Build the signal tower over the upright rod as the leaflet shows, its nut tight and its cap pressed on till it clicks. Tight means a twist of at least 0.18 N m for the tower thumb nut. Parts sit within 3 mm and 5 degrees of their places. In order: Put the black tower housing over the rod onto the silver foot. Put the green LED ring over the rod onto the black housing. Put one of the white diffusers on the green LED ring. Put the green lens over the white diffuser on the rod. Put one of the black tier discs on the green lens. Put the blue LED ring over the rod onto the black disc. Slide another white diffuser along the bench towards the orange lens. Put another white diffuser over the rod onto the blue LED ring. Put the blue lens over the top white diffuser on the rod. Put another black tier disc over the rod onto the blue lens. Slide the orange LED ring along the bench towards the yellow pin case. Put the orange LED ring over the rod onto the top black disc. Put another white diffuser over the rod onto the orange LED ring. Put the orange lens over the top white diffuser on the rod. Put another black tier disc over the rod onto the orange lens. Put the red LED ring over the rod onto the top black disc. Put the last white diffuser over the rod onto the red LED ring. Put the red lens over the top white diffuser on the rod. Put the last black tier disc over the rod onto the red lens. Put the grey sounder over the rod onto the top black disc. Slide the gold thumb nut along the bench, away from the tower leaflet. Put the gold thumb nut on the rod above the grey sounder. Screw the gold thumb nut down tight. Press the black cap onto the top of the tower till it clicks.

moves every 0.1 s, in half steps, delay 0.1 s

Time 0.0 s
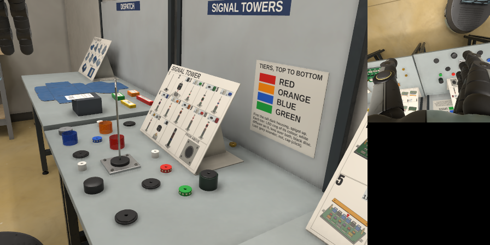C519 R429511365500600500470500596152t500408676i530590678m500590678r470590678e342398427

hold
B500500502
B500500508
B500500517
B500500527
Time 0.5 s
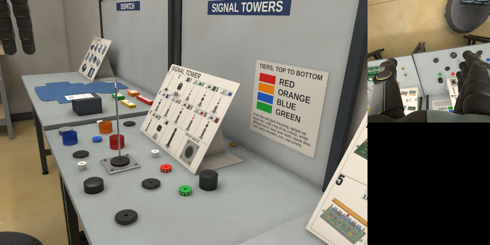C519 R430511366500600500469500595152t500408676i530590678m500590678r470590678e343398428

R502500502 B500500535
B500500542
B500500550
R500500502 B500500557
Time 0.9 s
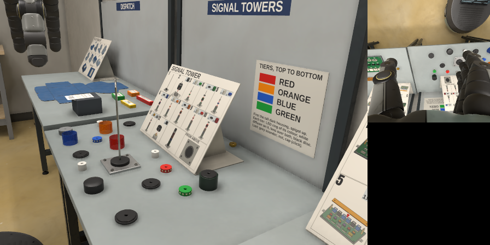C519 R441511380500600500459500591152t500408676i530590678m500590678r470590678e346398431

B500500563
B500500568
R500498502 B500500573
B500500576
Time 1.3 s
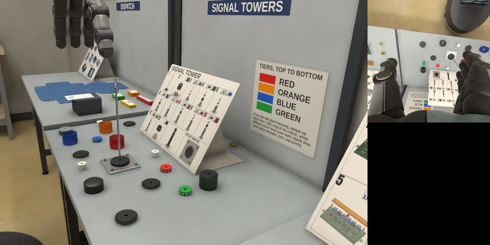C519 R454511407500600500443500582152t500408676i530590678m500590678r470590678e352398439

B500500579
R500500500 B500500581
B500500581
B500500581
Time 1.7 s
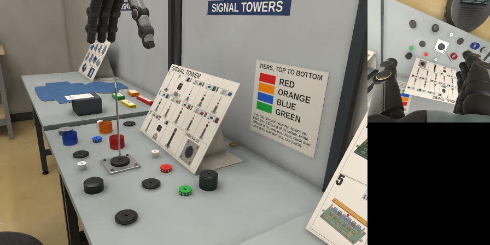C519 R464511443500600500426500567152t500408676i530590678m500590678r470590678e357398450

B500500580
B500500577
B500500573
B500500570
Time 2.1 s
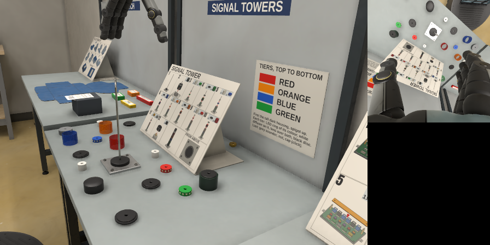C519 R466511479500600500413500548152t500408676i530590678m500590678r470590678e360398462

B500500565
B500500559
R500500498 B500500552
B500500545
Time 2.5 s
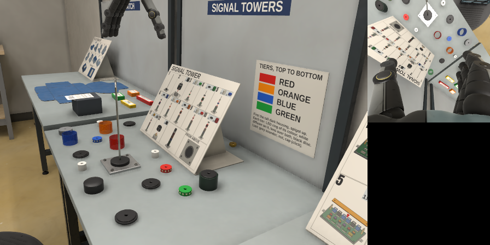C519 R461511508500600500405500532152t500408676i530590678m500590678r470590678e360398473

B500500537
R500500498 B500500529
B500500520
B500500511
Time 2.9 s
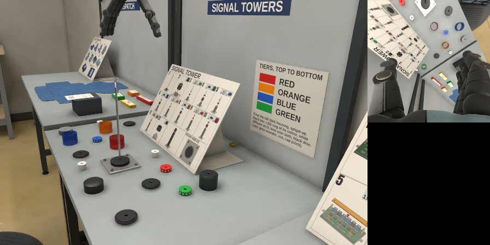C519 R456511523500600500402500522152t500408676i530590678m500590678r470590678e359398478

R500500498 B497500504
B488500501
B474500500
B459500500
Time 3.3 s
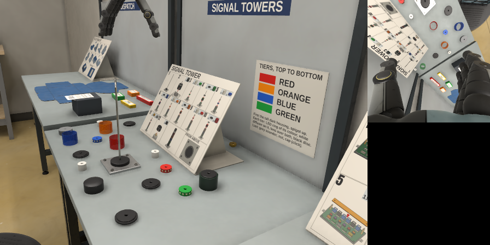C519 R455511522500600500402500521152t500408676i530590678m500590678r470590678e358398478

B448500500
B441500501
B438500501
B439500502
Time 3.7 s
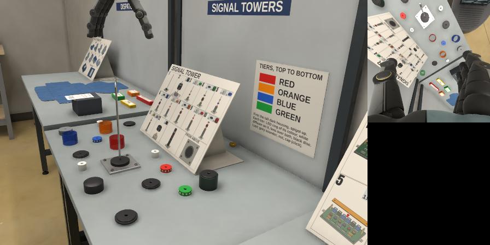C519 R450511500500600500402500520152t500408676i530590678m500590678r470590678e354398458

B444500501
B453500501
B466500501
B481500501
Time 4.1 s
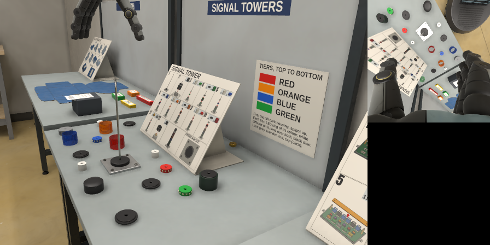C519 R446511479500600501402500520152t500408676i530590678m500590678r470590678e349398436

B493500498
B499500492
B501500483
B501500473
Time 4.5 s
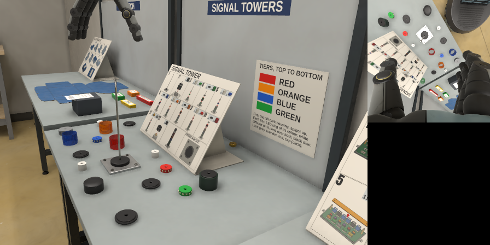C519 R446511475500600500402500521152t500408676i530590678m500590678r470590678e348398430

R502500496 B500500464
B500500456
B501500449
B501500442
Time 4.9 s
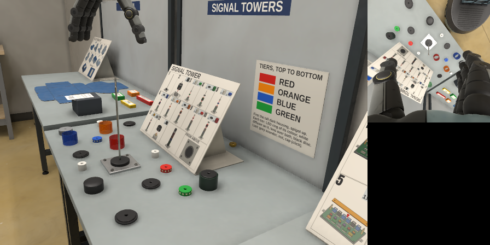C519 R451511457500600500405500532152t500408676i530590678m500590678r470590678e350398425

B500500435
B500500430
R500498496 B500500426
B500500423
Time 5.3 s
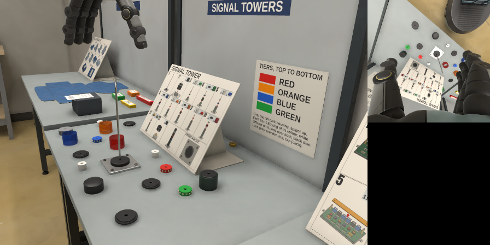C519 R456511427500600500413500549152t500408676i530590678m500590678r470590678e350398416

B500500420
B500500419
B500500419
B500500420
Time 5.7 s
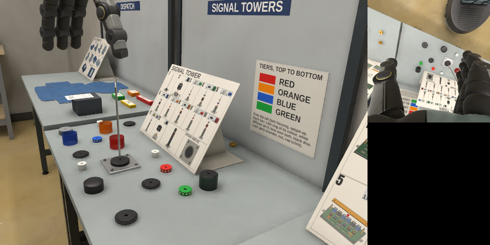C519 R454511390500600500427500568152t500408676i530590678m500590678r470590678e348398403

B500500422
B500500426
B500500431
R500500502 B500500436
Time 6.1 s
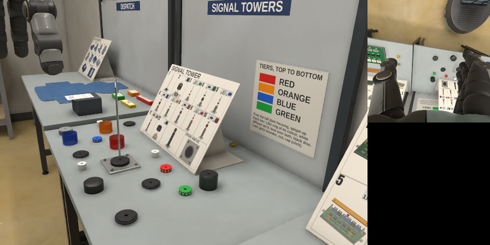C519 R444511356500600500443500582152t500408676i530590678m500590678r470590678e344398392

B500500441
B500500448
R500500502 B500500456
B500500465
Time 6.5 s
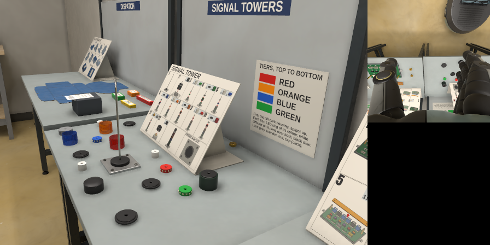C519 R432511333500600500458500591152t500408676i530590678m500590678r470590678e338398385

B500500473
B500500482
R502500502
hold
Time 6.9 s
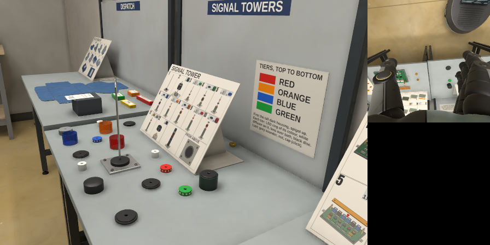C519 R426511324500600500464500593152t500408676i530590678m500590678r470590678e335398381

hold
hold
hold
Ri500502499r500501499
Ri500509496r500509496
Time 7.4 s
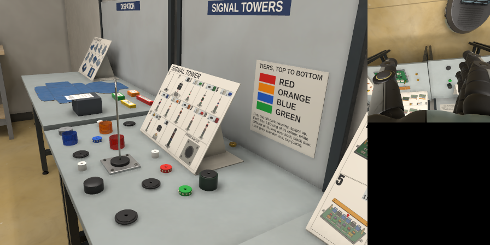C519 R426511324500600500464500593152t500408676i530590678m500590678r470590678e335398381

Ri500517491r500517491
Ri500523488r500524487
Ri500520488r500519488
Ri500516489r500516489
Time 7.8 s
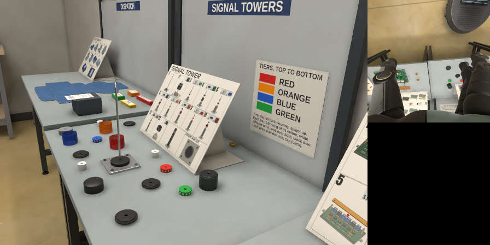C519 R426511324500600500464500593152t500407676i530610668m500590678r470609668e335398381

Ri500507494r500512490
Ri500506495r500508493
Ri500505496r500505496
R505504507500500498500t500503500i500507494m500498500
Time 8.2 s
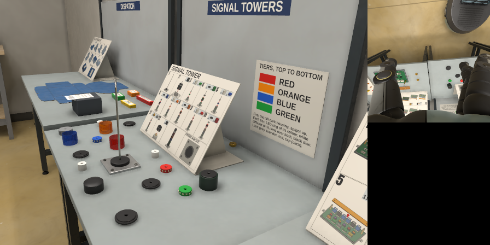C519 R426511324500600500464500593152t500407676i530618663m500590678r470623658e335398381

R522512526503496494500t500506500m500494500
R540524548503492492500t500509500m500491500
R552536565505488488500t500510500m500490500
R559544574507486485500t500510499m500490499
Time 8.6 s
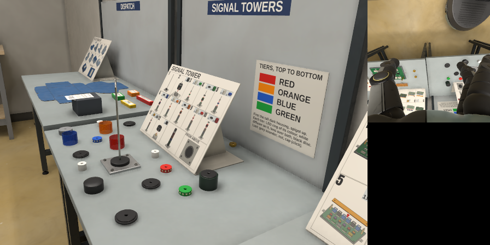C519 R432514331504600502461500592145t500415676i530624658m500582679r470625657e336398381

R561548574510484483500t500509499m500489499
R561550574510484483500t500507500m500489500
R563552574510484483500t500506500m500489500
R561552574510484483500t500506500m500489500
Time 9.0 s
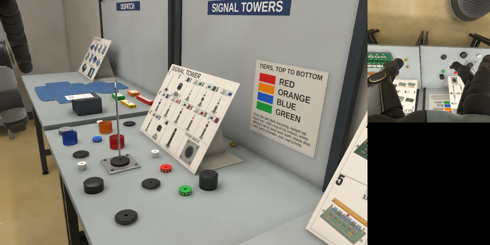C519 R445525346514599509451499587122t500425676i530624657m500569678r470624657e340400378

R561552574510486483500t500507500m500495500
R562554572509486485500t500508500m500495500
R562554572509486487500t500508500m500497500
R562556570509488489500m500499500
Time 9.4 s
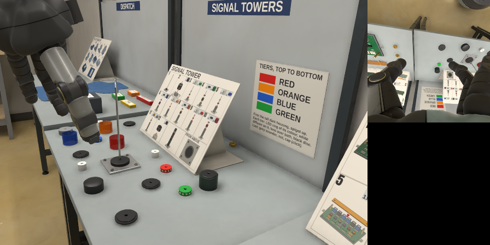C519 R458536361523596517442500581106t500432676i530624657m500561678r470624657e347405372

R562556572507488491500t500503500i500499501m500489500r500498502
R564556572505488492500t500498500i500500499m500499500r500501500
R564556572503490494500t500501500
R562556572500492496500t500504500i500501499
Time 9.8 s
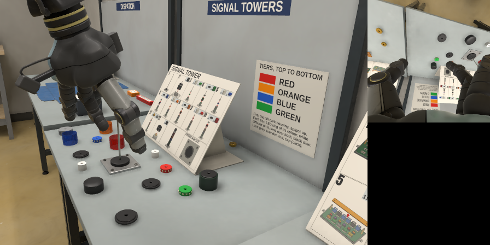C519 R472548376526594523435500576098t500435676i530623659m500555678r470625657e359413366

R561556574498492500500i500505496m500502500
R561556574496492502500i500505496
R561556576493492505500i500503497
R559556576491492507500
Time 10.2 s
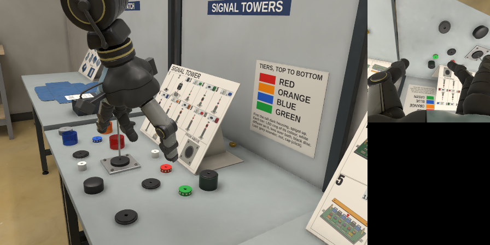C519 R484560391524594523431500572097t500438676i530625657m500558678r470624658e375421368

R561554578489492509500e588548550
R561552576487492509500i500503497e587550558
R563552576487492511500e588552572
R561552580485492511500e587556582
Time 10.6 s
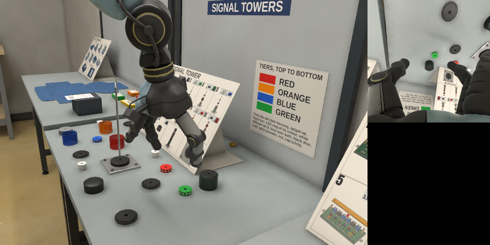C519 R497571407515597517426499568097t500439676i530622660m500558678r470624658e394432378

R561552580483492512500e582562588
R561552578483494512500
R561552578483494510500
R554550571485494509500
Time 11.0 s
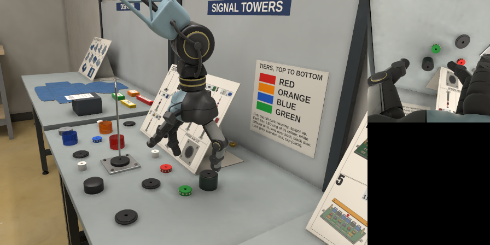C519 R510582423505600507423499563096t500439676i530622659m500558678r470624658e412445394

R541540556487494507500
R529528535492496503500
R515512515
hold
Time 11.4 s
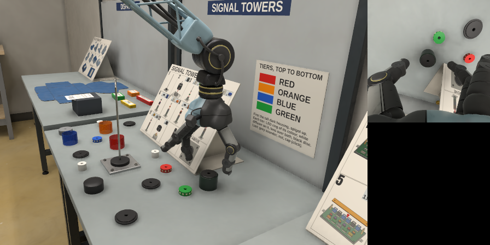C519 R518590433500600500420500560096t500439676i530622659m500558678r470624658e422459408

R498498502
hold
R500500500
hold
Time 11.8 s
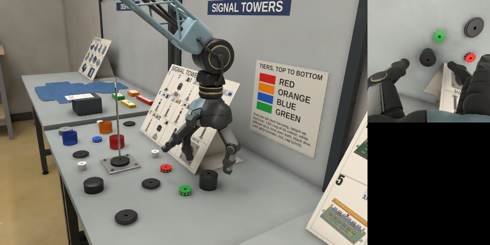C519 R518590434500600500420500560096t500439676i530622659m500558678r470624658e423459409

hold
hold
R502516500i500503498m500499500
R506532501500502502500t500504500m500495500
R506544503t500508500m500492500
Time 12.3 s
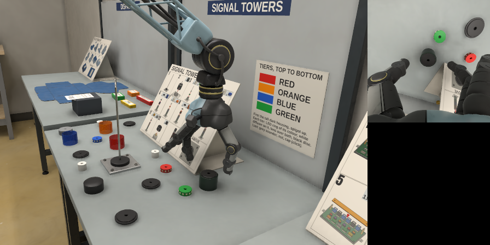C519 R518590433500600500420500560096t500439676i530623659m500558678r470624658e423460409

R504542502t500511500m500489500
R500536502t500509500m500489500
R500526500t500507500m500488500
R500514500t500507500m500488500
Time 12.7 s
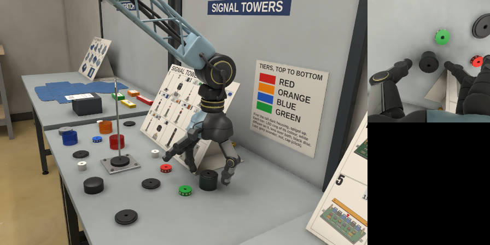C519 R519599434499600500421499561077t500448676i530624657m500548678r470624658e426466410

Rt500509500m500488500
Rt500511500m500488500
R500500500t500512500m500495500
Rt500512500m500495500
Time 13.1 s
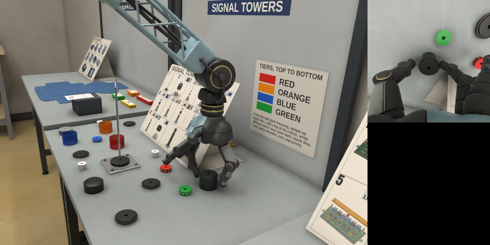C519 R519601434499600500421500561055t500456676i530625657m500535678r470624658e426467410

Rt500503499i500499501m500495499r500499500
R500498500t500502499i500494505m500490498r500496503
R500490500i500493506m500489497r500493506
R498478502t500505499i500492506m500489498r500494505
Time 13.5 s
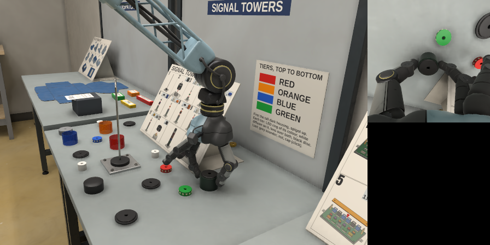C519 R519601434499600500421500561048t500461676i530623658m500532678r470620661e426467410

R492460503500502500500i500492506m500491498r500496503
R484446505498504500500i500492506r500497502
R467428509498510502500i500492505m500492498r500497502
R455414514498514502500i500492505r500497502
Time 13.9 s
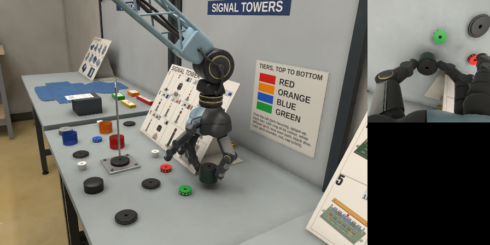C519 R517594434500600500422500562047t500460676i530614665m500530678r470613667e424461410

R446406515498516502500i500492505r500496503
R444404515498516504500i500493504
R442406515500516504500i500493504r500498501
R444406515500516504500r500501499
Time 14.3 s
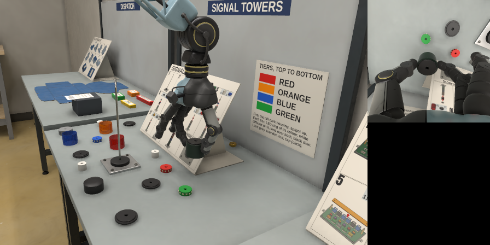C519 R507575437499600498429501570047t500460676i530604671m500530678r470610669e414443412

R445406513500516502500
R444406515500516502500r500499501
R440408515500516502500
R438410514500514502500
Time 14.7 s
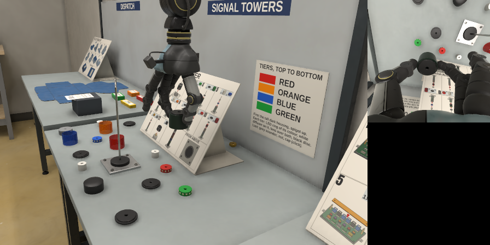C519 R495556440499600499438500578047t500460676i530600674m500530678r470610669e401427414

R432416516500514502500r500502499
R426420515500514502500
R422424519502514500500
R418428519502514500500
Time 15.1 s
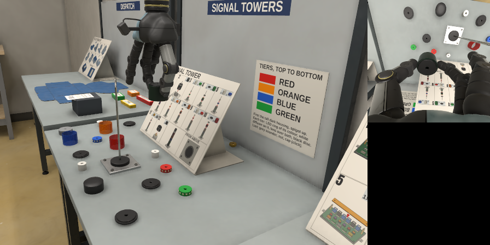C519 R481538444499600499446501584047t500460676i530600674m500530678r470608670e385413416

R414436520500512500500
R414446520500512502500
R428466519500508502500
R446484515502506502500
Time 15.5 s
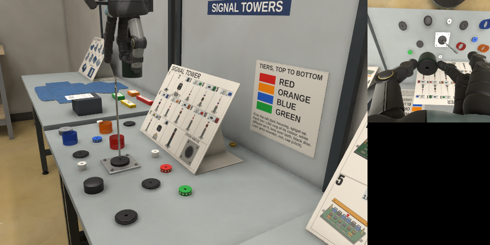C519 R464525448500600499454501589047t500460676i530600674m500530678r470609670e367401419

R471496511
hold
hold
hold
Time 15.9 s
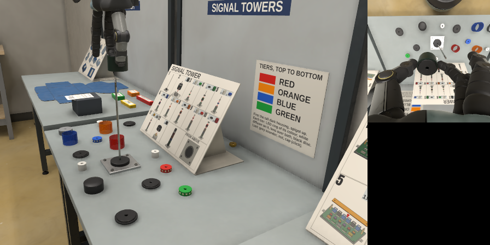C519 R457523450500600500457500590047t500460676i530600674m500530678r470609670e360398420

hold
hold
hold
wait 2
R492502517
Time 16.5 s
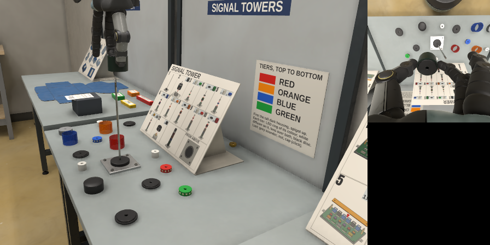C519 R457523450499600500456499590047t500460676i530600674m500530678r470609670e361398420

R487504537498500498500
R481508554
R479512558
R481518550
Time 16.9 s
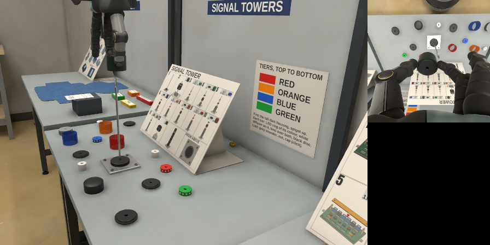C519 R454524459500600499456501590047t500460676i530600674m500530678r470609670e360398422

R487522537
R492522523
R495520512
R497520506
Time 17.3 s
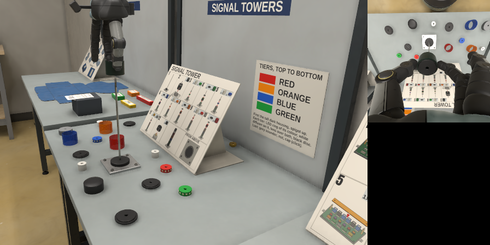C519 R451529466500600499457501590047t500460676i530600674m500530678r470609670e362399425

R498522502
R500524500
R500524498
R500530498
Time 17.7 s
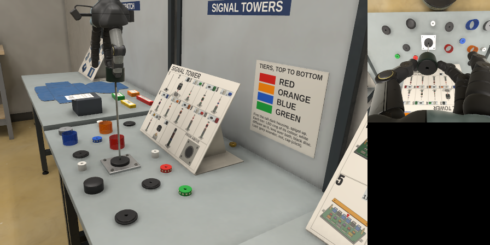C519 R451534466500600499457501590046t500461676i530600674m500530678r470609670e364400425

R500534500502500498500
R500524500
hold
hold
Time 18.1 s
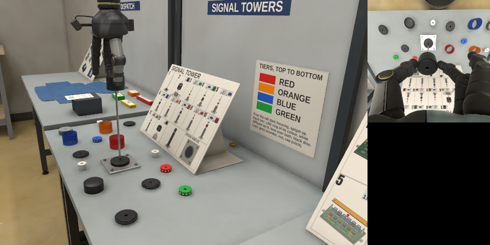C519 R451539466501600500457500590046t500461676i530600674m500530678r470609670e367401425

hold
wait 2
R498512500503500492500
R496524500508500483500
R496532498512500475500
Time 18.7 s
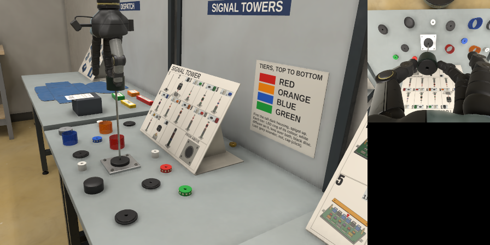C519 R451540466503600501457500590046t500461676i530600674m500530678r470609670e367401425

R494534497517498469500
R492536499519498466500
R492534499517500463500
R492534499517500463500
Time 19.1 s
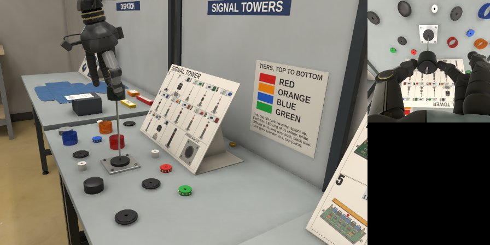C519 R451547466523597511456500590046t500461676i530600674m500530678r470609670e361398423

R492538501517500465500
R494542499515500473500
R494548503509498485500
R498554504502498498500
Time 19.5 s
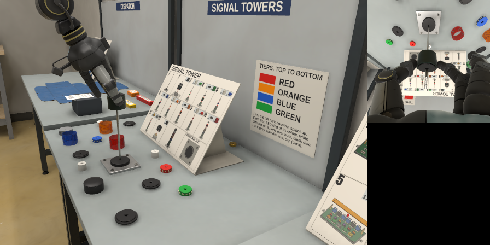C519 R450555465545587521457500590046t500460676i530600674m500529678r470609670e361398426

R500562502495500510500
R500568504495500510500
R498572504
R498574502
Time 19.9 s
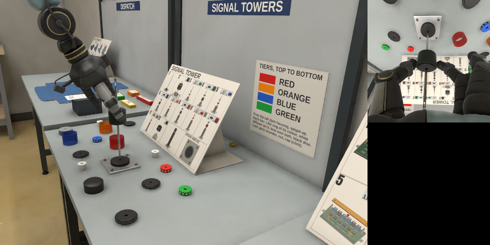C519 R450567465543588520457500590046t500459676i530600674m500529678r470609670e372404431

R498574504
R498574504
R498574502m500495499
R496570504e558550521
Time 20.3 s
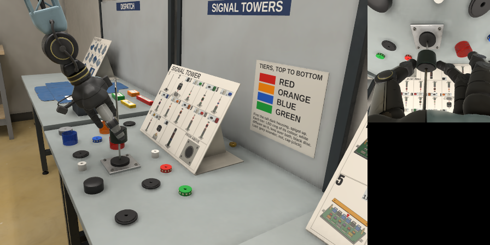C519 R450582465543588520457500590046t500459676i530600674m500528678r470609670e384412437

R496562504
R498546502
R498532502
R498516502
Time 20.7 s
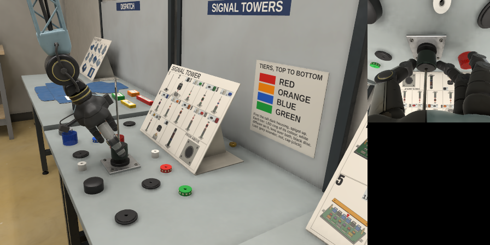C519 R450595465543588520457500590047t500459676i530600674m500528678r470609670e394422441

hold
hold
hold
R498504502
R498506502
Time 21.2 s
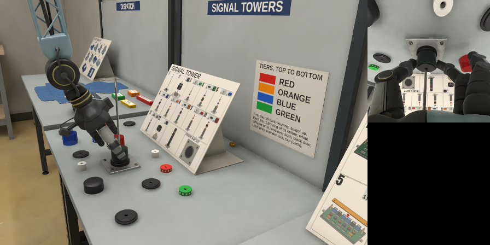C519 R450596465543588520457501590047t500459676i530600674m500528678r470609670e396423441

hold
hold
R498504502500500502500t500505500i500501499m500499500r500503497
Rt500494503i500508496m500514504r500505496
Rt500470505i500515491m500532505r500506496
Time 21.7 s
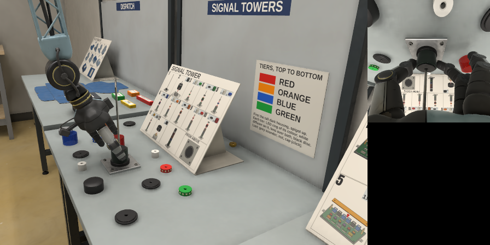C519 R450597465543588520457501590047t500458677i530600673m500529678r470608670e396423442

Rt500456501i500516490m500553501r500515489
Rt500456497i500516489m500550497r500513490
R500500500i500513490r500509493
Rm500515496r500505496
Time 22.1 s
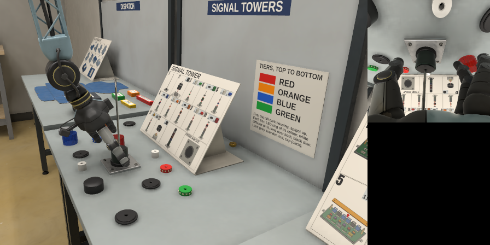C519 R450597465542588520456500590142t500417679i530619662m500582681r470618663e396424442

Rr500505496
Rt500497498i500501499r500505495
R492492495t500501499m500497500
R477480486500500502500t500505499m500493500r500503497
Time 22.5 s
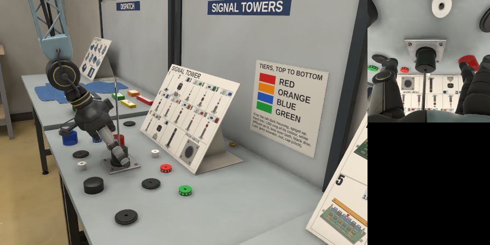C519 R450597466542588520456500590152t500409677i530625657m500590678r470621660e397424442

R469470471495502508500t500508500m500490500
R474466455490504517500t500510500m500490500
R485468442487504527500t500510500m500490500
R497472427485502531500t500508500m500490500
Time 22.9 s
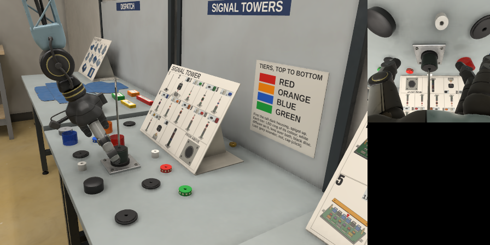C519 R444591459535592516458501591137t500418676i530625657m500579679r470621661e391418438

R508478416485498529500t500507499m500489499
R516482411488494525500t500506499m500489499e500498412
R529488408490492519500t500506500m500489500e508508414
R542494412493490515500t500507500m500490500e515516423
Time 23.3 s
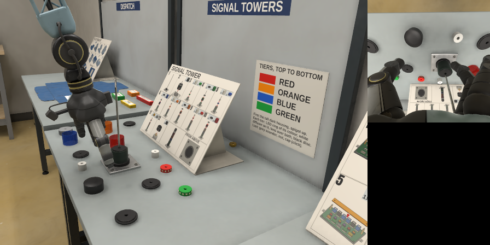C519 R445587441517598507456501590115t500427676i530625657m500565678r470621660e387414422

R557500423495492514500t500508500m500489500e526526438
R572504436495494512500t500509500m500488500e534534453
R584510456495498508500t500509499m500488499
R593514472495502506500t500509500m500489495
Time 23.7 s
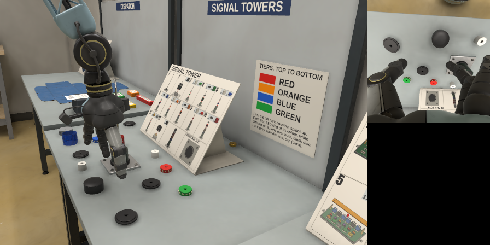C519 R457587426508600505451500587095t500435676i530625657m500553678r470621660e392419409

R595518489495504506500t500509500m500495499
R597518497495506506500t500509500m500496496
R596520505496508504500t500509500
R596520509496510504500t500509498
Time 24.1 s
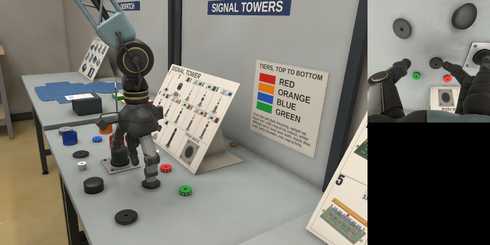C519 R477591423503600502454499589076t500444676i530625657m500544674r470621660e403430407

R591522510498510502500t500506497m500499500
R589524510498510502500t500502500i500498502m500495499r500502498
R578524507498508502500t500503498i500500499m500501500r500504496
R560522508t500503500i500500499m500499500
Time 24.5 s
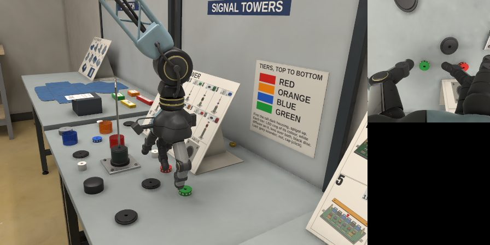C519 R496595425500600500460499592067t500451674i530624657m500541673r470620661e414443410

R534516503498502498500t500506499i500498501m500497499r500503498
R514506499t500506500i500496503m500494499r500498502
R502500498i500495504r500495504
Rt500500497i500509492m500505501r500504496
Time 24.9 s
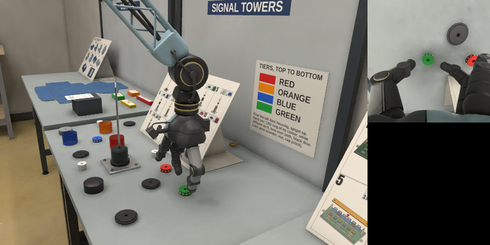C519 R502598426500600500461500592058t500456674i530616664m500537672r470620661e419451412

R498500498500500500500t500498497m500506501
Ri500512490r500507494
R500500500i500505496
Ri500502498
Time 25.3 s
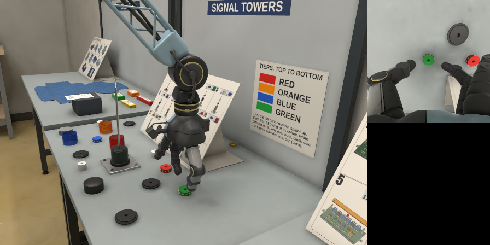C519 R502598426500600499461500592064t500455671i530624658m500542673r470625657e419451411

hold
hold
Ri500503497
Ri500503497
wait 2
R500512502t500504494i500502498m500497495
R500526502502502500500t500508488m500494489
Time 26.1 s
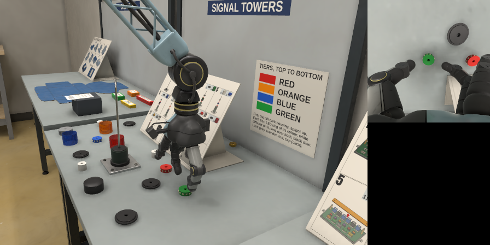C519 R502598426500600499461500592064t500455671i530622659m500542673r470625657e419451411

R502538502t500510488m500491488
R502538502t500509491i500503497m500490492
R500532502t500506496m500490497
R498522502500500498500m500490499
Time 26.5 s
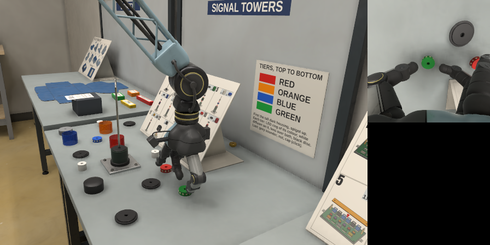C519 R503605426499600500462499592045t500465659i530621660m500533661r470625657e421455411

R498512500t500503500m500489499
Rt500503501m500495500
Rt500504501m500495500
R500500500t500504501m500497500
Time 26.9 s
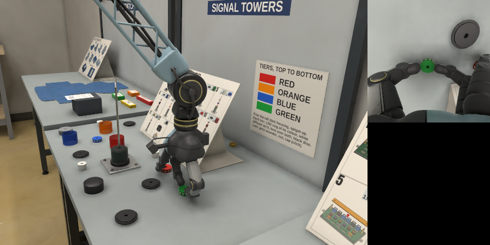C519 R503608426500600500462500593029t500469657i530621660m500522660r470625657e422457411

Rt500506501
Rt500502500m500498499
R500500500t500503499i500500499m500495498r500496503
R500492500t500502498i500496503m500494497r500492507
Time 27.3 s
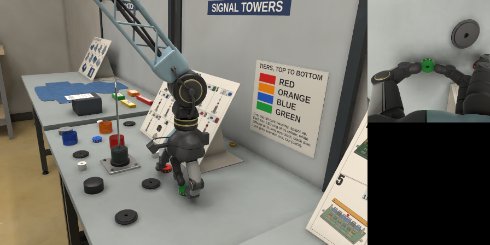C519 R503607426500600500462500592026t500472659i530621660m500521661r470625657e422457411

R498478500t500504498i500494504m500493497r500492507
R496462504i500496503r500492506
R489448511i500499501m500494498r500493505
R478430522500502502500
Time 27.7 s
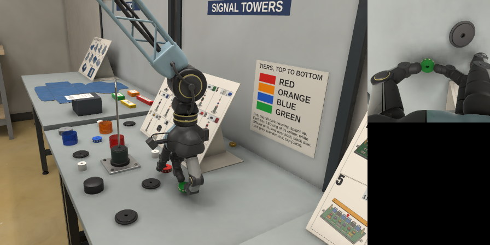C519 R502604426500600500462500592026t500472658i530611668m500521660r470617664e420454411

R465418531i500501499r500493505
R458410538498504502500r500492505
R456410542498504502500
R458412544500504502500i500498501r500497502
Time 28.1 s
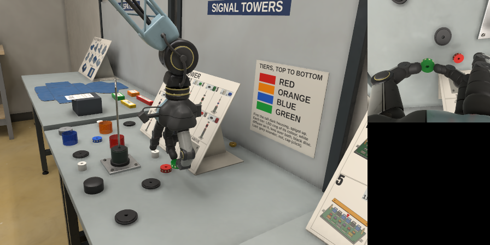C519 R496588432500600500463500593026t500472658i530610668m500521661r470609669e412441414

R456412542500504502500i500496502r500497502
R456412542500504502500
R454412544500504502500i500495503r500499500
R450414542i500495503
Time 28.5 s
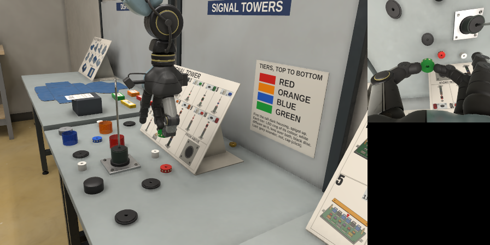C519 R487569441500600500466500594026t500472658i530607670m500521661r470604672e401426419

R446418541500500502500i500495503r500500499
R442420541500498502500r500497501
R438422542500496500500
R436426542500496500500
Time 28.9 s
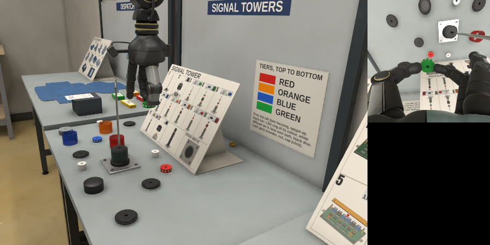C519 R476552450500600500467500594026t500472658i530602673m500521661r470603672e387414423

R432430542500496502500
R430438544500496502500
R430446544500496502500
R438466538500496502500
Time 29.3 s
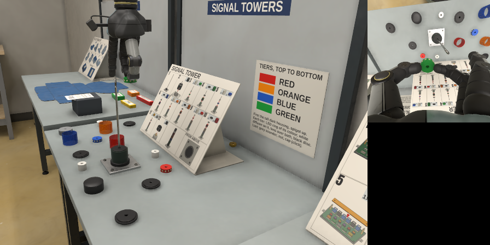C519 R462537459501600500464500593026t500472658i530602673m500521661r470601673e372403425

R455486530
R476498516
hold
hold
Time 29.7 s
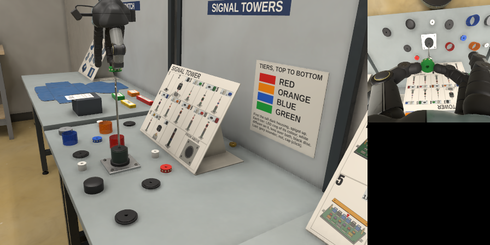C519 R452533466500600500462500593026t500472658i530602673m500521661r470601673e364399427

hold
hold
hold
hold
hold
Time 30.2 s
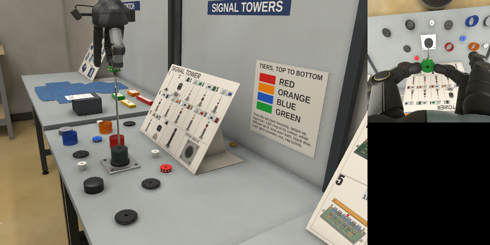C519 R452533466500600500462500593026t500472658i530602673m500521661r470601673e364399427

hold
R500514502
R500528502502500500500
R498532502
R498524500
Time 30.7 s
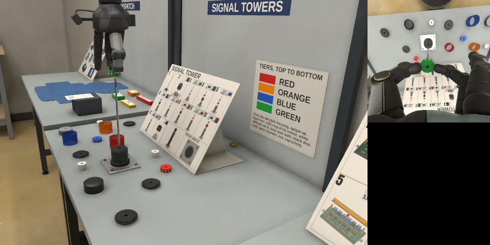C519 R452537466499600500462499593026t500472658i530602673m500521661r470601673e366400427

R498524500500500498500
R500528500503500494500
R498534500505500486500
R496534500510500477500
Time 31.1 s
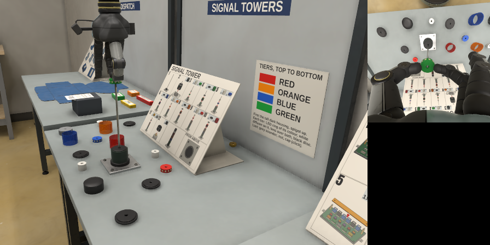C519 R452542466502600502462499593026t500472658i530602673m500521661r470601673e368401428

R494534499513500469500
R492532499515500465500
R492532499515498463500
R492534499515498465500
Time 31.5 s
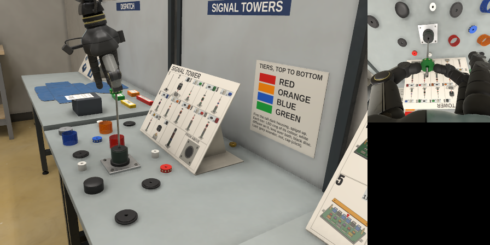C519 R452550466524597510462500593026t500471659i530602673m500521661r470601673e363399427

R492536501515500465500
R492538503515500467500
R492542503510500477500
R494550501t500506497i500499500m500497499r500499501
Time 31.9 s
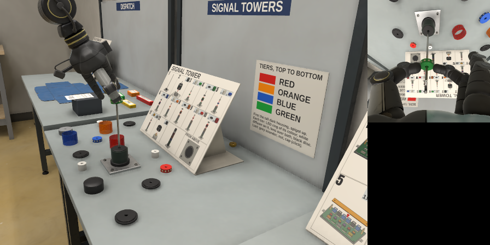C519 R451557466546587519462500593026t500470659i530601673m500519660r470601673e362399430

R498558502500500502500
R498566502497500508500
R498570504497500508500
R498572504
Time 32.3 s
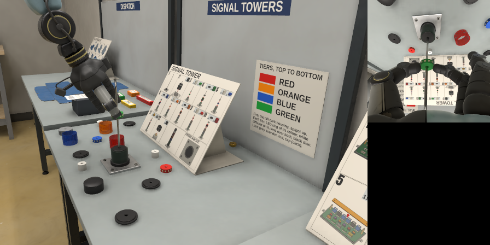C519 R451569466545588519462499593026t500470659i530600674m500520661r470600674e371404436

R498574504e562544528
R498574504e562548526
R496570504
R496564504
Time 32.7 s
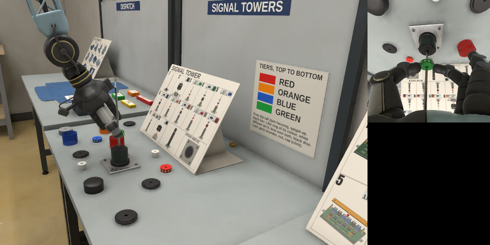C519 R451584466544588518462500593026t500470659i530600674m500520661r470600674e384413441

R496550504
R498534502
hold
R498506504
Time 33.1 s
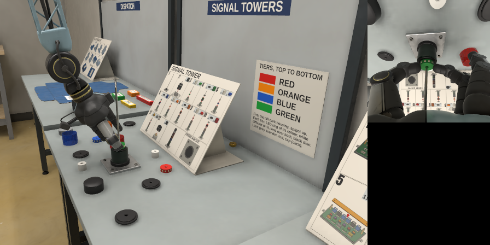C519 R451593465544588518462500593026t500470658i530600674m500520661r470600674e392420445

hold
R498502504
Rt500506498m500497499
Rt500499505i500504498m500505506r500504498
Rt500481517i500512493m500528518r500512493
Rt500456521i500518488m500549520r500516490
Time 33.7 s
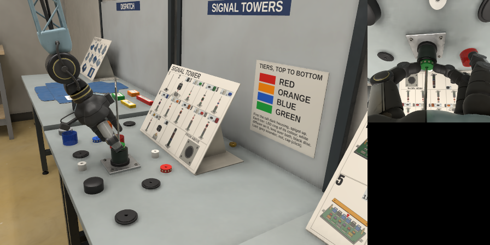C519 R451593465544588518462500593029t500470660i530602673m500522663r470602673e392420445

Rt500443514i500518487m500558512r500516489
Rt500454504i500514489m500542502r500515489
Rt500476498
Rt500489497m500512497r500506495
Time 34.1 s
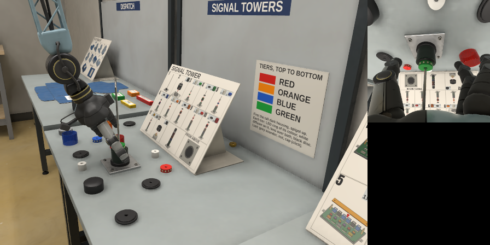C519 R451593466544588518462500593144t500415679i530622659m500581680r470621661e392421446

Rt500495498m500507498
R496496498t500498499i500501499m500501499r500501499
R483480492500500502500t500503499m500495500
R469458489498502504500t500507499m500491500
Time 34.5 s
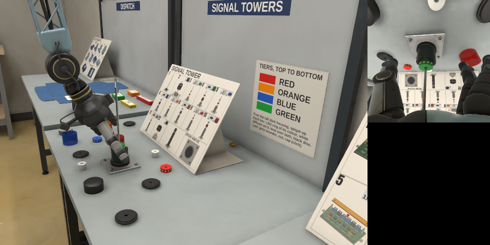C519 R450593466544588518462500593152t500409677i530624657m500588678r470624657e392420445

R469430493495506508500t500509499m500490499
R478410502495510512500t500510499m500490499
R495396506492512517500t500509499m500490499
R515392507492510523500t500508500m500490500
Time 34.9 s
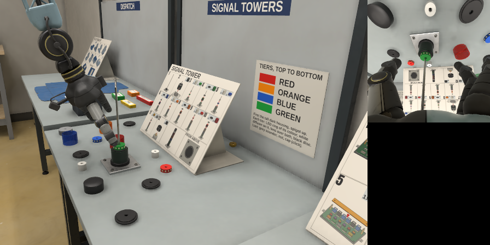C519 R445578465539591514467500594132t500420676i530624657m500575678r470624657e378409443

R549406513489502527500t500507500m500489500
R581428512489494529500t500507500m500489500e515504469
R605462512489486529500t500507500m500488500e564534484
R613494514489480527500t500508499m500488500
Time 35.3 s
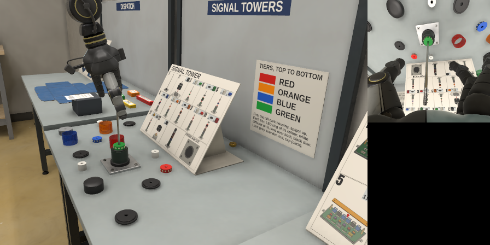C519 R455560467522597508466500594111t500428676i530624657m500562678r470624657e370403436

R611528514490478521500t500508499m500488500e610574510
R601550517492478517500t500509499m500489500e607584520
R574572523493482513500t500509500m500495500
R548590529495486510500t500509500m500495500
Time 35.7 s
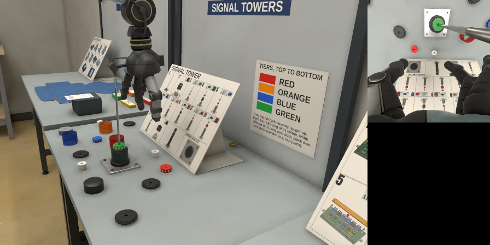C519 R476566470505600503452500588088t500437675i530624657m500549678r470624657e390417437

R519602536495490506500t500510500
R497604538498494504500t500510500m500498500
R487588533t500499500m500498500
R490568525t500501500i500498502m500494499r500498502
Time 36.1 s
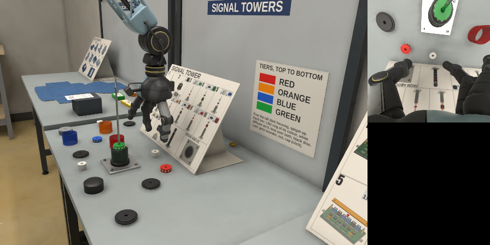C519 R480587477499600501446499584075t500447676i530624657m500546678r470624657e405434443

R497538516t500502500i500501500m500499500r500500499
R497516506t500505500m500501500
Rt500505500i500501500r500501499
Rt500501500i500499501m500499500
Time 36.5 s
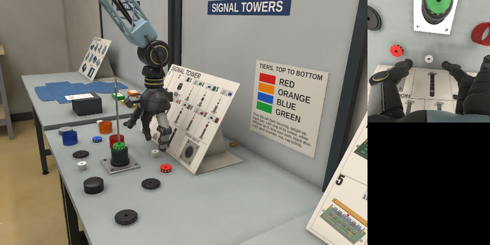C519 R479594480500600501446499584072t500449676i530625656m500544678r470623657e409439447

Rt500501500i500499501m500501500
Rt500502500
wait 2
R500514502498498500500t500502500m500498500
R500528504t500505500m500494500
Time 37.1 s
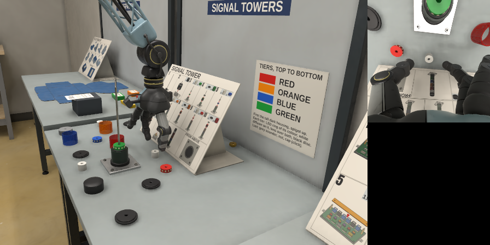C519 R479594480500600501446499584071t500451676i530624657m500545678r470625657e409439447

R499538506t500508500m500491500
R502538502t500511500m500489500
R500530500t500512500m500488500
R500524500t500512500m500489500
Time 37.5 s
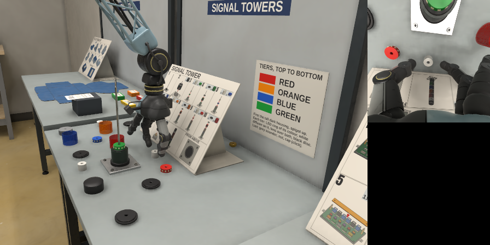C519 R479601481500600500446500584057t500458676i530624657m500537678r470625657e412443449

R500512500t500512500m500489500
R500504500t500512500m500489500
Rt500512500m500489500
Rt500501500m500499500
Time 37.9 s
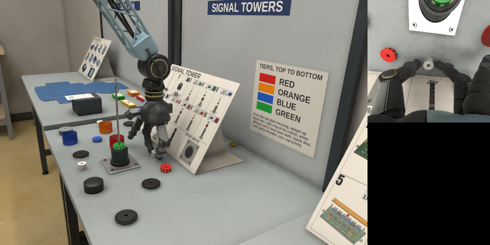C519 R479604481500600500446500584030t500471676i530624657m500524678r470625657e413445449

Rt500504499i500498502m500494498r500496503
R500500500t500504498i500494505m500493497r500493506
R500498500i500491508r500493506
R500488500t500505499i500491507m500494499r500492506
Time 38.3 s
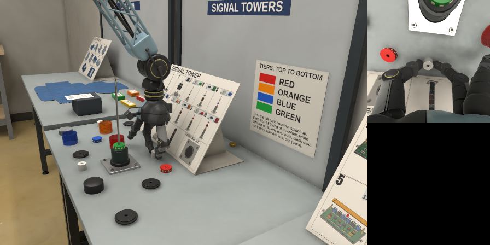C519 R479604481500600500446500584021t500475676i530623659m500519677r470621660e413445449

R500474500i500492506r500492506
R502454500i500493505r500492506
R504434500500502502500i500493505m500493498r500492505
R508412499498506504500i500494504r500492505
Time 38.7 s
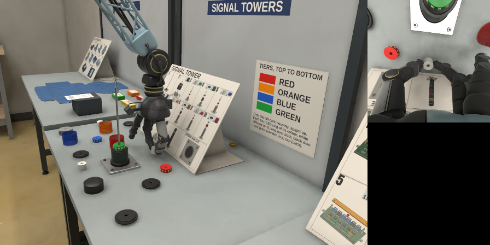C519 R479599481500600500446500584020t500476676i530613667m500520678r470612667e411442448

R510394497498510504500e462450498
R506386497498510504500r500494503e456446498
R497386494498512504500e453444492
R483388488498512502500i500498501r500496502
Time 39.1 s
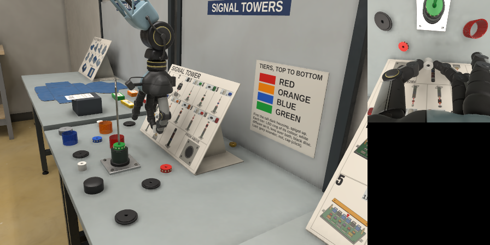C519 R480578480498600499450500587020t500476676i530607671m500519678r470604672e403432447

R471390483498512500500
R460394480500512500500
R454398478500512500500i500498501
R448402473500512500500
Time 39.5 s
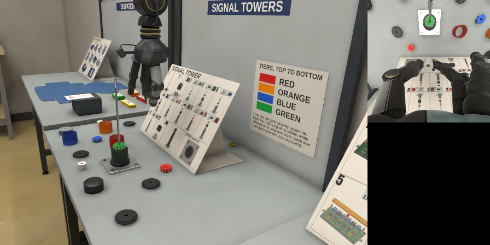C519 R475555477498600499458500591020t500476676i530605672m500519678r470601673e390418443

R440406470500512498500
R433414466500512498500i500498501r500499500
R429426463500512500500
R435452466500510502500
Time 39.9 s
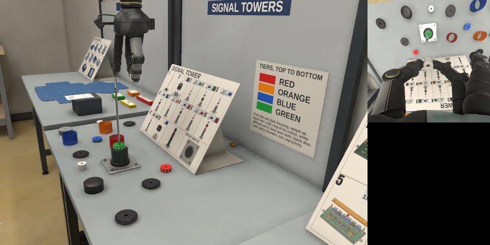C519 R463536471501600500466500594020t500476676i530603672m500519678r470600674e371404438

R448478471500506502500i500498501
R471496483
hold
hold
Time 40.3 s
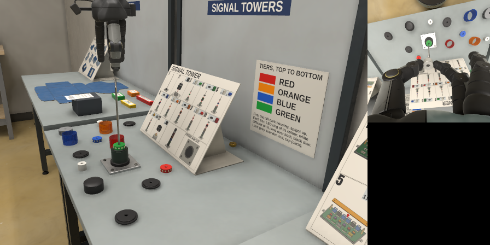C519 R452529466501600500471500596020t500476676i530601673m500519678r470599674e359398434

hold
hold
hold
hold
hold
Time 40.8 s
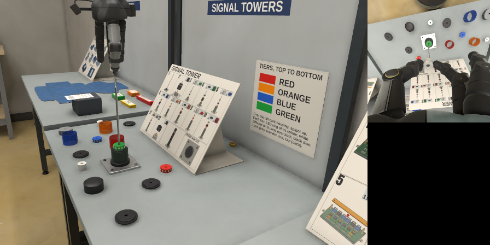C519 R452529466500600500471500596020t500476676i530601674m500519678r470599674e360398434

hold
R498514500
R498526500
R500530500
R500526500
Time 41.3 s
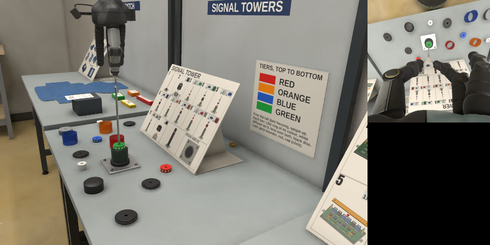C519 R452533466500600500471500596020t500476676i530601674m500519678r470599674e361399435

R498526500500500498500
R498528500503500494500
R498534500505500484500
R494538497509500473500
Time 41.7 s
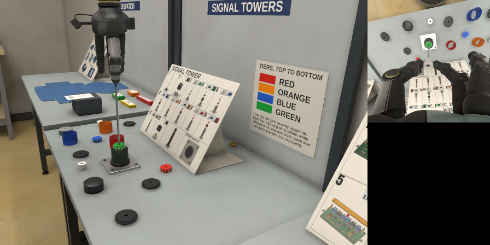C519 R452539466503600501471500596020t500476676i530601674m500519678r470599674e363400435

R492536499511500465500
R492534499512500461500
R492536497514500461500
R492536499514500461500
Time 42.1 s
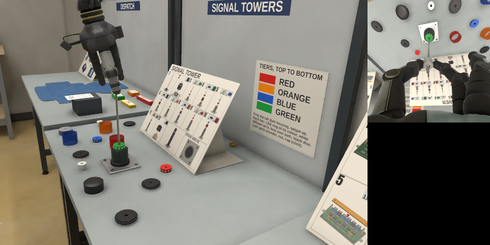C519 R451547466527596507472500596020t500476676i530601674m500519678r470599674e358397434

R492538499512498461500
R492542501511498467500
R494550501505500484500
R498556500500500502500
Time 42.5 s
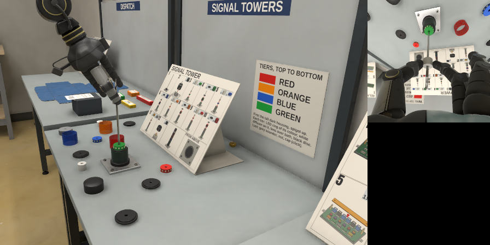C519 R451555465549586515471500596020t500475676i530601674m500518678r470599674e357397438

R500566502497500508500
R500574502497500506500
R498576502
R498576502
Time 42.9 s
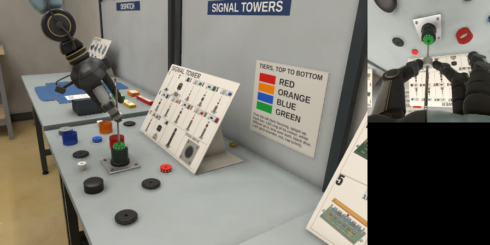C519 R451569465545588513472500596020t500475676i530601674m500518678r470599674e368403443

R498574500
R498570500e563546514
R498554500e550536507
R498536500502500500500e531524507
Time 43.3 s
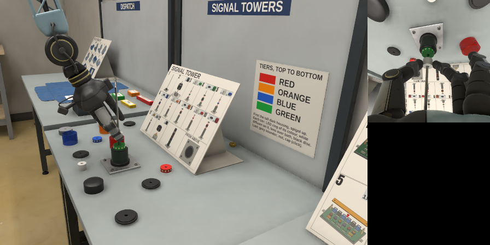C519 R451584465545588513472501596020t500475676i530601674m500518678r470599674e381413449

R498516502
R498506500
hold
hold
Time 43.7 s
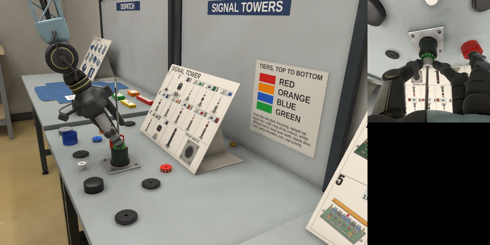C519 R451587465545588513472500596020t500475676i530601674m500518678r470599674e385416450

Ri500499500m500495498
Rt500496502i500497501m500506502r500499501
Rt500471507i500495502m500523507r500496502
Rt500448505i500493503m500547506r500493504
Rt500442500i500492504m500562500r500492504
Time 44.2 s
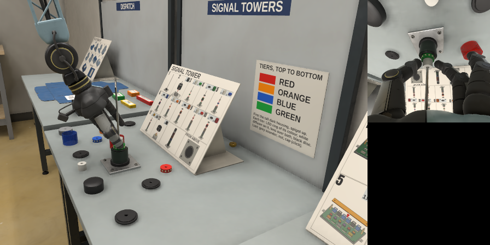C519 R451587465545588513472500596044t500463681i530597675m500531682r470598675e386416450

Rt500453494m500549495
Rt500475493
Rt500487495m500513496
Rt500493497m500506498
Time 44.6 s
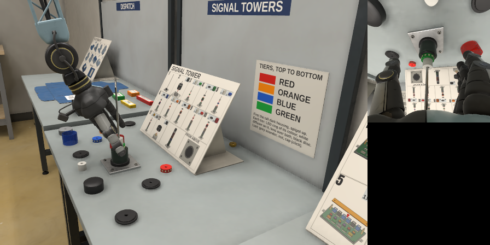C519 R451587465545588514472500596150t500412678i530591678m500586680r470591678e386416450

R498496500t500498498i500498500m500501499r500498500
R478482498500500502500t500503499i500495500m500495499r500494500
R456466500498498504500t500508500i500492500m500492500r500491500
R439456525495496510500t500510499i500490499m500490499r500490499
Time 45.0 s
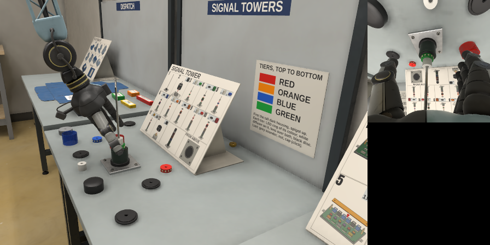C519 R448585465544589513472500596151t500411676i530587679m500586679r470587678e384415449

R437456554495496516500t500510499i500490499m500490499r500490499
R448462584492494519500t500509500i500490500m500490500r500490500
R461470599492494519500t500507500i500490500m500490500r500490500
R476478608492492517500t500506500i500489500m500489500r500489500
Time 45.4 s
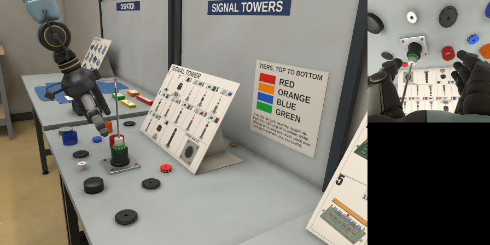C519 R436576478535593511468500595128t500422676i530574678m500573678r470574678e370407453

R488484613495492516500t500507500i500489500m500488500r500488500
R500488612497494512500t500507500i500489500m500490500r500489500
R508494613497494506500t500508499i500495500m500495500r500495500
R515498616498494502500t500508499i500496500m500497500r500497500
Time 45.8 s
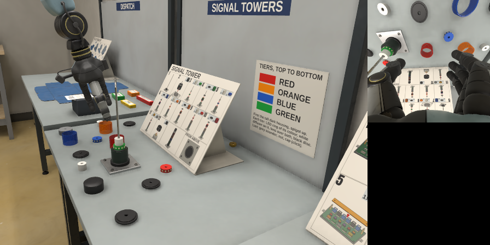C519 R434573501525596510463500593108t500429676i530561678m500560678r470561678e364407464

R520500614500494502500t500506500i500500499m500499500
R528502611502494500500t500500501i500497500m500497500r500497500
R532504607502494496500t500499500i500499500m500499500r500499500e507534557
R534506608503494494500t500503500e506538561
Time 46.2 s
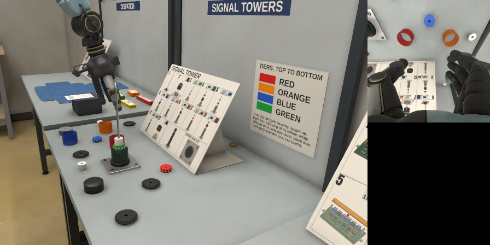C519 R439573525524597510459500591101t500434676i530559678m500558678r470559678e365413477

R538508608505494494500t500503499i500499500r500499500e509542557
R545510603505494494500t500506500i500498500m500498500r500498500
R547512603505492492500t500503500i500500501m500501500r500500501
R549514603505492490500i500501500r500501500
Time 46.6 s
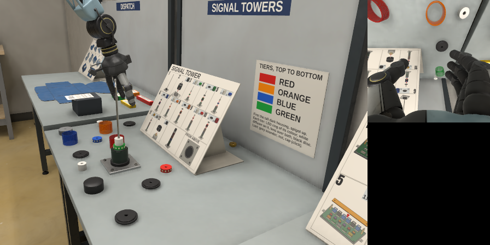C519 R447575547527596513455500590097t500438676i530558678m500558678r470558678e367422489

R553516599507492489500i500501500m500501500r500501500
R560522592509492489500
R567528584509492489500
R574540567509490487500
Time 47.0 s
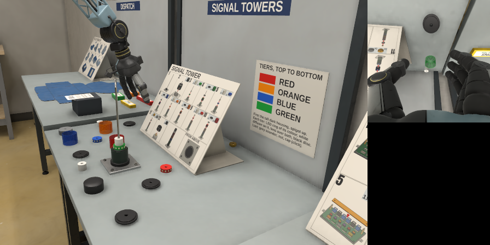C519 R459579568532593518450500587097t500439676i530558678m500558678r470558678e372434499

R578550545509488485500
R563552518509490487500
R538546500509494491500
R517526492
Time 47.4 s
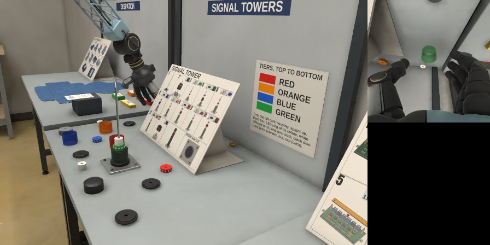C519 R473589576538589525445501583097t500439676i530558678m500558678r470558678e381448504

hold
hold
hold
hold
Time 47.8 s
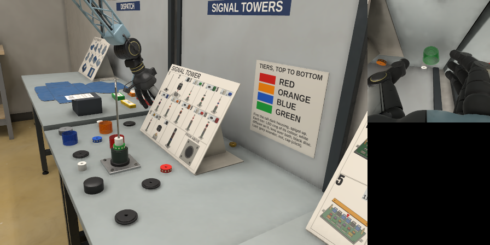C519 R474591575539588526444500583097t500439676i530558678m500558678r470558678e384450503

hold
hold
R505514511t500504500i500497500m500497500r500496500
R512528519500498500500t500507500i500493500m500493500r500493500
R516538522t500510500i500490500m500490500r500490500
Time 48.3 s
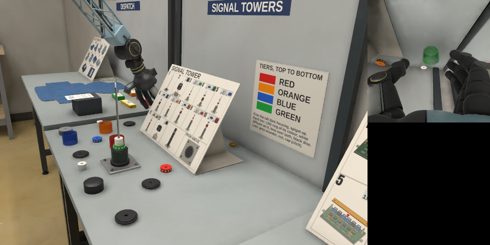C519 R475592576539588526444500583094t500440676i530557678m500557678r470557678e384451504

R516534518t500510500i500488500m500488500r500489500
R513530513500500500500t500508500i500488500m500488500r500488500
R509524509t500508500i500488500m500488500r500488500
R506514503t500509500i500488500m500488500r500488500
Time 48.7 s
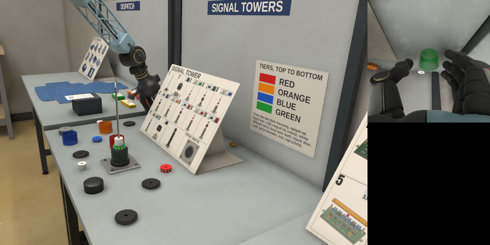C519 R478600580539589526443500582071t500450676i530544678m500544678r470544678e387459506

Rt500511500i500488500m500488500r500488500
Rt500512500i500495500m500495500r500495500
R500500500t500512500i500495500m500495500r500495500
Rt500501500i500499500m500499500r500499500
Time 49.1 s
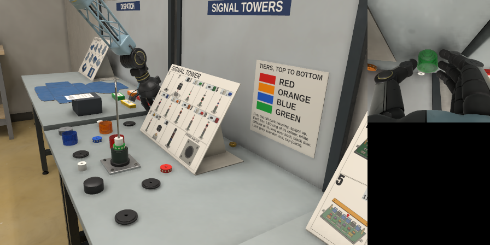C519 R478601580539588526443500582050t500461676i530533678m500534678r470533678e388460507

Rt500501499i500498500m500495499r500498500
R500498500t500501498i500498499m500493498r500498499
R500488500m500495498
R500476500t500506499i500496499m500494499r500496499
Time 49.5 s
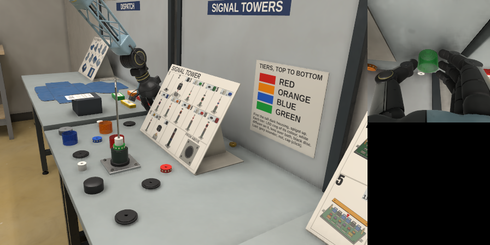C519 R478600580539588526443500582049t500461676i530531678m500533678r470531678e388460507

R492458499
R480444498500502502500r500498500
R463426489498504504500
R450416477498506504500m500493499e443420489
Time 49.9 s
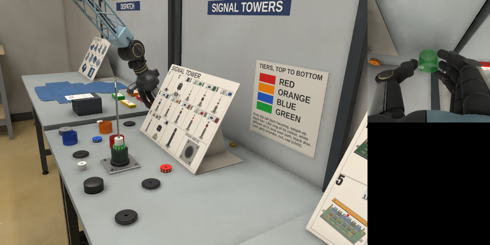C519 R476591580538589526444500583048t500462676i530528677m500534678r470528677e386454505

R448412459498506504500e440412478
R453416443496506502500e449412463
R467422427496504502500e461418448
R476424417498504502500e467422441
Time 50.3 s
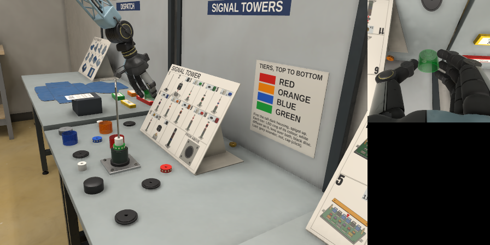C519 R465574571538589523447500585048t500462676i530528677m500534678r470528677e375437500

R484428412498504504500e472428435
R488430411498504502500e476432434
R492436409498504502500e476438430
R495436407e477442428
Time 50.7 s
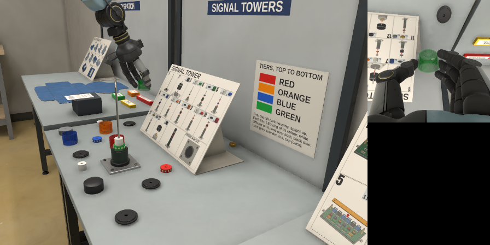C519 R462559552538590522450500586048t500462676i530528677m500534678r470528677e368421487

R497438401500504502500
R497440401500506500500
R497444399
R497444401498504500500
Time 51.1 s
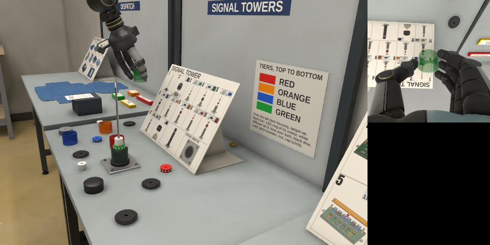C519 R460546532539590521453500588048t500462676i530528677m500534678r470528677e363409471

R497446399498506500500
R495448399500508500500
R491452399500508500500
R489456397500508500500
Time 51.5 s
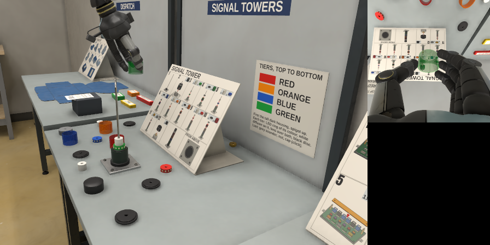C519 R459535511540589520456500590048t500462676i530528677m500534678r470528677e355400456

R487458396500508500500
R486462394498510500500
R484466392498512498500
R480472394500512498500
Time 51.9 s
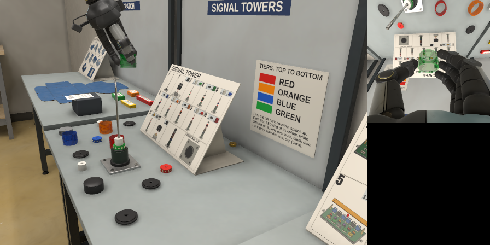C519 R456527490542589517462500592048t500462676i530528677m500534678r470528677e346394443

R478484393500512498500m500492498r500499500
R479502400500514500500
R485530428
R491554463498504500500
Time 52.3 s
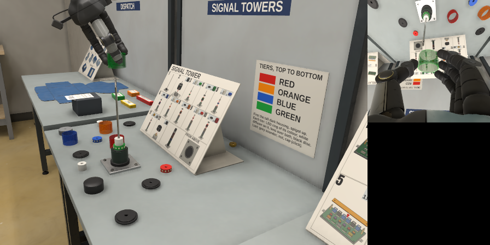C519 R452525468545588514470499596048t500462676i530528677m500533678r470527677e336391434

R497576486498502500500
R498586496
R498590500
R498590502
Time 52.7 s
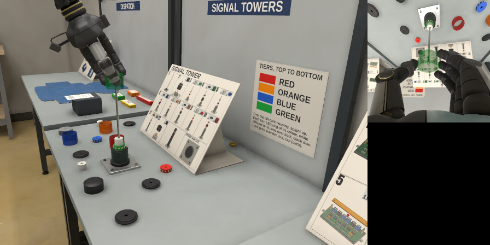C519 R451541465545588513472500596048t500462676i530528677m500533678r470527677e345393435

R498592502
R500590500502500500500
R498590500
R498588500e584542504
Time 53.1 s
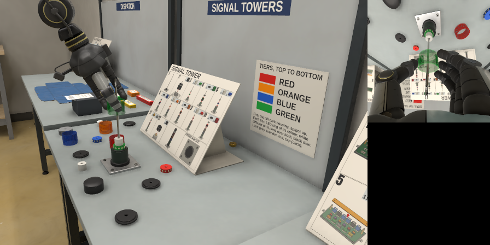C519 R451561465545589513472500596048t500462676i530528677m500533678r470527677e361399439

R498578504
R500562500
R498536500
hold
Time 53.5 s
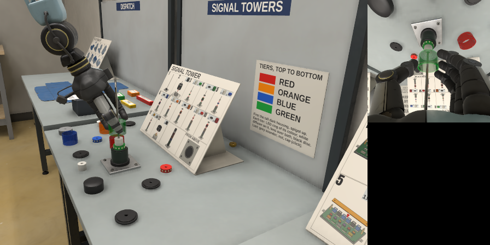C519 R451576465544589513472500596048t500462676i530528677m500533678r470527677e376408440

hold
hold
hold
hold
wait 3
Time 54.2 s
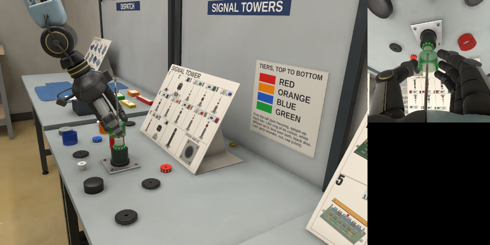C519 R451576465545589513472500596048t500462676i530528677m500533678r470527677e378409441

R502516498
R502532498
R502536498
R500528500500500498500
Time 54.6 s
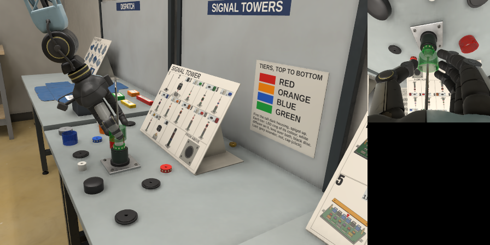C519 R451581465544589513472500596048t500462676i530528677m500533678r470527677e381411441

R498522500
R500522500
R500520500
R498518500
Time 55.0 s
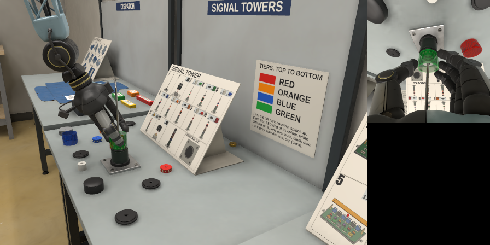C519 R451586465545588513472500596048t500462676i530528677m500533678r470527677e386414442

R500512500
R500504500
hold
hold
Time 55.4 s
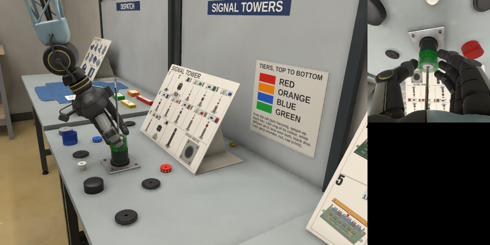C519 R451587465545588513472500596048t500462676i530528677m500533678r470527677e388416442

Rt500504500r500501501
Rt500496503i500514504m500501502r500515504
Rt500477506i500544505m500519505r500544504
Rt500461504i500578492m500545503r500577491
Rt500454499i500580478m500551499r500580478
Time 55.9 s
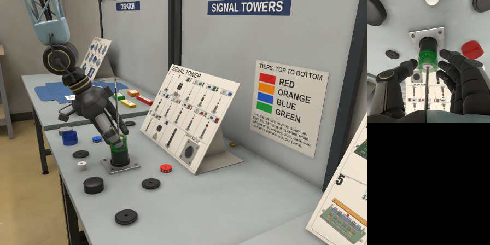C519 R451587465545588513472500596056t500457678i530542681m500537680r470542681e388416442

Rt500465496m500536496
Rt500477494m500520495r500524486
Ri500511491r500511492
hold
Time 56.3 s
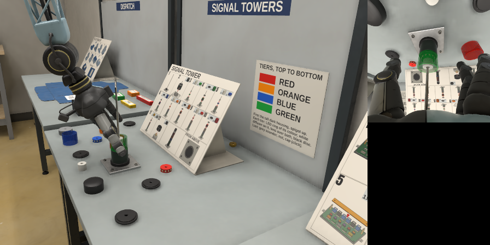C519 R451588465545588513471500596149t500413678i530619661m500586680r470620661e388416442

R498498500t500498499m500500499
R486490495t500503500i500501499m500495500
R475478488500500502500t500507500m500492500
R471470467500498504500t500510500m500490500
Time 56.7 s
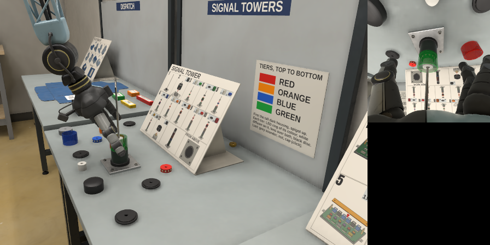C519 R450587465545588513472500596152t500409676i530625657m500588678r470623658e387416442

R471470447497496510500t500510499m500489499
R480472432497494514500t500509499m500489499
R487476424495494516500t500507500m500489500
R493482419495494516500t500506500m500490500
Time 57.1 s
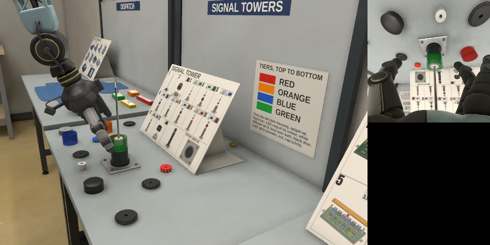C519 R444581455540591513469500595130t500421676i530624657m500574678r470623658e380409433

R501486420495496516500t500506500m500489501
R512494417495500516500t500507499m500488500
R521502420495502516500t500508499m500488500
R529512424495504516500t500509500m500489500
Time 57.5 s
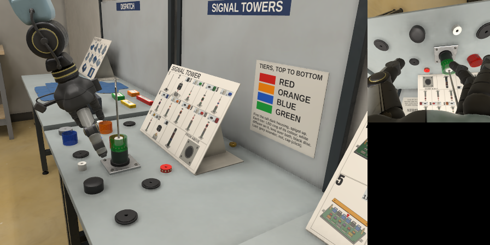C519 R444578438530595510466500594110t500428676i530624657m500561678r470623658e377407419

R539518427495506516500t500509500m500489500e533524469
R544524432495508514500t500509500m500489495e540530480
R548530438495508514500t500509500m500488490e546536484
R548534440495508514500t500510500m500495496e549540486
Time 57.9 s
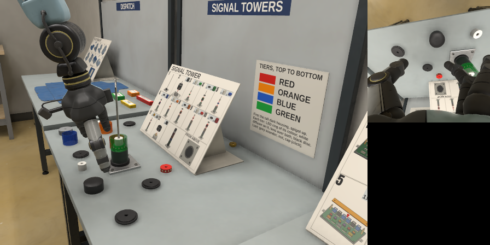C519 R451581423519598506470500595087t500437676i530624657m500548677r470623658e383412411

R550536442497508514500t500510500m500496494e551544489
R549538444497508514500t500510499e553548489
R545542444495508514500t500510494m500498496e553552489
R539542445495506514500t500510490
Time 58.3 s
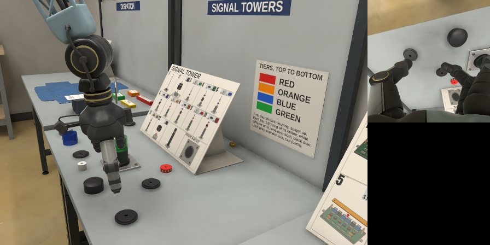C519 R460589411509599504475499597068t500448676i530624657m500539669r470623658e394421407

R533540451495504512500t500502501i500499501m500497499r500501499
R524532462497502508500t500500499i500501500m500501500
R514526475498500504500t500502496m500501500
R505514486t500504497i500499501m500498499r500501499
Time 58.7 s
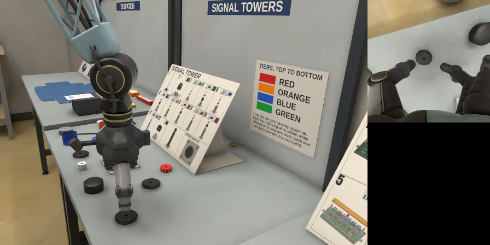C519 R467597400500600501478499598060t500454672i530624657m500538667r470623659e403431403

Rt500501496i500499500m500501500r500502498
Rt500501497r500503497
Ri500502498
Ri500503497
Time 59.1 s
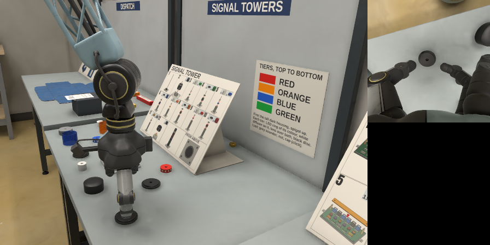C519 R468599399500600500478500598058t500458667i530621660m500539667r470622659e405433403

Ri500503497
Ri500505496
hold
Ri500505496
Ri500504496
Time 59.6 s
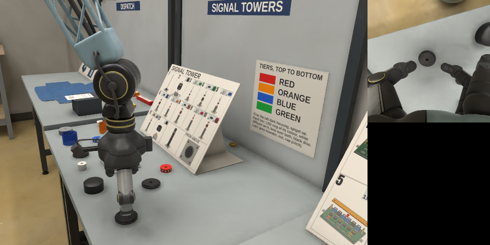C519 R468599399500600500478500598057t500459665i530622659m500539667r470622659e405433403

Ri500502498
R500502500
R500512498
R500522496
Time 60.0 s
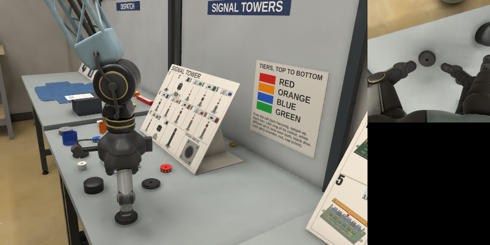C519 R468599399500600500478500598058t500459665i530625657m500539667r470622659e405433403

R500530496
R500532498500502500500
R500526500
R500520500500500500500
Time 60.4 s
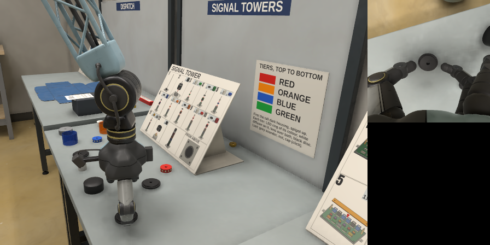C519 R468605398500600500479500598058t500459665i530625657m500539667r470622659e408437402

R500512500
hold
hold
Rt500502497m500498497r500502498
R498504500t500505493m500495493
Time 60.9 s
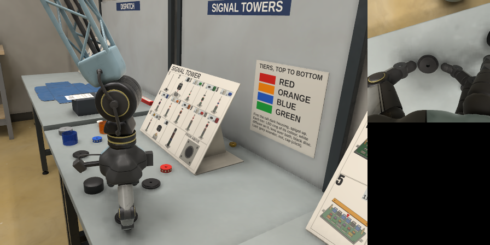C519 R468607398500600500478500598057t500459665i530625657m500539667r470622659e409439402

R500506500
R500506500t500503495m500496496r500503497
R500504500m500496499
R498504500t500501499m500496499
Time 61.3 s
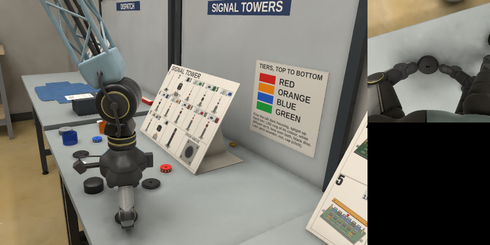C519 R468608398500600500478500598047t500464659i530625657m500534661r470621660e410440402

Rt500501500
Rt500503501
Rt500499502m500498499
Rt500501501i500496504m500495498r500501499
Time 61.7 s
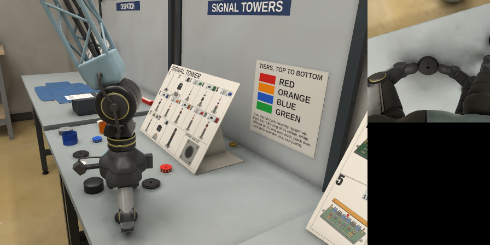C519 R468609398500600500478500598044t500464657i530625657m500531660r470621660e410440402

R500498502t500503500i500493506m500492497r500497503
R500488500i500493506m500493498r500493506
R500476502i500492506r500492506
R501458510t500505498i500492506r500492506
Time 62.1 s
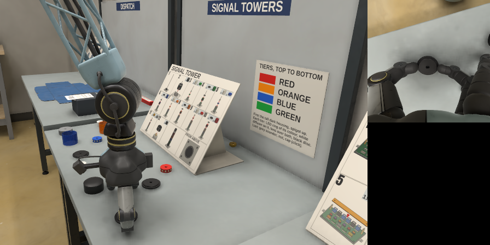C519 R468608398500600500478500598043t500463659i530619662m500530660r470618663e409439402

R502440522500502500500i500492506r500494504
R504422541500504500500i500492505r500494504
R505410557500506500500i500492505
R506404565500508502500i500492505r500496503
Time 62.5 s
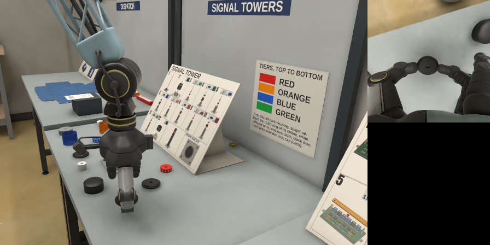C519 R468596403500600500480500598043t500463659i530611668m500530660r470609670e404431405

R508406569500508502500i500492505r500496502e457448554
R512408569500508500500i500493504m500494499r500498501
R511410571500508500500r500501499
R511410571500510500500t500505497r500498501
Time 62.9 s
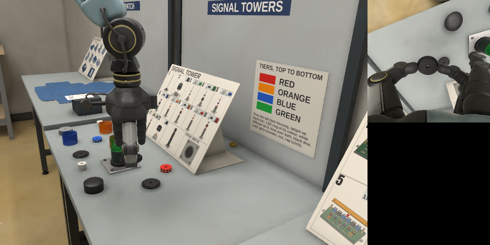C519 R470577417501600500485500599043t500464659i530601674m500530660r470604673e394420416

R511412573500508500500
R509412575500506500500i500498501
R503414575500506500500m500493497r500497501
R493414576500502500500
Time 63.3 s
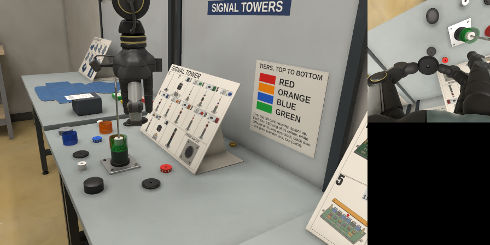C519 R472558433501600500491500600043t500464658i530599675m500531661r470603673e385412424

R481418577500498500500r500498501
R461424575500490502500i500499500r500496502
R443434571500482502500
R429450570500476502500
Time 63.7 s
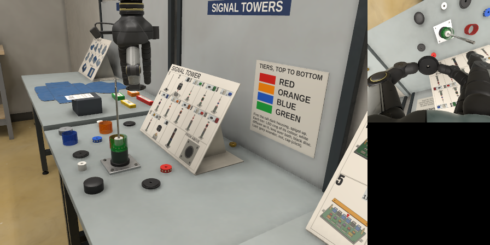C519 R468541448502600500490500599043t500464658i530597676m500531661r470600674e374405430

R425466567500474502500i500498501r500498501
R440486561500480504500
R461502549500490504500
R483508529500496502500
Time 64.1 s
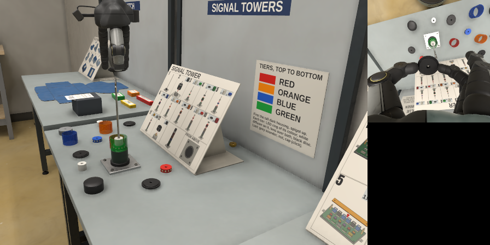C519 R454533462501600500474501596043t500464658i530596676m500531661r470596676e363399432

R495504510
hold
hold
hold
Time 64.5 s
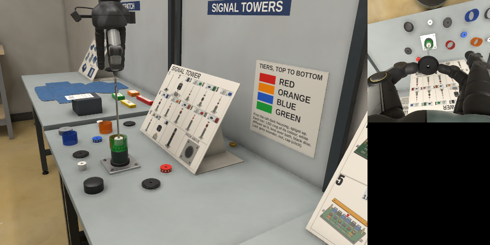C519 R452534466500600500472501596043t500464658i530595677m500531661r470596676e362399433

hold
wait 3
R500514498502500500500
R500526498
R500530498
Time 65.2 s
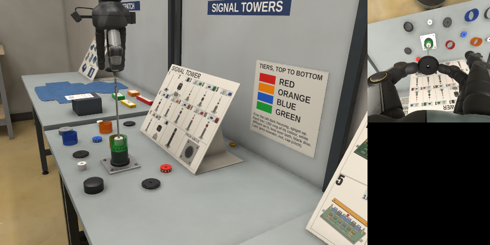C519 R452535466500600500472500596043t500464658i530595677m500531661r470596676e363399433

R500526498
R498524500
R500528500500500496500
R498532500505500486500
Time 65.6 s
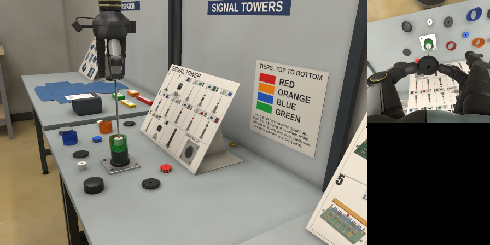C519 R452541466500600500472500596042t500465658i530595677m500530661r470596676e366401434

R498536500508500475500
R496534498511500467500
R496532500511500465500
R496532500511498463500
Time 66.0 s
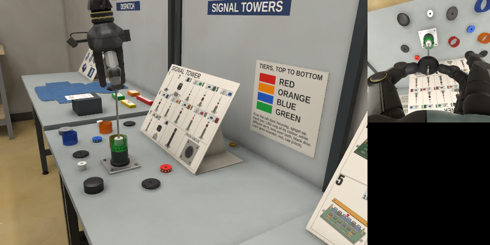C519 R452548466515599505472499596043t500465658i530595677m500530661r470596676e364400433

R496534502511498463500
R496536502511500463500
R496538502511500465500
R496542502508500477500
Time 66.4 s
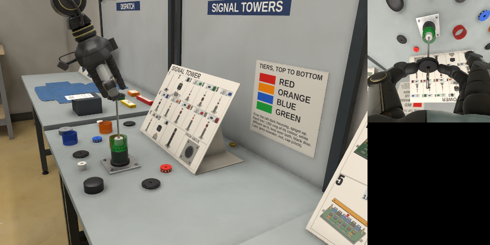C519 R452555465540591512472500596043t500464657i530595677m500530661r470596676e361399436

R498548500
R500558502498500504500
R500566502497498510500
R500570502
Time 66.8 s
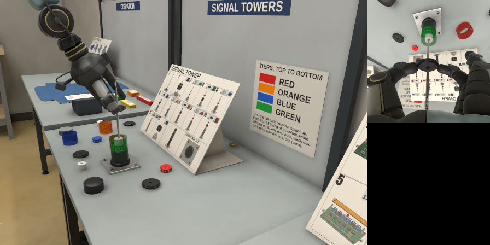C519 R452565465548587514472500596043t500464658i530595677m500530660r470596676e367403443

R500570500500500502500
R500566500
R500558500
R500542498
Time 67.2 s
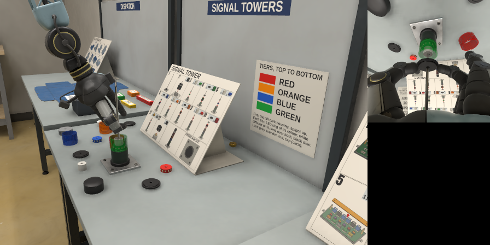C519 R452580466545588514472500596043t500464658i530595677m500529660r470596676e379411448

R500528500
hold
hold
R500504500
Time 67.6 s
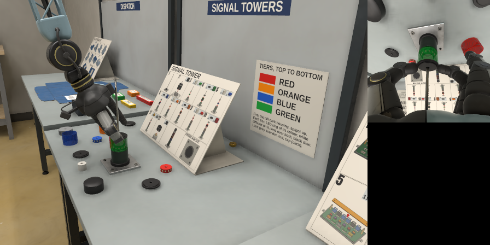C519 R453586466545588514471500596043t500464657i530595677m500530660r470596676e384415451

Rt500505498m500495500r500499500
Rt500504499m500496500
R500502500t500501500m500498500r500500499
R500500500t500500501m500500499r500501500
Rm500501500
Rt500499501
Rt500499502m500502500
Rt500496506m500504500
Rt500491511i500510495m500511509r500509495
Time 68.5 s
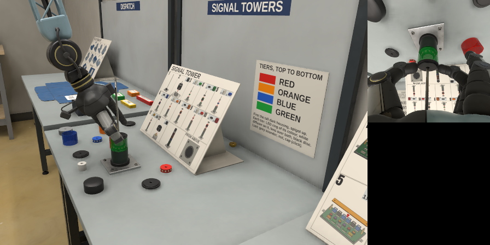C519 R453586465545588514471500596045t500463659i530595677m500531659r470596676e384415451

Rt500490514i500517491m500508511r500516491
Rt500493511i500519489m500507511r500521487
Rt500498505i500515490m500504507r500519487
Ri500511492r500511491
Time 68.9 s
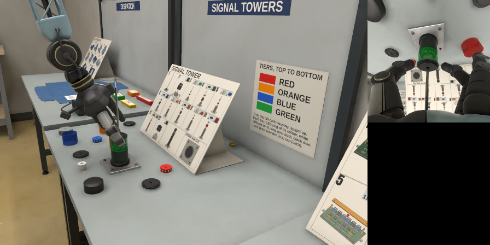C519 R453586466545588514471500596066t500452673i530611668m500541671r470613666e384415451

Rt500502498i500510492r500507494
Rt500504496i500508493r500505496
R496496498t500488501m500500499
R478484496500500502500t500486503
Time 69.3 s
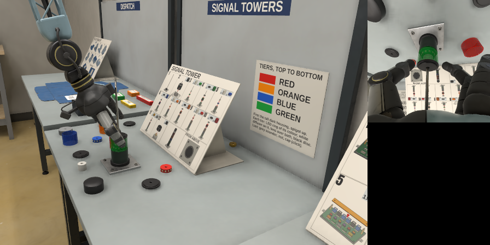C519 R453586466545588514471500596066t500454672i530622659m500544674r470622660e384415451

R458470498500498504500t500490503
R438466520497494510500t500501502
R428472546493490515500t500508500
R429488570490486521500t500511496
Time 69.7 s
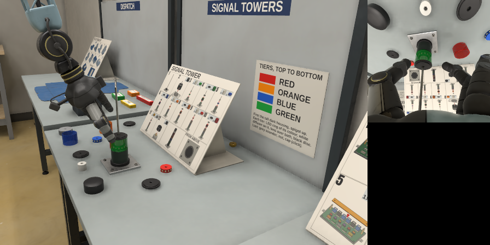C519 R443580468541590514469499595076t500444676i530621660m500543673r470624657e377410449

R436504584490482523500t500502500m500497500r500499500
R447520592490482523500t500504500i500501499m500492499r500496503
R457530594490480523500t500503497i500504496m500500501r500501499
R463538597488480525500t500506499i500503497m500498500r500501500
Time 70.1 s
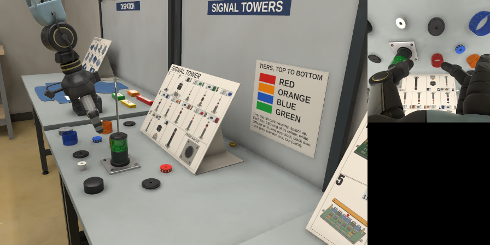C519 R430582485525596511458500591066t500450675i530620661m500539672r470622659e372408456

R471542596488480525500t500507499i500501499m500496499r500496504e539544552
R481550593488478525500t500506500i500495504m500492498r500493506e547556557
R486554585488478523500t500500497i500505496m500504500r500501499e551564555
R492550564490484517500i500508493e544556544
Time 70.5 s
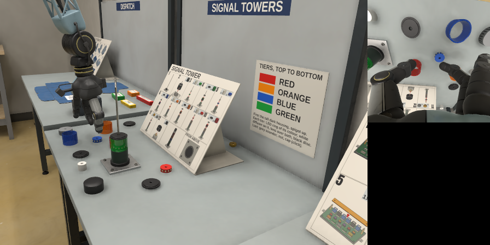C519 R424591505507600504444500583054t500458673i530616664m500535671r470619662e379417467

R492538543493490509500e531542533
R494522522498496504500t500498499i500505496e516522518
hold
hold
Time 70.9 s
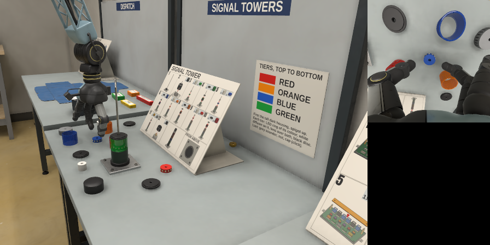C519 R423598513500600500439500579064t500456670i530625657m500543672r470624657e385426475

hold
hold
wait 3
R500512504t500504494m500496495
R497526506t500507488m500493489
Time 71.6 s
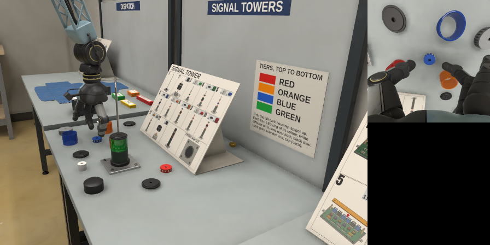C519 R423598513500600500439500579064t500455670i530625657m500543672r470624657e385426475

R497538506t500510488m500490488
R498538504t500509492m500490492
R500532502500500500500m500490497
R500524500t500504499m500490499
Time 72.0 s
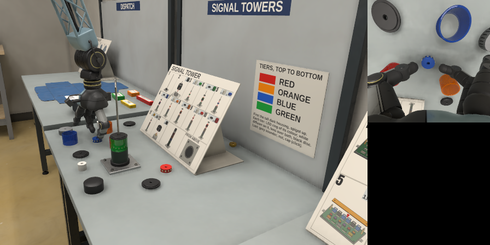C519 R422605514500600500439500579045t500465659i530625657m500533661r470624657e388431478

R500512500t500503501m500489500
Rt500504502m500495500
R500500498t500507501m500495500
Rt500505500
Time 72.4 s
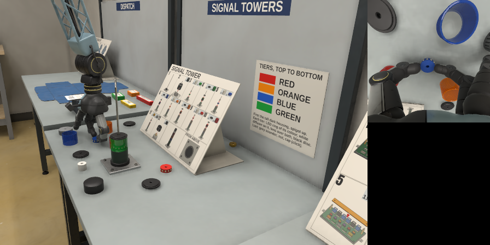C519 R422608514500600500439500579028t500470658i530625657m500521660r470624657e390433480

Rt500500499m500498499
Rt500501498i500496503m500494497r500495504
R500500500i500493506r500493506
R500490500t500503499i500493506m500493498r500493506
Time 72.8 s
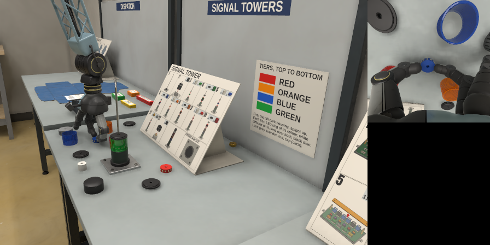C519 R422608514500600500439500579027t500471658i530624658m500521660r470624658e390433480

R500476500i500492506m500494498r500492506
R502454496i500492506r500492506
R507436489500502500500t500504498i500492506r500492506
R514418477498506500500i500492505r500492505
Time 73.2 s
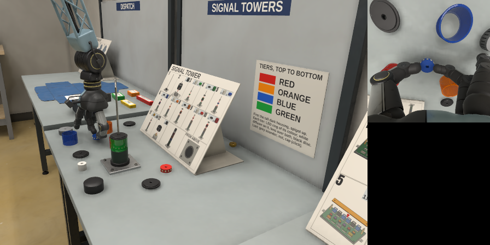C519 R423603514500600500439500579026t500471658i530614665m500520660r470614665e388430477

R521404466498510502500i500493504r500493504
R528398456500512502500
R531400451500514500500i500495503r500495503e458442438
R531402451498514500500i500494503r500495503e451448445
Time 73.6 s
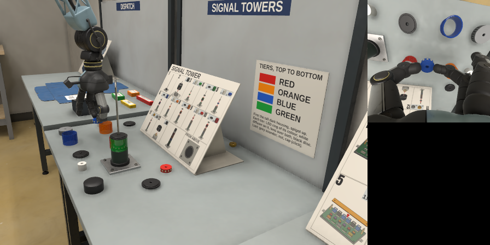C519 R426584507500600500444500583026t500471658i530606671m500520660r470605671e381417465

R529400452498516502500e451452447
R531400449498516502500
R533402447500516500500
R535406445500516500500
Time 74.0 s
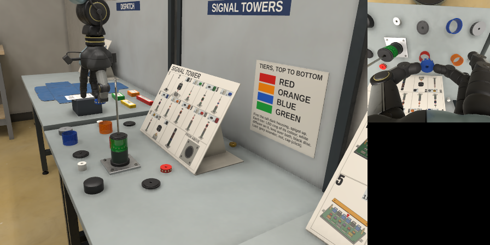C519 R432563497500600500453500588026t500471658i530600674m500520660r470601674e370407454

R538408441498516500500
R542414436498516502500
R546422434498514502500
R551434426498512502500
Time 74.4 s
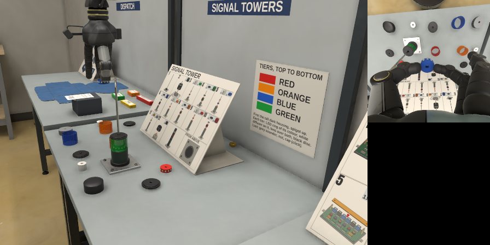C519 R439544485500600500464500593026t500471658i530600674m500520660r470601674e361400444

R553448423498510500500
R546470432500508500500
R535490449
R519502472
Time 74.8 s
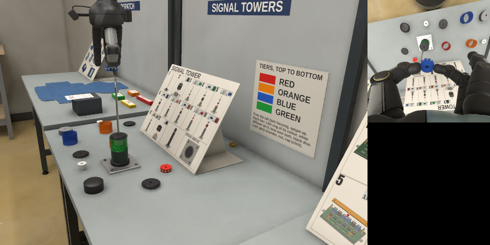C519 R449532470500600500471500596026t500471658i530600674m500520660r470601674e360398438

hold
hold
hold
hold
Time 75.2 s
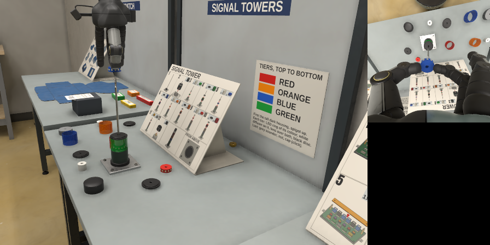C519 R452533466500600500471500596026t500471658i530600674m500520660r470601674e361399437

hold
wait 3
R500514502
R500528504
R500530504
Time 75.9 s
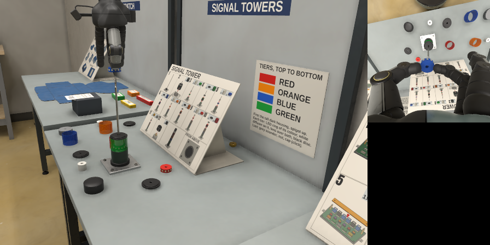C519 R452534466500600500471500596026t500471658i530600674m500520660r470601674e361399437

R500524502500500498500
R498522500
R498524498500500496500
R498530498503500488500
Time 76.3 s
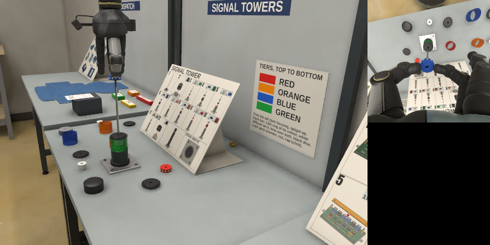C519 R452539467500600500471500596026t500471658i530600674m500520660r470601674e364401438

R496534500506500478500
R494534499509500471500
R494534499511500467500
R494532499513500465500
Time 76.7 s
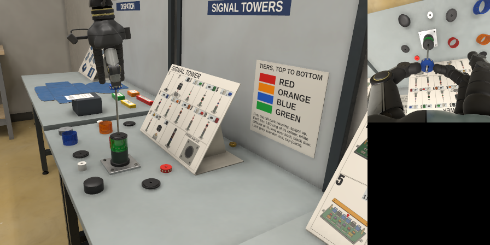C519 R452546466513599503471501596026t500471658i530600674m500520660r470601674e362399438

R494532499513500463500
R494534499511500463500
R494536499511498465500
R494540501509498471500
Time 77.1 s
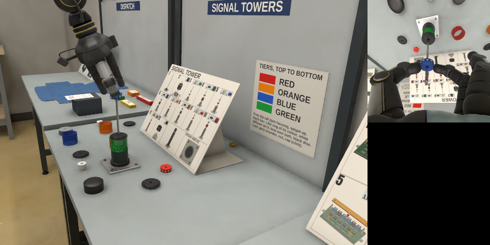C519 R452553466538592511472500596026t500471658i530600674m500520660r470601674e359398438

R494544499506500480500
R498552502502500498500
R500560500497500510500
R502566500497500510500
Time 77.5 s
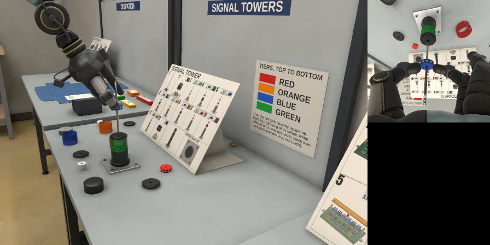C519 R451562466549586514472500596026t500470658i530600674m500519660r470601674e364401442

R502568504
R502562500e559538511
R502556500e551536509
R502542500e539528508
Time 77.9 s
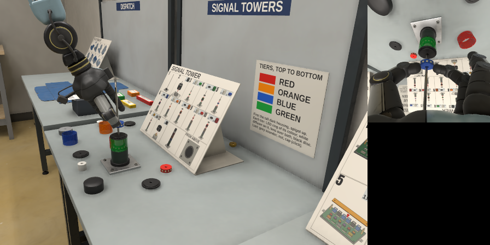C519 R452576466545588513472500596026t500470658i530600674m500519660r470601674e377409445

R500528500e525518508
R500512500e512508505
Re504504502
hold
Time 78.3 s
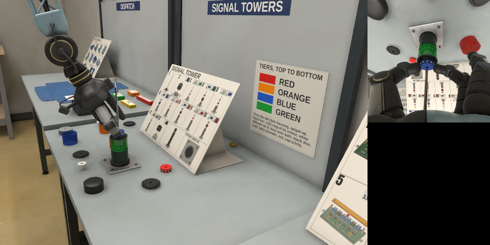C519 R452582466546588513472500596027t500470658i530600674m500520660r470601674e382413447

hold
R500502500t500502499m500498499
R500500500t500499500m500499500
Rm500501500
hold
Rt500498500m500502500
Rt500498500m500502500
Rt500494500i500502499m500506500r500502499
Rt500493501i500513493m500511500r500512492
R490490497t500494502i500516490m500511500r500516490
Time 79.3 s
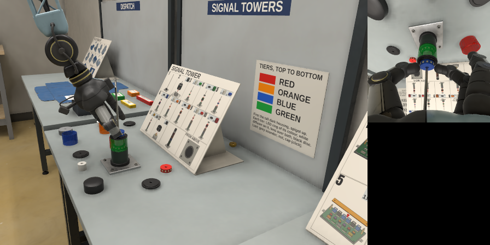C519 R452582466546588513472500596034t500467658i530601673m500524660r470601673e382413447

R471474491t500497501i500516489r500516489
R455464486t500500499i500513490r500513490
R453464486t500501499i500510492r500509493
R467476489r500506495
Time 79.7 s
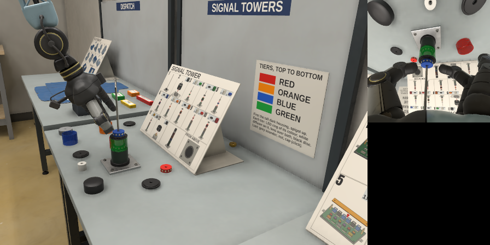C519 R445577464546588513472500596047t500463658i530619661m500533660r470620661e376408445

R484488495500500502500i500504497
Rr500501499
hold
hold
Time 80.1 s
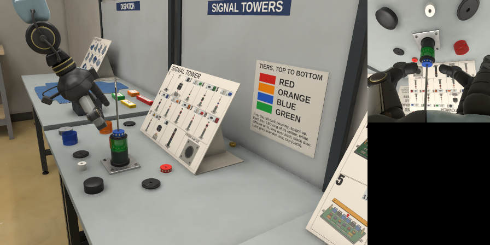C519 R442574463545588513472500596047t500464658i530625656m500534660r470624658e372405443

Rt500505503i500495505m500499503r500496504
Rt500521510i500477517m500494514r500471520
Rt500544513i500432533m500487524r500430533
Rt500563506i500404529m500480524r500404528
R500500500t500568490i500409516m500483515r500413514
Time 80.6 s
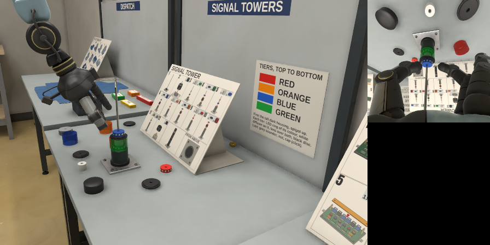C519 R442574463545588513472500596030t500478668i530603673m500531674r470600675e372405443

Rt500550485m500486505
Rt500537480m500489500
Rt500526481i500490498m500489499r500491498
Rt500509491i500489490m500472489r500489490
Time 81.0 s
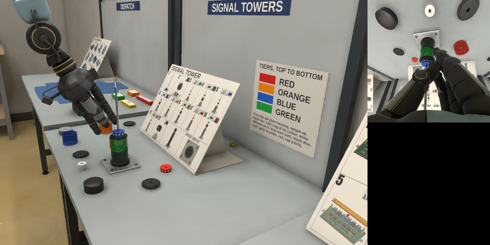C519 R442574463545588513472500596000t500524674i530515690m500539691r470515690e372405443

Rt500490500i500494471m500469469r500494471
Rt500475503i500498452m500472450r500498452
Rt500475503i500510454m500479451r500510454
Rt500477506i500513471m500481461r500513471
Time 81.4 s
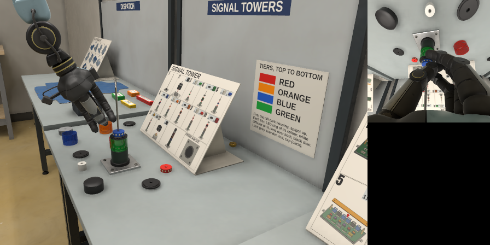C519 R442574463545588513472500596000t500525668i530501662m500537677r470501662e372405443

Rt500487503i500510489m500485475
Rt500490502i500505497m500499494r500505497
Rt500494502m500499495r500502499
R493490509500498500500t500495503i500501499m500498494
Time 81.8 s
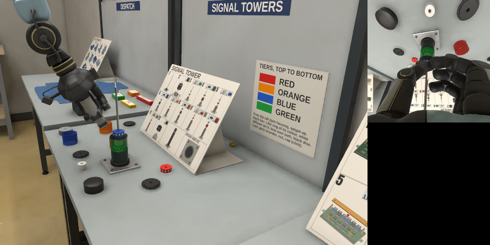C519 R442574463545588513472500596000t500503672i530513633m500519639r470513633e372405443

R482476522498494502500t500498502m500497495
R481466550498492504500t500500501
R492466582497488506500
R509474603497486508500
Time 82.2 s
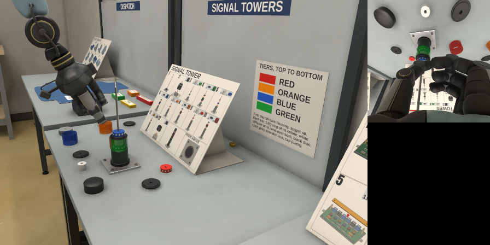C519 R439570468543589514468500595000t500498675i530514632m500516633r470514633e366403445

R518482608497486506500m500499499
R524486609497488506500t500501501
R528490611498488504500m500499499
R530494609500488504500
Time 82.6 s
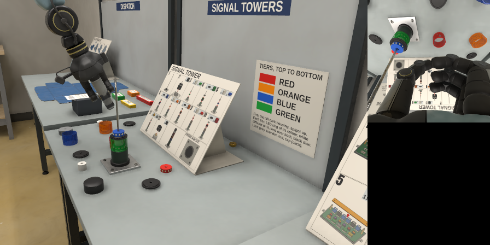C519 R442566490538591516459500591000t500499675i530514632m500515633r470514633e363403455

R530498607500490502500t500501500m500499500
R532500607500492502500
R534502610500494502500
R536506608500494500500
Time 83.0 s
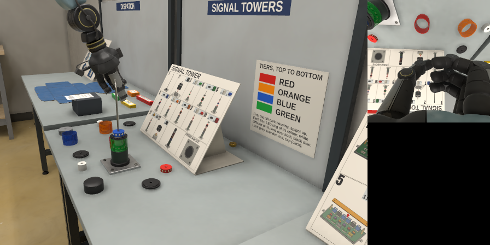C519 R449565513534592518453500588000t500499676i530514632m500514632r470514633e366409466

R539506604500494498500
R538508606502494498500
R540510606e519548560
R545514603502496498500
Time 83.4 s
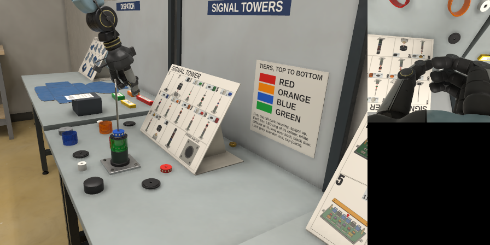C519 R457566536533592519449501586000t500500676i530514632m500514632r470514633e370417478

R545514603
R547516601502496498500
R551518597502496496500
R555522596502496496500
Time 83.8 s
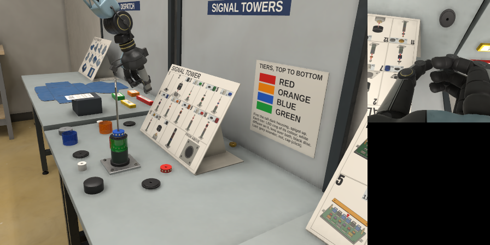C519 R466569557533592520447500585000t500500676i530514632m500514632r470514633e375429490

R560526592504496496500
R567532582505494494500
R576540571505492492500
R581548556507490493500
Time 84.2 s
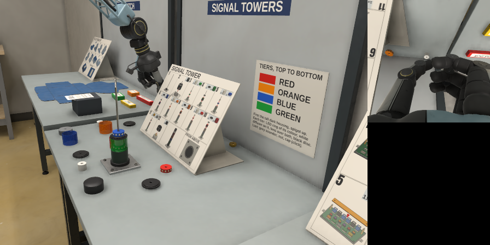C519 R478575577534591522444500583000t500500676i530514632m500514632r470514633e383445500

R585556534507490493500e562590506
R577558511507490493500e557578495
R552552501507492495500e543558490
R531538493
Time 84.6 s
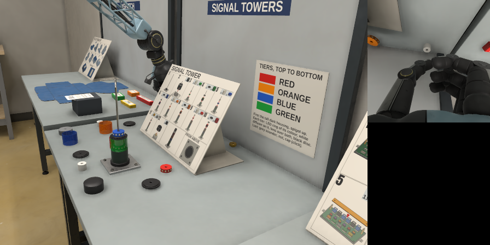C519 R495586585536589527439501579000t500500676i530514632m500514632r470514633e395464502

R513516493
hold
hold
R500500498
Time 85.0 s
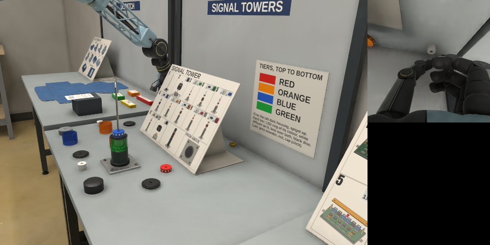C519 R499590585536588529437500578000t500500676i530514632m500514632r470514633e398468501

hold
hold
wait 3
R497516508500498500500
R495534514
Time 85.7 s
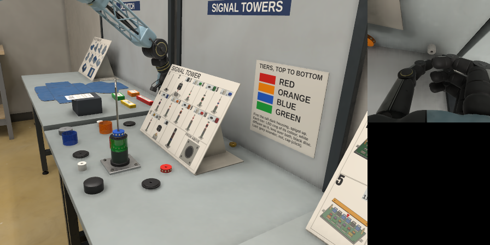C519 R499590584537588529437500578000t500500676i530514632m500514632r470514633e398468501

R495544514
R499538508
R500526502
R500518500
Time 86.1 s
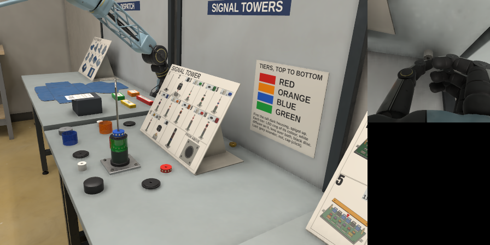C519 R498598587536588529437500577000t500500676i530514632m500514632r470514633e399474503

hold
R496510498
R481510492t500499501
R467510485
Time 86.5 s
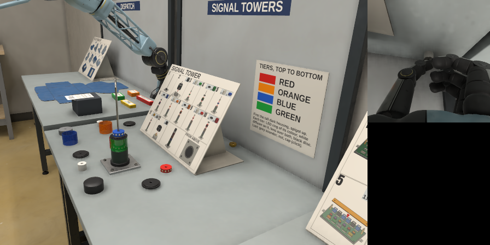C519 R498599587537588530437500577000t500501675i530514632m500514632r470514633e400475503

R460510480500498500500t500498502
R460508476t500497502
R460508474
R460508476t500496503
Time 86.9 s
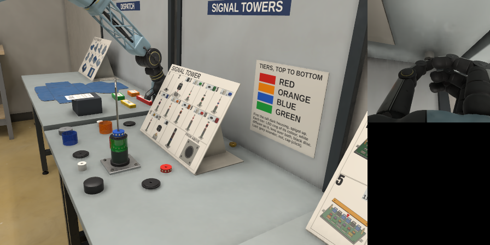C519 R491599584537588531436500577000t500502675i530514632m500514632r470514633e397468502

R462508476t500496503
R460508476t500495503
R460510476
R460510478t500495503
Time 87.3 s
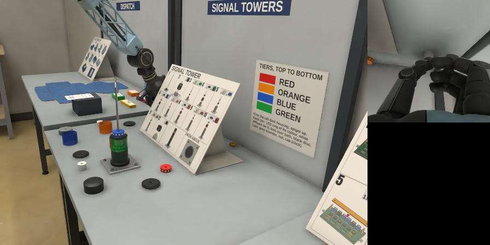C519 R484599579537588531436500577000t500502675i530514632m500514632r470514633e394461501

R460510476
R458510476t500495503
R458510476
R460510478
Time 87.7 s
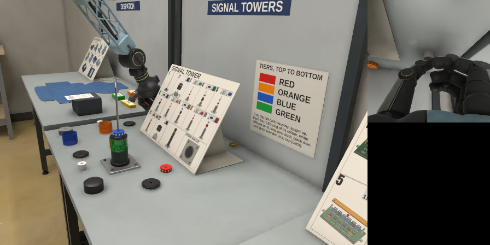C519 R476599575537587531436500577000t500501676i530514632m500514632r470514633e391455501

R460510478t500495502
R462510478
R473504483
R489492493
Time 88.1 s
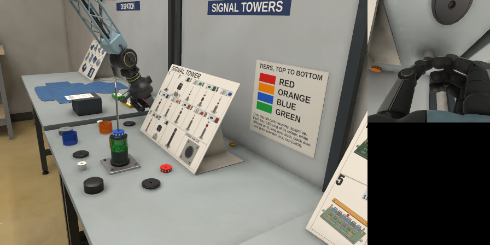C519 R469599571537587531436500577000t500500676i530514632m500514632r470514633e387450500

R498470498
R500450498t500499500
R500458498t500503499
Rt500504498
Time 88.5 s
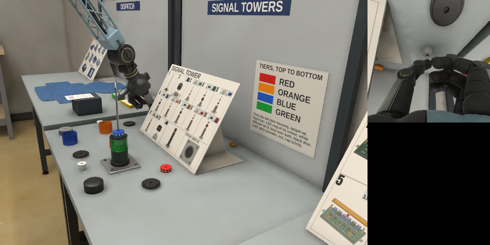C519 R468593570537588530436500577000t500496678i530514632m500514632r470514633e385446498

hold
hold
R500464500
R500430500
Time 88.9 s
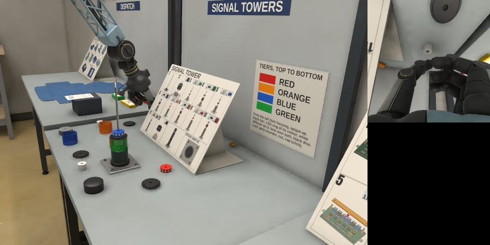C519 R467592570537588530436500577000t500500676i530514632m500514632r470514633e385445498

R500400500e468442475
R500392500
R502388502
R502386498
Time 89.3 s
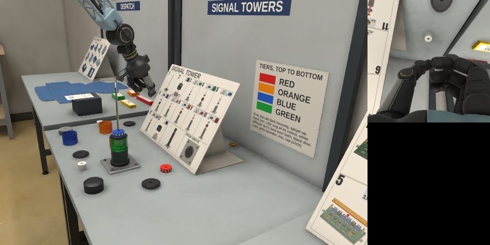C519 R467574570537588531436500577000t500500676i530514632m500514632r470514633e379434493

R502384498
R502384500
R502386502
R502392500e464462477
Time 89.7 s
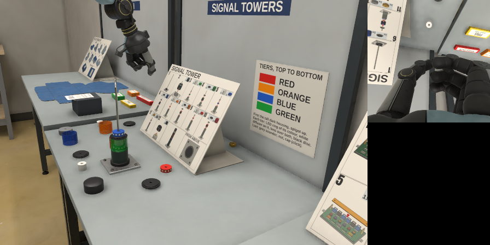C519 R467550570537588531436500577000t500500676i530514632m500514632r470514633e372423485

R500404500e468470481
R500424502e477478484
R502458500e491488491
R502486500e498496498
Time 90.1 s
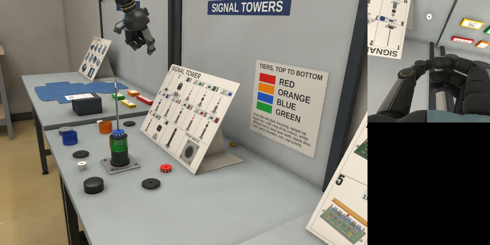C519 R467530570536588531436500577000t500500676i530514632m500514632r470514633e366416480

hold
R500500500
Rt500499500i500500501
Rt500487505i500508516m500504513r500508516
Rt500457510i500540540m500524537r500540539
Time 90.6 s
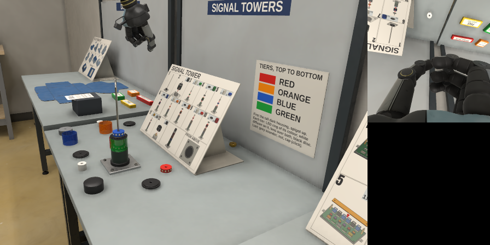C519 R467528570536588530436500577000t500500676i530514632m500514632r470514633e366415480

Rt500430507i500582537m500556546r500582537
Rt500429500i500596512m500568532r500596512
Rt500442491i500574487m500550511r500574488
Rt500464490i500537482m500525499r500537482
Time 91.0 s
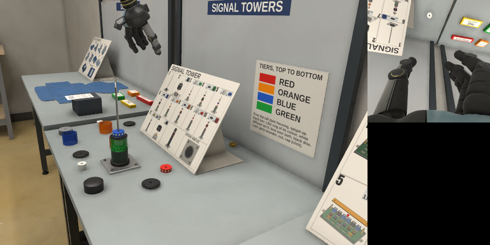C519 R467528570536588530436500577096t500444686i530587676m500563680r470587676e366415480

Rm500510498r500513490
Rt500491496i500505496
R500498498498502500500t500498498i500503497m500500499
R497482490498508502500t500503499m500494500
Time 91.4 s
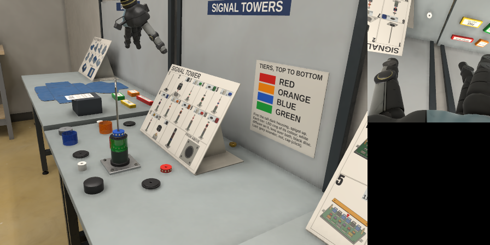C519 R467528570536588531436500577152t500409677i530623659m500590678r470624658e366415480

R494468477495518506500t500507499m500491500
R490474461493528507500t500510500m500490500
R486496451493534511500t500510499m500489499
R486528451493536513500t500509500m500489500
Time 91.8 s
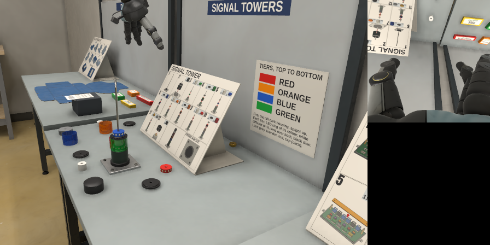C519 R466523565537590524446500584142t500415676i530621660m500580679r470625657e361413480

R488552453493538513500t500508500m500490500
R491572469493538513500t500507500m500490500
R493578487493536513500t500506500m500489500
R500578500495536514500t500507500m500489500
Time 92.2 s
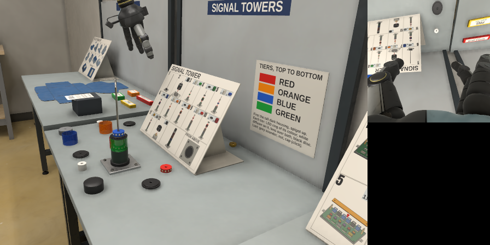C519 R463533556532594511470499595119t500425677i530621660m500568678r470625657e360416485

R501576508497538512500t500508499m500489500
R503574510499538512500t500508499m500489500
R503570514499538512500t500509500m500488500
R505568514499538510500t500509500m500495500
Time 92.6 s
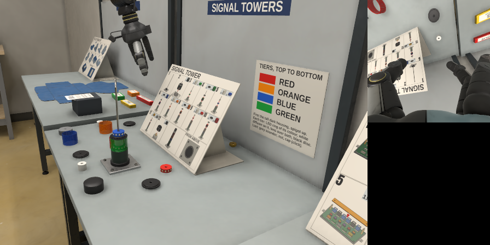C519 R463549557525597501497500600098t500434676i530621660m500555678r470625657e364426497

R504568518501538510500t500509500m500495500
R504568518503536510500t500509500m500497500
R506566517503538510500t500509500
R506566519503538510500t500509500e527564533
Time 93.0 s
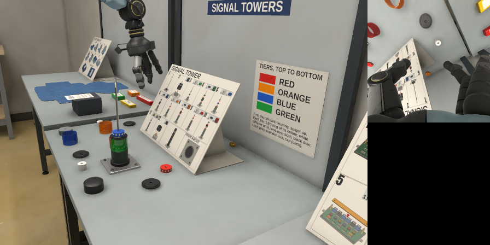C519 R464563561517599496524500597081t500443676i530621660m500547678r470625657e370439505

R506566521505536511500t500500499i500503497m500495500r500499501e527564531
R508568521507536509500t500502500i500499500m500491499r500496504
R510566519507538509500t500502500i500504496m500500499r500499500
R510568519507538509500t500503500i500505496m500501500r500500499
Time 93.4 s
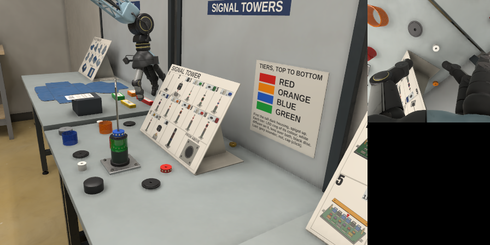C519 R465577565508600495550500587072t500448676i530620661m500543678r470624658e376452512

R512568519507536509500t500504500i500505496m500505500r500503498
R515558515507530507500i500505496
R513544513506520505500i500503498m500502500
R507524507504510500500
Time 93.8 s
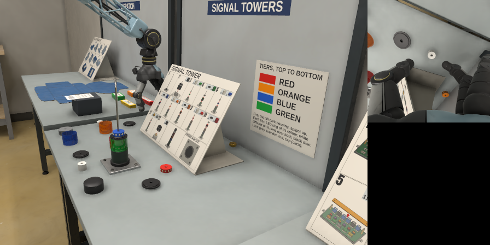C519 R468591569501600498570501571070t500451676i530623659m500544678r470625657e383466514

R504510502
hold
hold
hold
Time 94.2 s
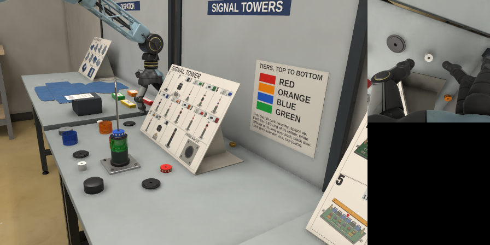C519 R469594571501600500573500568070t500452676i530624657m500545678r470625657e384469515

hold
hold
R500512502500502502500t500504500m500497500
R500526504t500507500m500493500
R500538502t500510500m500490500
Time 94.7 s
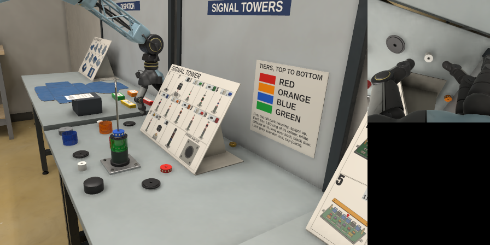C519 R469595571500600500574500568068t500453676i530625657m500544678r470625657e385469515

R498538502t500512500m500488500
R498532500t500512500m500488500
R500524500t500512500m500488500
R500514500t500512500m500489500
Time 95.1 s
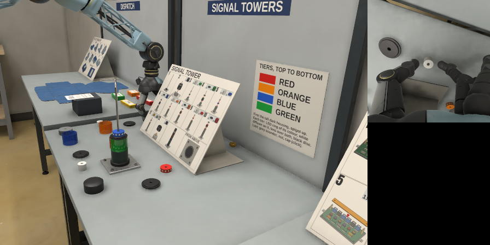C519 R469603571500600500574500568042t500466676i530625657m500531678r470625657e386474516

R500504500t500512500m500488500
Rt500502500m500498500
Rt500505498i500496503m500494498r500496504
Rt500505498i500493506m500493497r500493506
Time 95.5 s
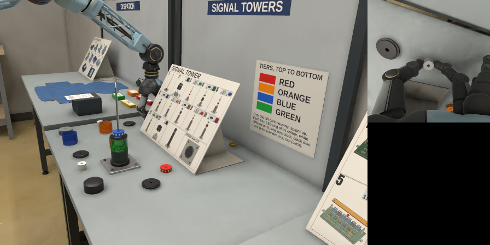C519 R469604571500600500574500568025t500475676i530624657m500522678r470625657e387475516

Ri500493506r500493506
R500498500i500492506r500492506
R500488500i500492506r500492506
R500474498i500492506m500493498r500492506
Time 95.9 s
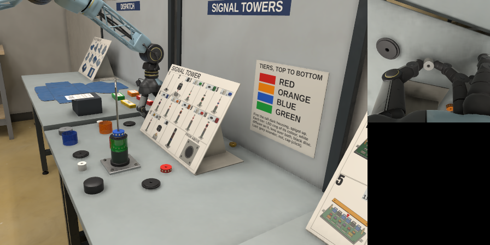C519 R469604571500600500574500568022t500476675i530616664m500521677r470616664e387475516

R495456489500496500500i500492505r500492505
R490444477500490500500i500492505r500492505
R482426458502482500500i500492505
R475418439500476502500i500493504r500493504e475402462
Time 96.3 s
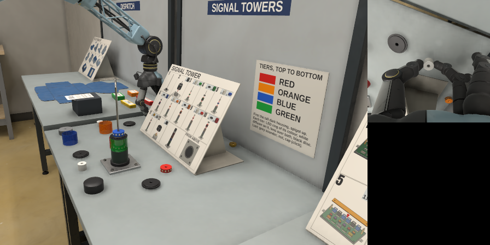C519 R467594568500600500570500571022t500476675i530606670m500521677r470607670e385468514

R473416427500472502500e474400455
R471420423500470502500e477404448
R474424417500468502500e479408442
R478424412500468502500
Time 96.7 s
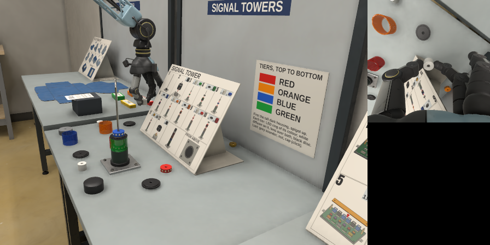C519 R462577553500600501554499584022t500476675i530601673m500521677r470601673e380447504

R480428410498470504500
R482430408498470504500
R487434406498472502500
R489436405498472502500
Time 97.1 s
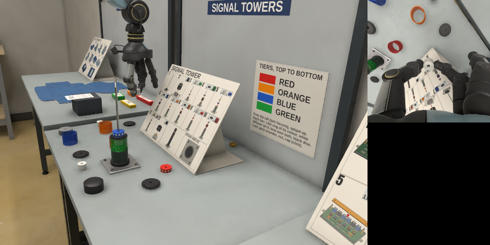C519 R457563534499600501535499594022t500476675i530601673m500521677r470601673e376429490

R493438403498472502500
R495440401498472502500
R497440399498474502500
R495442401500474502500e476454437
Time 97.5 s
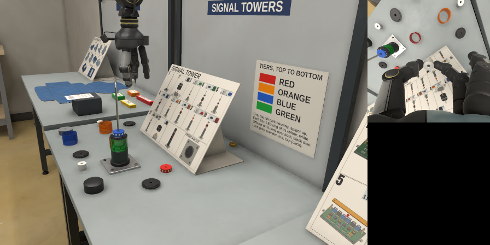C519 R455550514499600500515500599022t500476675i530601673m500521677r470601673e371416475

R495442401500474502500
R495444399498474500500
R495446397498474500500
R495448397498474500500
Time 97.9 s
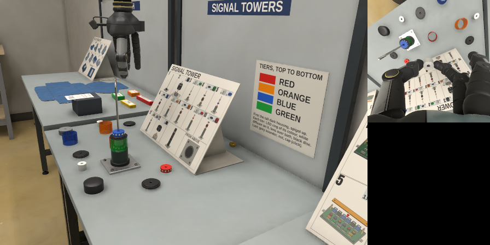C519 R454538493499600500496500600022t500476675i530601673m500521677r470601673e365407461

R493454397498476500500
R491462399498478500500
R492478417500486500500
R494490439500492500500
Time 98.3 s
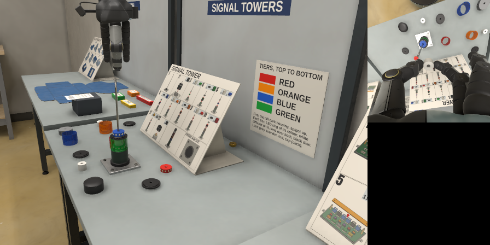C519 R452529472500600500479500598022t500476675i530601673m500521677r470601673e358400448

R497500468
R499500488
hold
hold
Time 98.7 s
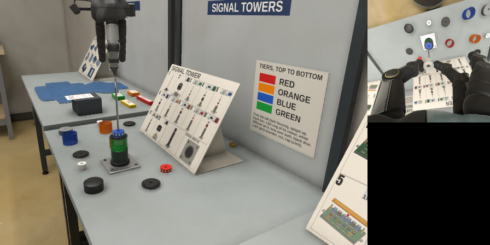C519 R452529466500600500477500597022t500476675i530601673m500521677r470601673e357398444

hold
hold
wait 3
R502516500
R502532498
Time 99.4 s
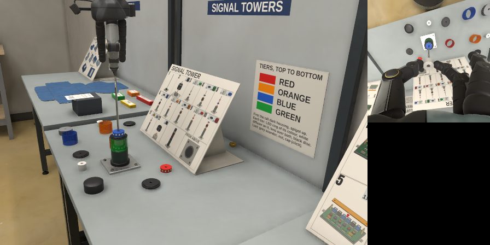C519 R452529466500600500477500597022t500476675i530601673m500521677r470601673e357398445

R502536498
R500528500
R498524500
R498528500500500496500
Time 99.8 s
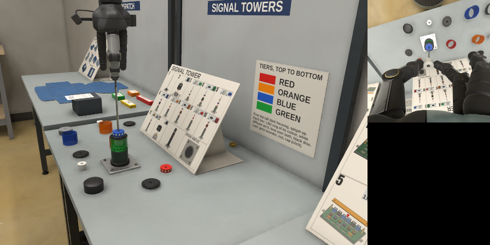C519 R452536466500600500477500597022t500476675i530601673m500521677r470601673e360400446

R498534500503498484500
R494534499507498472500
R492532499509500465500
R492534499509500463500
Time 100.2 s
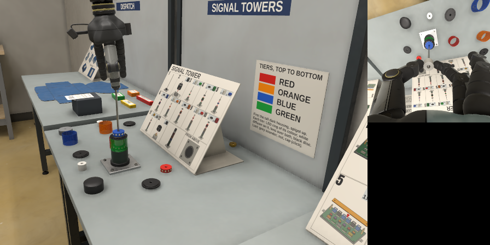C519 R452543466513599503477500597021t500476675i530601673m500520677r470601673e359399446

R494536499510500461500
R494536499512500461500
R494536499512498461500
R494538497509498465500
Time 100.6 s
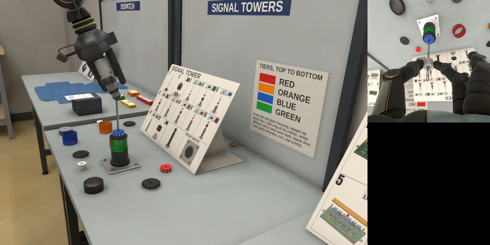C519 R452551466538592509477500597020t500476675i530601673m500520677r470601673e355397444

R496546500
R500552500500500496500
R502562500500500504500
R502566500499500506500
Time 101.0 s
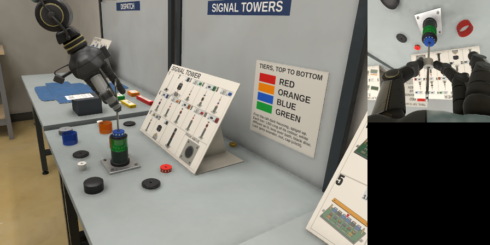C519 R452561465548587511477501597020t500476675i530601673m500520677r470601673e361400443

R502568498499500506500
R504562500e560536502
R502546500e546528498
R502530498
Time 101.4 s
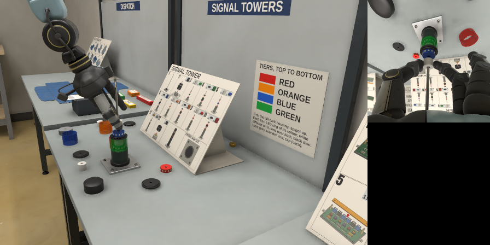C519 R452574465545589510477500597020t500476675i530601673m500520677r470601673e374407445

R500516500
hold
hold
R500500500t500503499m500496499r500499500
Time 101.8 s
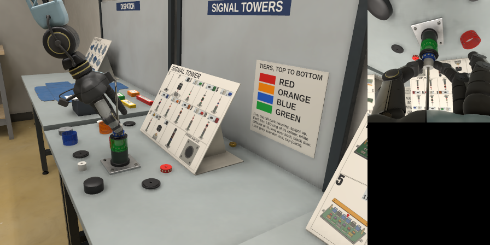C519 R452577465545588510477500597020t500476675i530601673m500520677r470601674e378409445

Rt500501500m500499500
Rt500499500m500501500r500501500
R500500500r500501500
Rt500499500m500501500
Rt500499500m500501500
Rt500496500m500503500
Rt500492500i500508496m500507500r500507495
Rt500492500i500515491m500509500r500515490
Rt500499500i500516489m500502500r500516489
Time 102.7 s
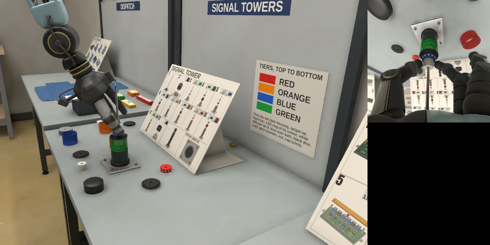C519 R452577465545589510477500597031t500471676i530604672m500525677r470604672e378409445

R484490499t500499500i500514490m500503501r500513491
R464478497500502500500t500496500i500511491m500505501r500510493
R445476507500506502500t500492500m500509500r500507494
R433488526497510506500t500489500i500503497m500511500r500505496e451480536
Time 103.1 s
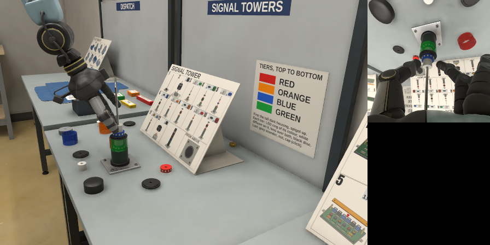C519 R447574465545588510478500598040t500467676i530622659m500531678r470621660e374407445

R430500542497512508500t500488500i500505496m500512500e453488552
R434506544497514508500t500488500i500505496m500512500r500504496e458494560
R442508545497514506500t500487500m500512500r500503497e462498565
R448512545497512506500t500487500m500512500e466504565
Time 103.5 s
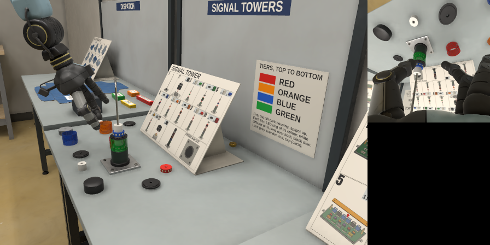C519 R433574473542591506487500599066t500455676i530624657m500544678r470623659e365404454

R449516550497512508500t500487500m500512500r500504497e466508567
R449518552499514506500t500490500m500509500
R445522557500516504500r500503497e465516571
R436530564498518502500i500502498r500501499e465520579
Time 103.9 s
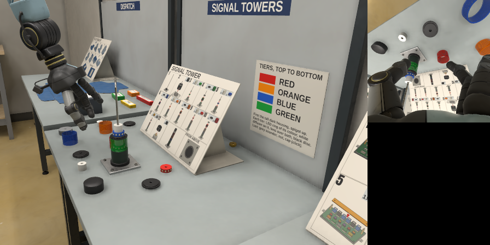C519 R423577484539592502496500600092t500442676i530623658m500557678r470625657e358405467

R427532570498518498500e465524577
R421532567499518492500e467524573
R420532563499516490500e467526569
R422534561499516490500e467530569
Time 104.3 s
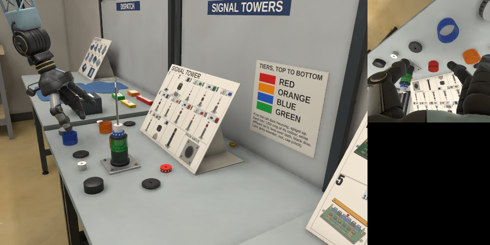C519 R408584498541591495510501600095t500440676i530623659m500558678r470625656e351410482

R431534552499512492500e470532562
R446528537501508494500e477528550
R468518521500504496500e487518533
R487508511e495508514
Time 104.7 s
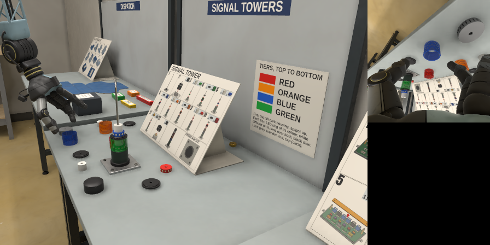C519 R395590508546589491518500598095t500440676i530623659m500558678r470625656e345416495

hold
R500500500
hold
R500500498
hold
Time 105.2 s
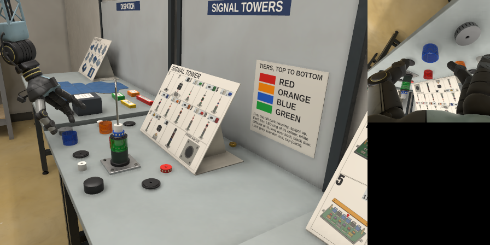C519 R394591509546588491518500598095t500440676i530623659m500558678r470625656e344417497

hold
R500500500
hold
hold
R497500506500506500500
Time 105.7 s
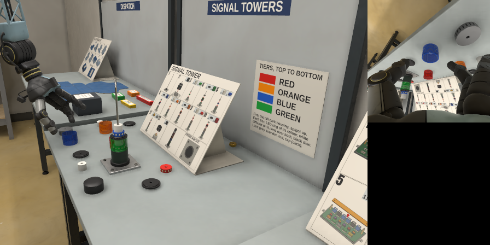C519 R394591509546588491518500598095t500440676i530623659m500558678r470625656e344417497

R497502510500512500500
R495502512500514500500
R497502512500510500500
R497500506500506500500
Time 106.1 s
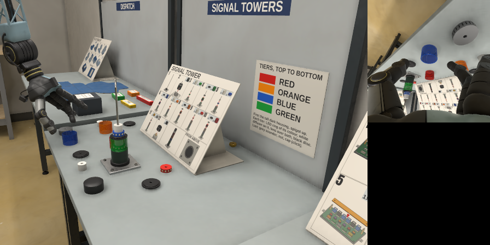C519 R393591510545588488526500597095t500440676i530623659m500558678r470625656e344418498

hold
R500498500
hold
hold
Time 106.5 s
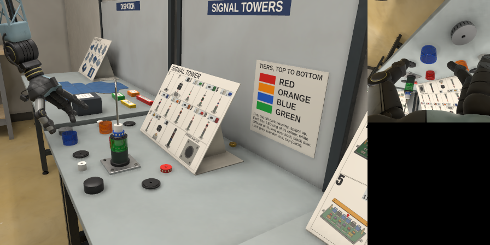C519 R393591511545588487527500596095t500440676i530623659m500558678r470625656e344418498

hold
R500500500
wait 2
R506514499t500504500i500502498m500496500
R514528495t500508500m500493500
R518538496t500511500m500490500
R518536496t500510500m500489500
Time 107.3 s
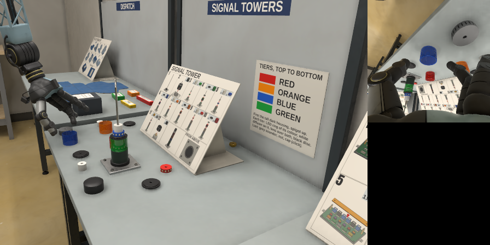C519 R394594511545588487527500596090t500442676i530622659m500555678r470625656e345420501

R514532495t500509500m500488500
R513524495t500509500m500488500
R506514497t500511500m500488500
Rt500512500m500488500
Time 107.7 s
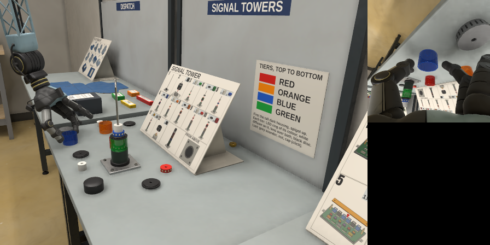C519 R398601510545588487527501596066t500453676i530622659m500542678r470625656e349426505

Rt500512500m500495500
Rt500505500m500495500
Rt500501499m500496499r500499501
Rt500502499i500500499m500490498r500495504
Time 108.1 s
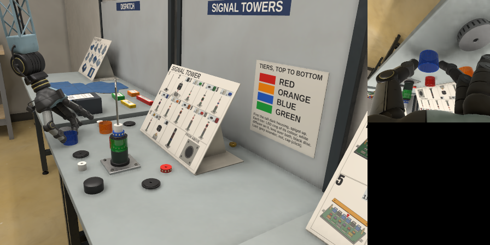C519 R398601510545588487527500596048t500463676i530622659m500535678r470625656e350427506

R502498500t500504499i500495504m500488497r500493506
R502488498t500505499i500492506m500490498r500493506
R502478498500498500500t500507499i500493506r500492506
R509468491502492502500i500495503r500492506e488470473
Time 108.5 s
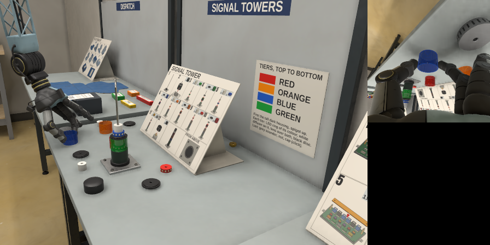C519 R398600510545588487527500596047t500462676i530615666m500532678r470619661e349426505

R520462484502482504500i500498501r500492506e498464460
R533458473501472506500i500497502r500492505e513456441
R541456466501466508500i500493504m500490498r500492505e527454424
R544456462501464508500t500506499r500492505
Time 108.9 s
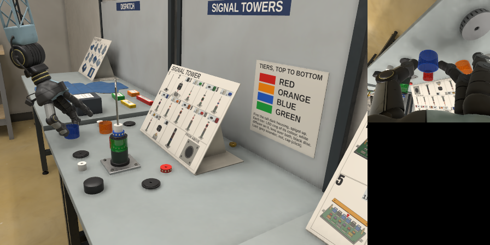C519 R402593507544589493515500599047t500462676i530609669m500533678r470610668e349419497

R544456464501464508500i500496502r500492505
R546456462501462510500i500496502r500492504
R550454460499462510500
R550452456499464510500i500496502
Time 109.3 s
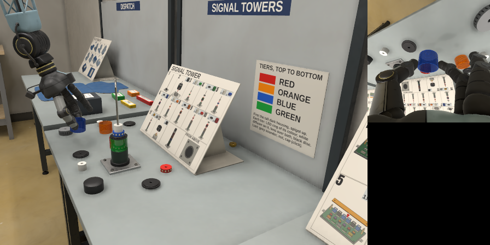C519 R411584499539592505488500599047t500462676i530602673m500533678r470601674e356410479

R552448457497464510500i500496502r500496501
R557442451497464510500
R557434447497466510500
R555426443497474508500
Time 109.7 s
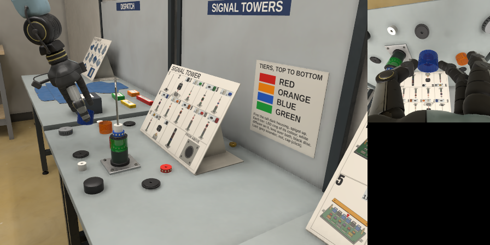C519 R421573490530595512462500592047t500462676i530598675m500533678r470595676e357403462

R551418444495484506500
R545412450498500504500
R536408455498516502500
R526410462500530498500
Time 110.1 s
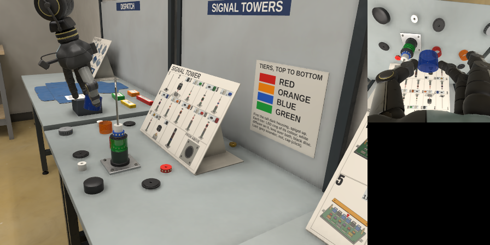C519 R432556478524596514450500587047t500462676i530598675m500532678r470594676e349397450

R521414472501536492500
R524416478503538488500
R536416481503534484500e440484478
R554422483504524478500
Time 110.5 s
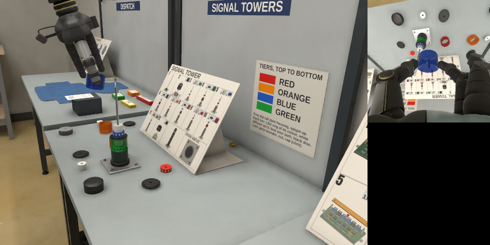C519 R437538471530595510471500596047t500462676i530597676m500532678r470594676e335392445

R568436484504514474500
R560484483504506480500
R539536488501500490500
R518566496500498496500
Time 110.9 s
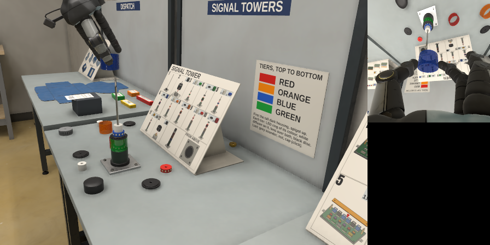C519 R448526466544589508482499598047t500462676i530597676m500532678r470594676e331391442

R504572498
R496572498
R498568502
R498564502
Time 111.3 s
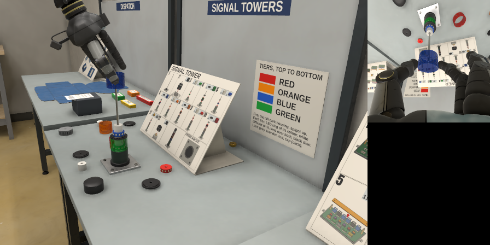C519 R451540466546588509482500598047t500462676i530597676m500532678r470594676e342394447

R498562500
R498564500
R500562502
R498560502
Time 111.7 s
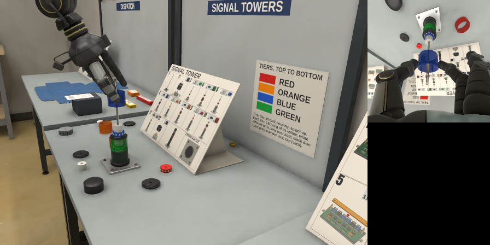C519 R451553466546588508482500598047t500462676i530597676m500532678r470594676e354398448

R498558502
R498542502502500500500
hold
hold
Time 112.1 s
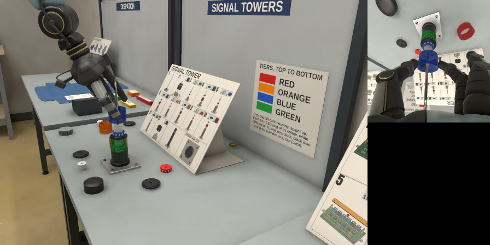C519 R451565466546589508482500598047t500462676i530597676m500532678r470594676e365403447

hold
hold
hold
hold
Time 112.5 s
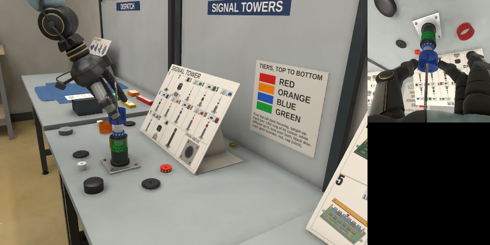C519 R451565466546588509482500598047t500462676i530597676m500532678r470594676e366403446

R500500500
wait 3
R500516498
R500532496e537516487
R500536496e539518486
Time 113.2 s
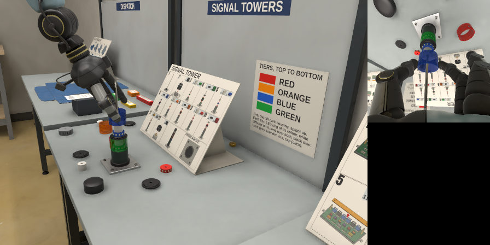C519 R451567466546588509482500598047t500462676i530597676m500532678r470594676e367403446

R500528498500500498500e531516491
R498522502e524514496
R500522500e524514496
R502522500e522514496
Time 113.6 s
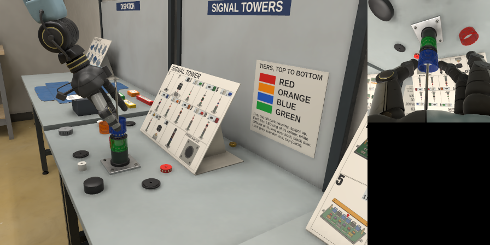C519 R451573466547588508482500598047t500462676i530597676m500532678r470594676e374407444

R500520500e520512498
R498512500e512508499
Re504502498
hold
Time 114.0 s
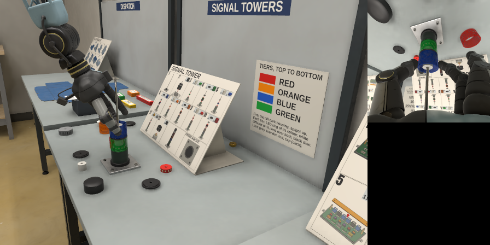C519 R451576465547588508482500598047t500462676i530597676m500532678r470594676e377409444

hold
Rt500503500i500500499m500493499r500502500
Rt500490504i500508496m500508503r500510496
Rt500467506i500516490m500533505r500516491
Rt500451501i500520488m500552501r500523485
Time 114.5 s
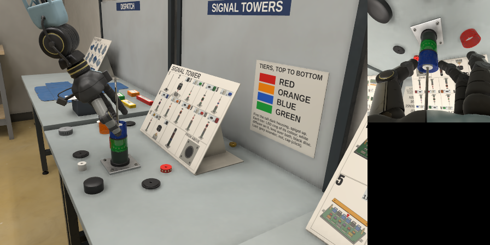C519 R451577465547588508482500598054t500458678i530601674m500535680r470600674e377409444

Rt500457498i500516489m500545498r500522484
Rt500472495i500514489
Rt500487496i500507494m500513496r500507495
Rt500492497i500505496r500503498
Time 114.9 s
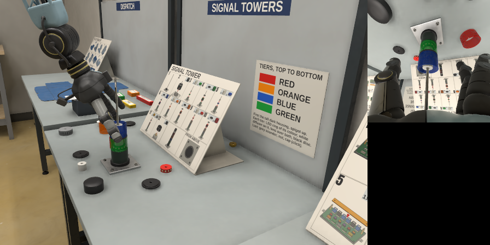C519 R451577465547588508482500598148t500413678i530619662m500585680r470623658e378409444

R500500500t500494497i500505496
R496496500t500500498m500498499
R488490497t500505499m500493500
R478486496500500502500t500509500m500490500
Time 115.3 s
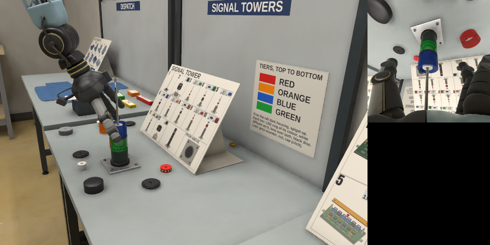C519 R450576465547588508482500598152t500410676i530623658m500588678r470623658e377409444

R470484497t500510500m500490500
R464490501499498506500t500511500m500490500
R459496504497496512500t500509500m500489500
R457506508497494516500t500507500m500489500
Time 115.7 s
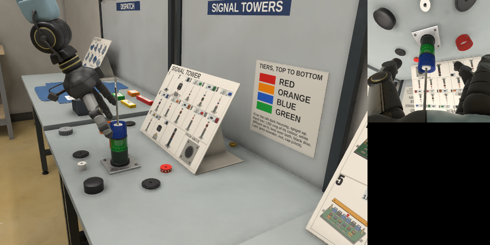C519 R444574465544589509481500598130t500422676i530623659m500575678r470623658e372406443

R457514514496494518500t500506500m500489500
R458520516496496520500t500506500m500489500
R462526521494496518500t500507499m500489499
R464530523494498518500t500508499m500489499
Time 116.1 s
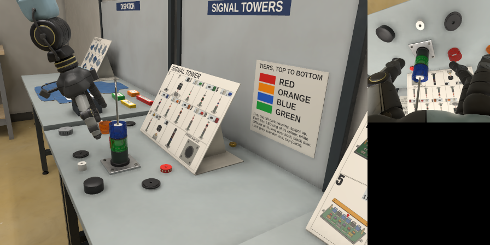C519 R435577468532594508477500597110t500429677i530623659m500561678r470623658e369405448

R466534523494500518500t500508499m500489500
R470536523497500516500t500509500m500489498
R472538525497500516500t500509500m500488493
R474540524496502518500t500510500m500490490
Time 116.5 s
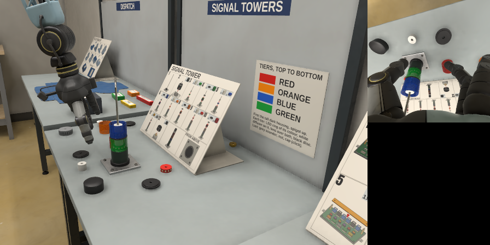C519 R428584474521598505476500597087t500437676i530623659m500548677r470623658e371409458

R476540522494502520500t500510500m500496495
R476538520494502518500t500509500m500498496
R476536520496500518500t500509496
R476534518497500516500t500510491
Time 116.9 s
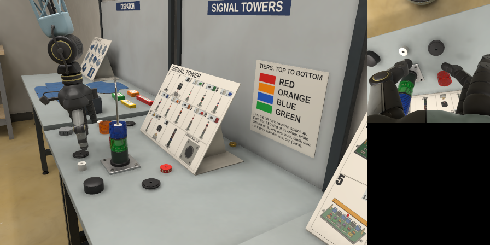C519 R422592478509600502478500597069t500448676i530623659m500540669r470623658e375415468

R481530514497502512500t500506496m500498499
R483524512499502508500t500503502i500499500m500494498r500499501
R485516507500500504500t500502497i500502498m500501500r500501498
R492510503t500502498i500502498m500499500
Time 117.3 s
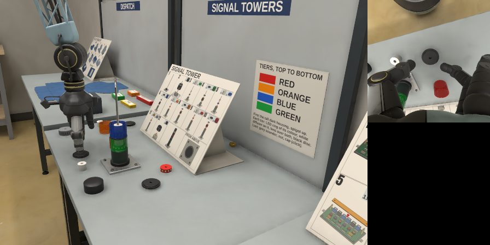C519 R418598481501600500478500598058t500455672i530621660m500537667r470623659e379420474

Rt500504496i500502498m500497499r500499500
Rt500501496i500504496m500501500r500504497
Rt500499497i500505496m500503500
Rt500499498i500505496m500504501r500508493
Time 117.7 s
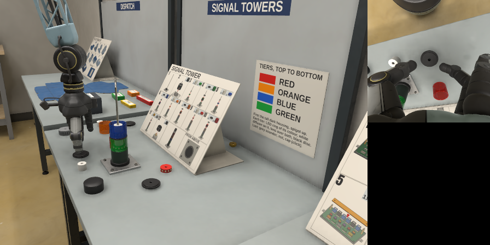C519 R417599482501600500478500598054t500459667i530620661m500536667r470619662e379421475

R498500500t500499499i500505496r500505496
hold
hold
hold
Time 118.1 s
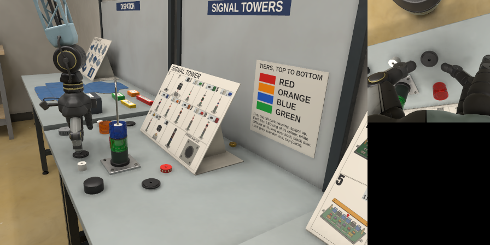C519 R417599482501600500478500598058t500458666i530625657m500539667r470625657e379421474

R500512502500500502500
R499522506
R499530506
R500530504
R500526500
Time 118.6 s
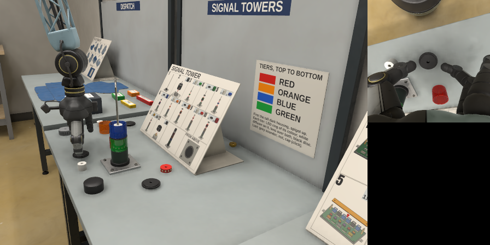C519 R417603483500600500478500598058t500458666i530625657m500539667r470625657e382424476

R500522500
R500512500
hold
hold
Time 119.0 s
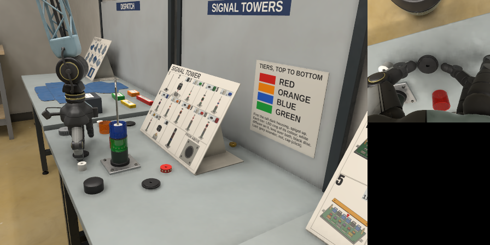C519 R417607483500600500478500598058t500458665i530625657m500539667r470625657e386427476

Rt500502497m500498497
R498506500t500505493m500495493
Rt500505493
R500504500m500496496
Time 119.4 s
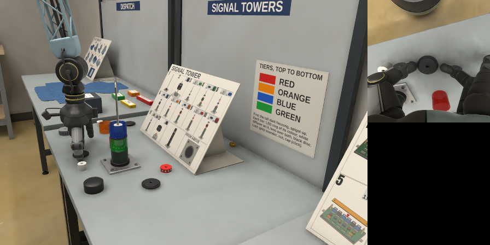C519 R417608483500600500478500598051t500461662i530625657m500536663r470625657e386428476

R500504500m500496498
Rt500501499m500496499
R500502500t500501500
R500500500t500501502
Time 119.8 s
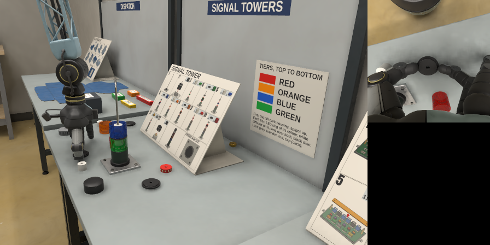C519 R417609483500600500478500598045t500464657i530625657m500532660r470625657e387429476

Rt500500503i500498501m500497499r500498501
Rt500502502i500494505m500494498r500495505
R500500500t500502501i500493506m500495499r500493506
R500492500t500503499i500492506m500495499r500492506
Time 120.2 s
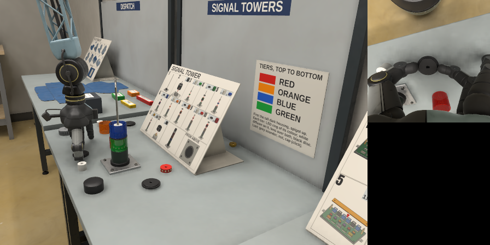C519 R417609483500600500478500598044t500463659i530622659m500531660r470622659e387428476

R500480498i500492506r500492506e482486502
R504462496t500504498i500492506r500492506
R509448493500500502500t500504497i500492505m500494498r500492505
R517428488500498504500t500505497i500492505r500492505
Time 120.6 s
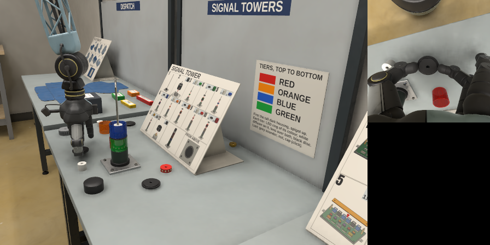C519 R417603482500600500478500598044t500464659i530612666m500531660r470613666e383425476

R526412482498496504500i500492505m500493498r500492505
R530402481498496504500i500492505r500492505
R530400481497498506500i500492505r500492505e442452477
R532400479497498506500t500504498i500492504r500493504e444456475
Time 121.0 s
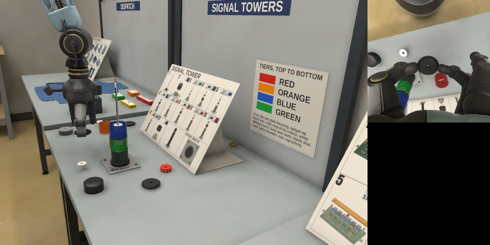C519 R422585479497600500476499597044t500464658i530603672m500531661r470603672e373415471

R532398481e446458471
R532398481498502502500e449462467
R534398483498506500500i500497501
R535400487498510500500
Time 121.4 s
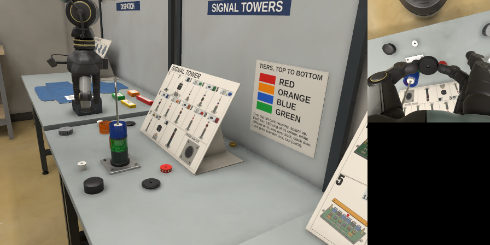C519 R428563475495600500476499597044t500464658i530596676m500531661r470598675e361406464

R537400489498510498500
R541404488500510496500
R549410486500510496500
R564424480500512496500
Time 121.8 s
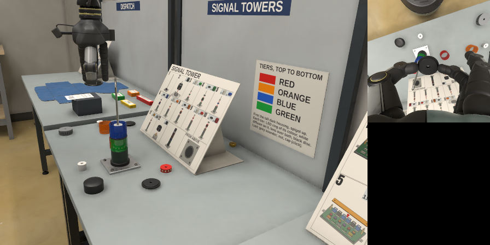C519 R436543472498600500483499599044t500464658i530594676m500531661r470598675e352399457

R574446477498510498500
R566476476498506498500e529514513
R552498479
R527506488
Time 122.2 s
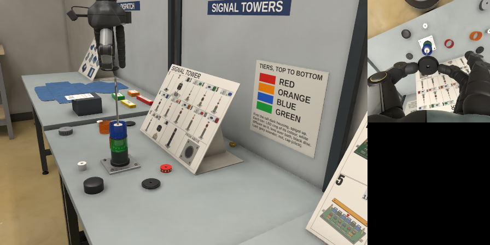C519 R450533467499600500488500599044t500464658i530594676m500531661r470598675e354400455

R511502495
hold
hold
hold
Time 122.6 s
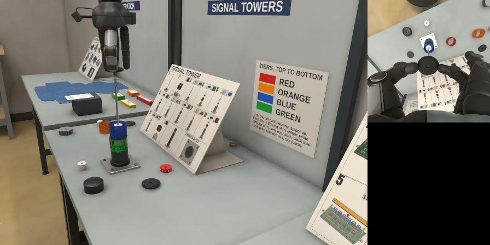C519 R452534466500600500488500599044t500464658i530594676m500531661r470598675e357401456

hold
R500500500
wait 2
R500514500
R500528500
R502530500
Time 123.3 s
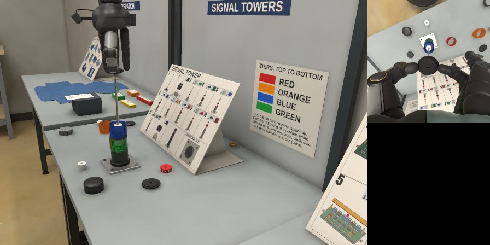C519 R452536466500600500489500599044t500464658i530594676m500531661r470598675e357401456

R500524500
R498522500502500498500
R500526500502500496500
R500530500503500488500
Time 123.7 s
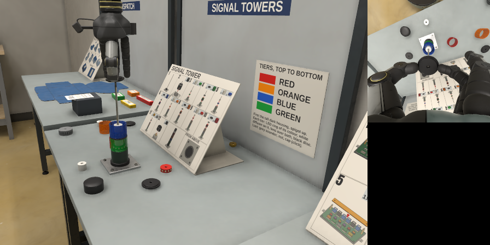C519 R452541466500600500489500599044t500464658i530594676m500531661r470598675e360403458

R496534500502500478500
R494532499503500468500
R496532500505500464500
R496530500505498462500
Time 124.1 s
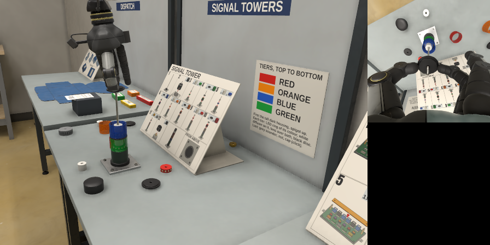C519 R452549466517599502489500599043t500464658i530594676m500530660r470598675e358402457

R496532500505498462500
R498532502505500462500
R498534500505500464500t500505497r500499500
R498536500505500470500
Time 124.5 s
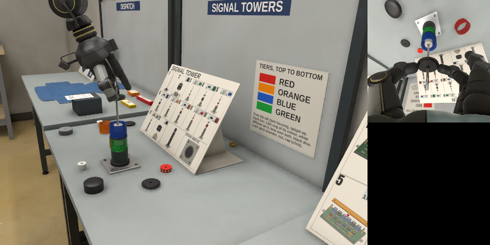C519 R453555466542591505489500599043t500464658i530594676m500530660r470598675e355400454

R498542500504498480500
R500550500500498496500m500494498r500498501
R502558500499500510500
R504556502499500512500
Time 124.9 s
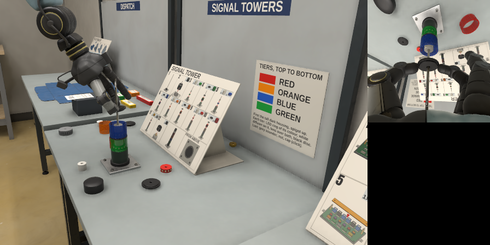C519 R453565466550586506488500599043t500465657i530594676m500530661r470596676e363403451

R502552500
R502540500e543522490
R502526500e529514489
R500512500e515506493
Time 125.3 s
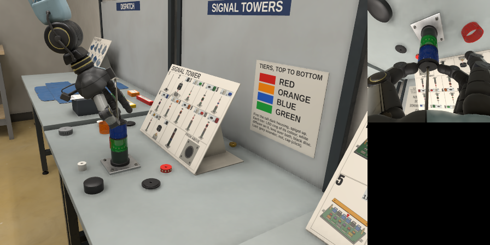C519 R453574466547588505489500599043t500464657i530594676m500530660r470595677e373408452

Re508506499
hold
hold
R500508500500500500500
hold
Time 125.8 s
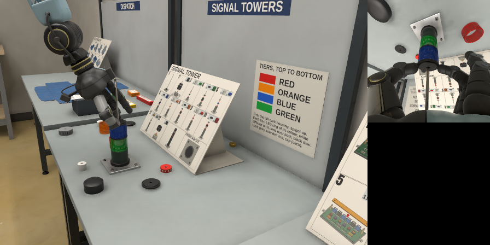C519 R453575466547588506488500599043t500464656i530594676m500530659r470595677e374409451

R500506500t500502500m500496500
R500502500t500501500m500499500
R500500500t500500501m500501500
Rt500499501
Rt500499502m500502500
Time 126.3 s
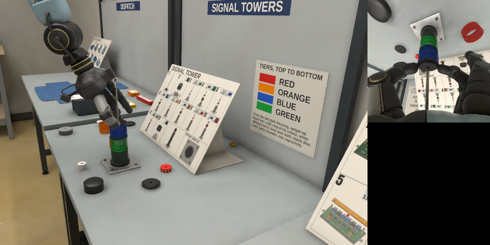C519 R453575466547588506489500599044t500464657i530594676m500531659r470595677e374408451

Rt500498503m500502500
Rt500494509m500505504
Rt500491513i500514493m500510512r500515492
Rt500492513i500520489m500509513r500519490
Rt500496508i500522487m500507510r500519489
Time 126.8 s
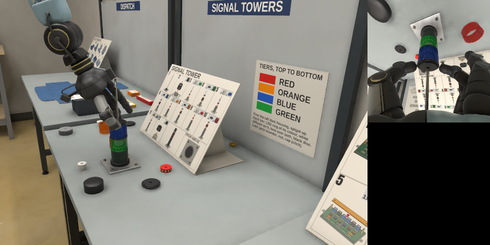C519 R453575466547588506488500599055t500458665i530596675m500537664r470597676e374409451

Rt500500502i500516489r500514490
Rt500498500i500512491r500509493
Rt500501498
Rt500502498i500505496r500505496
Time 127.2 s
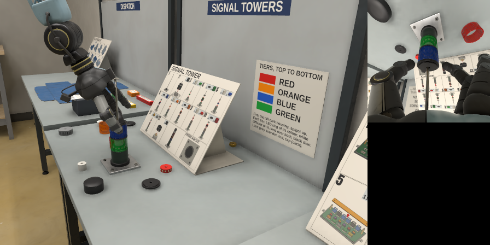C519 R453575466547588506488500599067t500454673i530620661m500544674r470617664e374409451

R488490497r500505496
R472478495t500501499r500505496
R458468494r500504496
R452466494
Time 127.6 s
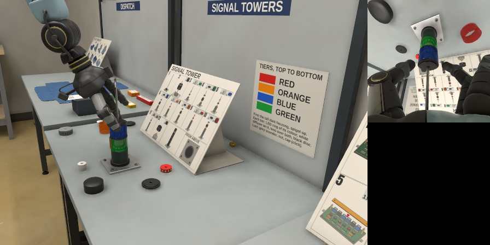C519 R451573465547588506488500599066t500455671i530624658m500544674r470622660e371407450

R458470494
R468476495
R484486499
hold
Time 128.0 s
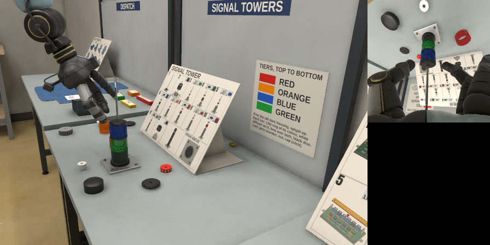C519 R442566464547588506488499599066t500455671i530624658m500544674r470624657e361401449

R500500500
hold
hold
Rt500511504i500490508m500496503r500488510
Rt500535508i500461524m500488510r500458526
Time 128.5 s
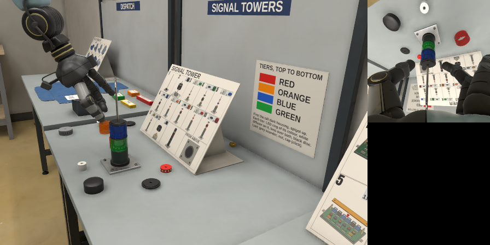C519 R441566464547588506488499599066t500455671i530624658m500544674r470625657e360401449

Rt500560503i500426532m500476514r500420533
Rt500578488i500403521m500478512r500409524
Rt500567480i500432509m500478505r500423509
Ri500463500m500487501r500454500
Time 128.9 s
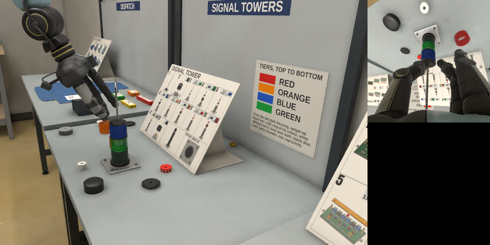C519 R441566464547588506489500599004t500501679i530558690m500528688r470559689e360401449

Rt500526485i500489499m500482499
Rt500515489i500493497m500481497r500489496
Rt500502496i500489484m500467482r500491484
Rt500485500i500489462m500471461r500493463
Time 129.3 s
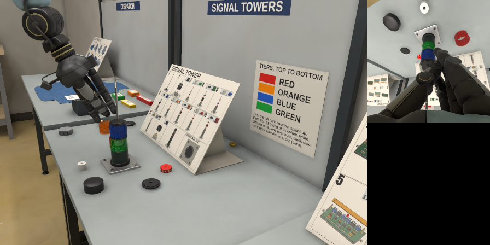C519 R441566464547588506489500599000t500524674i530519690m500539691r470513689e360401449

Rt500478500i500500450m500480447r500505453
Rt500480501i500504459m500482451r500511463
Rt500481505i500509481m500481461
Rt500489502i500505492r500507495
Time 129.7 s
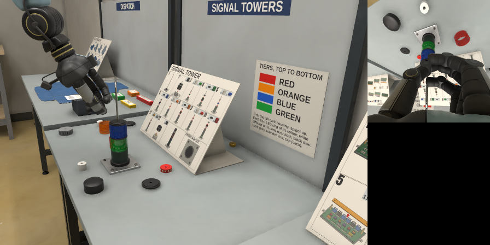C519 R441566464547588506488500599000t500508673i530508641m500522651r470507642e360401449

Rt500493501i500504496m500500495r500504496
R498498502t500497500m500499498r500502495
R484490517500494502500t500499500m500499498
R473478536501488506500t500500501m500499499r500500498
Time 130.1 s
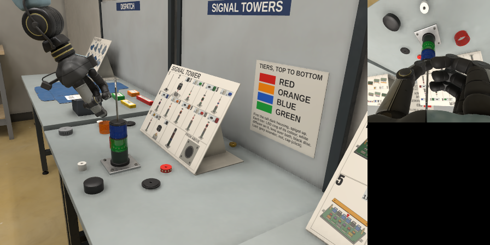C519 R441566464547588506488499599000t500499675i530513632m500517634r470514634e360401449

R474478566501482510500m500499499
R485488593501476512500
R498500610499472512500
R504504613499474512500t500501501m500499499
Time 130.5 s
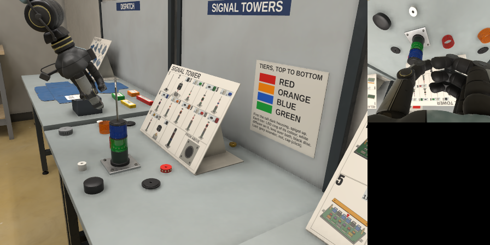C519 R436562477540591512476498597000t500499675i530514632m500516633r470514632e354399451

R508508613497474512500
R512512614497476510500
R516516612497478508500t500501500m500499500
R518516610495480506500
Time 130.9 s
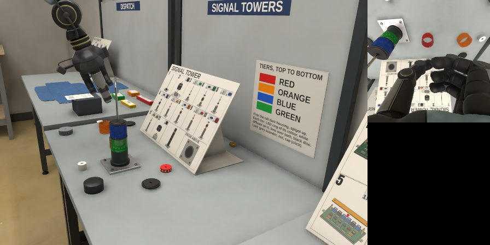C519 R438564501530594516459498591000t500499676i530514632m500515632r470514632e358404462

R520520608494480503500e517540576
R524522611494480503500e515546580
R528524607492482501500e515552580
R532526605490482499500e515558580
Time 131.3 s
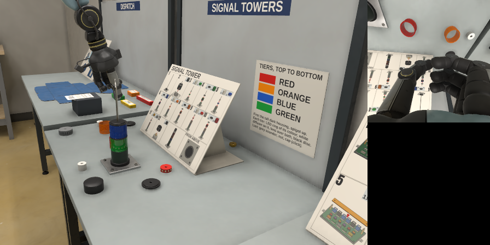C519 R442568524524596516446500584000t500500676i530514632m500514632r470514632e362412478

R539530602488484497500e515564582
R545534601488484495500e512570583
R553536595486484495500e512578583
R560538588487486493500e512586583
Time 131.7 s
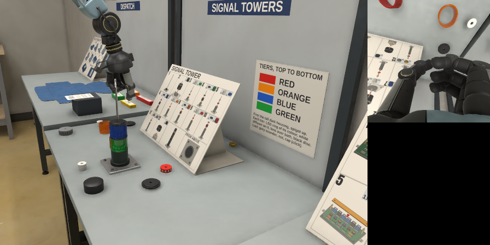C519 R450574546523597510436507577000t500500676i530514632m500514632r470514632e365425495

R567542579485488491500e515594580
R576544569483488488500
R581546560483490486500
R586546550483492484500
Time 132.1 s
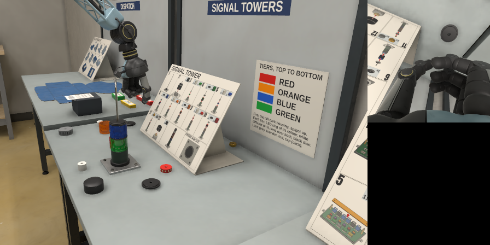C519 R464582563527596501430520568000t500500676i530514632m500514632r470514632e369445512

R591548541482492482500
R595550535482492482500e537620536
R598552525484492482500
R597548517486494483500
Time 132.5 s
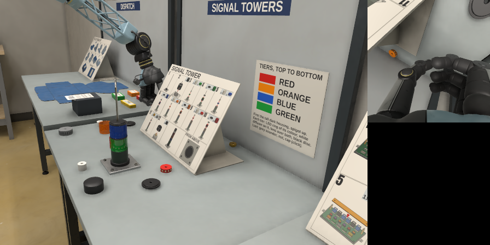C519 R482592572537592489428536560000t500500676i530514632m500514632r470514632e375470522

R580542507487496485500e540602502
R560534502491496489500e535578495
R537518493e518540496
hold
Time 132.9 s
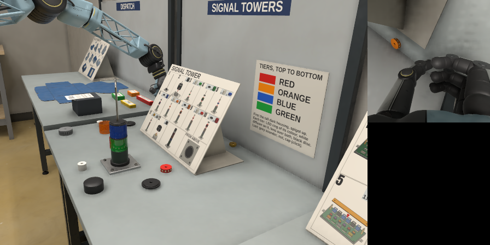C519 R498601575545587482430547553000t500500676i530514632m500514632r470514632e385492522

R502498498
hold
R502500498
hold
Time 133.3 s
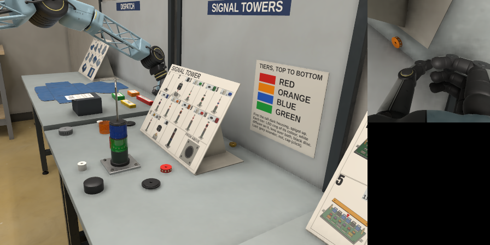C519 R500601574546587482430548553000t500500676i530514632m500514632r470514632e385493522

hold
hold
R517500494496502496500
R533500487493502493500
R540502480493502493500
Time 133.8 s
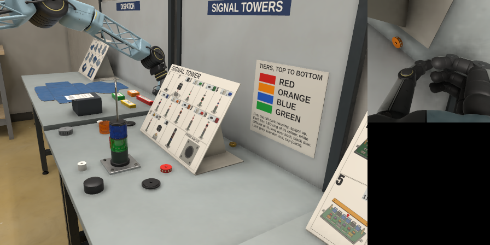C519 R501601574547586481431549553000t500500676i530514632m500514632r470514632e385495522

R537498473494502495500
R531498467496500498500
R529498469496498500500
R529498465496498500500
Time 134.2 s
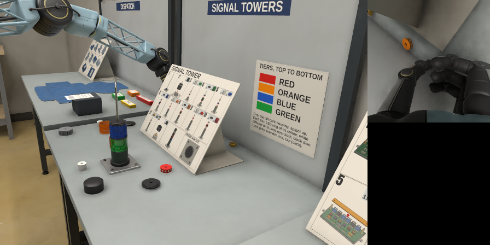C519 R509601569549584477433554551000t500500676i530514632m500514632r470514632e389500520

R528496462496500498500
R526494460496502498500
R526492462496504496500
R526492462496504496500
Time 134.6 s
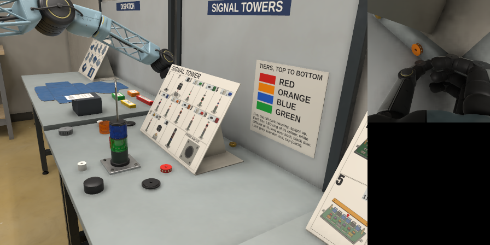C519 R515601561550583474433556550000t500500676i530514632m500514632r470514632e392500518

R524494460494506495500
R522496462493506493500
R519500466495506493500
R512500479496504496500
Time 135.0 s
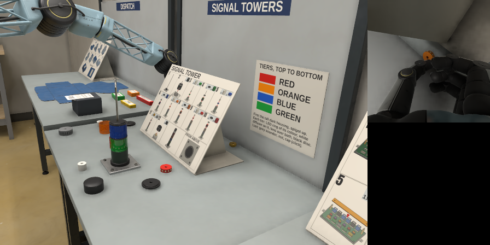C519 R520599553552580470437560550000t500500676i530514632m500514632r470514632e394500516

hold
hold
hold
hold
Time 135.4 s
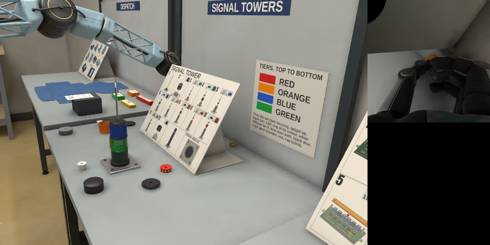C519 R521599550553578467439562550000t500500676i530514632m500514632r470514632e394501516

R500500500
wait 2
R498506500
R498514500500502500500
R498518500
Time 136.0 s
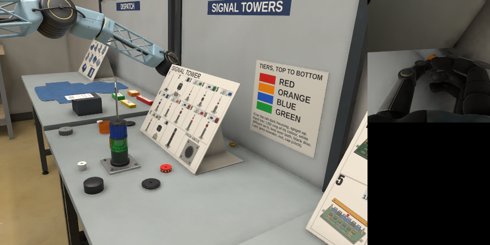C519 R521600550553578467439562550000t500500676i530514632m500514632r470514632e394501516

R500514500
R500512498
R500514498
hold
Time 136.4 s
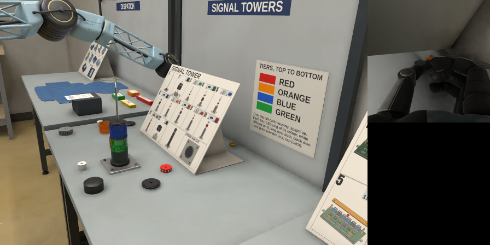C519 R521601550553578467440562551000t500499676i530514632m500514632r470514632e394504516

Rt500502499
hold
Rt500503499
hold
R497512506502498502500t500504499
R491512515504496504500
R483512527505494507500t500505498
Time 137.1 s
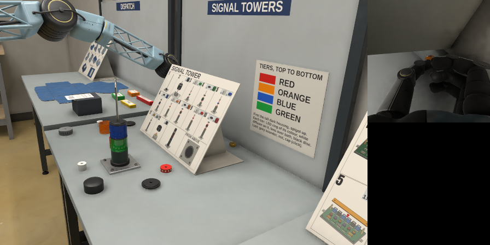C519 R521602551553578467440562550000t500498677i530514632m500514632r470514632e394504516

R479510534505494507500
R474510540507494507500t500508496
R474510540507494507500t500509496
R474512538t500510495
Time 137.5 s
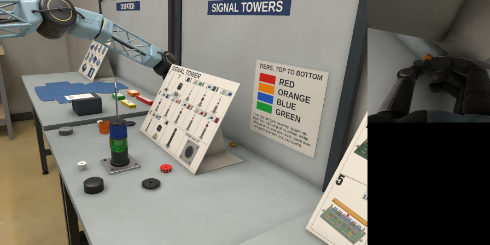C519 R517601557552581471436559550000t500496678i530514632m500514632r470514632e393502517

R475512536506498505500t500510495
R473512536t500510495
R473512534t500510495
R471514535504500502500t500510496
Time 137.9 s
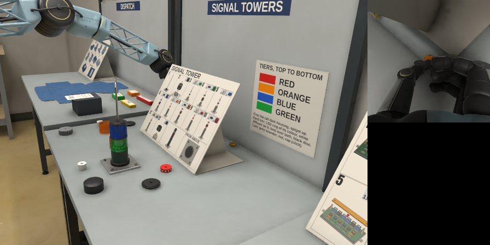C519 R512601565551583475434556550000t500499676i530514632m500514632r470514632e391501519

R467514533506500503500t500509496
R465514529508502503500
R464514525508500505500e478486516
R460514522507498507500e479476512
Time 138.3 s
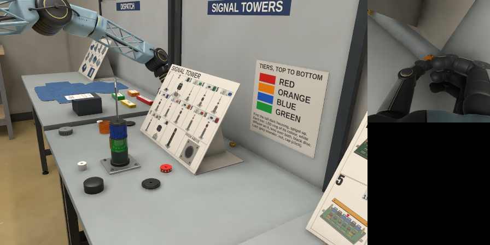C519 R507601571550583477434554552000t500500676i530514632m500514632r470514632e388499521

R454514516509498509500e483464508
R453514510509496511500
R451514504509496513500
R452514500509496513500
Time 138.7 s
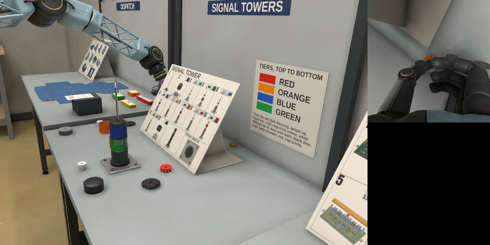C519 R499601575547586483431549553000t500501676i530514632m500514632r470514632e383492523

R452514496507496511500
R452516494505498511500
R452516494505498511500t500505498
R452516494t500504499
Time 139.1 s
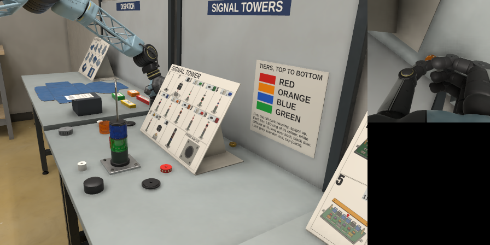C519 R490601575543590488426542553000t500503674i530514632m500514632r470514632e381481522

R452514494503500506500t500503499
R450516493501500506500t500502500
R453516492501500506500t500502500
R451516491501500506500t500501501
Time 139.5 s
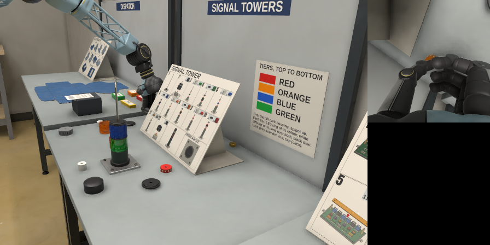C519 R481601574540591491425538554000t500503674i530514632m500514632r470514632e377474522

R452516494
R460516494500500504500t500501500
R469516493500500504500t500501500
R480512496
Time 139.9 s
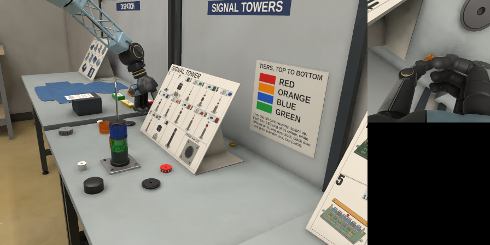C519 R473601573538592492424536554000t500501676i530514632m500514632r470514632e373468522

R488504497
R494488497
R498474498t500501500
R502474498t500499500
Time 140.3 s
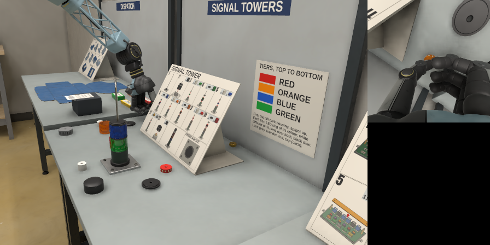C519 R470600572537593492423535554000t500502676i530514632m500514632r470514632e372466522

Rt500498500
R500500500
hold
hold
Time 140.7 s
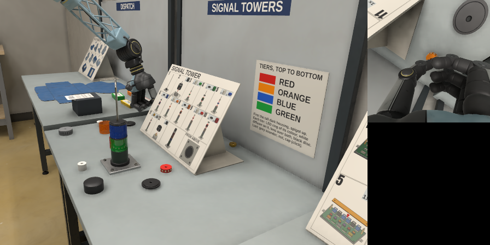C519 R470597572537593492423535554000t500501676i530514632m500514632r470514632e372463521

hold
R496478498502506502500e492488499
R490456497502514504500
R484448497501524506500
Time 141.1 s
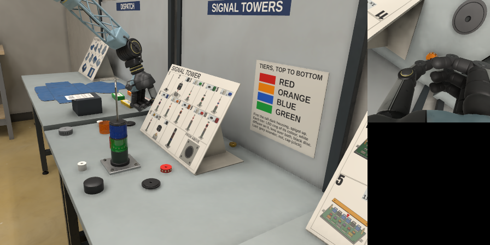C519 R470596572536593492424534555000t500500676i530514632m500514632r470514632e371463521

R482460494501532508500
R481474492503534508500
R481480492503534508500
R481484492503534508500
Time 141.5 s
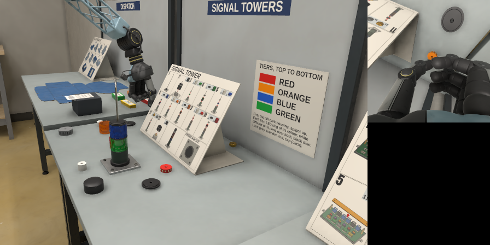C519 R466587571529595488435529570000t500500676i530514632m500514632r470514632e369459520

R480490494503536508500
R479494492503536508500
R477498492505534507500
R479504492505534507500
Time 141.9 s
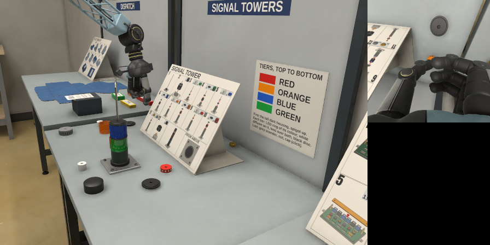C519 R461585569520597484453524585000t500500676i530514632m500514632r470514632e369458520

R479510492505536507500
R481520490503536508500
R485526493505534507500
R493532493505534507500
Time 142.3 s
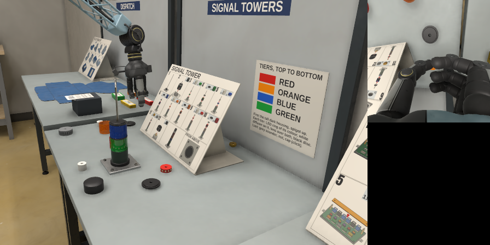C519 R457587568512598484476519595000t500500676i530514632m500514632r470514632e370459520

R502534496505536507500e517532508
R512532501506536505500e522536506
R516526503506536503500e524532500
R520520504508536503500e524528496
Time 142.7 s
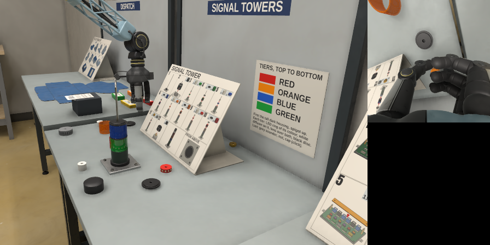C519 R456593568504599486500514599000t500500676i530514632m500514632r470514632e373465521

R524514506508534503500
R526510506508534501500
R528506507508536499500
R530502507508536499500
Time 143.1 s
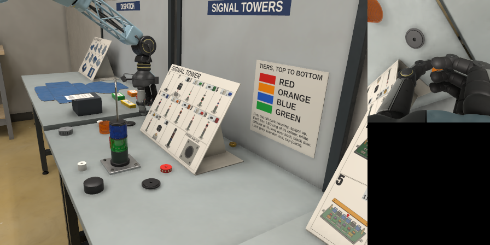C519 R461597569499600490525510596000t500500676i530514632m500514632r470514632e378470520

R531500509510534499500
R533496509508534499500
R533490509508534497500
R531484509506528497500
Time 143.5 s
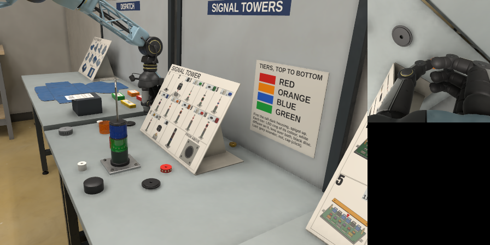C519 R467597571498600496548504587000t500500676i530514632m500514632r470514632e382474519

R530478505504518498500
R518484502502508498500
R508494501
hold
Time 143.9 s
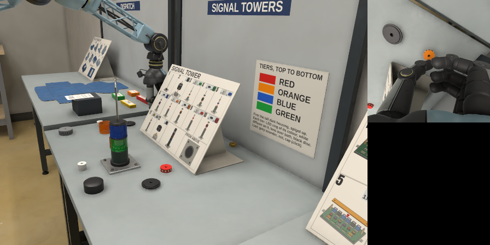C519 R473593572500600499561501579000t500500676i530514632m500514632r470514632e384475517

R500500500500500500500
Rt500499501i500501501m500500501r500500501
Rt500487506i500508516m500504514r500508516
Rt500457510i500540540m500524537r500540540
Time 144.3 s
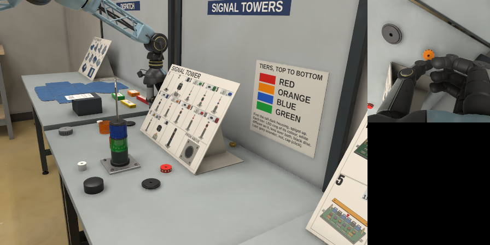C519 R473593572500600499561501579000t500500676i530514633m500514633r470514633e384475517

Rt500433507i500583537m500556545r500579539
Rt500420496i500596512m500568531r500592514
Rt500441491i500574487m500550511r500572489
Rt500463489i500536482m500525499r500539482
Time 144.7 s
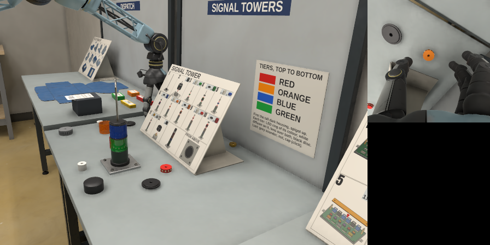C519 R473593572500600499561501579117t500433685i530602672m500573680r470598673e384475518

Rt500483493i500514490m500510498r500517488
Rm500506499r500507494
Rt500499499m500499499
Rt500504500m500493500
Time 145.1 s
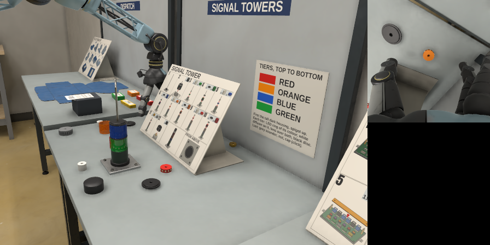C519 R473593572500600499561501579152t500408676i530625657m500590678r470622660e384475517

R500502500500502500500t500508500m500490500
R500504500t500510500m500490500
R500504500500504500500t500511500m500490500
R500504498t500509500m500489500
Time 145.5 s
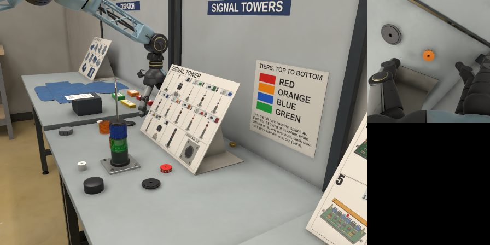C519 R473594572500600499562501579138t500417676i530625657m500578678r470621660e384476518

R500504498t500507500m500489500
R500506500500502500500t500506499m500489499
R500506500500504500500t500506499m500489499
R500506500500504500500t500507499m500489500
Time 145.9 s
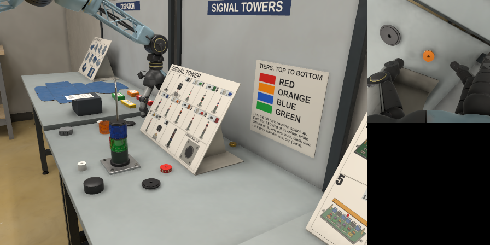C519 R473595572500600499563501577115t500426676i530625657m500565678r470621660e385476518

R500506498502504500500t500508500m500489501
R500506498t500509500m500488501
R500504498500502500500t500509500m500488497
R500504500500502500500t500510500m500490494
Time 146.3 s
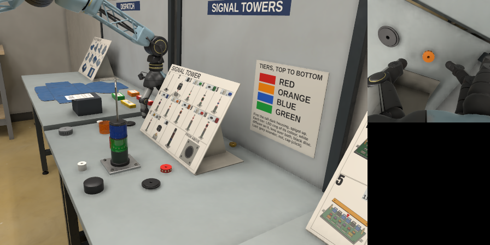C519 R473596572500600500565500576094t500434676i530625657m500552678r470621660e385477518

R500504500500504500500t500510500m500496498
R500504500t500510500m500498497
R500504500500502500500t500509500
R498504500t500509498
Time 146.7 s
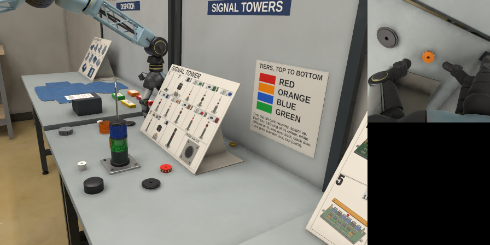C519 R473597572500600500567500574076t500445676i530625657m500544674r470621660e385477518

R500502498500502500500t500503498m500498499
R500502500t500503500i500498502m500494499r500502498
R500502500t500503498i500499500m500500501r500504497
Rt500503500m500499500
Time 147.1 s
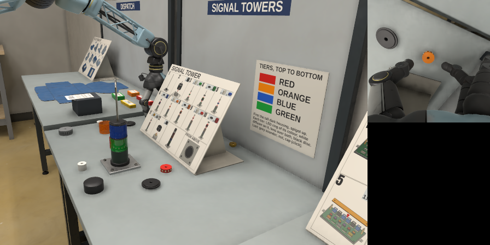C519 R473598572500600500568500574067t500450675i530624657m500540672r470621661e385478518

Rt500506499i500499501m500497499r500502498
Rt500507500i500497502m500492498r500496504
Ri500494505r500493506
Rt500499498i500504496m500505501r500502498
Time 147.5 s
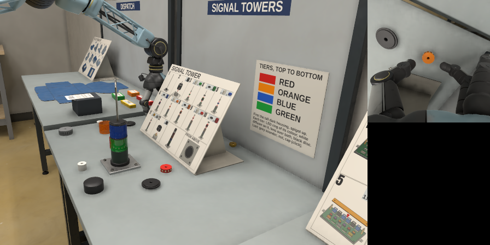C519 R473598572500600500568500574057t500456674i530620661m500536671r470621660e385478518

Rt500497496
Rt500497497i500506495
Ri500505496
hold
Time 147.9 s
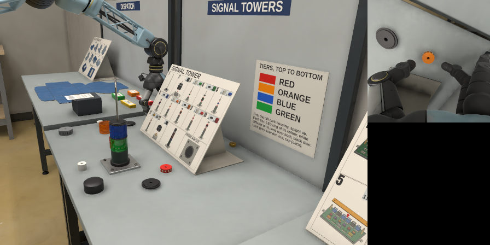C519 R473598572500600500568500574064t500455671i530621660m500542673r470624657e385478518

hold
R498514502t500503495m500497495
R496526504t500507489m500493489
R496536504t500510487m500491488
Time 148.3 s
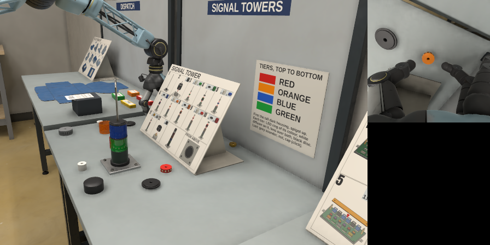C519 R473600573500600500568500574061t500457669i530625657m500540670r470625657e385478518

R498534504t500510491m500490492
R500532502m500490497e497526510
R500526502m500490499e497520508
R500514500t500502500m500489500
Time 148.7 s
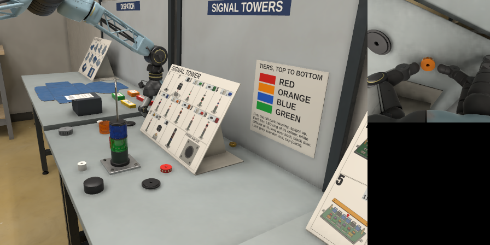C519 R472607573499600500568501574037t500468658i530625657m500528660r470625657e386484520

Rt500503501m500495500
R500500498t500504501m500495500
Rt500494504i500499500m500498499r500499501
Rt500495503i500496503m500495497r500494505
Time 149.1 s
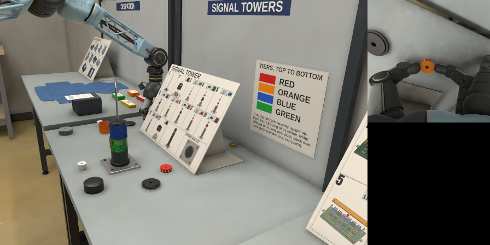C519 R472608573500600500567500574030t500470658i530625657m500522661r470625657e386485520

Ri500493506r500493506
R500500500t500505496i500492506m500492498r500492506
R500488500i500492506m500494500r500492506
R498474498i500492506r500492506
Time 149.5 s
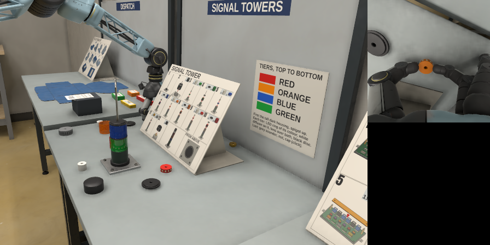C519 R472608573500600500567500574030t500466659i530617663m500519659r470617663e386485520

R495452491500498498500t500504498i500492505r500492505
R490436483498494498500i500492505r500492505
R477420466498486500500t500503500i500492505m500492497r500492505
R465414449498480500500t500504499i500493504r500493504
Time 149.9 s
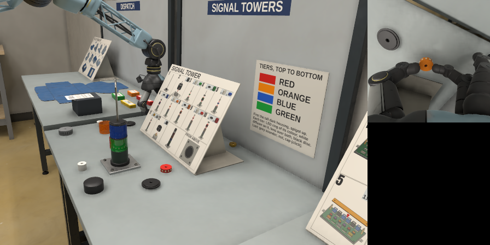C519 R471597571501600500565500576026t500468657i530608669m500517660r470608669e383477519

R458412432498476500500i500494504r500493504
R459418424498474500500i500495503e459390464
R464426416498474500500e464398456
R468428411498474502500e471406449
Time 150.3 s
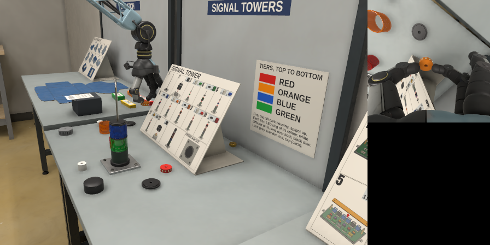C519 R463580557502600500551499586026t500468658i530601673m500517661r470600673e375453513

R477430405498474502500
R485434402498474502500t500504500m500502500
R489442405498478504500t500508501i500516490m500508502r500517490
R494462437500486504500
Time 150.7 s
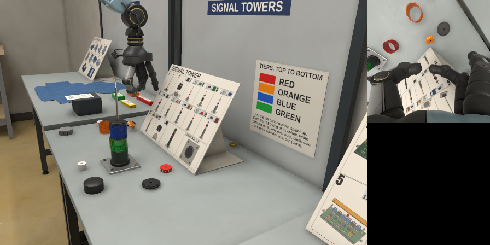C519 R458566537502600500534499594016t500473657i530600674m500512658r470600674e370434500

Ri500516489r500516489
Ri500514489r500509492
R500500502500500500500r500508493
Rr500507494
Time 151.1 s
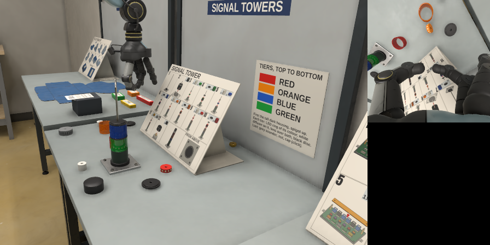C519 R457563532501600500531500595016t500479658i530620660m500518660r470619662e370428495

hold
hold
Rr500501499
R496506500500498500500t500497500m500503500
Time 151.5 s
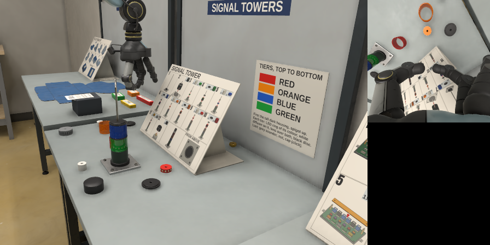C519 R457563532501600501531499595016t500479658i530624657m500518660r470624657e370428494

R484524503498490500500t500494500m500506500
R471542505498478500500t500491500m500509500
R465554509500468500500t500489500m500511500
R467558507500464500500t500488501m500512501
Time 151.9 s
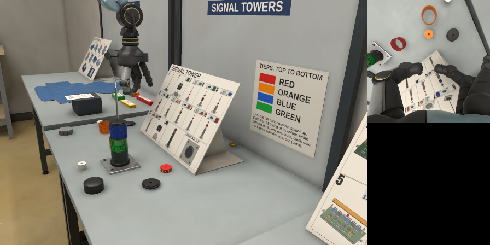C519 R453569533501600500520500598028t500473658i530624657m500525660r470624657e370429495

R471560507500462500500t500487507m500512507
R471560507500462502500t500487512m500511511
R471560505502462502500t500491511m500509511
R473560506502462500500e517522508
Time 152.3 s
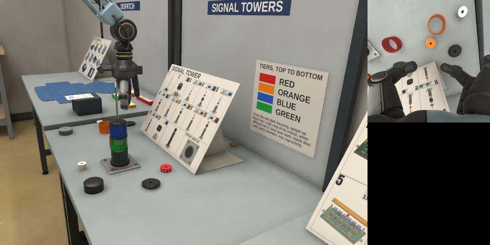C519 R447582534500600499493501600058t500459665i530624657m500540668r470624657e373432496

R471560507502462500500t500497504
R469558509500464500500t500497502
R473550508500472500500t500500499
R476538504500482500500t500502498
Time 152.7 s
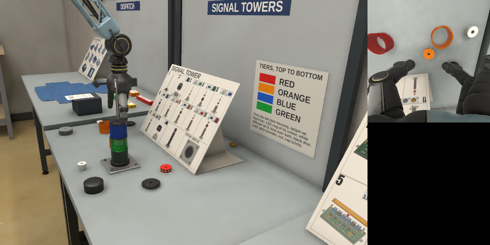C519 R442594536500600500467500594066t500454672i530624657m500543673r470624657e377437497

R486520503
Rt500501499
hold
hold
hold
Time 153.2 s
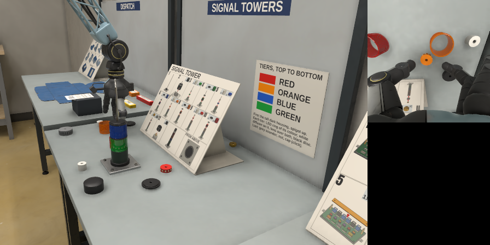C519 R439598536500600500462500592064t500456670i530624657m500543673r470624657e378439499

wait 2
R502514496t500503494m500496495
R503526494502498500500t500507489m500493489
R503536494t500510488m500490488
R503536494t500509492m500490492
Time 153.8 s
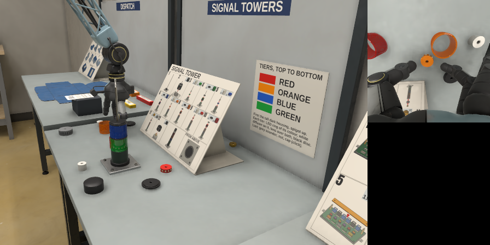C519 R440602536500600500461500592054t500460664i530624657m500537665r470625657e380440499

R502532498t500506496m500490497
R500524498t500504499m500490499
R498514498t500503501m500489500
Rt500503501m500495500
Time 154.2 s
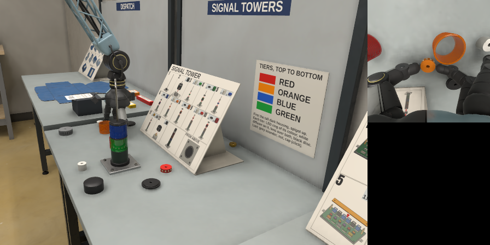C519 R440608535500600500461500592034t500468657i530624657m500525660r470625657e383444500

Rt500504501m500495500
Rt500494504i500499501m500498499r500499501
Rt500495503i500493506m500495497r500494505
Rr500493506
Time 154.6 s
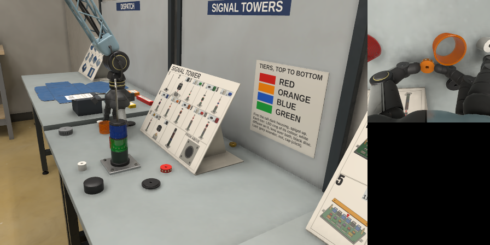C519 R440608535500600500461500592031t500468659i530624657m500522661r470624657e383445500

R500498500t500504496i500492506m500492498r500492506
R500488500t500506496i500492506m500494500r500492506
R500476498i500492506r500492506
R503460492t500505498i500492505m500495500r500492505
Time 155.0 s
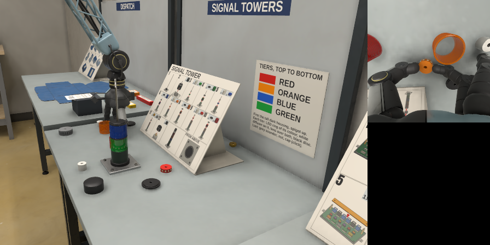C519 R440606535500600500461500592028t500467658i530614665m500518660r470615665e383444499

R506446482500502502500i500492505r500492505e484464482
R511428465500504502500i500492505r500492505
R513416449i500492504m500495498r500493504
R516412437498504502500t500504498i500494503r500494504
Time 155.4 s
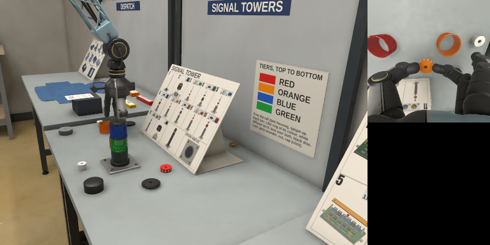C519 R441594530500600501463499593027t500467658i530605671m500518661r470606671e379436495

R518412435498504502500
R518414433498506502500
R518412433500506502500
R518412433500508502500e470450451
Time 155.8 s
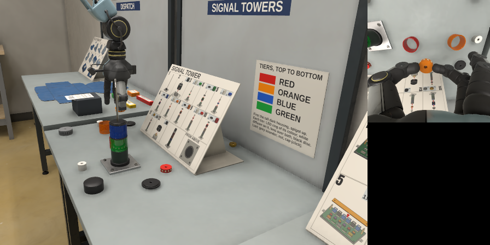C519 R444576516499600500466499594027t500467658i530601673m500518661r470601674e375423483

R518412433498508502500
R514414433498508502500
R514416431498508500500
R513418427498508500500
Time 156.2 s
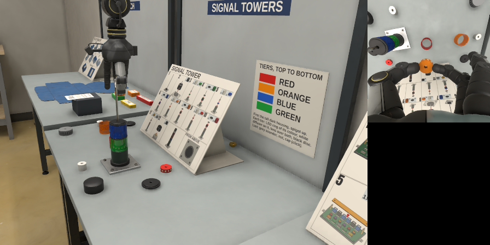C519 R448557502499600501471499596027t500468658i530601673m500518661r470601674e369413472

R511420425498508500500
R509424421498510500500
R510430415500510500500
R510440411500508500500
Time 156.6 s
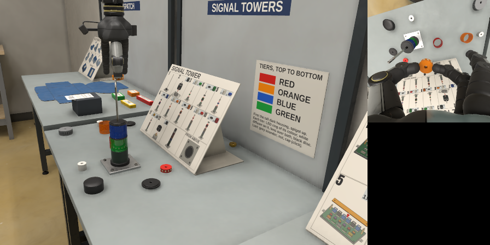C519 R450541486500600501477499597027t500468658i530601673m500518661r470601674e362404460

R510452411498506500500
R511474423498504500500e490490477
R509492443
R505502470
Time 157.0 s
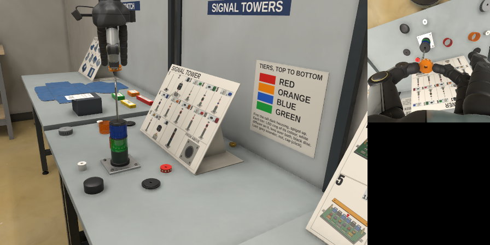C519 R452533469500600501481499598027t500468658i530601673m500518661r470601674e357400451

R501502488
hold
hold
hold
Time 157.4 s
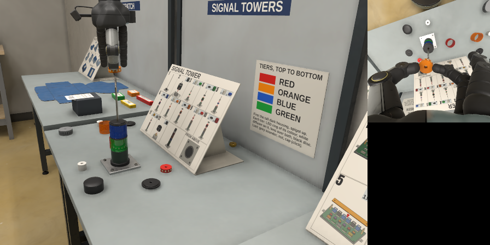C519 R452533466500600500481500598027t500468658i530601673m500518661r470601674e357400451

hold
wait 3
R500508504
R499514506
R499518506
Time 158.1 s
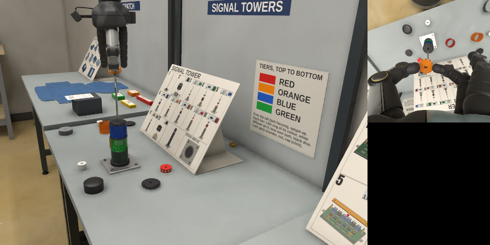C519 R452534467500600500481500598027t500468658i530601673m500518661r470601674e357400451

R500518502
R500520500
R500522500
R498524500
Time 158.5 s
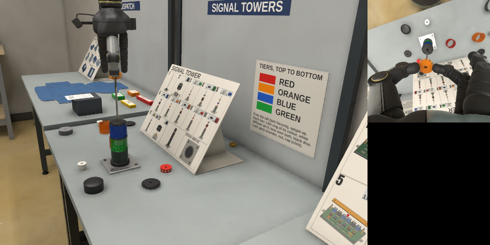C519 R452538467500600500481500598027t500468658i530601673m500518661r470601674e359401452

R498526500500500496500
R498532500503500486500
R496536500506500474500t500506498m500493498r500499500
R494536499507500467500
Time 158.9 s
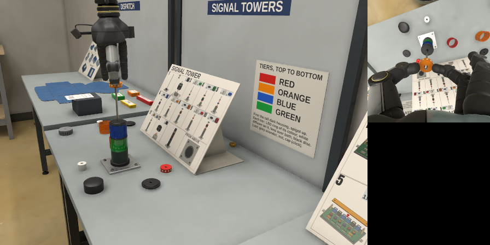C519 R452545467506600501481500598026t500468658i530601673m500517661r470601674e361402453

R494534499507500463500
R494534501508500461500
R494534499510500459500
R494536499510498461500
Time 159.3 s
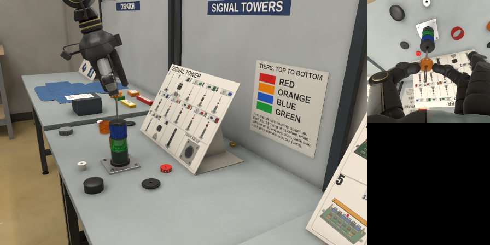C519 R452552467532595506482500598026t500469658i530601673m500517662r470600674e356399451

R494540499507498465500
R496544500504500478500
R498550502503500494500
R502556502502500504500
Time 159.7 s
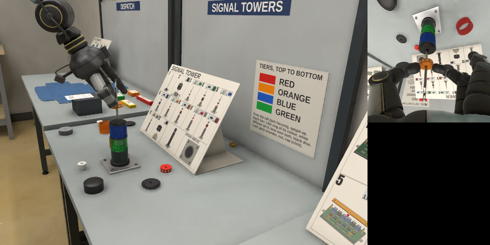C519 R451561467550586509482500598026t500469658i530601673m500517662r470600674e360400447

R502556500499500508500
R502544500
R502528500500498502500
R500514500
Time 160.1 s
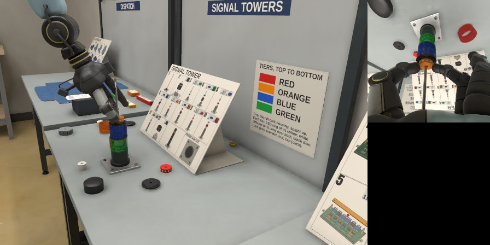C519 R452571467546588509482500598026t500468658i530601673m500517661r470600674e370406448

hold
hold
hold
hold
hold
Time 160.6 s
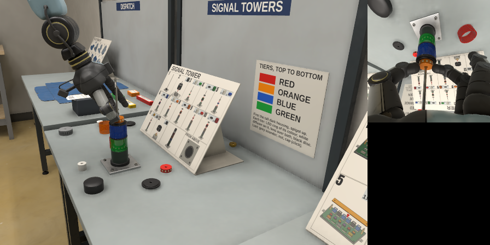C519 R452571467546588509481500598026t500468658i530601673m500517660r470600674e371406448

Rt500502502i500501500m500498503r500502499
Rt500490513i500508496m500516515r500509495
Rt500463522i500517490m500546522r500518489
Rt500448518i500518488m500565516r500519487
Rt500447509i500515489m500555506r500517487
Rt500471499i500507494
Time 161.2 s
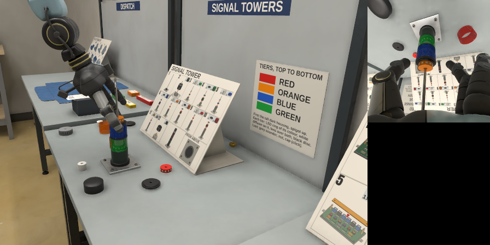C519 R452572467546588509481500598113t500431680i530618663m500567683r470617663e372406448

Rt500488497i500505496m500515496
Rt500494498i500504496
R500500500m500504498
R490494497t500500499m500497499
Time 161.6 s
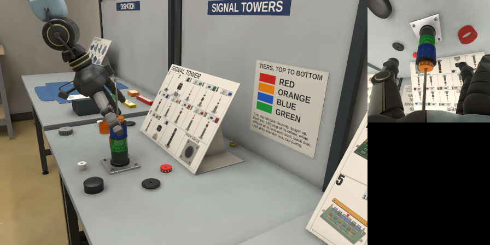C519 R452572467546588509481500598152t500410677i530622659m500589679r470624657e372407448

R478484494t500506500m500492500
R463482491499500506500t500509500m500490500
R449492487497498514500t500510499m500490500
R445510485494498522500t500509499m500490500
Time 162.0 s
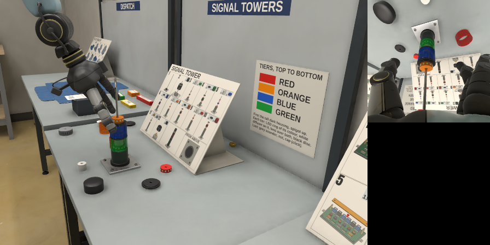C519 R446570466544589509481499598141t500416677i530621661m500580679r470624657e368404447

R447528483494498526500t500508499m500489499
R453544486493498528500t500507500m500489500
R457558484493498530500t500507500m500489500
R463562489493500530500t500507500m500489500
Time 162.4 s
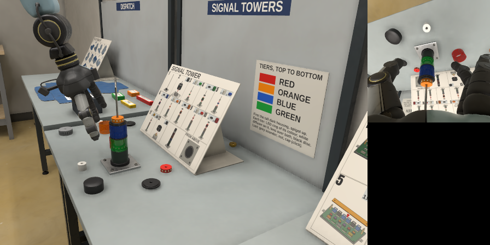C519 R435576462527596506479500598119t500425676i530621661m500567678r470624657e368404447

R469560489493500530500t500508500m500489500
R473554489493500528500t500508500m500489500
R475548492496500526500t500508499m500488500e546538520
R477540492496500520500t500509500m500490500e537532517
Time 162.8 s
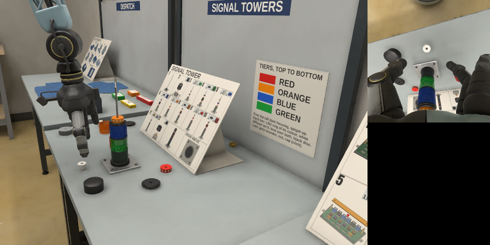C519 R428589460508600501479500598098t500433676i530621661m500554678r470624657e379412451

R478532494497500512500t500509500m500495500
R484520495t500510500m500497500
R494508497500500502500t500510500
Rt500509500
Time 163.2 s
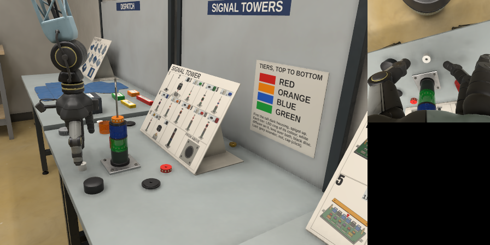C519 R424594459500600500479500598081t500443676i530621661m500547678r470624657e385417453

Rt500499500m500497500
Rt500501499i500502498m500492499r500497503
Rt500502500i500504496m500499500r500501500
Rt500505500
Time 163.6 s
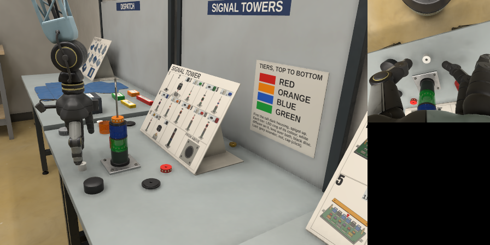C519 R424594459500600500479500598072t500447676i530620661m500542678r470623658e385417453

Rt500501500
Rt500503500m500502500
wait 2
R502514496t500503500m500496500
R505526494t500506500m500493500
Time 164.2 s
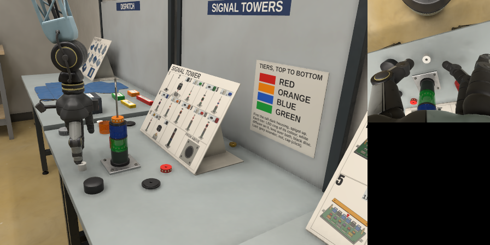C519 R424594459500600500479500598071t500451676i530620661m500545678r470625657e385417453

R505536494500498500500t500509500m500489500
R504536498t500511500m500488500
R502532498t500512500m500488500
R500524498t500512500m500488500
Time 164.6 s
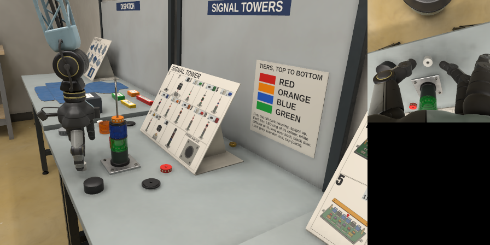C519 R425601458500600500478500597054t500458676i530620661m500536678r470625657e391422453

R498514500t500512500m500488500
Rt500513500m500488500
R500500500t500513500m500495500
Rt500506500m500495500
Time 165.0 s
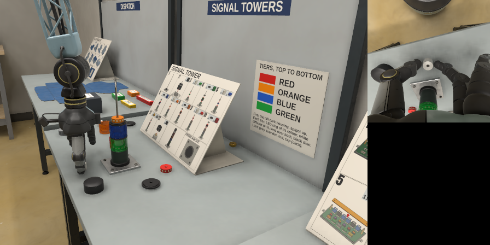C519 R425605458500600500478500598027t500472676i530620661m500522678r470625657e394424453

Rt500501499m500497499
Rt500502498i500503497m500491497r500497502
R500498500t500503498i500498501m500490496r500493506
R500488500t500505498i500496503m500490497r500493506
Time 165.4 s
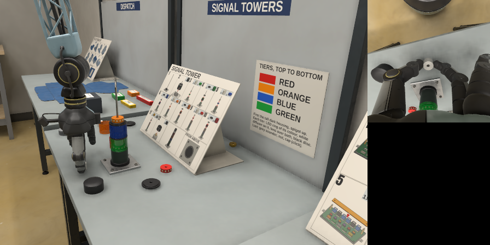C519 R425604458500600500478500597021t500475676i530620661m500520678r470624657e394424453

R500476500i500496503m500492497r500492506
R502458500i500498501r500492506
R506440501i500499500r500492506
R514418501500498500500r500492505
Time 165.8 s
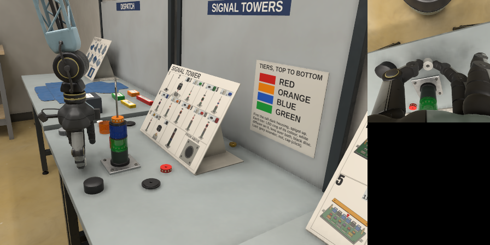C519 R425600458500600500478500597020t500475676i530610669m500518678r470615665e390421452

R520402502498496500500i500503498r500492505
R524394502498494502500e421444491
R524392504498494502500r500493504e425450487
R524392504500494502500e427454481
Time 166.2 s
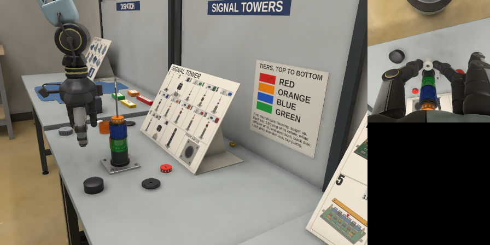C519 R429580458500600500475500597020t500475676i530607671m500518678r470606670e376409450

R524392504500494502500
R526392506
R531392511
R537396513498500500500
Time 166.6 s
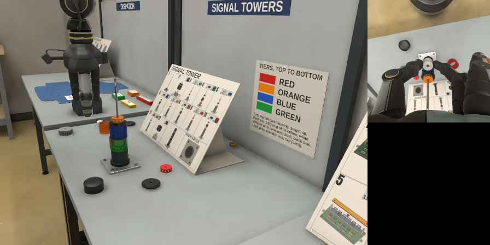C519 R433558459499600500472500596020t500475676i530609670m500518678r470601673e361400445

R545400518
R554408521
R560420522500500500500
R558450521
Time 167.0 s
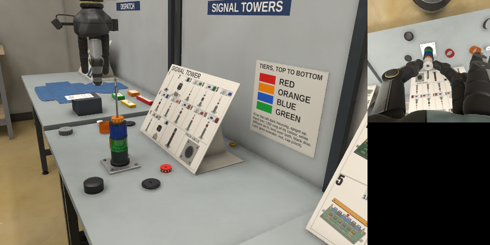C519 R442536463500600500471500596020t500475676i530609670m500518678r470601673e353397442

R550478519
R533496511
hold
hold
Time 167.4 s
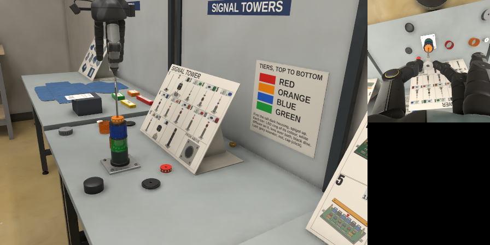C519 R452529466499600500471500596020t500475676i530609670m500518678r470601673e357398444

hold
hold
hold
hold
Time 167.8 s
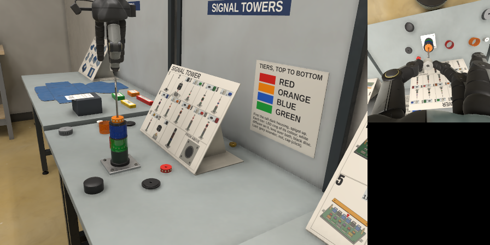C519 R452529466500600500471500596020t500475676i530609670m500518678r470601673e357398444

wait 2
R500516500
R498530500
R498534500
R500524500
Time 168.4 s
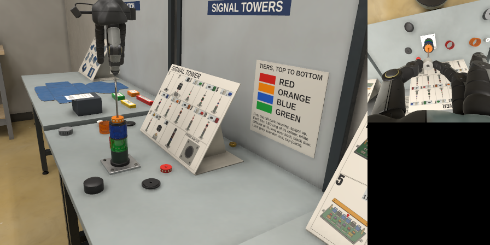C519 R452532466500600500471500596020t500475676i530609670m500518678r470601673e359399444

R500520500
R500524500
R500538500e515510513
R498550500e523514516
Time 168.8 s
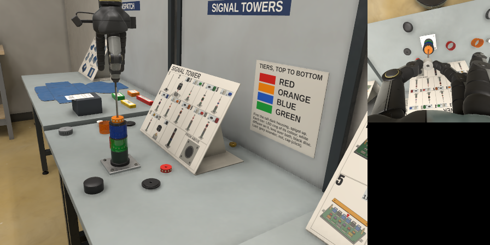C519 R452538466500600500471500596020t500475676i530609670m500518678r470601673e361400445

R500560500e529516515
R498564498e533520513
R498566500502500498500e535522513
R498566502
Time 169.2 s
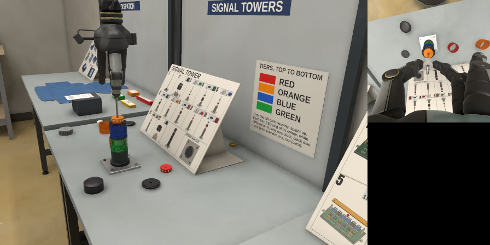C519 R452549466500600500471500596020t500475676i530609670m500518678r470601673e367404449

R500558500
R498548500
R498534500
R498522500
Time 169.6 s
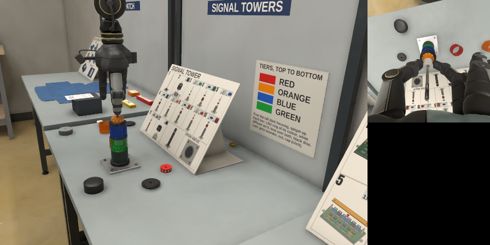C519 R452562466500600500471500596020t500475676i530609670m500518678r470601673e374408451

R500512500
hold
hold
Rt500503499i500501499m500496499
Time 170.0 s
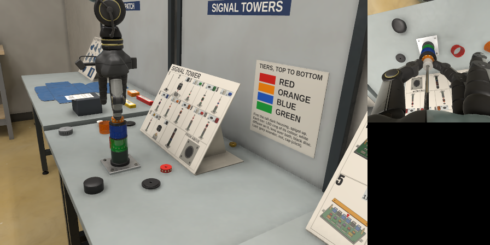C519 R452565466501600500471500596020t500475676i530609670m500518677r470601673e376410451

R498500500t500501500i500501500m500499500
Rt500499500m500501500
Ri500501499
R500500500t500499500m500501500
Rt500499500m500501500
Rt500495500i500501499m500506500r500502499
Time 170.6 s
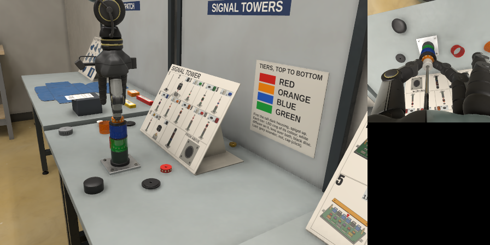C519 R452565466501600500471500596023t500474676i530608670m500520678r470601673e376410451

Rt500490500i500509494m500511500r500512493
Rt500492500i500512491r500516490
Rt500495500i500512490m500507500r500516489
R498488500t500501500i500506495m500502500r500513490
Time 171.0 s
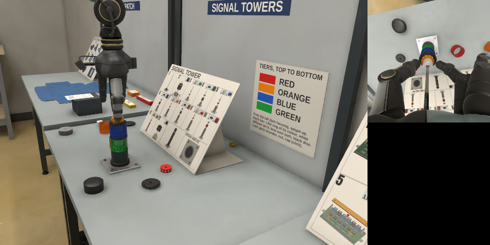C519 R452565466501600500471500596040t500466676i530617664m500529678r470613666e376410451

R492464501500502500500t500498500m500504500r500509493
R475450514500508500500t500495500i500505496m500506500r500506495
R447456535500518500500t500491500i500505495m500510500
R432482562498522502500t500489500m500511500
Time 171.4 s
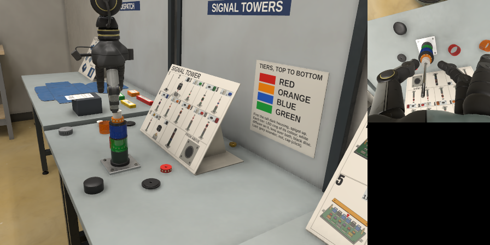C519 R448558468501600501475500597048t500463676i530622660m500534678r470624658e371406450

R438510583498524502500t500488500i500503497m500512500r500502498
R451532594500522502500t500487500i500503497m500512500r500502498
R463544597500518502500t500487500i500503497m500512500e502522564
R471548598500516500500t500487500i500503497m500512500e507530571
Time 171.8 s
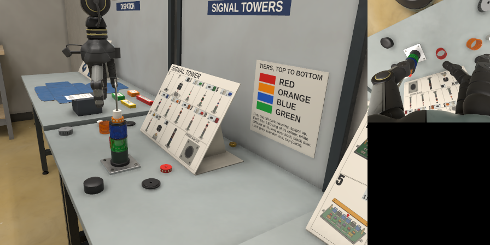C519 R436560486500600500492500600074t500450676i530621661m500548678r470623659e364405458

R477552598500516500500i500503497m500509500r500503497e511534571
R481554597502516500500i500503497e514538568
R483554597502514500500
R483554599502514500500i500503497
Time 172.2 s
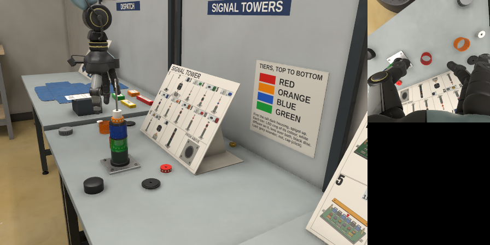C519 R432571506500600500504500600094t500440676i530618662m500558678r470623659e366412473

R481556597502516500500i500507494
R479556594502516500500i500507494
R477554592500516498500
R478550582500514498500
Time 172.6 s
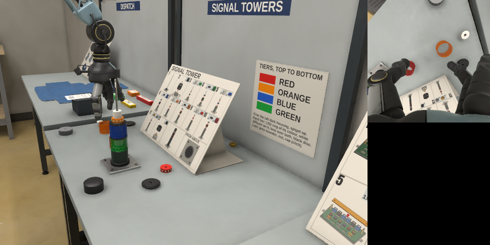C519 R428583527499600500515500599095t500440676i530623659m500558678r470623659e368422488

R482542563502510498500
R489528537502506498500
R495512516
hold
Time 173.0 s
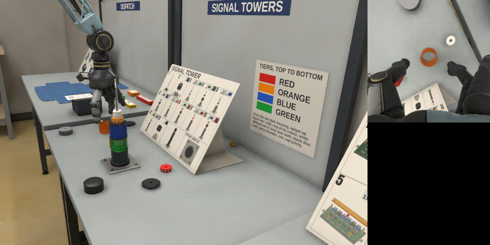C519 R425591538500600499522501598095t500440676i530625657m500558678r470623659e367430499

R500500498
hold
hold
hold
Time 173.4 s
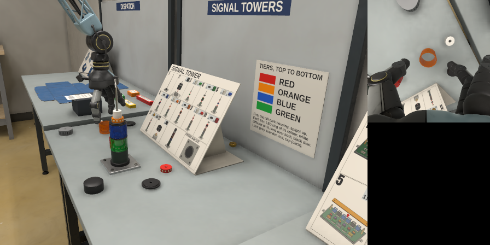C519 R425591538500600500522500598095t500440676i530625657m500558678r470623659e367430499

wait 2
R502512498t500501500m500499500r500502498
R504526498t500504500m500495500e507518513
R504536498t500508500m500492500
R500536500t500511500m500489500
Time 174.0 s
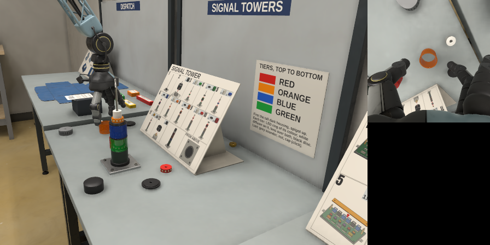C519 R425593538500600500522500598094t500440676i530625657m500557678r470622660e368432500

R500530498m500488500
R500524498t500508500m500488500
Rt500508500m500488500
R500502500t500510500m500488500
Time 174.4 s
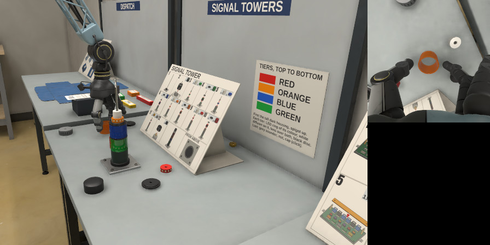C519 R425600538500600500522500598071t500450676i530625657m500544678r470621660e370436502

R500500500t500512500m500489500
Rt500512500m500495500
Rt500503500m500499500
Rt500501499i500499501m500495499r500502498
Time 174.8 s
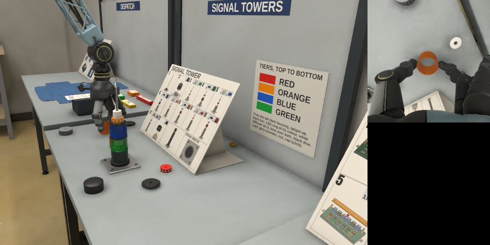C519 R425601538500600500522500598049t500461676i530625657m500533678r470621660e371436502

R500498500t500503498i500495504m500488497r500498502
R500488500i500490508r500494505
R500474498500498500500t500506499r500492506
R505458486500496500500t500507499i500492506m500491498r500491507
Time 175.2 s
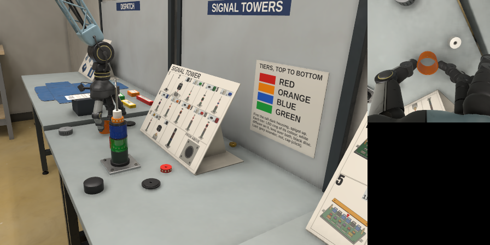C519 R425600538500600500522500598048t500460676i530620661m500532678r470619662e370436502

R513444473500492502500i500492506r500493505
R520428454500488502500i500492505r500493505
R528416440502482502500i500492505r500496502
R530410433502480504500i500492505r500497502e494442429
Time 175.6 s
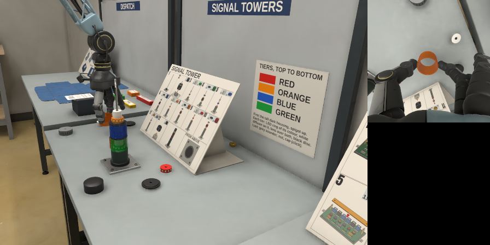C519 R428589533500600500516500599048t500461676i530610668m500532678r470610669e369428494

R531410429500482504500i500492505e490446433
R531412431498482504500i500493504r500496502
R531412429498480502500i500496502r500497501
R531412429498480502500
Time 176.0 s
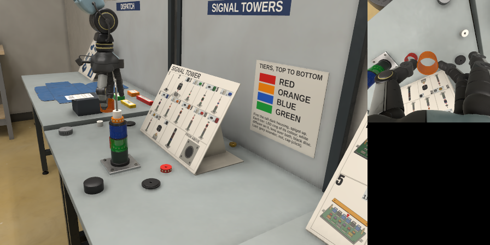C519 R434570518498600501502499600048t500461676i530601674m500532678r470606671e367416479

R529412430498482502500i500498501r500496502
R529412430498484502500r500494503
R529414428500484502500
R527414428500484500500
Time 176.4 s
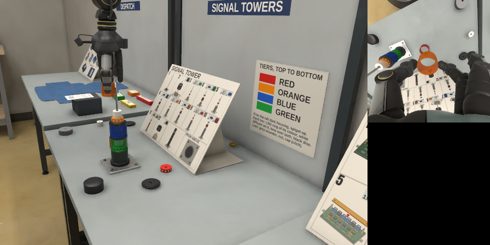C519 R439551504497600500489500599048t500461676i530598675m500532678r470601673e363407465

R525414428498486498500i500499500r500496502
R525416424498488498500
R527422420500488498500
R534440411500490498500i500498501e479484462
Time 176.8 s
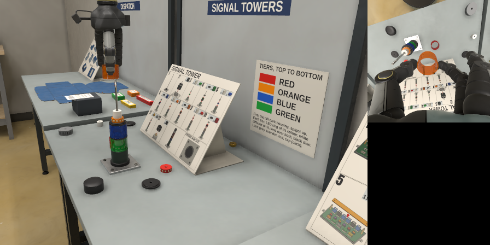C519 R444534488499600500478500598048t500461676i530597676m500532678r470596676e357400453

R535460407498492498500
R527496422498494500500
R519530442
R511562471
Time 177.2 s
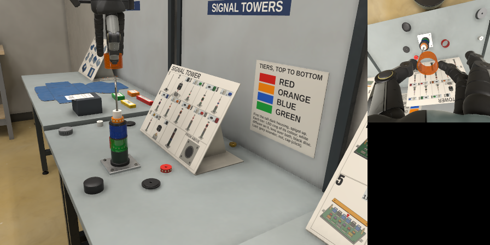C519 R451525470500600500472500596048t500461676i530595676m500532678r470595676e354398446

R505582492
R500590502
R498592500
R498578500
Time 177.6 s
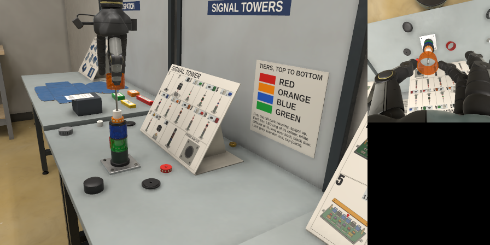C519 R452541466499600500471500596048t500461676i530595677m500532678r470595676e363402448

R498562502
R500534502
R500512500
hold
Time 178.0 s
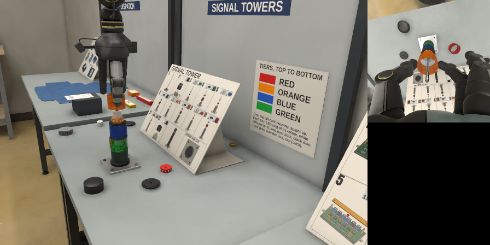C519 R452554466499600499471500596048t500461676i530595677m500532678r470595676e370406451

hold
hold
hold
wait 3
R500520500502500500500
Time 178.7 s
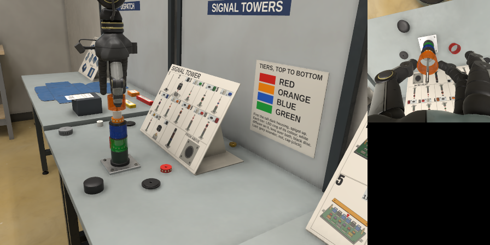C519 R452554466500600500471500596048t500461676i530595677m500532678r470595676e370406451

R500538500
R500540500e519514512
R498526502e511510513
R496518502
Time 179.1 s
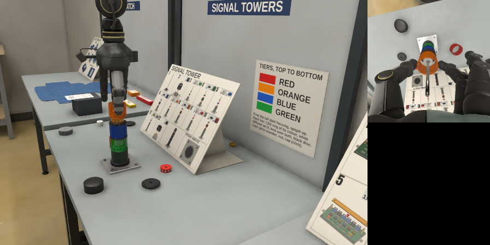C519 R452560466500600500471500596048t500461676i530595677m500532678r470595676e373408452

R500518498
R502520498
R500518500
R500512500
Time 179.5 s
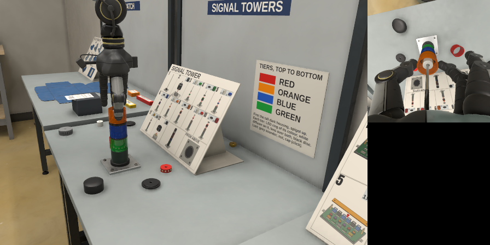C519 R452564466500600500472500596048t500461676i530595677m500532678r470595676e375410453

R500504500
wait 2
Rt500503500i500501499m500494499r500501499
Rt500491504i500509495m500510504r500509495
Rt500468506i500517491m500535506r500517491
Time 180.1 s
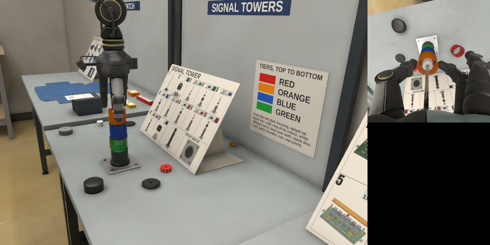C519 R452565467500600500471500596048t500460676i530595676m500532678r470596676e376410453

Rt500454502i500517490m500545503r500517490
Rt500455497i500516489m500547497r500516489
Ri500513490m500530494r500511491
Ri500512490m500517495r500512490
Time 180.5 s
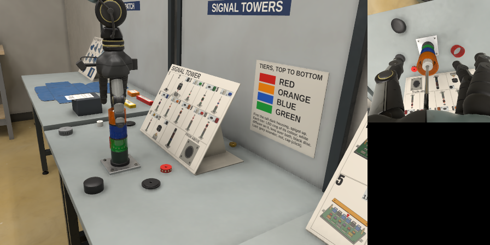C519 R452565467500600500472500596140t500417680i530614665m500580681r470615665e376411453

Rt500494497
Rm500503499r500505496
R498486502t500502499m500497500
R494462503500502500500t500506499m500492500
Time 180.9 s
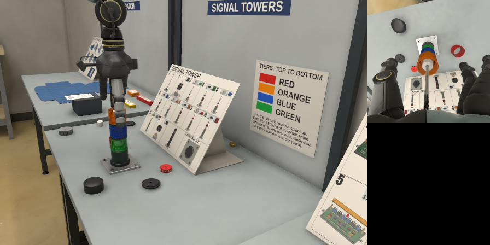C519 R452565467500600500471500596152t500408676i530624657m500590678r470625657e376410453

R478444520500512500500t500509500i500501500m500489500
R454446544500526502500t500510500m500489500
R445464571498534504500t500510500m500490500
R448486586498536504500t500508500m500490500
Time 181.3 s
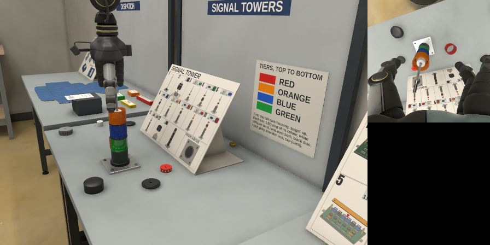C519 R446555473499600501484499599136t500418676i530626656m500577678r470625657e368405453

R463510595500536504500t500507500m500489500
R477528600500534504500t500506499m500489500e502524564
R493544602500532504500t500507499m500489500e515536574
R501554600500530502500t500507499m500489500
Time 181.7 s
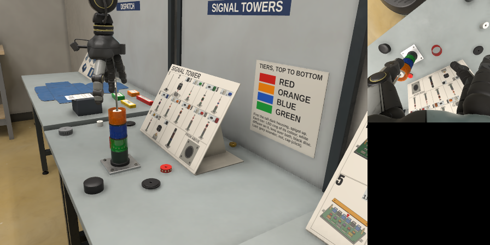C519 R439558493497600500509500600115t500427676i530625657m500565678r470625657e363407463

R505558597502528500500t500508500m500488500
R509558593502526498500t500508500m500488500
R511560593502526498500t500509500m500488497
R513560594502528498500t500509500m500488492
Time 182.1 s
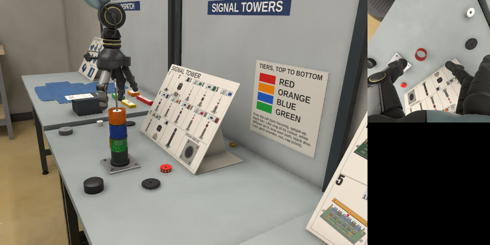C519 R441570513497600501530500595093t500435676i530625657m500551678r470625657e368417479

R513560596500528498500t500510500m500493494
R511560595500530498500t500510500m500496494
R511560595500532496500t500510500m500498496e501568578
R511558593500532496500t500509497m500498496e495570578
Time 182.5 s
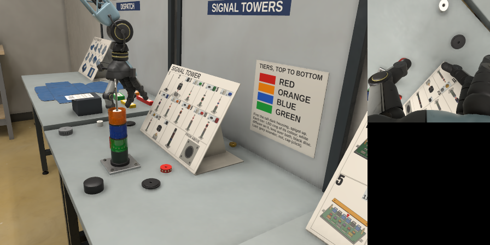C519 R443582534497600501550501587072t500445676i530625657m500541671r470625657e372430494

R509558595500532496500t500510492
R509558593500532496500t500506496m500498499
R508552583500528496500t500503502i500497502m500495499r500496504
R506542563500520496500t500501498i500499500m500501500r500499500
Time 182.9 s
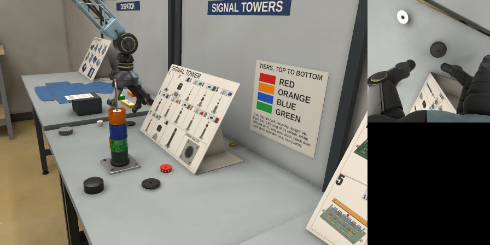C519 R445594553499600500569501573060t500455671i530625657m500539667r470625657e371446510

R502528538500510496500t500503496i500501499m500501500
R503512516t500503497i500500501m500498499r500499501
Rt500500497i500501499m500501500r500502498
Rt500500496r500501499
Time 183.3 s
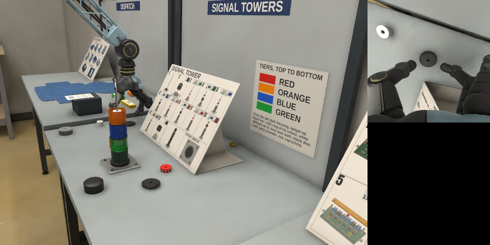C519 R446599561500600499573500568056t500458669i530625657m500537667r470624658e370454517

R500498498i500501499r500501499
Ri500503497
Rt500500499i500503497
R500498498i500505496
Ri500503497
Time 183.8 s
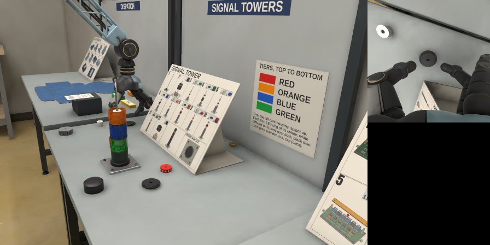C519 R446599560501600500573500568057t500458665i530620661m500539667r470625657e370454517

hold
Ri500505496
Ri500503497
hold
Ri500505496
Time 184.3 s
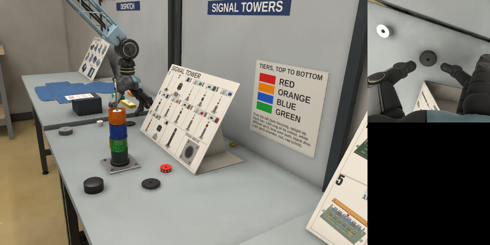C519 R446599560501600500573500568057t500458665i530621660m500539667r470625657e370454517

Ri500503497
hold
Ri500504496
Ri500503497
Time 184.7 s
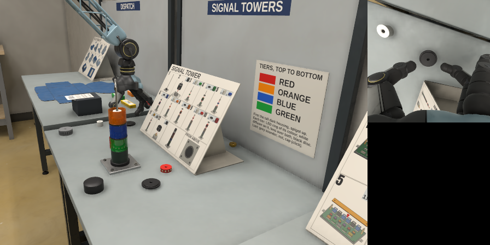C519 R446599560501600500573500568057t500458665i530620661m500539667r470625657e370454517

Ri500503497
R500502500i500503497
R500510500500502500500i500503497
R500522502500502502500i500506494
R500530502
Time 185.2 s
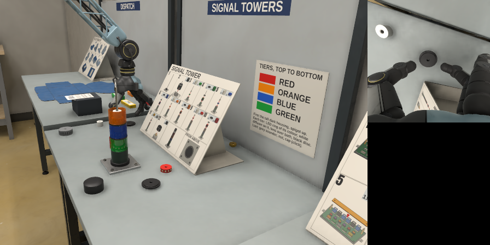C519 R446600560501600500574500568057t500458665i530618663m500539667r470625657e370454517

R502532500
R500526500
R500520500
hold
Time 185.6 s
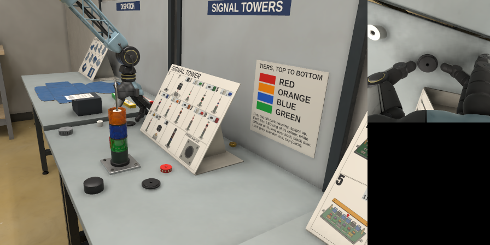C519 R446606561500600500574500568057t500458665i530619662m500539667r470625657e373459518

R500504498
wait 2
Rm500501500
hold
R500502500t500504495m500497495
R500504500t500505493m500495493
R500506500
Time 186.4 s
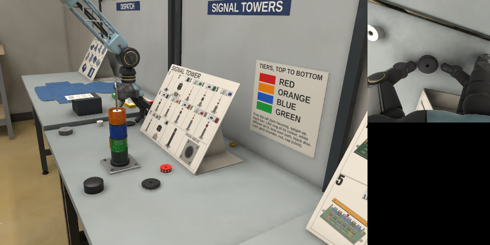C519 R446607561500600500574500567056t500459664i530619662m500539666r470625657e373459518

R500504500m500496497
R500504500m500496499
R500504500t500501500m500496500
Rt500502501
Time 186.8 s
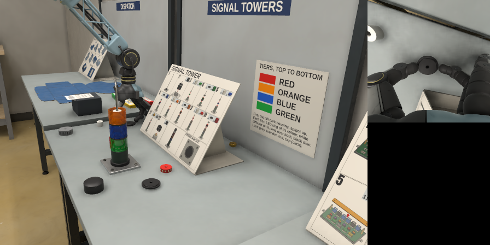C519 R446608561500600500574500567046t500464657i530619662m500533660r470625657e373460518

Rt500499503m500499500
Rt500500502i500505496m500497499r500498502
R500502498t500502501i500502499m500495498r500493506
Ri500499501
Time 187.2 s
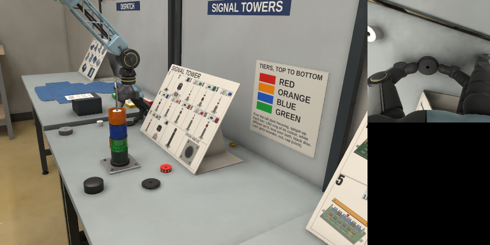C519 R446608561500600500574500567044t500463659i530620661m500531660r470624658e373460518

R500496498t500503498i500496503m500495498r500492506
R500486500i500495504m500496499r500492506
R501468492502496500500r500492506
R502450480502490500500t500503498i500494504m500495499r500492505e496460480
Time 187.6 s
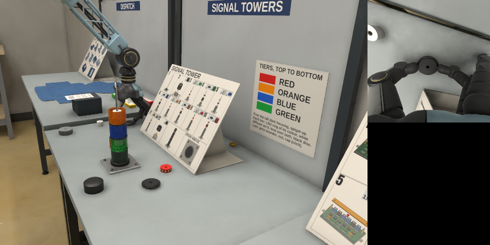C519 R446606561500600500574500568043t500464658i530617664m500530660r470614665e373459518

R506434458502484502500t500504498i500494505m500494498r500492505e497442466
R508422440502474502500i500492505r500492505
R509416426502468502500i500492505r500492505
R510414419502466504500r500492505
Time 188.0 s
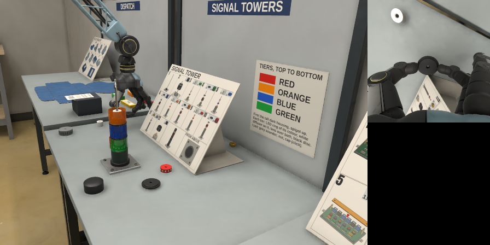C519 R447592551499600502563499578043t500464658i530609669m500530660r470605671e373448511

R508418418502466504500i500493504r500494503
R510420417500468504500
R508420414500468504500i500495503r500498501e496438431
R508422412500468504500i500496502r500497501e492442433
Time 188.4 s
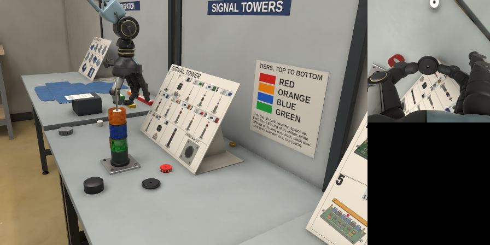C519 R448576534497600502543499590043t500464658i530602673m500530660r470598675e374431495

R508424410500468504500
R508426410498470502500
R508426410498470502500i500498501m500494498r500499500
R506426410498470500500
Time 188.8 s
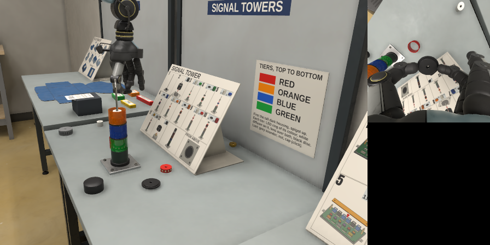C519 R450560515496600502521499598043t500464658i530598675m500530660r470595676e371419480

R506428408498468500500
R506428408498466498500
R506430408498466498500
R505432406498468498500
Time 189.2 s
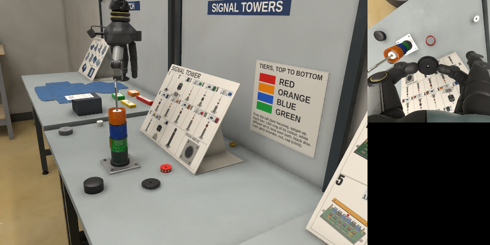C519 R451545496497600501497499600043t500464658i530597676m500530660r470594676e366409465

R503440402500470498500e467466443
R503452398500472498500
R505472406498478498500
R505494424498486500500
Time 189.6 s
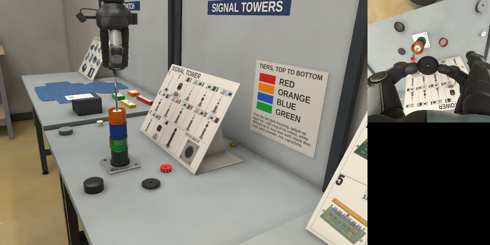C519 R451533475499600501476499597043t500464658i530597676m500530660r470595676e359401452

R504504452
R502504478
hold
hold
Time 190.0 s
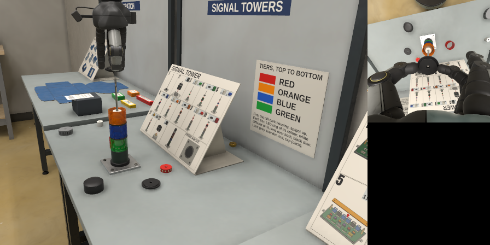C519 R452534466499600500472500596043t500464658i530597676m500530660r470595676e359400447

hold
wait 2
R500502500
hold
hold
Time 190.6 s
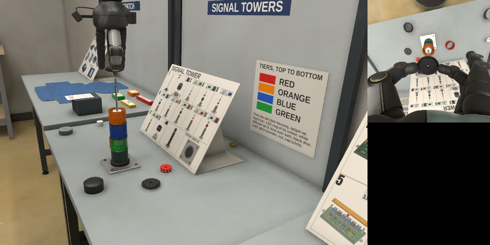C519 R452534466499600500472500596043t500464658i530597676m500530660r470595676e359400448

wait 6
R500514500500500498500t500504498m500494499
R500526500
R500530500
R502524500
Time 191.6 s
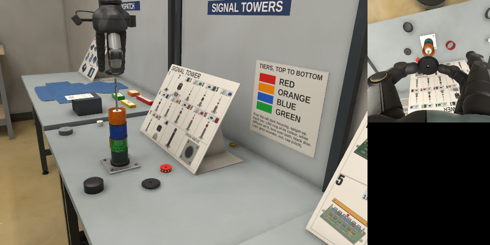C519 R452537466500600500472500596043t500464658i530597676m500530661r470595676e360400448

R500522500
R498526500
R498540500
R498554500
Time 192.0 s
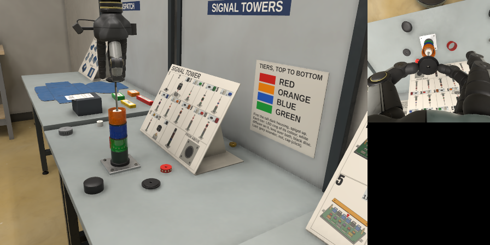C519 R452542466500600500472500596042t500465658i530597676m500530661r470595676e363402449

R500564502
R500566500
R498562500e533522517
R498554500e527520515
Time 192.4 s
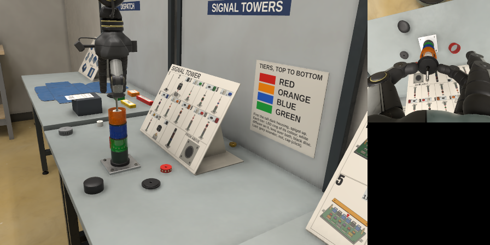C519 R452554466500600500472500596042t500464658i530597676m500530661r470595676e370406452

R498538500e519516510
R498524500502500498500e514510505
R498512500e506504503
hold
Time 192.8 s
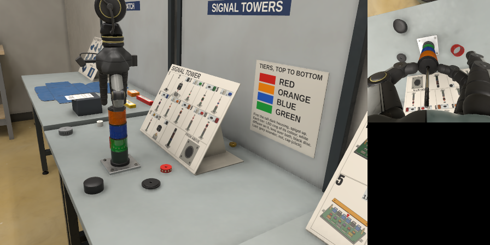C519 R452563466500600500472500596043t500464658i530597676m500530661r470595676e374409454

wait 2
R500502500t500503499m500497500
R500500500t500500501m500499500
Rm500501500
Rt500499500
Rt500499501m500502500
Rt500499502m500502500
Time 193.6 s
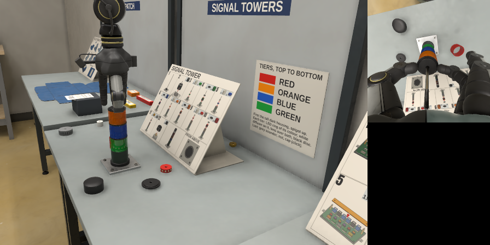C519 R452563466501600500472500596044t500463658i530597676m500530660r470595676e374409454

Rt500493509i500502499m500506502r500502499
Rt500492513i500514492m500511511r500515492
Rt500492514i500520487m500511513r500520489
Rt500494509i500520487m500508510r500517490
Rt500495504i500514489r500514490
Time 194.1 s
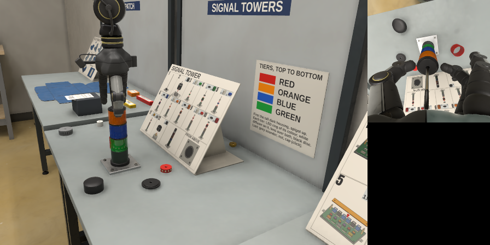C519 R452563466501600500472500596063t500455670i530608670m500541669r470606670e374409454

Rt500498500i500509492r500512491
Ri500505496
R500498500t500496499i500506495m500499500r500506495
R502480500t500479502
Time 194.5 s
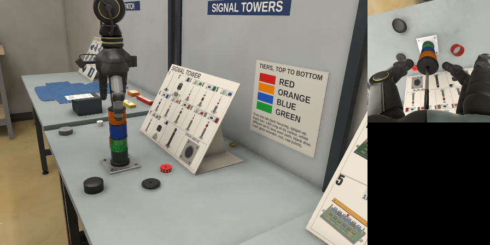C519 R452563466501600500472500596070t500450674i530619662m500544673r470623659e374409454

R508458499t500483502
R538460498500496502500t500490501
R573480497500494504500t500502500
R589524494498494504500t500508500
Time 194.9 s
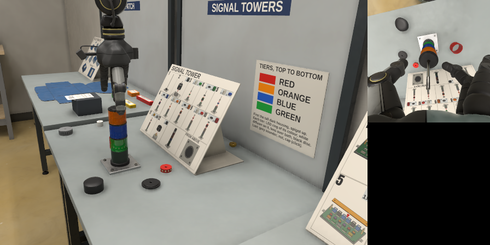C519 R455557466501600501471500596085t500435676i530625657m500543673r470624657e373408453

R581556493498494504500t500511500
R565580492500492502500t500512500
R557590489500490500500t500512498
R550594485500490498500t500509496e570566504
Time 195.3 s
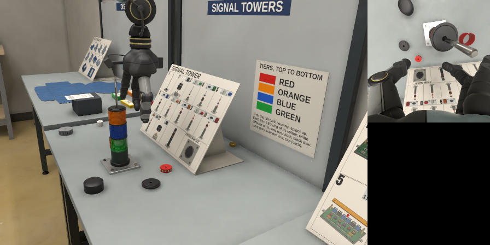C519 R472566465497600499466500594076t500444676i530625657m500543673r470624657e388420454

R546594482502488498500t500501500i500499501m500495499r500498502e566566500
R544594482502488496500t500502500i500499500m500500499r500501500
R544592480503486494500t500502500m500499500
R536576483503490494500t500506499i500499501m500497500r500498502
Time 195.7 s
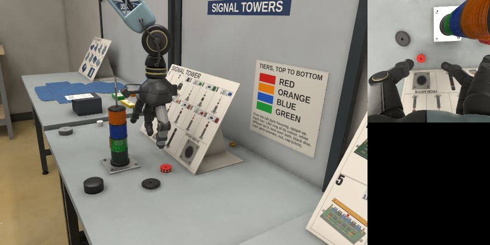C519 R482585461498600499459500591067t500450675i530624658m500541672r470624657e403434454

R527554486502494496500t500508498i500498502m500492499r500494505
R517528494t500507499i500495504m500492499r500491508
R506510497t500505499i500491507m500494499r500490508
R500502500t500498497i500505495m500508501r500505496
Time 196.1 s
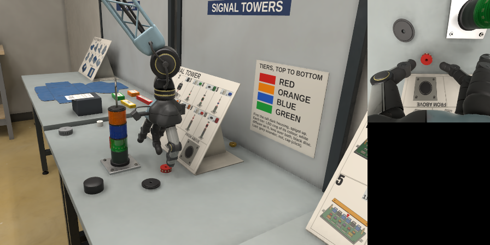C519 R488597458499600500454500589055t500457673i530619662m500535672r470618663e411443451

Ri500508493m500509501r500506495
Rt500496498r500510492
Ri500505496r500505496
Rr500504496
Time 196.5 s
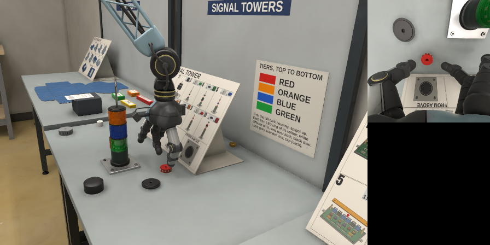C519 R488598458500600500454500589062t500456671i530623659m500542673r470621661e411443451

hold
Rr500502498
Rr500504496
Rr500503497
Rt500501498m500499499
R502510500500498500500t500505492m500496493
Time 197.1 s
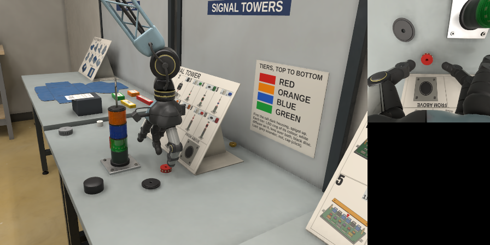C519 R488598458500600500454500589064t500455671i530625657m500543673r470621660e411443451

R504524498t500508487m500492488
R504536496t500510489m500490489r500504496
R502538498t500508493m500490493
R498534500m500490498
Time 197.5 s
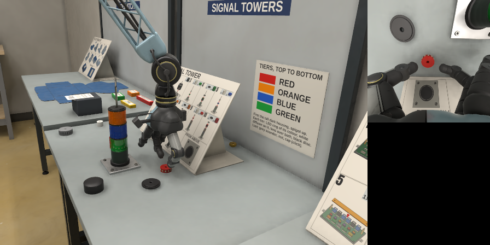C519 R489603458500600500453500588046t500464659i530625657m500533661r470620661e413446451

R500526500t500503500m500490500
R500514500t500503501m500490500
Rt500505502m500495500
Rt500506501m500495500
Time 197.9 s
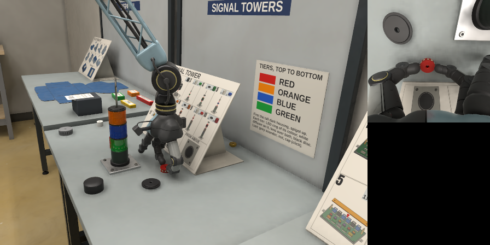C519 R489608458500600500453500588030t500469657i530625657m500522660r470620661e415450451

Rt500501500m500498499
Rt500501499i500497502m500495497r500502498
Ri500493506m500494496r500498502
Rt500503499i500492507m500493498r500495504
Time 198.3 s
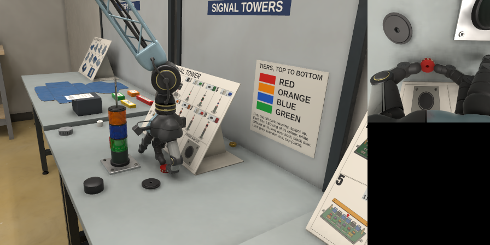C519 R489608458500600500453500588027t500471658i530623658m500521660r470619662e415450451

R500492498i500492506m500495499r500495504
R500480498i500492506r500495504
R498460500i500493505r500496503
R494440503500502500500i500492505e471460507
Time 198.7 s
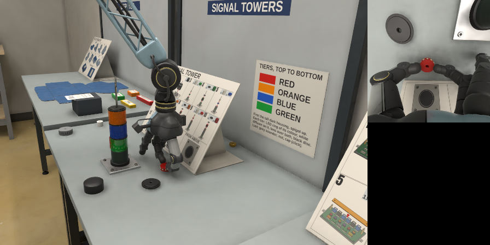C519 R489605458500600500453500588026t500471658i530613666m500520660r470614666e415449451

R484418505500504500500
R471402507500508500500i500494504
R465392507498510500500i500494503
R463390509498510502500
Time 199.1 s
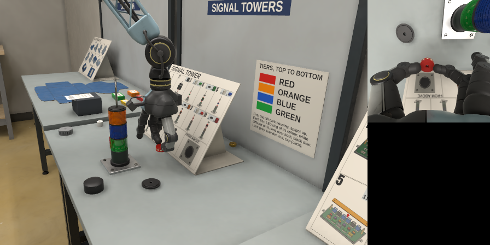C519 R485587459501600501457500590026t500471658i530606671m500520660r470612668e406437451

R463392511500508502500
R463392509500508502500t500504498i500497501e430432502
R461390506500508500500e425434503
R459392510500508500500e422438497
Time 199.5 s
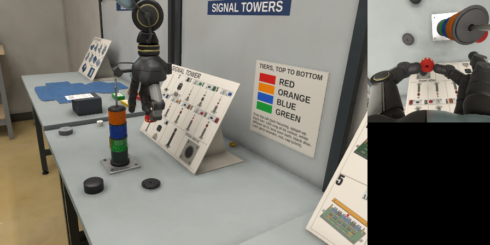C519 R477565461501600501463500593026t500471658i530601673m500520660r470612668e392421451

R451398510498508502500
R445402511498506502500
R434408516498506502500
R428416515500506502500
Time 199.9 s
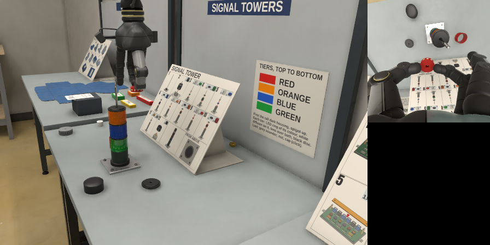C519 R466544463502600500467500595026t500471658i530599674m500520660r470612668e374408450

R432442516500506504500
R443470513
R465490509
R486496503
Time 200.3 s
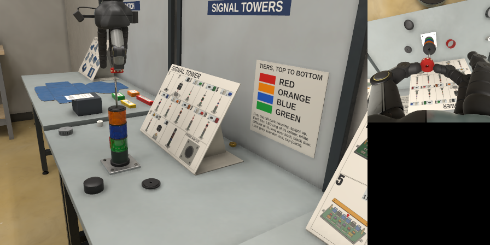C519 R453533466501600500471500596026t500471658i530599674m500520660r470612668e359400447

hold
hold
hold
R500500500
hold
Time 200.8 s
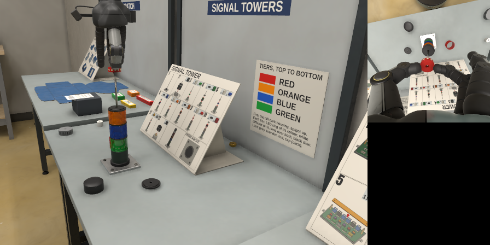C519 R452533466500600500471500596026t500471658i530599674m500520660r470612668e358399447

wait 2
R500514502
R500526502
R500530502
R500522500
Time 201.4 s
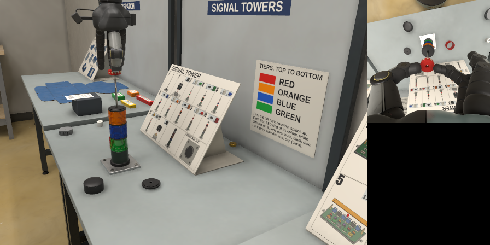C519 R452536467500600500471500596026t500471658i530599674m500520660r470612668e360400447

R500518500
R500522500
R500534500
R500546500
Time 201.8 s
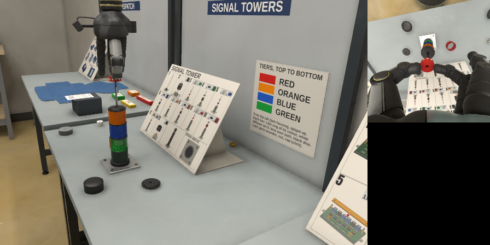C519 R452540467500600500471500596026t500471658i530599674m500520660r470612668e362402448

R500556500
R500562500e530520521
R498560500
R498550502
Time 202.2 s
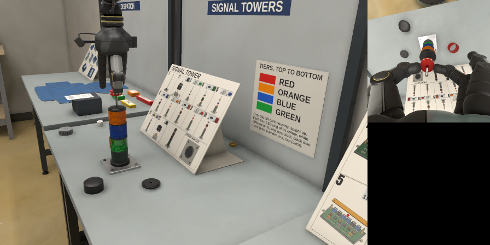C519 R452552467500600500471500596026t500471658i530599674m500520660r470612668e368405451

R498536500
R498524500
R498512500
hold
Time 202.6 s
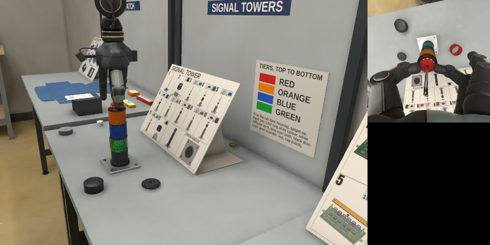C519 R452560467500600500471500596026t500471658i530599674m500520660r470612668e373408453

hold
Rt500502501i500502499m500499502
Rt500489513i500508496m500514514r500503497
Rt500465521i500517490m500541521r500507495
Rt500447518i500517489m500559517r500512490
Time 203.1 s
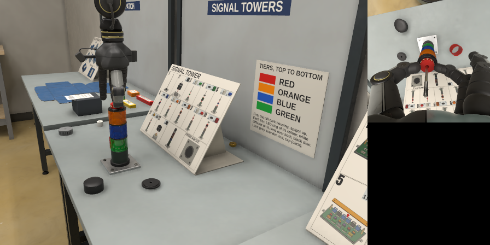C519 R452560467500600500471500596037t500467664i530604672m500527668r470612667e373408453

Rt500447507i500516489m500555505r500511491
Rt500468500i500511491
Rt500485498i500507494m500515497
Rt500495499m500506499
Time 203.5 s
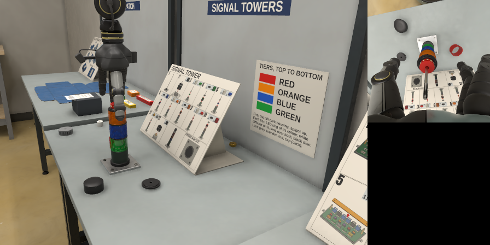C519 R452560467500600500471500596151t500412677i530623659m500587679r470624658e373408453

hold
R502486502t500500499m500496500
R502462504500496500500t500504499m500491500
R503448514500486500500t500508499m500489500
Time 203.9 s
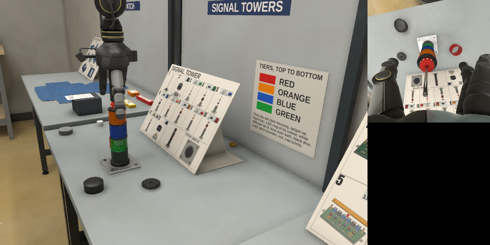C519 R452559467500600500470500596152t500411677i530620661m500588679r470624657e372408453

R502452526500472500500t500510499m500490499
R502464538500464500500t500510499m500490499
R498476546500462500500t500508500m500489500
R491488551500462502500t500507500m500489500
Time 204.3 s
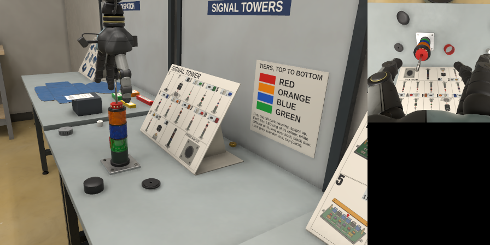C519 R453549473501600500452500587129t500422676i530620661m500574678r470624657e368405451

R489496555500462502500t500506500m500489500
R486506561498462502500t500507500m500489500
R478514566498462502500t500507499m500488500
R471524572500462502500t500508499m500488500e505512531
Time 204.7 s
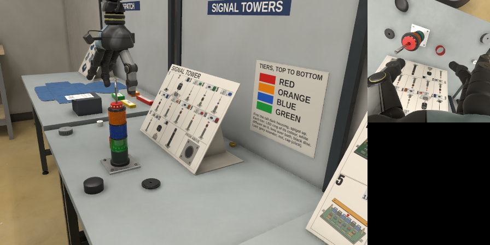C519 R450549485499600499429500571108t500429676i530620661m500561678r470624657e368405453

R467532577500462500500t500508499m500488500
R465538579500462500500t500509500m500495500
R462544581500460500500t500509500m500495500
R460548581500460502500t500510500m500496500
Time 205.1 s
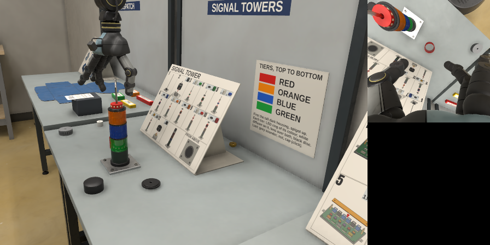C519 R443556501499600498412500548088t500438676i530620661m500550678r470624657e369408460

R459548579500462500500t500510500
R459548577500462500500t500510500
R459546573500462500500t500500501m500496500
R463546569502462500500t500502500i500501499m500492499r500496504
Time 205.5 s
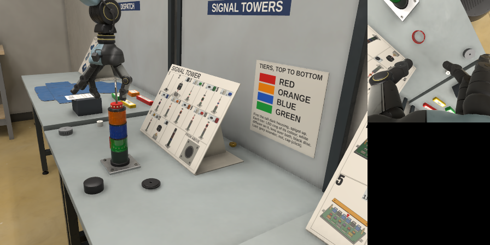C519 R435567518499600496402500521074t500449676i530620661m500546678r470624657e373414468

R464546565502462500500t500502500i500504496m500499500r500501499e510526541
R464542561502462500500t500502500m500499500r500501499
R466540559502462500500t500504500i500503497m500504501
R469538555502462500500
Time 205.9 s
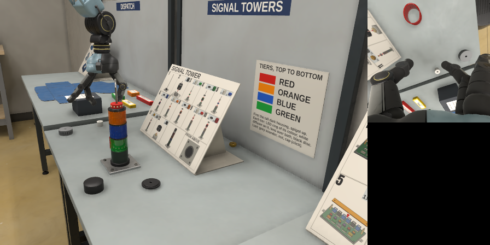C519 R427576531500600497400500494070t500449676i530619662m500543678r470624657e375419477

R471538556504462500500
R469538553504460500500i500507494
R471536552504460500500
R471536550504462500500
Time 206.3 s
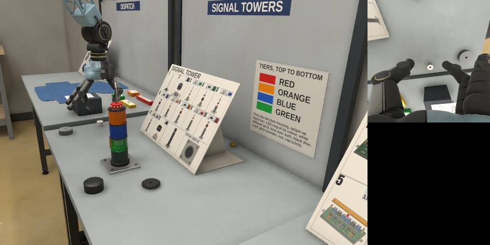C519 R421584543501600498406500465070t500452676i530620661m500545678r470625657e378425483

R473538550504464500500
R474538546504468500500e509532529
R478532540502476500500
R485522529502484500500
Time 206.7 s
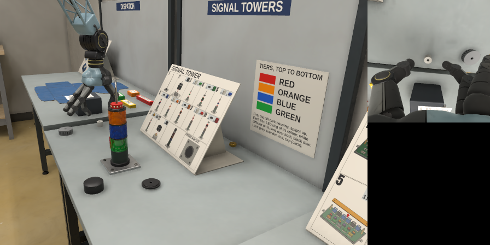C519 R416592553500600500418500443070t500452676i530625657m500545678r470625657e381432488

hold
R500502500
hold
hold
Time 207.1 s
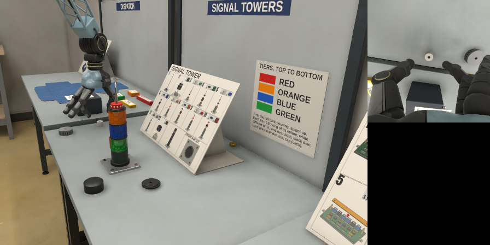C519 R415594555500600500421500439070t500452676i530625657m500545678r470625657e382435491

hold
hold
hold
R502512496t500504500m500496500
R503526492498498502500t500507500m500493500
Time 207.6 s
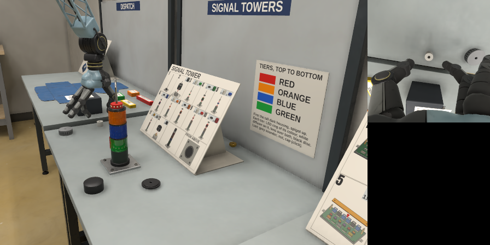C519 R415594555500600501420501439070t500452676i530625657m500545678r470625657e382435491

R503538492t500510500m500490500
R502538496t500512500m500488500
R500532498t500512500m500488500
R500524498t500513500m500488500
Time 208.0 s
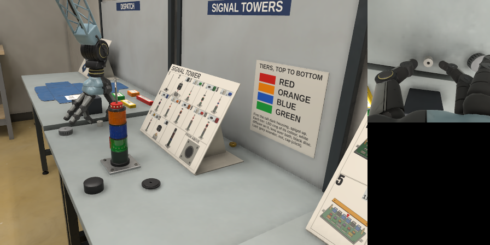C519 R415602554499600499421499439049t500462676i530625657m500534679r470625657e385439493

Rt500513500m500488500
R500504500t500513500m500488500
Rt500506500m500494500
Rt500506499m500495499
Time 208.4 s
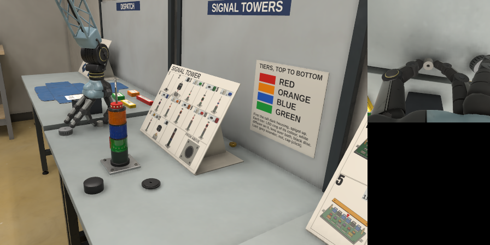C519 R415604554500600499421499439023t500475676i530625657m500521679r470625657e386441494

Rt500503499i500499501m500494498r500499501
Rt500505498i500495504m500490496r500493506
R500498500i500492507
R500488500t500506498i500492507m500490497r500493506
R500476498500502500500i500492506r500492506
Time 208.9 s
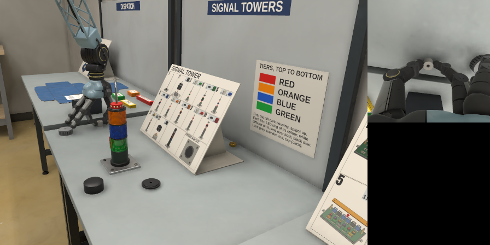C519 R415604554500600499421499439021t500476676i530621661m500520678r470620661e386441494

R505462490502508500500i500493505r500492506
R510452479502516500500r500492506
R519442466500526500500i500494504r500492505e481454468
R522436454500534500500i500494504r500495503e477450464
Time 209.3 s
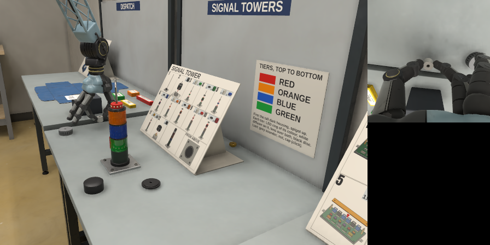C519 R416597552500600501418500443021t500476676i530612667m500520679r470612667e384436490

R525434450500538502500e478450458
R527436446500538502500i500496502r500497502e480454454
R527438450500538500500
R525440448500538500500i500497501r500496502
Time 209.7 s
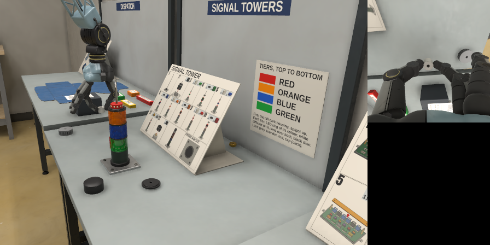C519 R421583542499600501406500467021t500476676i530606671m500520679r470606671e379425481

R525440446500538502500i500496502r500499501
R525442444498538502500
R525442444498538500500i500497502r500499500
R525442444500538500500r500501499
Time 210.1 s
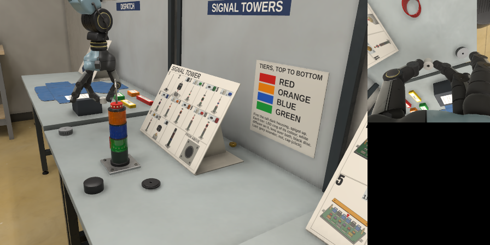C519 R426571531500600502400500494021t500476676i530602673m500520679r470604672e374416472

R525442442500538500500
R528442440498538502500i500499500r500499500
R526442440498538500500
R526444438498538500500
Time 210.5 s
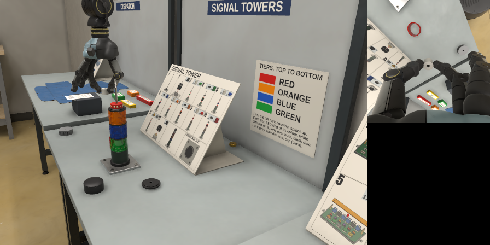C519 R431559519500600502402500522021t500476676i530600674m500520679r470604672e368409463

R528446436498538500500r500498501
R528448436498538502500e472478473
R526450436498538502500e472478475
R524450436498538500500e476480476
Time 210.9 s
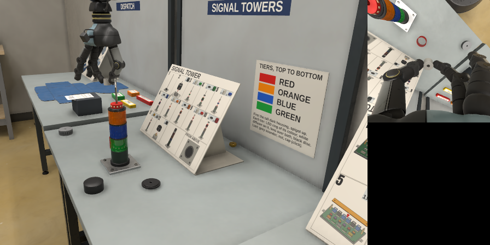C519 R437547506501600502412500548021t500476676i530600674m500520679r470601673e362404457

R526454434498538500500e478482476
R526460436498538500500
R526464436498538502500
R526466436498538502500
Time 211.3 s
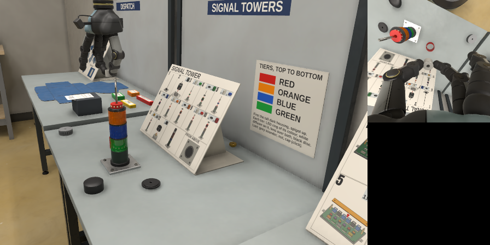C519 R442537492501600501429500570021t500476676i530600674m500520679r470600674e357400451

R526470436500538500500
R524474438500538500500
R524480436498538500500
R526486436498536502500
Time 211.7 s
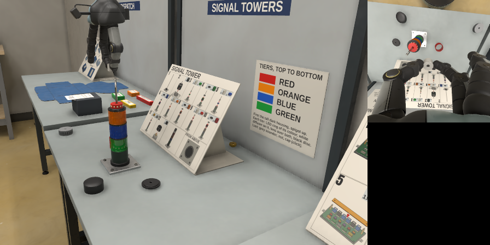C519 R447531479501600501451499587021t500476676i530600674m500520679r470600674e355398447

R523494444498528502500
R518500455500518500500
R511502473500508500500
hold
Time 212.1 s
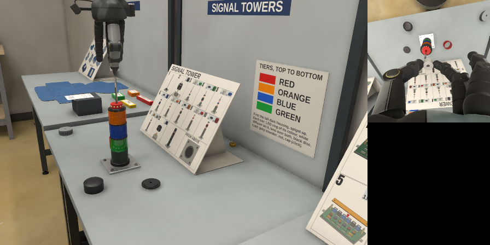C519 R452529467500600501470499595021t500476676i530600674m500520679r470600674e357398445

R500500500498500500500
hold
hold
hold
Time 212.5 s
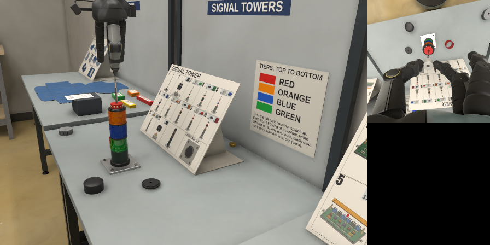C519 R452529466500600500471500596021t500476676i530600674m500520679r470600674e357398445

hold
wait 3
R498514500
R498528500
R498532500
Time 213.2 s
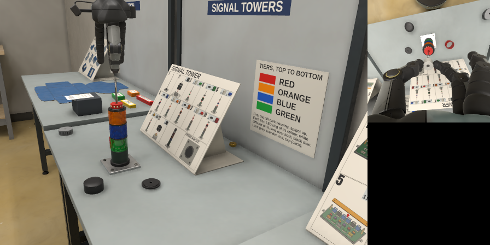C519 R452531466500600500471500596021t500476676i530600674m500520679r470600674e357398445

R500524498
R498522498
R500528500
R500544500
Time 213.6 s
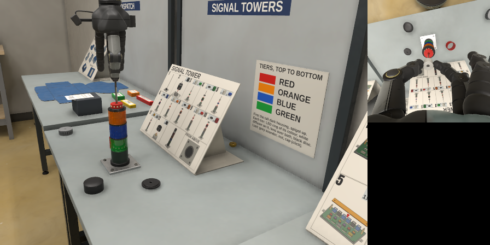C519 R452537466500600500471500596021t500476676i530600674m500520679r470600674e360400446

R500556500
R500562500e530520519
R500560500
R498544500
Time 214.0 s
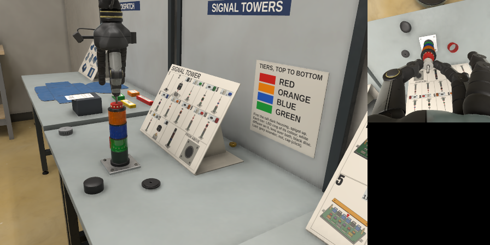C519 R452549466500600500471500596021t500476676i530600674m500520679r470600674e366403448

R498528500
R500512500
hold
R500504500
hold
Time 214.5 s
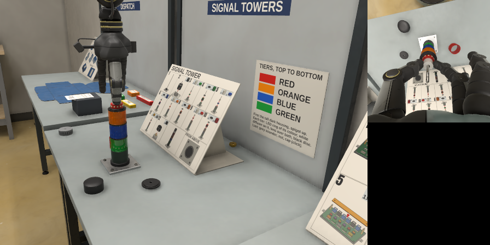C519 R452553466500600500471500596020t500476676i530600674m500520678r470600674e369405450

Rt500505499m500493498
R498502500t500502499m500498499
R498500500t500499500m500501500
R500500500
R500500500t500499500m500501500
Rt500499500m500501500
Rt500497500m500503500
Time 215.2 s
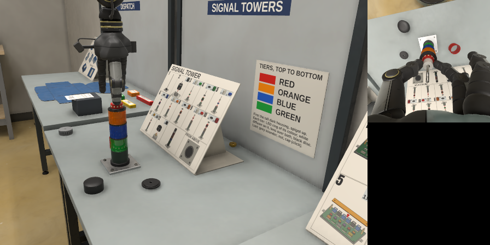C519 R452553466500600500471500596024t500474676i530600674m500521679r470600674e369405450

Rt500493500i500508496m500507500r500508496
Rt500491500i500515491m500510500r500515491
Rt500493500i500516490r500516489
Rt500497499i500516489r500514490
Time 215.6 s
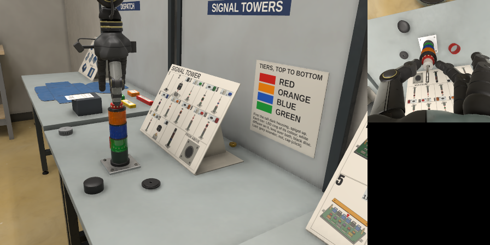C519 R452553466500600500471500596038t500468677i530609669m500529679r470610668e369405450

Ri500511491r500511491
R500496500i500508494r500508494
R502474502t500496500m500503500
R507454509502498498500t500493500i500505496m500507499
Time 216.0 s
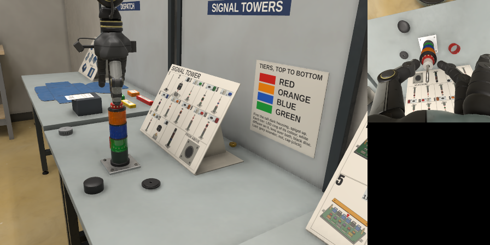C519 R452553466500600500471500596042t500466676i530620661m500532679r470623658e369405450

R523452536502494496500t500490500m500510499r500501499
R534468565503490494500t500488500i500503497m500511499
R532502587500488496500t500487500i500501499m500512500
R518532592500488498500t500487500m500512500
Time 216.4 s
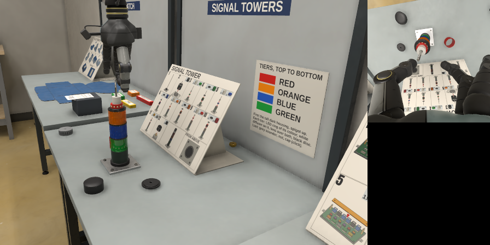C519 R457544476503600502466500594063t500456676i530625657m500542678r470624657e366404450

R502554587500492498500t500487500m500512500
R491570579t500488500m500511500e527534553
R478580566502498500500t500492500e527536553
R471588552502500502500
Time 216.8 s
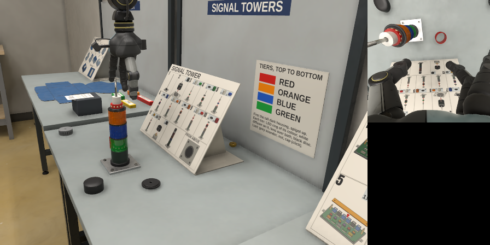C519 R457556493503600501462500593090t500442676i530625657m500556678r470625657e373410460

R465594533500504502500
R458596518500508502500
R455594510500510502500
R456590502500508502500
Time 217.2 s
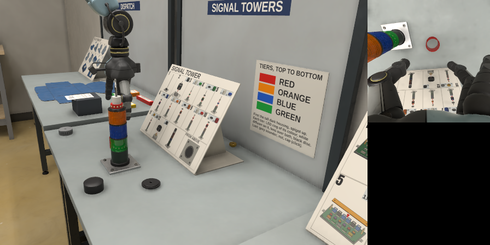C519 R450576500501600500465500594095t500440676i530625657m500558678r470625657e379418469

R466572503500506502500
R475552508
R487526507502502500500
hold
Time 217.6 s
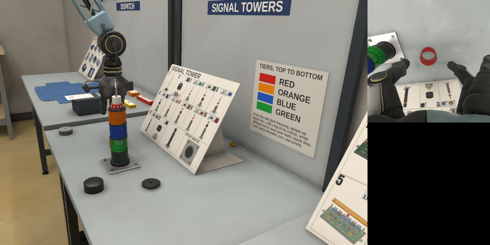C519 R443590501500600500469500595095t500440676i530625657m500558678r470625657e384425475

hold
R500498500500500500500
hold
hold
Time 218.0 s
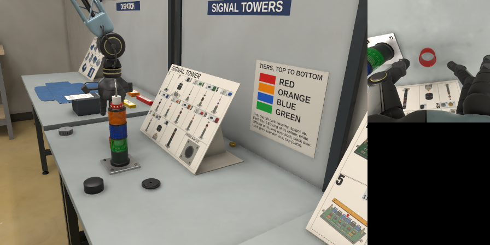C519 R443590501500600500470500595095t500440676i530625657m500558678r470625657e384425475

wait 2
R500514498t500504500m500496500
R502528498t500508500m500493500
R502536498t500511500m500490500
R502536498t500510500m500489500
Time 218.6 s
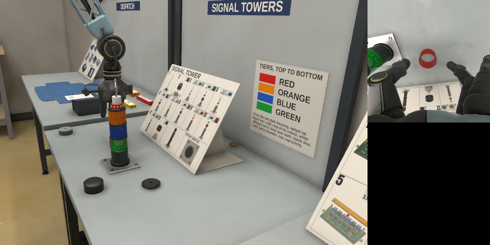C519 R443593501500600500470500595090t500442676i530625657m500555678r470625657e386427475

R500532498t500509500m500488500e512522517
R502524498t500509500m500488500e507516515
R500512500t500511500m500488500e503508506
Rt500512500m500488500e502502500
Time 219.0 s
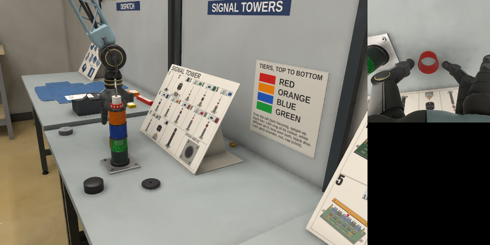C519 R444600500500600500470500595066t500453676i530625657m500542678r470625657e389432478

Rt500512500m500495500
Rt500505500m500495500
Rt500501499m500497499
R500500500t500502499i500496503m500490498r500495504
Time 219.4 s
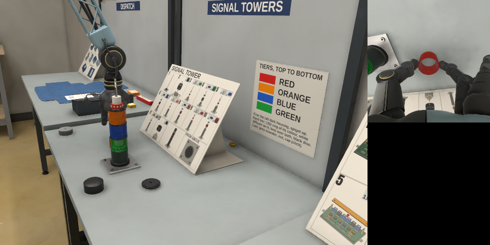C519 R444600500500600500470500595048t500463676i530625657m500535678r470625657e389432478

Rt500504498i500493506m500489497r500493506
R500490500t500505499i500493506m500490498r500493506
R500476500t500507499i500492506r500492506
R500458500i500492506r500492506
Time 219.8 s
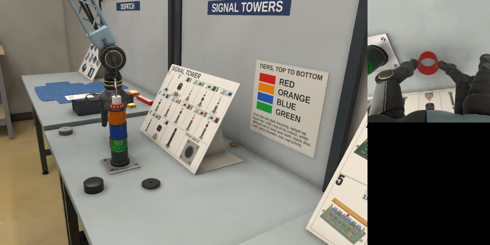C519 R444600500500600500470500595047t500462676i530619661m500532678r470619662e389431478

R500444500i500492506r500492506
R500422498498498500500t500506499i500492505r500492505
R498404496498496500500i500492505r500492505
R501394494498494502500i500492505r500492505
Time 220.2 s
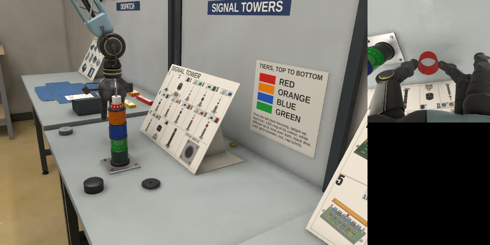C519 R444588500500600500469500595047t500463676i530610668m500533678r470610668e383424475

R501392492500496502500i500492505r500492505
R505394490500496502500
R505394484
R510396479498500500500e449458465
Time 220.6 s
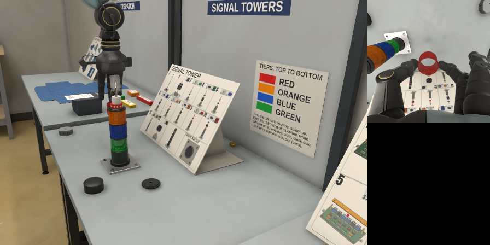C519 R443566499500600500466500594047t500463676i530601674m500533678r470601674e372412467

R513398471e451462465
R514402459500502500500e458466460
R519408446500504500500
R520420432500504500500
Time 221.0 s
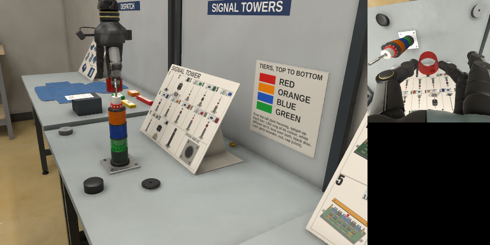C519 R445544493501600500466500594047t500463676i530600675m500533678r470599675e361404458

R521430424498506502500
R522442414498506502500
R522454414498506502500
R517484429
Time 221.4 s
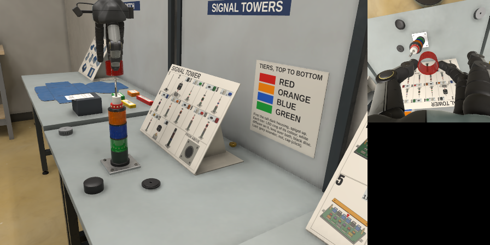C519 R449529477500600500469500595047t500463676i530600675m500533678r470599675e356399449

R513516451500504500500
R506552476
R501570492
R498570500
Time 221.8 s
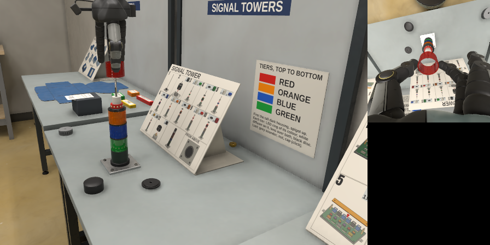C519 R452531466500600501472500596047t500463676i530599675m500533678r470599675e358399446

R500554500
R500528500
R498510500
hold
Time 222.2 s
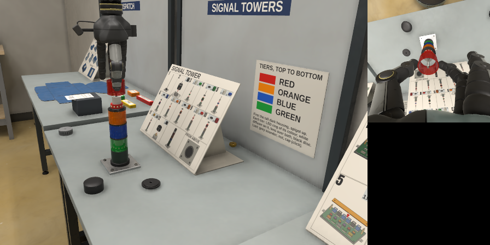C519 R452543466500600500472500596047t500463676i530599675m500533678r470599675e363402448

hold
hold
hold
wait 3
R500520500
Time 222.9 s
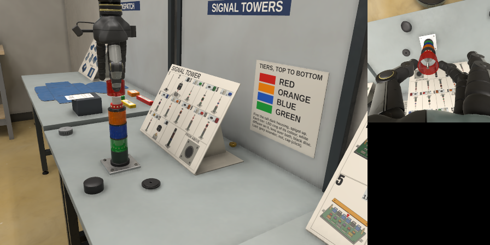C519 R452543466500600500472500596047t500463676i530599675m500533678r470599675e363402448

R500536500e521514516
R502538500500500502500
R500526502
R500520498
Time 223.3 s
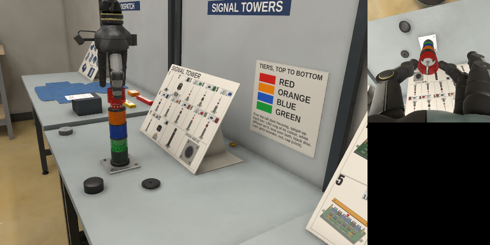C519 R452549467499600500472500596047t500463676i530599675m500533678r470599675e366404450

R500518498
R500518500
R500518500
R500512500
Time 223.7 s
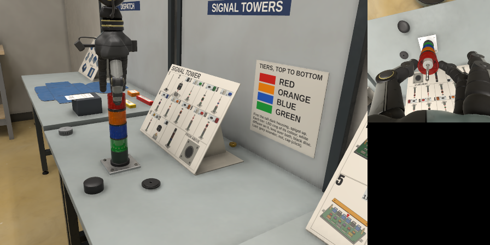C519 R452553466499600500472500596047t500463676i530599675m500533678r470599675e369405451

hold
hold
hold
hold
hold
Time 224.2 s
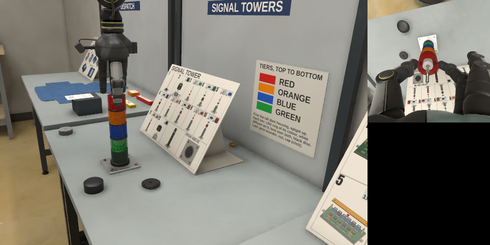C519 R452554466500600500472500596046t500463676i530599675m500532678r470599675e370406451

Rt500505499
Rt500498502i500504498m500501502r500504497
Rt500476506i500512492m500519505r500512492
Rt500457504i500514491m500542504r500515490
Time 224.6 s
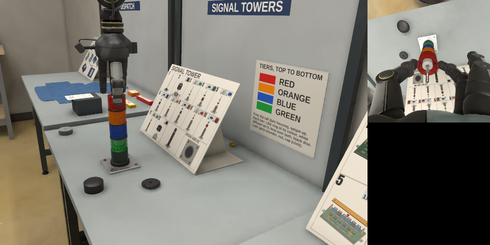C519 R452554466500600500472500596047t500462676i530600675m500532678r470600675e370406451

Rt500450499i500520485m500548500r500518488
Rt500462495i500515488m500536497r500516488
Rt500481495i500511491m500522495r500511491
Rt500491497m500512497
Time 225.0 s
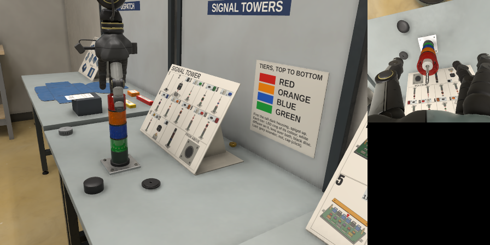C519 R452554466500600500472500596139t500416680i530619661m500578681r470619662e370406451

Rt500495498
R500496500t500499498m500500499
R500482500t500504499m500494500
R504468498t500508500m500490500
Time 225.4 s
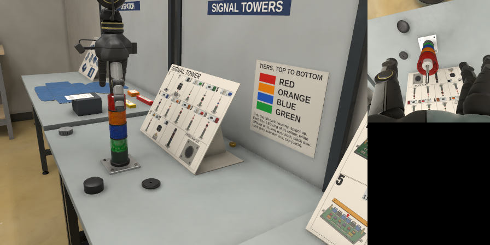C519 R452554466500600500472500596152t500408677i530624657m500590678r470624657e370406451

R521462490500506498500t500509499m500490499
R540466482500514498500t500511499m500490499
R557488475500520498500t500509499m500490499
R561512471500522498500t500508500m500489500
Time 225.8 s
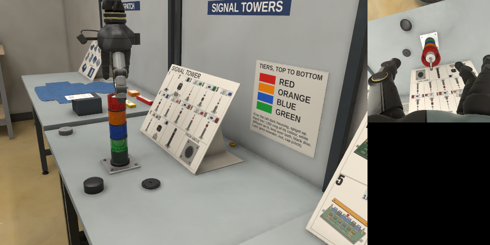C519 R456547465501600500476500597135t500419676i530624657m500577678r470624657e368405450

R559536471500522500500t500507500m500489500
R551550471500520500500t500507500m500488500
R541560472500518500500t500507499m500488500
R533566473500516500500t500508499m500488500e551540513
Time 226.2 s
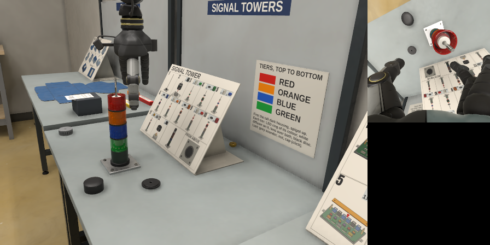C519 R468553459500600500491500600113t500427676i530624657m500564678r470624657e378411451

R526570474500516500500t500508500m500489501
R522570474500514500500t500509500m500489498
R517570471500514500500t500509500m500488492
R513570469500514500500t500510500m500489490
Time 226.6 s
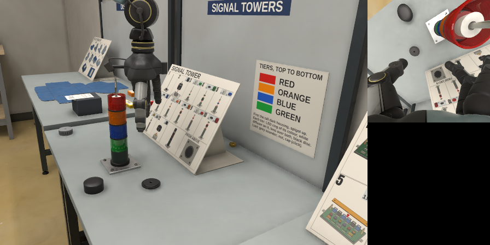C519 R474567453499600500503500600091t500436676i530624657m500550678r470624657e389420453

R511570469500514498500t500510500m500496495
R507570469500512498500t500510500m500498496
R503570464500512498500t500510497
R503568464500512500500t500510492
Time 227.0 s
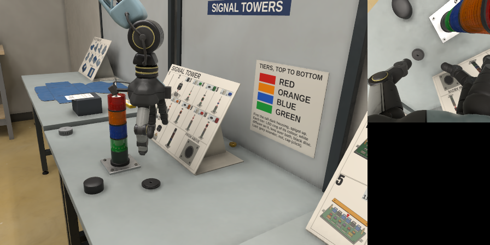C519 R477582446499600500513500599071t500446676i530624657m500540670r470624657e399428451

R505562462500510500500t500507495m500499499e535538489
R507554467500508498500t500502502i500497503m500495499r500497503e531534489
R509542473t500502497i500501500m500501500r500501500e525526488
R508528481t500502498m500499500r500501500e519520488
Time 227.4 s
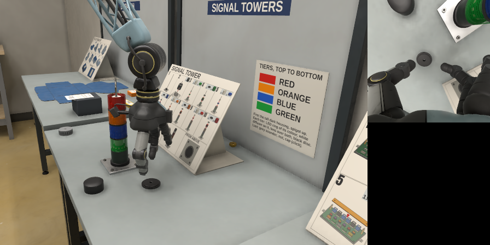C519 R478595439499600500520501598059t500456671i530624657m500538667r470624657e406436449

R505514490t500504496i500497502m500497499r500497502e509510493
Rt500501496i500499500m500501500r500499500e502504498
Rt500499497i500503497m500502500r500501499
Ri500505496
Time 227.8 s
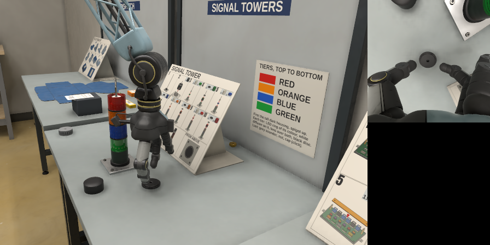C519 R479599436500600500521500598054t500459668i530619662m500536667r470620661e409439447

Rt500499499r500505496
Rt500500499i500505496r500504496
Ri500502498
hold
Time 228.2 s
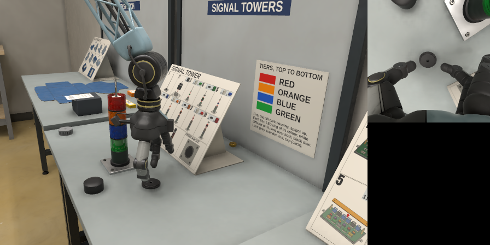C519 R479599436500600500521500598058t500458666i530624658m500539667r470623658e409439448

Ri500501499r500501499
hold
hold
R502512498502502500500
R504524498
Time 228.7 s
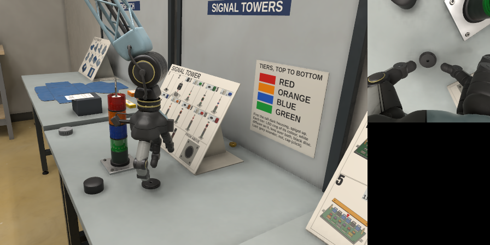C519 R479599436500600500521500598057t500459665i530623658m500539667r470625656e409439448

R504532498
R504530500
R502524500
R500520500
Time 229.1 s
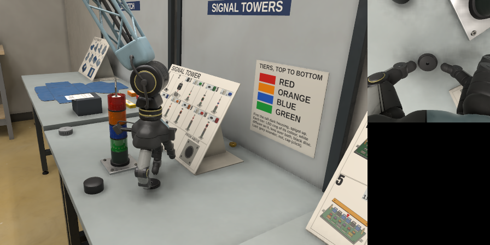C519 R480605436500600500522500598057t500459665i530623658m500539667r470625656e412443446

R498512500
hold
hold
R500502500t500502498m500498498
R500504500t500505493m500495493
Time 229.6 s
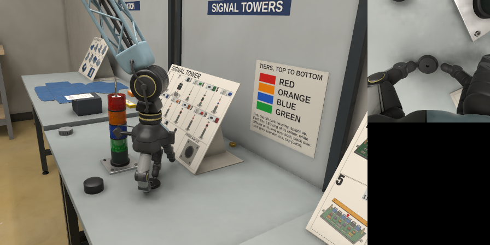C519 R480607436500600500522500598057t500459665i530623658m500539667r470625656e413445446

R500506500
R500506500m500496495
R500504500m500496499
R500504500m500496500
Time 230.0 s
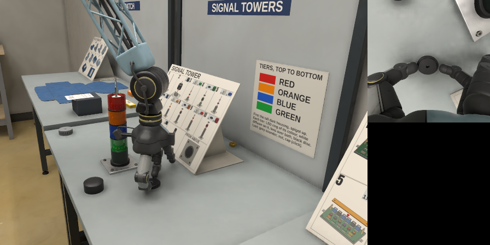C519 R480608436500600500522500598047t500464658i530623658m500534660r470625656e414445446

Rt500501500
Rt500503501
Rt500500502i500501499m500497499r500499501
Rt500502502i500498502m500494498r500494505
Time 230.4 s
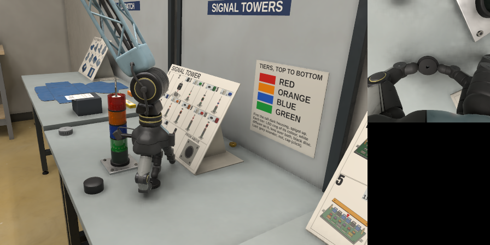C519 R480609436500600500522500598044t500464658i530623658m500531660r470625656e414446446

R500500500t500503500i500493506m500493497r500493506
R500492500t500502500i500493506m500496498r500493506
R500478500t500503499i500494505m500495499r500492506
R500460504t500504498i500496503m500495499r500492506
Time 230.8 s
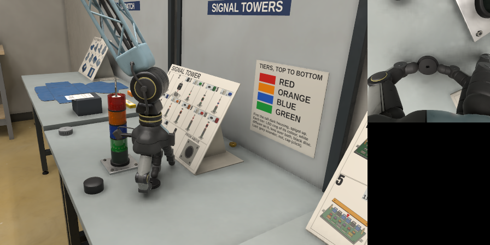C519 R480608436500600500522500598043t500464659i530618663m500530660r470619662e413445446

R499442508500496500500i500496503m500494499r500492506
R496424518500490500500t500505497i500495503m500494498r500492505e461452514
R493406528500486502500i500495503r500492505
R491398535500484502500i500494504r500492505
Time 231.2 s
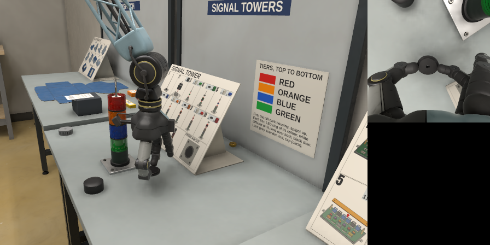C519 R480597438500600501518499598043t500464659i530613667m500530660r470610668e408438447

R491396537500484502500i500492505r500492505
R491398537500484502500
R489398537498484500500
R485398537498482500500e439446510
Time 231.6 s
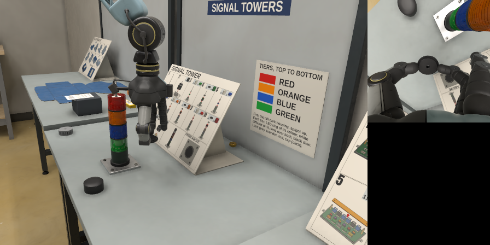C519 R477575445499600501507499600043t500464658i530604672m500530660r470601674e396425449

R481398534500482500500i500497501r500499500e437448506
R473400532500482500500
R465402529500480502500
R455404528500478502500i500496502r500497501
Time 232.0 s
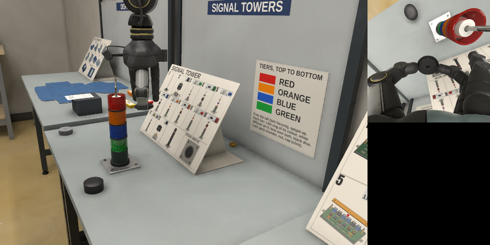C519 R473554453501600500494500600043t500464658i530600674m500530660r470598675e382413450

R445412527500476502500
R435430534500478502500
R428452542500480502500
R438480544500488502500
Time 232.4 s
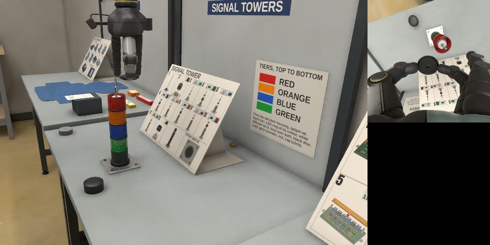C519 R462536459500600500478500597043t500464658i530597676m500530660r470596676e366403446

R454500536500494502500
R478506520
R493504507
hold
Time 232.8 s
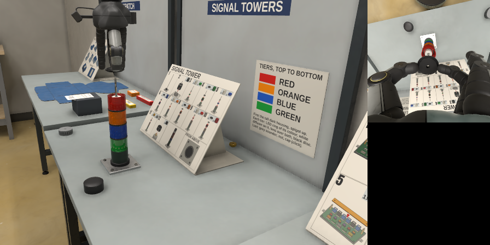C519 R452534466500600500472500596043t500464658i530597676m500530660r470596676e359400446

hold
hold
hold
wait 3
R500514500
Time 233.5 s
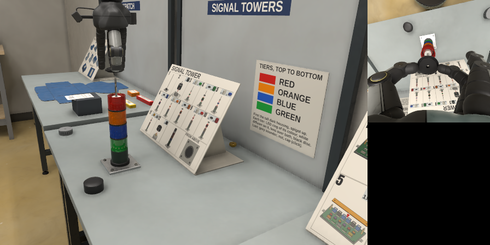C519 R452534466499600500472499596043t500464658i530597676m500530660r470596676e359400446

R500526500498500498500
R500528500
R500520500
R500518498
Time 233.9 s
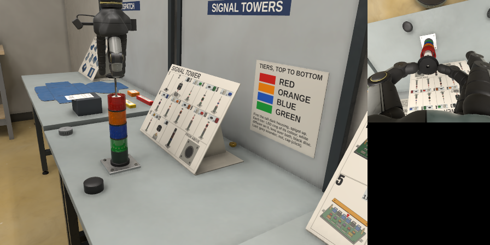C519 R452539466500600499472501596043t500464658i530597676m500530660r470596676e361401447

R500522500
R500530502
R498540500
R498544500e523514514
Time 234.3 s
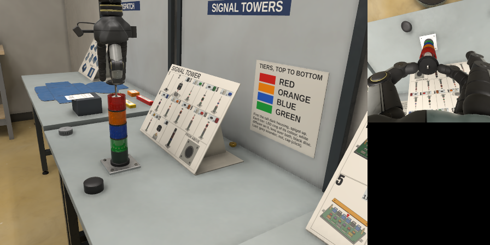C519 R452544466500600499472501596043t500464658i530597676m500530660r470596676e364402448

R500542500e521514514
R500532500e517512510
R498522500e512508505
Re504504502
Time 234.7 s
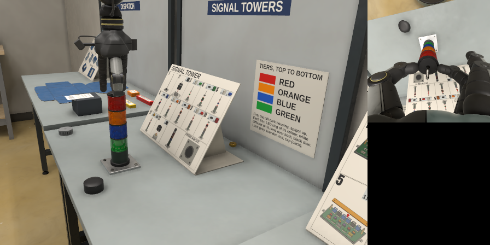C519 R452552466500600499472501596043t500464658i530597676m500530660r470596676e368405451

Ri500498500m500494500r500499501
R500504500
hold
Rm500495500r500499500
Rt500499505i500505498m500499504r500504497
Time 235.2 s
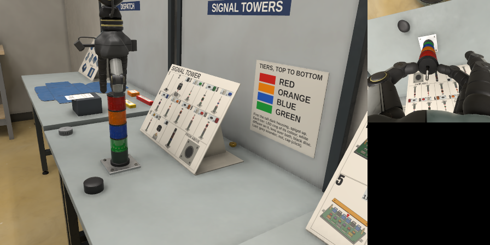C519 R452552466500600500472500596043t500464658i530594676m500530660r470595677e368405451

Rt500483516i500515492m500522517r500514492
Rt500462520i500518490m500547520r500517491
Rt500451515i500521486m500557513r500522486
Ri500518487r500518487
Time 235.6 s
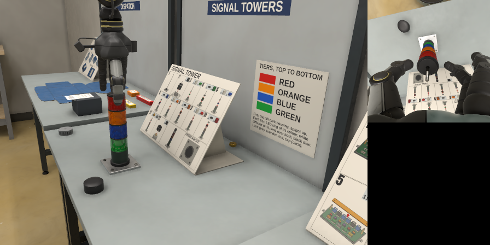C519 R452553466500600500472501596095t500442676i530609668m500560679r470609669e369405451

Rt500479499i500513490m500519498r500513489
Rt500489497i500506495m500506499r500507494
Ri500503498m500502499
R498496500t500497498m500499499
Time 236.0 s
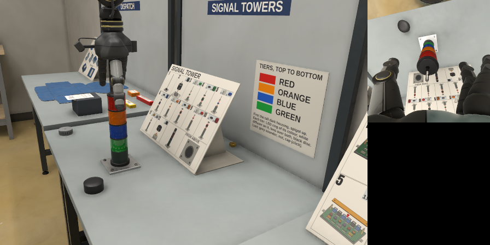C519 R452553466500600499472501596152t500411677i530624657m500590678r470624657e369405451

R492474501500498502500t500503499m500495500
R482450504500492502500t500507499m500492500
R454440518500480502500t500510500m500490500
R427448529498470504500t500511500m500489500
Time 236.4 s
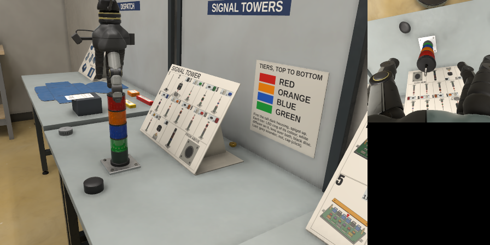C519 R450546467500600500468500595146t500414676i530625657m500584679r470625657e365403450

R416468542497464506500t500510500m500489500
R417488547497460506500m500490500
R425510551498460504500t500506500m500489500
R431524556498460504500t500505500m500489500
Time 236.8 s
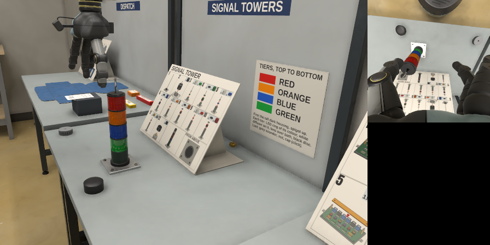C519 R433541476497600498444501583123t500425676i530625657m500570678r470625657e353397447

R436536560500460504500t500507500m500490500
R440544563500460502500t500508499m500496499
R444552563500460502500t500508499m500496500e509510537
R446556563500460502500t500508499
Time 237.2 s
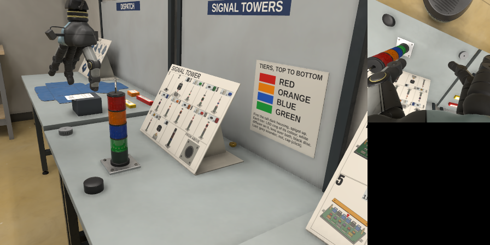C519 R420549489497600495423501563105t500432676i530625657m500560678r470625657e351397450

R452560564502460502500t500498500i500499501m500494500r500499501
R454562562502460500500t500497500i500499500m500499500r500501500
R454562562502460500500t500501500
R454562562502460500500t500503500
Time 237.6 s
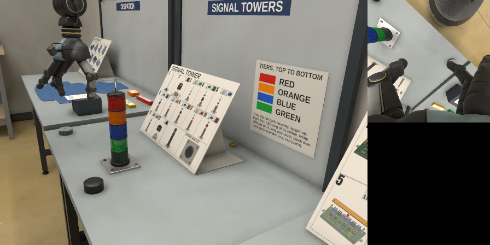C519 R410562502498600494408500538100t500433676i530623658m500557678r470625656e355401459

R456562560504460500500t500505500i500502498m500496500r500498502
R457562556504460500500t500503500i500505496m500501500r500500499
R459558554504460498500t500503500i500503497r500501499
R461554555504460498500i500505496r500502498
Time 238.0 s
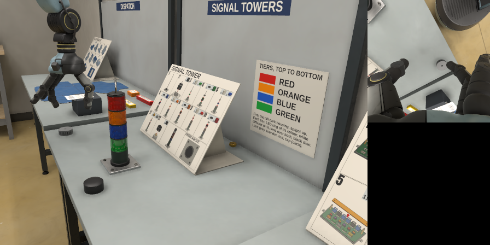C519 R401575515499600495400500510096t500437676i530621661m500556678r470622659e361407469

R461550549506460501500i500505496r500503497e514530545
R462550547506460503500i500505496r500504496e514530543
R462550545506462501500e516532540
R462546543506464501500
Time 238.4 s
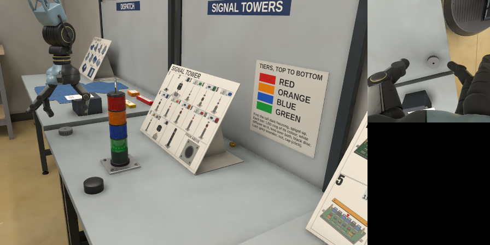C519 R393586525500600498402500480096t500439676i530625657m500558678r470622660e364414479

R466540537504470500500
R473534530504480500500
R482520516502490500500i500502498
R493506505
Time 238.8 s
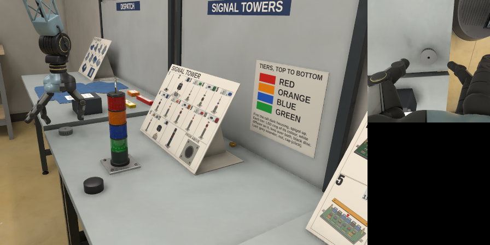C519 R386594533500600500407500462096t500439676i530623658m500558678r470622660e366420487

R500498500
hold
hold
hold
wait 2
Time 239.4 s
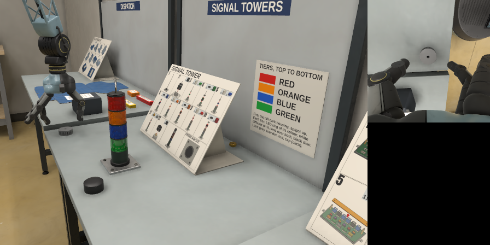C519 R386594533501600500408500462096t500439676i530623659m500558678r470622660e366421488

R502514496500498502500t500503500i500502498m500497500r500503497
R505526492t500507500m500493500
R507536493t500510500m500490500
R502536496t500510500m500488500
R500532498t500508500m500488500
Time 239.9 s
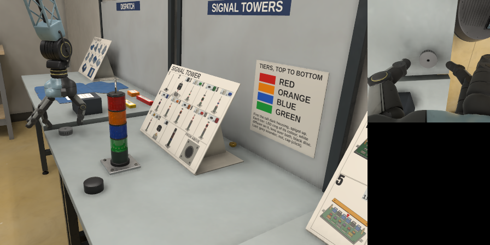C519 R387599532500600500408499461086t500444676i530622659m500553678r470621660e369424489

R500526498t500508500m500488500
Rt500509500m500488500
R500504498t500511500m500488500
Rt500512500m500495500
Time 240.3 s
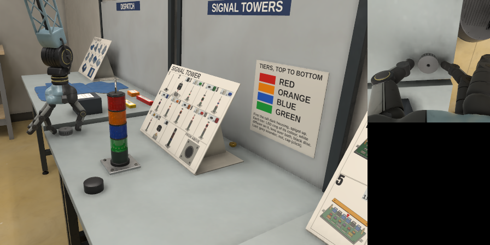C519 R387604532500600500408500461063t500453676i530622659m500539678r470621660e371428493

Rt500512500m500495500
Rt500502499i500502498m500496499r500503497
Rt500502499i500499500m500490498r500501499
R500498500t500502499i500495504m500487497r500496503
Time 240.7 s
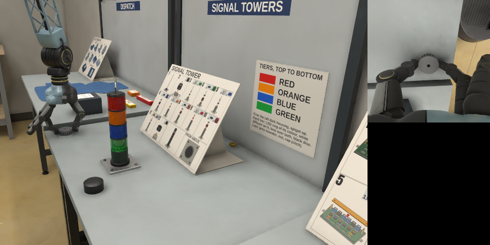C519 R387604531500600500408500461048t500463676i530622660m500534679r470621661e371428493

R500488500t500505499i500492506r500493505
R502476498500502500500t500506499i500493505m500490498r500493506
R509460491500508500500i500496503m500491498r500496503
R520448484500516500500i500499501r500498501
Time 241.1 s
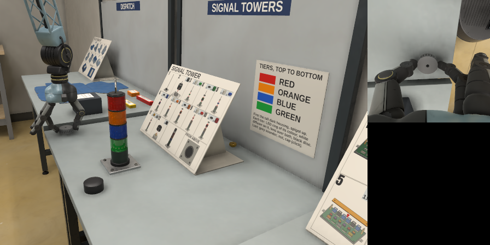C519 R387602531500600500408500461047t500460676i530610669m500531678r470611669e371426491

R533436473500526500500
R542428464502534500500r500498501e484452438
R546426458500538500500r500495503
R546428458500540500500
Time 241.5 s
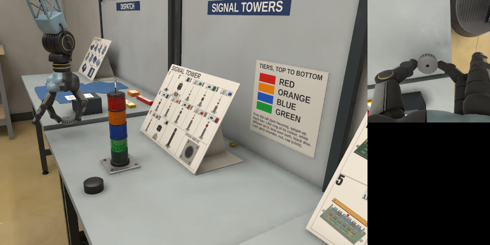C519 R393589526500600501402500478047t500460676i530608670m500531678r470608670e368417480

R548430458500540500500i500499500r500495503
R548432454500538500500
R549432452500538500500
R550432454500538502500i500495503r500498501
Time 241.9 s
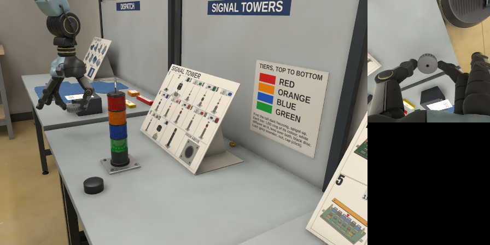C519 R403575517500600502400500506047t500460676i530607671m500531678r470603673e363408468

R551430452498538502500i500493504r500498501
R553430451498540500500
R551432448498540500500r500498501
R553432447498538500500i500497501r500498501
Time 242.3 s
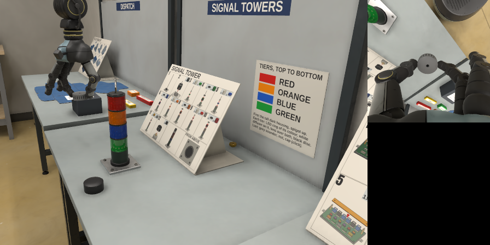C519 R413560507500600502406499534047t500460676i530601674m500531678r470602674e358402457

R555434447498538500500
R553436445498540500500
R553440445498540500500i500497501r500498501
R555444443498538500500i500496502
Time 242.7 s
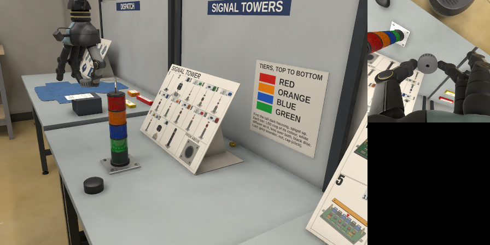C519 R424546496500600501419499559047t500460676i530598675m500531678r470600674e353398449

R555448445498538500500
R553456445498538500500e495498491
R555462445498538500500e502500496
R555468445500538500500
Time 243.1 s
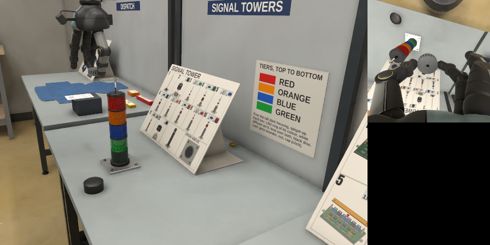C519 R435535483500600501439500579047t500460676i530595677m500531678r470599675e351396445

R558476441500540500500
R557484443498536500500
R549494450498528500500
R540502461500518500500
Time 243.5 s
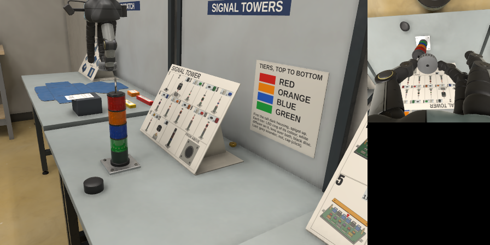C519 R447529472500600501463499593047t500460676i530594677m500531678r470599675e354397444

R522502476500508500500
hold
R500500500
hold
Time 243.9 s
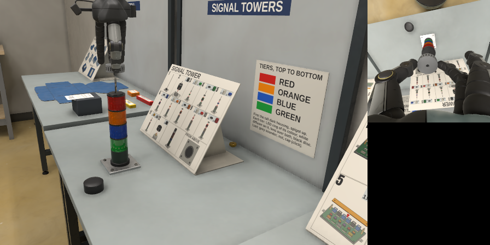C519 R452530466500600501471499596047t500460676i530594677m500531678r470598675e357398444

hold
hold
hold
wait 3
R498512502
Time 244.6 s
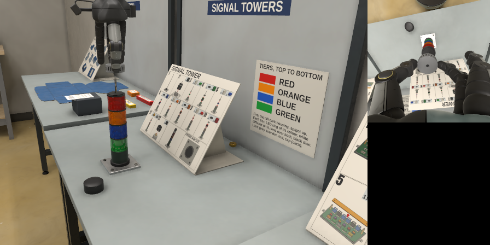C519 R452530466500600500471500596047t500460676i530594677m500531678r470598675e357398444

R498526504
R498530504
R500526500
R498522498
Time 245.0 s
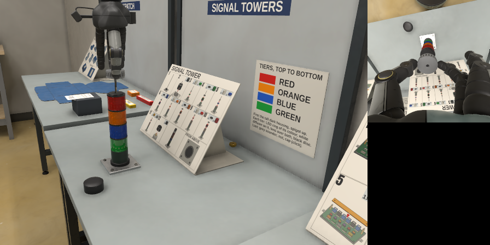C519 R452534467500600500471500596047t500460676i530594677m500531678r470598675e359399445

R500526500
R500536502
R500544500
R500538500
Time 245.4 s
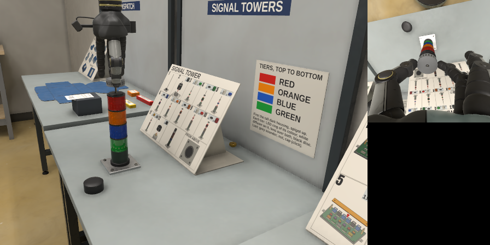C519 R452541467500600500471500596047t500460676i530594677m500531678r470598675e362401446

R498528500
hold
R500504500
hold
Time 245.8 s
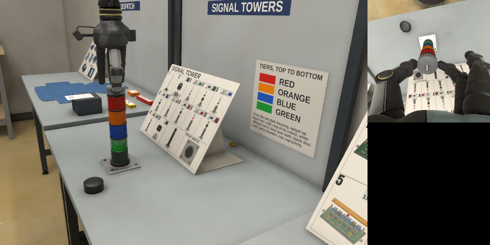C519 R452546467500600500471500596047t500460676i530594677m500531678r470598675e365402447

R500502500
Rm500492498
Rt500499502i500505497m500501502r500504498
Rt500479506i500515492m500520505r500513492
Rt500458503i500523486m500545504r500516490
Rt500455500i500523485m500553499r500521485
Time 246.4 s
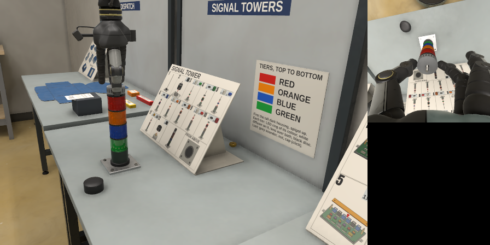C519 R452546467500600500471500596054t500457678i530599674m500534680r470602673e365403447

Rt500465496i500516489m500538496
Rt500479495i500510492m500522495r500511491
hold
hold
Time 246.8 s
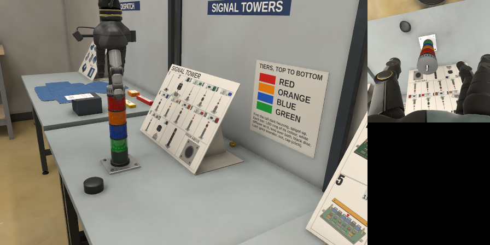C519 R452546467500600500471500596150t500413678i530623659m500586680r470622659e365403447

R500472500t500497498
R500444500t500498499
R500416500
R500410498
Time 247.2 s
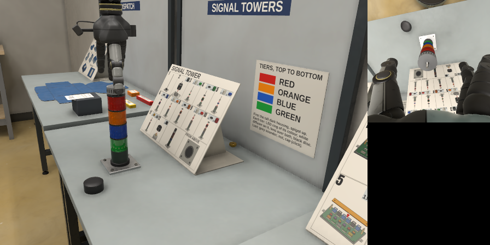C519 R452540467500600500471500596152t500408676i530623658m500590678r470625657e362401446

R502418500
R500440500
R500468500
hold
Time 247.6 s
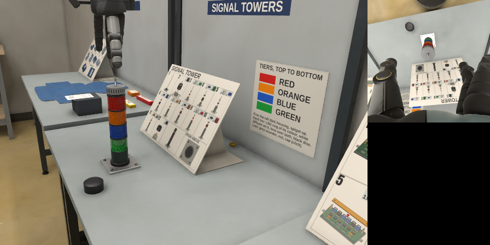C519 R452524467500600501471500596152t500407676i530623658m500590678r470625657e355397442

hold
hold
hold
R500500500
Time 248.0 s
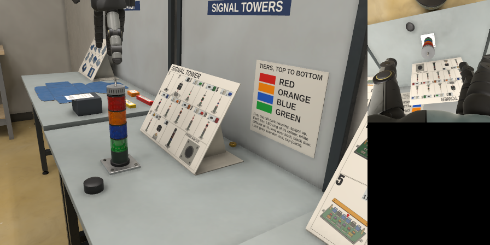C519 R452523467500600500471500596152t500407676i530623658m500590678r470625657e354397442

B502500494
B506500484
B511500471
B515499459
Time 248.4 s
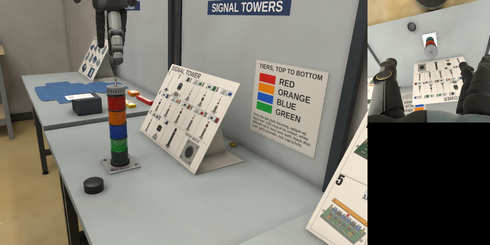C519 R454522463500600500474500596152t500407676i530623658m500590678r470625657e356397441

R502500496500502500500 B518499449
B521499441
B524499434
B526498428
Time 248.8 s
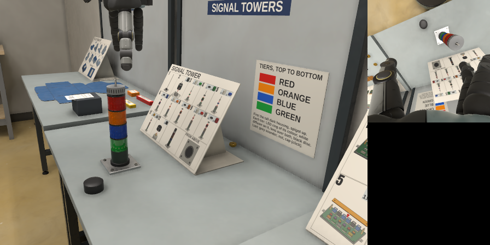C519 R467522440500600500489500599152t500407676i530623658m500590678r470625657e365397435

B527498425
B527498425
B527498426
B526498428
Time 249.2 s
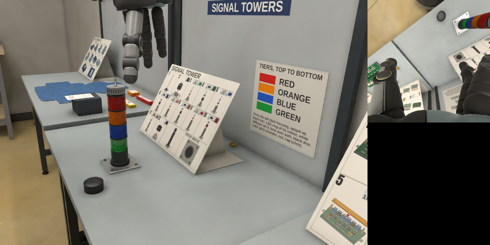C519 R479523406500600500511500599152t500407676i530623658m500590678r470625657e378397423

R500500498 B525498434
B522499441
B518499450
R498500502 B514499459
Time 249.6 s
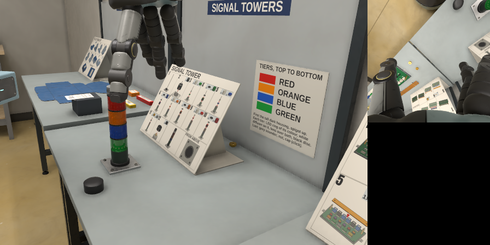C519 R483523375500600500529500596152t500407676i530623658m500590678r470625657e387397410

B511499470
R500500502 B507500482
hold
R500498504
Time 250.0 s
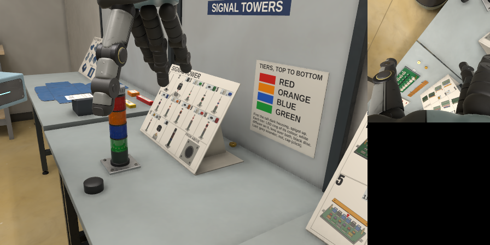C519 R483523362500600500536500593152t500407676i530623658m500590678r470625657e390397403

hold
hold
hold
hold
R513484513496500496500t500503500m500498500
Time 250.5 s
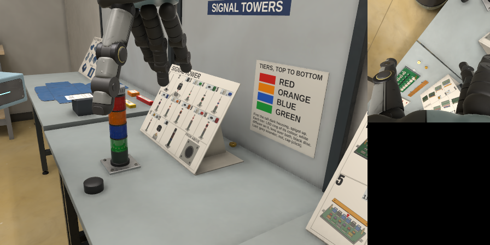C519 R483523362500600500536500593152t500407676i530623658m500590678r470625657e390397403

R529470531495498491500t500507500m500494500
R549480555491496485500t500509500m500491500
R564504568490496481500t500510499m500490499
R573526577490496479500t500510499m500490499
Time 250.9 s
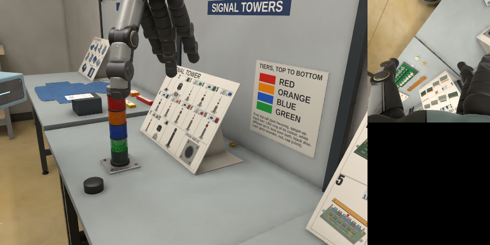C519 R488519368506600497535501594147t500413676i530623658m500584679r470625657e389396406

R573534577492496477500t500509499m500490499
R572542573494494477500t500508500m500490500
R570546569496492480500t500507500m500489500
R572550567498492480500t500507500m500489500
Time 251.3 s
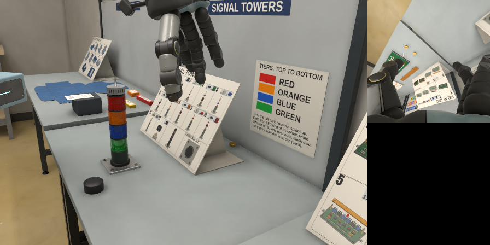C519 R504525383520597491533502594124t500424676i530623658m500571678r470625657e394398411

R570554567502492480500t500507500m500488500
R571558563504490482500t500507500m500488500
R569560557505488484500t500508500m500488500
R569564557509486485500t500509500m500495500
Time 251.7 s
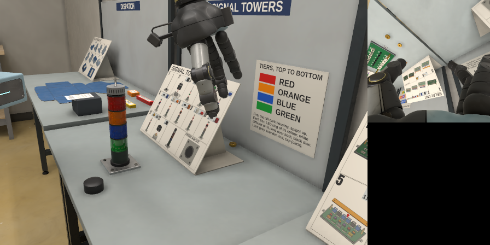C519 R519536397532594492528499596103t500432676i530623658m500558678r470625657e404403414

R567566554513486485500t500509500m500495500
R567566552515484487500t500509500m500497500
R567568552517482490500t500509500
R565568554521480492500t500498500
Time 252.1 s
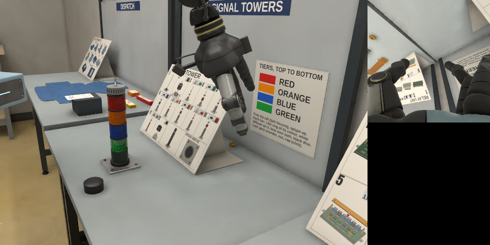C519 R534550409541591502518490598087t500441676i530623658m500550678r470625657e418411409

R563568554523478492500t500501500i500499500m500493500r500497503
R559568554527476494500t500501500i500501499m500499500r500500499e567584402
R555566555526474496500t500504500i500502498e566594412
R551564559528472499500t500505500r500501499e565600424
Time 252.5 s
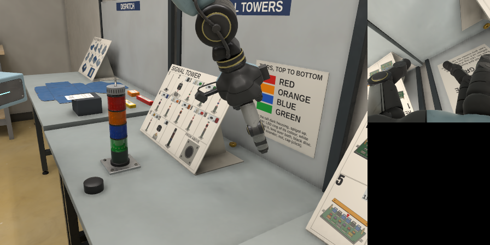C519 R547564421542588521502476597080t500443676i530621661m500546678r470624658e432426393

R544560562530472501500t500505500e562604435
R538554566532470503500t500501500i500503497m500498500e559608443
R532548567532470505500t500503500i500500499m500493500r500500499
R524540568530470507500t500502500i500504496m500501500r500503497
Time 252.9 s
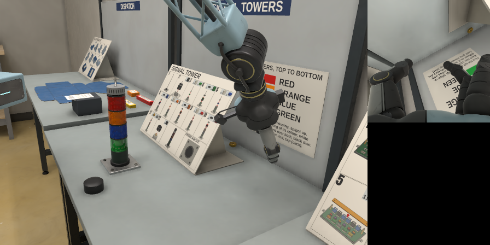C519 R556576435534582545484458589077t500448676i530622660m500548678r470623659e445446382

R518536568529470509500i500503497
R511532573529470509500i500503497r500505496
R509532573527472511500i500503497r500505496
R505530577525472512500i500503497
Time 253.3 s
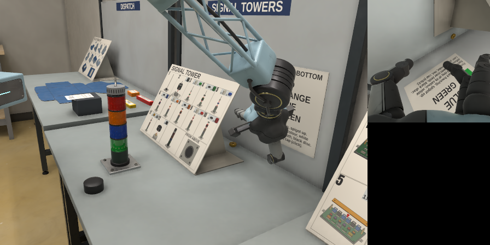C519 R560584450517573566469440574076t500449676i530620661m500548678r470622660e456469378

R501528576525472514500i500506494r500501499
R498526568521478512500r500501499
R497522552513486507500
R497512530508492503500
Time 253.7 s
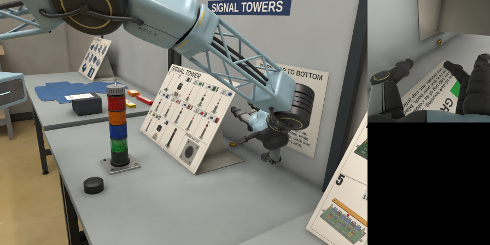C519 R560590466496562579463426556076t500449676i530619662m500548678r470624658e464491385

R499504512
hold
hold
hold
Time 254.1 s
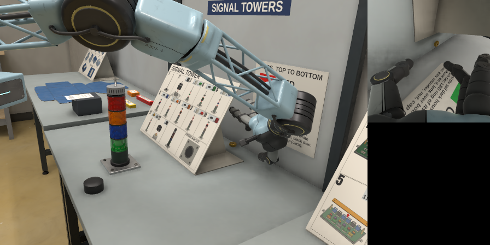C519 R559591470493559580462424553076t500449676i530619662m500548678r470624658e466496387

hold
hold
R495500516502498502500
R489500531
R486502543504496502500
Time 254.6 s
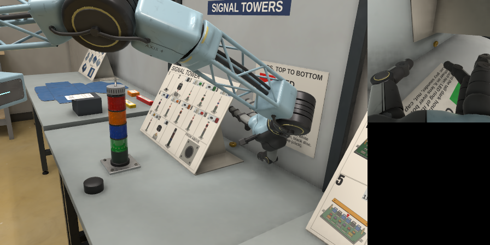C519 R559591472492558581462423552076t500449676i530619662m500548678r470624658e466496388

R484500541504496500500
R482504541504496500500
R484500541504498500500
R482500543504498500500e503498514
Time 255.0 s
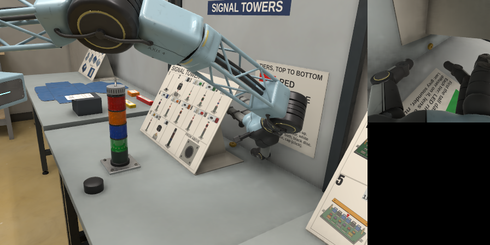C519 R555592480489556582461422549076t500449676i530619662m500548678r470624658e466497390

R484498541504498500500e503496516
R482498541504498500500
R482498541
R480498540502498500500
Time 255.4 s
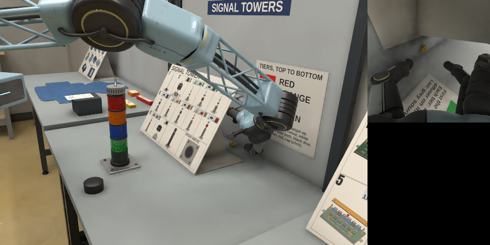C519 R552592489488554583461420546076t500449676i530619662m500548678r470624658e467497393

R480494540
R480492540
R482490539502500502500
R480492538
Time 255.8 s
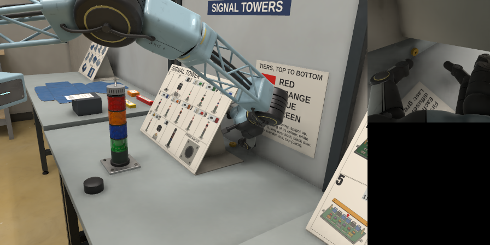C519 R548590498487554583461420545076t500449676i530619662m500548678r470624658e467495396

R480494538500500502500
R480494538
R483498537498500502500
R490500523
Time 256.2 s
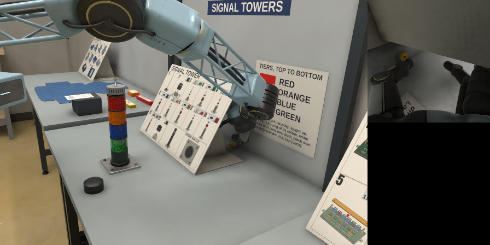C519 R544589506487553584462419545076t500449676i530619662m500548678r470624658e467493399

hold
hold
hold
hold
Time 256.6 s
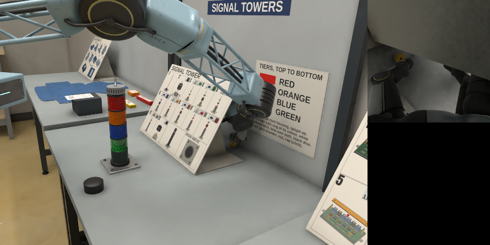C519 R543590508486554583463419546076t500449676i530619662m500548678r470624658e467492400

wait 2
R498508502502498500500
R498516504
R498520504
R500514502
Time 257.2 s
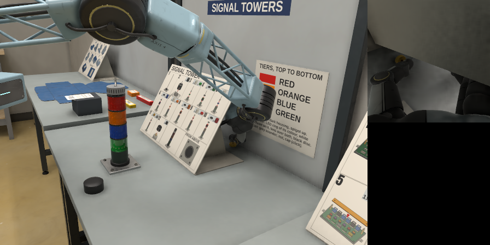C519 R543592508485553583462419545076t500449676i530619662m500548678r470624658e468494400

R500510500
R500508498
hold
Rt500498500
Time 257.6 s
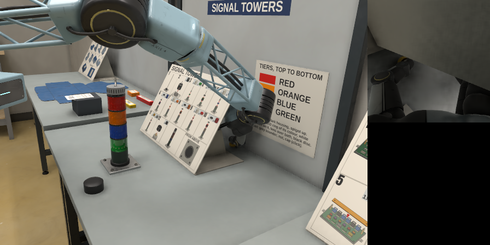C519 R543594508485553584462419545074t500451676i530619662m500548678r470624658e468496401

hold
Rt500497500
hold
R502502496t500496500
R505504494
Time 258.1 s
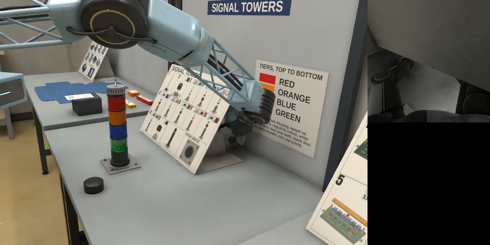C519 R543594508485553584462419545074t500451676i530619662m500548678r470624658e468496401

R505506490500500498500
R505504486t500495500
R507502485t500493500
R507502485
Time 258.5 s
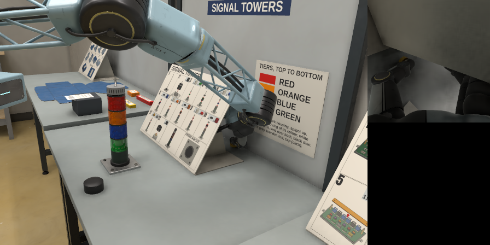C519 R544594506486553584461419545073t500452676i530619662m500548678r470624658e468497400

Rt500492500
hold
R500502498t500491500
Rt500491500
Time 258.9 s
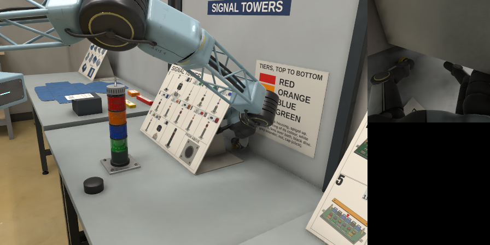C519 R545594505486553584461419545073t500452675i530619662m500548678r470624658e468497399

Rt500490500
hold
R500504498
R505504490500500500500t500490501
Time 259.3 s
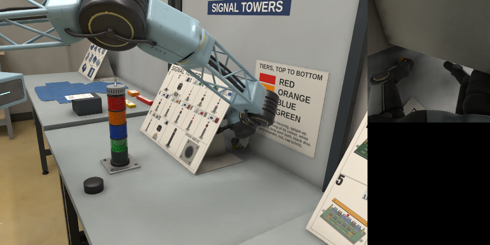C519 R545594505486553584461419545074t500451675i530619662m500548678r470624658e468497399

R510504481t500489501
R515504469500500498500
R517506463
R518506461t500489500
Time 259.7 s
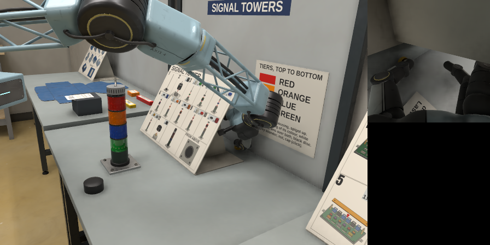C519 R547594501486553584460420544075t500451676i530619662m500548678r470624658e468498398

R518506461t500488500
R518506459
R516506461498502500500
R513508467t500488500e499500494
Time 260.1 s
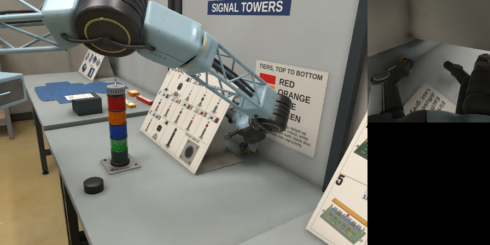C519 R550594493487553584460420544075t500450676i530619662m500548678r470624658e467499395

R510506475
R507506485t500487500
hold
hold
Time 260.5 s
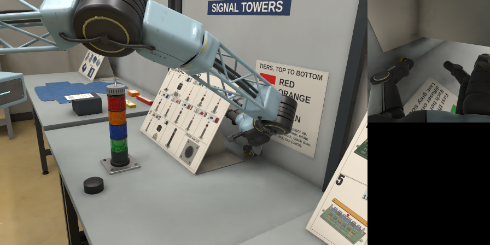C519 R552594489487553584460420545075t500450676i530619662m500548678r470624658e467499394

Rt500487500
hold
R500508496
R505508486
R508508475498502500500
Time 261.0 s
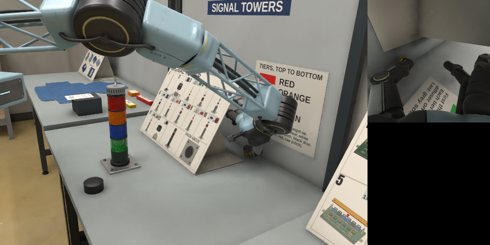C519 R552594489487553584460420545075t500450676i530619662m500548678r470624658e467499394

R513508465
R516508457496502500500
R518508453496502502500
R517508451496504502500
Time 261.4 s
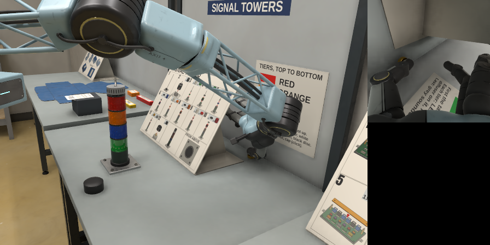C519 R554594483489554583460421546075t500450676i530619662m500548678r470624658e467500392

R517506451496504502500
R517506451496504500500
R516506453496504500500t500488500
R514508453496506500500
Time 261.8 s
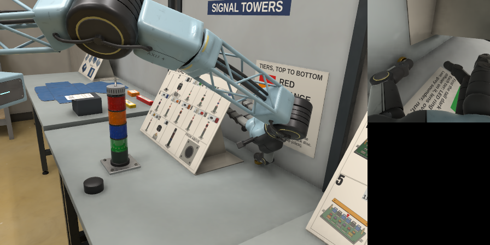C519 R558593473491557582461422549076t500449676i530619662m500548678r470624658e466500389

R515506451496506500500t500489500
R513506451496504500500
R513506451496504502500
R513508451496504502500t500490500
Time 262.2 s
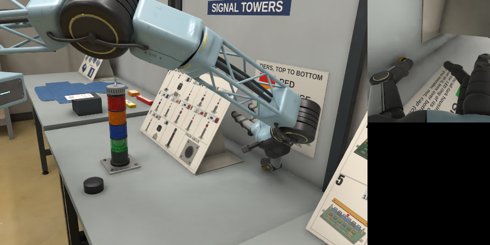C519 R561594464494559581462424552076t500449676i530619662m500548678r470624658e465499385

R513508451496504500500
R513508451
R510508453498504500500t500491500
R508508459498504500500
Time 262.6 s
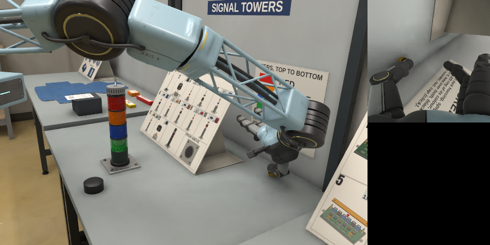C519 R563594454496560580463425555076t500449676i530619662m500548678r470624658e465500382

R505506464
R502504474498502502500
R501498488
R498488498t500491500
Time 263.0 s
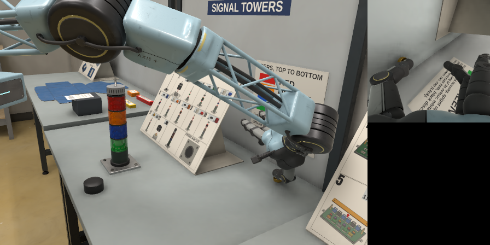C519 R565594447498561579464426556076t500449676i530619662m500548678r470624658e464500379

R500472500t500493500
R500468500500500500500t500497500
R500478500t500504500
Rt500507500
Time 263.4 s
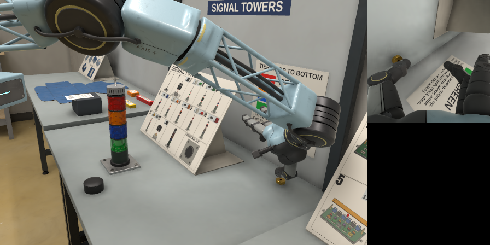C519 R565589447498561579464426557083t500442676i530619662m500548678r470624658e463496378

hold
Rt500505500
R500492500496500500500t500502500m500497498r500501499
R502480496488500501500t500504499m500493493
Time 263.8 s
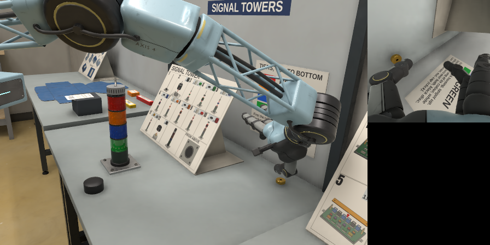C519 R565589447498561579464426557077t500448676i530619662m500548678r470624658e463496378

R505472492480500502500t500507494m500493492
R507476491472500501500t500510489m500495492
R509488487466500501500t500506492m500496493
R511494487464498501500t500505492
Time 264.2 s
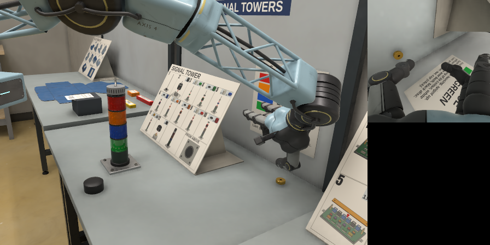C519 R566585445497571570465433566062t500455671i530619662m500540670r470623659e463488383

R514504483462500500500t500502500i500505495m500498500e508470567
R516518481462500500500t500498502i500506495m500500499e507482571
R513522485462500498500t500500498
R509524493462498498500t500500501i500505496m500497498
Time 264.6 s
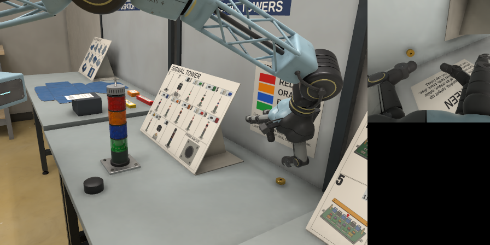C519 R568586442497586550465452581055t500459666i530619662m500538667r470623659e464481396

R506522499462498497500t500500499i500503497m500501500
R504520502462498497500t500500498m500501500r500503497
R504520502462498497500
R504522502462498497500t500501498
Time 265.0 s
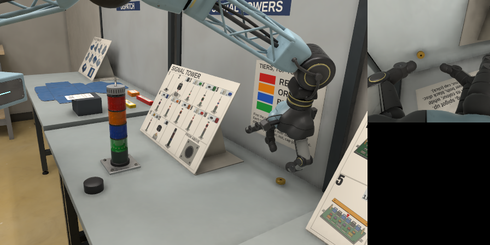C519 R570590440497596527464474590055t500459665i530624657m500537665r470623659e465480409

R504524500466496497500
R504526498474496498500
R504522496482498498500
hold
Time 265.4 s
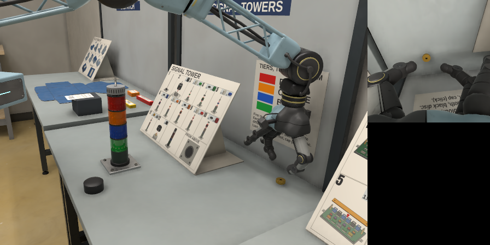C519 R571595440499600505462495592055t500460663i530625657m500538665r470622659e466481422

R500504498
hold
hold
hold
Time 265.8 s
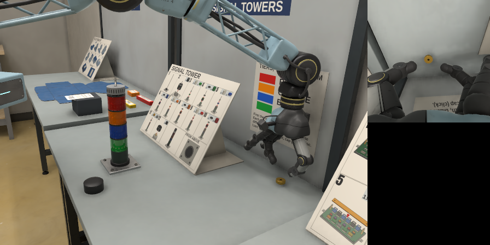C519 R571597439499600501462499592055t500460663i530625657m500538665r470622659e466483424

hold
hold
R500514502498500498500t500503495m500496495r500502498
R500528504t500507495m500493495
R500538504t500509495m500490495
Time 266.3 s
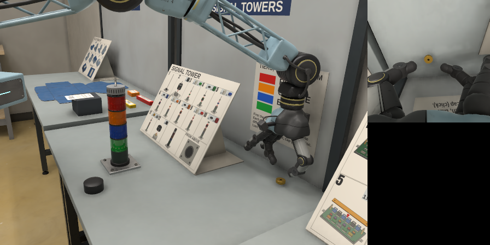C519 R571597439500600500462500592054t500460663i530625657m500537664r470622659e466483424

R502538502t500509498m500490499r500503497
R500532500t500507499m500490499
R498526500t500505500m500489500
R500514500t500504501m500495500
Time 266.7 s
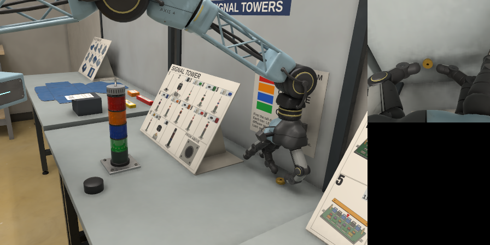C519 R571605440500600500461500592033t500470657i530625657m500526660r470621660e467488425

Rt500506501m500495500
Rt500509500m500496500
Rt500499499i500499501m500497499r500503497
Rt500500498i500493506m500494498r500499500
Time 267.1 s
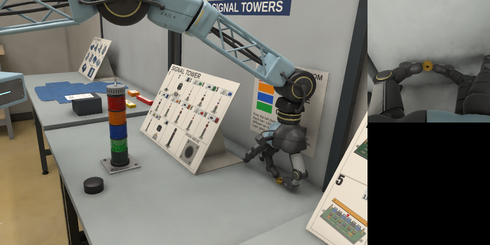C519 R571607440500600500461500592020t500476659i530625657m500519660r470621660e467489425

Rm500494497r500496503
Rt500502499i500493506m500494498r500495504
R498494498t500503499i500492506r500497503
R500484498i500492506r500498501
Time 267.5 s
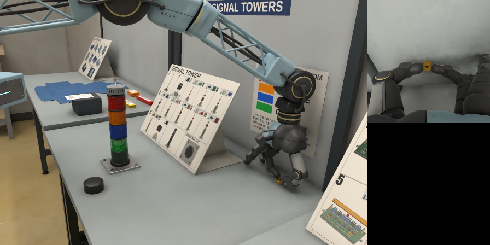C519 R571607440500600500461500592018t500475657i530619662m500516659r470614666e467489425

R498470496t500504499i500492506
R495454491i500492505r500497502
R486440481m500495498r500494504
R471428463500498502500
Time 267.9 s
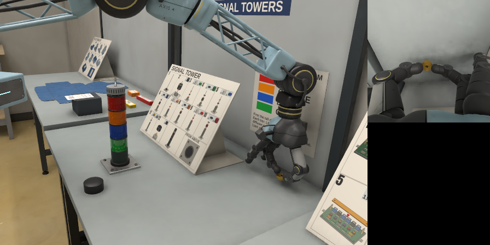C519 R571602439500600500461500592018t500475658i530610669m500516660r470611668e466484424

R456420450500498504500i500495503r500496502
R447420443498498504500
R439424446498498504500t500504498i500495503r500498501
R430428453i500497501r500497502e454402478
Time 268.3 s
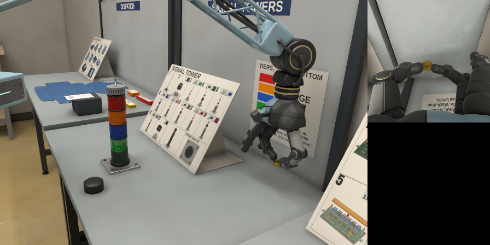C519 R563586430499600499461501592017t500475658i530603672m500516660r470605671e461465418

R423428459500498504500e447402483
R418430472500498504500
R413434488
R407438501500498504500
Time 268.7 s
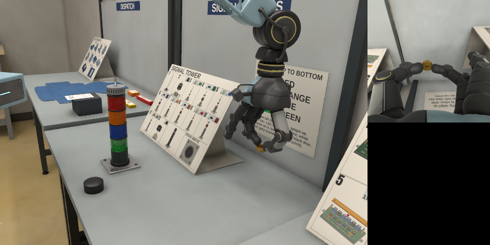C519 R547572422498600499459500591017t500475658i530600674m500516660r470603673e449444414

R406440513
R405444523500498502500
R407448532500498502500
R406450538500498502500
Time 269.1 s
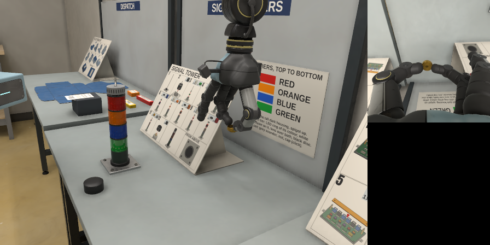C519 R528560424498600499458500591017t500475658i530600673m500516660r470602673e434425414

R408452542500498502500
R407456546
R409456550500498500500e426446523
R411458552e423450525
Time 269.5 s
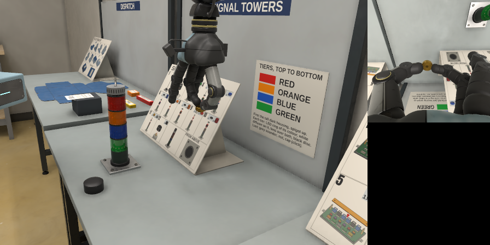C519 R509550432499600499457501590017t500475658i530600673m500516660r470602673e419412417

R411458554
R412460556
R414462558502500500500
R414464558
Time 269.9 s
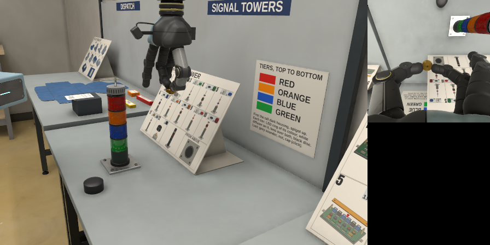C519 R490541443499600499457501590017t500475658i530600673m500516660r470602673e402402421

R412464558
R410468558
R410474556500500500500
R409480554
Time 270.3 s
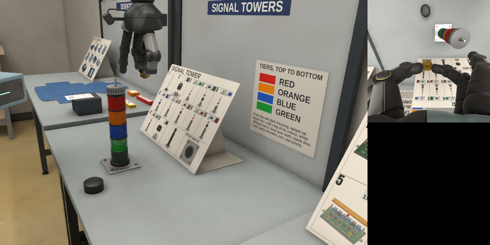C519 R472534456500600499457501590017t500475658i530600673m500516660r470602673e386395424

R415488546
R431500534
R452506520
R477506508
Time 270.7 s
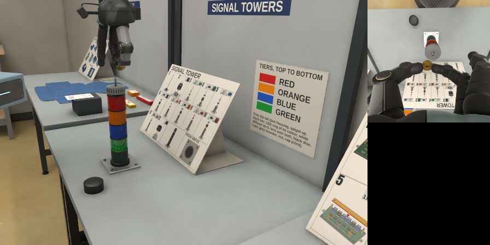C519 R455532465501600499457501590017t500475658i530600673m500516660r470602673e374391424

hold
hold
hold
hold
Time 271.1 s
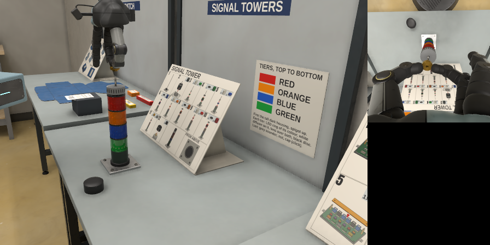C519 R452533467500600499457501590017t500475658i530600673m500516660r470602673e372391424

hold
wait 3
R498512500
R496526502502502500500
R496530502
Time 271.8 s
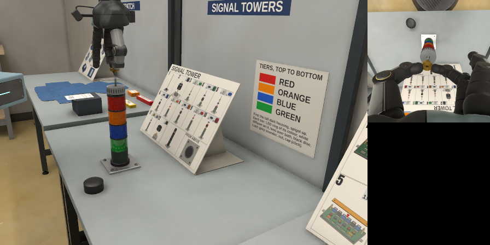C519 R452534467500600500457500590017t500475658i530600673m500516660r470602673e373391425

R498524500
R500522500
R500522500
R500522500
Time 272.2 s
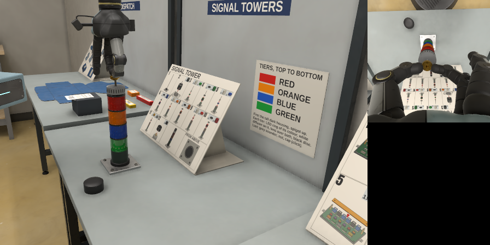C519 R452540467500600500458500591017t500475658i530600673m500516660r470602673e377392425

R498518500
R498512500
hold
hold
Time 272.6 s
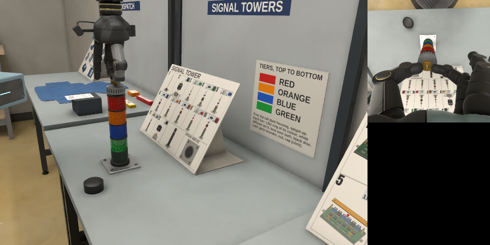C519 R452543467500600500458500591017t500475658i530600673m500516660r470602673e379393426

R500502500500534500500t500506497m500492497r500501499
R502502498500570500500t500508496i500499501m500489495r500500499
R502502498500588500500i500497502r500499500
R502502498500590500500t500509496i500496502m500488494r500496502
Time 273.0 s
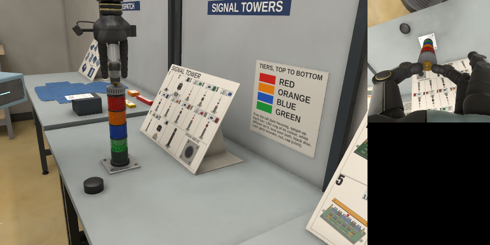C519 R452543467500600500488500599017t500475658i530600674m500516660r470602673e379393427

R502502498500590500500i500496502r500494503
R500502496498590500500
R500502496498588500500
R500502496500588498500
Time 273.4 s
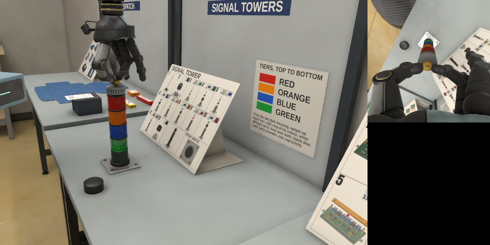C519 R453543467500600500550500587017t500476658i530596676m500516660r470597675e379393429

R500502496500590498500i500499500r500498501
R498502496500590500500
R498502496500590500500e496500518
R498502496500588500500
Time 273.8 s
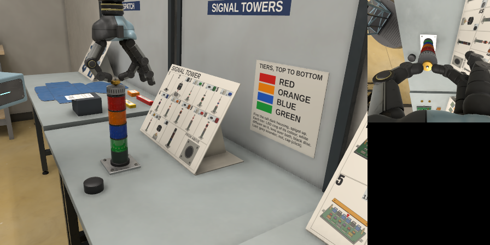C519 R453543466500600500592500540017t500476658i530595676m500516660r470595676e378393431

R498502496498588500500
R498502496498590500500
R496502496500590500500
R496502496500588500500
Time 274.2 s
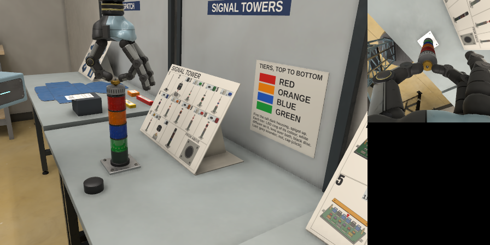C519 R453543466500600499597500477017t500476658i530595676m500516660r470595676e377393434

R496502496500588500500
R494502495498590500500
R494502495498590500500
R494502497500588500500
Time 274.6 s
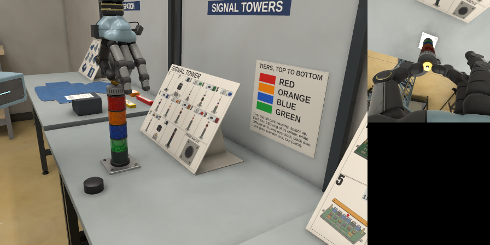C519 R453543466500600500564500423017t500476658i530595676m500516660r470595676e376393435

R494502497500588500500
R494502497500590500500
R494502499498590500500
R494502499500588500500
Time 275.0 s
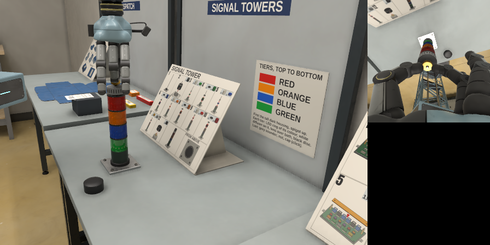C519 R453543465500600500506500400017t500476658i530595676m500516660r470595676e375393437

R494502499500588500500
R494502499500590500500
R494502499498590500500
R496502502498588500500
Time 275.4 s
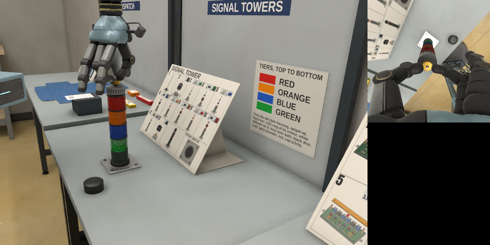C519 R452543465500600501445500416017t500476658i530595676m500516660r470595676e374393439

R496502502500578500500
R496502500500546500500
R498502500500516500500
R498502500
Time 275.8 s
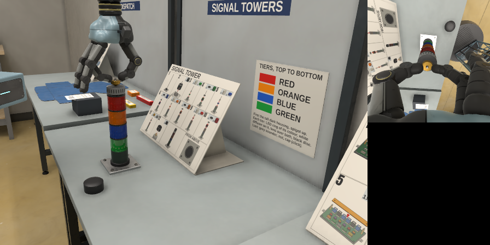C519 R452543466500600500415500448017t500476658i530595676m500516660r470595676e373393441

hold
Rt500505497m500492496
Rt500501499m500498499
Rt500499500m500501500
hold
Rt500499500m500502500
Rt500498500m500502500
Rt500495500m500504500
Rt500494500i500512494m500507500r500512494
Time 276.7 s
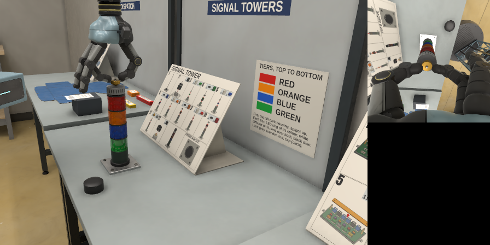C519 R452543466500600500415500448021t500474658i530595676m500518660r470595676e373393441

Rt500497500i500517491r500517491
Rt500501500i500517490r500521487
Rt500503500i500516489r500518487
Ri500514490r500513490
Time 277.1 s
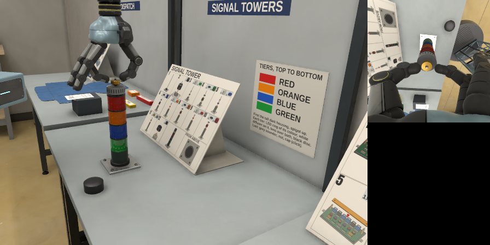C519 R452543466500600500415500448030t500471658i530611667m500524660r470613667e373393441

R500500500500490500500r500509493
R500500500500456500500i500506495r500505496
R502500500500424500500i500502498
R502500500500410500500
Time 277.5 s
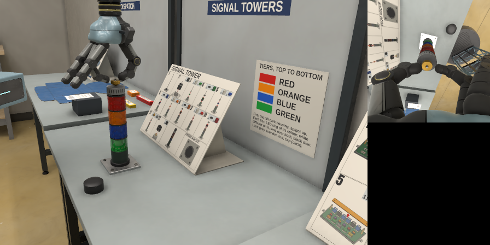C519 R452543466500600500427500432028t500473658i530623659m500524660r470624657e373393441

R502500500500408502500i500503497e503502494
R500498502500410502500i500504496
R500500502500410500500
R500500500502410500500
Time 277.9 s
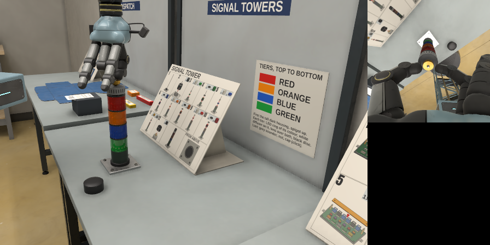C519 R452543466500600500485499401028t500473658i530622660m500524660r470625657e374393439

R500500498502410502500
R502498500500412502500
R502500500500412500500
R500500500500412500500
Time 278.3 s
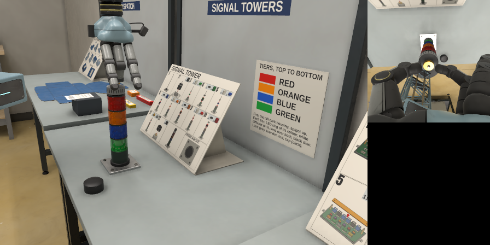C519 R452543466500600499548500412028t500473658i530622660m500524660r470625657e375393436

R498500500500412500500
R500500500500414500500
R500500500502414502500
R500500500502412502500
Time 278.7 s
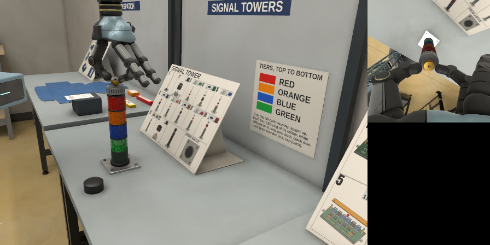C519 R452543466500600499591499459028t500473658i530622660m500524660r470625657e376393434

R500500500500412500500
R498498500500412500500
R500498498500414500500
R500500498500414502500
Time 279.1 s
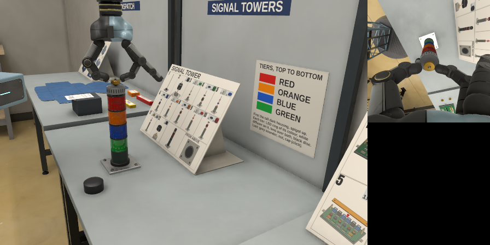C519 R452543466500600500598500522028t500473658i530622660m500524660r470625657e377393432

R500500500500412502500
R500500500500412500500
R500500500502414500500e502498496
R500500500500414500500
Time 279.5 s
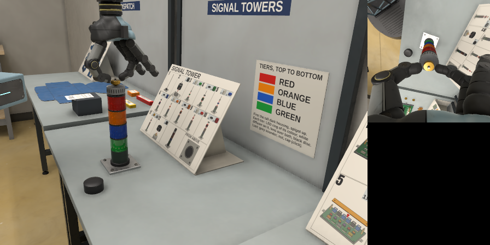C519 R452543466501600500566500576028t500473658i530622660m500524660r470625657e378393430

R500500500500412500500
R500500498500412502500
R500500498500412502500
R500500500500414500500
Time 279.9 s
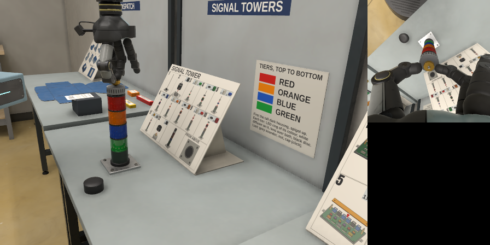C519 R452543466500600500507500600028t500473658i530622660m500524660r470625657e379393428

R500500502500414500500
R500498500500412500500
R500500498500412500500
R500500498500414500500
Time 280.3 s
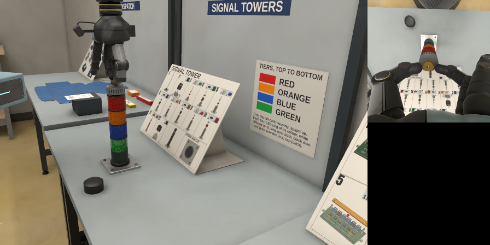C519 R452543466500600500446500584028t500473658i530622660m500524660r470625657e380393426

R500500500500414500500
R500498500500412502500
R500500500500412502500
R500500500502412500500e503500494
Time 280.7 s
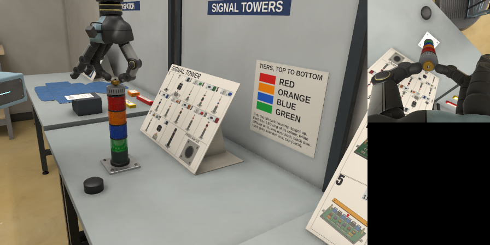C519 R452543466500600500407500535028t500473658i530622660m500524660r470625657e381393424

R500500500502412500500
R500498500500420500500
R500500500500450500500
R500500500500480500500
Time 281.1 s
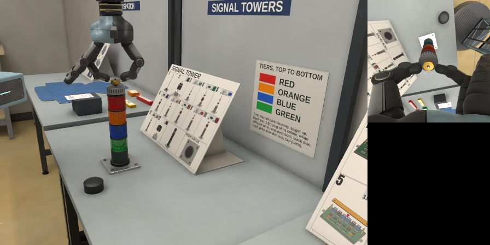C519 R452543466500600500403500477028t500473658i530622660m500524660r470625657e382393422

hold
hold
Rt500502500i500503497m500498500
Rt500505500m500495500
Rt500509500m500492500
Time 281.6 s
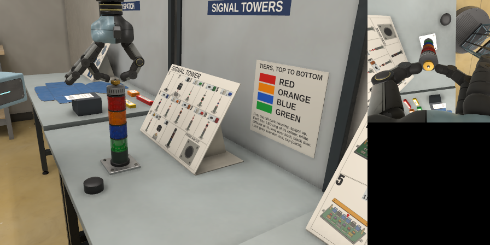C519 R452543466500600500404500473027t500473658i530621660m500524660r470625657e382393421

Rt500510500m500495500
Rt500503500m500495500
Rt500499499m500497498
Rt500501497i500501499m500492496r500497503
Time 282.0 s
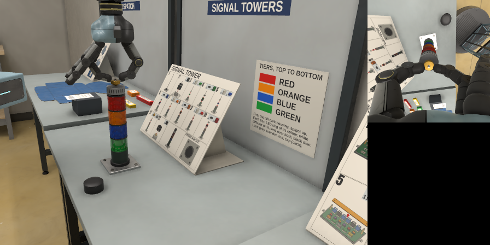C519 R452543466500600500404500473018t500478659i530621661m500520661r470625657e382393421

Rt500504496i500497503m500488494r500493506
R500500500500506500500t500505496i500493505r500491508
R500500500500536500500t500507497i500492506m500488495r500492507
R500500500500568500500i500492506r500492506
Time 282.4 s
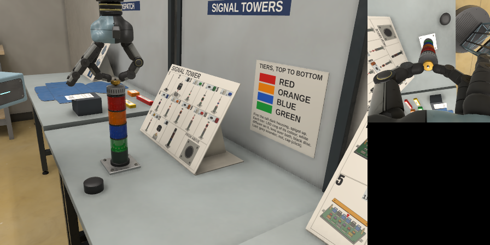C519 R452543466500600500403500477018t500477658i530615665m500518660r470618663e382393422

R500500500500586500500i500492505r500492506
R500500500500588500500i500493504m500488494
R500502498500588500500i500496502r500495503
R500502498500588500500i500494503r500498502
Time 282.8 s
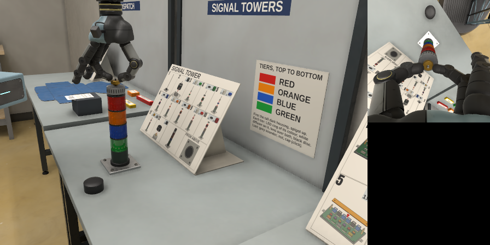C519 R452543466500600501407500537018t500477658i530606671m500518660r470610669e381393423

R500502498500588500500i500493504
R500502498500588500500r500497502
R498502498500588500500i500494503r500496503
R498502498498586500500
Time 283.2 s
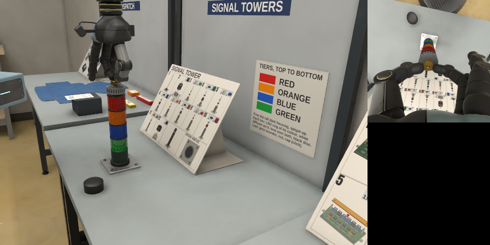C519 R452543466500600501448500586018t500477658i530600674m500518660r470607671e380393426

R498502498498586500500r500499500
R498502498500588500500i500498501r500503498
R498502496500588500500
R496502496500588500500
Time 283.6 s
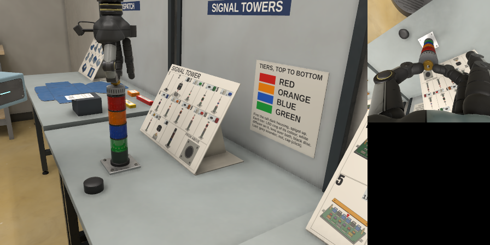C519 R453543466501600500509500600018t500477658i530596676m500518660r470603674e379393428

R496502498500588500500
R496502498500588500500
R496502498500588500500
R496502498500588500500
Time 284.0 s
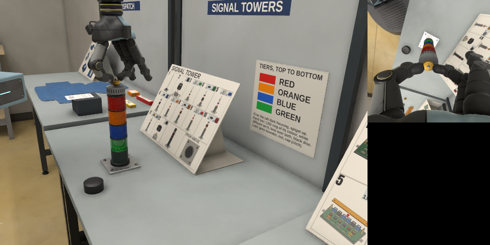C519 R453543466501600500567500574018t500477658i530596676m500519660r470606672e378393430

R496502498500588500500
R496502498498586500500
R496502500498586500500
R496502500500588500500
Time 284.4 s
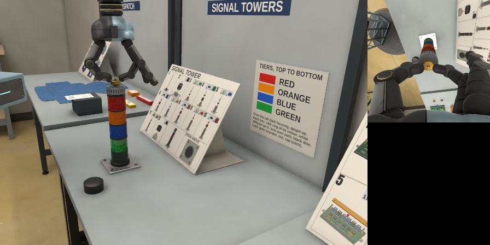C519 R453543466501600499598500520018t500478658i530596676m500519660r470606672e377393431

R496502500500588500500
R496502500500588500500e492502517
R496502500500588500500
R496502500500588500500
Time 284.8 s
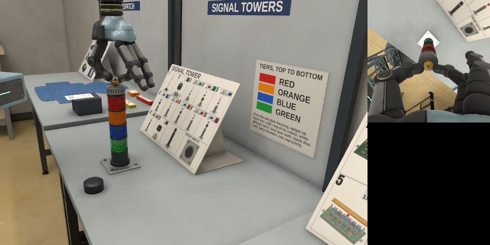C519 R453543466500600500590500457018t500478658i530596676m500519660r470606672e376393434

R496502500500586500500
R496502500500586500500
R498502500500588500500
R498502500498588500500
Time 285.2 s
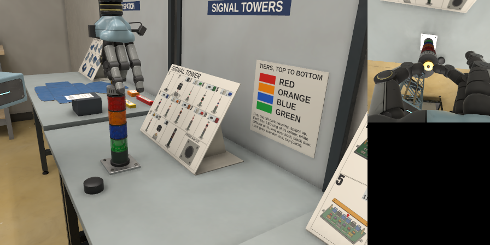C519 R452543466500600500547500412018t500478658i530596676m500519660r470606672e375393436

R498502500498588500500
R498502500500590500500
R498502500500592500500
R498502500500592500500
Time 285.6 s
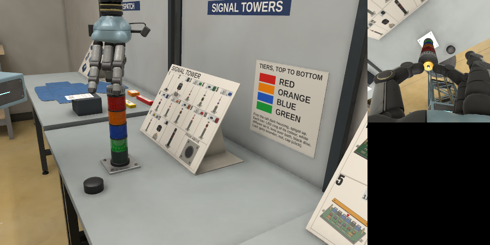C519 R452543466500600500484500401018t500478658i530596676m500519660r470606672e374393438

R498502500498592500500
R498502500498592500500
R500504500498588500500
R500502500500560500500
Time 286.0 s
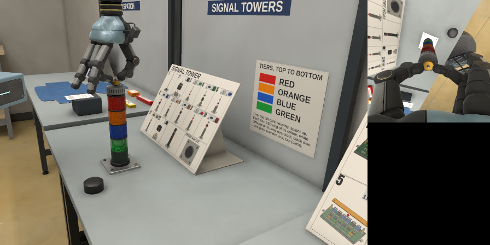C519 R452543466500600500426500433018t500477658i530596676m500519660r470606672e373393441

R500502498500526500500
hold
hold
Rt500506497i500499500m500489495r500502499
Rt500502499m500495498r500501499
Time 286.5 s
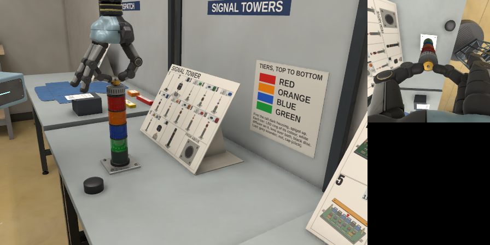C519 R452543466500600500414500449018t500477658i530596676m500519660r470606672e373394442

Rt500499500i500501500m500500501r500499500
Ri500501500m500501500r500499500
Rt500499500r500498501
R500502500t500498500m500502500r500497502
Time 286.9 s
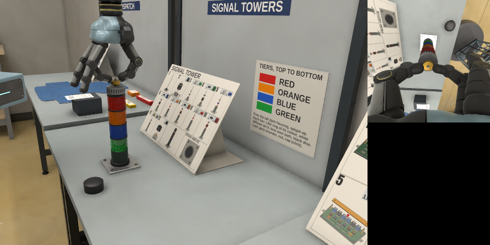C519 R452543466500600500414500448019t500477658i530596676m500519660r470605672e373394442

Rt500497500m500503500
Rt500495500m500506500
Rt500497500i500506497r500505497
Ri500516491m500503500r500515490
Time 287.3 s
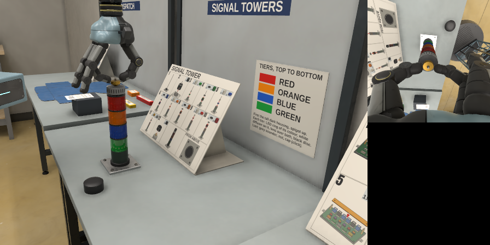C519 R452543466500600500415500448026t500474658i530596676m500523660r470602674e373394442

R500500498500498500500i500521487
R500500500500470500500i500519487r500511492
R500500500500434500500i500512491r500507494
R500500500500414500500t500501500i500509492r500505495
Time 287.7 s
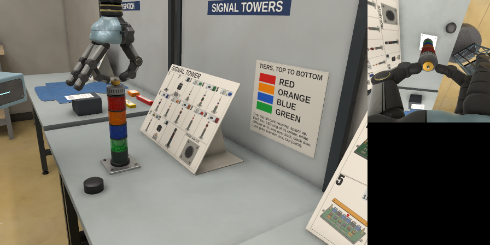C519 R452543466500600500423500436029t500472658i530617664m500525660r470617664e373394442

R500500500500410500500i500506495
R500500500502408502500r500504497
R500498500502408502500i500502498
R500498500500408500500
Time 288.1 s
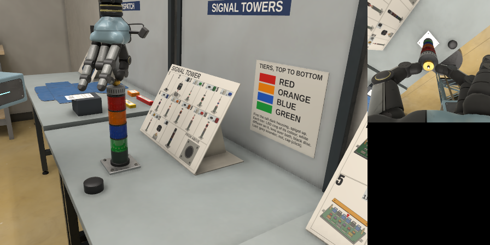C519 R452543466499600500479500402028t500473658i530625657m500525660r470617664e375393439

R498500500500410500500r500505496
R498500500500412500500r500505496
R500500498502412502500r500505496
R500498500502412502500e502500496
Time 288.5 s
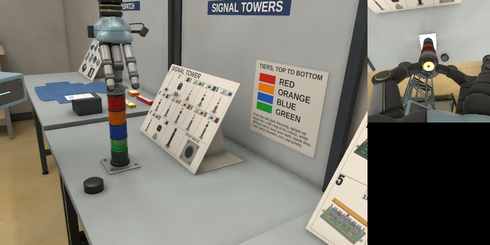C519 R452543466500600499543499410028t500473658i530624657m500525660r470622659e375393436

R500500500500414500500
R500500502500414500500
R500500500500412500500
R500500498500412500500
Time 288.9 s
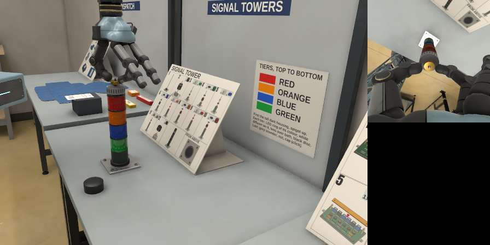C519 R452543466500600499588500453028t500473658i530624657m500525660r470625657e376393435

R498500500500414502500
R500498500500414502500
R502500498502412500500
R500500500502412500500
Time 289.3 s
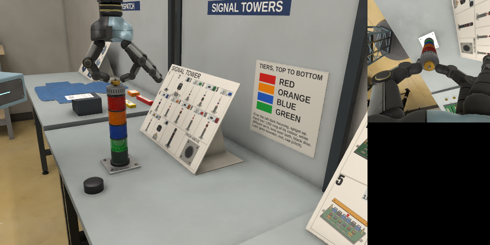C519 R452543466500600499599500515028t500473658i530624657m500525660r470625657e377393433

R498500500500412502500
R500500500500414502500
R500500500500414500500
R500498498500412500500
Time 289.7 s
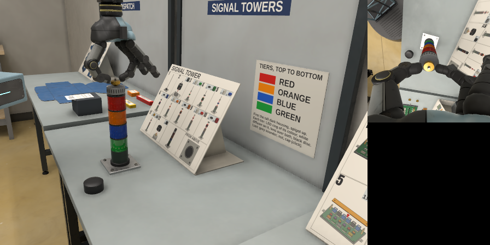C519 R452543466500600500570500571028t500473658i530624657m500525660r470625657e378393430

R500498500500412500500
R500500500500414500500
R500502500500414500500
R500500498500412502500
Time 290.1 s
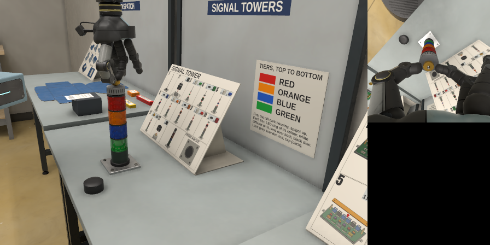C519 R452543466501600500514500599028t500473658i530624657m500525660r470625657e379393428

R500500498500412502500
R500500500500414500500e502500496
R500498500502414500500
R500498502500412500500
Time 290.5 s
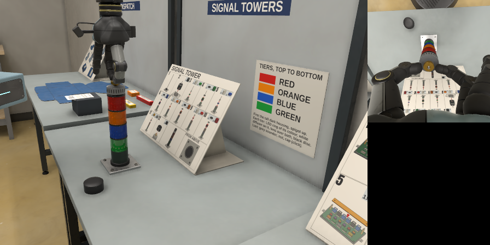C519 R452543466501600500452500588028t500473658i530624657m500525660r470625657e380393426

R500500498500412500500
R500500500500412500500
R500500500500414500500
R500500500500414500500
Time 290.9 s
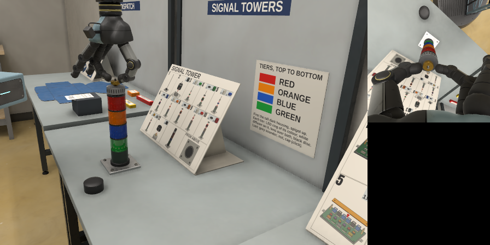C519 R452543466500600500409500541028t500473658i530624657m500525660r470625657e381393424

R500500500500412502500
R500498500500412502500
R500500500500436500500
R500500500500470500500
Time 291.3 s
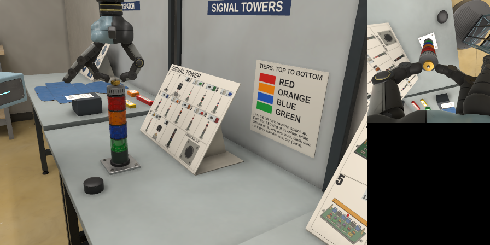C519 R452543466500600500402500480028t500473658i530624657m500525660r470625657e383393421

hold
hold
hold
Rt500504500m500496500
Rt500507500m500492500
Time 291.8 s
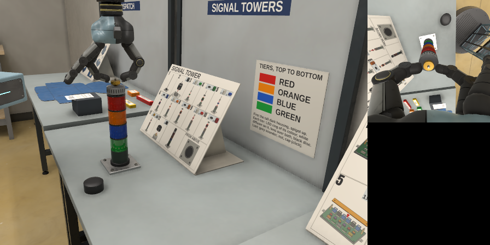C519 R452543466500600500404500474028t500473658i530624657m500525660r470625657e383394421

Rt500510500m500489500
Rt500501500i500500501m500498499r500499501
Rt500501498i500496504m500496497r500496503
Rt500502497i500494505m500495496r500494505
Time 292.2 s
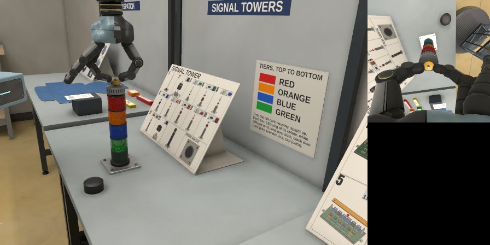C519 R452543466500600500404500474018t500478659i530625657m500519661r470625657e383393421

R500502500500522500500t500504498i500493506m500493497r500493506
R500500500500556500500t500505498i500492506r500492506
R500500500500580500500i500492506m500492497r500492506
R500500500500588498500t500506497i500492506m500491496r500492506
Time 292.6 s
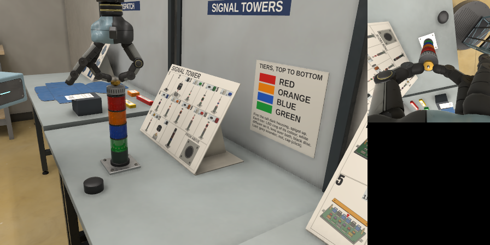C519 R452543466500600500400500492018t500478658i530618663m500519660r470617663e383393421

R498500498500588498500i500492505r500492505
R498500498500588500500t500507497i500492505m500490495r500492505e490498517
R498500498500588500500i500493504m500489495
R498502498500588500500t500508497i500492505r500493504
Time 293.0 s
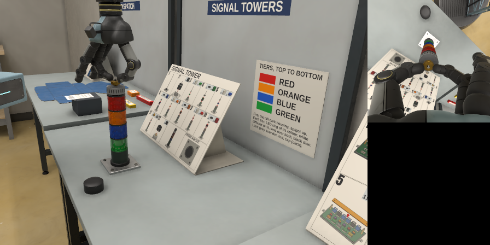C519 R452543466500600500415500553018t500478658i530608670m500519660r470607670e381393424

R498502498500588500500t500508496i500492504r500493504
R498502498500588500500
R498502498500588500500i500496502r500495502
R498502498500588500500i500496502m500488495
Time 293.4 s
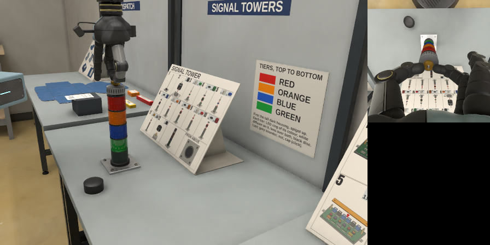C519 R453543466500600500464500593018t500478658i530599675m500519660r470600674e380393427

R496502498500588500500r500497501
R496502498500586500500r500497501
R496502498500586500500
R496502500500588500500
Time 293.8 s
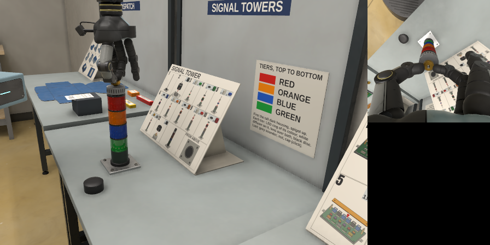C519 R453543466501600500526500596018t500478658i530595676m500519660r470596675e379393429

R496502500500588500500
R496502500500588500500
R496502500498588500500
R496502500498588502500
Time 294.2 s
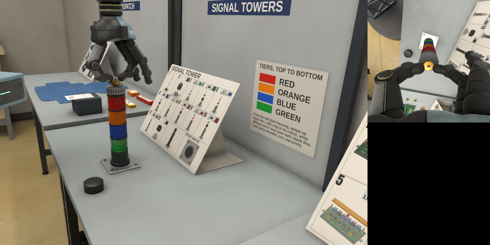C519 R453543466501600500579499561018t500478658i530595676m500519660r470595676e378393430

R496502500500588500500
R496502500500588500500
R496502500500586500500
R498502500500586500500
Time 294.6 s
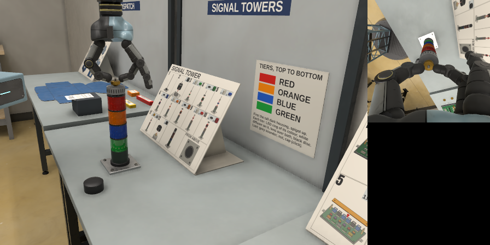C519 R452543466501600500600499502017t500479658i530595676m500519660r470595676e377393432

R498502500500588500500
R498502500500588500500
R498502500500588500500
R498502500500588500500
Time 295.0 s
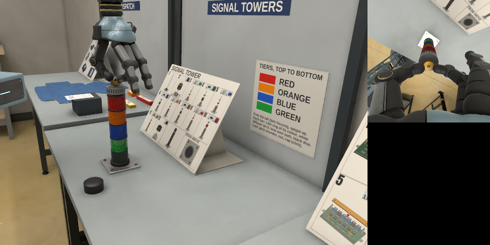C519 R452543466500600500581500442017t500479658i530595676m500519660r470595676e376393434

R498502500500590500500e494502520
R498502500500590500500
R498502500500590500500
R498502500500592500500
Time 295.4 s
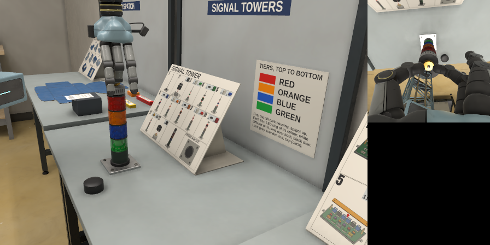C519 R452543466500600500530500405017t500479658i530595676m500519660r470595676e375393437

R498502500498592500500
R498504500498590500500
R498504498500590500500
R498504498500592500500
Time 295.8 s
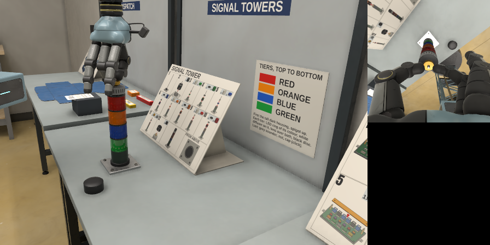C519 R452543466500600500464500407017t500478658i530595676m500519660r470595676e374393440

R498504498500592500500
R498504498500572500500
R498504498500536500500
hold
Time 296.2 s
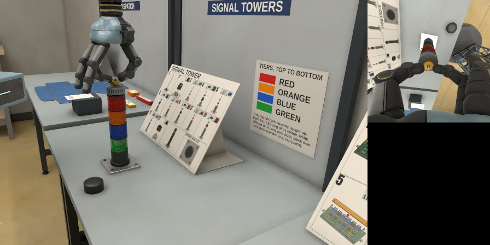C519 R452543466500600501417500445017t500478658i530595676m500519660r470595676e373393442

hold
Rt500506497m500492496
Rt500502499m500497499
Rt500499500m500501500
hold
R500502498t500499500m500502500
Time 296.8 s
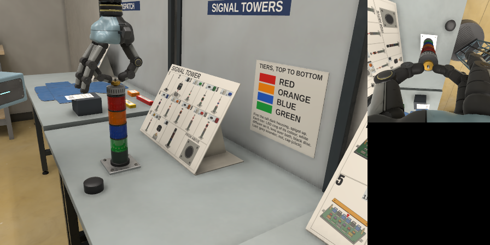C519 R452543466500600501414500448018t500478658i530595676m500518660r470595676e373393442

Rt500498500
Rt500496500m500504500
Rt500494500m500504500
Rt500497500i500511494m500504500r500511494
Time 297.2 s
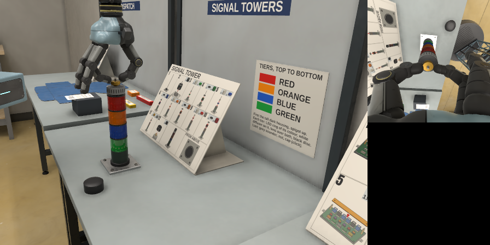C519 R452543466500600501415500448023t500475658i530595676m500521660r470595676e373394443

Ri500517491r500520489
R500500500500494500500i500523485r500520489
R500500500500464500500i500516489r500515490
R500500500500430500500i500513490r500512491
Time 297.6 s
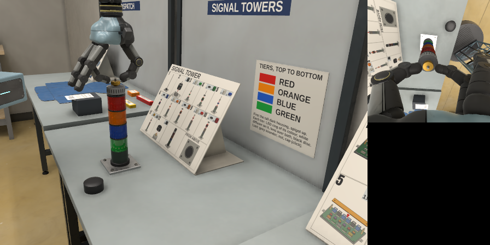C519 R452543466500600501417500445029t500473658i530613666m500524660r470613666e373394443

R500500500500412500500i500508493r500509493
R500500500500408500500i500505496r500507495
R500500500500408500500i500503498
R500500500500408502500r500501499
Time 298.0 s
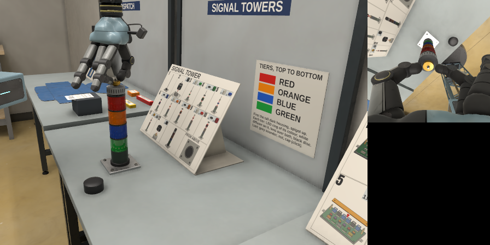C519 R452543466500600500466500406029t500473658i530624658m500524660r470624658e374393440

R498500500500408502500
R500500500502410500500r500502498
R500498500502410500500i500502498
R500498500500410500500i500502498
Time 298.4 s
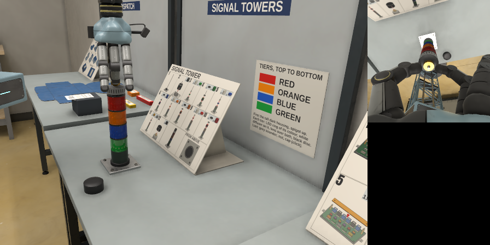C519 R452544466500600500531500405029t500473658i530623659m500524660r470623659e376393437

R500500500500410500500r500503497
R498500500500412502500
R498498498500412502500i500503497
R500498500500414500500e501500494
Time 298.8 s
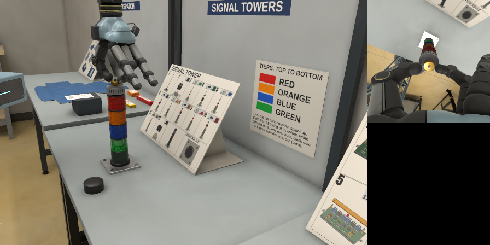C519 R452543466500600499583500444029t500473658i530622659m500524660r470623659e377393435

R500500500502414500500
R500500500500412502500
R500500498500412502500
R500500500500412500500
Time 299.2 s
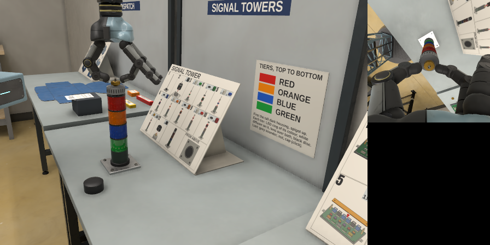C519 R452543466500600499600500504029t500473658i530622659m500524660r470623659e377393433

R500500500502414500500
R500500500500414500500
R500500498500414502500
R500500500500412502500
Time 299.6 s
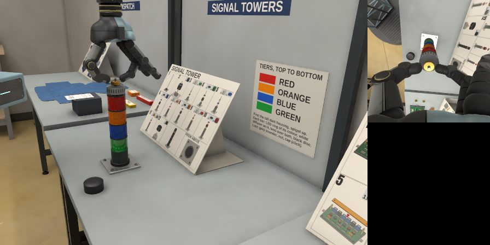C519 R452544466501600500578500563029t500473658i530622659m500524660r470623659e378393431

R500500500500412500500
R500500500500412500500
R498498500500414500500e501500494
R500498500500414500500
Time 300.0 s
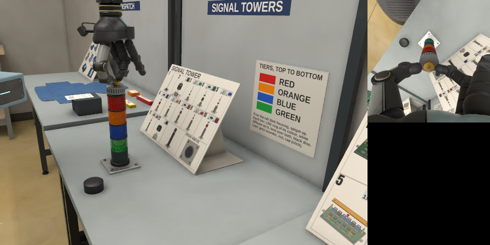C519 R452543466501600500525500597029t500473658i530622659m500524660r470623659e379393428

R500500500500412500500
R500500498500412502500
R500500498500412502500
R500500500502414500500
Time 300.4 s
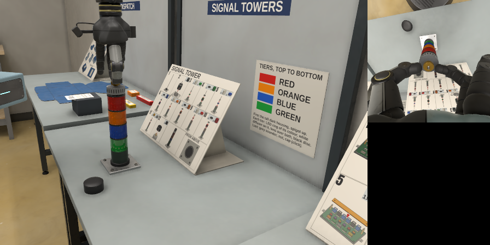C519 R452543466500600500462500592029t500473658i530622659m500524660r470623659e380393427

R500500500502414500500
R500500500500412500500
R502500500500412500500
R500500500500414500500e503502494
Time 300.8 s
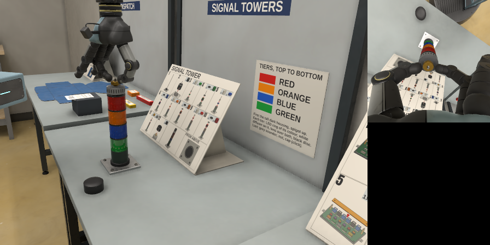C519 R452544466500600500414500551029t500473658i530622659m500524660r470623659e381393424

R500498500500414500500
R500498500500412500500
R500500500500416500500
R500502498500444500500
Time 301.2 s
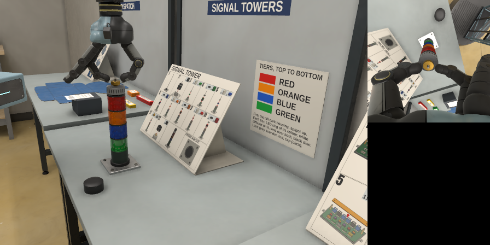C519 R452543466500600500400500490029t500473658i530622659m500524660r470623659e382393422

R500500500
hold
hold
Rt500502500i500502498m500499500r500502498
Rt500505500m500495500
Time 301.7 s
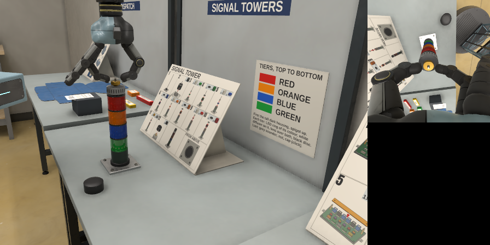C519 R452543466500600500404500474029t500473658i530622659m500524660r470623659e383394421

Rt500508500m500492500
Rt500510500
Rt500501499m500498498r500502498
Rt500501498i500500499m500495497r500499500
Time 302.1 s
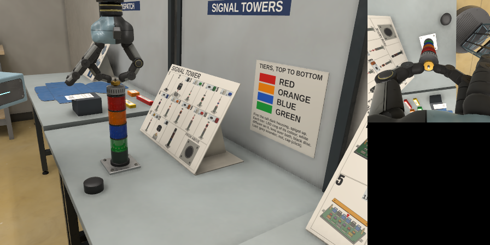C519 R452543466500600500403500474019t500478659i530621660m500520661r470622660e383393421

R498502500500504500500t500501497i500497502m500494496r500498502
R498500500500532500500t500504498i500496503m500493497r500497503
R500500500500564500500t500505498i500497502m500493497r500498502
R500500500500584500500i500499500m500492497r500497502
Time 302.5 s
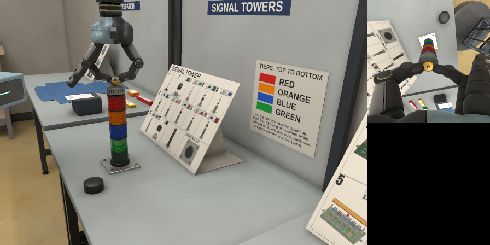C519 R452543466500600500401500489018t500477658i530614666m500519659r470617664e382393421

R500500500500588500500t500506498i500500499r500496503
R500500500500588500500t500506497i500501499m500490496r500496503
R500500500500588500500t500507497i500502499r500498501
R498502498500588500500i500502499m500488495r500499501
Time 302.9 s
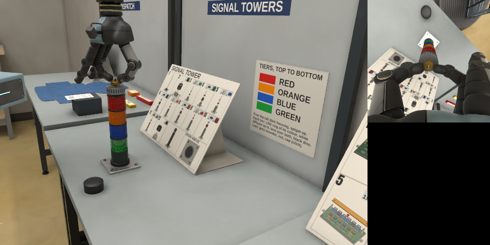C519 R452543466500600500414500550018t500478658i530607671m500519660r470611668e381393424

R498502498500588500500
R498502498500588500500i500501499r500501499
R498502498500588500500
R498502498500586500500
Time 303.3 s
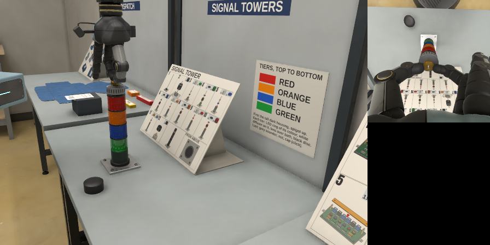C519 R452543466500600501461500592018t500478658i530609670m500519660r470607671e380393426

R498502498500586500500t500508496i500496502r500502499
R498502498500588500500
R496502498500588500500i500494503
R496502498498588500500i500494503
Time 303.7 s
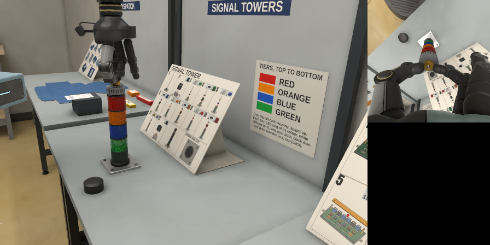C519 R453543466501600500523499597018t500478658i530605672m500519660r470606672e379393428

R496502498498588500500
R496502500500588500500i500494503
R496502498500588500500
R496502500500586500500e494500518
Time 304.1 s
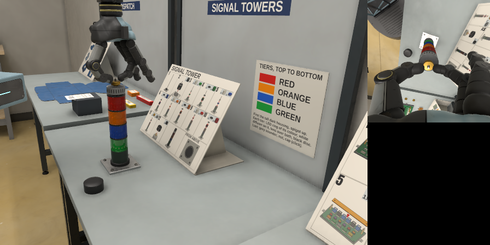C519 R453543466501600500577499564018t500478658i530599675m500519660r470607671e378393430

R496502500500586500500i500497501
R496502500500588500500
R496502500500588502500
R496502500500588502500
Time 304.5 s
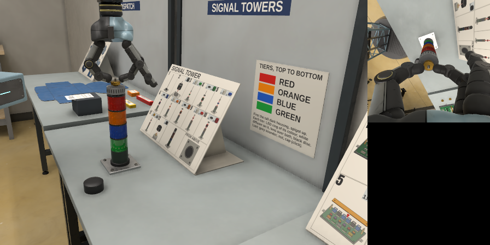C519 R453543466501600500600499505018t500478658i530595676m500519660r470607671e377393433

R496502500498588500500
R496502500498588500500
R498502500500586500500
R498504500500586500500
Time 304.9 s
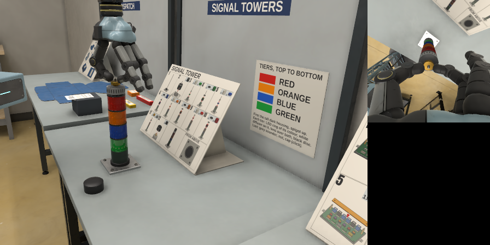C519 R453543466500600500583500444018t500478658i530595676m500519660r470607671e376393435

R498504500500588500500
R498504500500590500500
R498504500500592500500
R498504500498592500500
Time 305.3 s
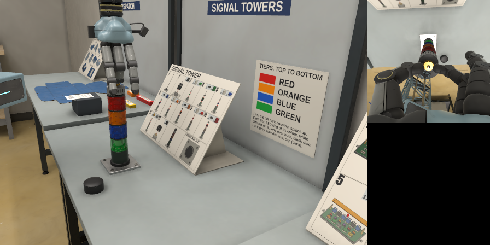C519 R452543466500600500533500406018t500478658i530595676m500519660r470607671e376393437

R498504500498590500500
R498504500500590500500
R498504500500592500500
R498504498500592500500
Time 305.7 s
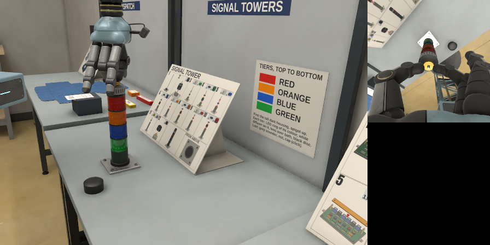C519 R452543466499600500468500405018t500478658i530595676m500519660r470607671e375393439

R498504500498592500500
R498504498498588500500
R498504498500560500500
R498504498500526500500
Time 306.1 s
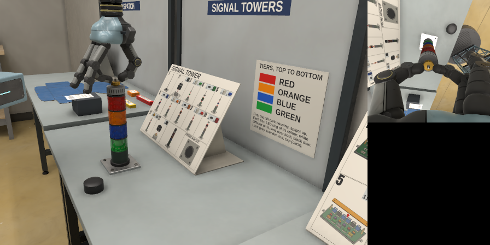C519 R452543466500600500417500444018t500478658i530595676m500519660r470607671e373394442

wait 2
Rt500507497m500490496
Rt500503498m500496498
Rt500499500m500500501r500501500
Rm500501500
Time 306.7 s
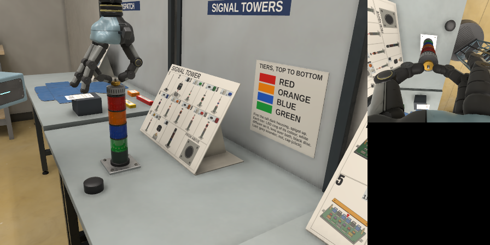C519 R452543466500600500414500449018t500478658i530595676m500519660r470607671e373394442

Rt500499500
Rt500498500m500502500
Rt500497500m500504500r500499501
Rt500495500m500505500r500498502
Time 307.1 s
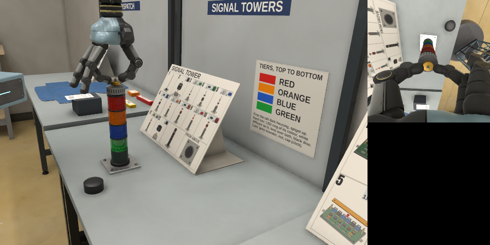C519 R452544466499600500414500448021t500476658i530595676m500520660r470607671e373394442

R500500500t500495500r500499501
Rt500498500i500510495r500506496
R500500500500498500500i500517491r500510493
R500500500500470500500t500501500i500517490r500508495
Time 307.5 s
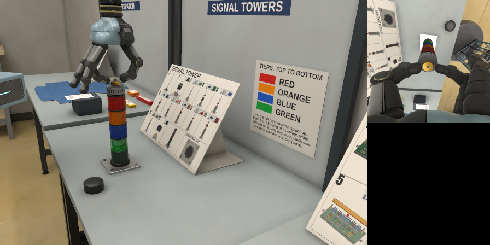C519 R452544466499600500415500448029t500472658i530599674m500524660r470609670e373394442

R500500500500434500500i500516489r500511491e500500496
R500498500500414500500i500514489r500510491
R500498500502410500500i500511492r500510492
R500500500502408500500i500507494
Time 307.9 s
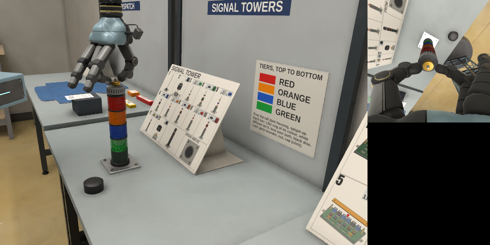C519 R452544466500600500447500415029t500473658i530619661m500525660r470620660e374394441

R500500498500408500500i500503497
R500500500500408500500
R500500500500410502500i500505496
R500500500500410502500i500505496
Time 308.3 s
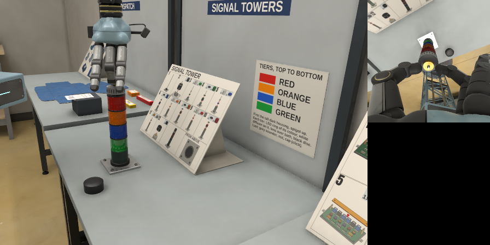C519 R452544466500600500512500401029t500473658i530620661m500525660r470625657e375393438

R500500500500410500500
R498498500502410500500
R498498500502412502500
R500500500500412502500
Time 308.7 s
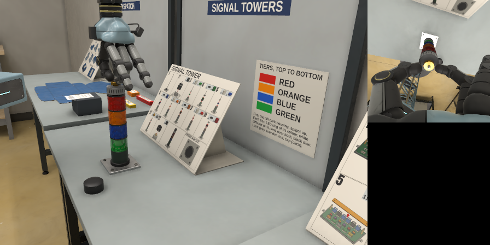C519 R452544466500600500570500429029t500473658i530624657m500525660r470625657e376393436

R500500500500412500500
R500500500500414500500
R500500498500414500500
R500500500500412502500
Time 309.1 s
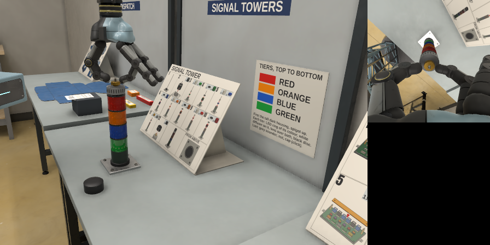C519 R452544466500600499599500484029t500473658i530625657m500525660r470625657e377393433

R500500500500412502500
R500498500502414500500
R500500500502414500500e500500496
R500500500500412500500
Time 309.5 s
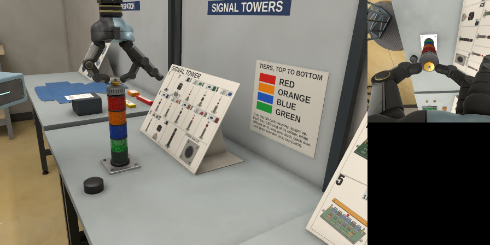C519 R452544466500600500588500547029t500473658i530625657m500525660r470625657e378393431

R500500500500412500500
R500500498500412502500
R500500498500414502500
R500500500500414500500
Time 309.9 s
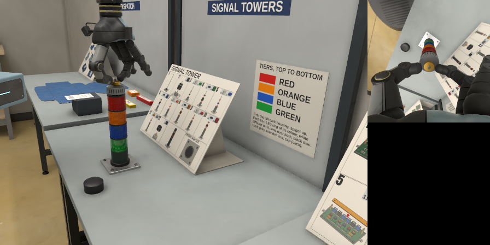C519 R452544466500600500543500590029t500473658i530625657m500525660r470625657e379393430

R500498500500412500500
R500498500500412500500
R500500500500414500500
R500500500500414500500
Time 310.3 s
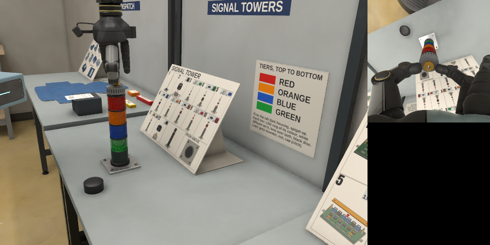C519 R452544466501600500480500598029t500473658i530625657m500525660r470625657e380393427

R500500498500412500500
R500500500500412502500
R500500500500414502500
R500500500500414500500
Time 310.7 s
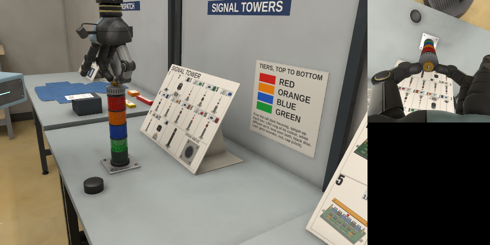C519 R452544466500600500426500567029t500473658i530625657m500525660r470625657e381393425

R500500500502412500500
R500500500502412500500e503500494
R500500500500412500500
R498498500500414500500
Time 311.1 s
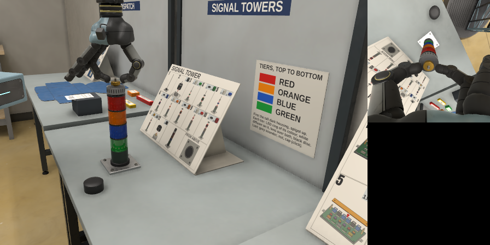C519 R452544466500600501400500509029t500473658i530625657m500525660r470625657e382393423

R500498500500438500500
hold
hold
R500500500500500500500
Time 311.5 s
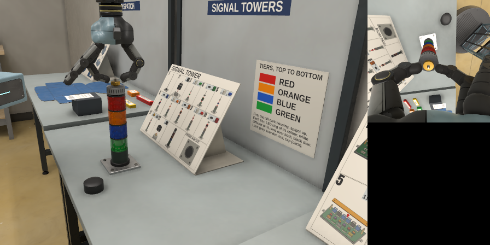C519 R452544466500600500404500474029t500473658i530625657m500525660r470625657e383394421

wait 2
Rm500499500
Rt500504501m500495500
Rt500508501m500492500
Rt500511500m500495500
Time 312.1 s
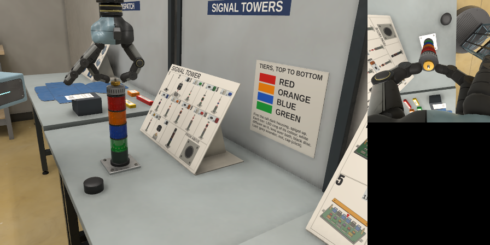C519 R452544466500600500404500473027t500473658i530625657m500524660r470625657e383394421

Rt500505500m500495500
Rt500498499m500498499
Rt500503496i500498502m500488494r500498502
Rt500509493i500494505m500481489r500494505
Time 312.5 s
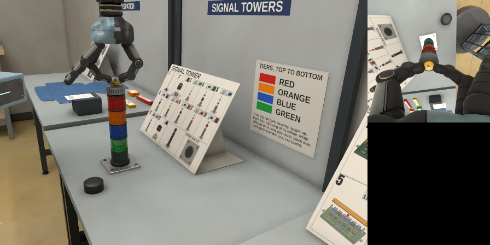C519 R452543466500600500404500473018t500479659i530625657m500520661r470625657e383393421

R500500500500502500500i500492507r500492507
R500500500500526500500t500512494i500492506m500481490r500492507
R500500500500560500500i500492506m500480489r500492506
R500500500500582500500t500513493i500493505m500479489r500493505
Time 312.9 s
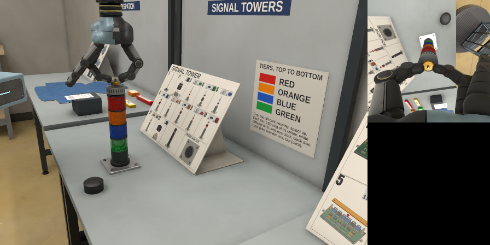C519 R452544466500600500402500480018t500478658i530618663m500518660r470618663e383393421

R500502498500588500500i500492505m500479488r500494504
R500502498500588500500i500492505m500478487r500493504
R500502498500588500500t500514492i500492505m500477487r500493504
R500502498500588500500i500492505r500493504
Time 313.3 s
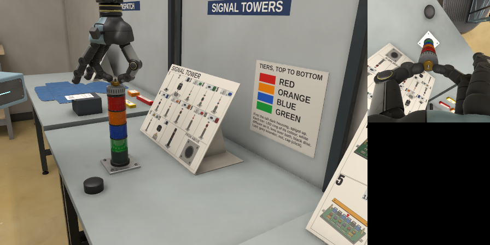C519 R452544466500600501408500540017t500478658i530608669m500518660r470610669e381393424

R498502498500588500500i500492504r500492504
R498502498500588500500
R498502498500588500500r500494503
R498502498500588500500i500496502r500494503
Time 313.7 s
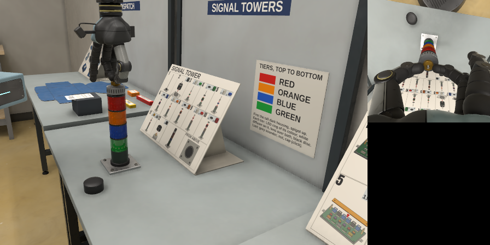C519 R452544466501600500451500587017t500478658i530599674m500518660r470600674e380393426

R498502498500586500500
R496502498500586500500
R496502498500588500500
R496502498500588500500
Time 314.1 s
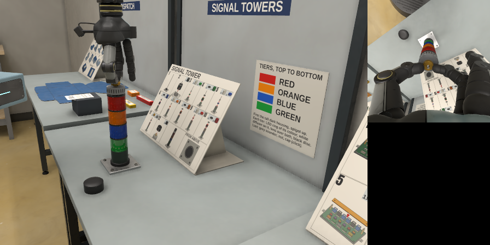C519 R453543466501600500512500599017t500478658i530595676m500518660r470595676e379393428

R496502498500588500500
R496502498500588500500
R496502498500588500500
R496502498500588500500
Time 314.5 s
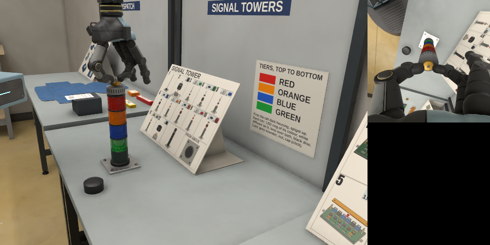C519 R453543466501600500569500572017t500478658i530595676m500518660r470595676e379393430

R496502500500588500500
R496502500500586500500
R496502500500586500500
R496502500500588500500
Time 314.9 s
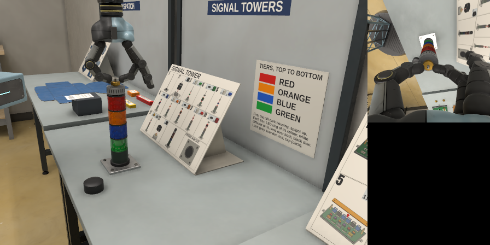C519 R453543466500600500599500517017t500478658i530595676m500518660r470595676e378393432

R496502500498588500500
R496502500498588500500e492502519
R496502502500588500500
R496502502500588500500
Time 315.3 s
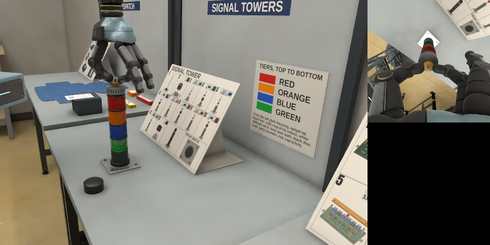C519 R453543466500600499589500454017t500478658i530595676m500518661r470595676e377393435

R498502502500588500500
R498502502500588500500
R498502502500590500500
R498502500498590500500
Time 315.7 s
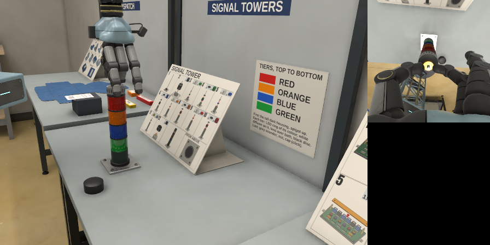C519 R452543466500600500544500410017t500478658i530595676m500519661r470595676e376393437

R498502500498592500500
R498502500498592500500
R498502500500592500500
R498502500500590498500
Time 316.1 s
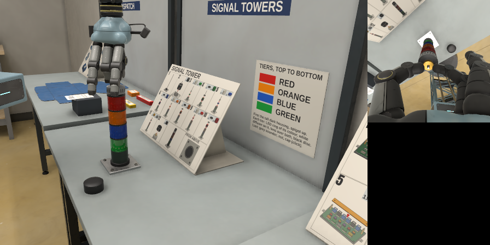C519 R452543466499600500478500402017t500478658i530595676m500518661r470595676e375394439

R500502500498592498500
R500504500498592500500
R500504500500570500500
R500502500500534500500
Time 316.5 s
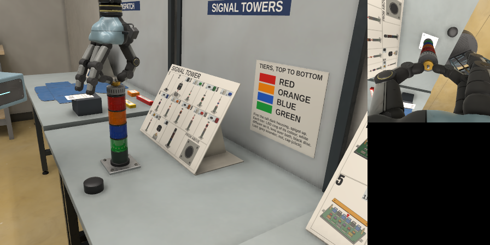C519 R452543466500600500423500436017t500478658i530595676m500518661r470595676e373394442

hold
hold
Rt500510494m500483491
Rt500503499m500495498
Rt500499500m500500501
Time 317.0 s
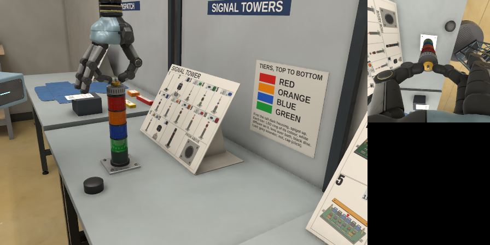C519 R452543466500600500415500448018t500478659i530595676m500518661r470595676e373394442

Rm500501500
Rt500499500
Rt500498500m500502500
Rt500495500m500505500
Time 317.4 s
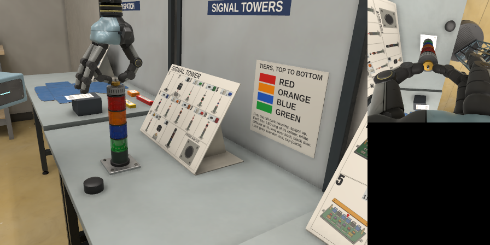C519 R452543466500600500415500448019t500477659i530595676m500519660r470595676e373394443

Rt500494500i500511494m500508500r500511494
Rt500497500i500517491m500506500r500518490
Ri500517490m500503500r500523485
R500500498500492500500i500516489m500500499r500518488
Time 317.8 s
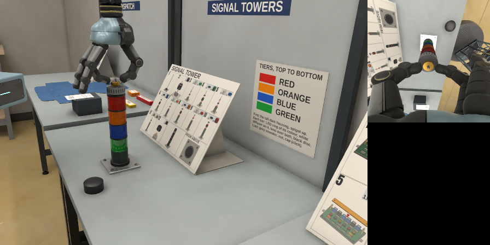C519 R452544466500600500415500448030t500472659i530603672m500525660r470603672e373394443

R500500500500460500500i500512491m500499500r500513490
R500500500500428500500t500501500i500511491r500508494
R500500500502412502500i500507494
R500500500502410502500r500502498
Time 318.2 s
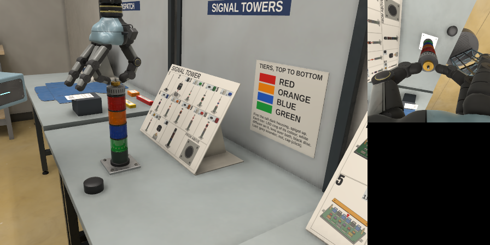C519 R452544466500600500431500427029t500472658i530620661m500525660r470622659e374394441

R500500500500410500500
R498500500500412500500i500501499
R498498500500412500500r500501499
R500498500502410500500
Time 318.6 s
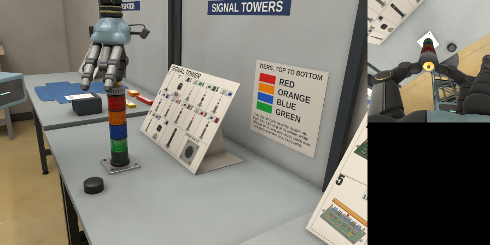C519 R452544466500600500490500400029t500473658i530624657m500525660r470624657e375394439

R500500500502410502500
R500500498500410502500e504500496
R500500500500412500500
R498500502500412500500
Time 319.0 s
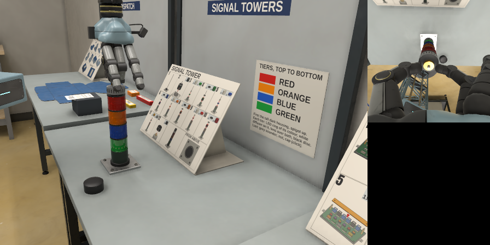C519 R452544466499600500553500415029t500473658i530624657m500525660r470625657e376393436

R500498498500410500500
R502500498500410500500
R500500500502412502500
R498500500500412502500
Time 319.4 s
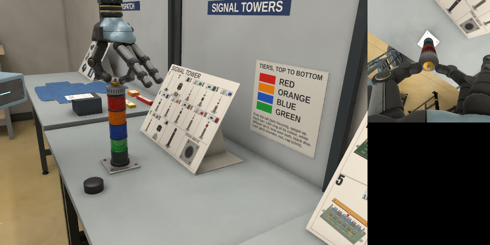C519 R452544466500600499594499465029t500473658i530624657m500525660r470625657e377393434

R500498500500410500500
R500500500500410500500
R500500500502410502500
R500500498500412502500
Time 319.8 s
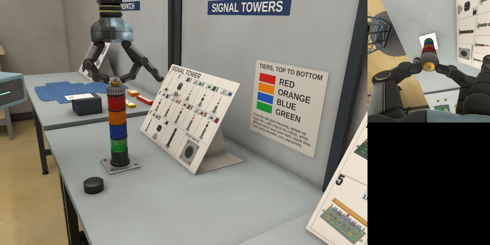C519 R452544466501600499596500529029t500473658i530624657m500525660r470625657e378393432

R500498498500412500500
R498498500500410500500
R500500500500410500500
R500502500500412502500
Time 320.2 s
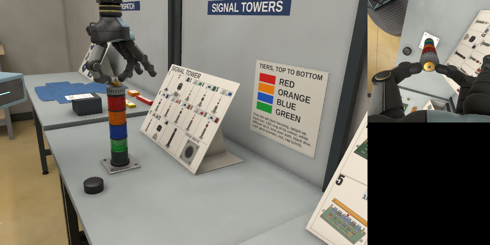C519 R452544466501600500558500581029t500473658i530624657m500525660r470625657e379393429

R500500500500412502500
R500500500502410500500e503500494
R500500500502410500500
R500500500500434500500
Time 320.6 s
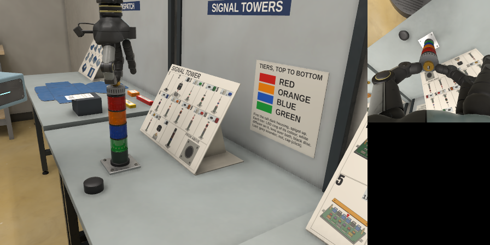C519 R452544466500600500497500600029t500473658i530624657m500525660r470625657e380393427

R502498498500470500500
hold
R498500500500500500500
Rm500499500
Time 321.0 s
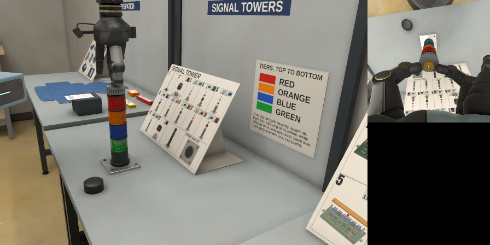C519 R452544466500600500467500594029t500473658i530624657m500525660r470625657e380393427

R500500500t500504500m500496500
Rt500507500m500492500
Rt500511500m500493500
Rt500504499m500494499
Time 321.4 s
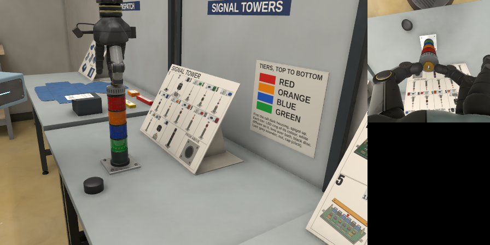C519 R452544466500600500467500594023t500476659i530624657m500522660r470625657e380393427

Rt500498499m500498499
Rt500503496i500497503m500489494r500496503
Rt500504496i500493506m500489494r500493506
Rt500504498i500493506m500493497r500493506
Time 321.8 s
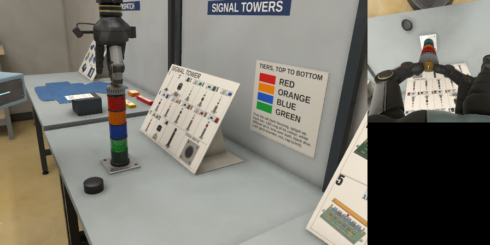C519 R452544466500600500467500594018t500477658i530624657m500519660r470624657e380393427

R500500498500522500500t500504498i500493506m500492497r500494505
R500500498500556500500i500494504r500493505
R500500498500580500500t500505497m500491496r500494504
R502500498500590500500m500490496r500495503
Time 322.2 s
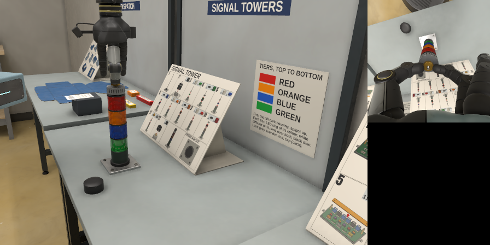C519 R452544466500600500484500599018t500478658i530616664m500519660r470616664e380393427

R502500498500590500500t500506497i500497502m500489495r500497502
R500502498500590500500i500496503m500488495r500497502
R500502498500590500500m500488494r500497502
R498502498498590500500t500507496i500496502m500486493r500497502
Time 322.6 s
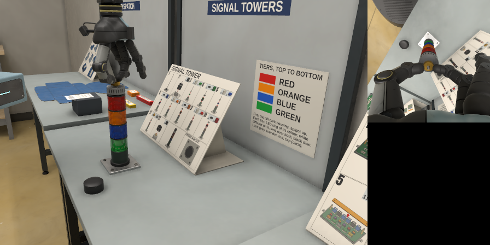C519 R452544466500600500546500589018t500478658i530612667m500519660r470611667e379393429

R500502496498590500500
R498502496500584500500t500508496i500497502m500485493r500497502
R498502496500554500500
R498502496500522500500t500509495i500497502m500483491r500497502
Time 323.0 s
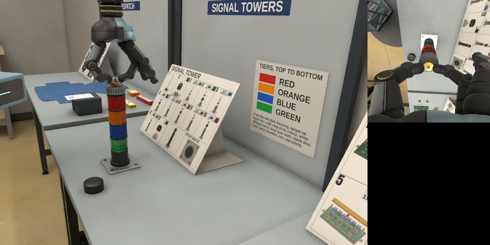C519 R452544466500600500589500545018t500478658i530607669m500519660r470608669e378393431

Ri500497502r500497502
Ri500496502m500482490r500496502
R498502496500504500500t500510495m500481490
R498502496500524500500t500511494i500497502m500480489r500497502
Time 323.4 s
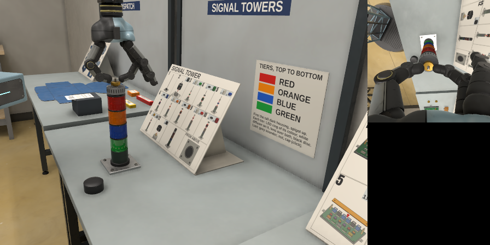C519 R453544466500600500593500537018t500478658i530604671m500519660r470605671e378393432

R496502496500546500500
R496502496500558500500i500497502m500479488r500497502
R496502498500556500500
R496502498500536500500t500512493i500497501m500478487r500496502
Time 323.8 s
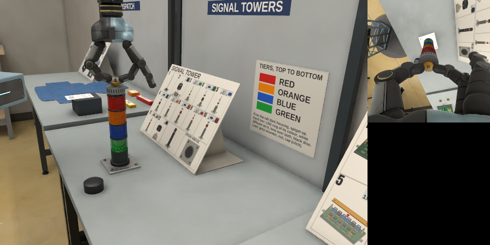C519 R453544466501600500599499512018t500478658i530602673m500519660r470602673e377393432

R496502498500516502500
Rt500513492i500497501m500476486r500496502
R496502498i500497501
Rt500511494m500481490
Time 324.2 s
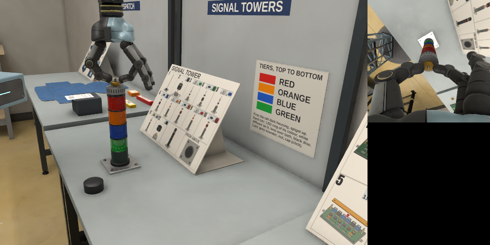C519 R453543466500600500600500496018t500478658i530598675m500519660r470598675e378393433

R496502498500502500500t500505502i500503499m500485498r500503498
Rt500481518i500512494m500513516r500513492
Rt500451522i500520488m500550522r500521487
Rt500433515i500520486m500566517r500520487
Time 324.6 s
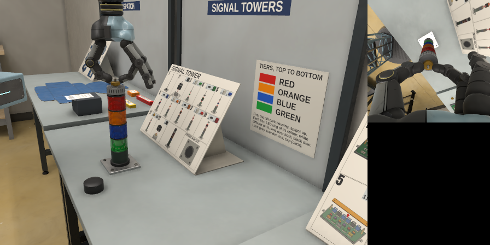C519 R453543466500600500600500496025t500473668i530603672m500521668r470603672e377393433

Rt500445503i500516489m500556508r500514490
Rt500470496i500510492m500530496r500510492
Rt500487497i500506495m500515496
Rt500494498
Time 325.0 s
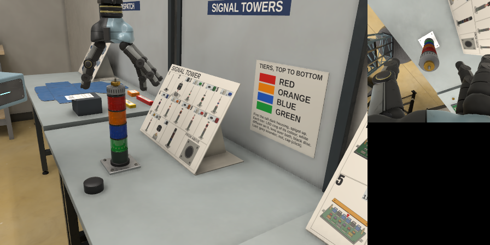C519 R452544466500600500600500495148t500412678i530623659m500583680r470622659e378393433

R500496500t500498498m500502498
R500476496500496500500t500503499m500495499
R503454488500490500500t500507499m500491499
R504450474502480500500t500509499m500490499
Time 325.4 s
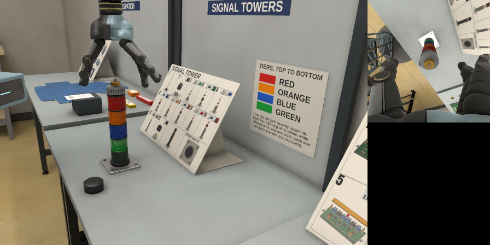C519 R452541465500600500600500497150t500412676i530620661m500585678r470624657e376393432

R503458462504470500500t500510500m500490500
R502470454504464500500t500509500m500490500
R503478450502462500500t500508500m500489500
R499486448502462502500t500507499m500488500
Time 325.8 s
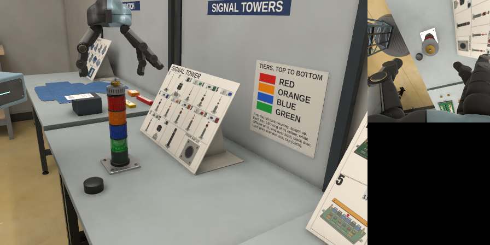C519 R453532457500600502598499519127t500423676i530620661m500573678r470624657e369390426

R497490447502462502500t500506499m500488500
R495496445502462502500t500507499m500495500
R493500443502462502500t500508500m500495500
R489504441502462502500t500509500
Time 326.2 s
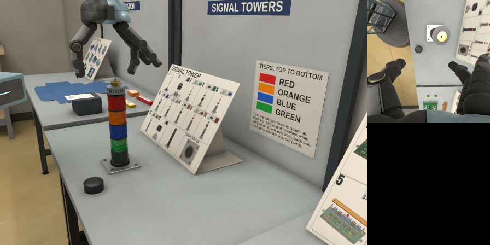C519 R452531446498600504589500546108t500430676i530620661m500561678r470624657e366389422

R485508440502462502500t500501500
R483514440502462504500t500504501i500503497m500488500r500498502
R483520440502462504500t500499500i500505496m500499500r500501500
R481526442502462504500t500503500
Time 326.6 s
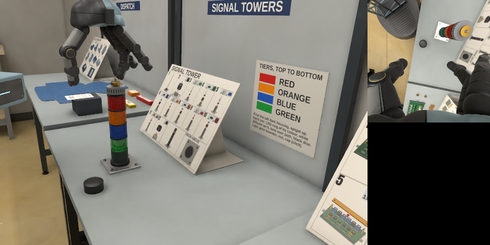C519 R449533434496600505572500569097t500435676i530619662m500555678r470624658e365389420

R479528444502462502500t500503500m500501500
R481532448500462502500t500504500i500504496m500503500
R482538452500462502500r500502498
R482542458500462502500
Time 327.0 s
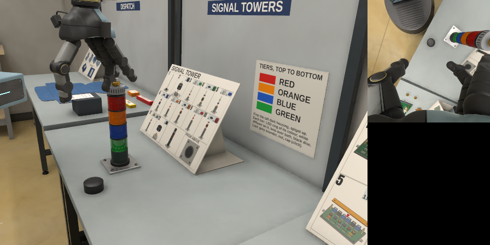C519 R445539423493600505550500586096t500437676i530622659m500557678r470623659e367389418

R483548464500462502500i500504496
R482552474500462502500i500503497e542510506
R486558483500462500500e545512508
R488564495500462500500
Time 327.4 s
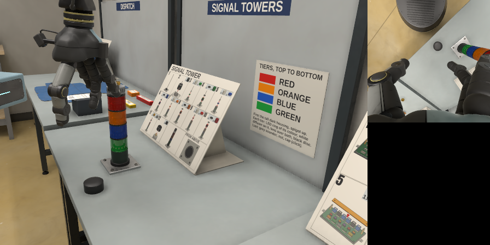C519 R441550416490599503524500597097t500439676i530621660m500558678r470623659e374391418

R492568503500462500500i500503497
R495574516500462498500
R496580526500462496500
R499584536500462496500i500503497
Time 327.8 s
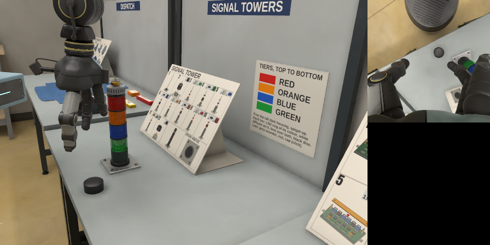C519 R440565417490600500497500600097t500439676i530619662m500558678r470623659e387395419

R500588544500462498500
R501592550502462496500i500503497
R503592553502466496500i500506494
R502576538502474496500
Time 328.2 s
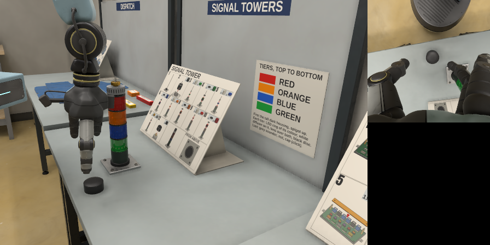C519 R440584426492600498469500595097t500439676i530618663m500558678r470623659e407404424

R500556524502484496500
R497530508502492496500
hold
hold
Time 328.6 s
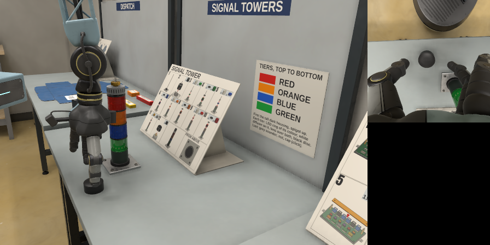C519 R440595431494600497459500591097t500439676i530619662m500558678r470623659e419413429

hold
hold
hold
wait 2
R504514498500500502500t500503500m500496500r500502498
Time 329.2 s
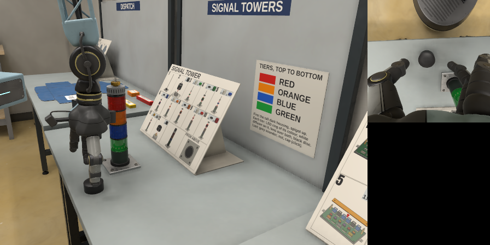C519 R440594430494600498459500591097t500439676i530619662m500558678r470623659e419413428

R508528497t500507500m500493500
R508538497t500510500m500490500
R504538496t500510500m500489500r500502498
R500532498500498500500t500508500m500488500
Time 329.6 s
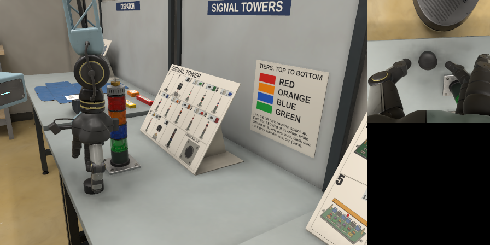C519 R442600430493600497459500591083t500445676i530619662m500551678r470622659e424417429

R500524498t500507500m500488500
R498512500t500509500m500488500
Rt500510500m500488500
Rt500512500m500488500
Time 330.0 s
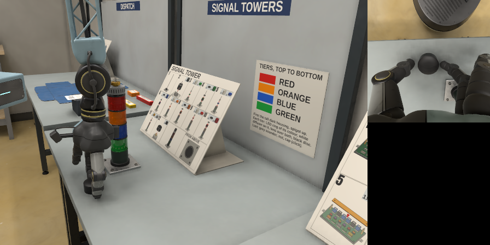C519 R442605430493600497459500591060t500454676i530619662m500537678r470622660e429421429

R500500500t500512500m500494500
Rt500508500m500499500
Rt500502499i500505496m500494498r500502498
R500500500t500504498i500502499m500486496r500499501
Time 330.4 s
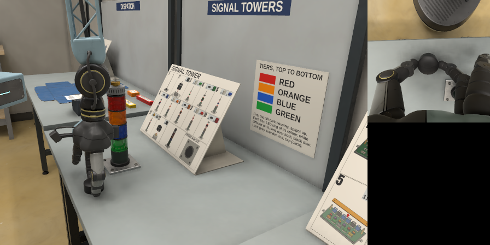C519 R442604430493600497459500591049t500462677i530619662m500534679r470622660e429421429

R500490500t500507497i500497503m500481494r500494505
R500476498i500492506m500483496r500492506
R500456500t500511498i500492506r500491507
R500440502498498502500i500492506r500493505e444454503
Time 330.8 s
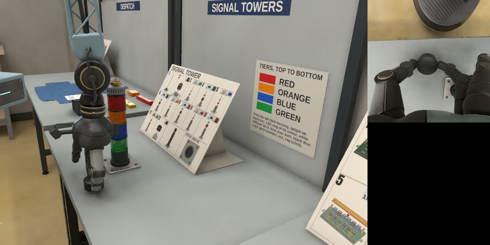C519 R442601430493600497459500591047t500460676i530616665m500530677r470615665e427419429

R497418506498496502500i500492505r500492505e419440505
R497402508498494504500t500510498i500492505r500495503
R495392510498494504500r500495503
R495390514497494506500i500494503r500494503
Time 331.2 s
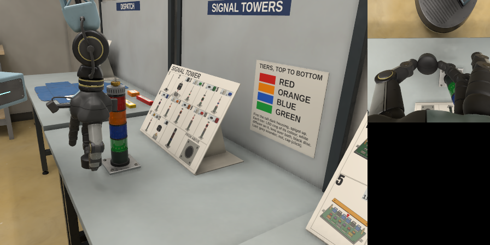C519 R441583431492600496456500590047t500461676i530606671m500531678r470607670e411407428

R492392519498494504500
R494394522498496504500i500495503r500495503
R496394526498498502500i500495503r500495502
R499396534
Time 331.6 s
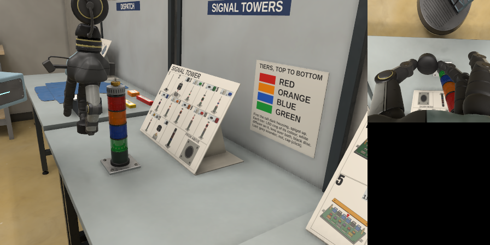C519 R439561435490599495453500588047t500461676i530601674m500530678r470601674e388396425

R508400543500502500500
R519406552500504498500i500499500r500497501
R531414561502506498500
R538424570502506498500
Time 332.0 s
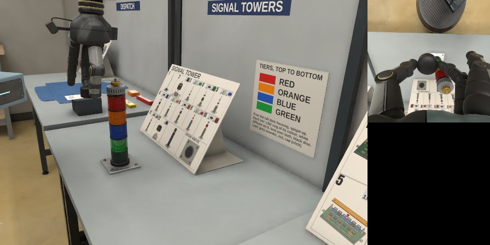C519 R441540445492600495454501589047t500461676i530597676m500531678r470596675e370390423

R545442578502506498500i500498500
R544462584
R535486576500504500500
R523502556
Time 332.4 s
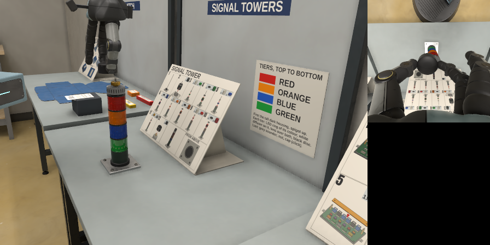C519 R450529461493600496457500590047t500461676i530595676m500531678r470595676e370390425

R511506529
R505502511
hold
hold
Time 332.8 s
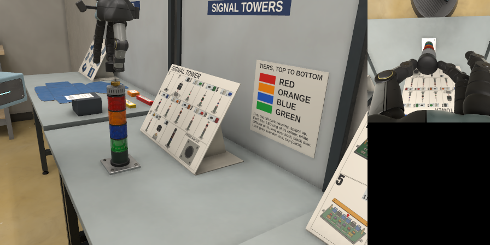C519 R452530466493600496458500591047t500461676i530595676m500530678r470595676e374392427

hold
hold
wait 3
R498514500502500498500t500515496i500502500m500477492r500501500
R498526502t500519495i500501500m500471489
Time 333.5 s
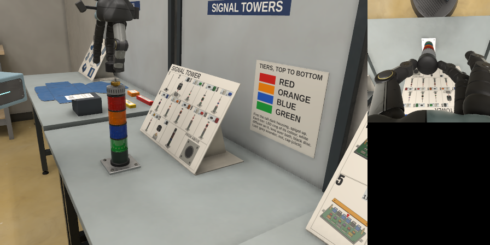C519 R452530466493600497458500591047t500461676i530595676m500530678r470595676e374392427

R498530502t500520495m500470489r500500501e511504513
R500524502i500498501r500499500
R498522502
R500520498
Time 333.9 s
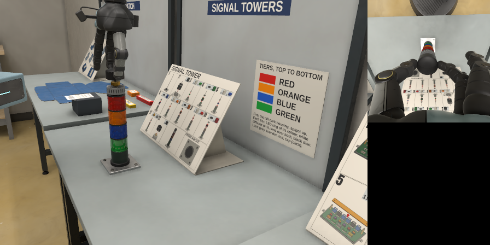C519 R452536467494600497458500591046t500461675i530596676m500530678r470595676e377392429

R500520498
R500520500
R500516500
R500514500
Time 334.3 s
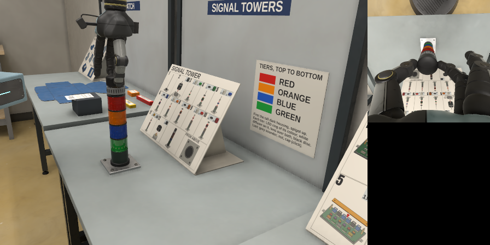C519 R452540467494600497458500591046t500461675i530595676m500530678r470595676e379393430

R500514500
R500516500
hold
R498514500
hold
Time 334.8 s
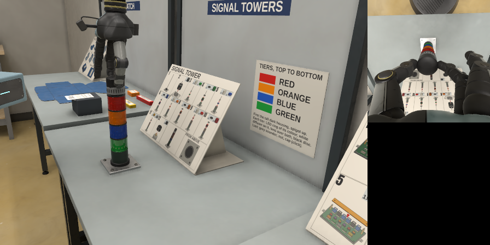C519 R452541467494600497458500591045t500461675i530595676m500529677r470595676e380394431

hold
R500508500
R500502500
R500498498
R500494498
R500494500
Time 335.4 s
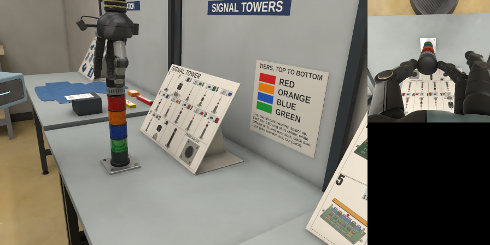C519 R452541467494600497458500591045t500461675i530595676m500530677r470595676e380394430

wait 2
R500494500t500510498m500485496
Rt500501500m500499500
Rt500499500m500501500
R500494500
Rt500499500
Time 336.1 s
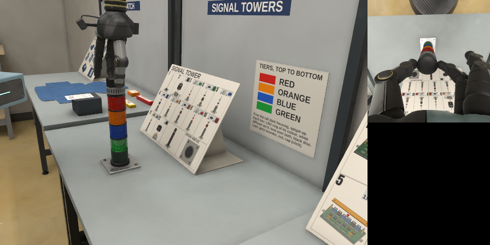C519 R452540467494600498458500591049t500459676i530595676m500531678r470595676e380393430

Rm500500499
Rt500495500i500502499m500505500r500502499
R498488498t500497500i500504498m500504500r500504498
R496464496t500494499i500513493m500509500r500513493
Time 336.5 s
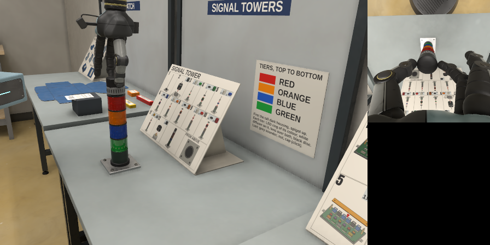C519 R452539467494600497458500591054t500457676i530595676m500534678r470596675e379393430

R489440493t500492500i500517490m500511500r500520489
R477428490t500490500i500516490m500513500r500520488
R463428483t500489500i500516489m500513500r500516489
R452436475t500488500i500512491m500512500r500509492
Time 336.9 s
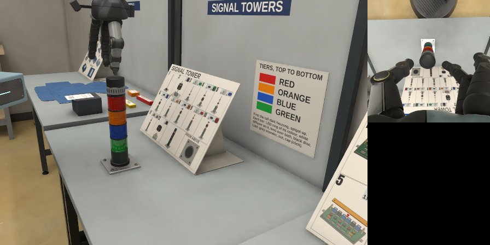C519 R449527465494600498458500591074t500449676i530612667m500546678r470616664e371391426

R440448470t500487500i500510492m500512500r500506495
R433462466t500487500m500512500
R427472463t500487500m500512500r500502498
R423482463t500487500m500512500
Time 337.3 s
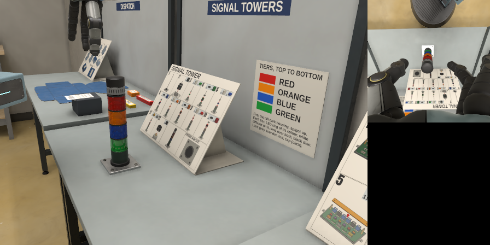C519 R436517459494600498458499591102t500435676i530623658m500560678r470624657e353388420

R427488465t500487500m500512500r500500499
R438494470498500502500t500488500m500512500r500504496
R458498478t500488500m500512500r500505496
R479500490t500487500m500512500
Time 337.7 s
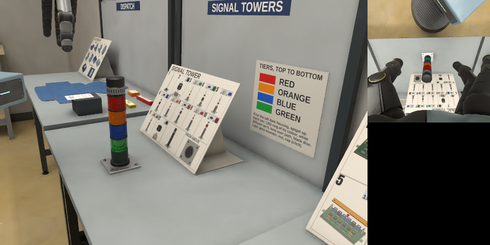C519 R422514453495600498457500590131t500421676i530624657m500575678r470620661e336388413

Rt500491501m500511500
Rt500496501m500510500
Rt500496500
Rt500497499
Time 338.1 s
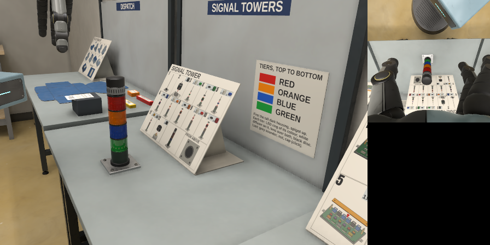C519 R420514452494600497457500590152t500410677i530624657m500589678r470625657e333388412

hold
hold
hold
hold
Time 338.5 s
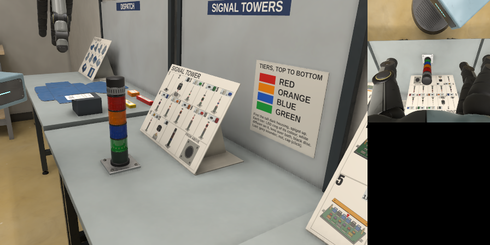C519 R420514452494600497457500591152t500408676i530624657m500591678r470625657e333388413

hold
hold
hold
hold
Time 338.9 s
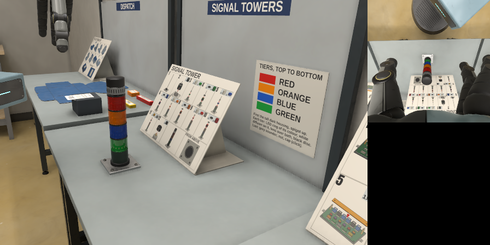C519 R420514452494600497457500591152t500408676i530624657m500591678r470625657e333388413

hold
hold
hold
hold
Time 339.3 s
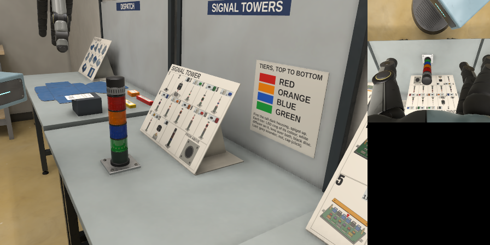C519 R420514452494600497457500591152t500408676i530624657m500591678r470625657e333388413

done
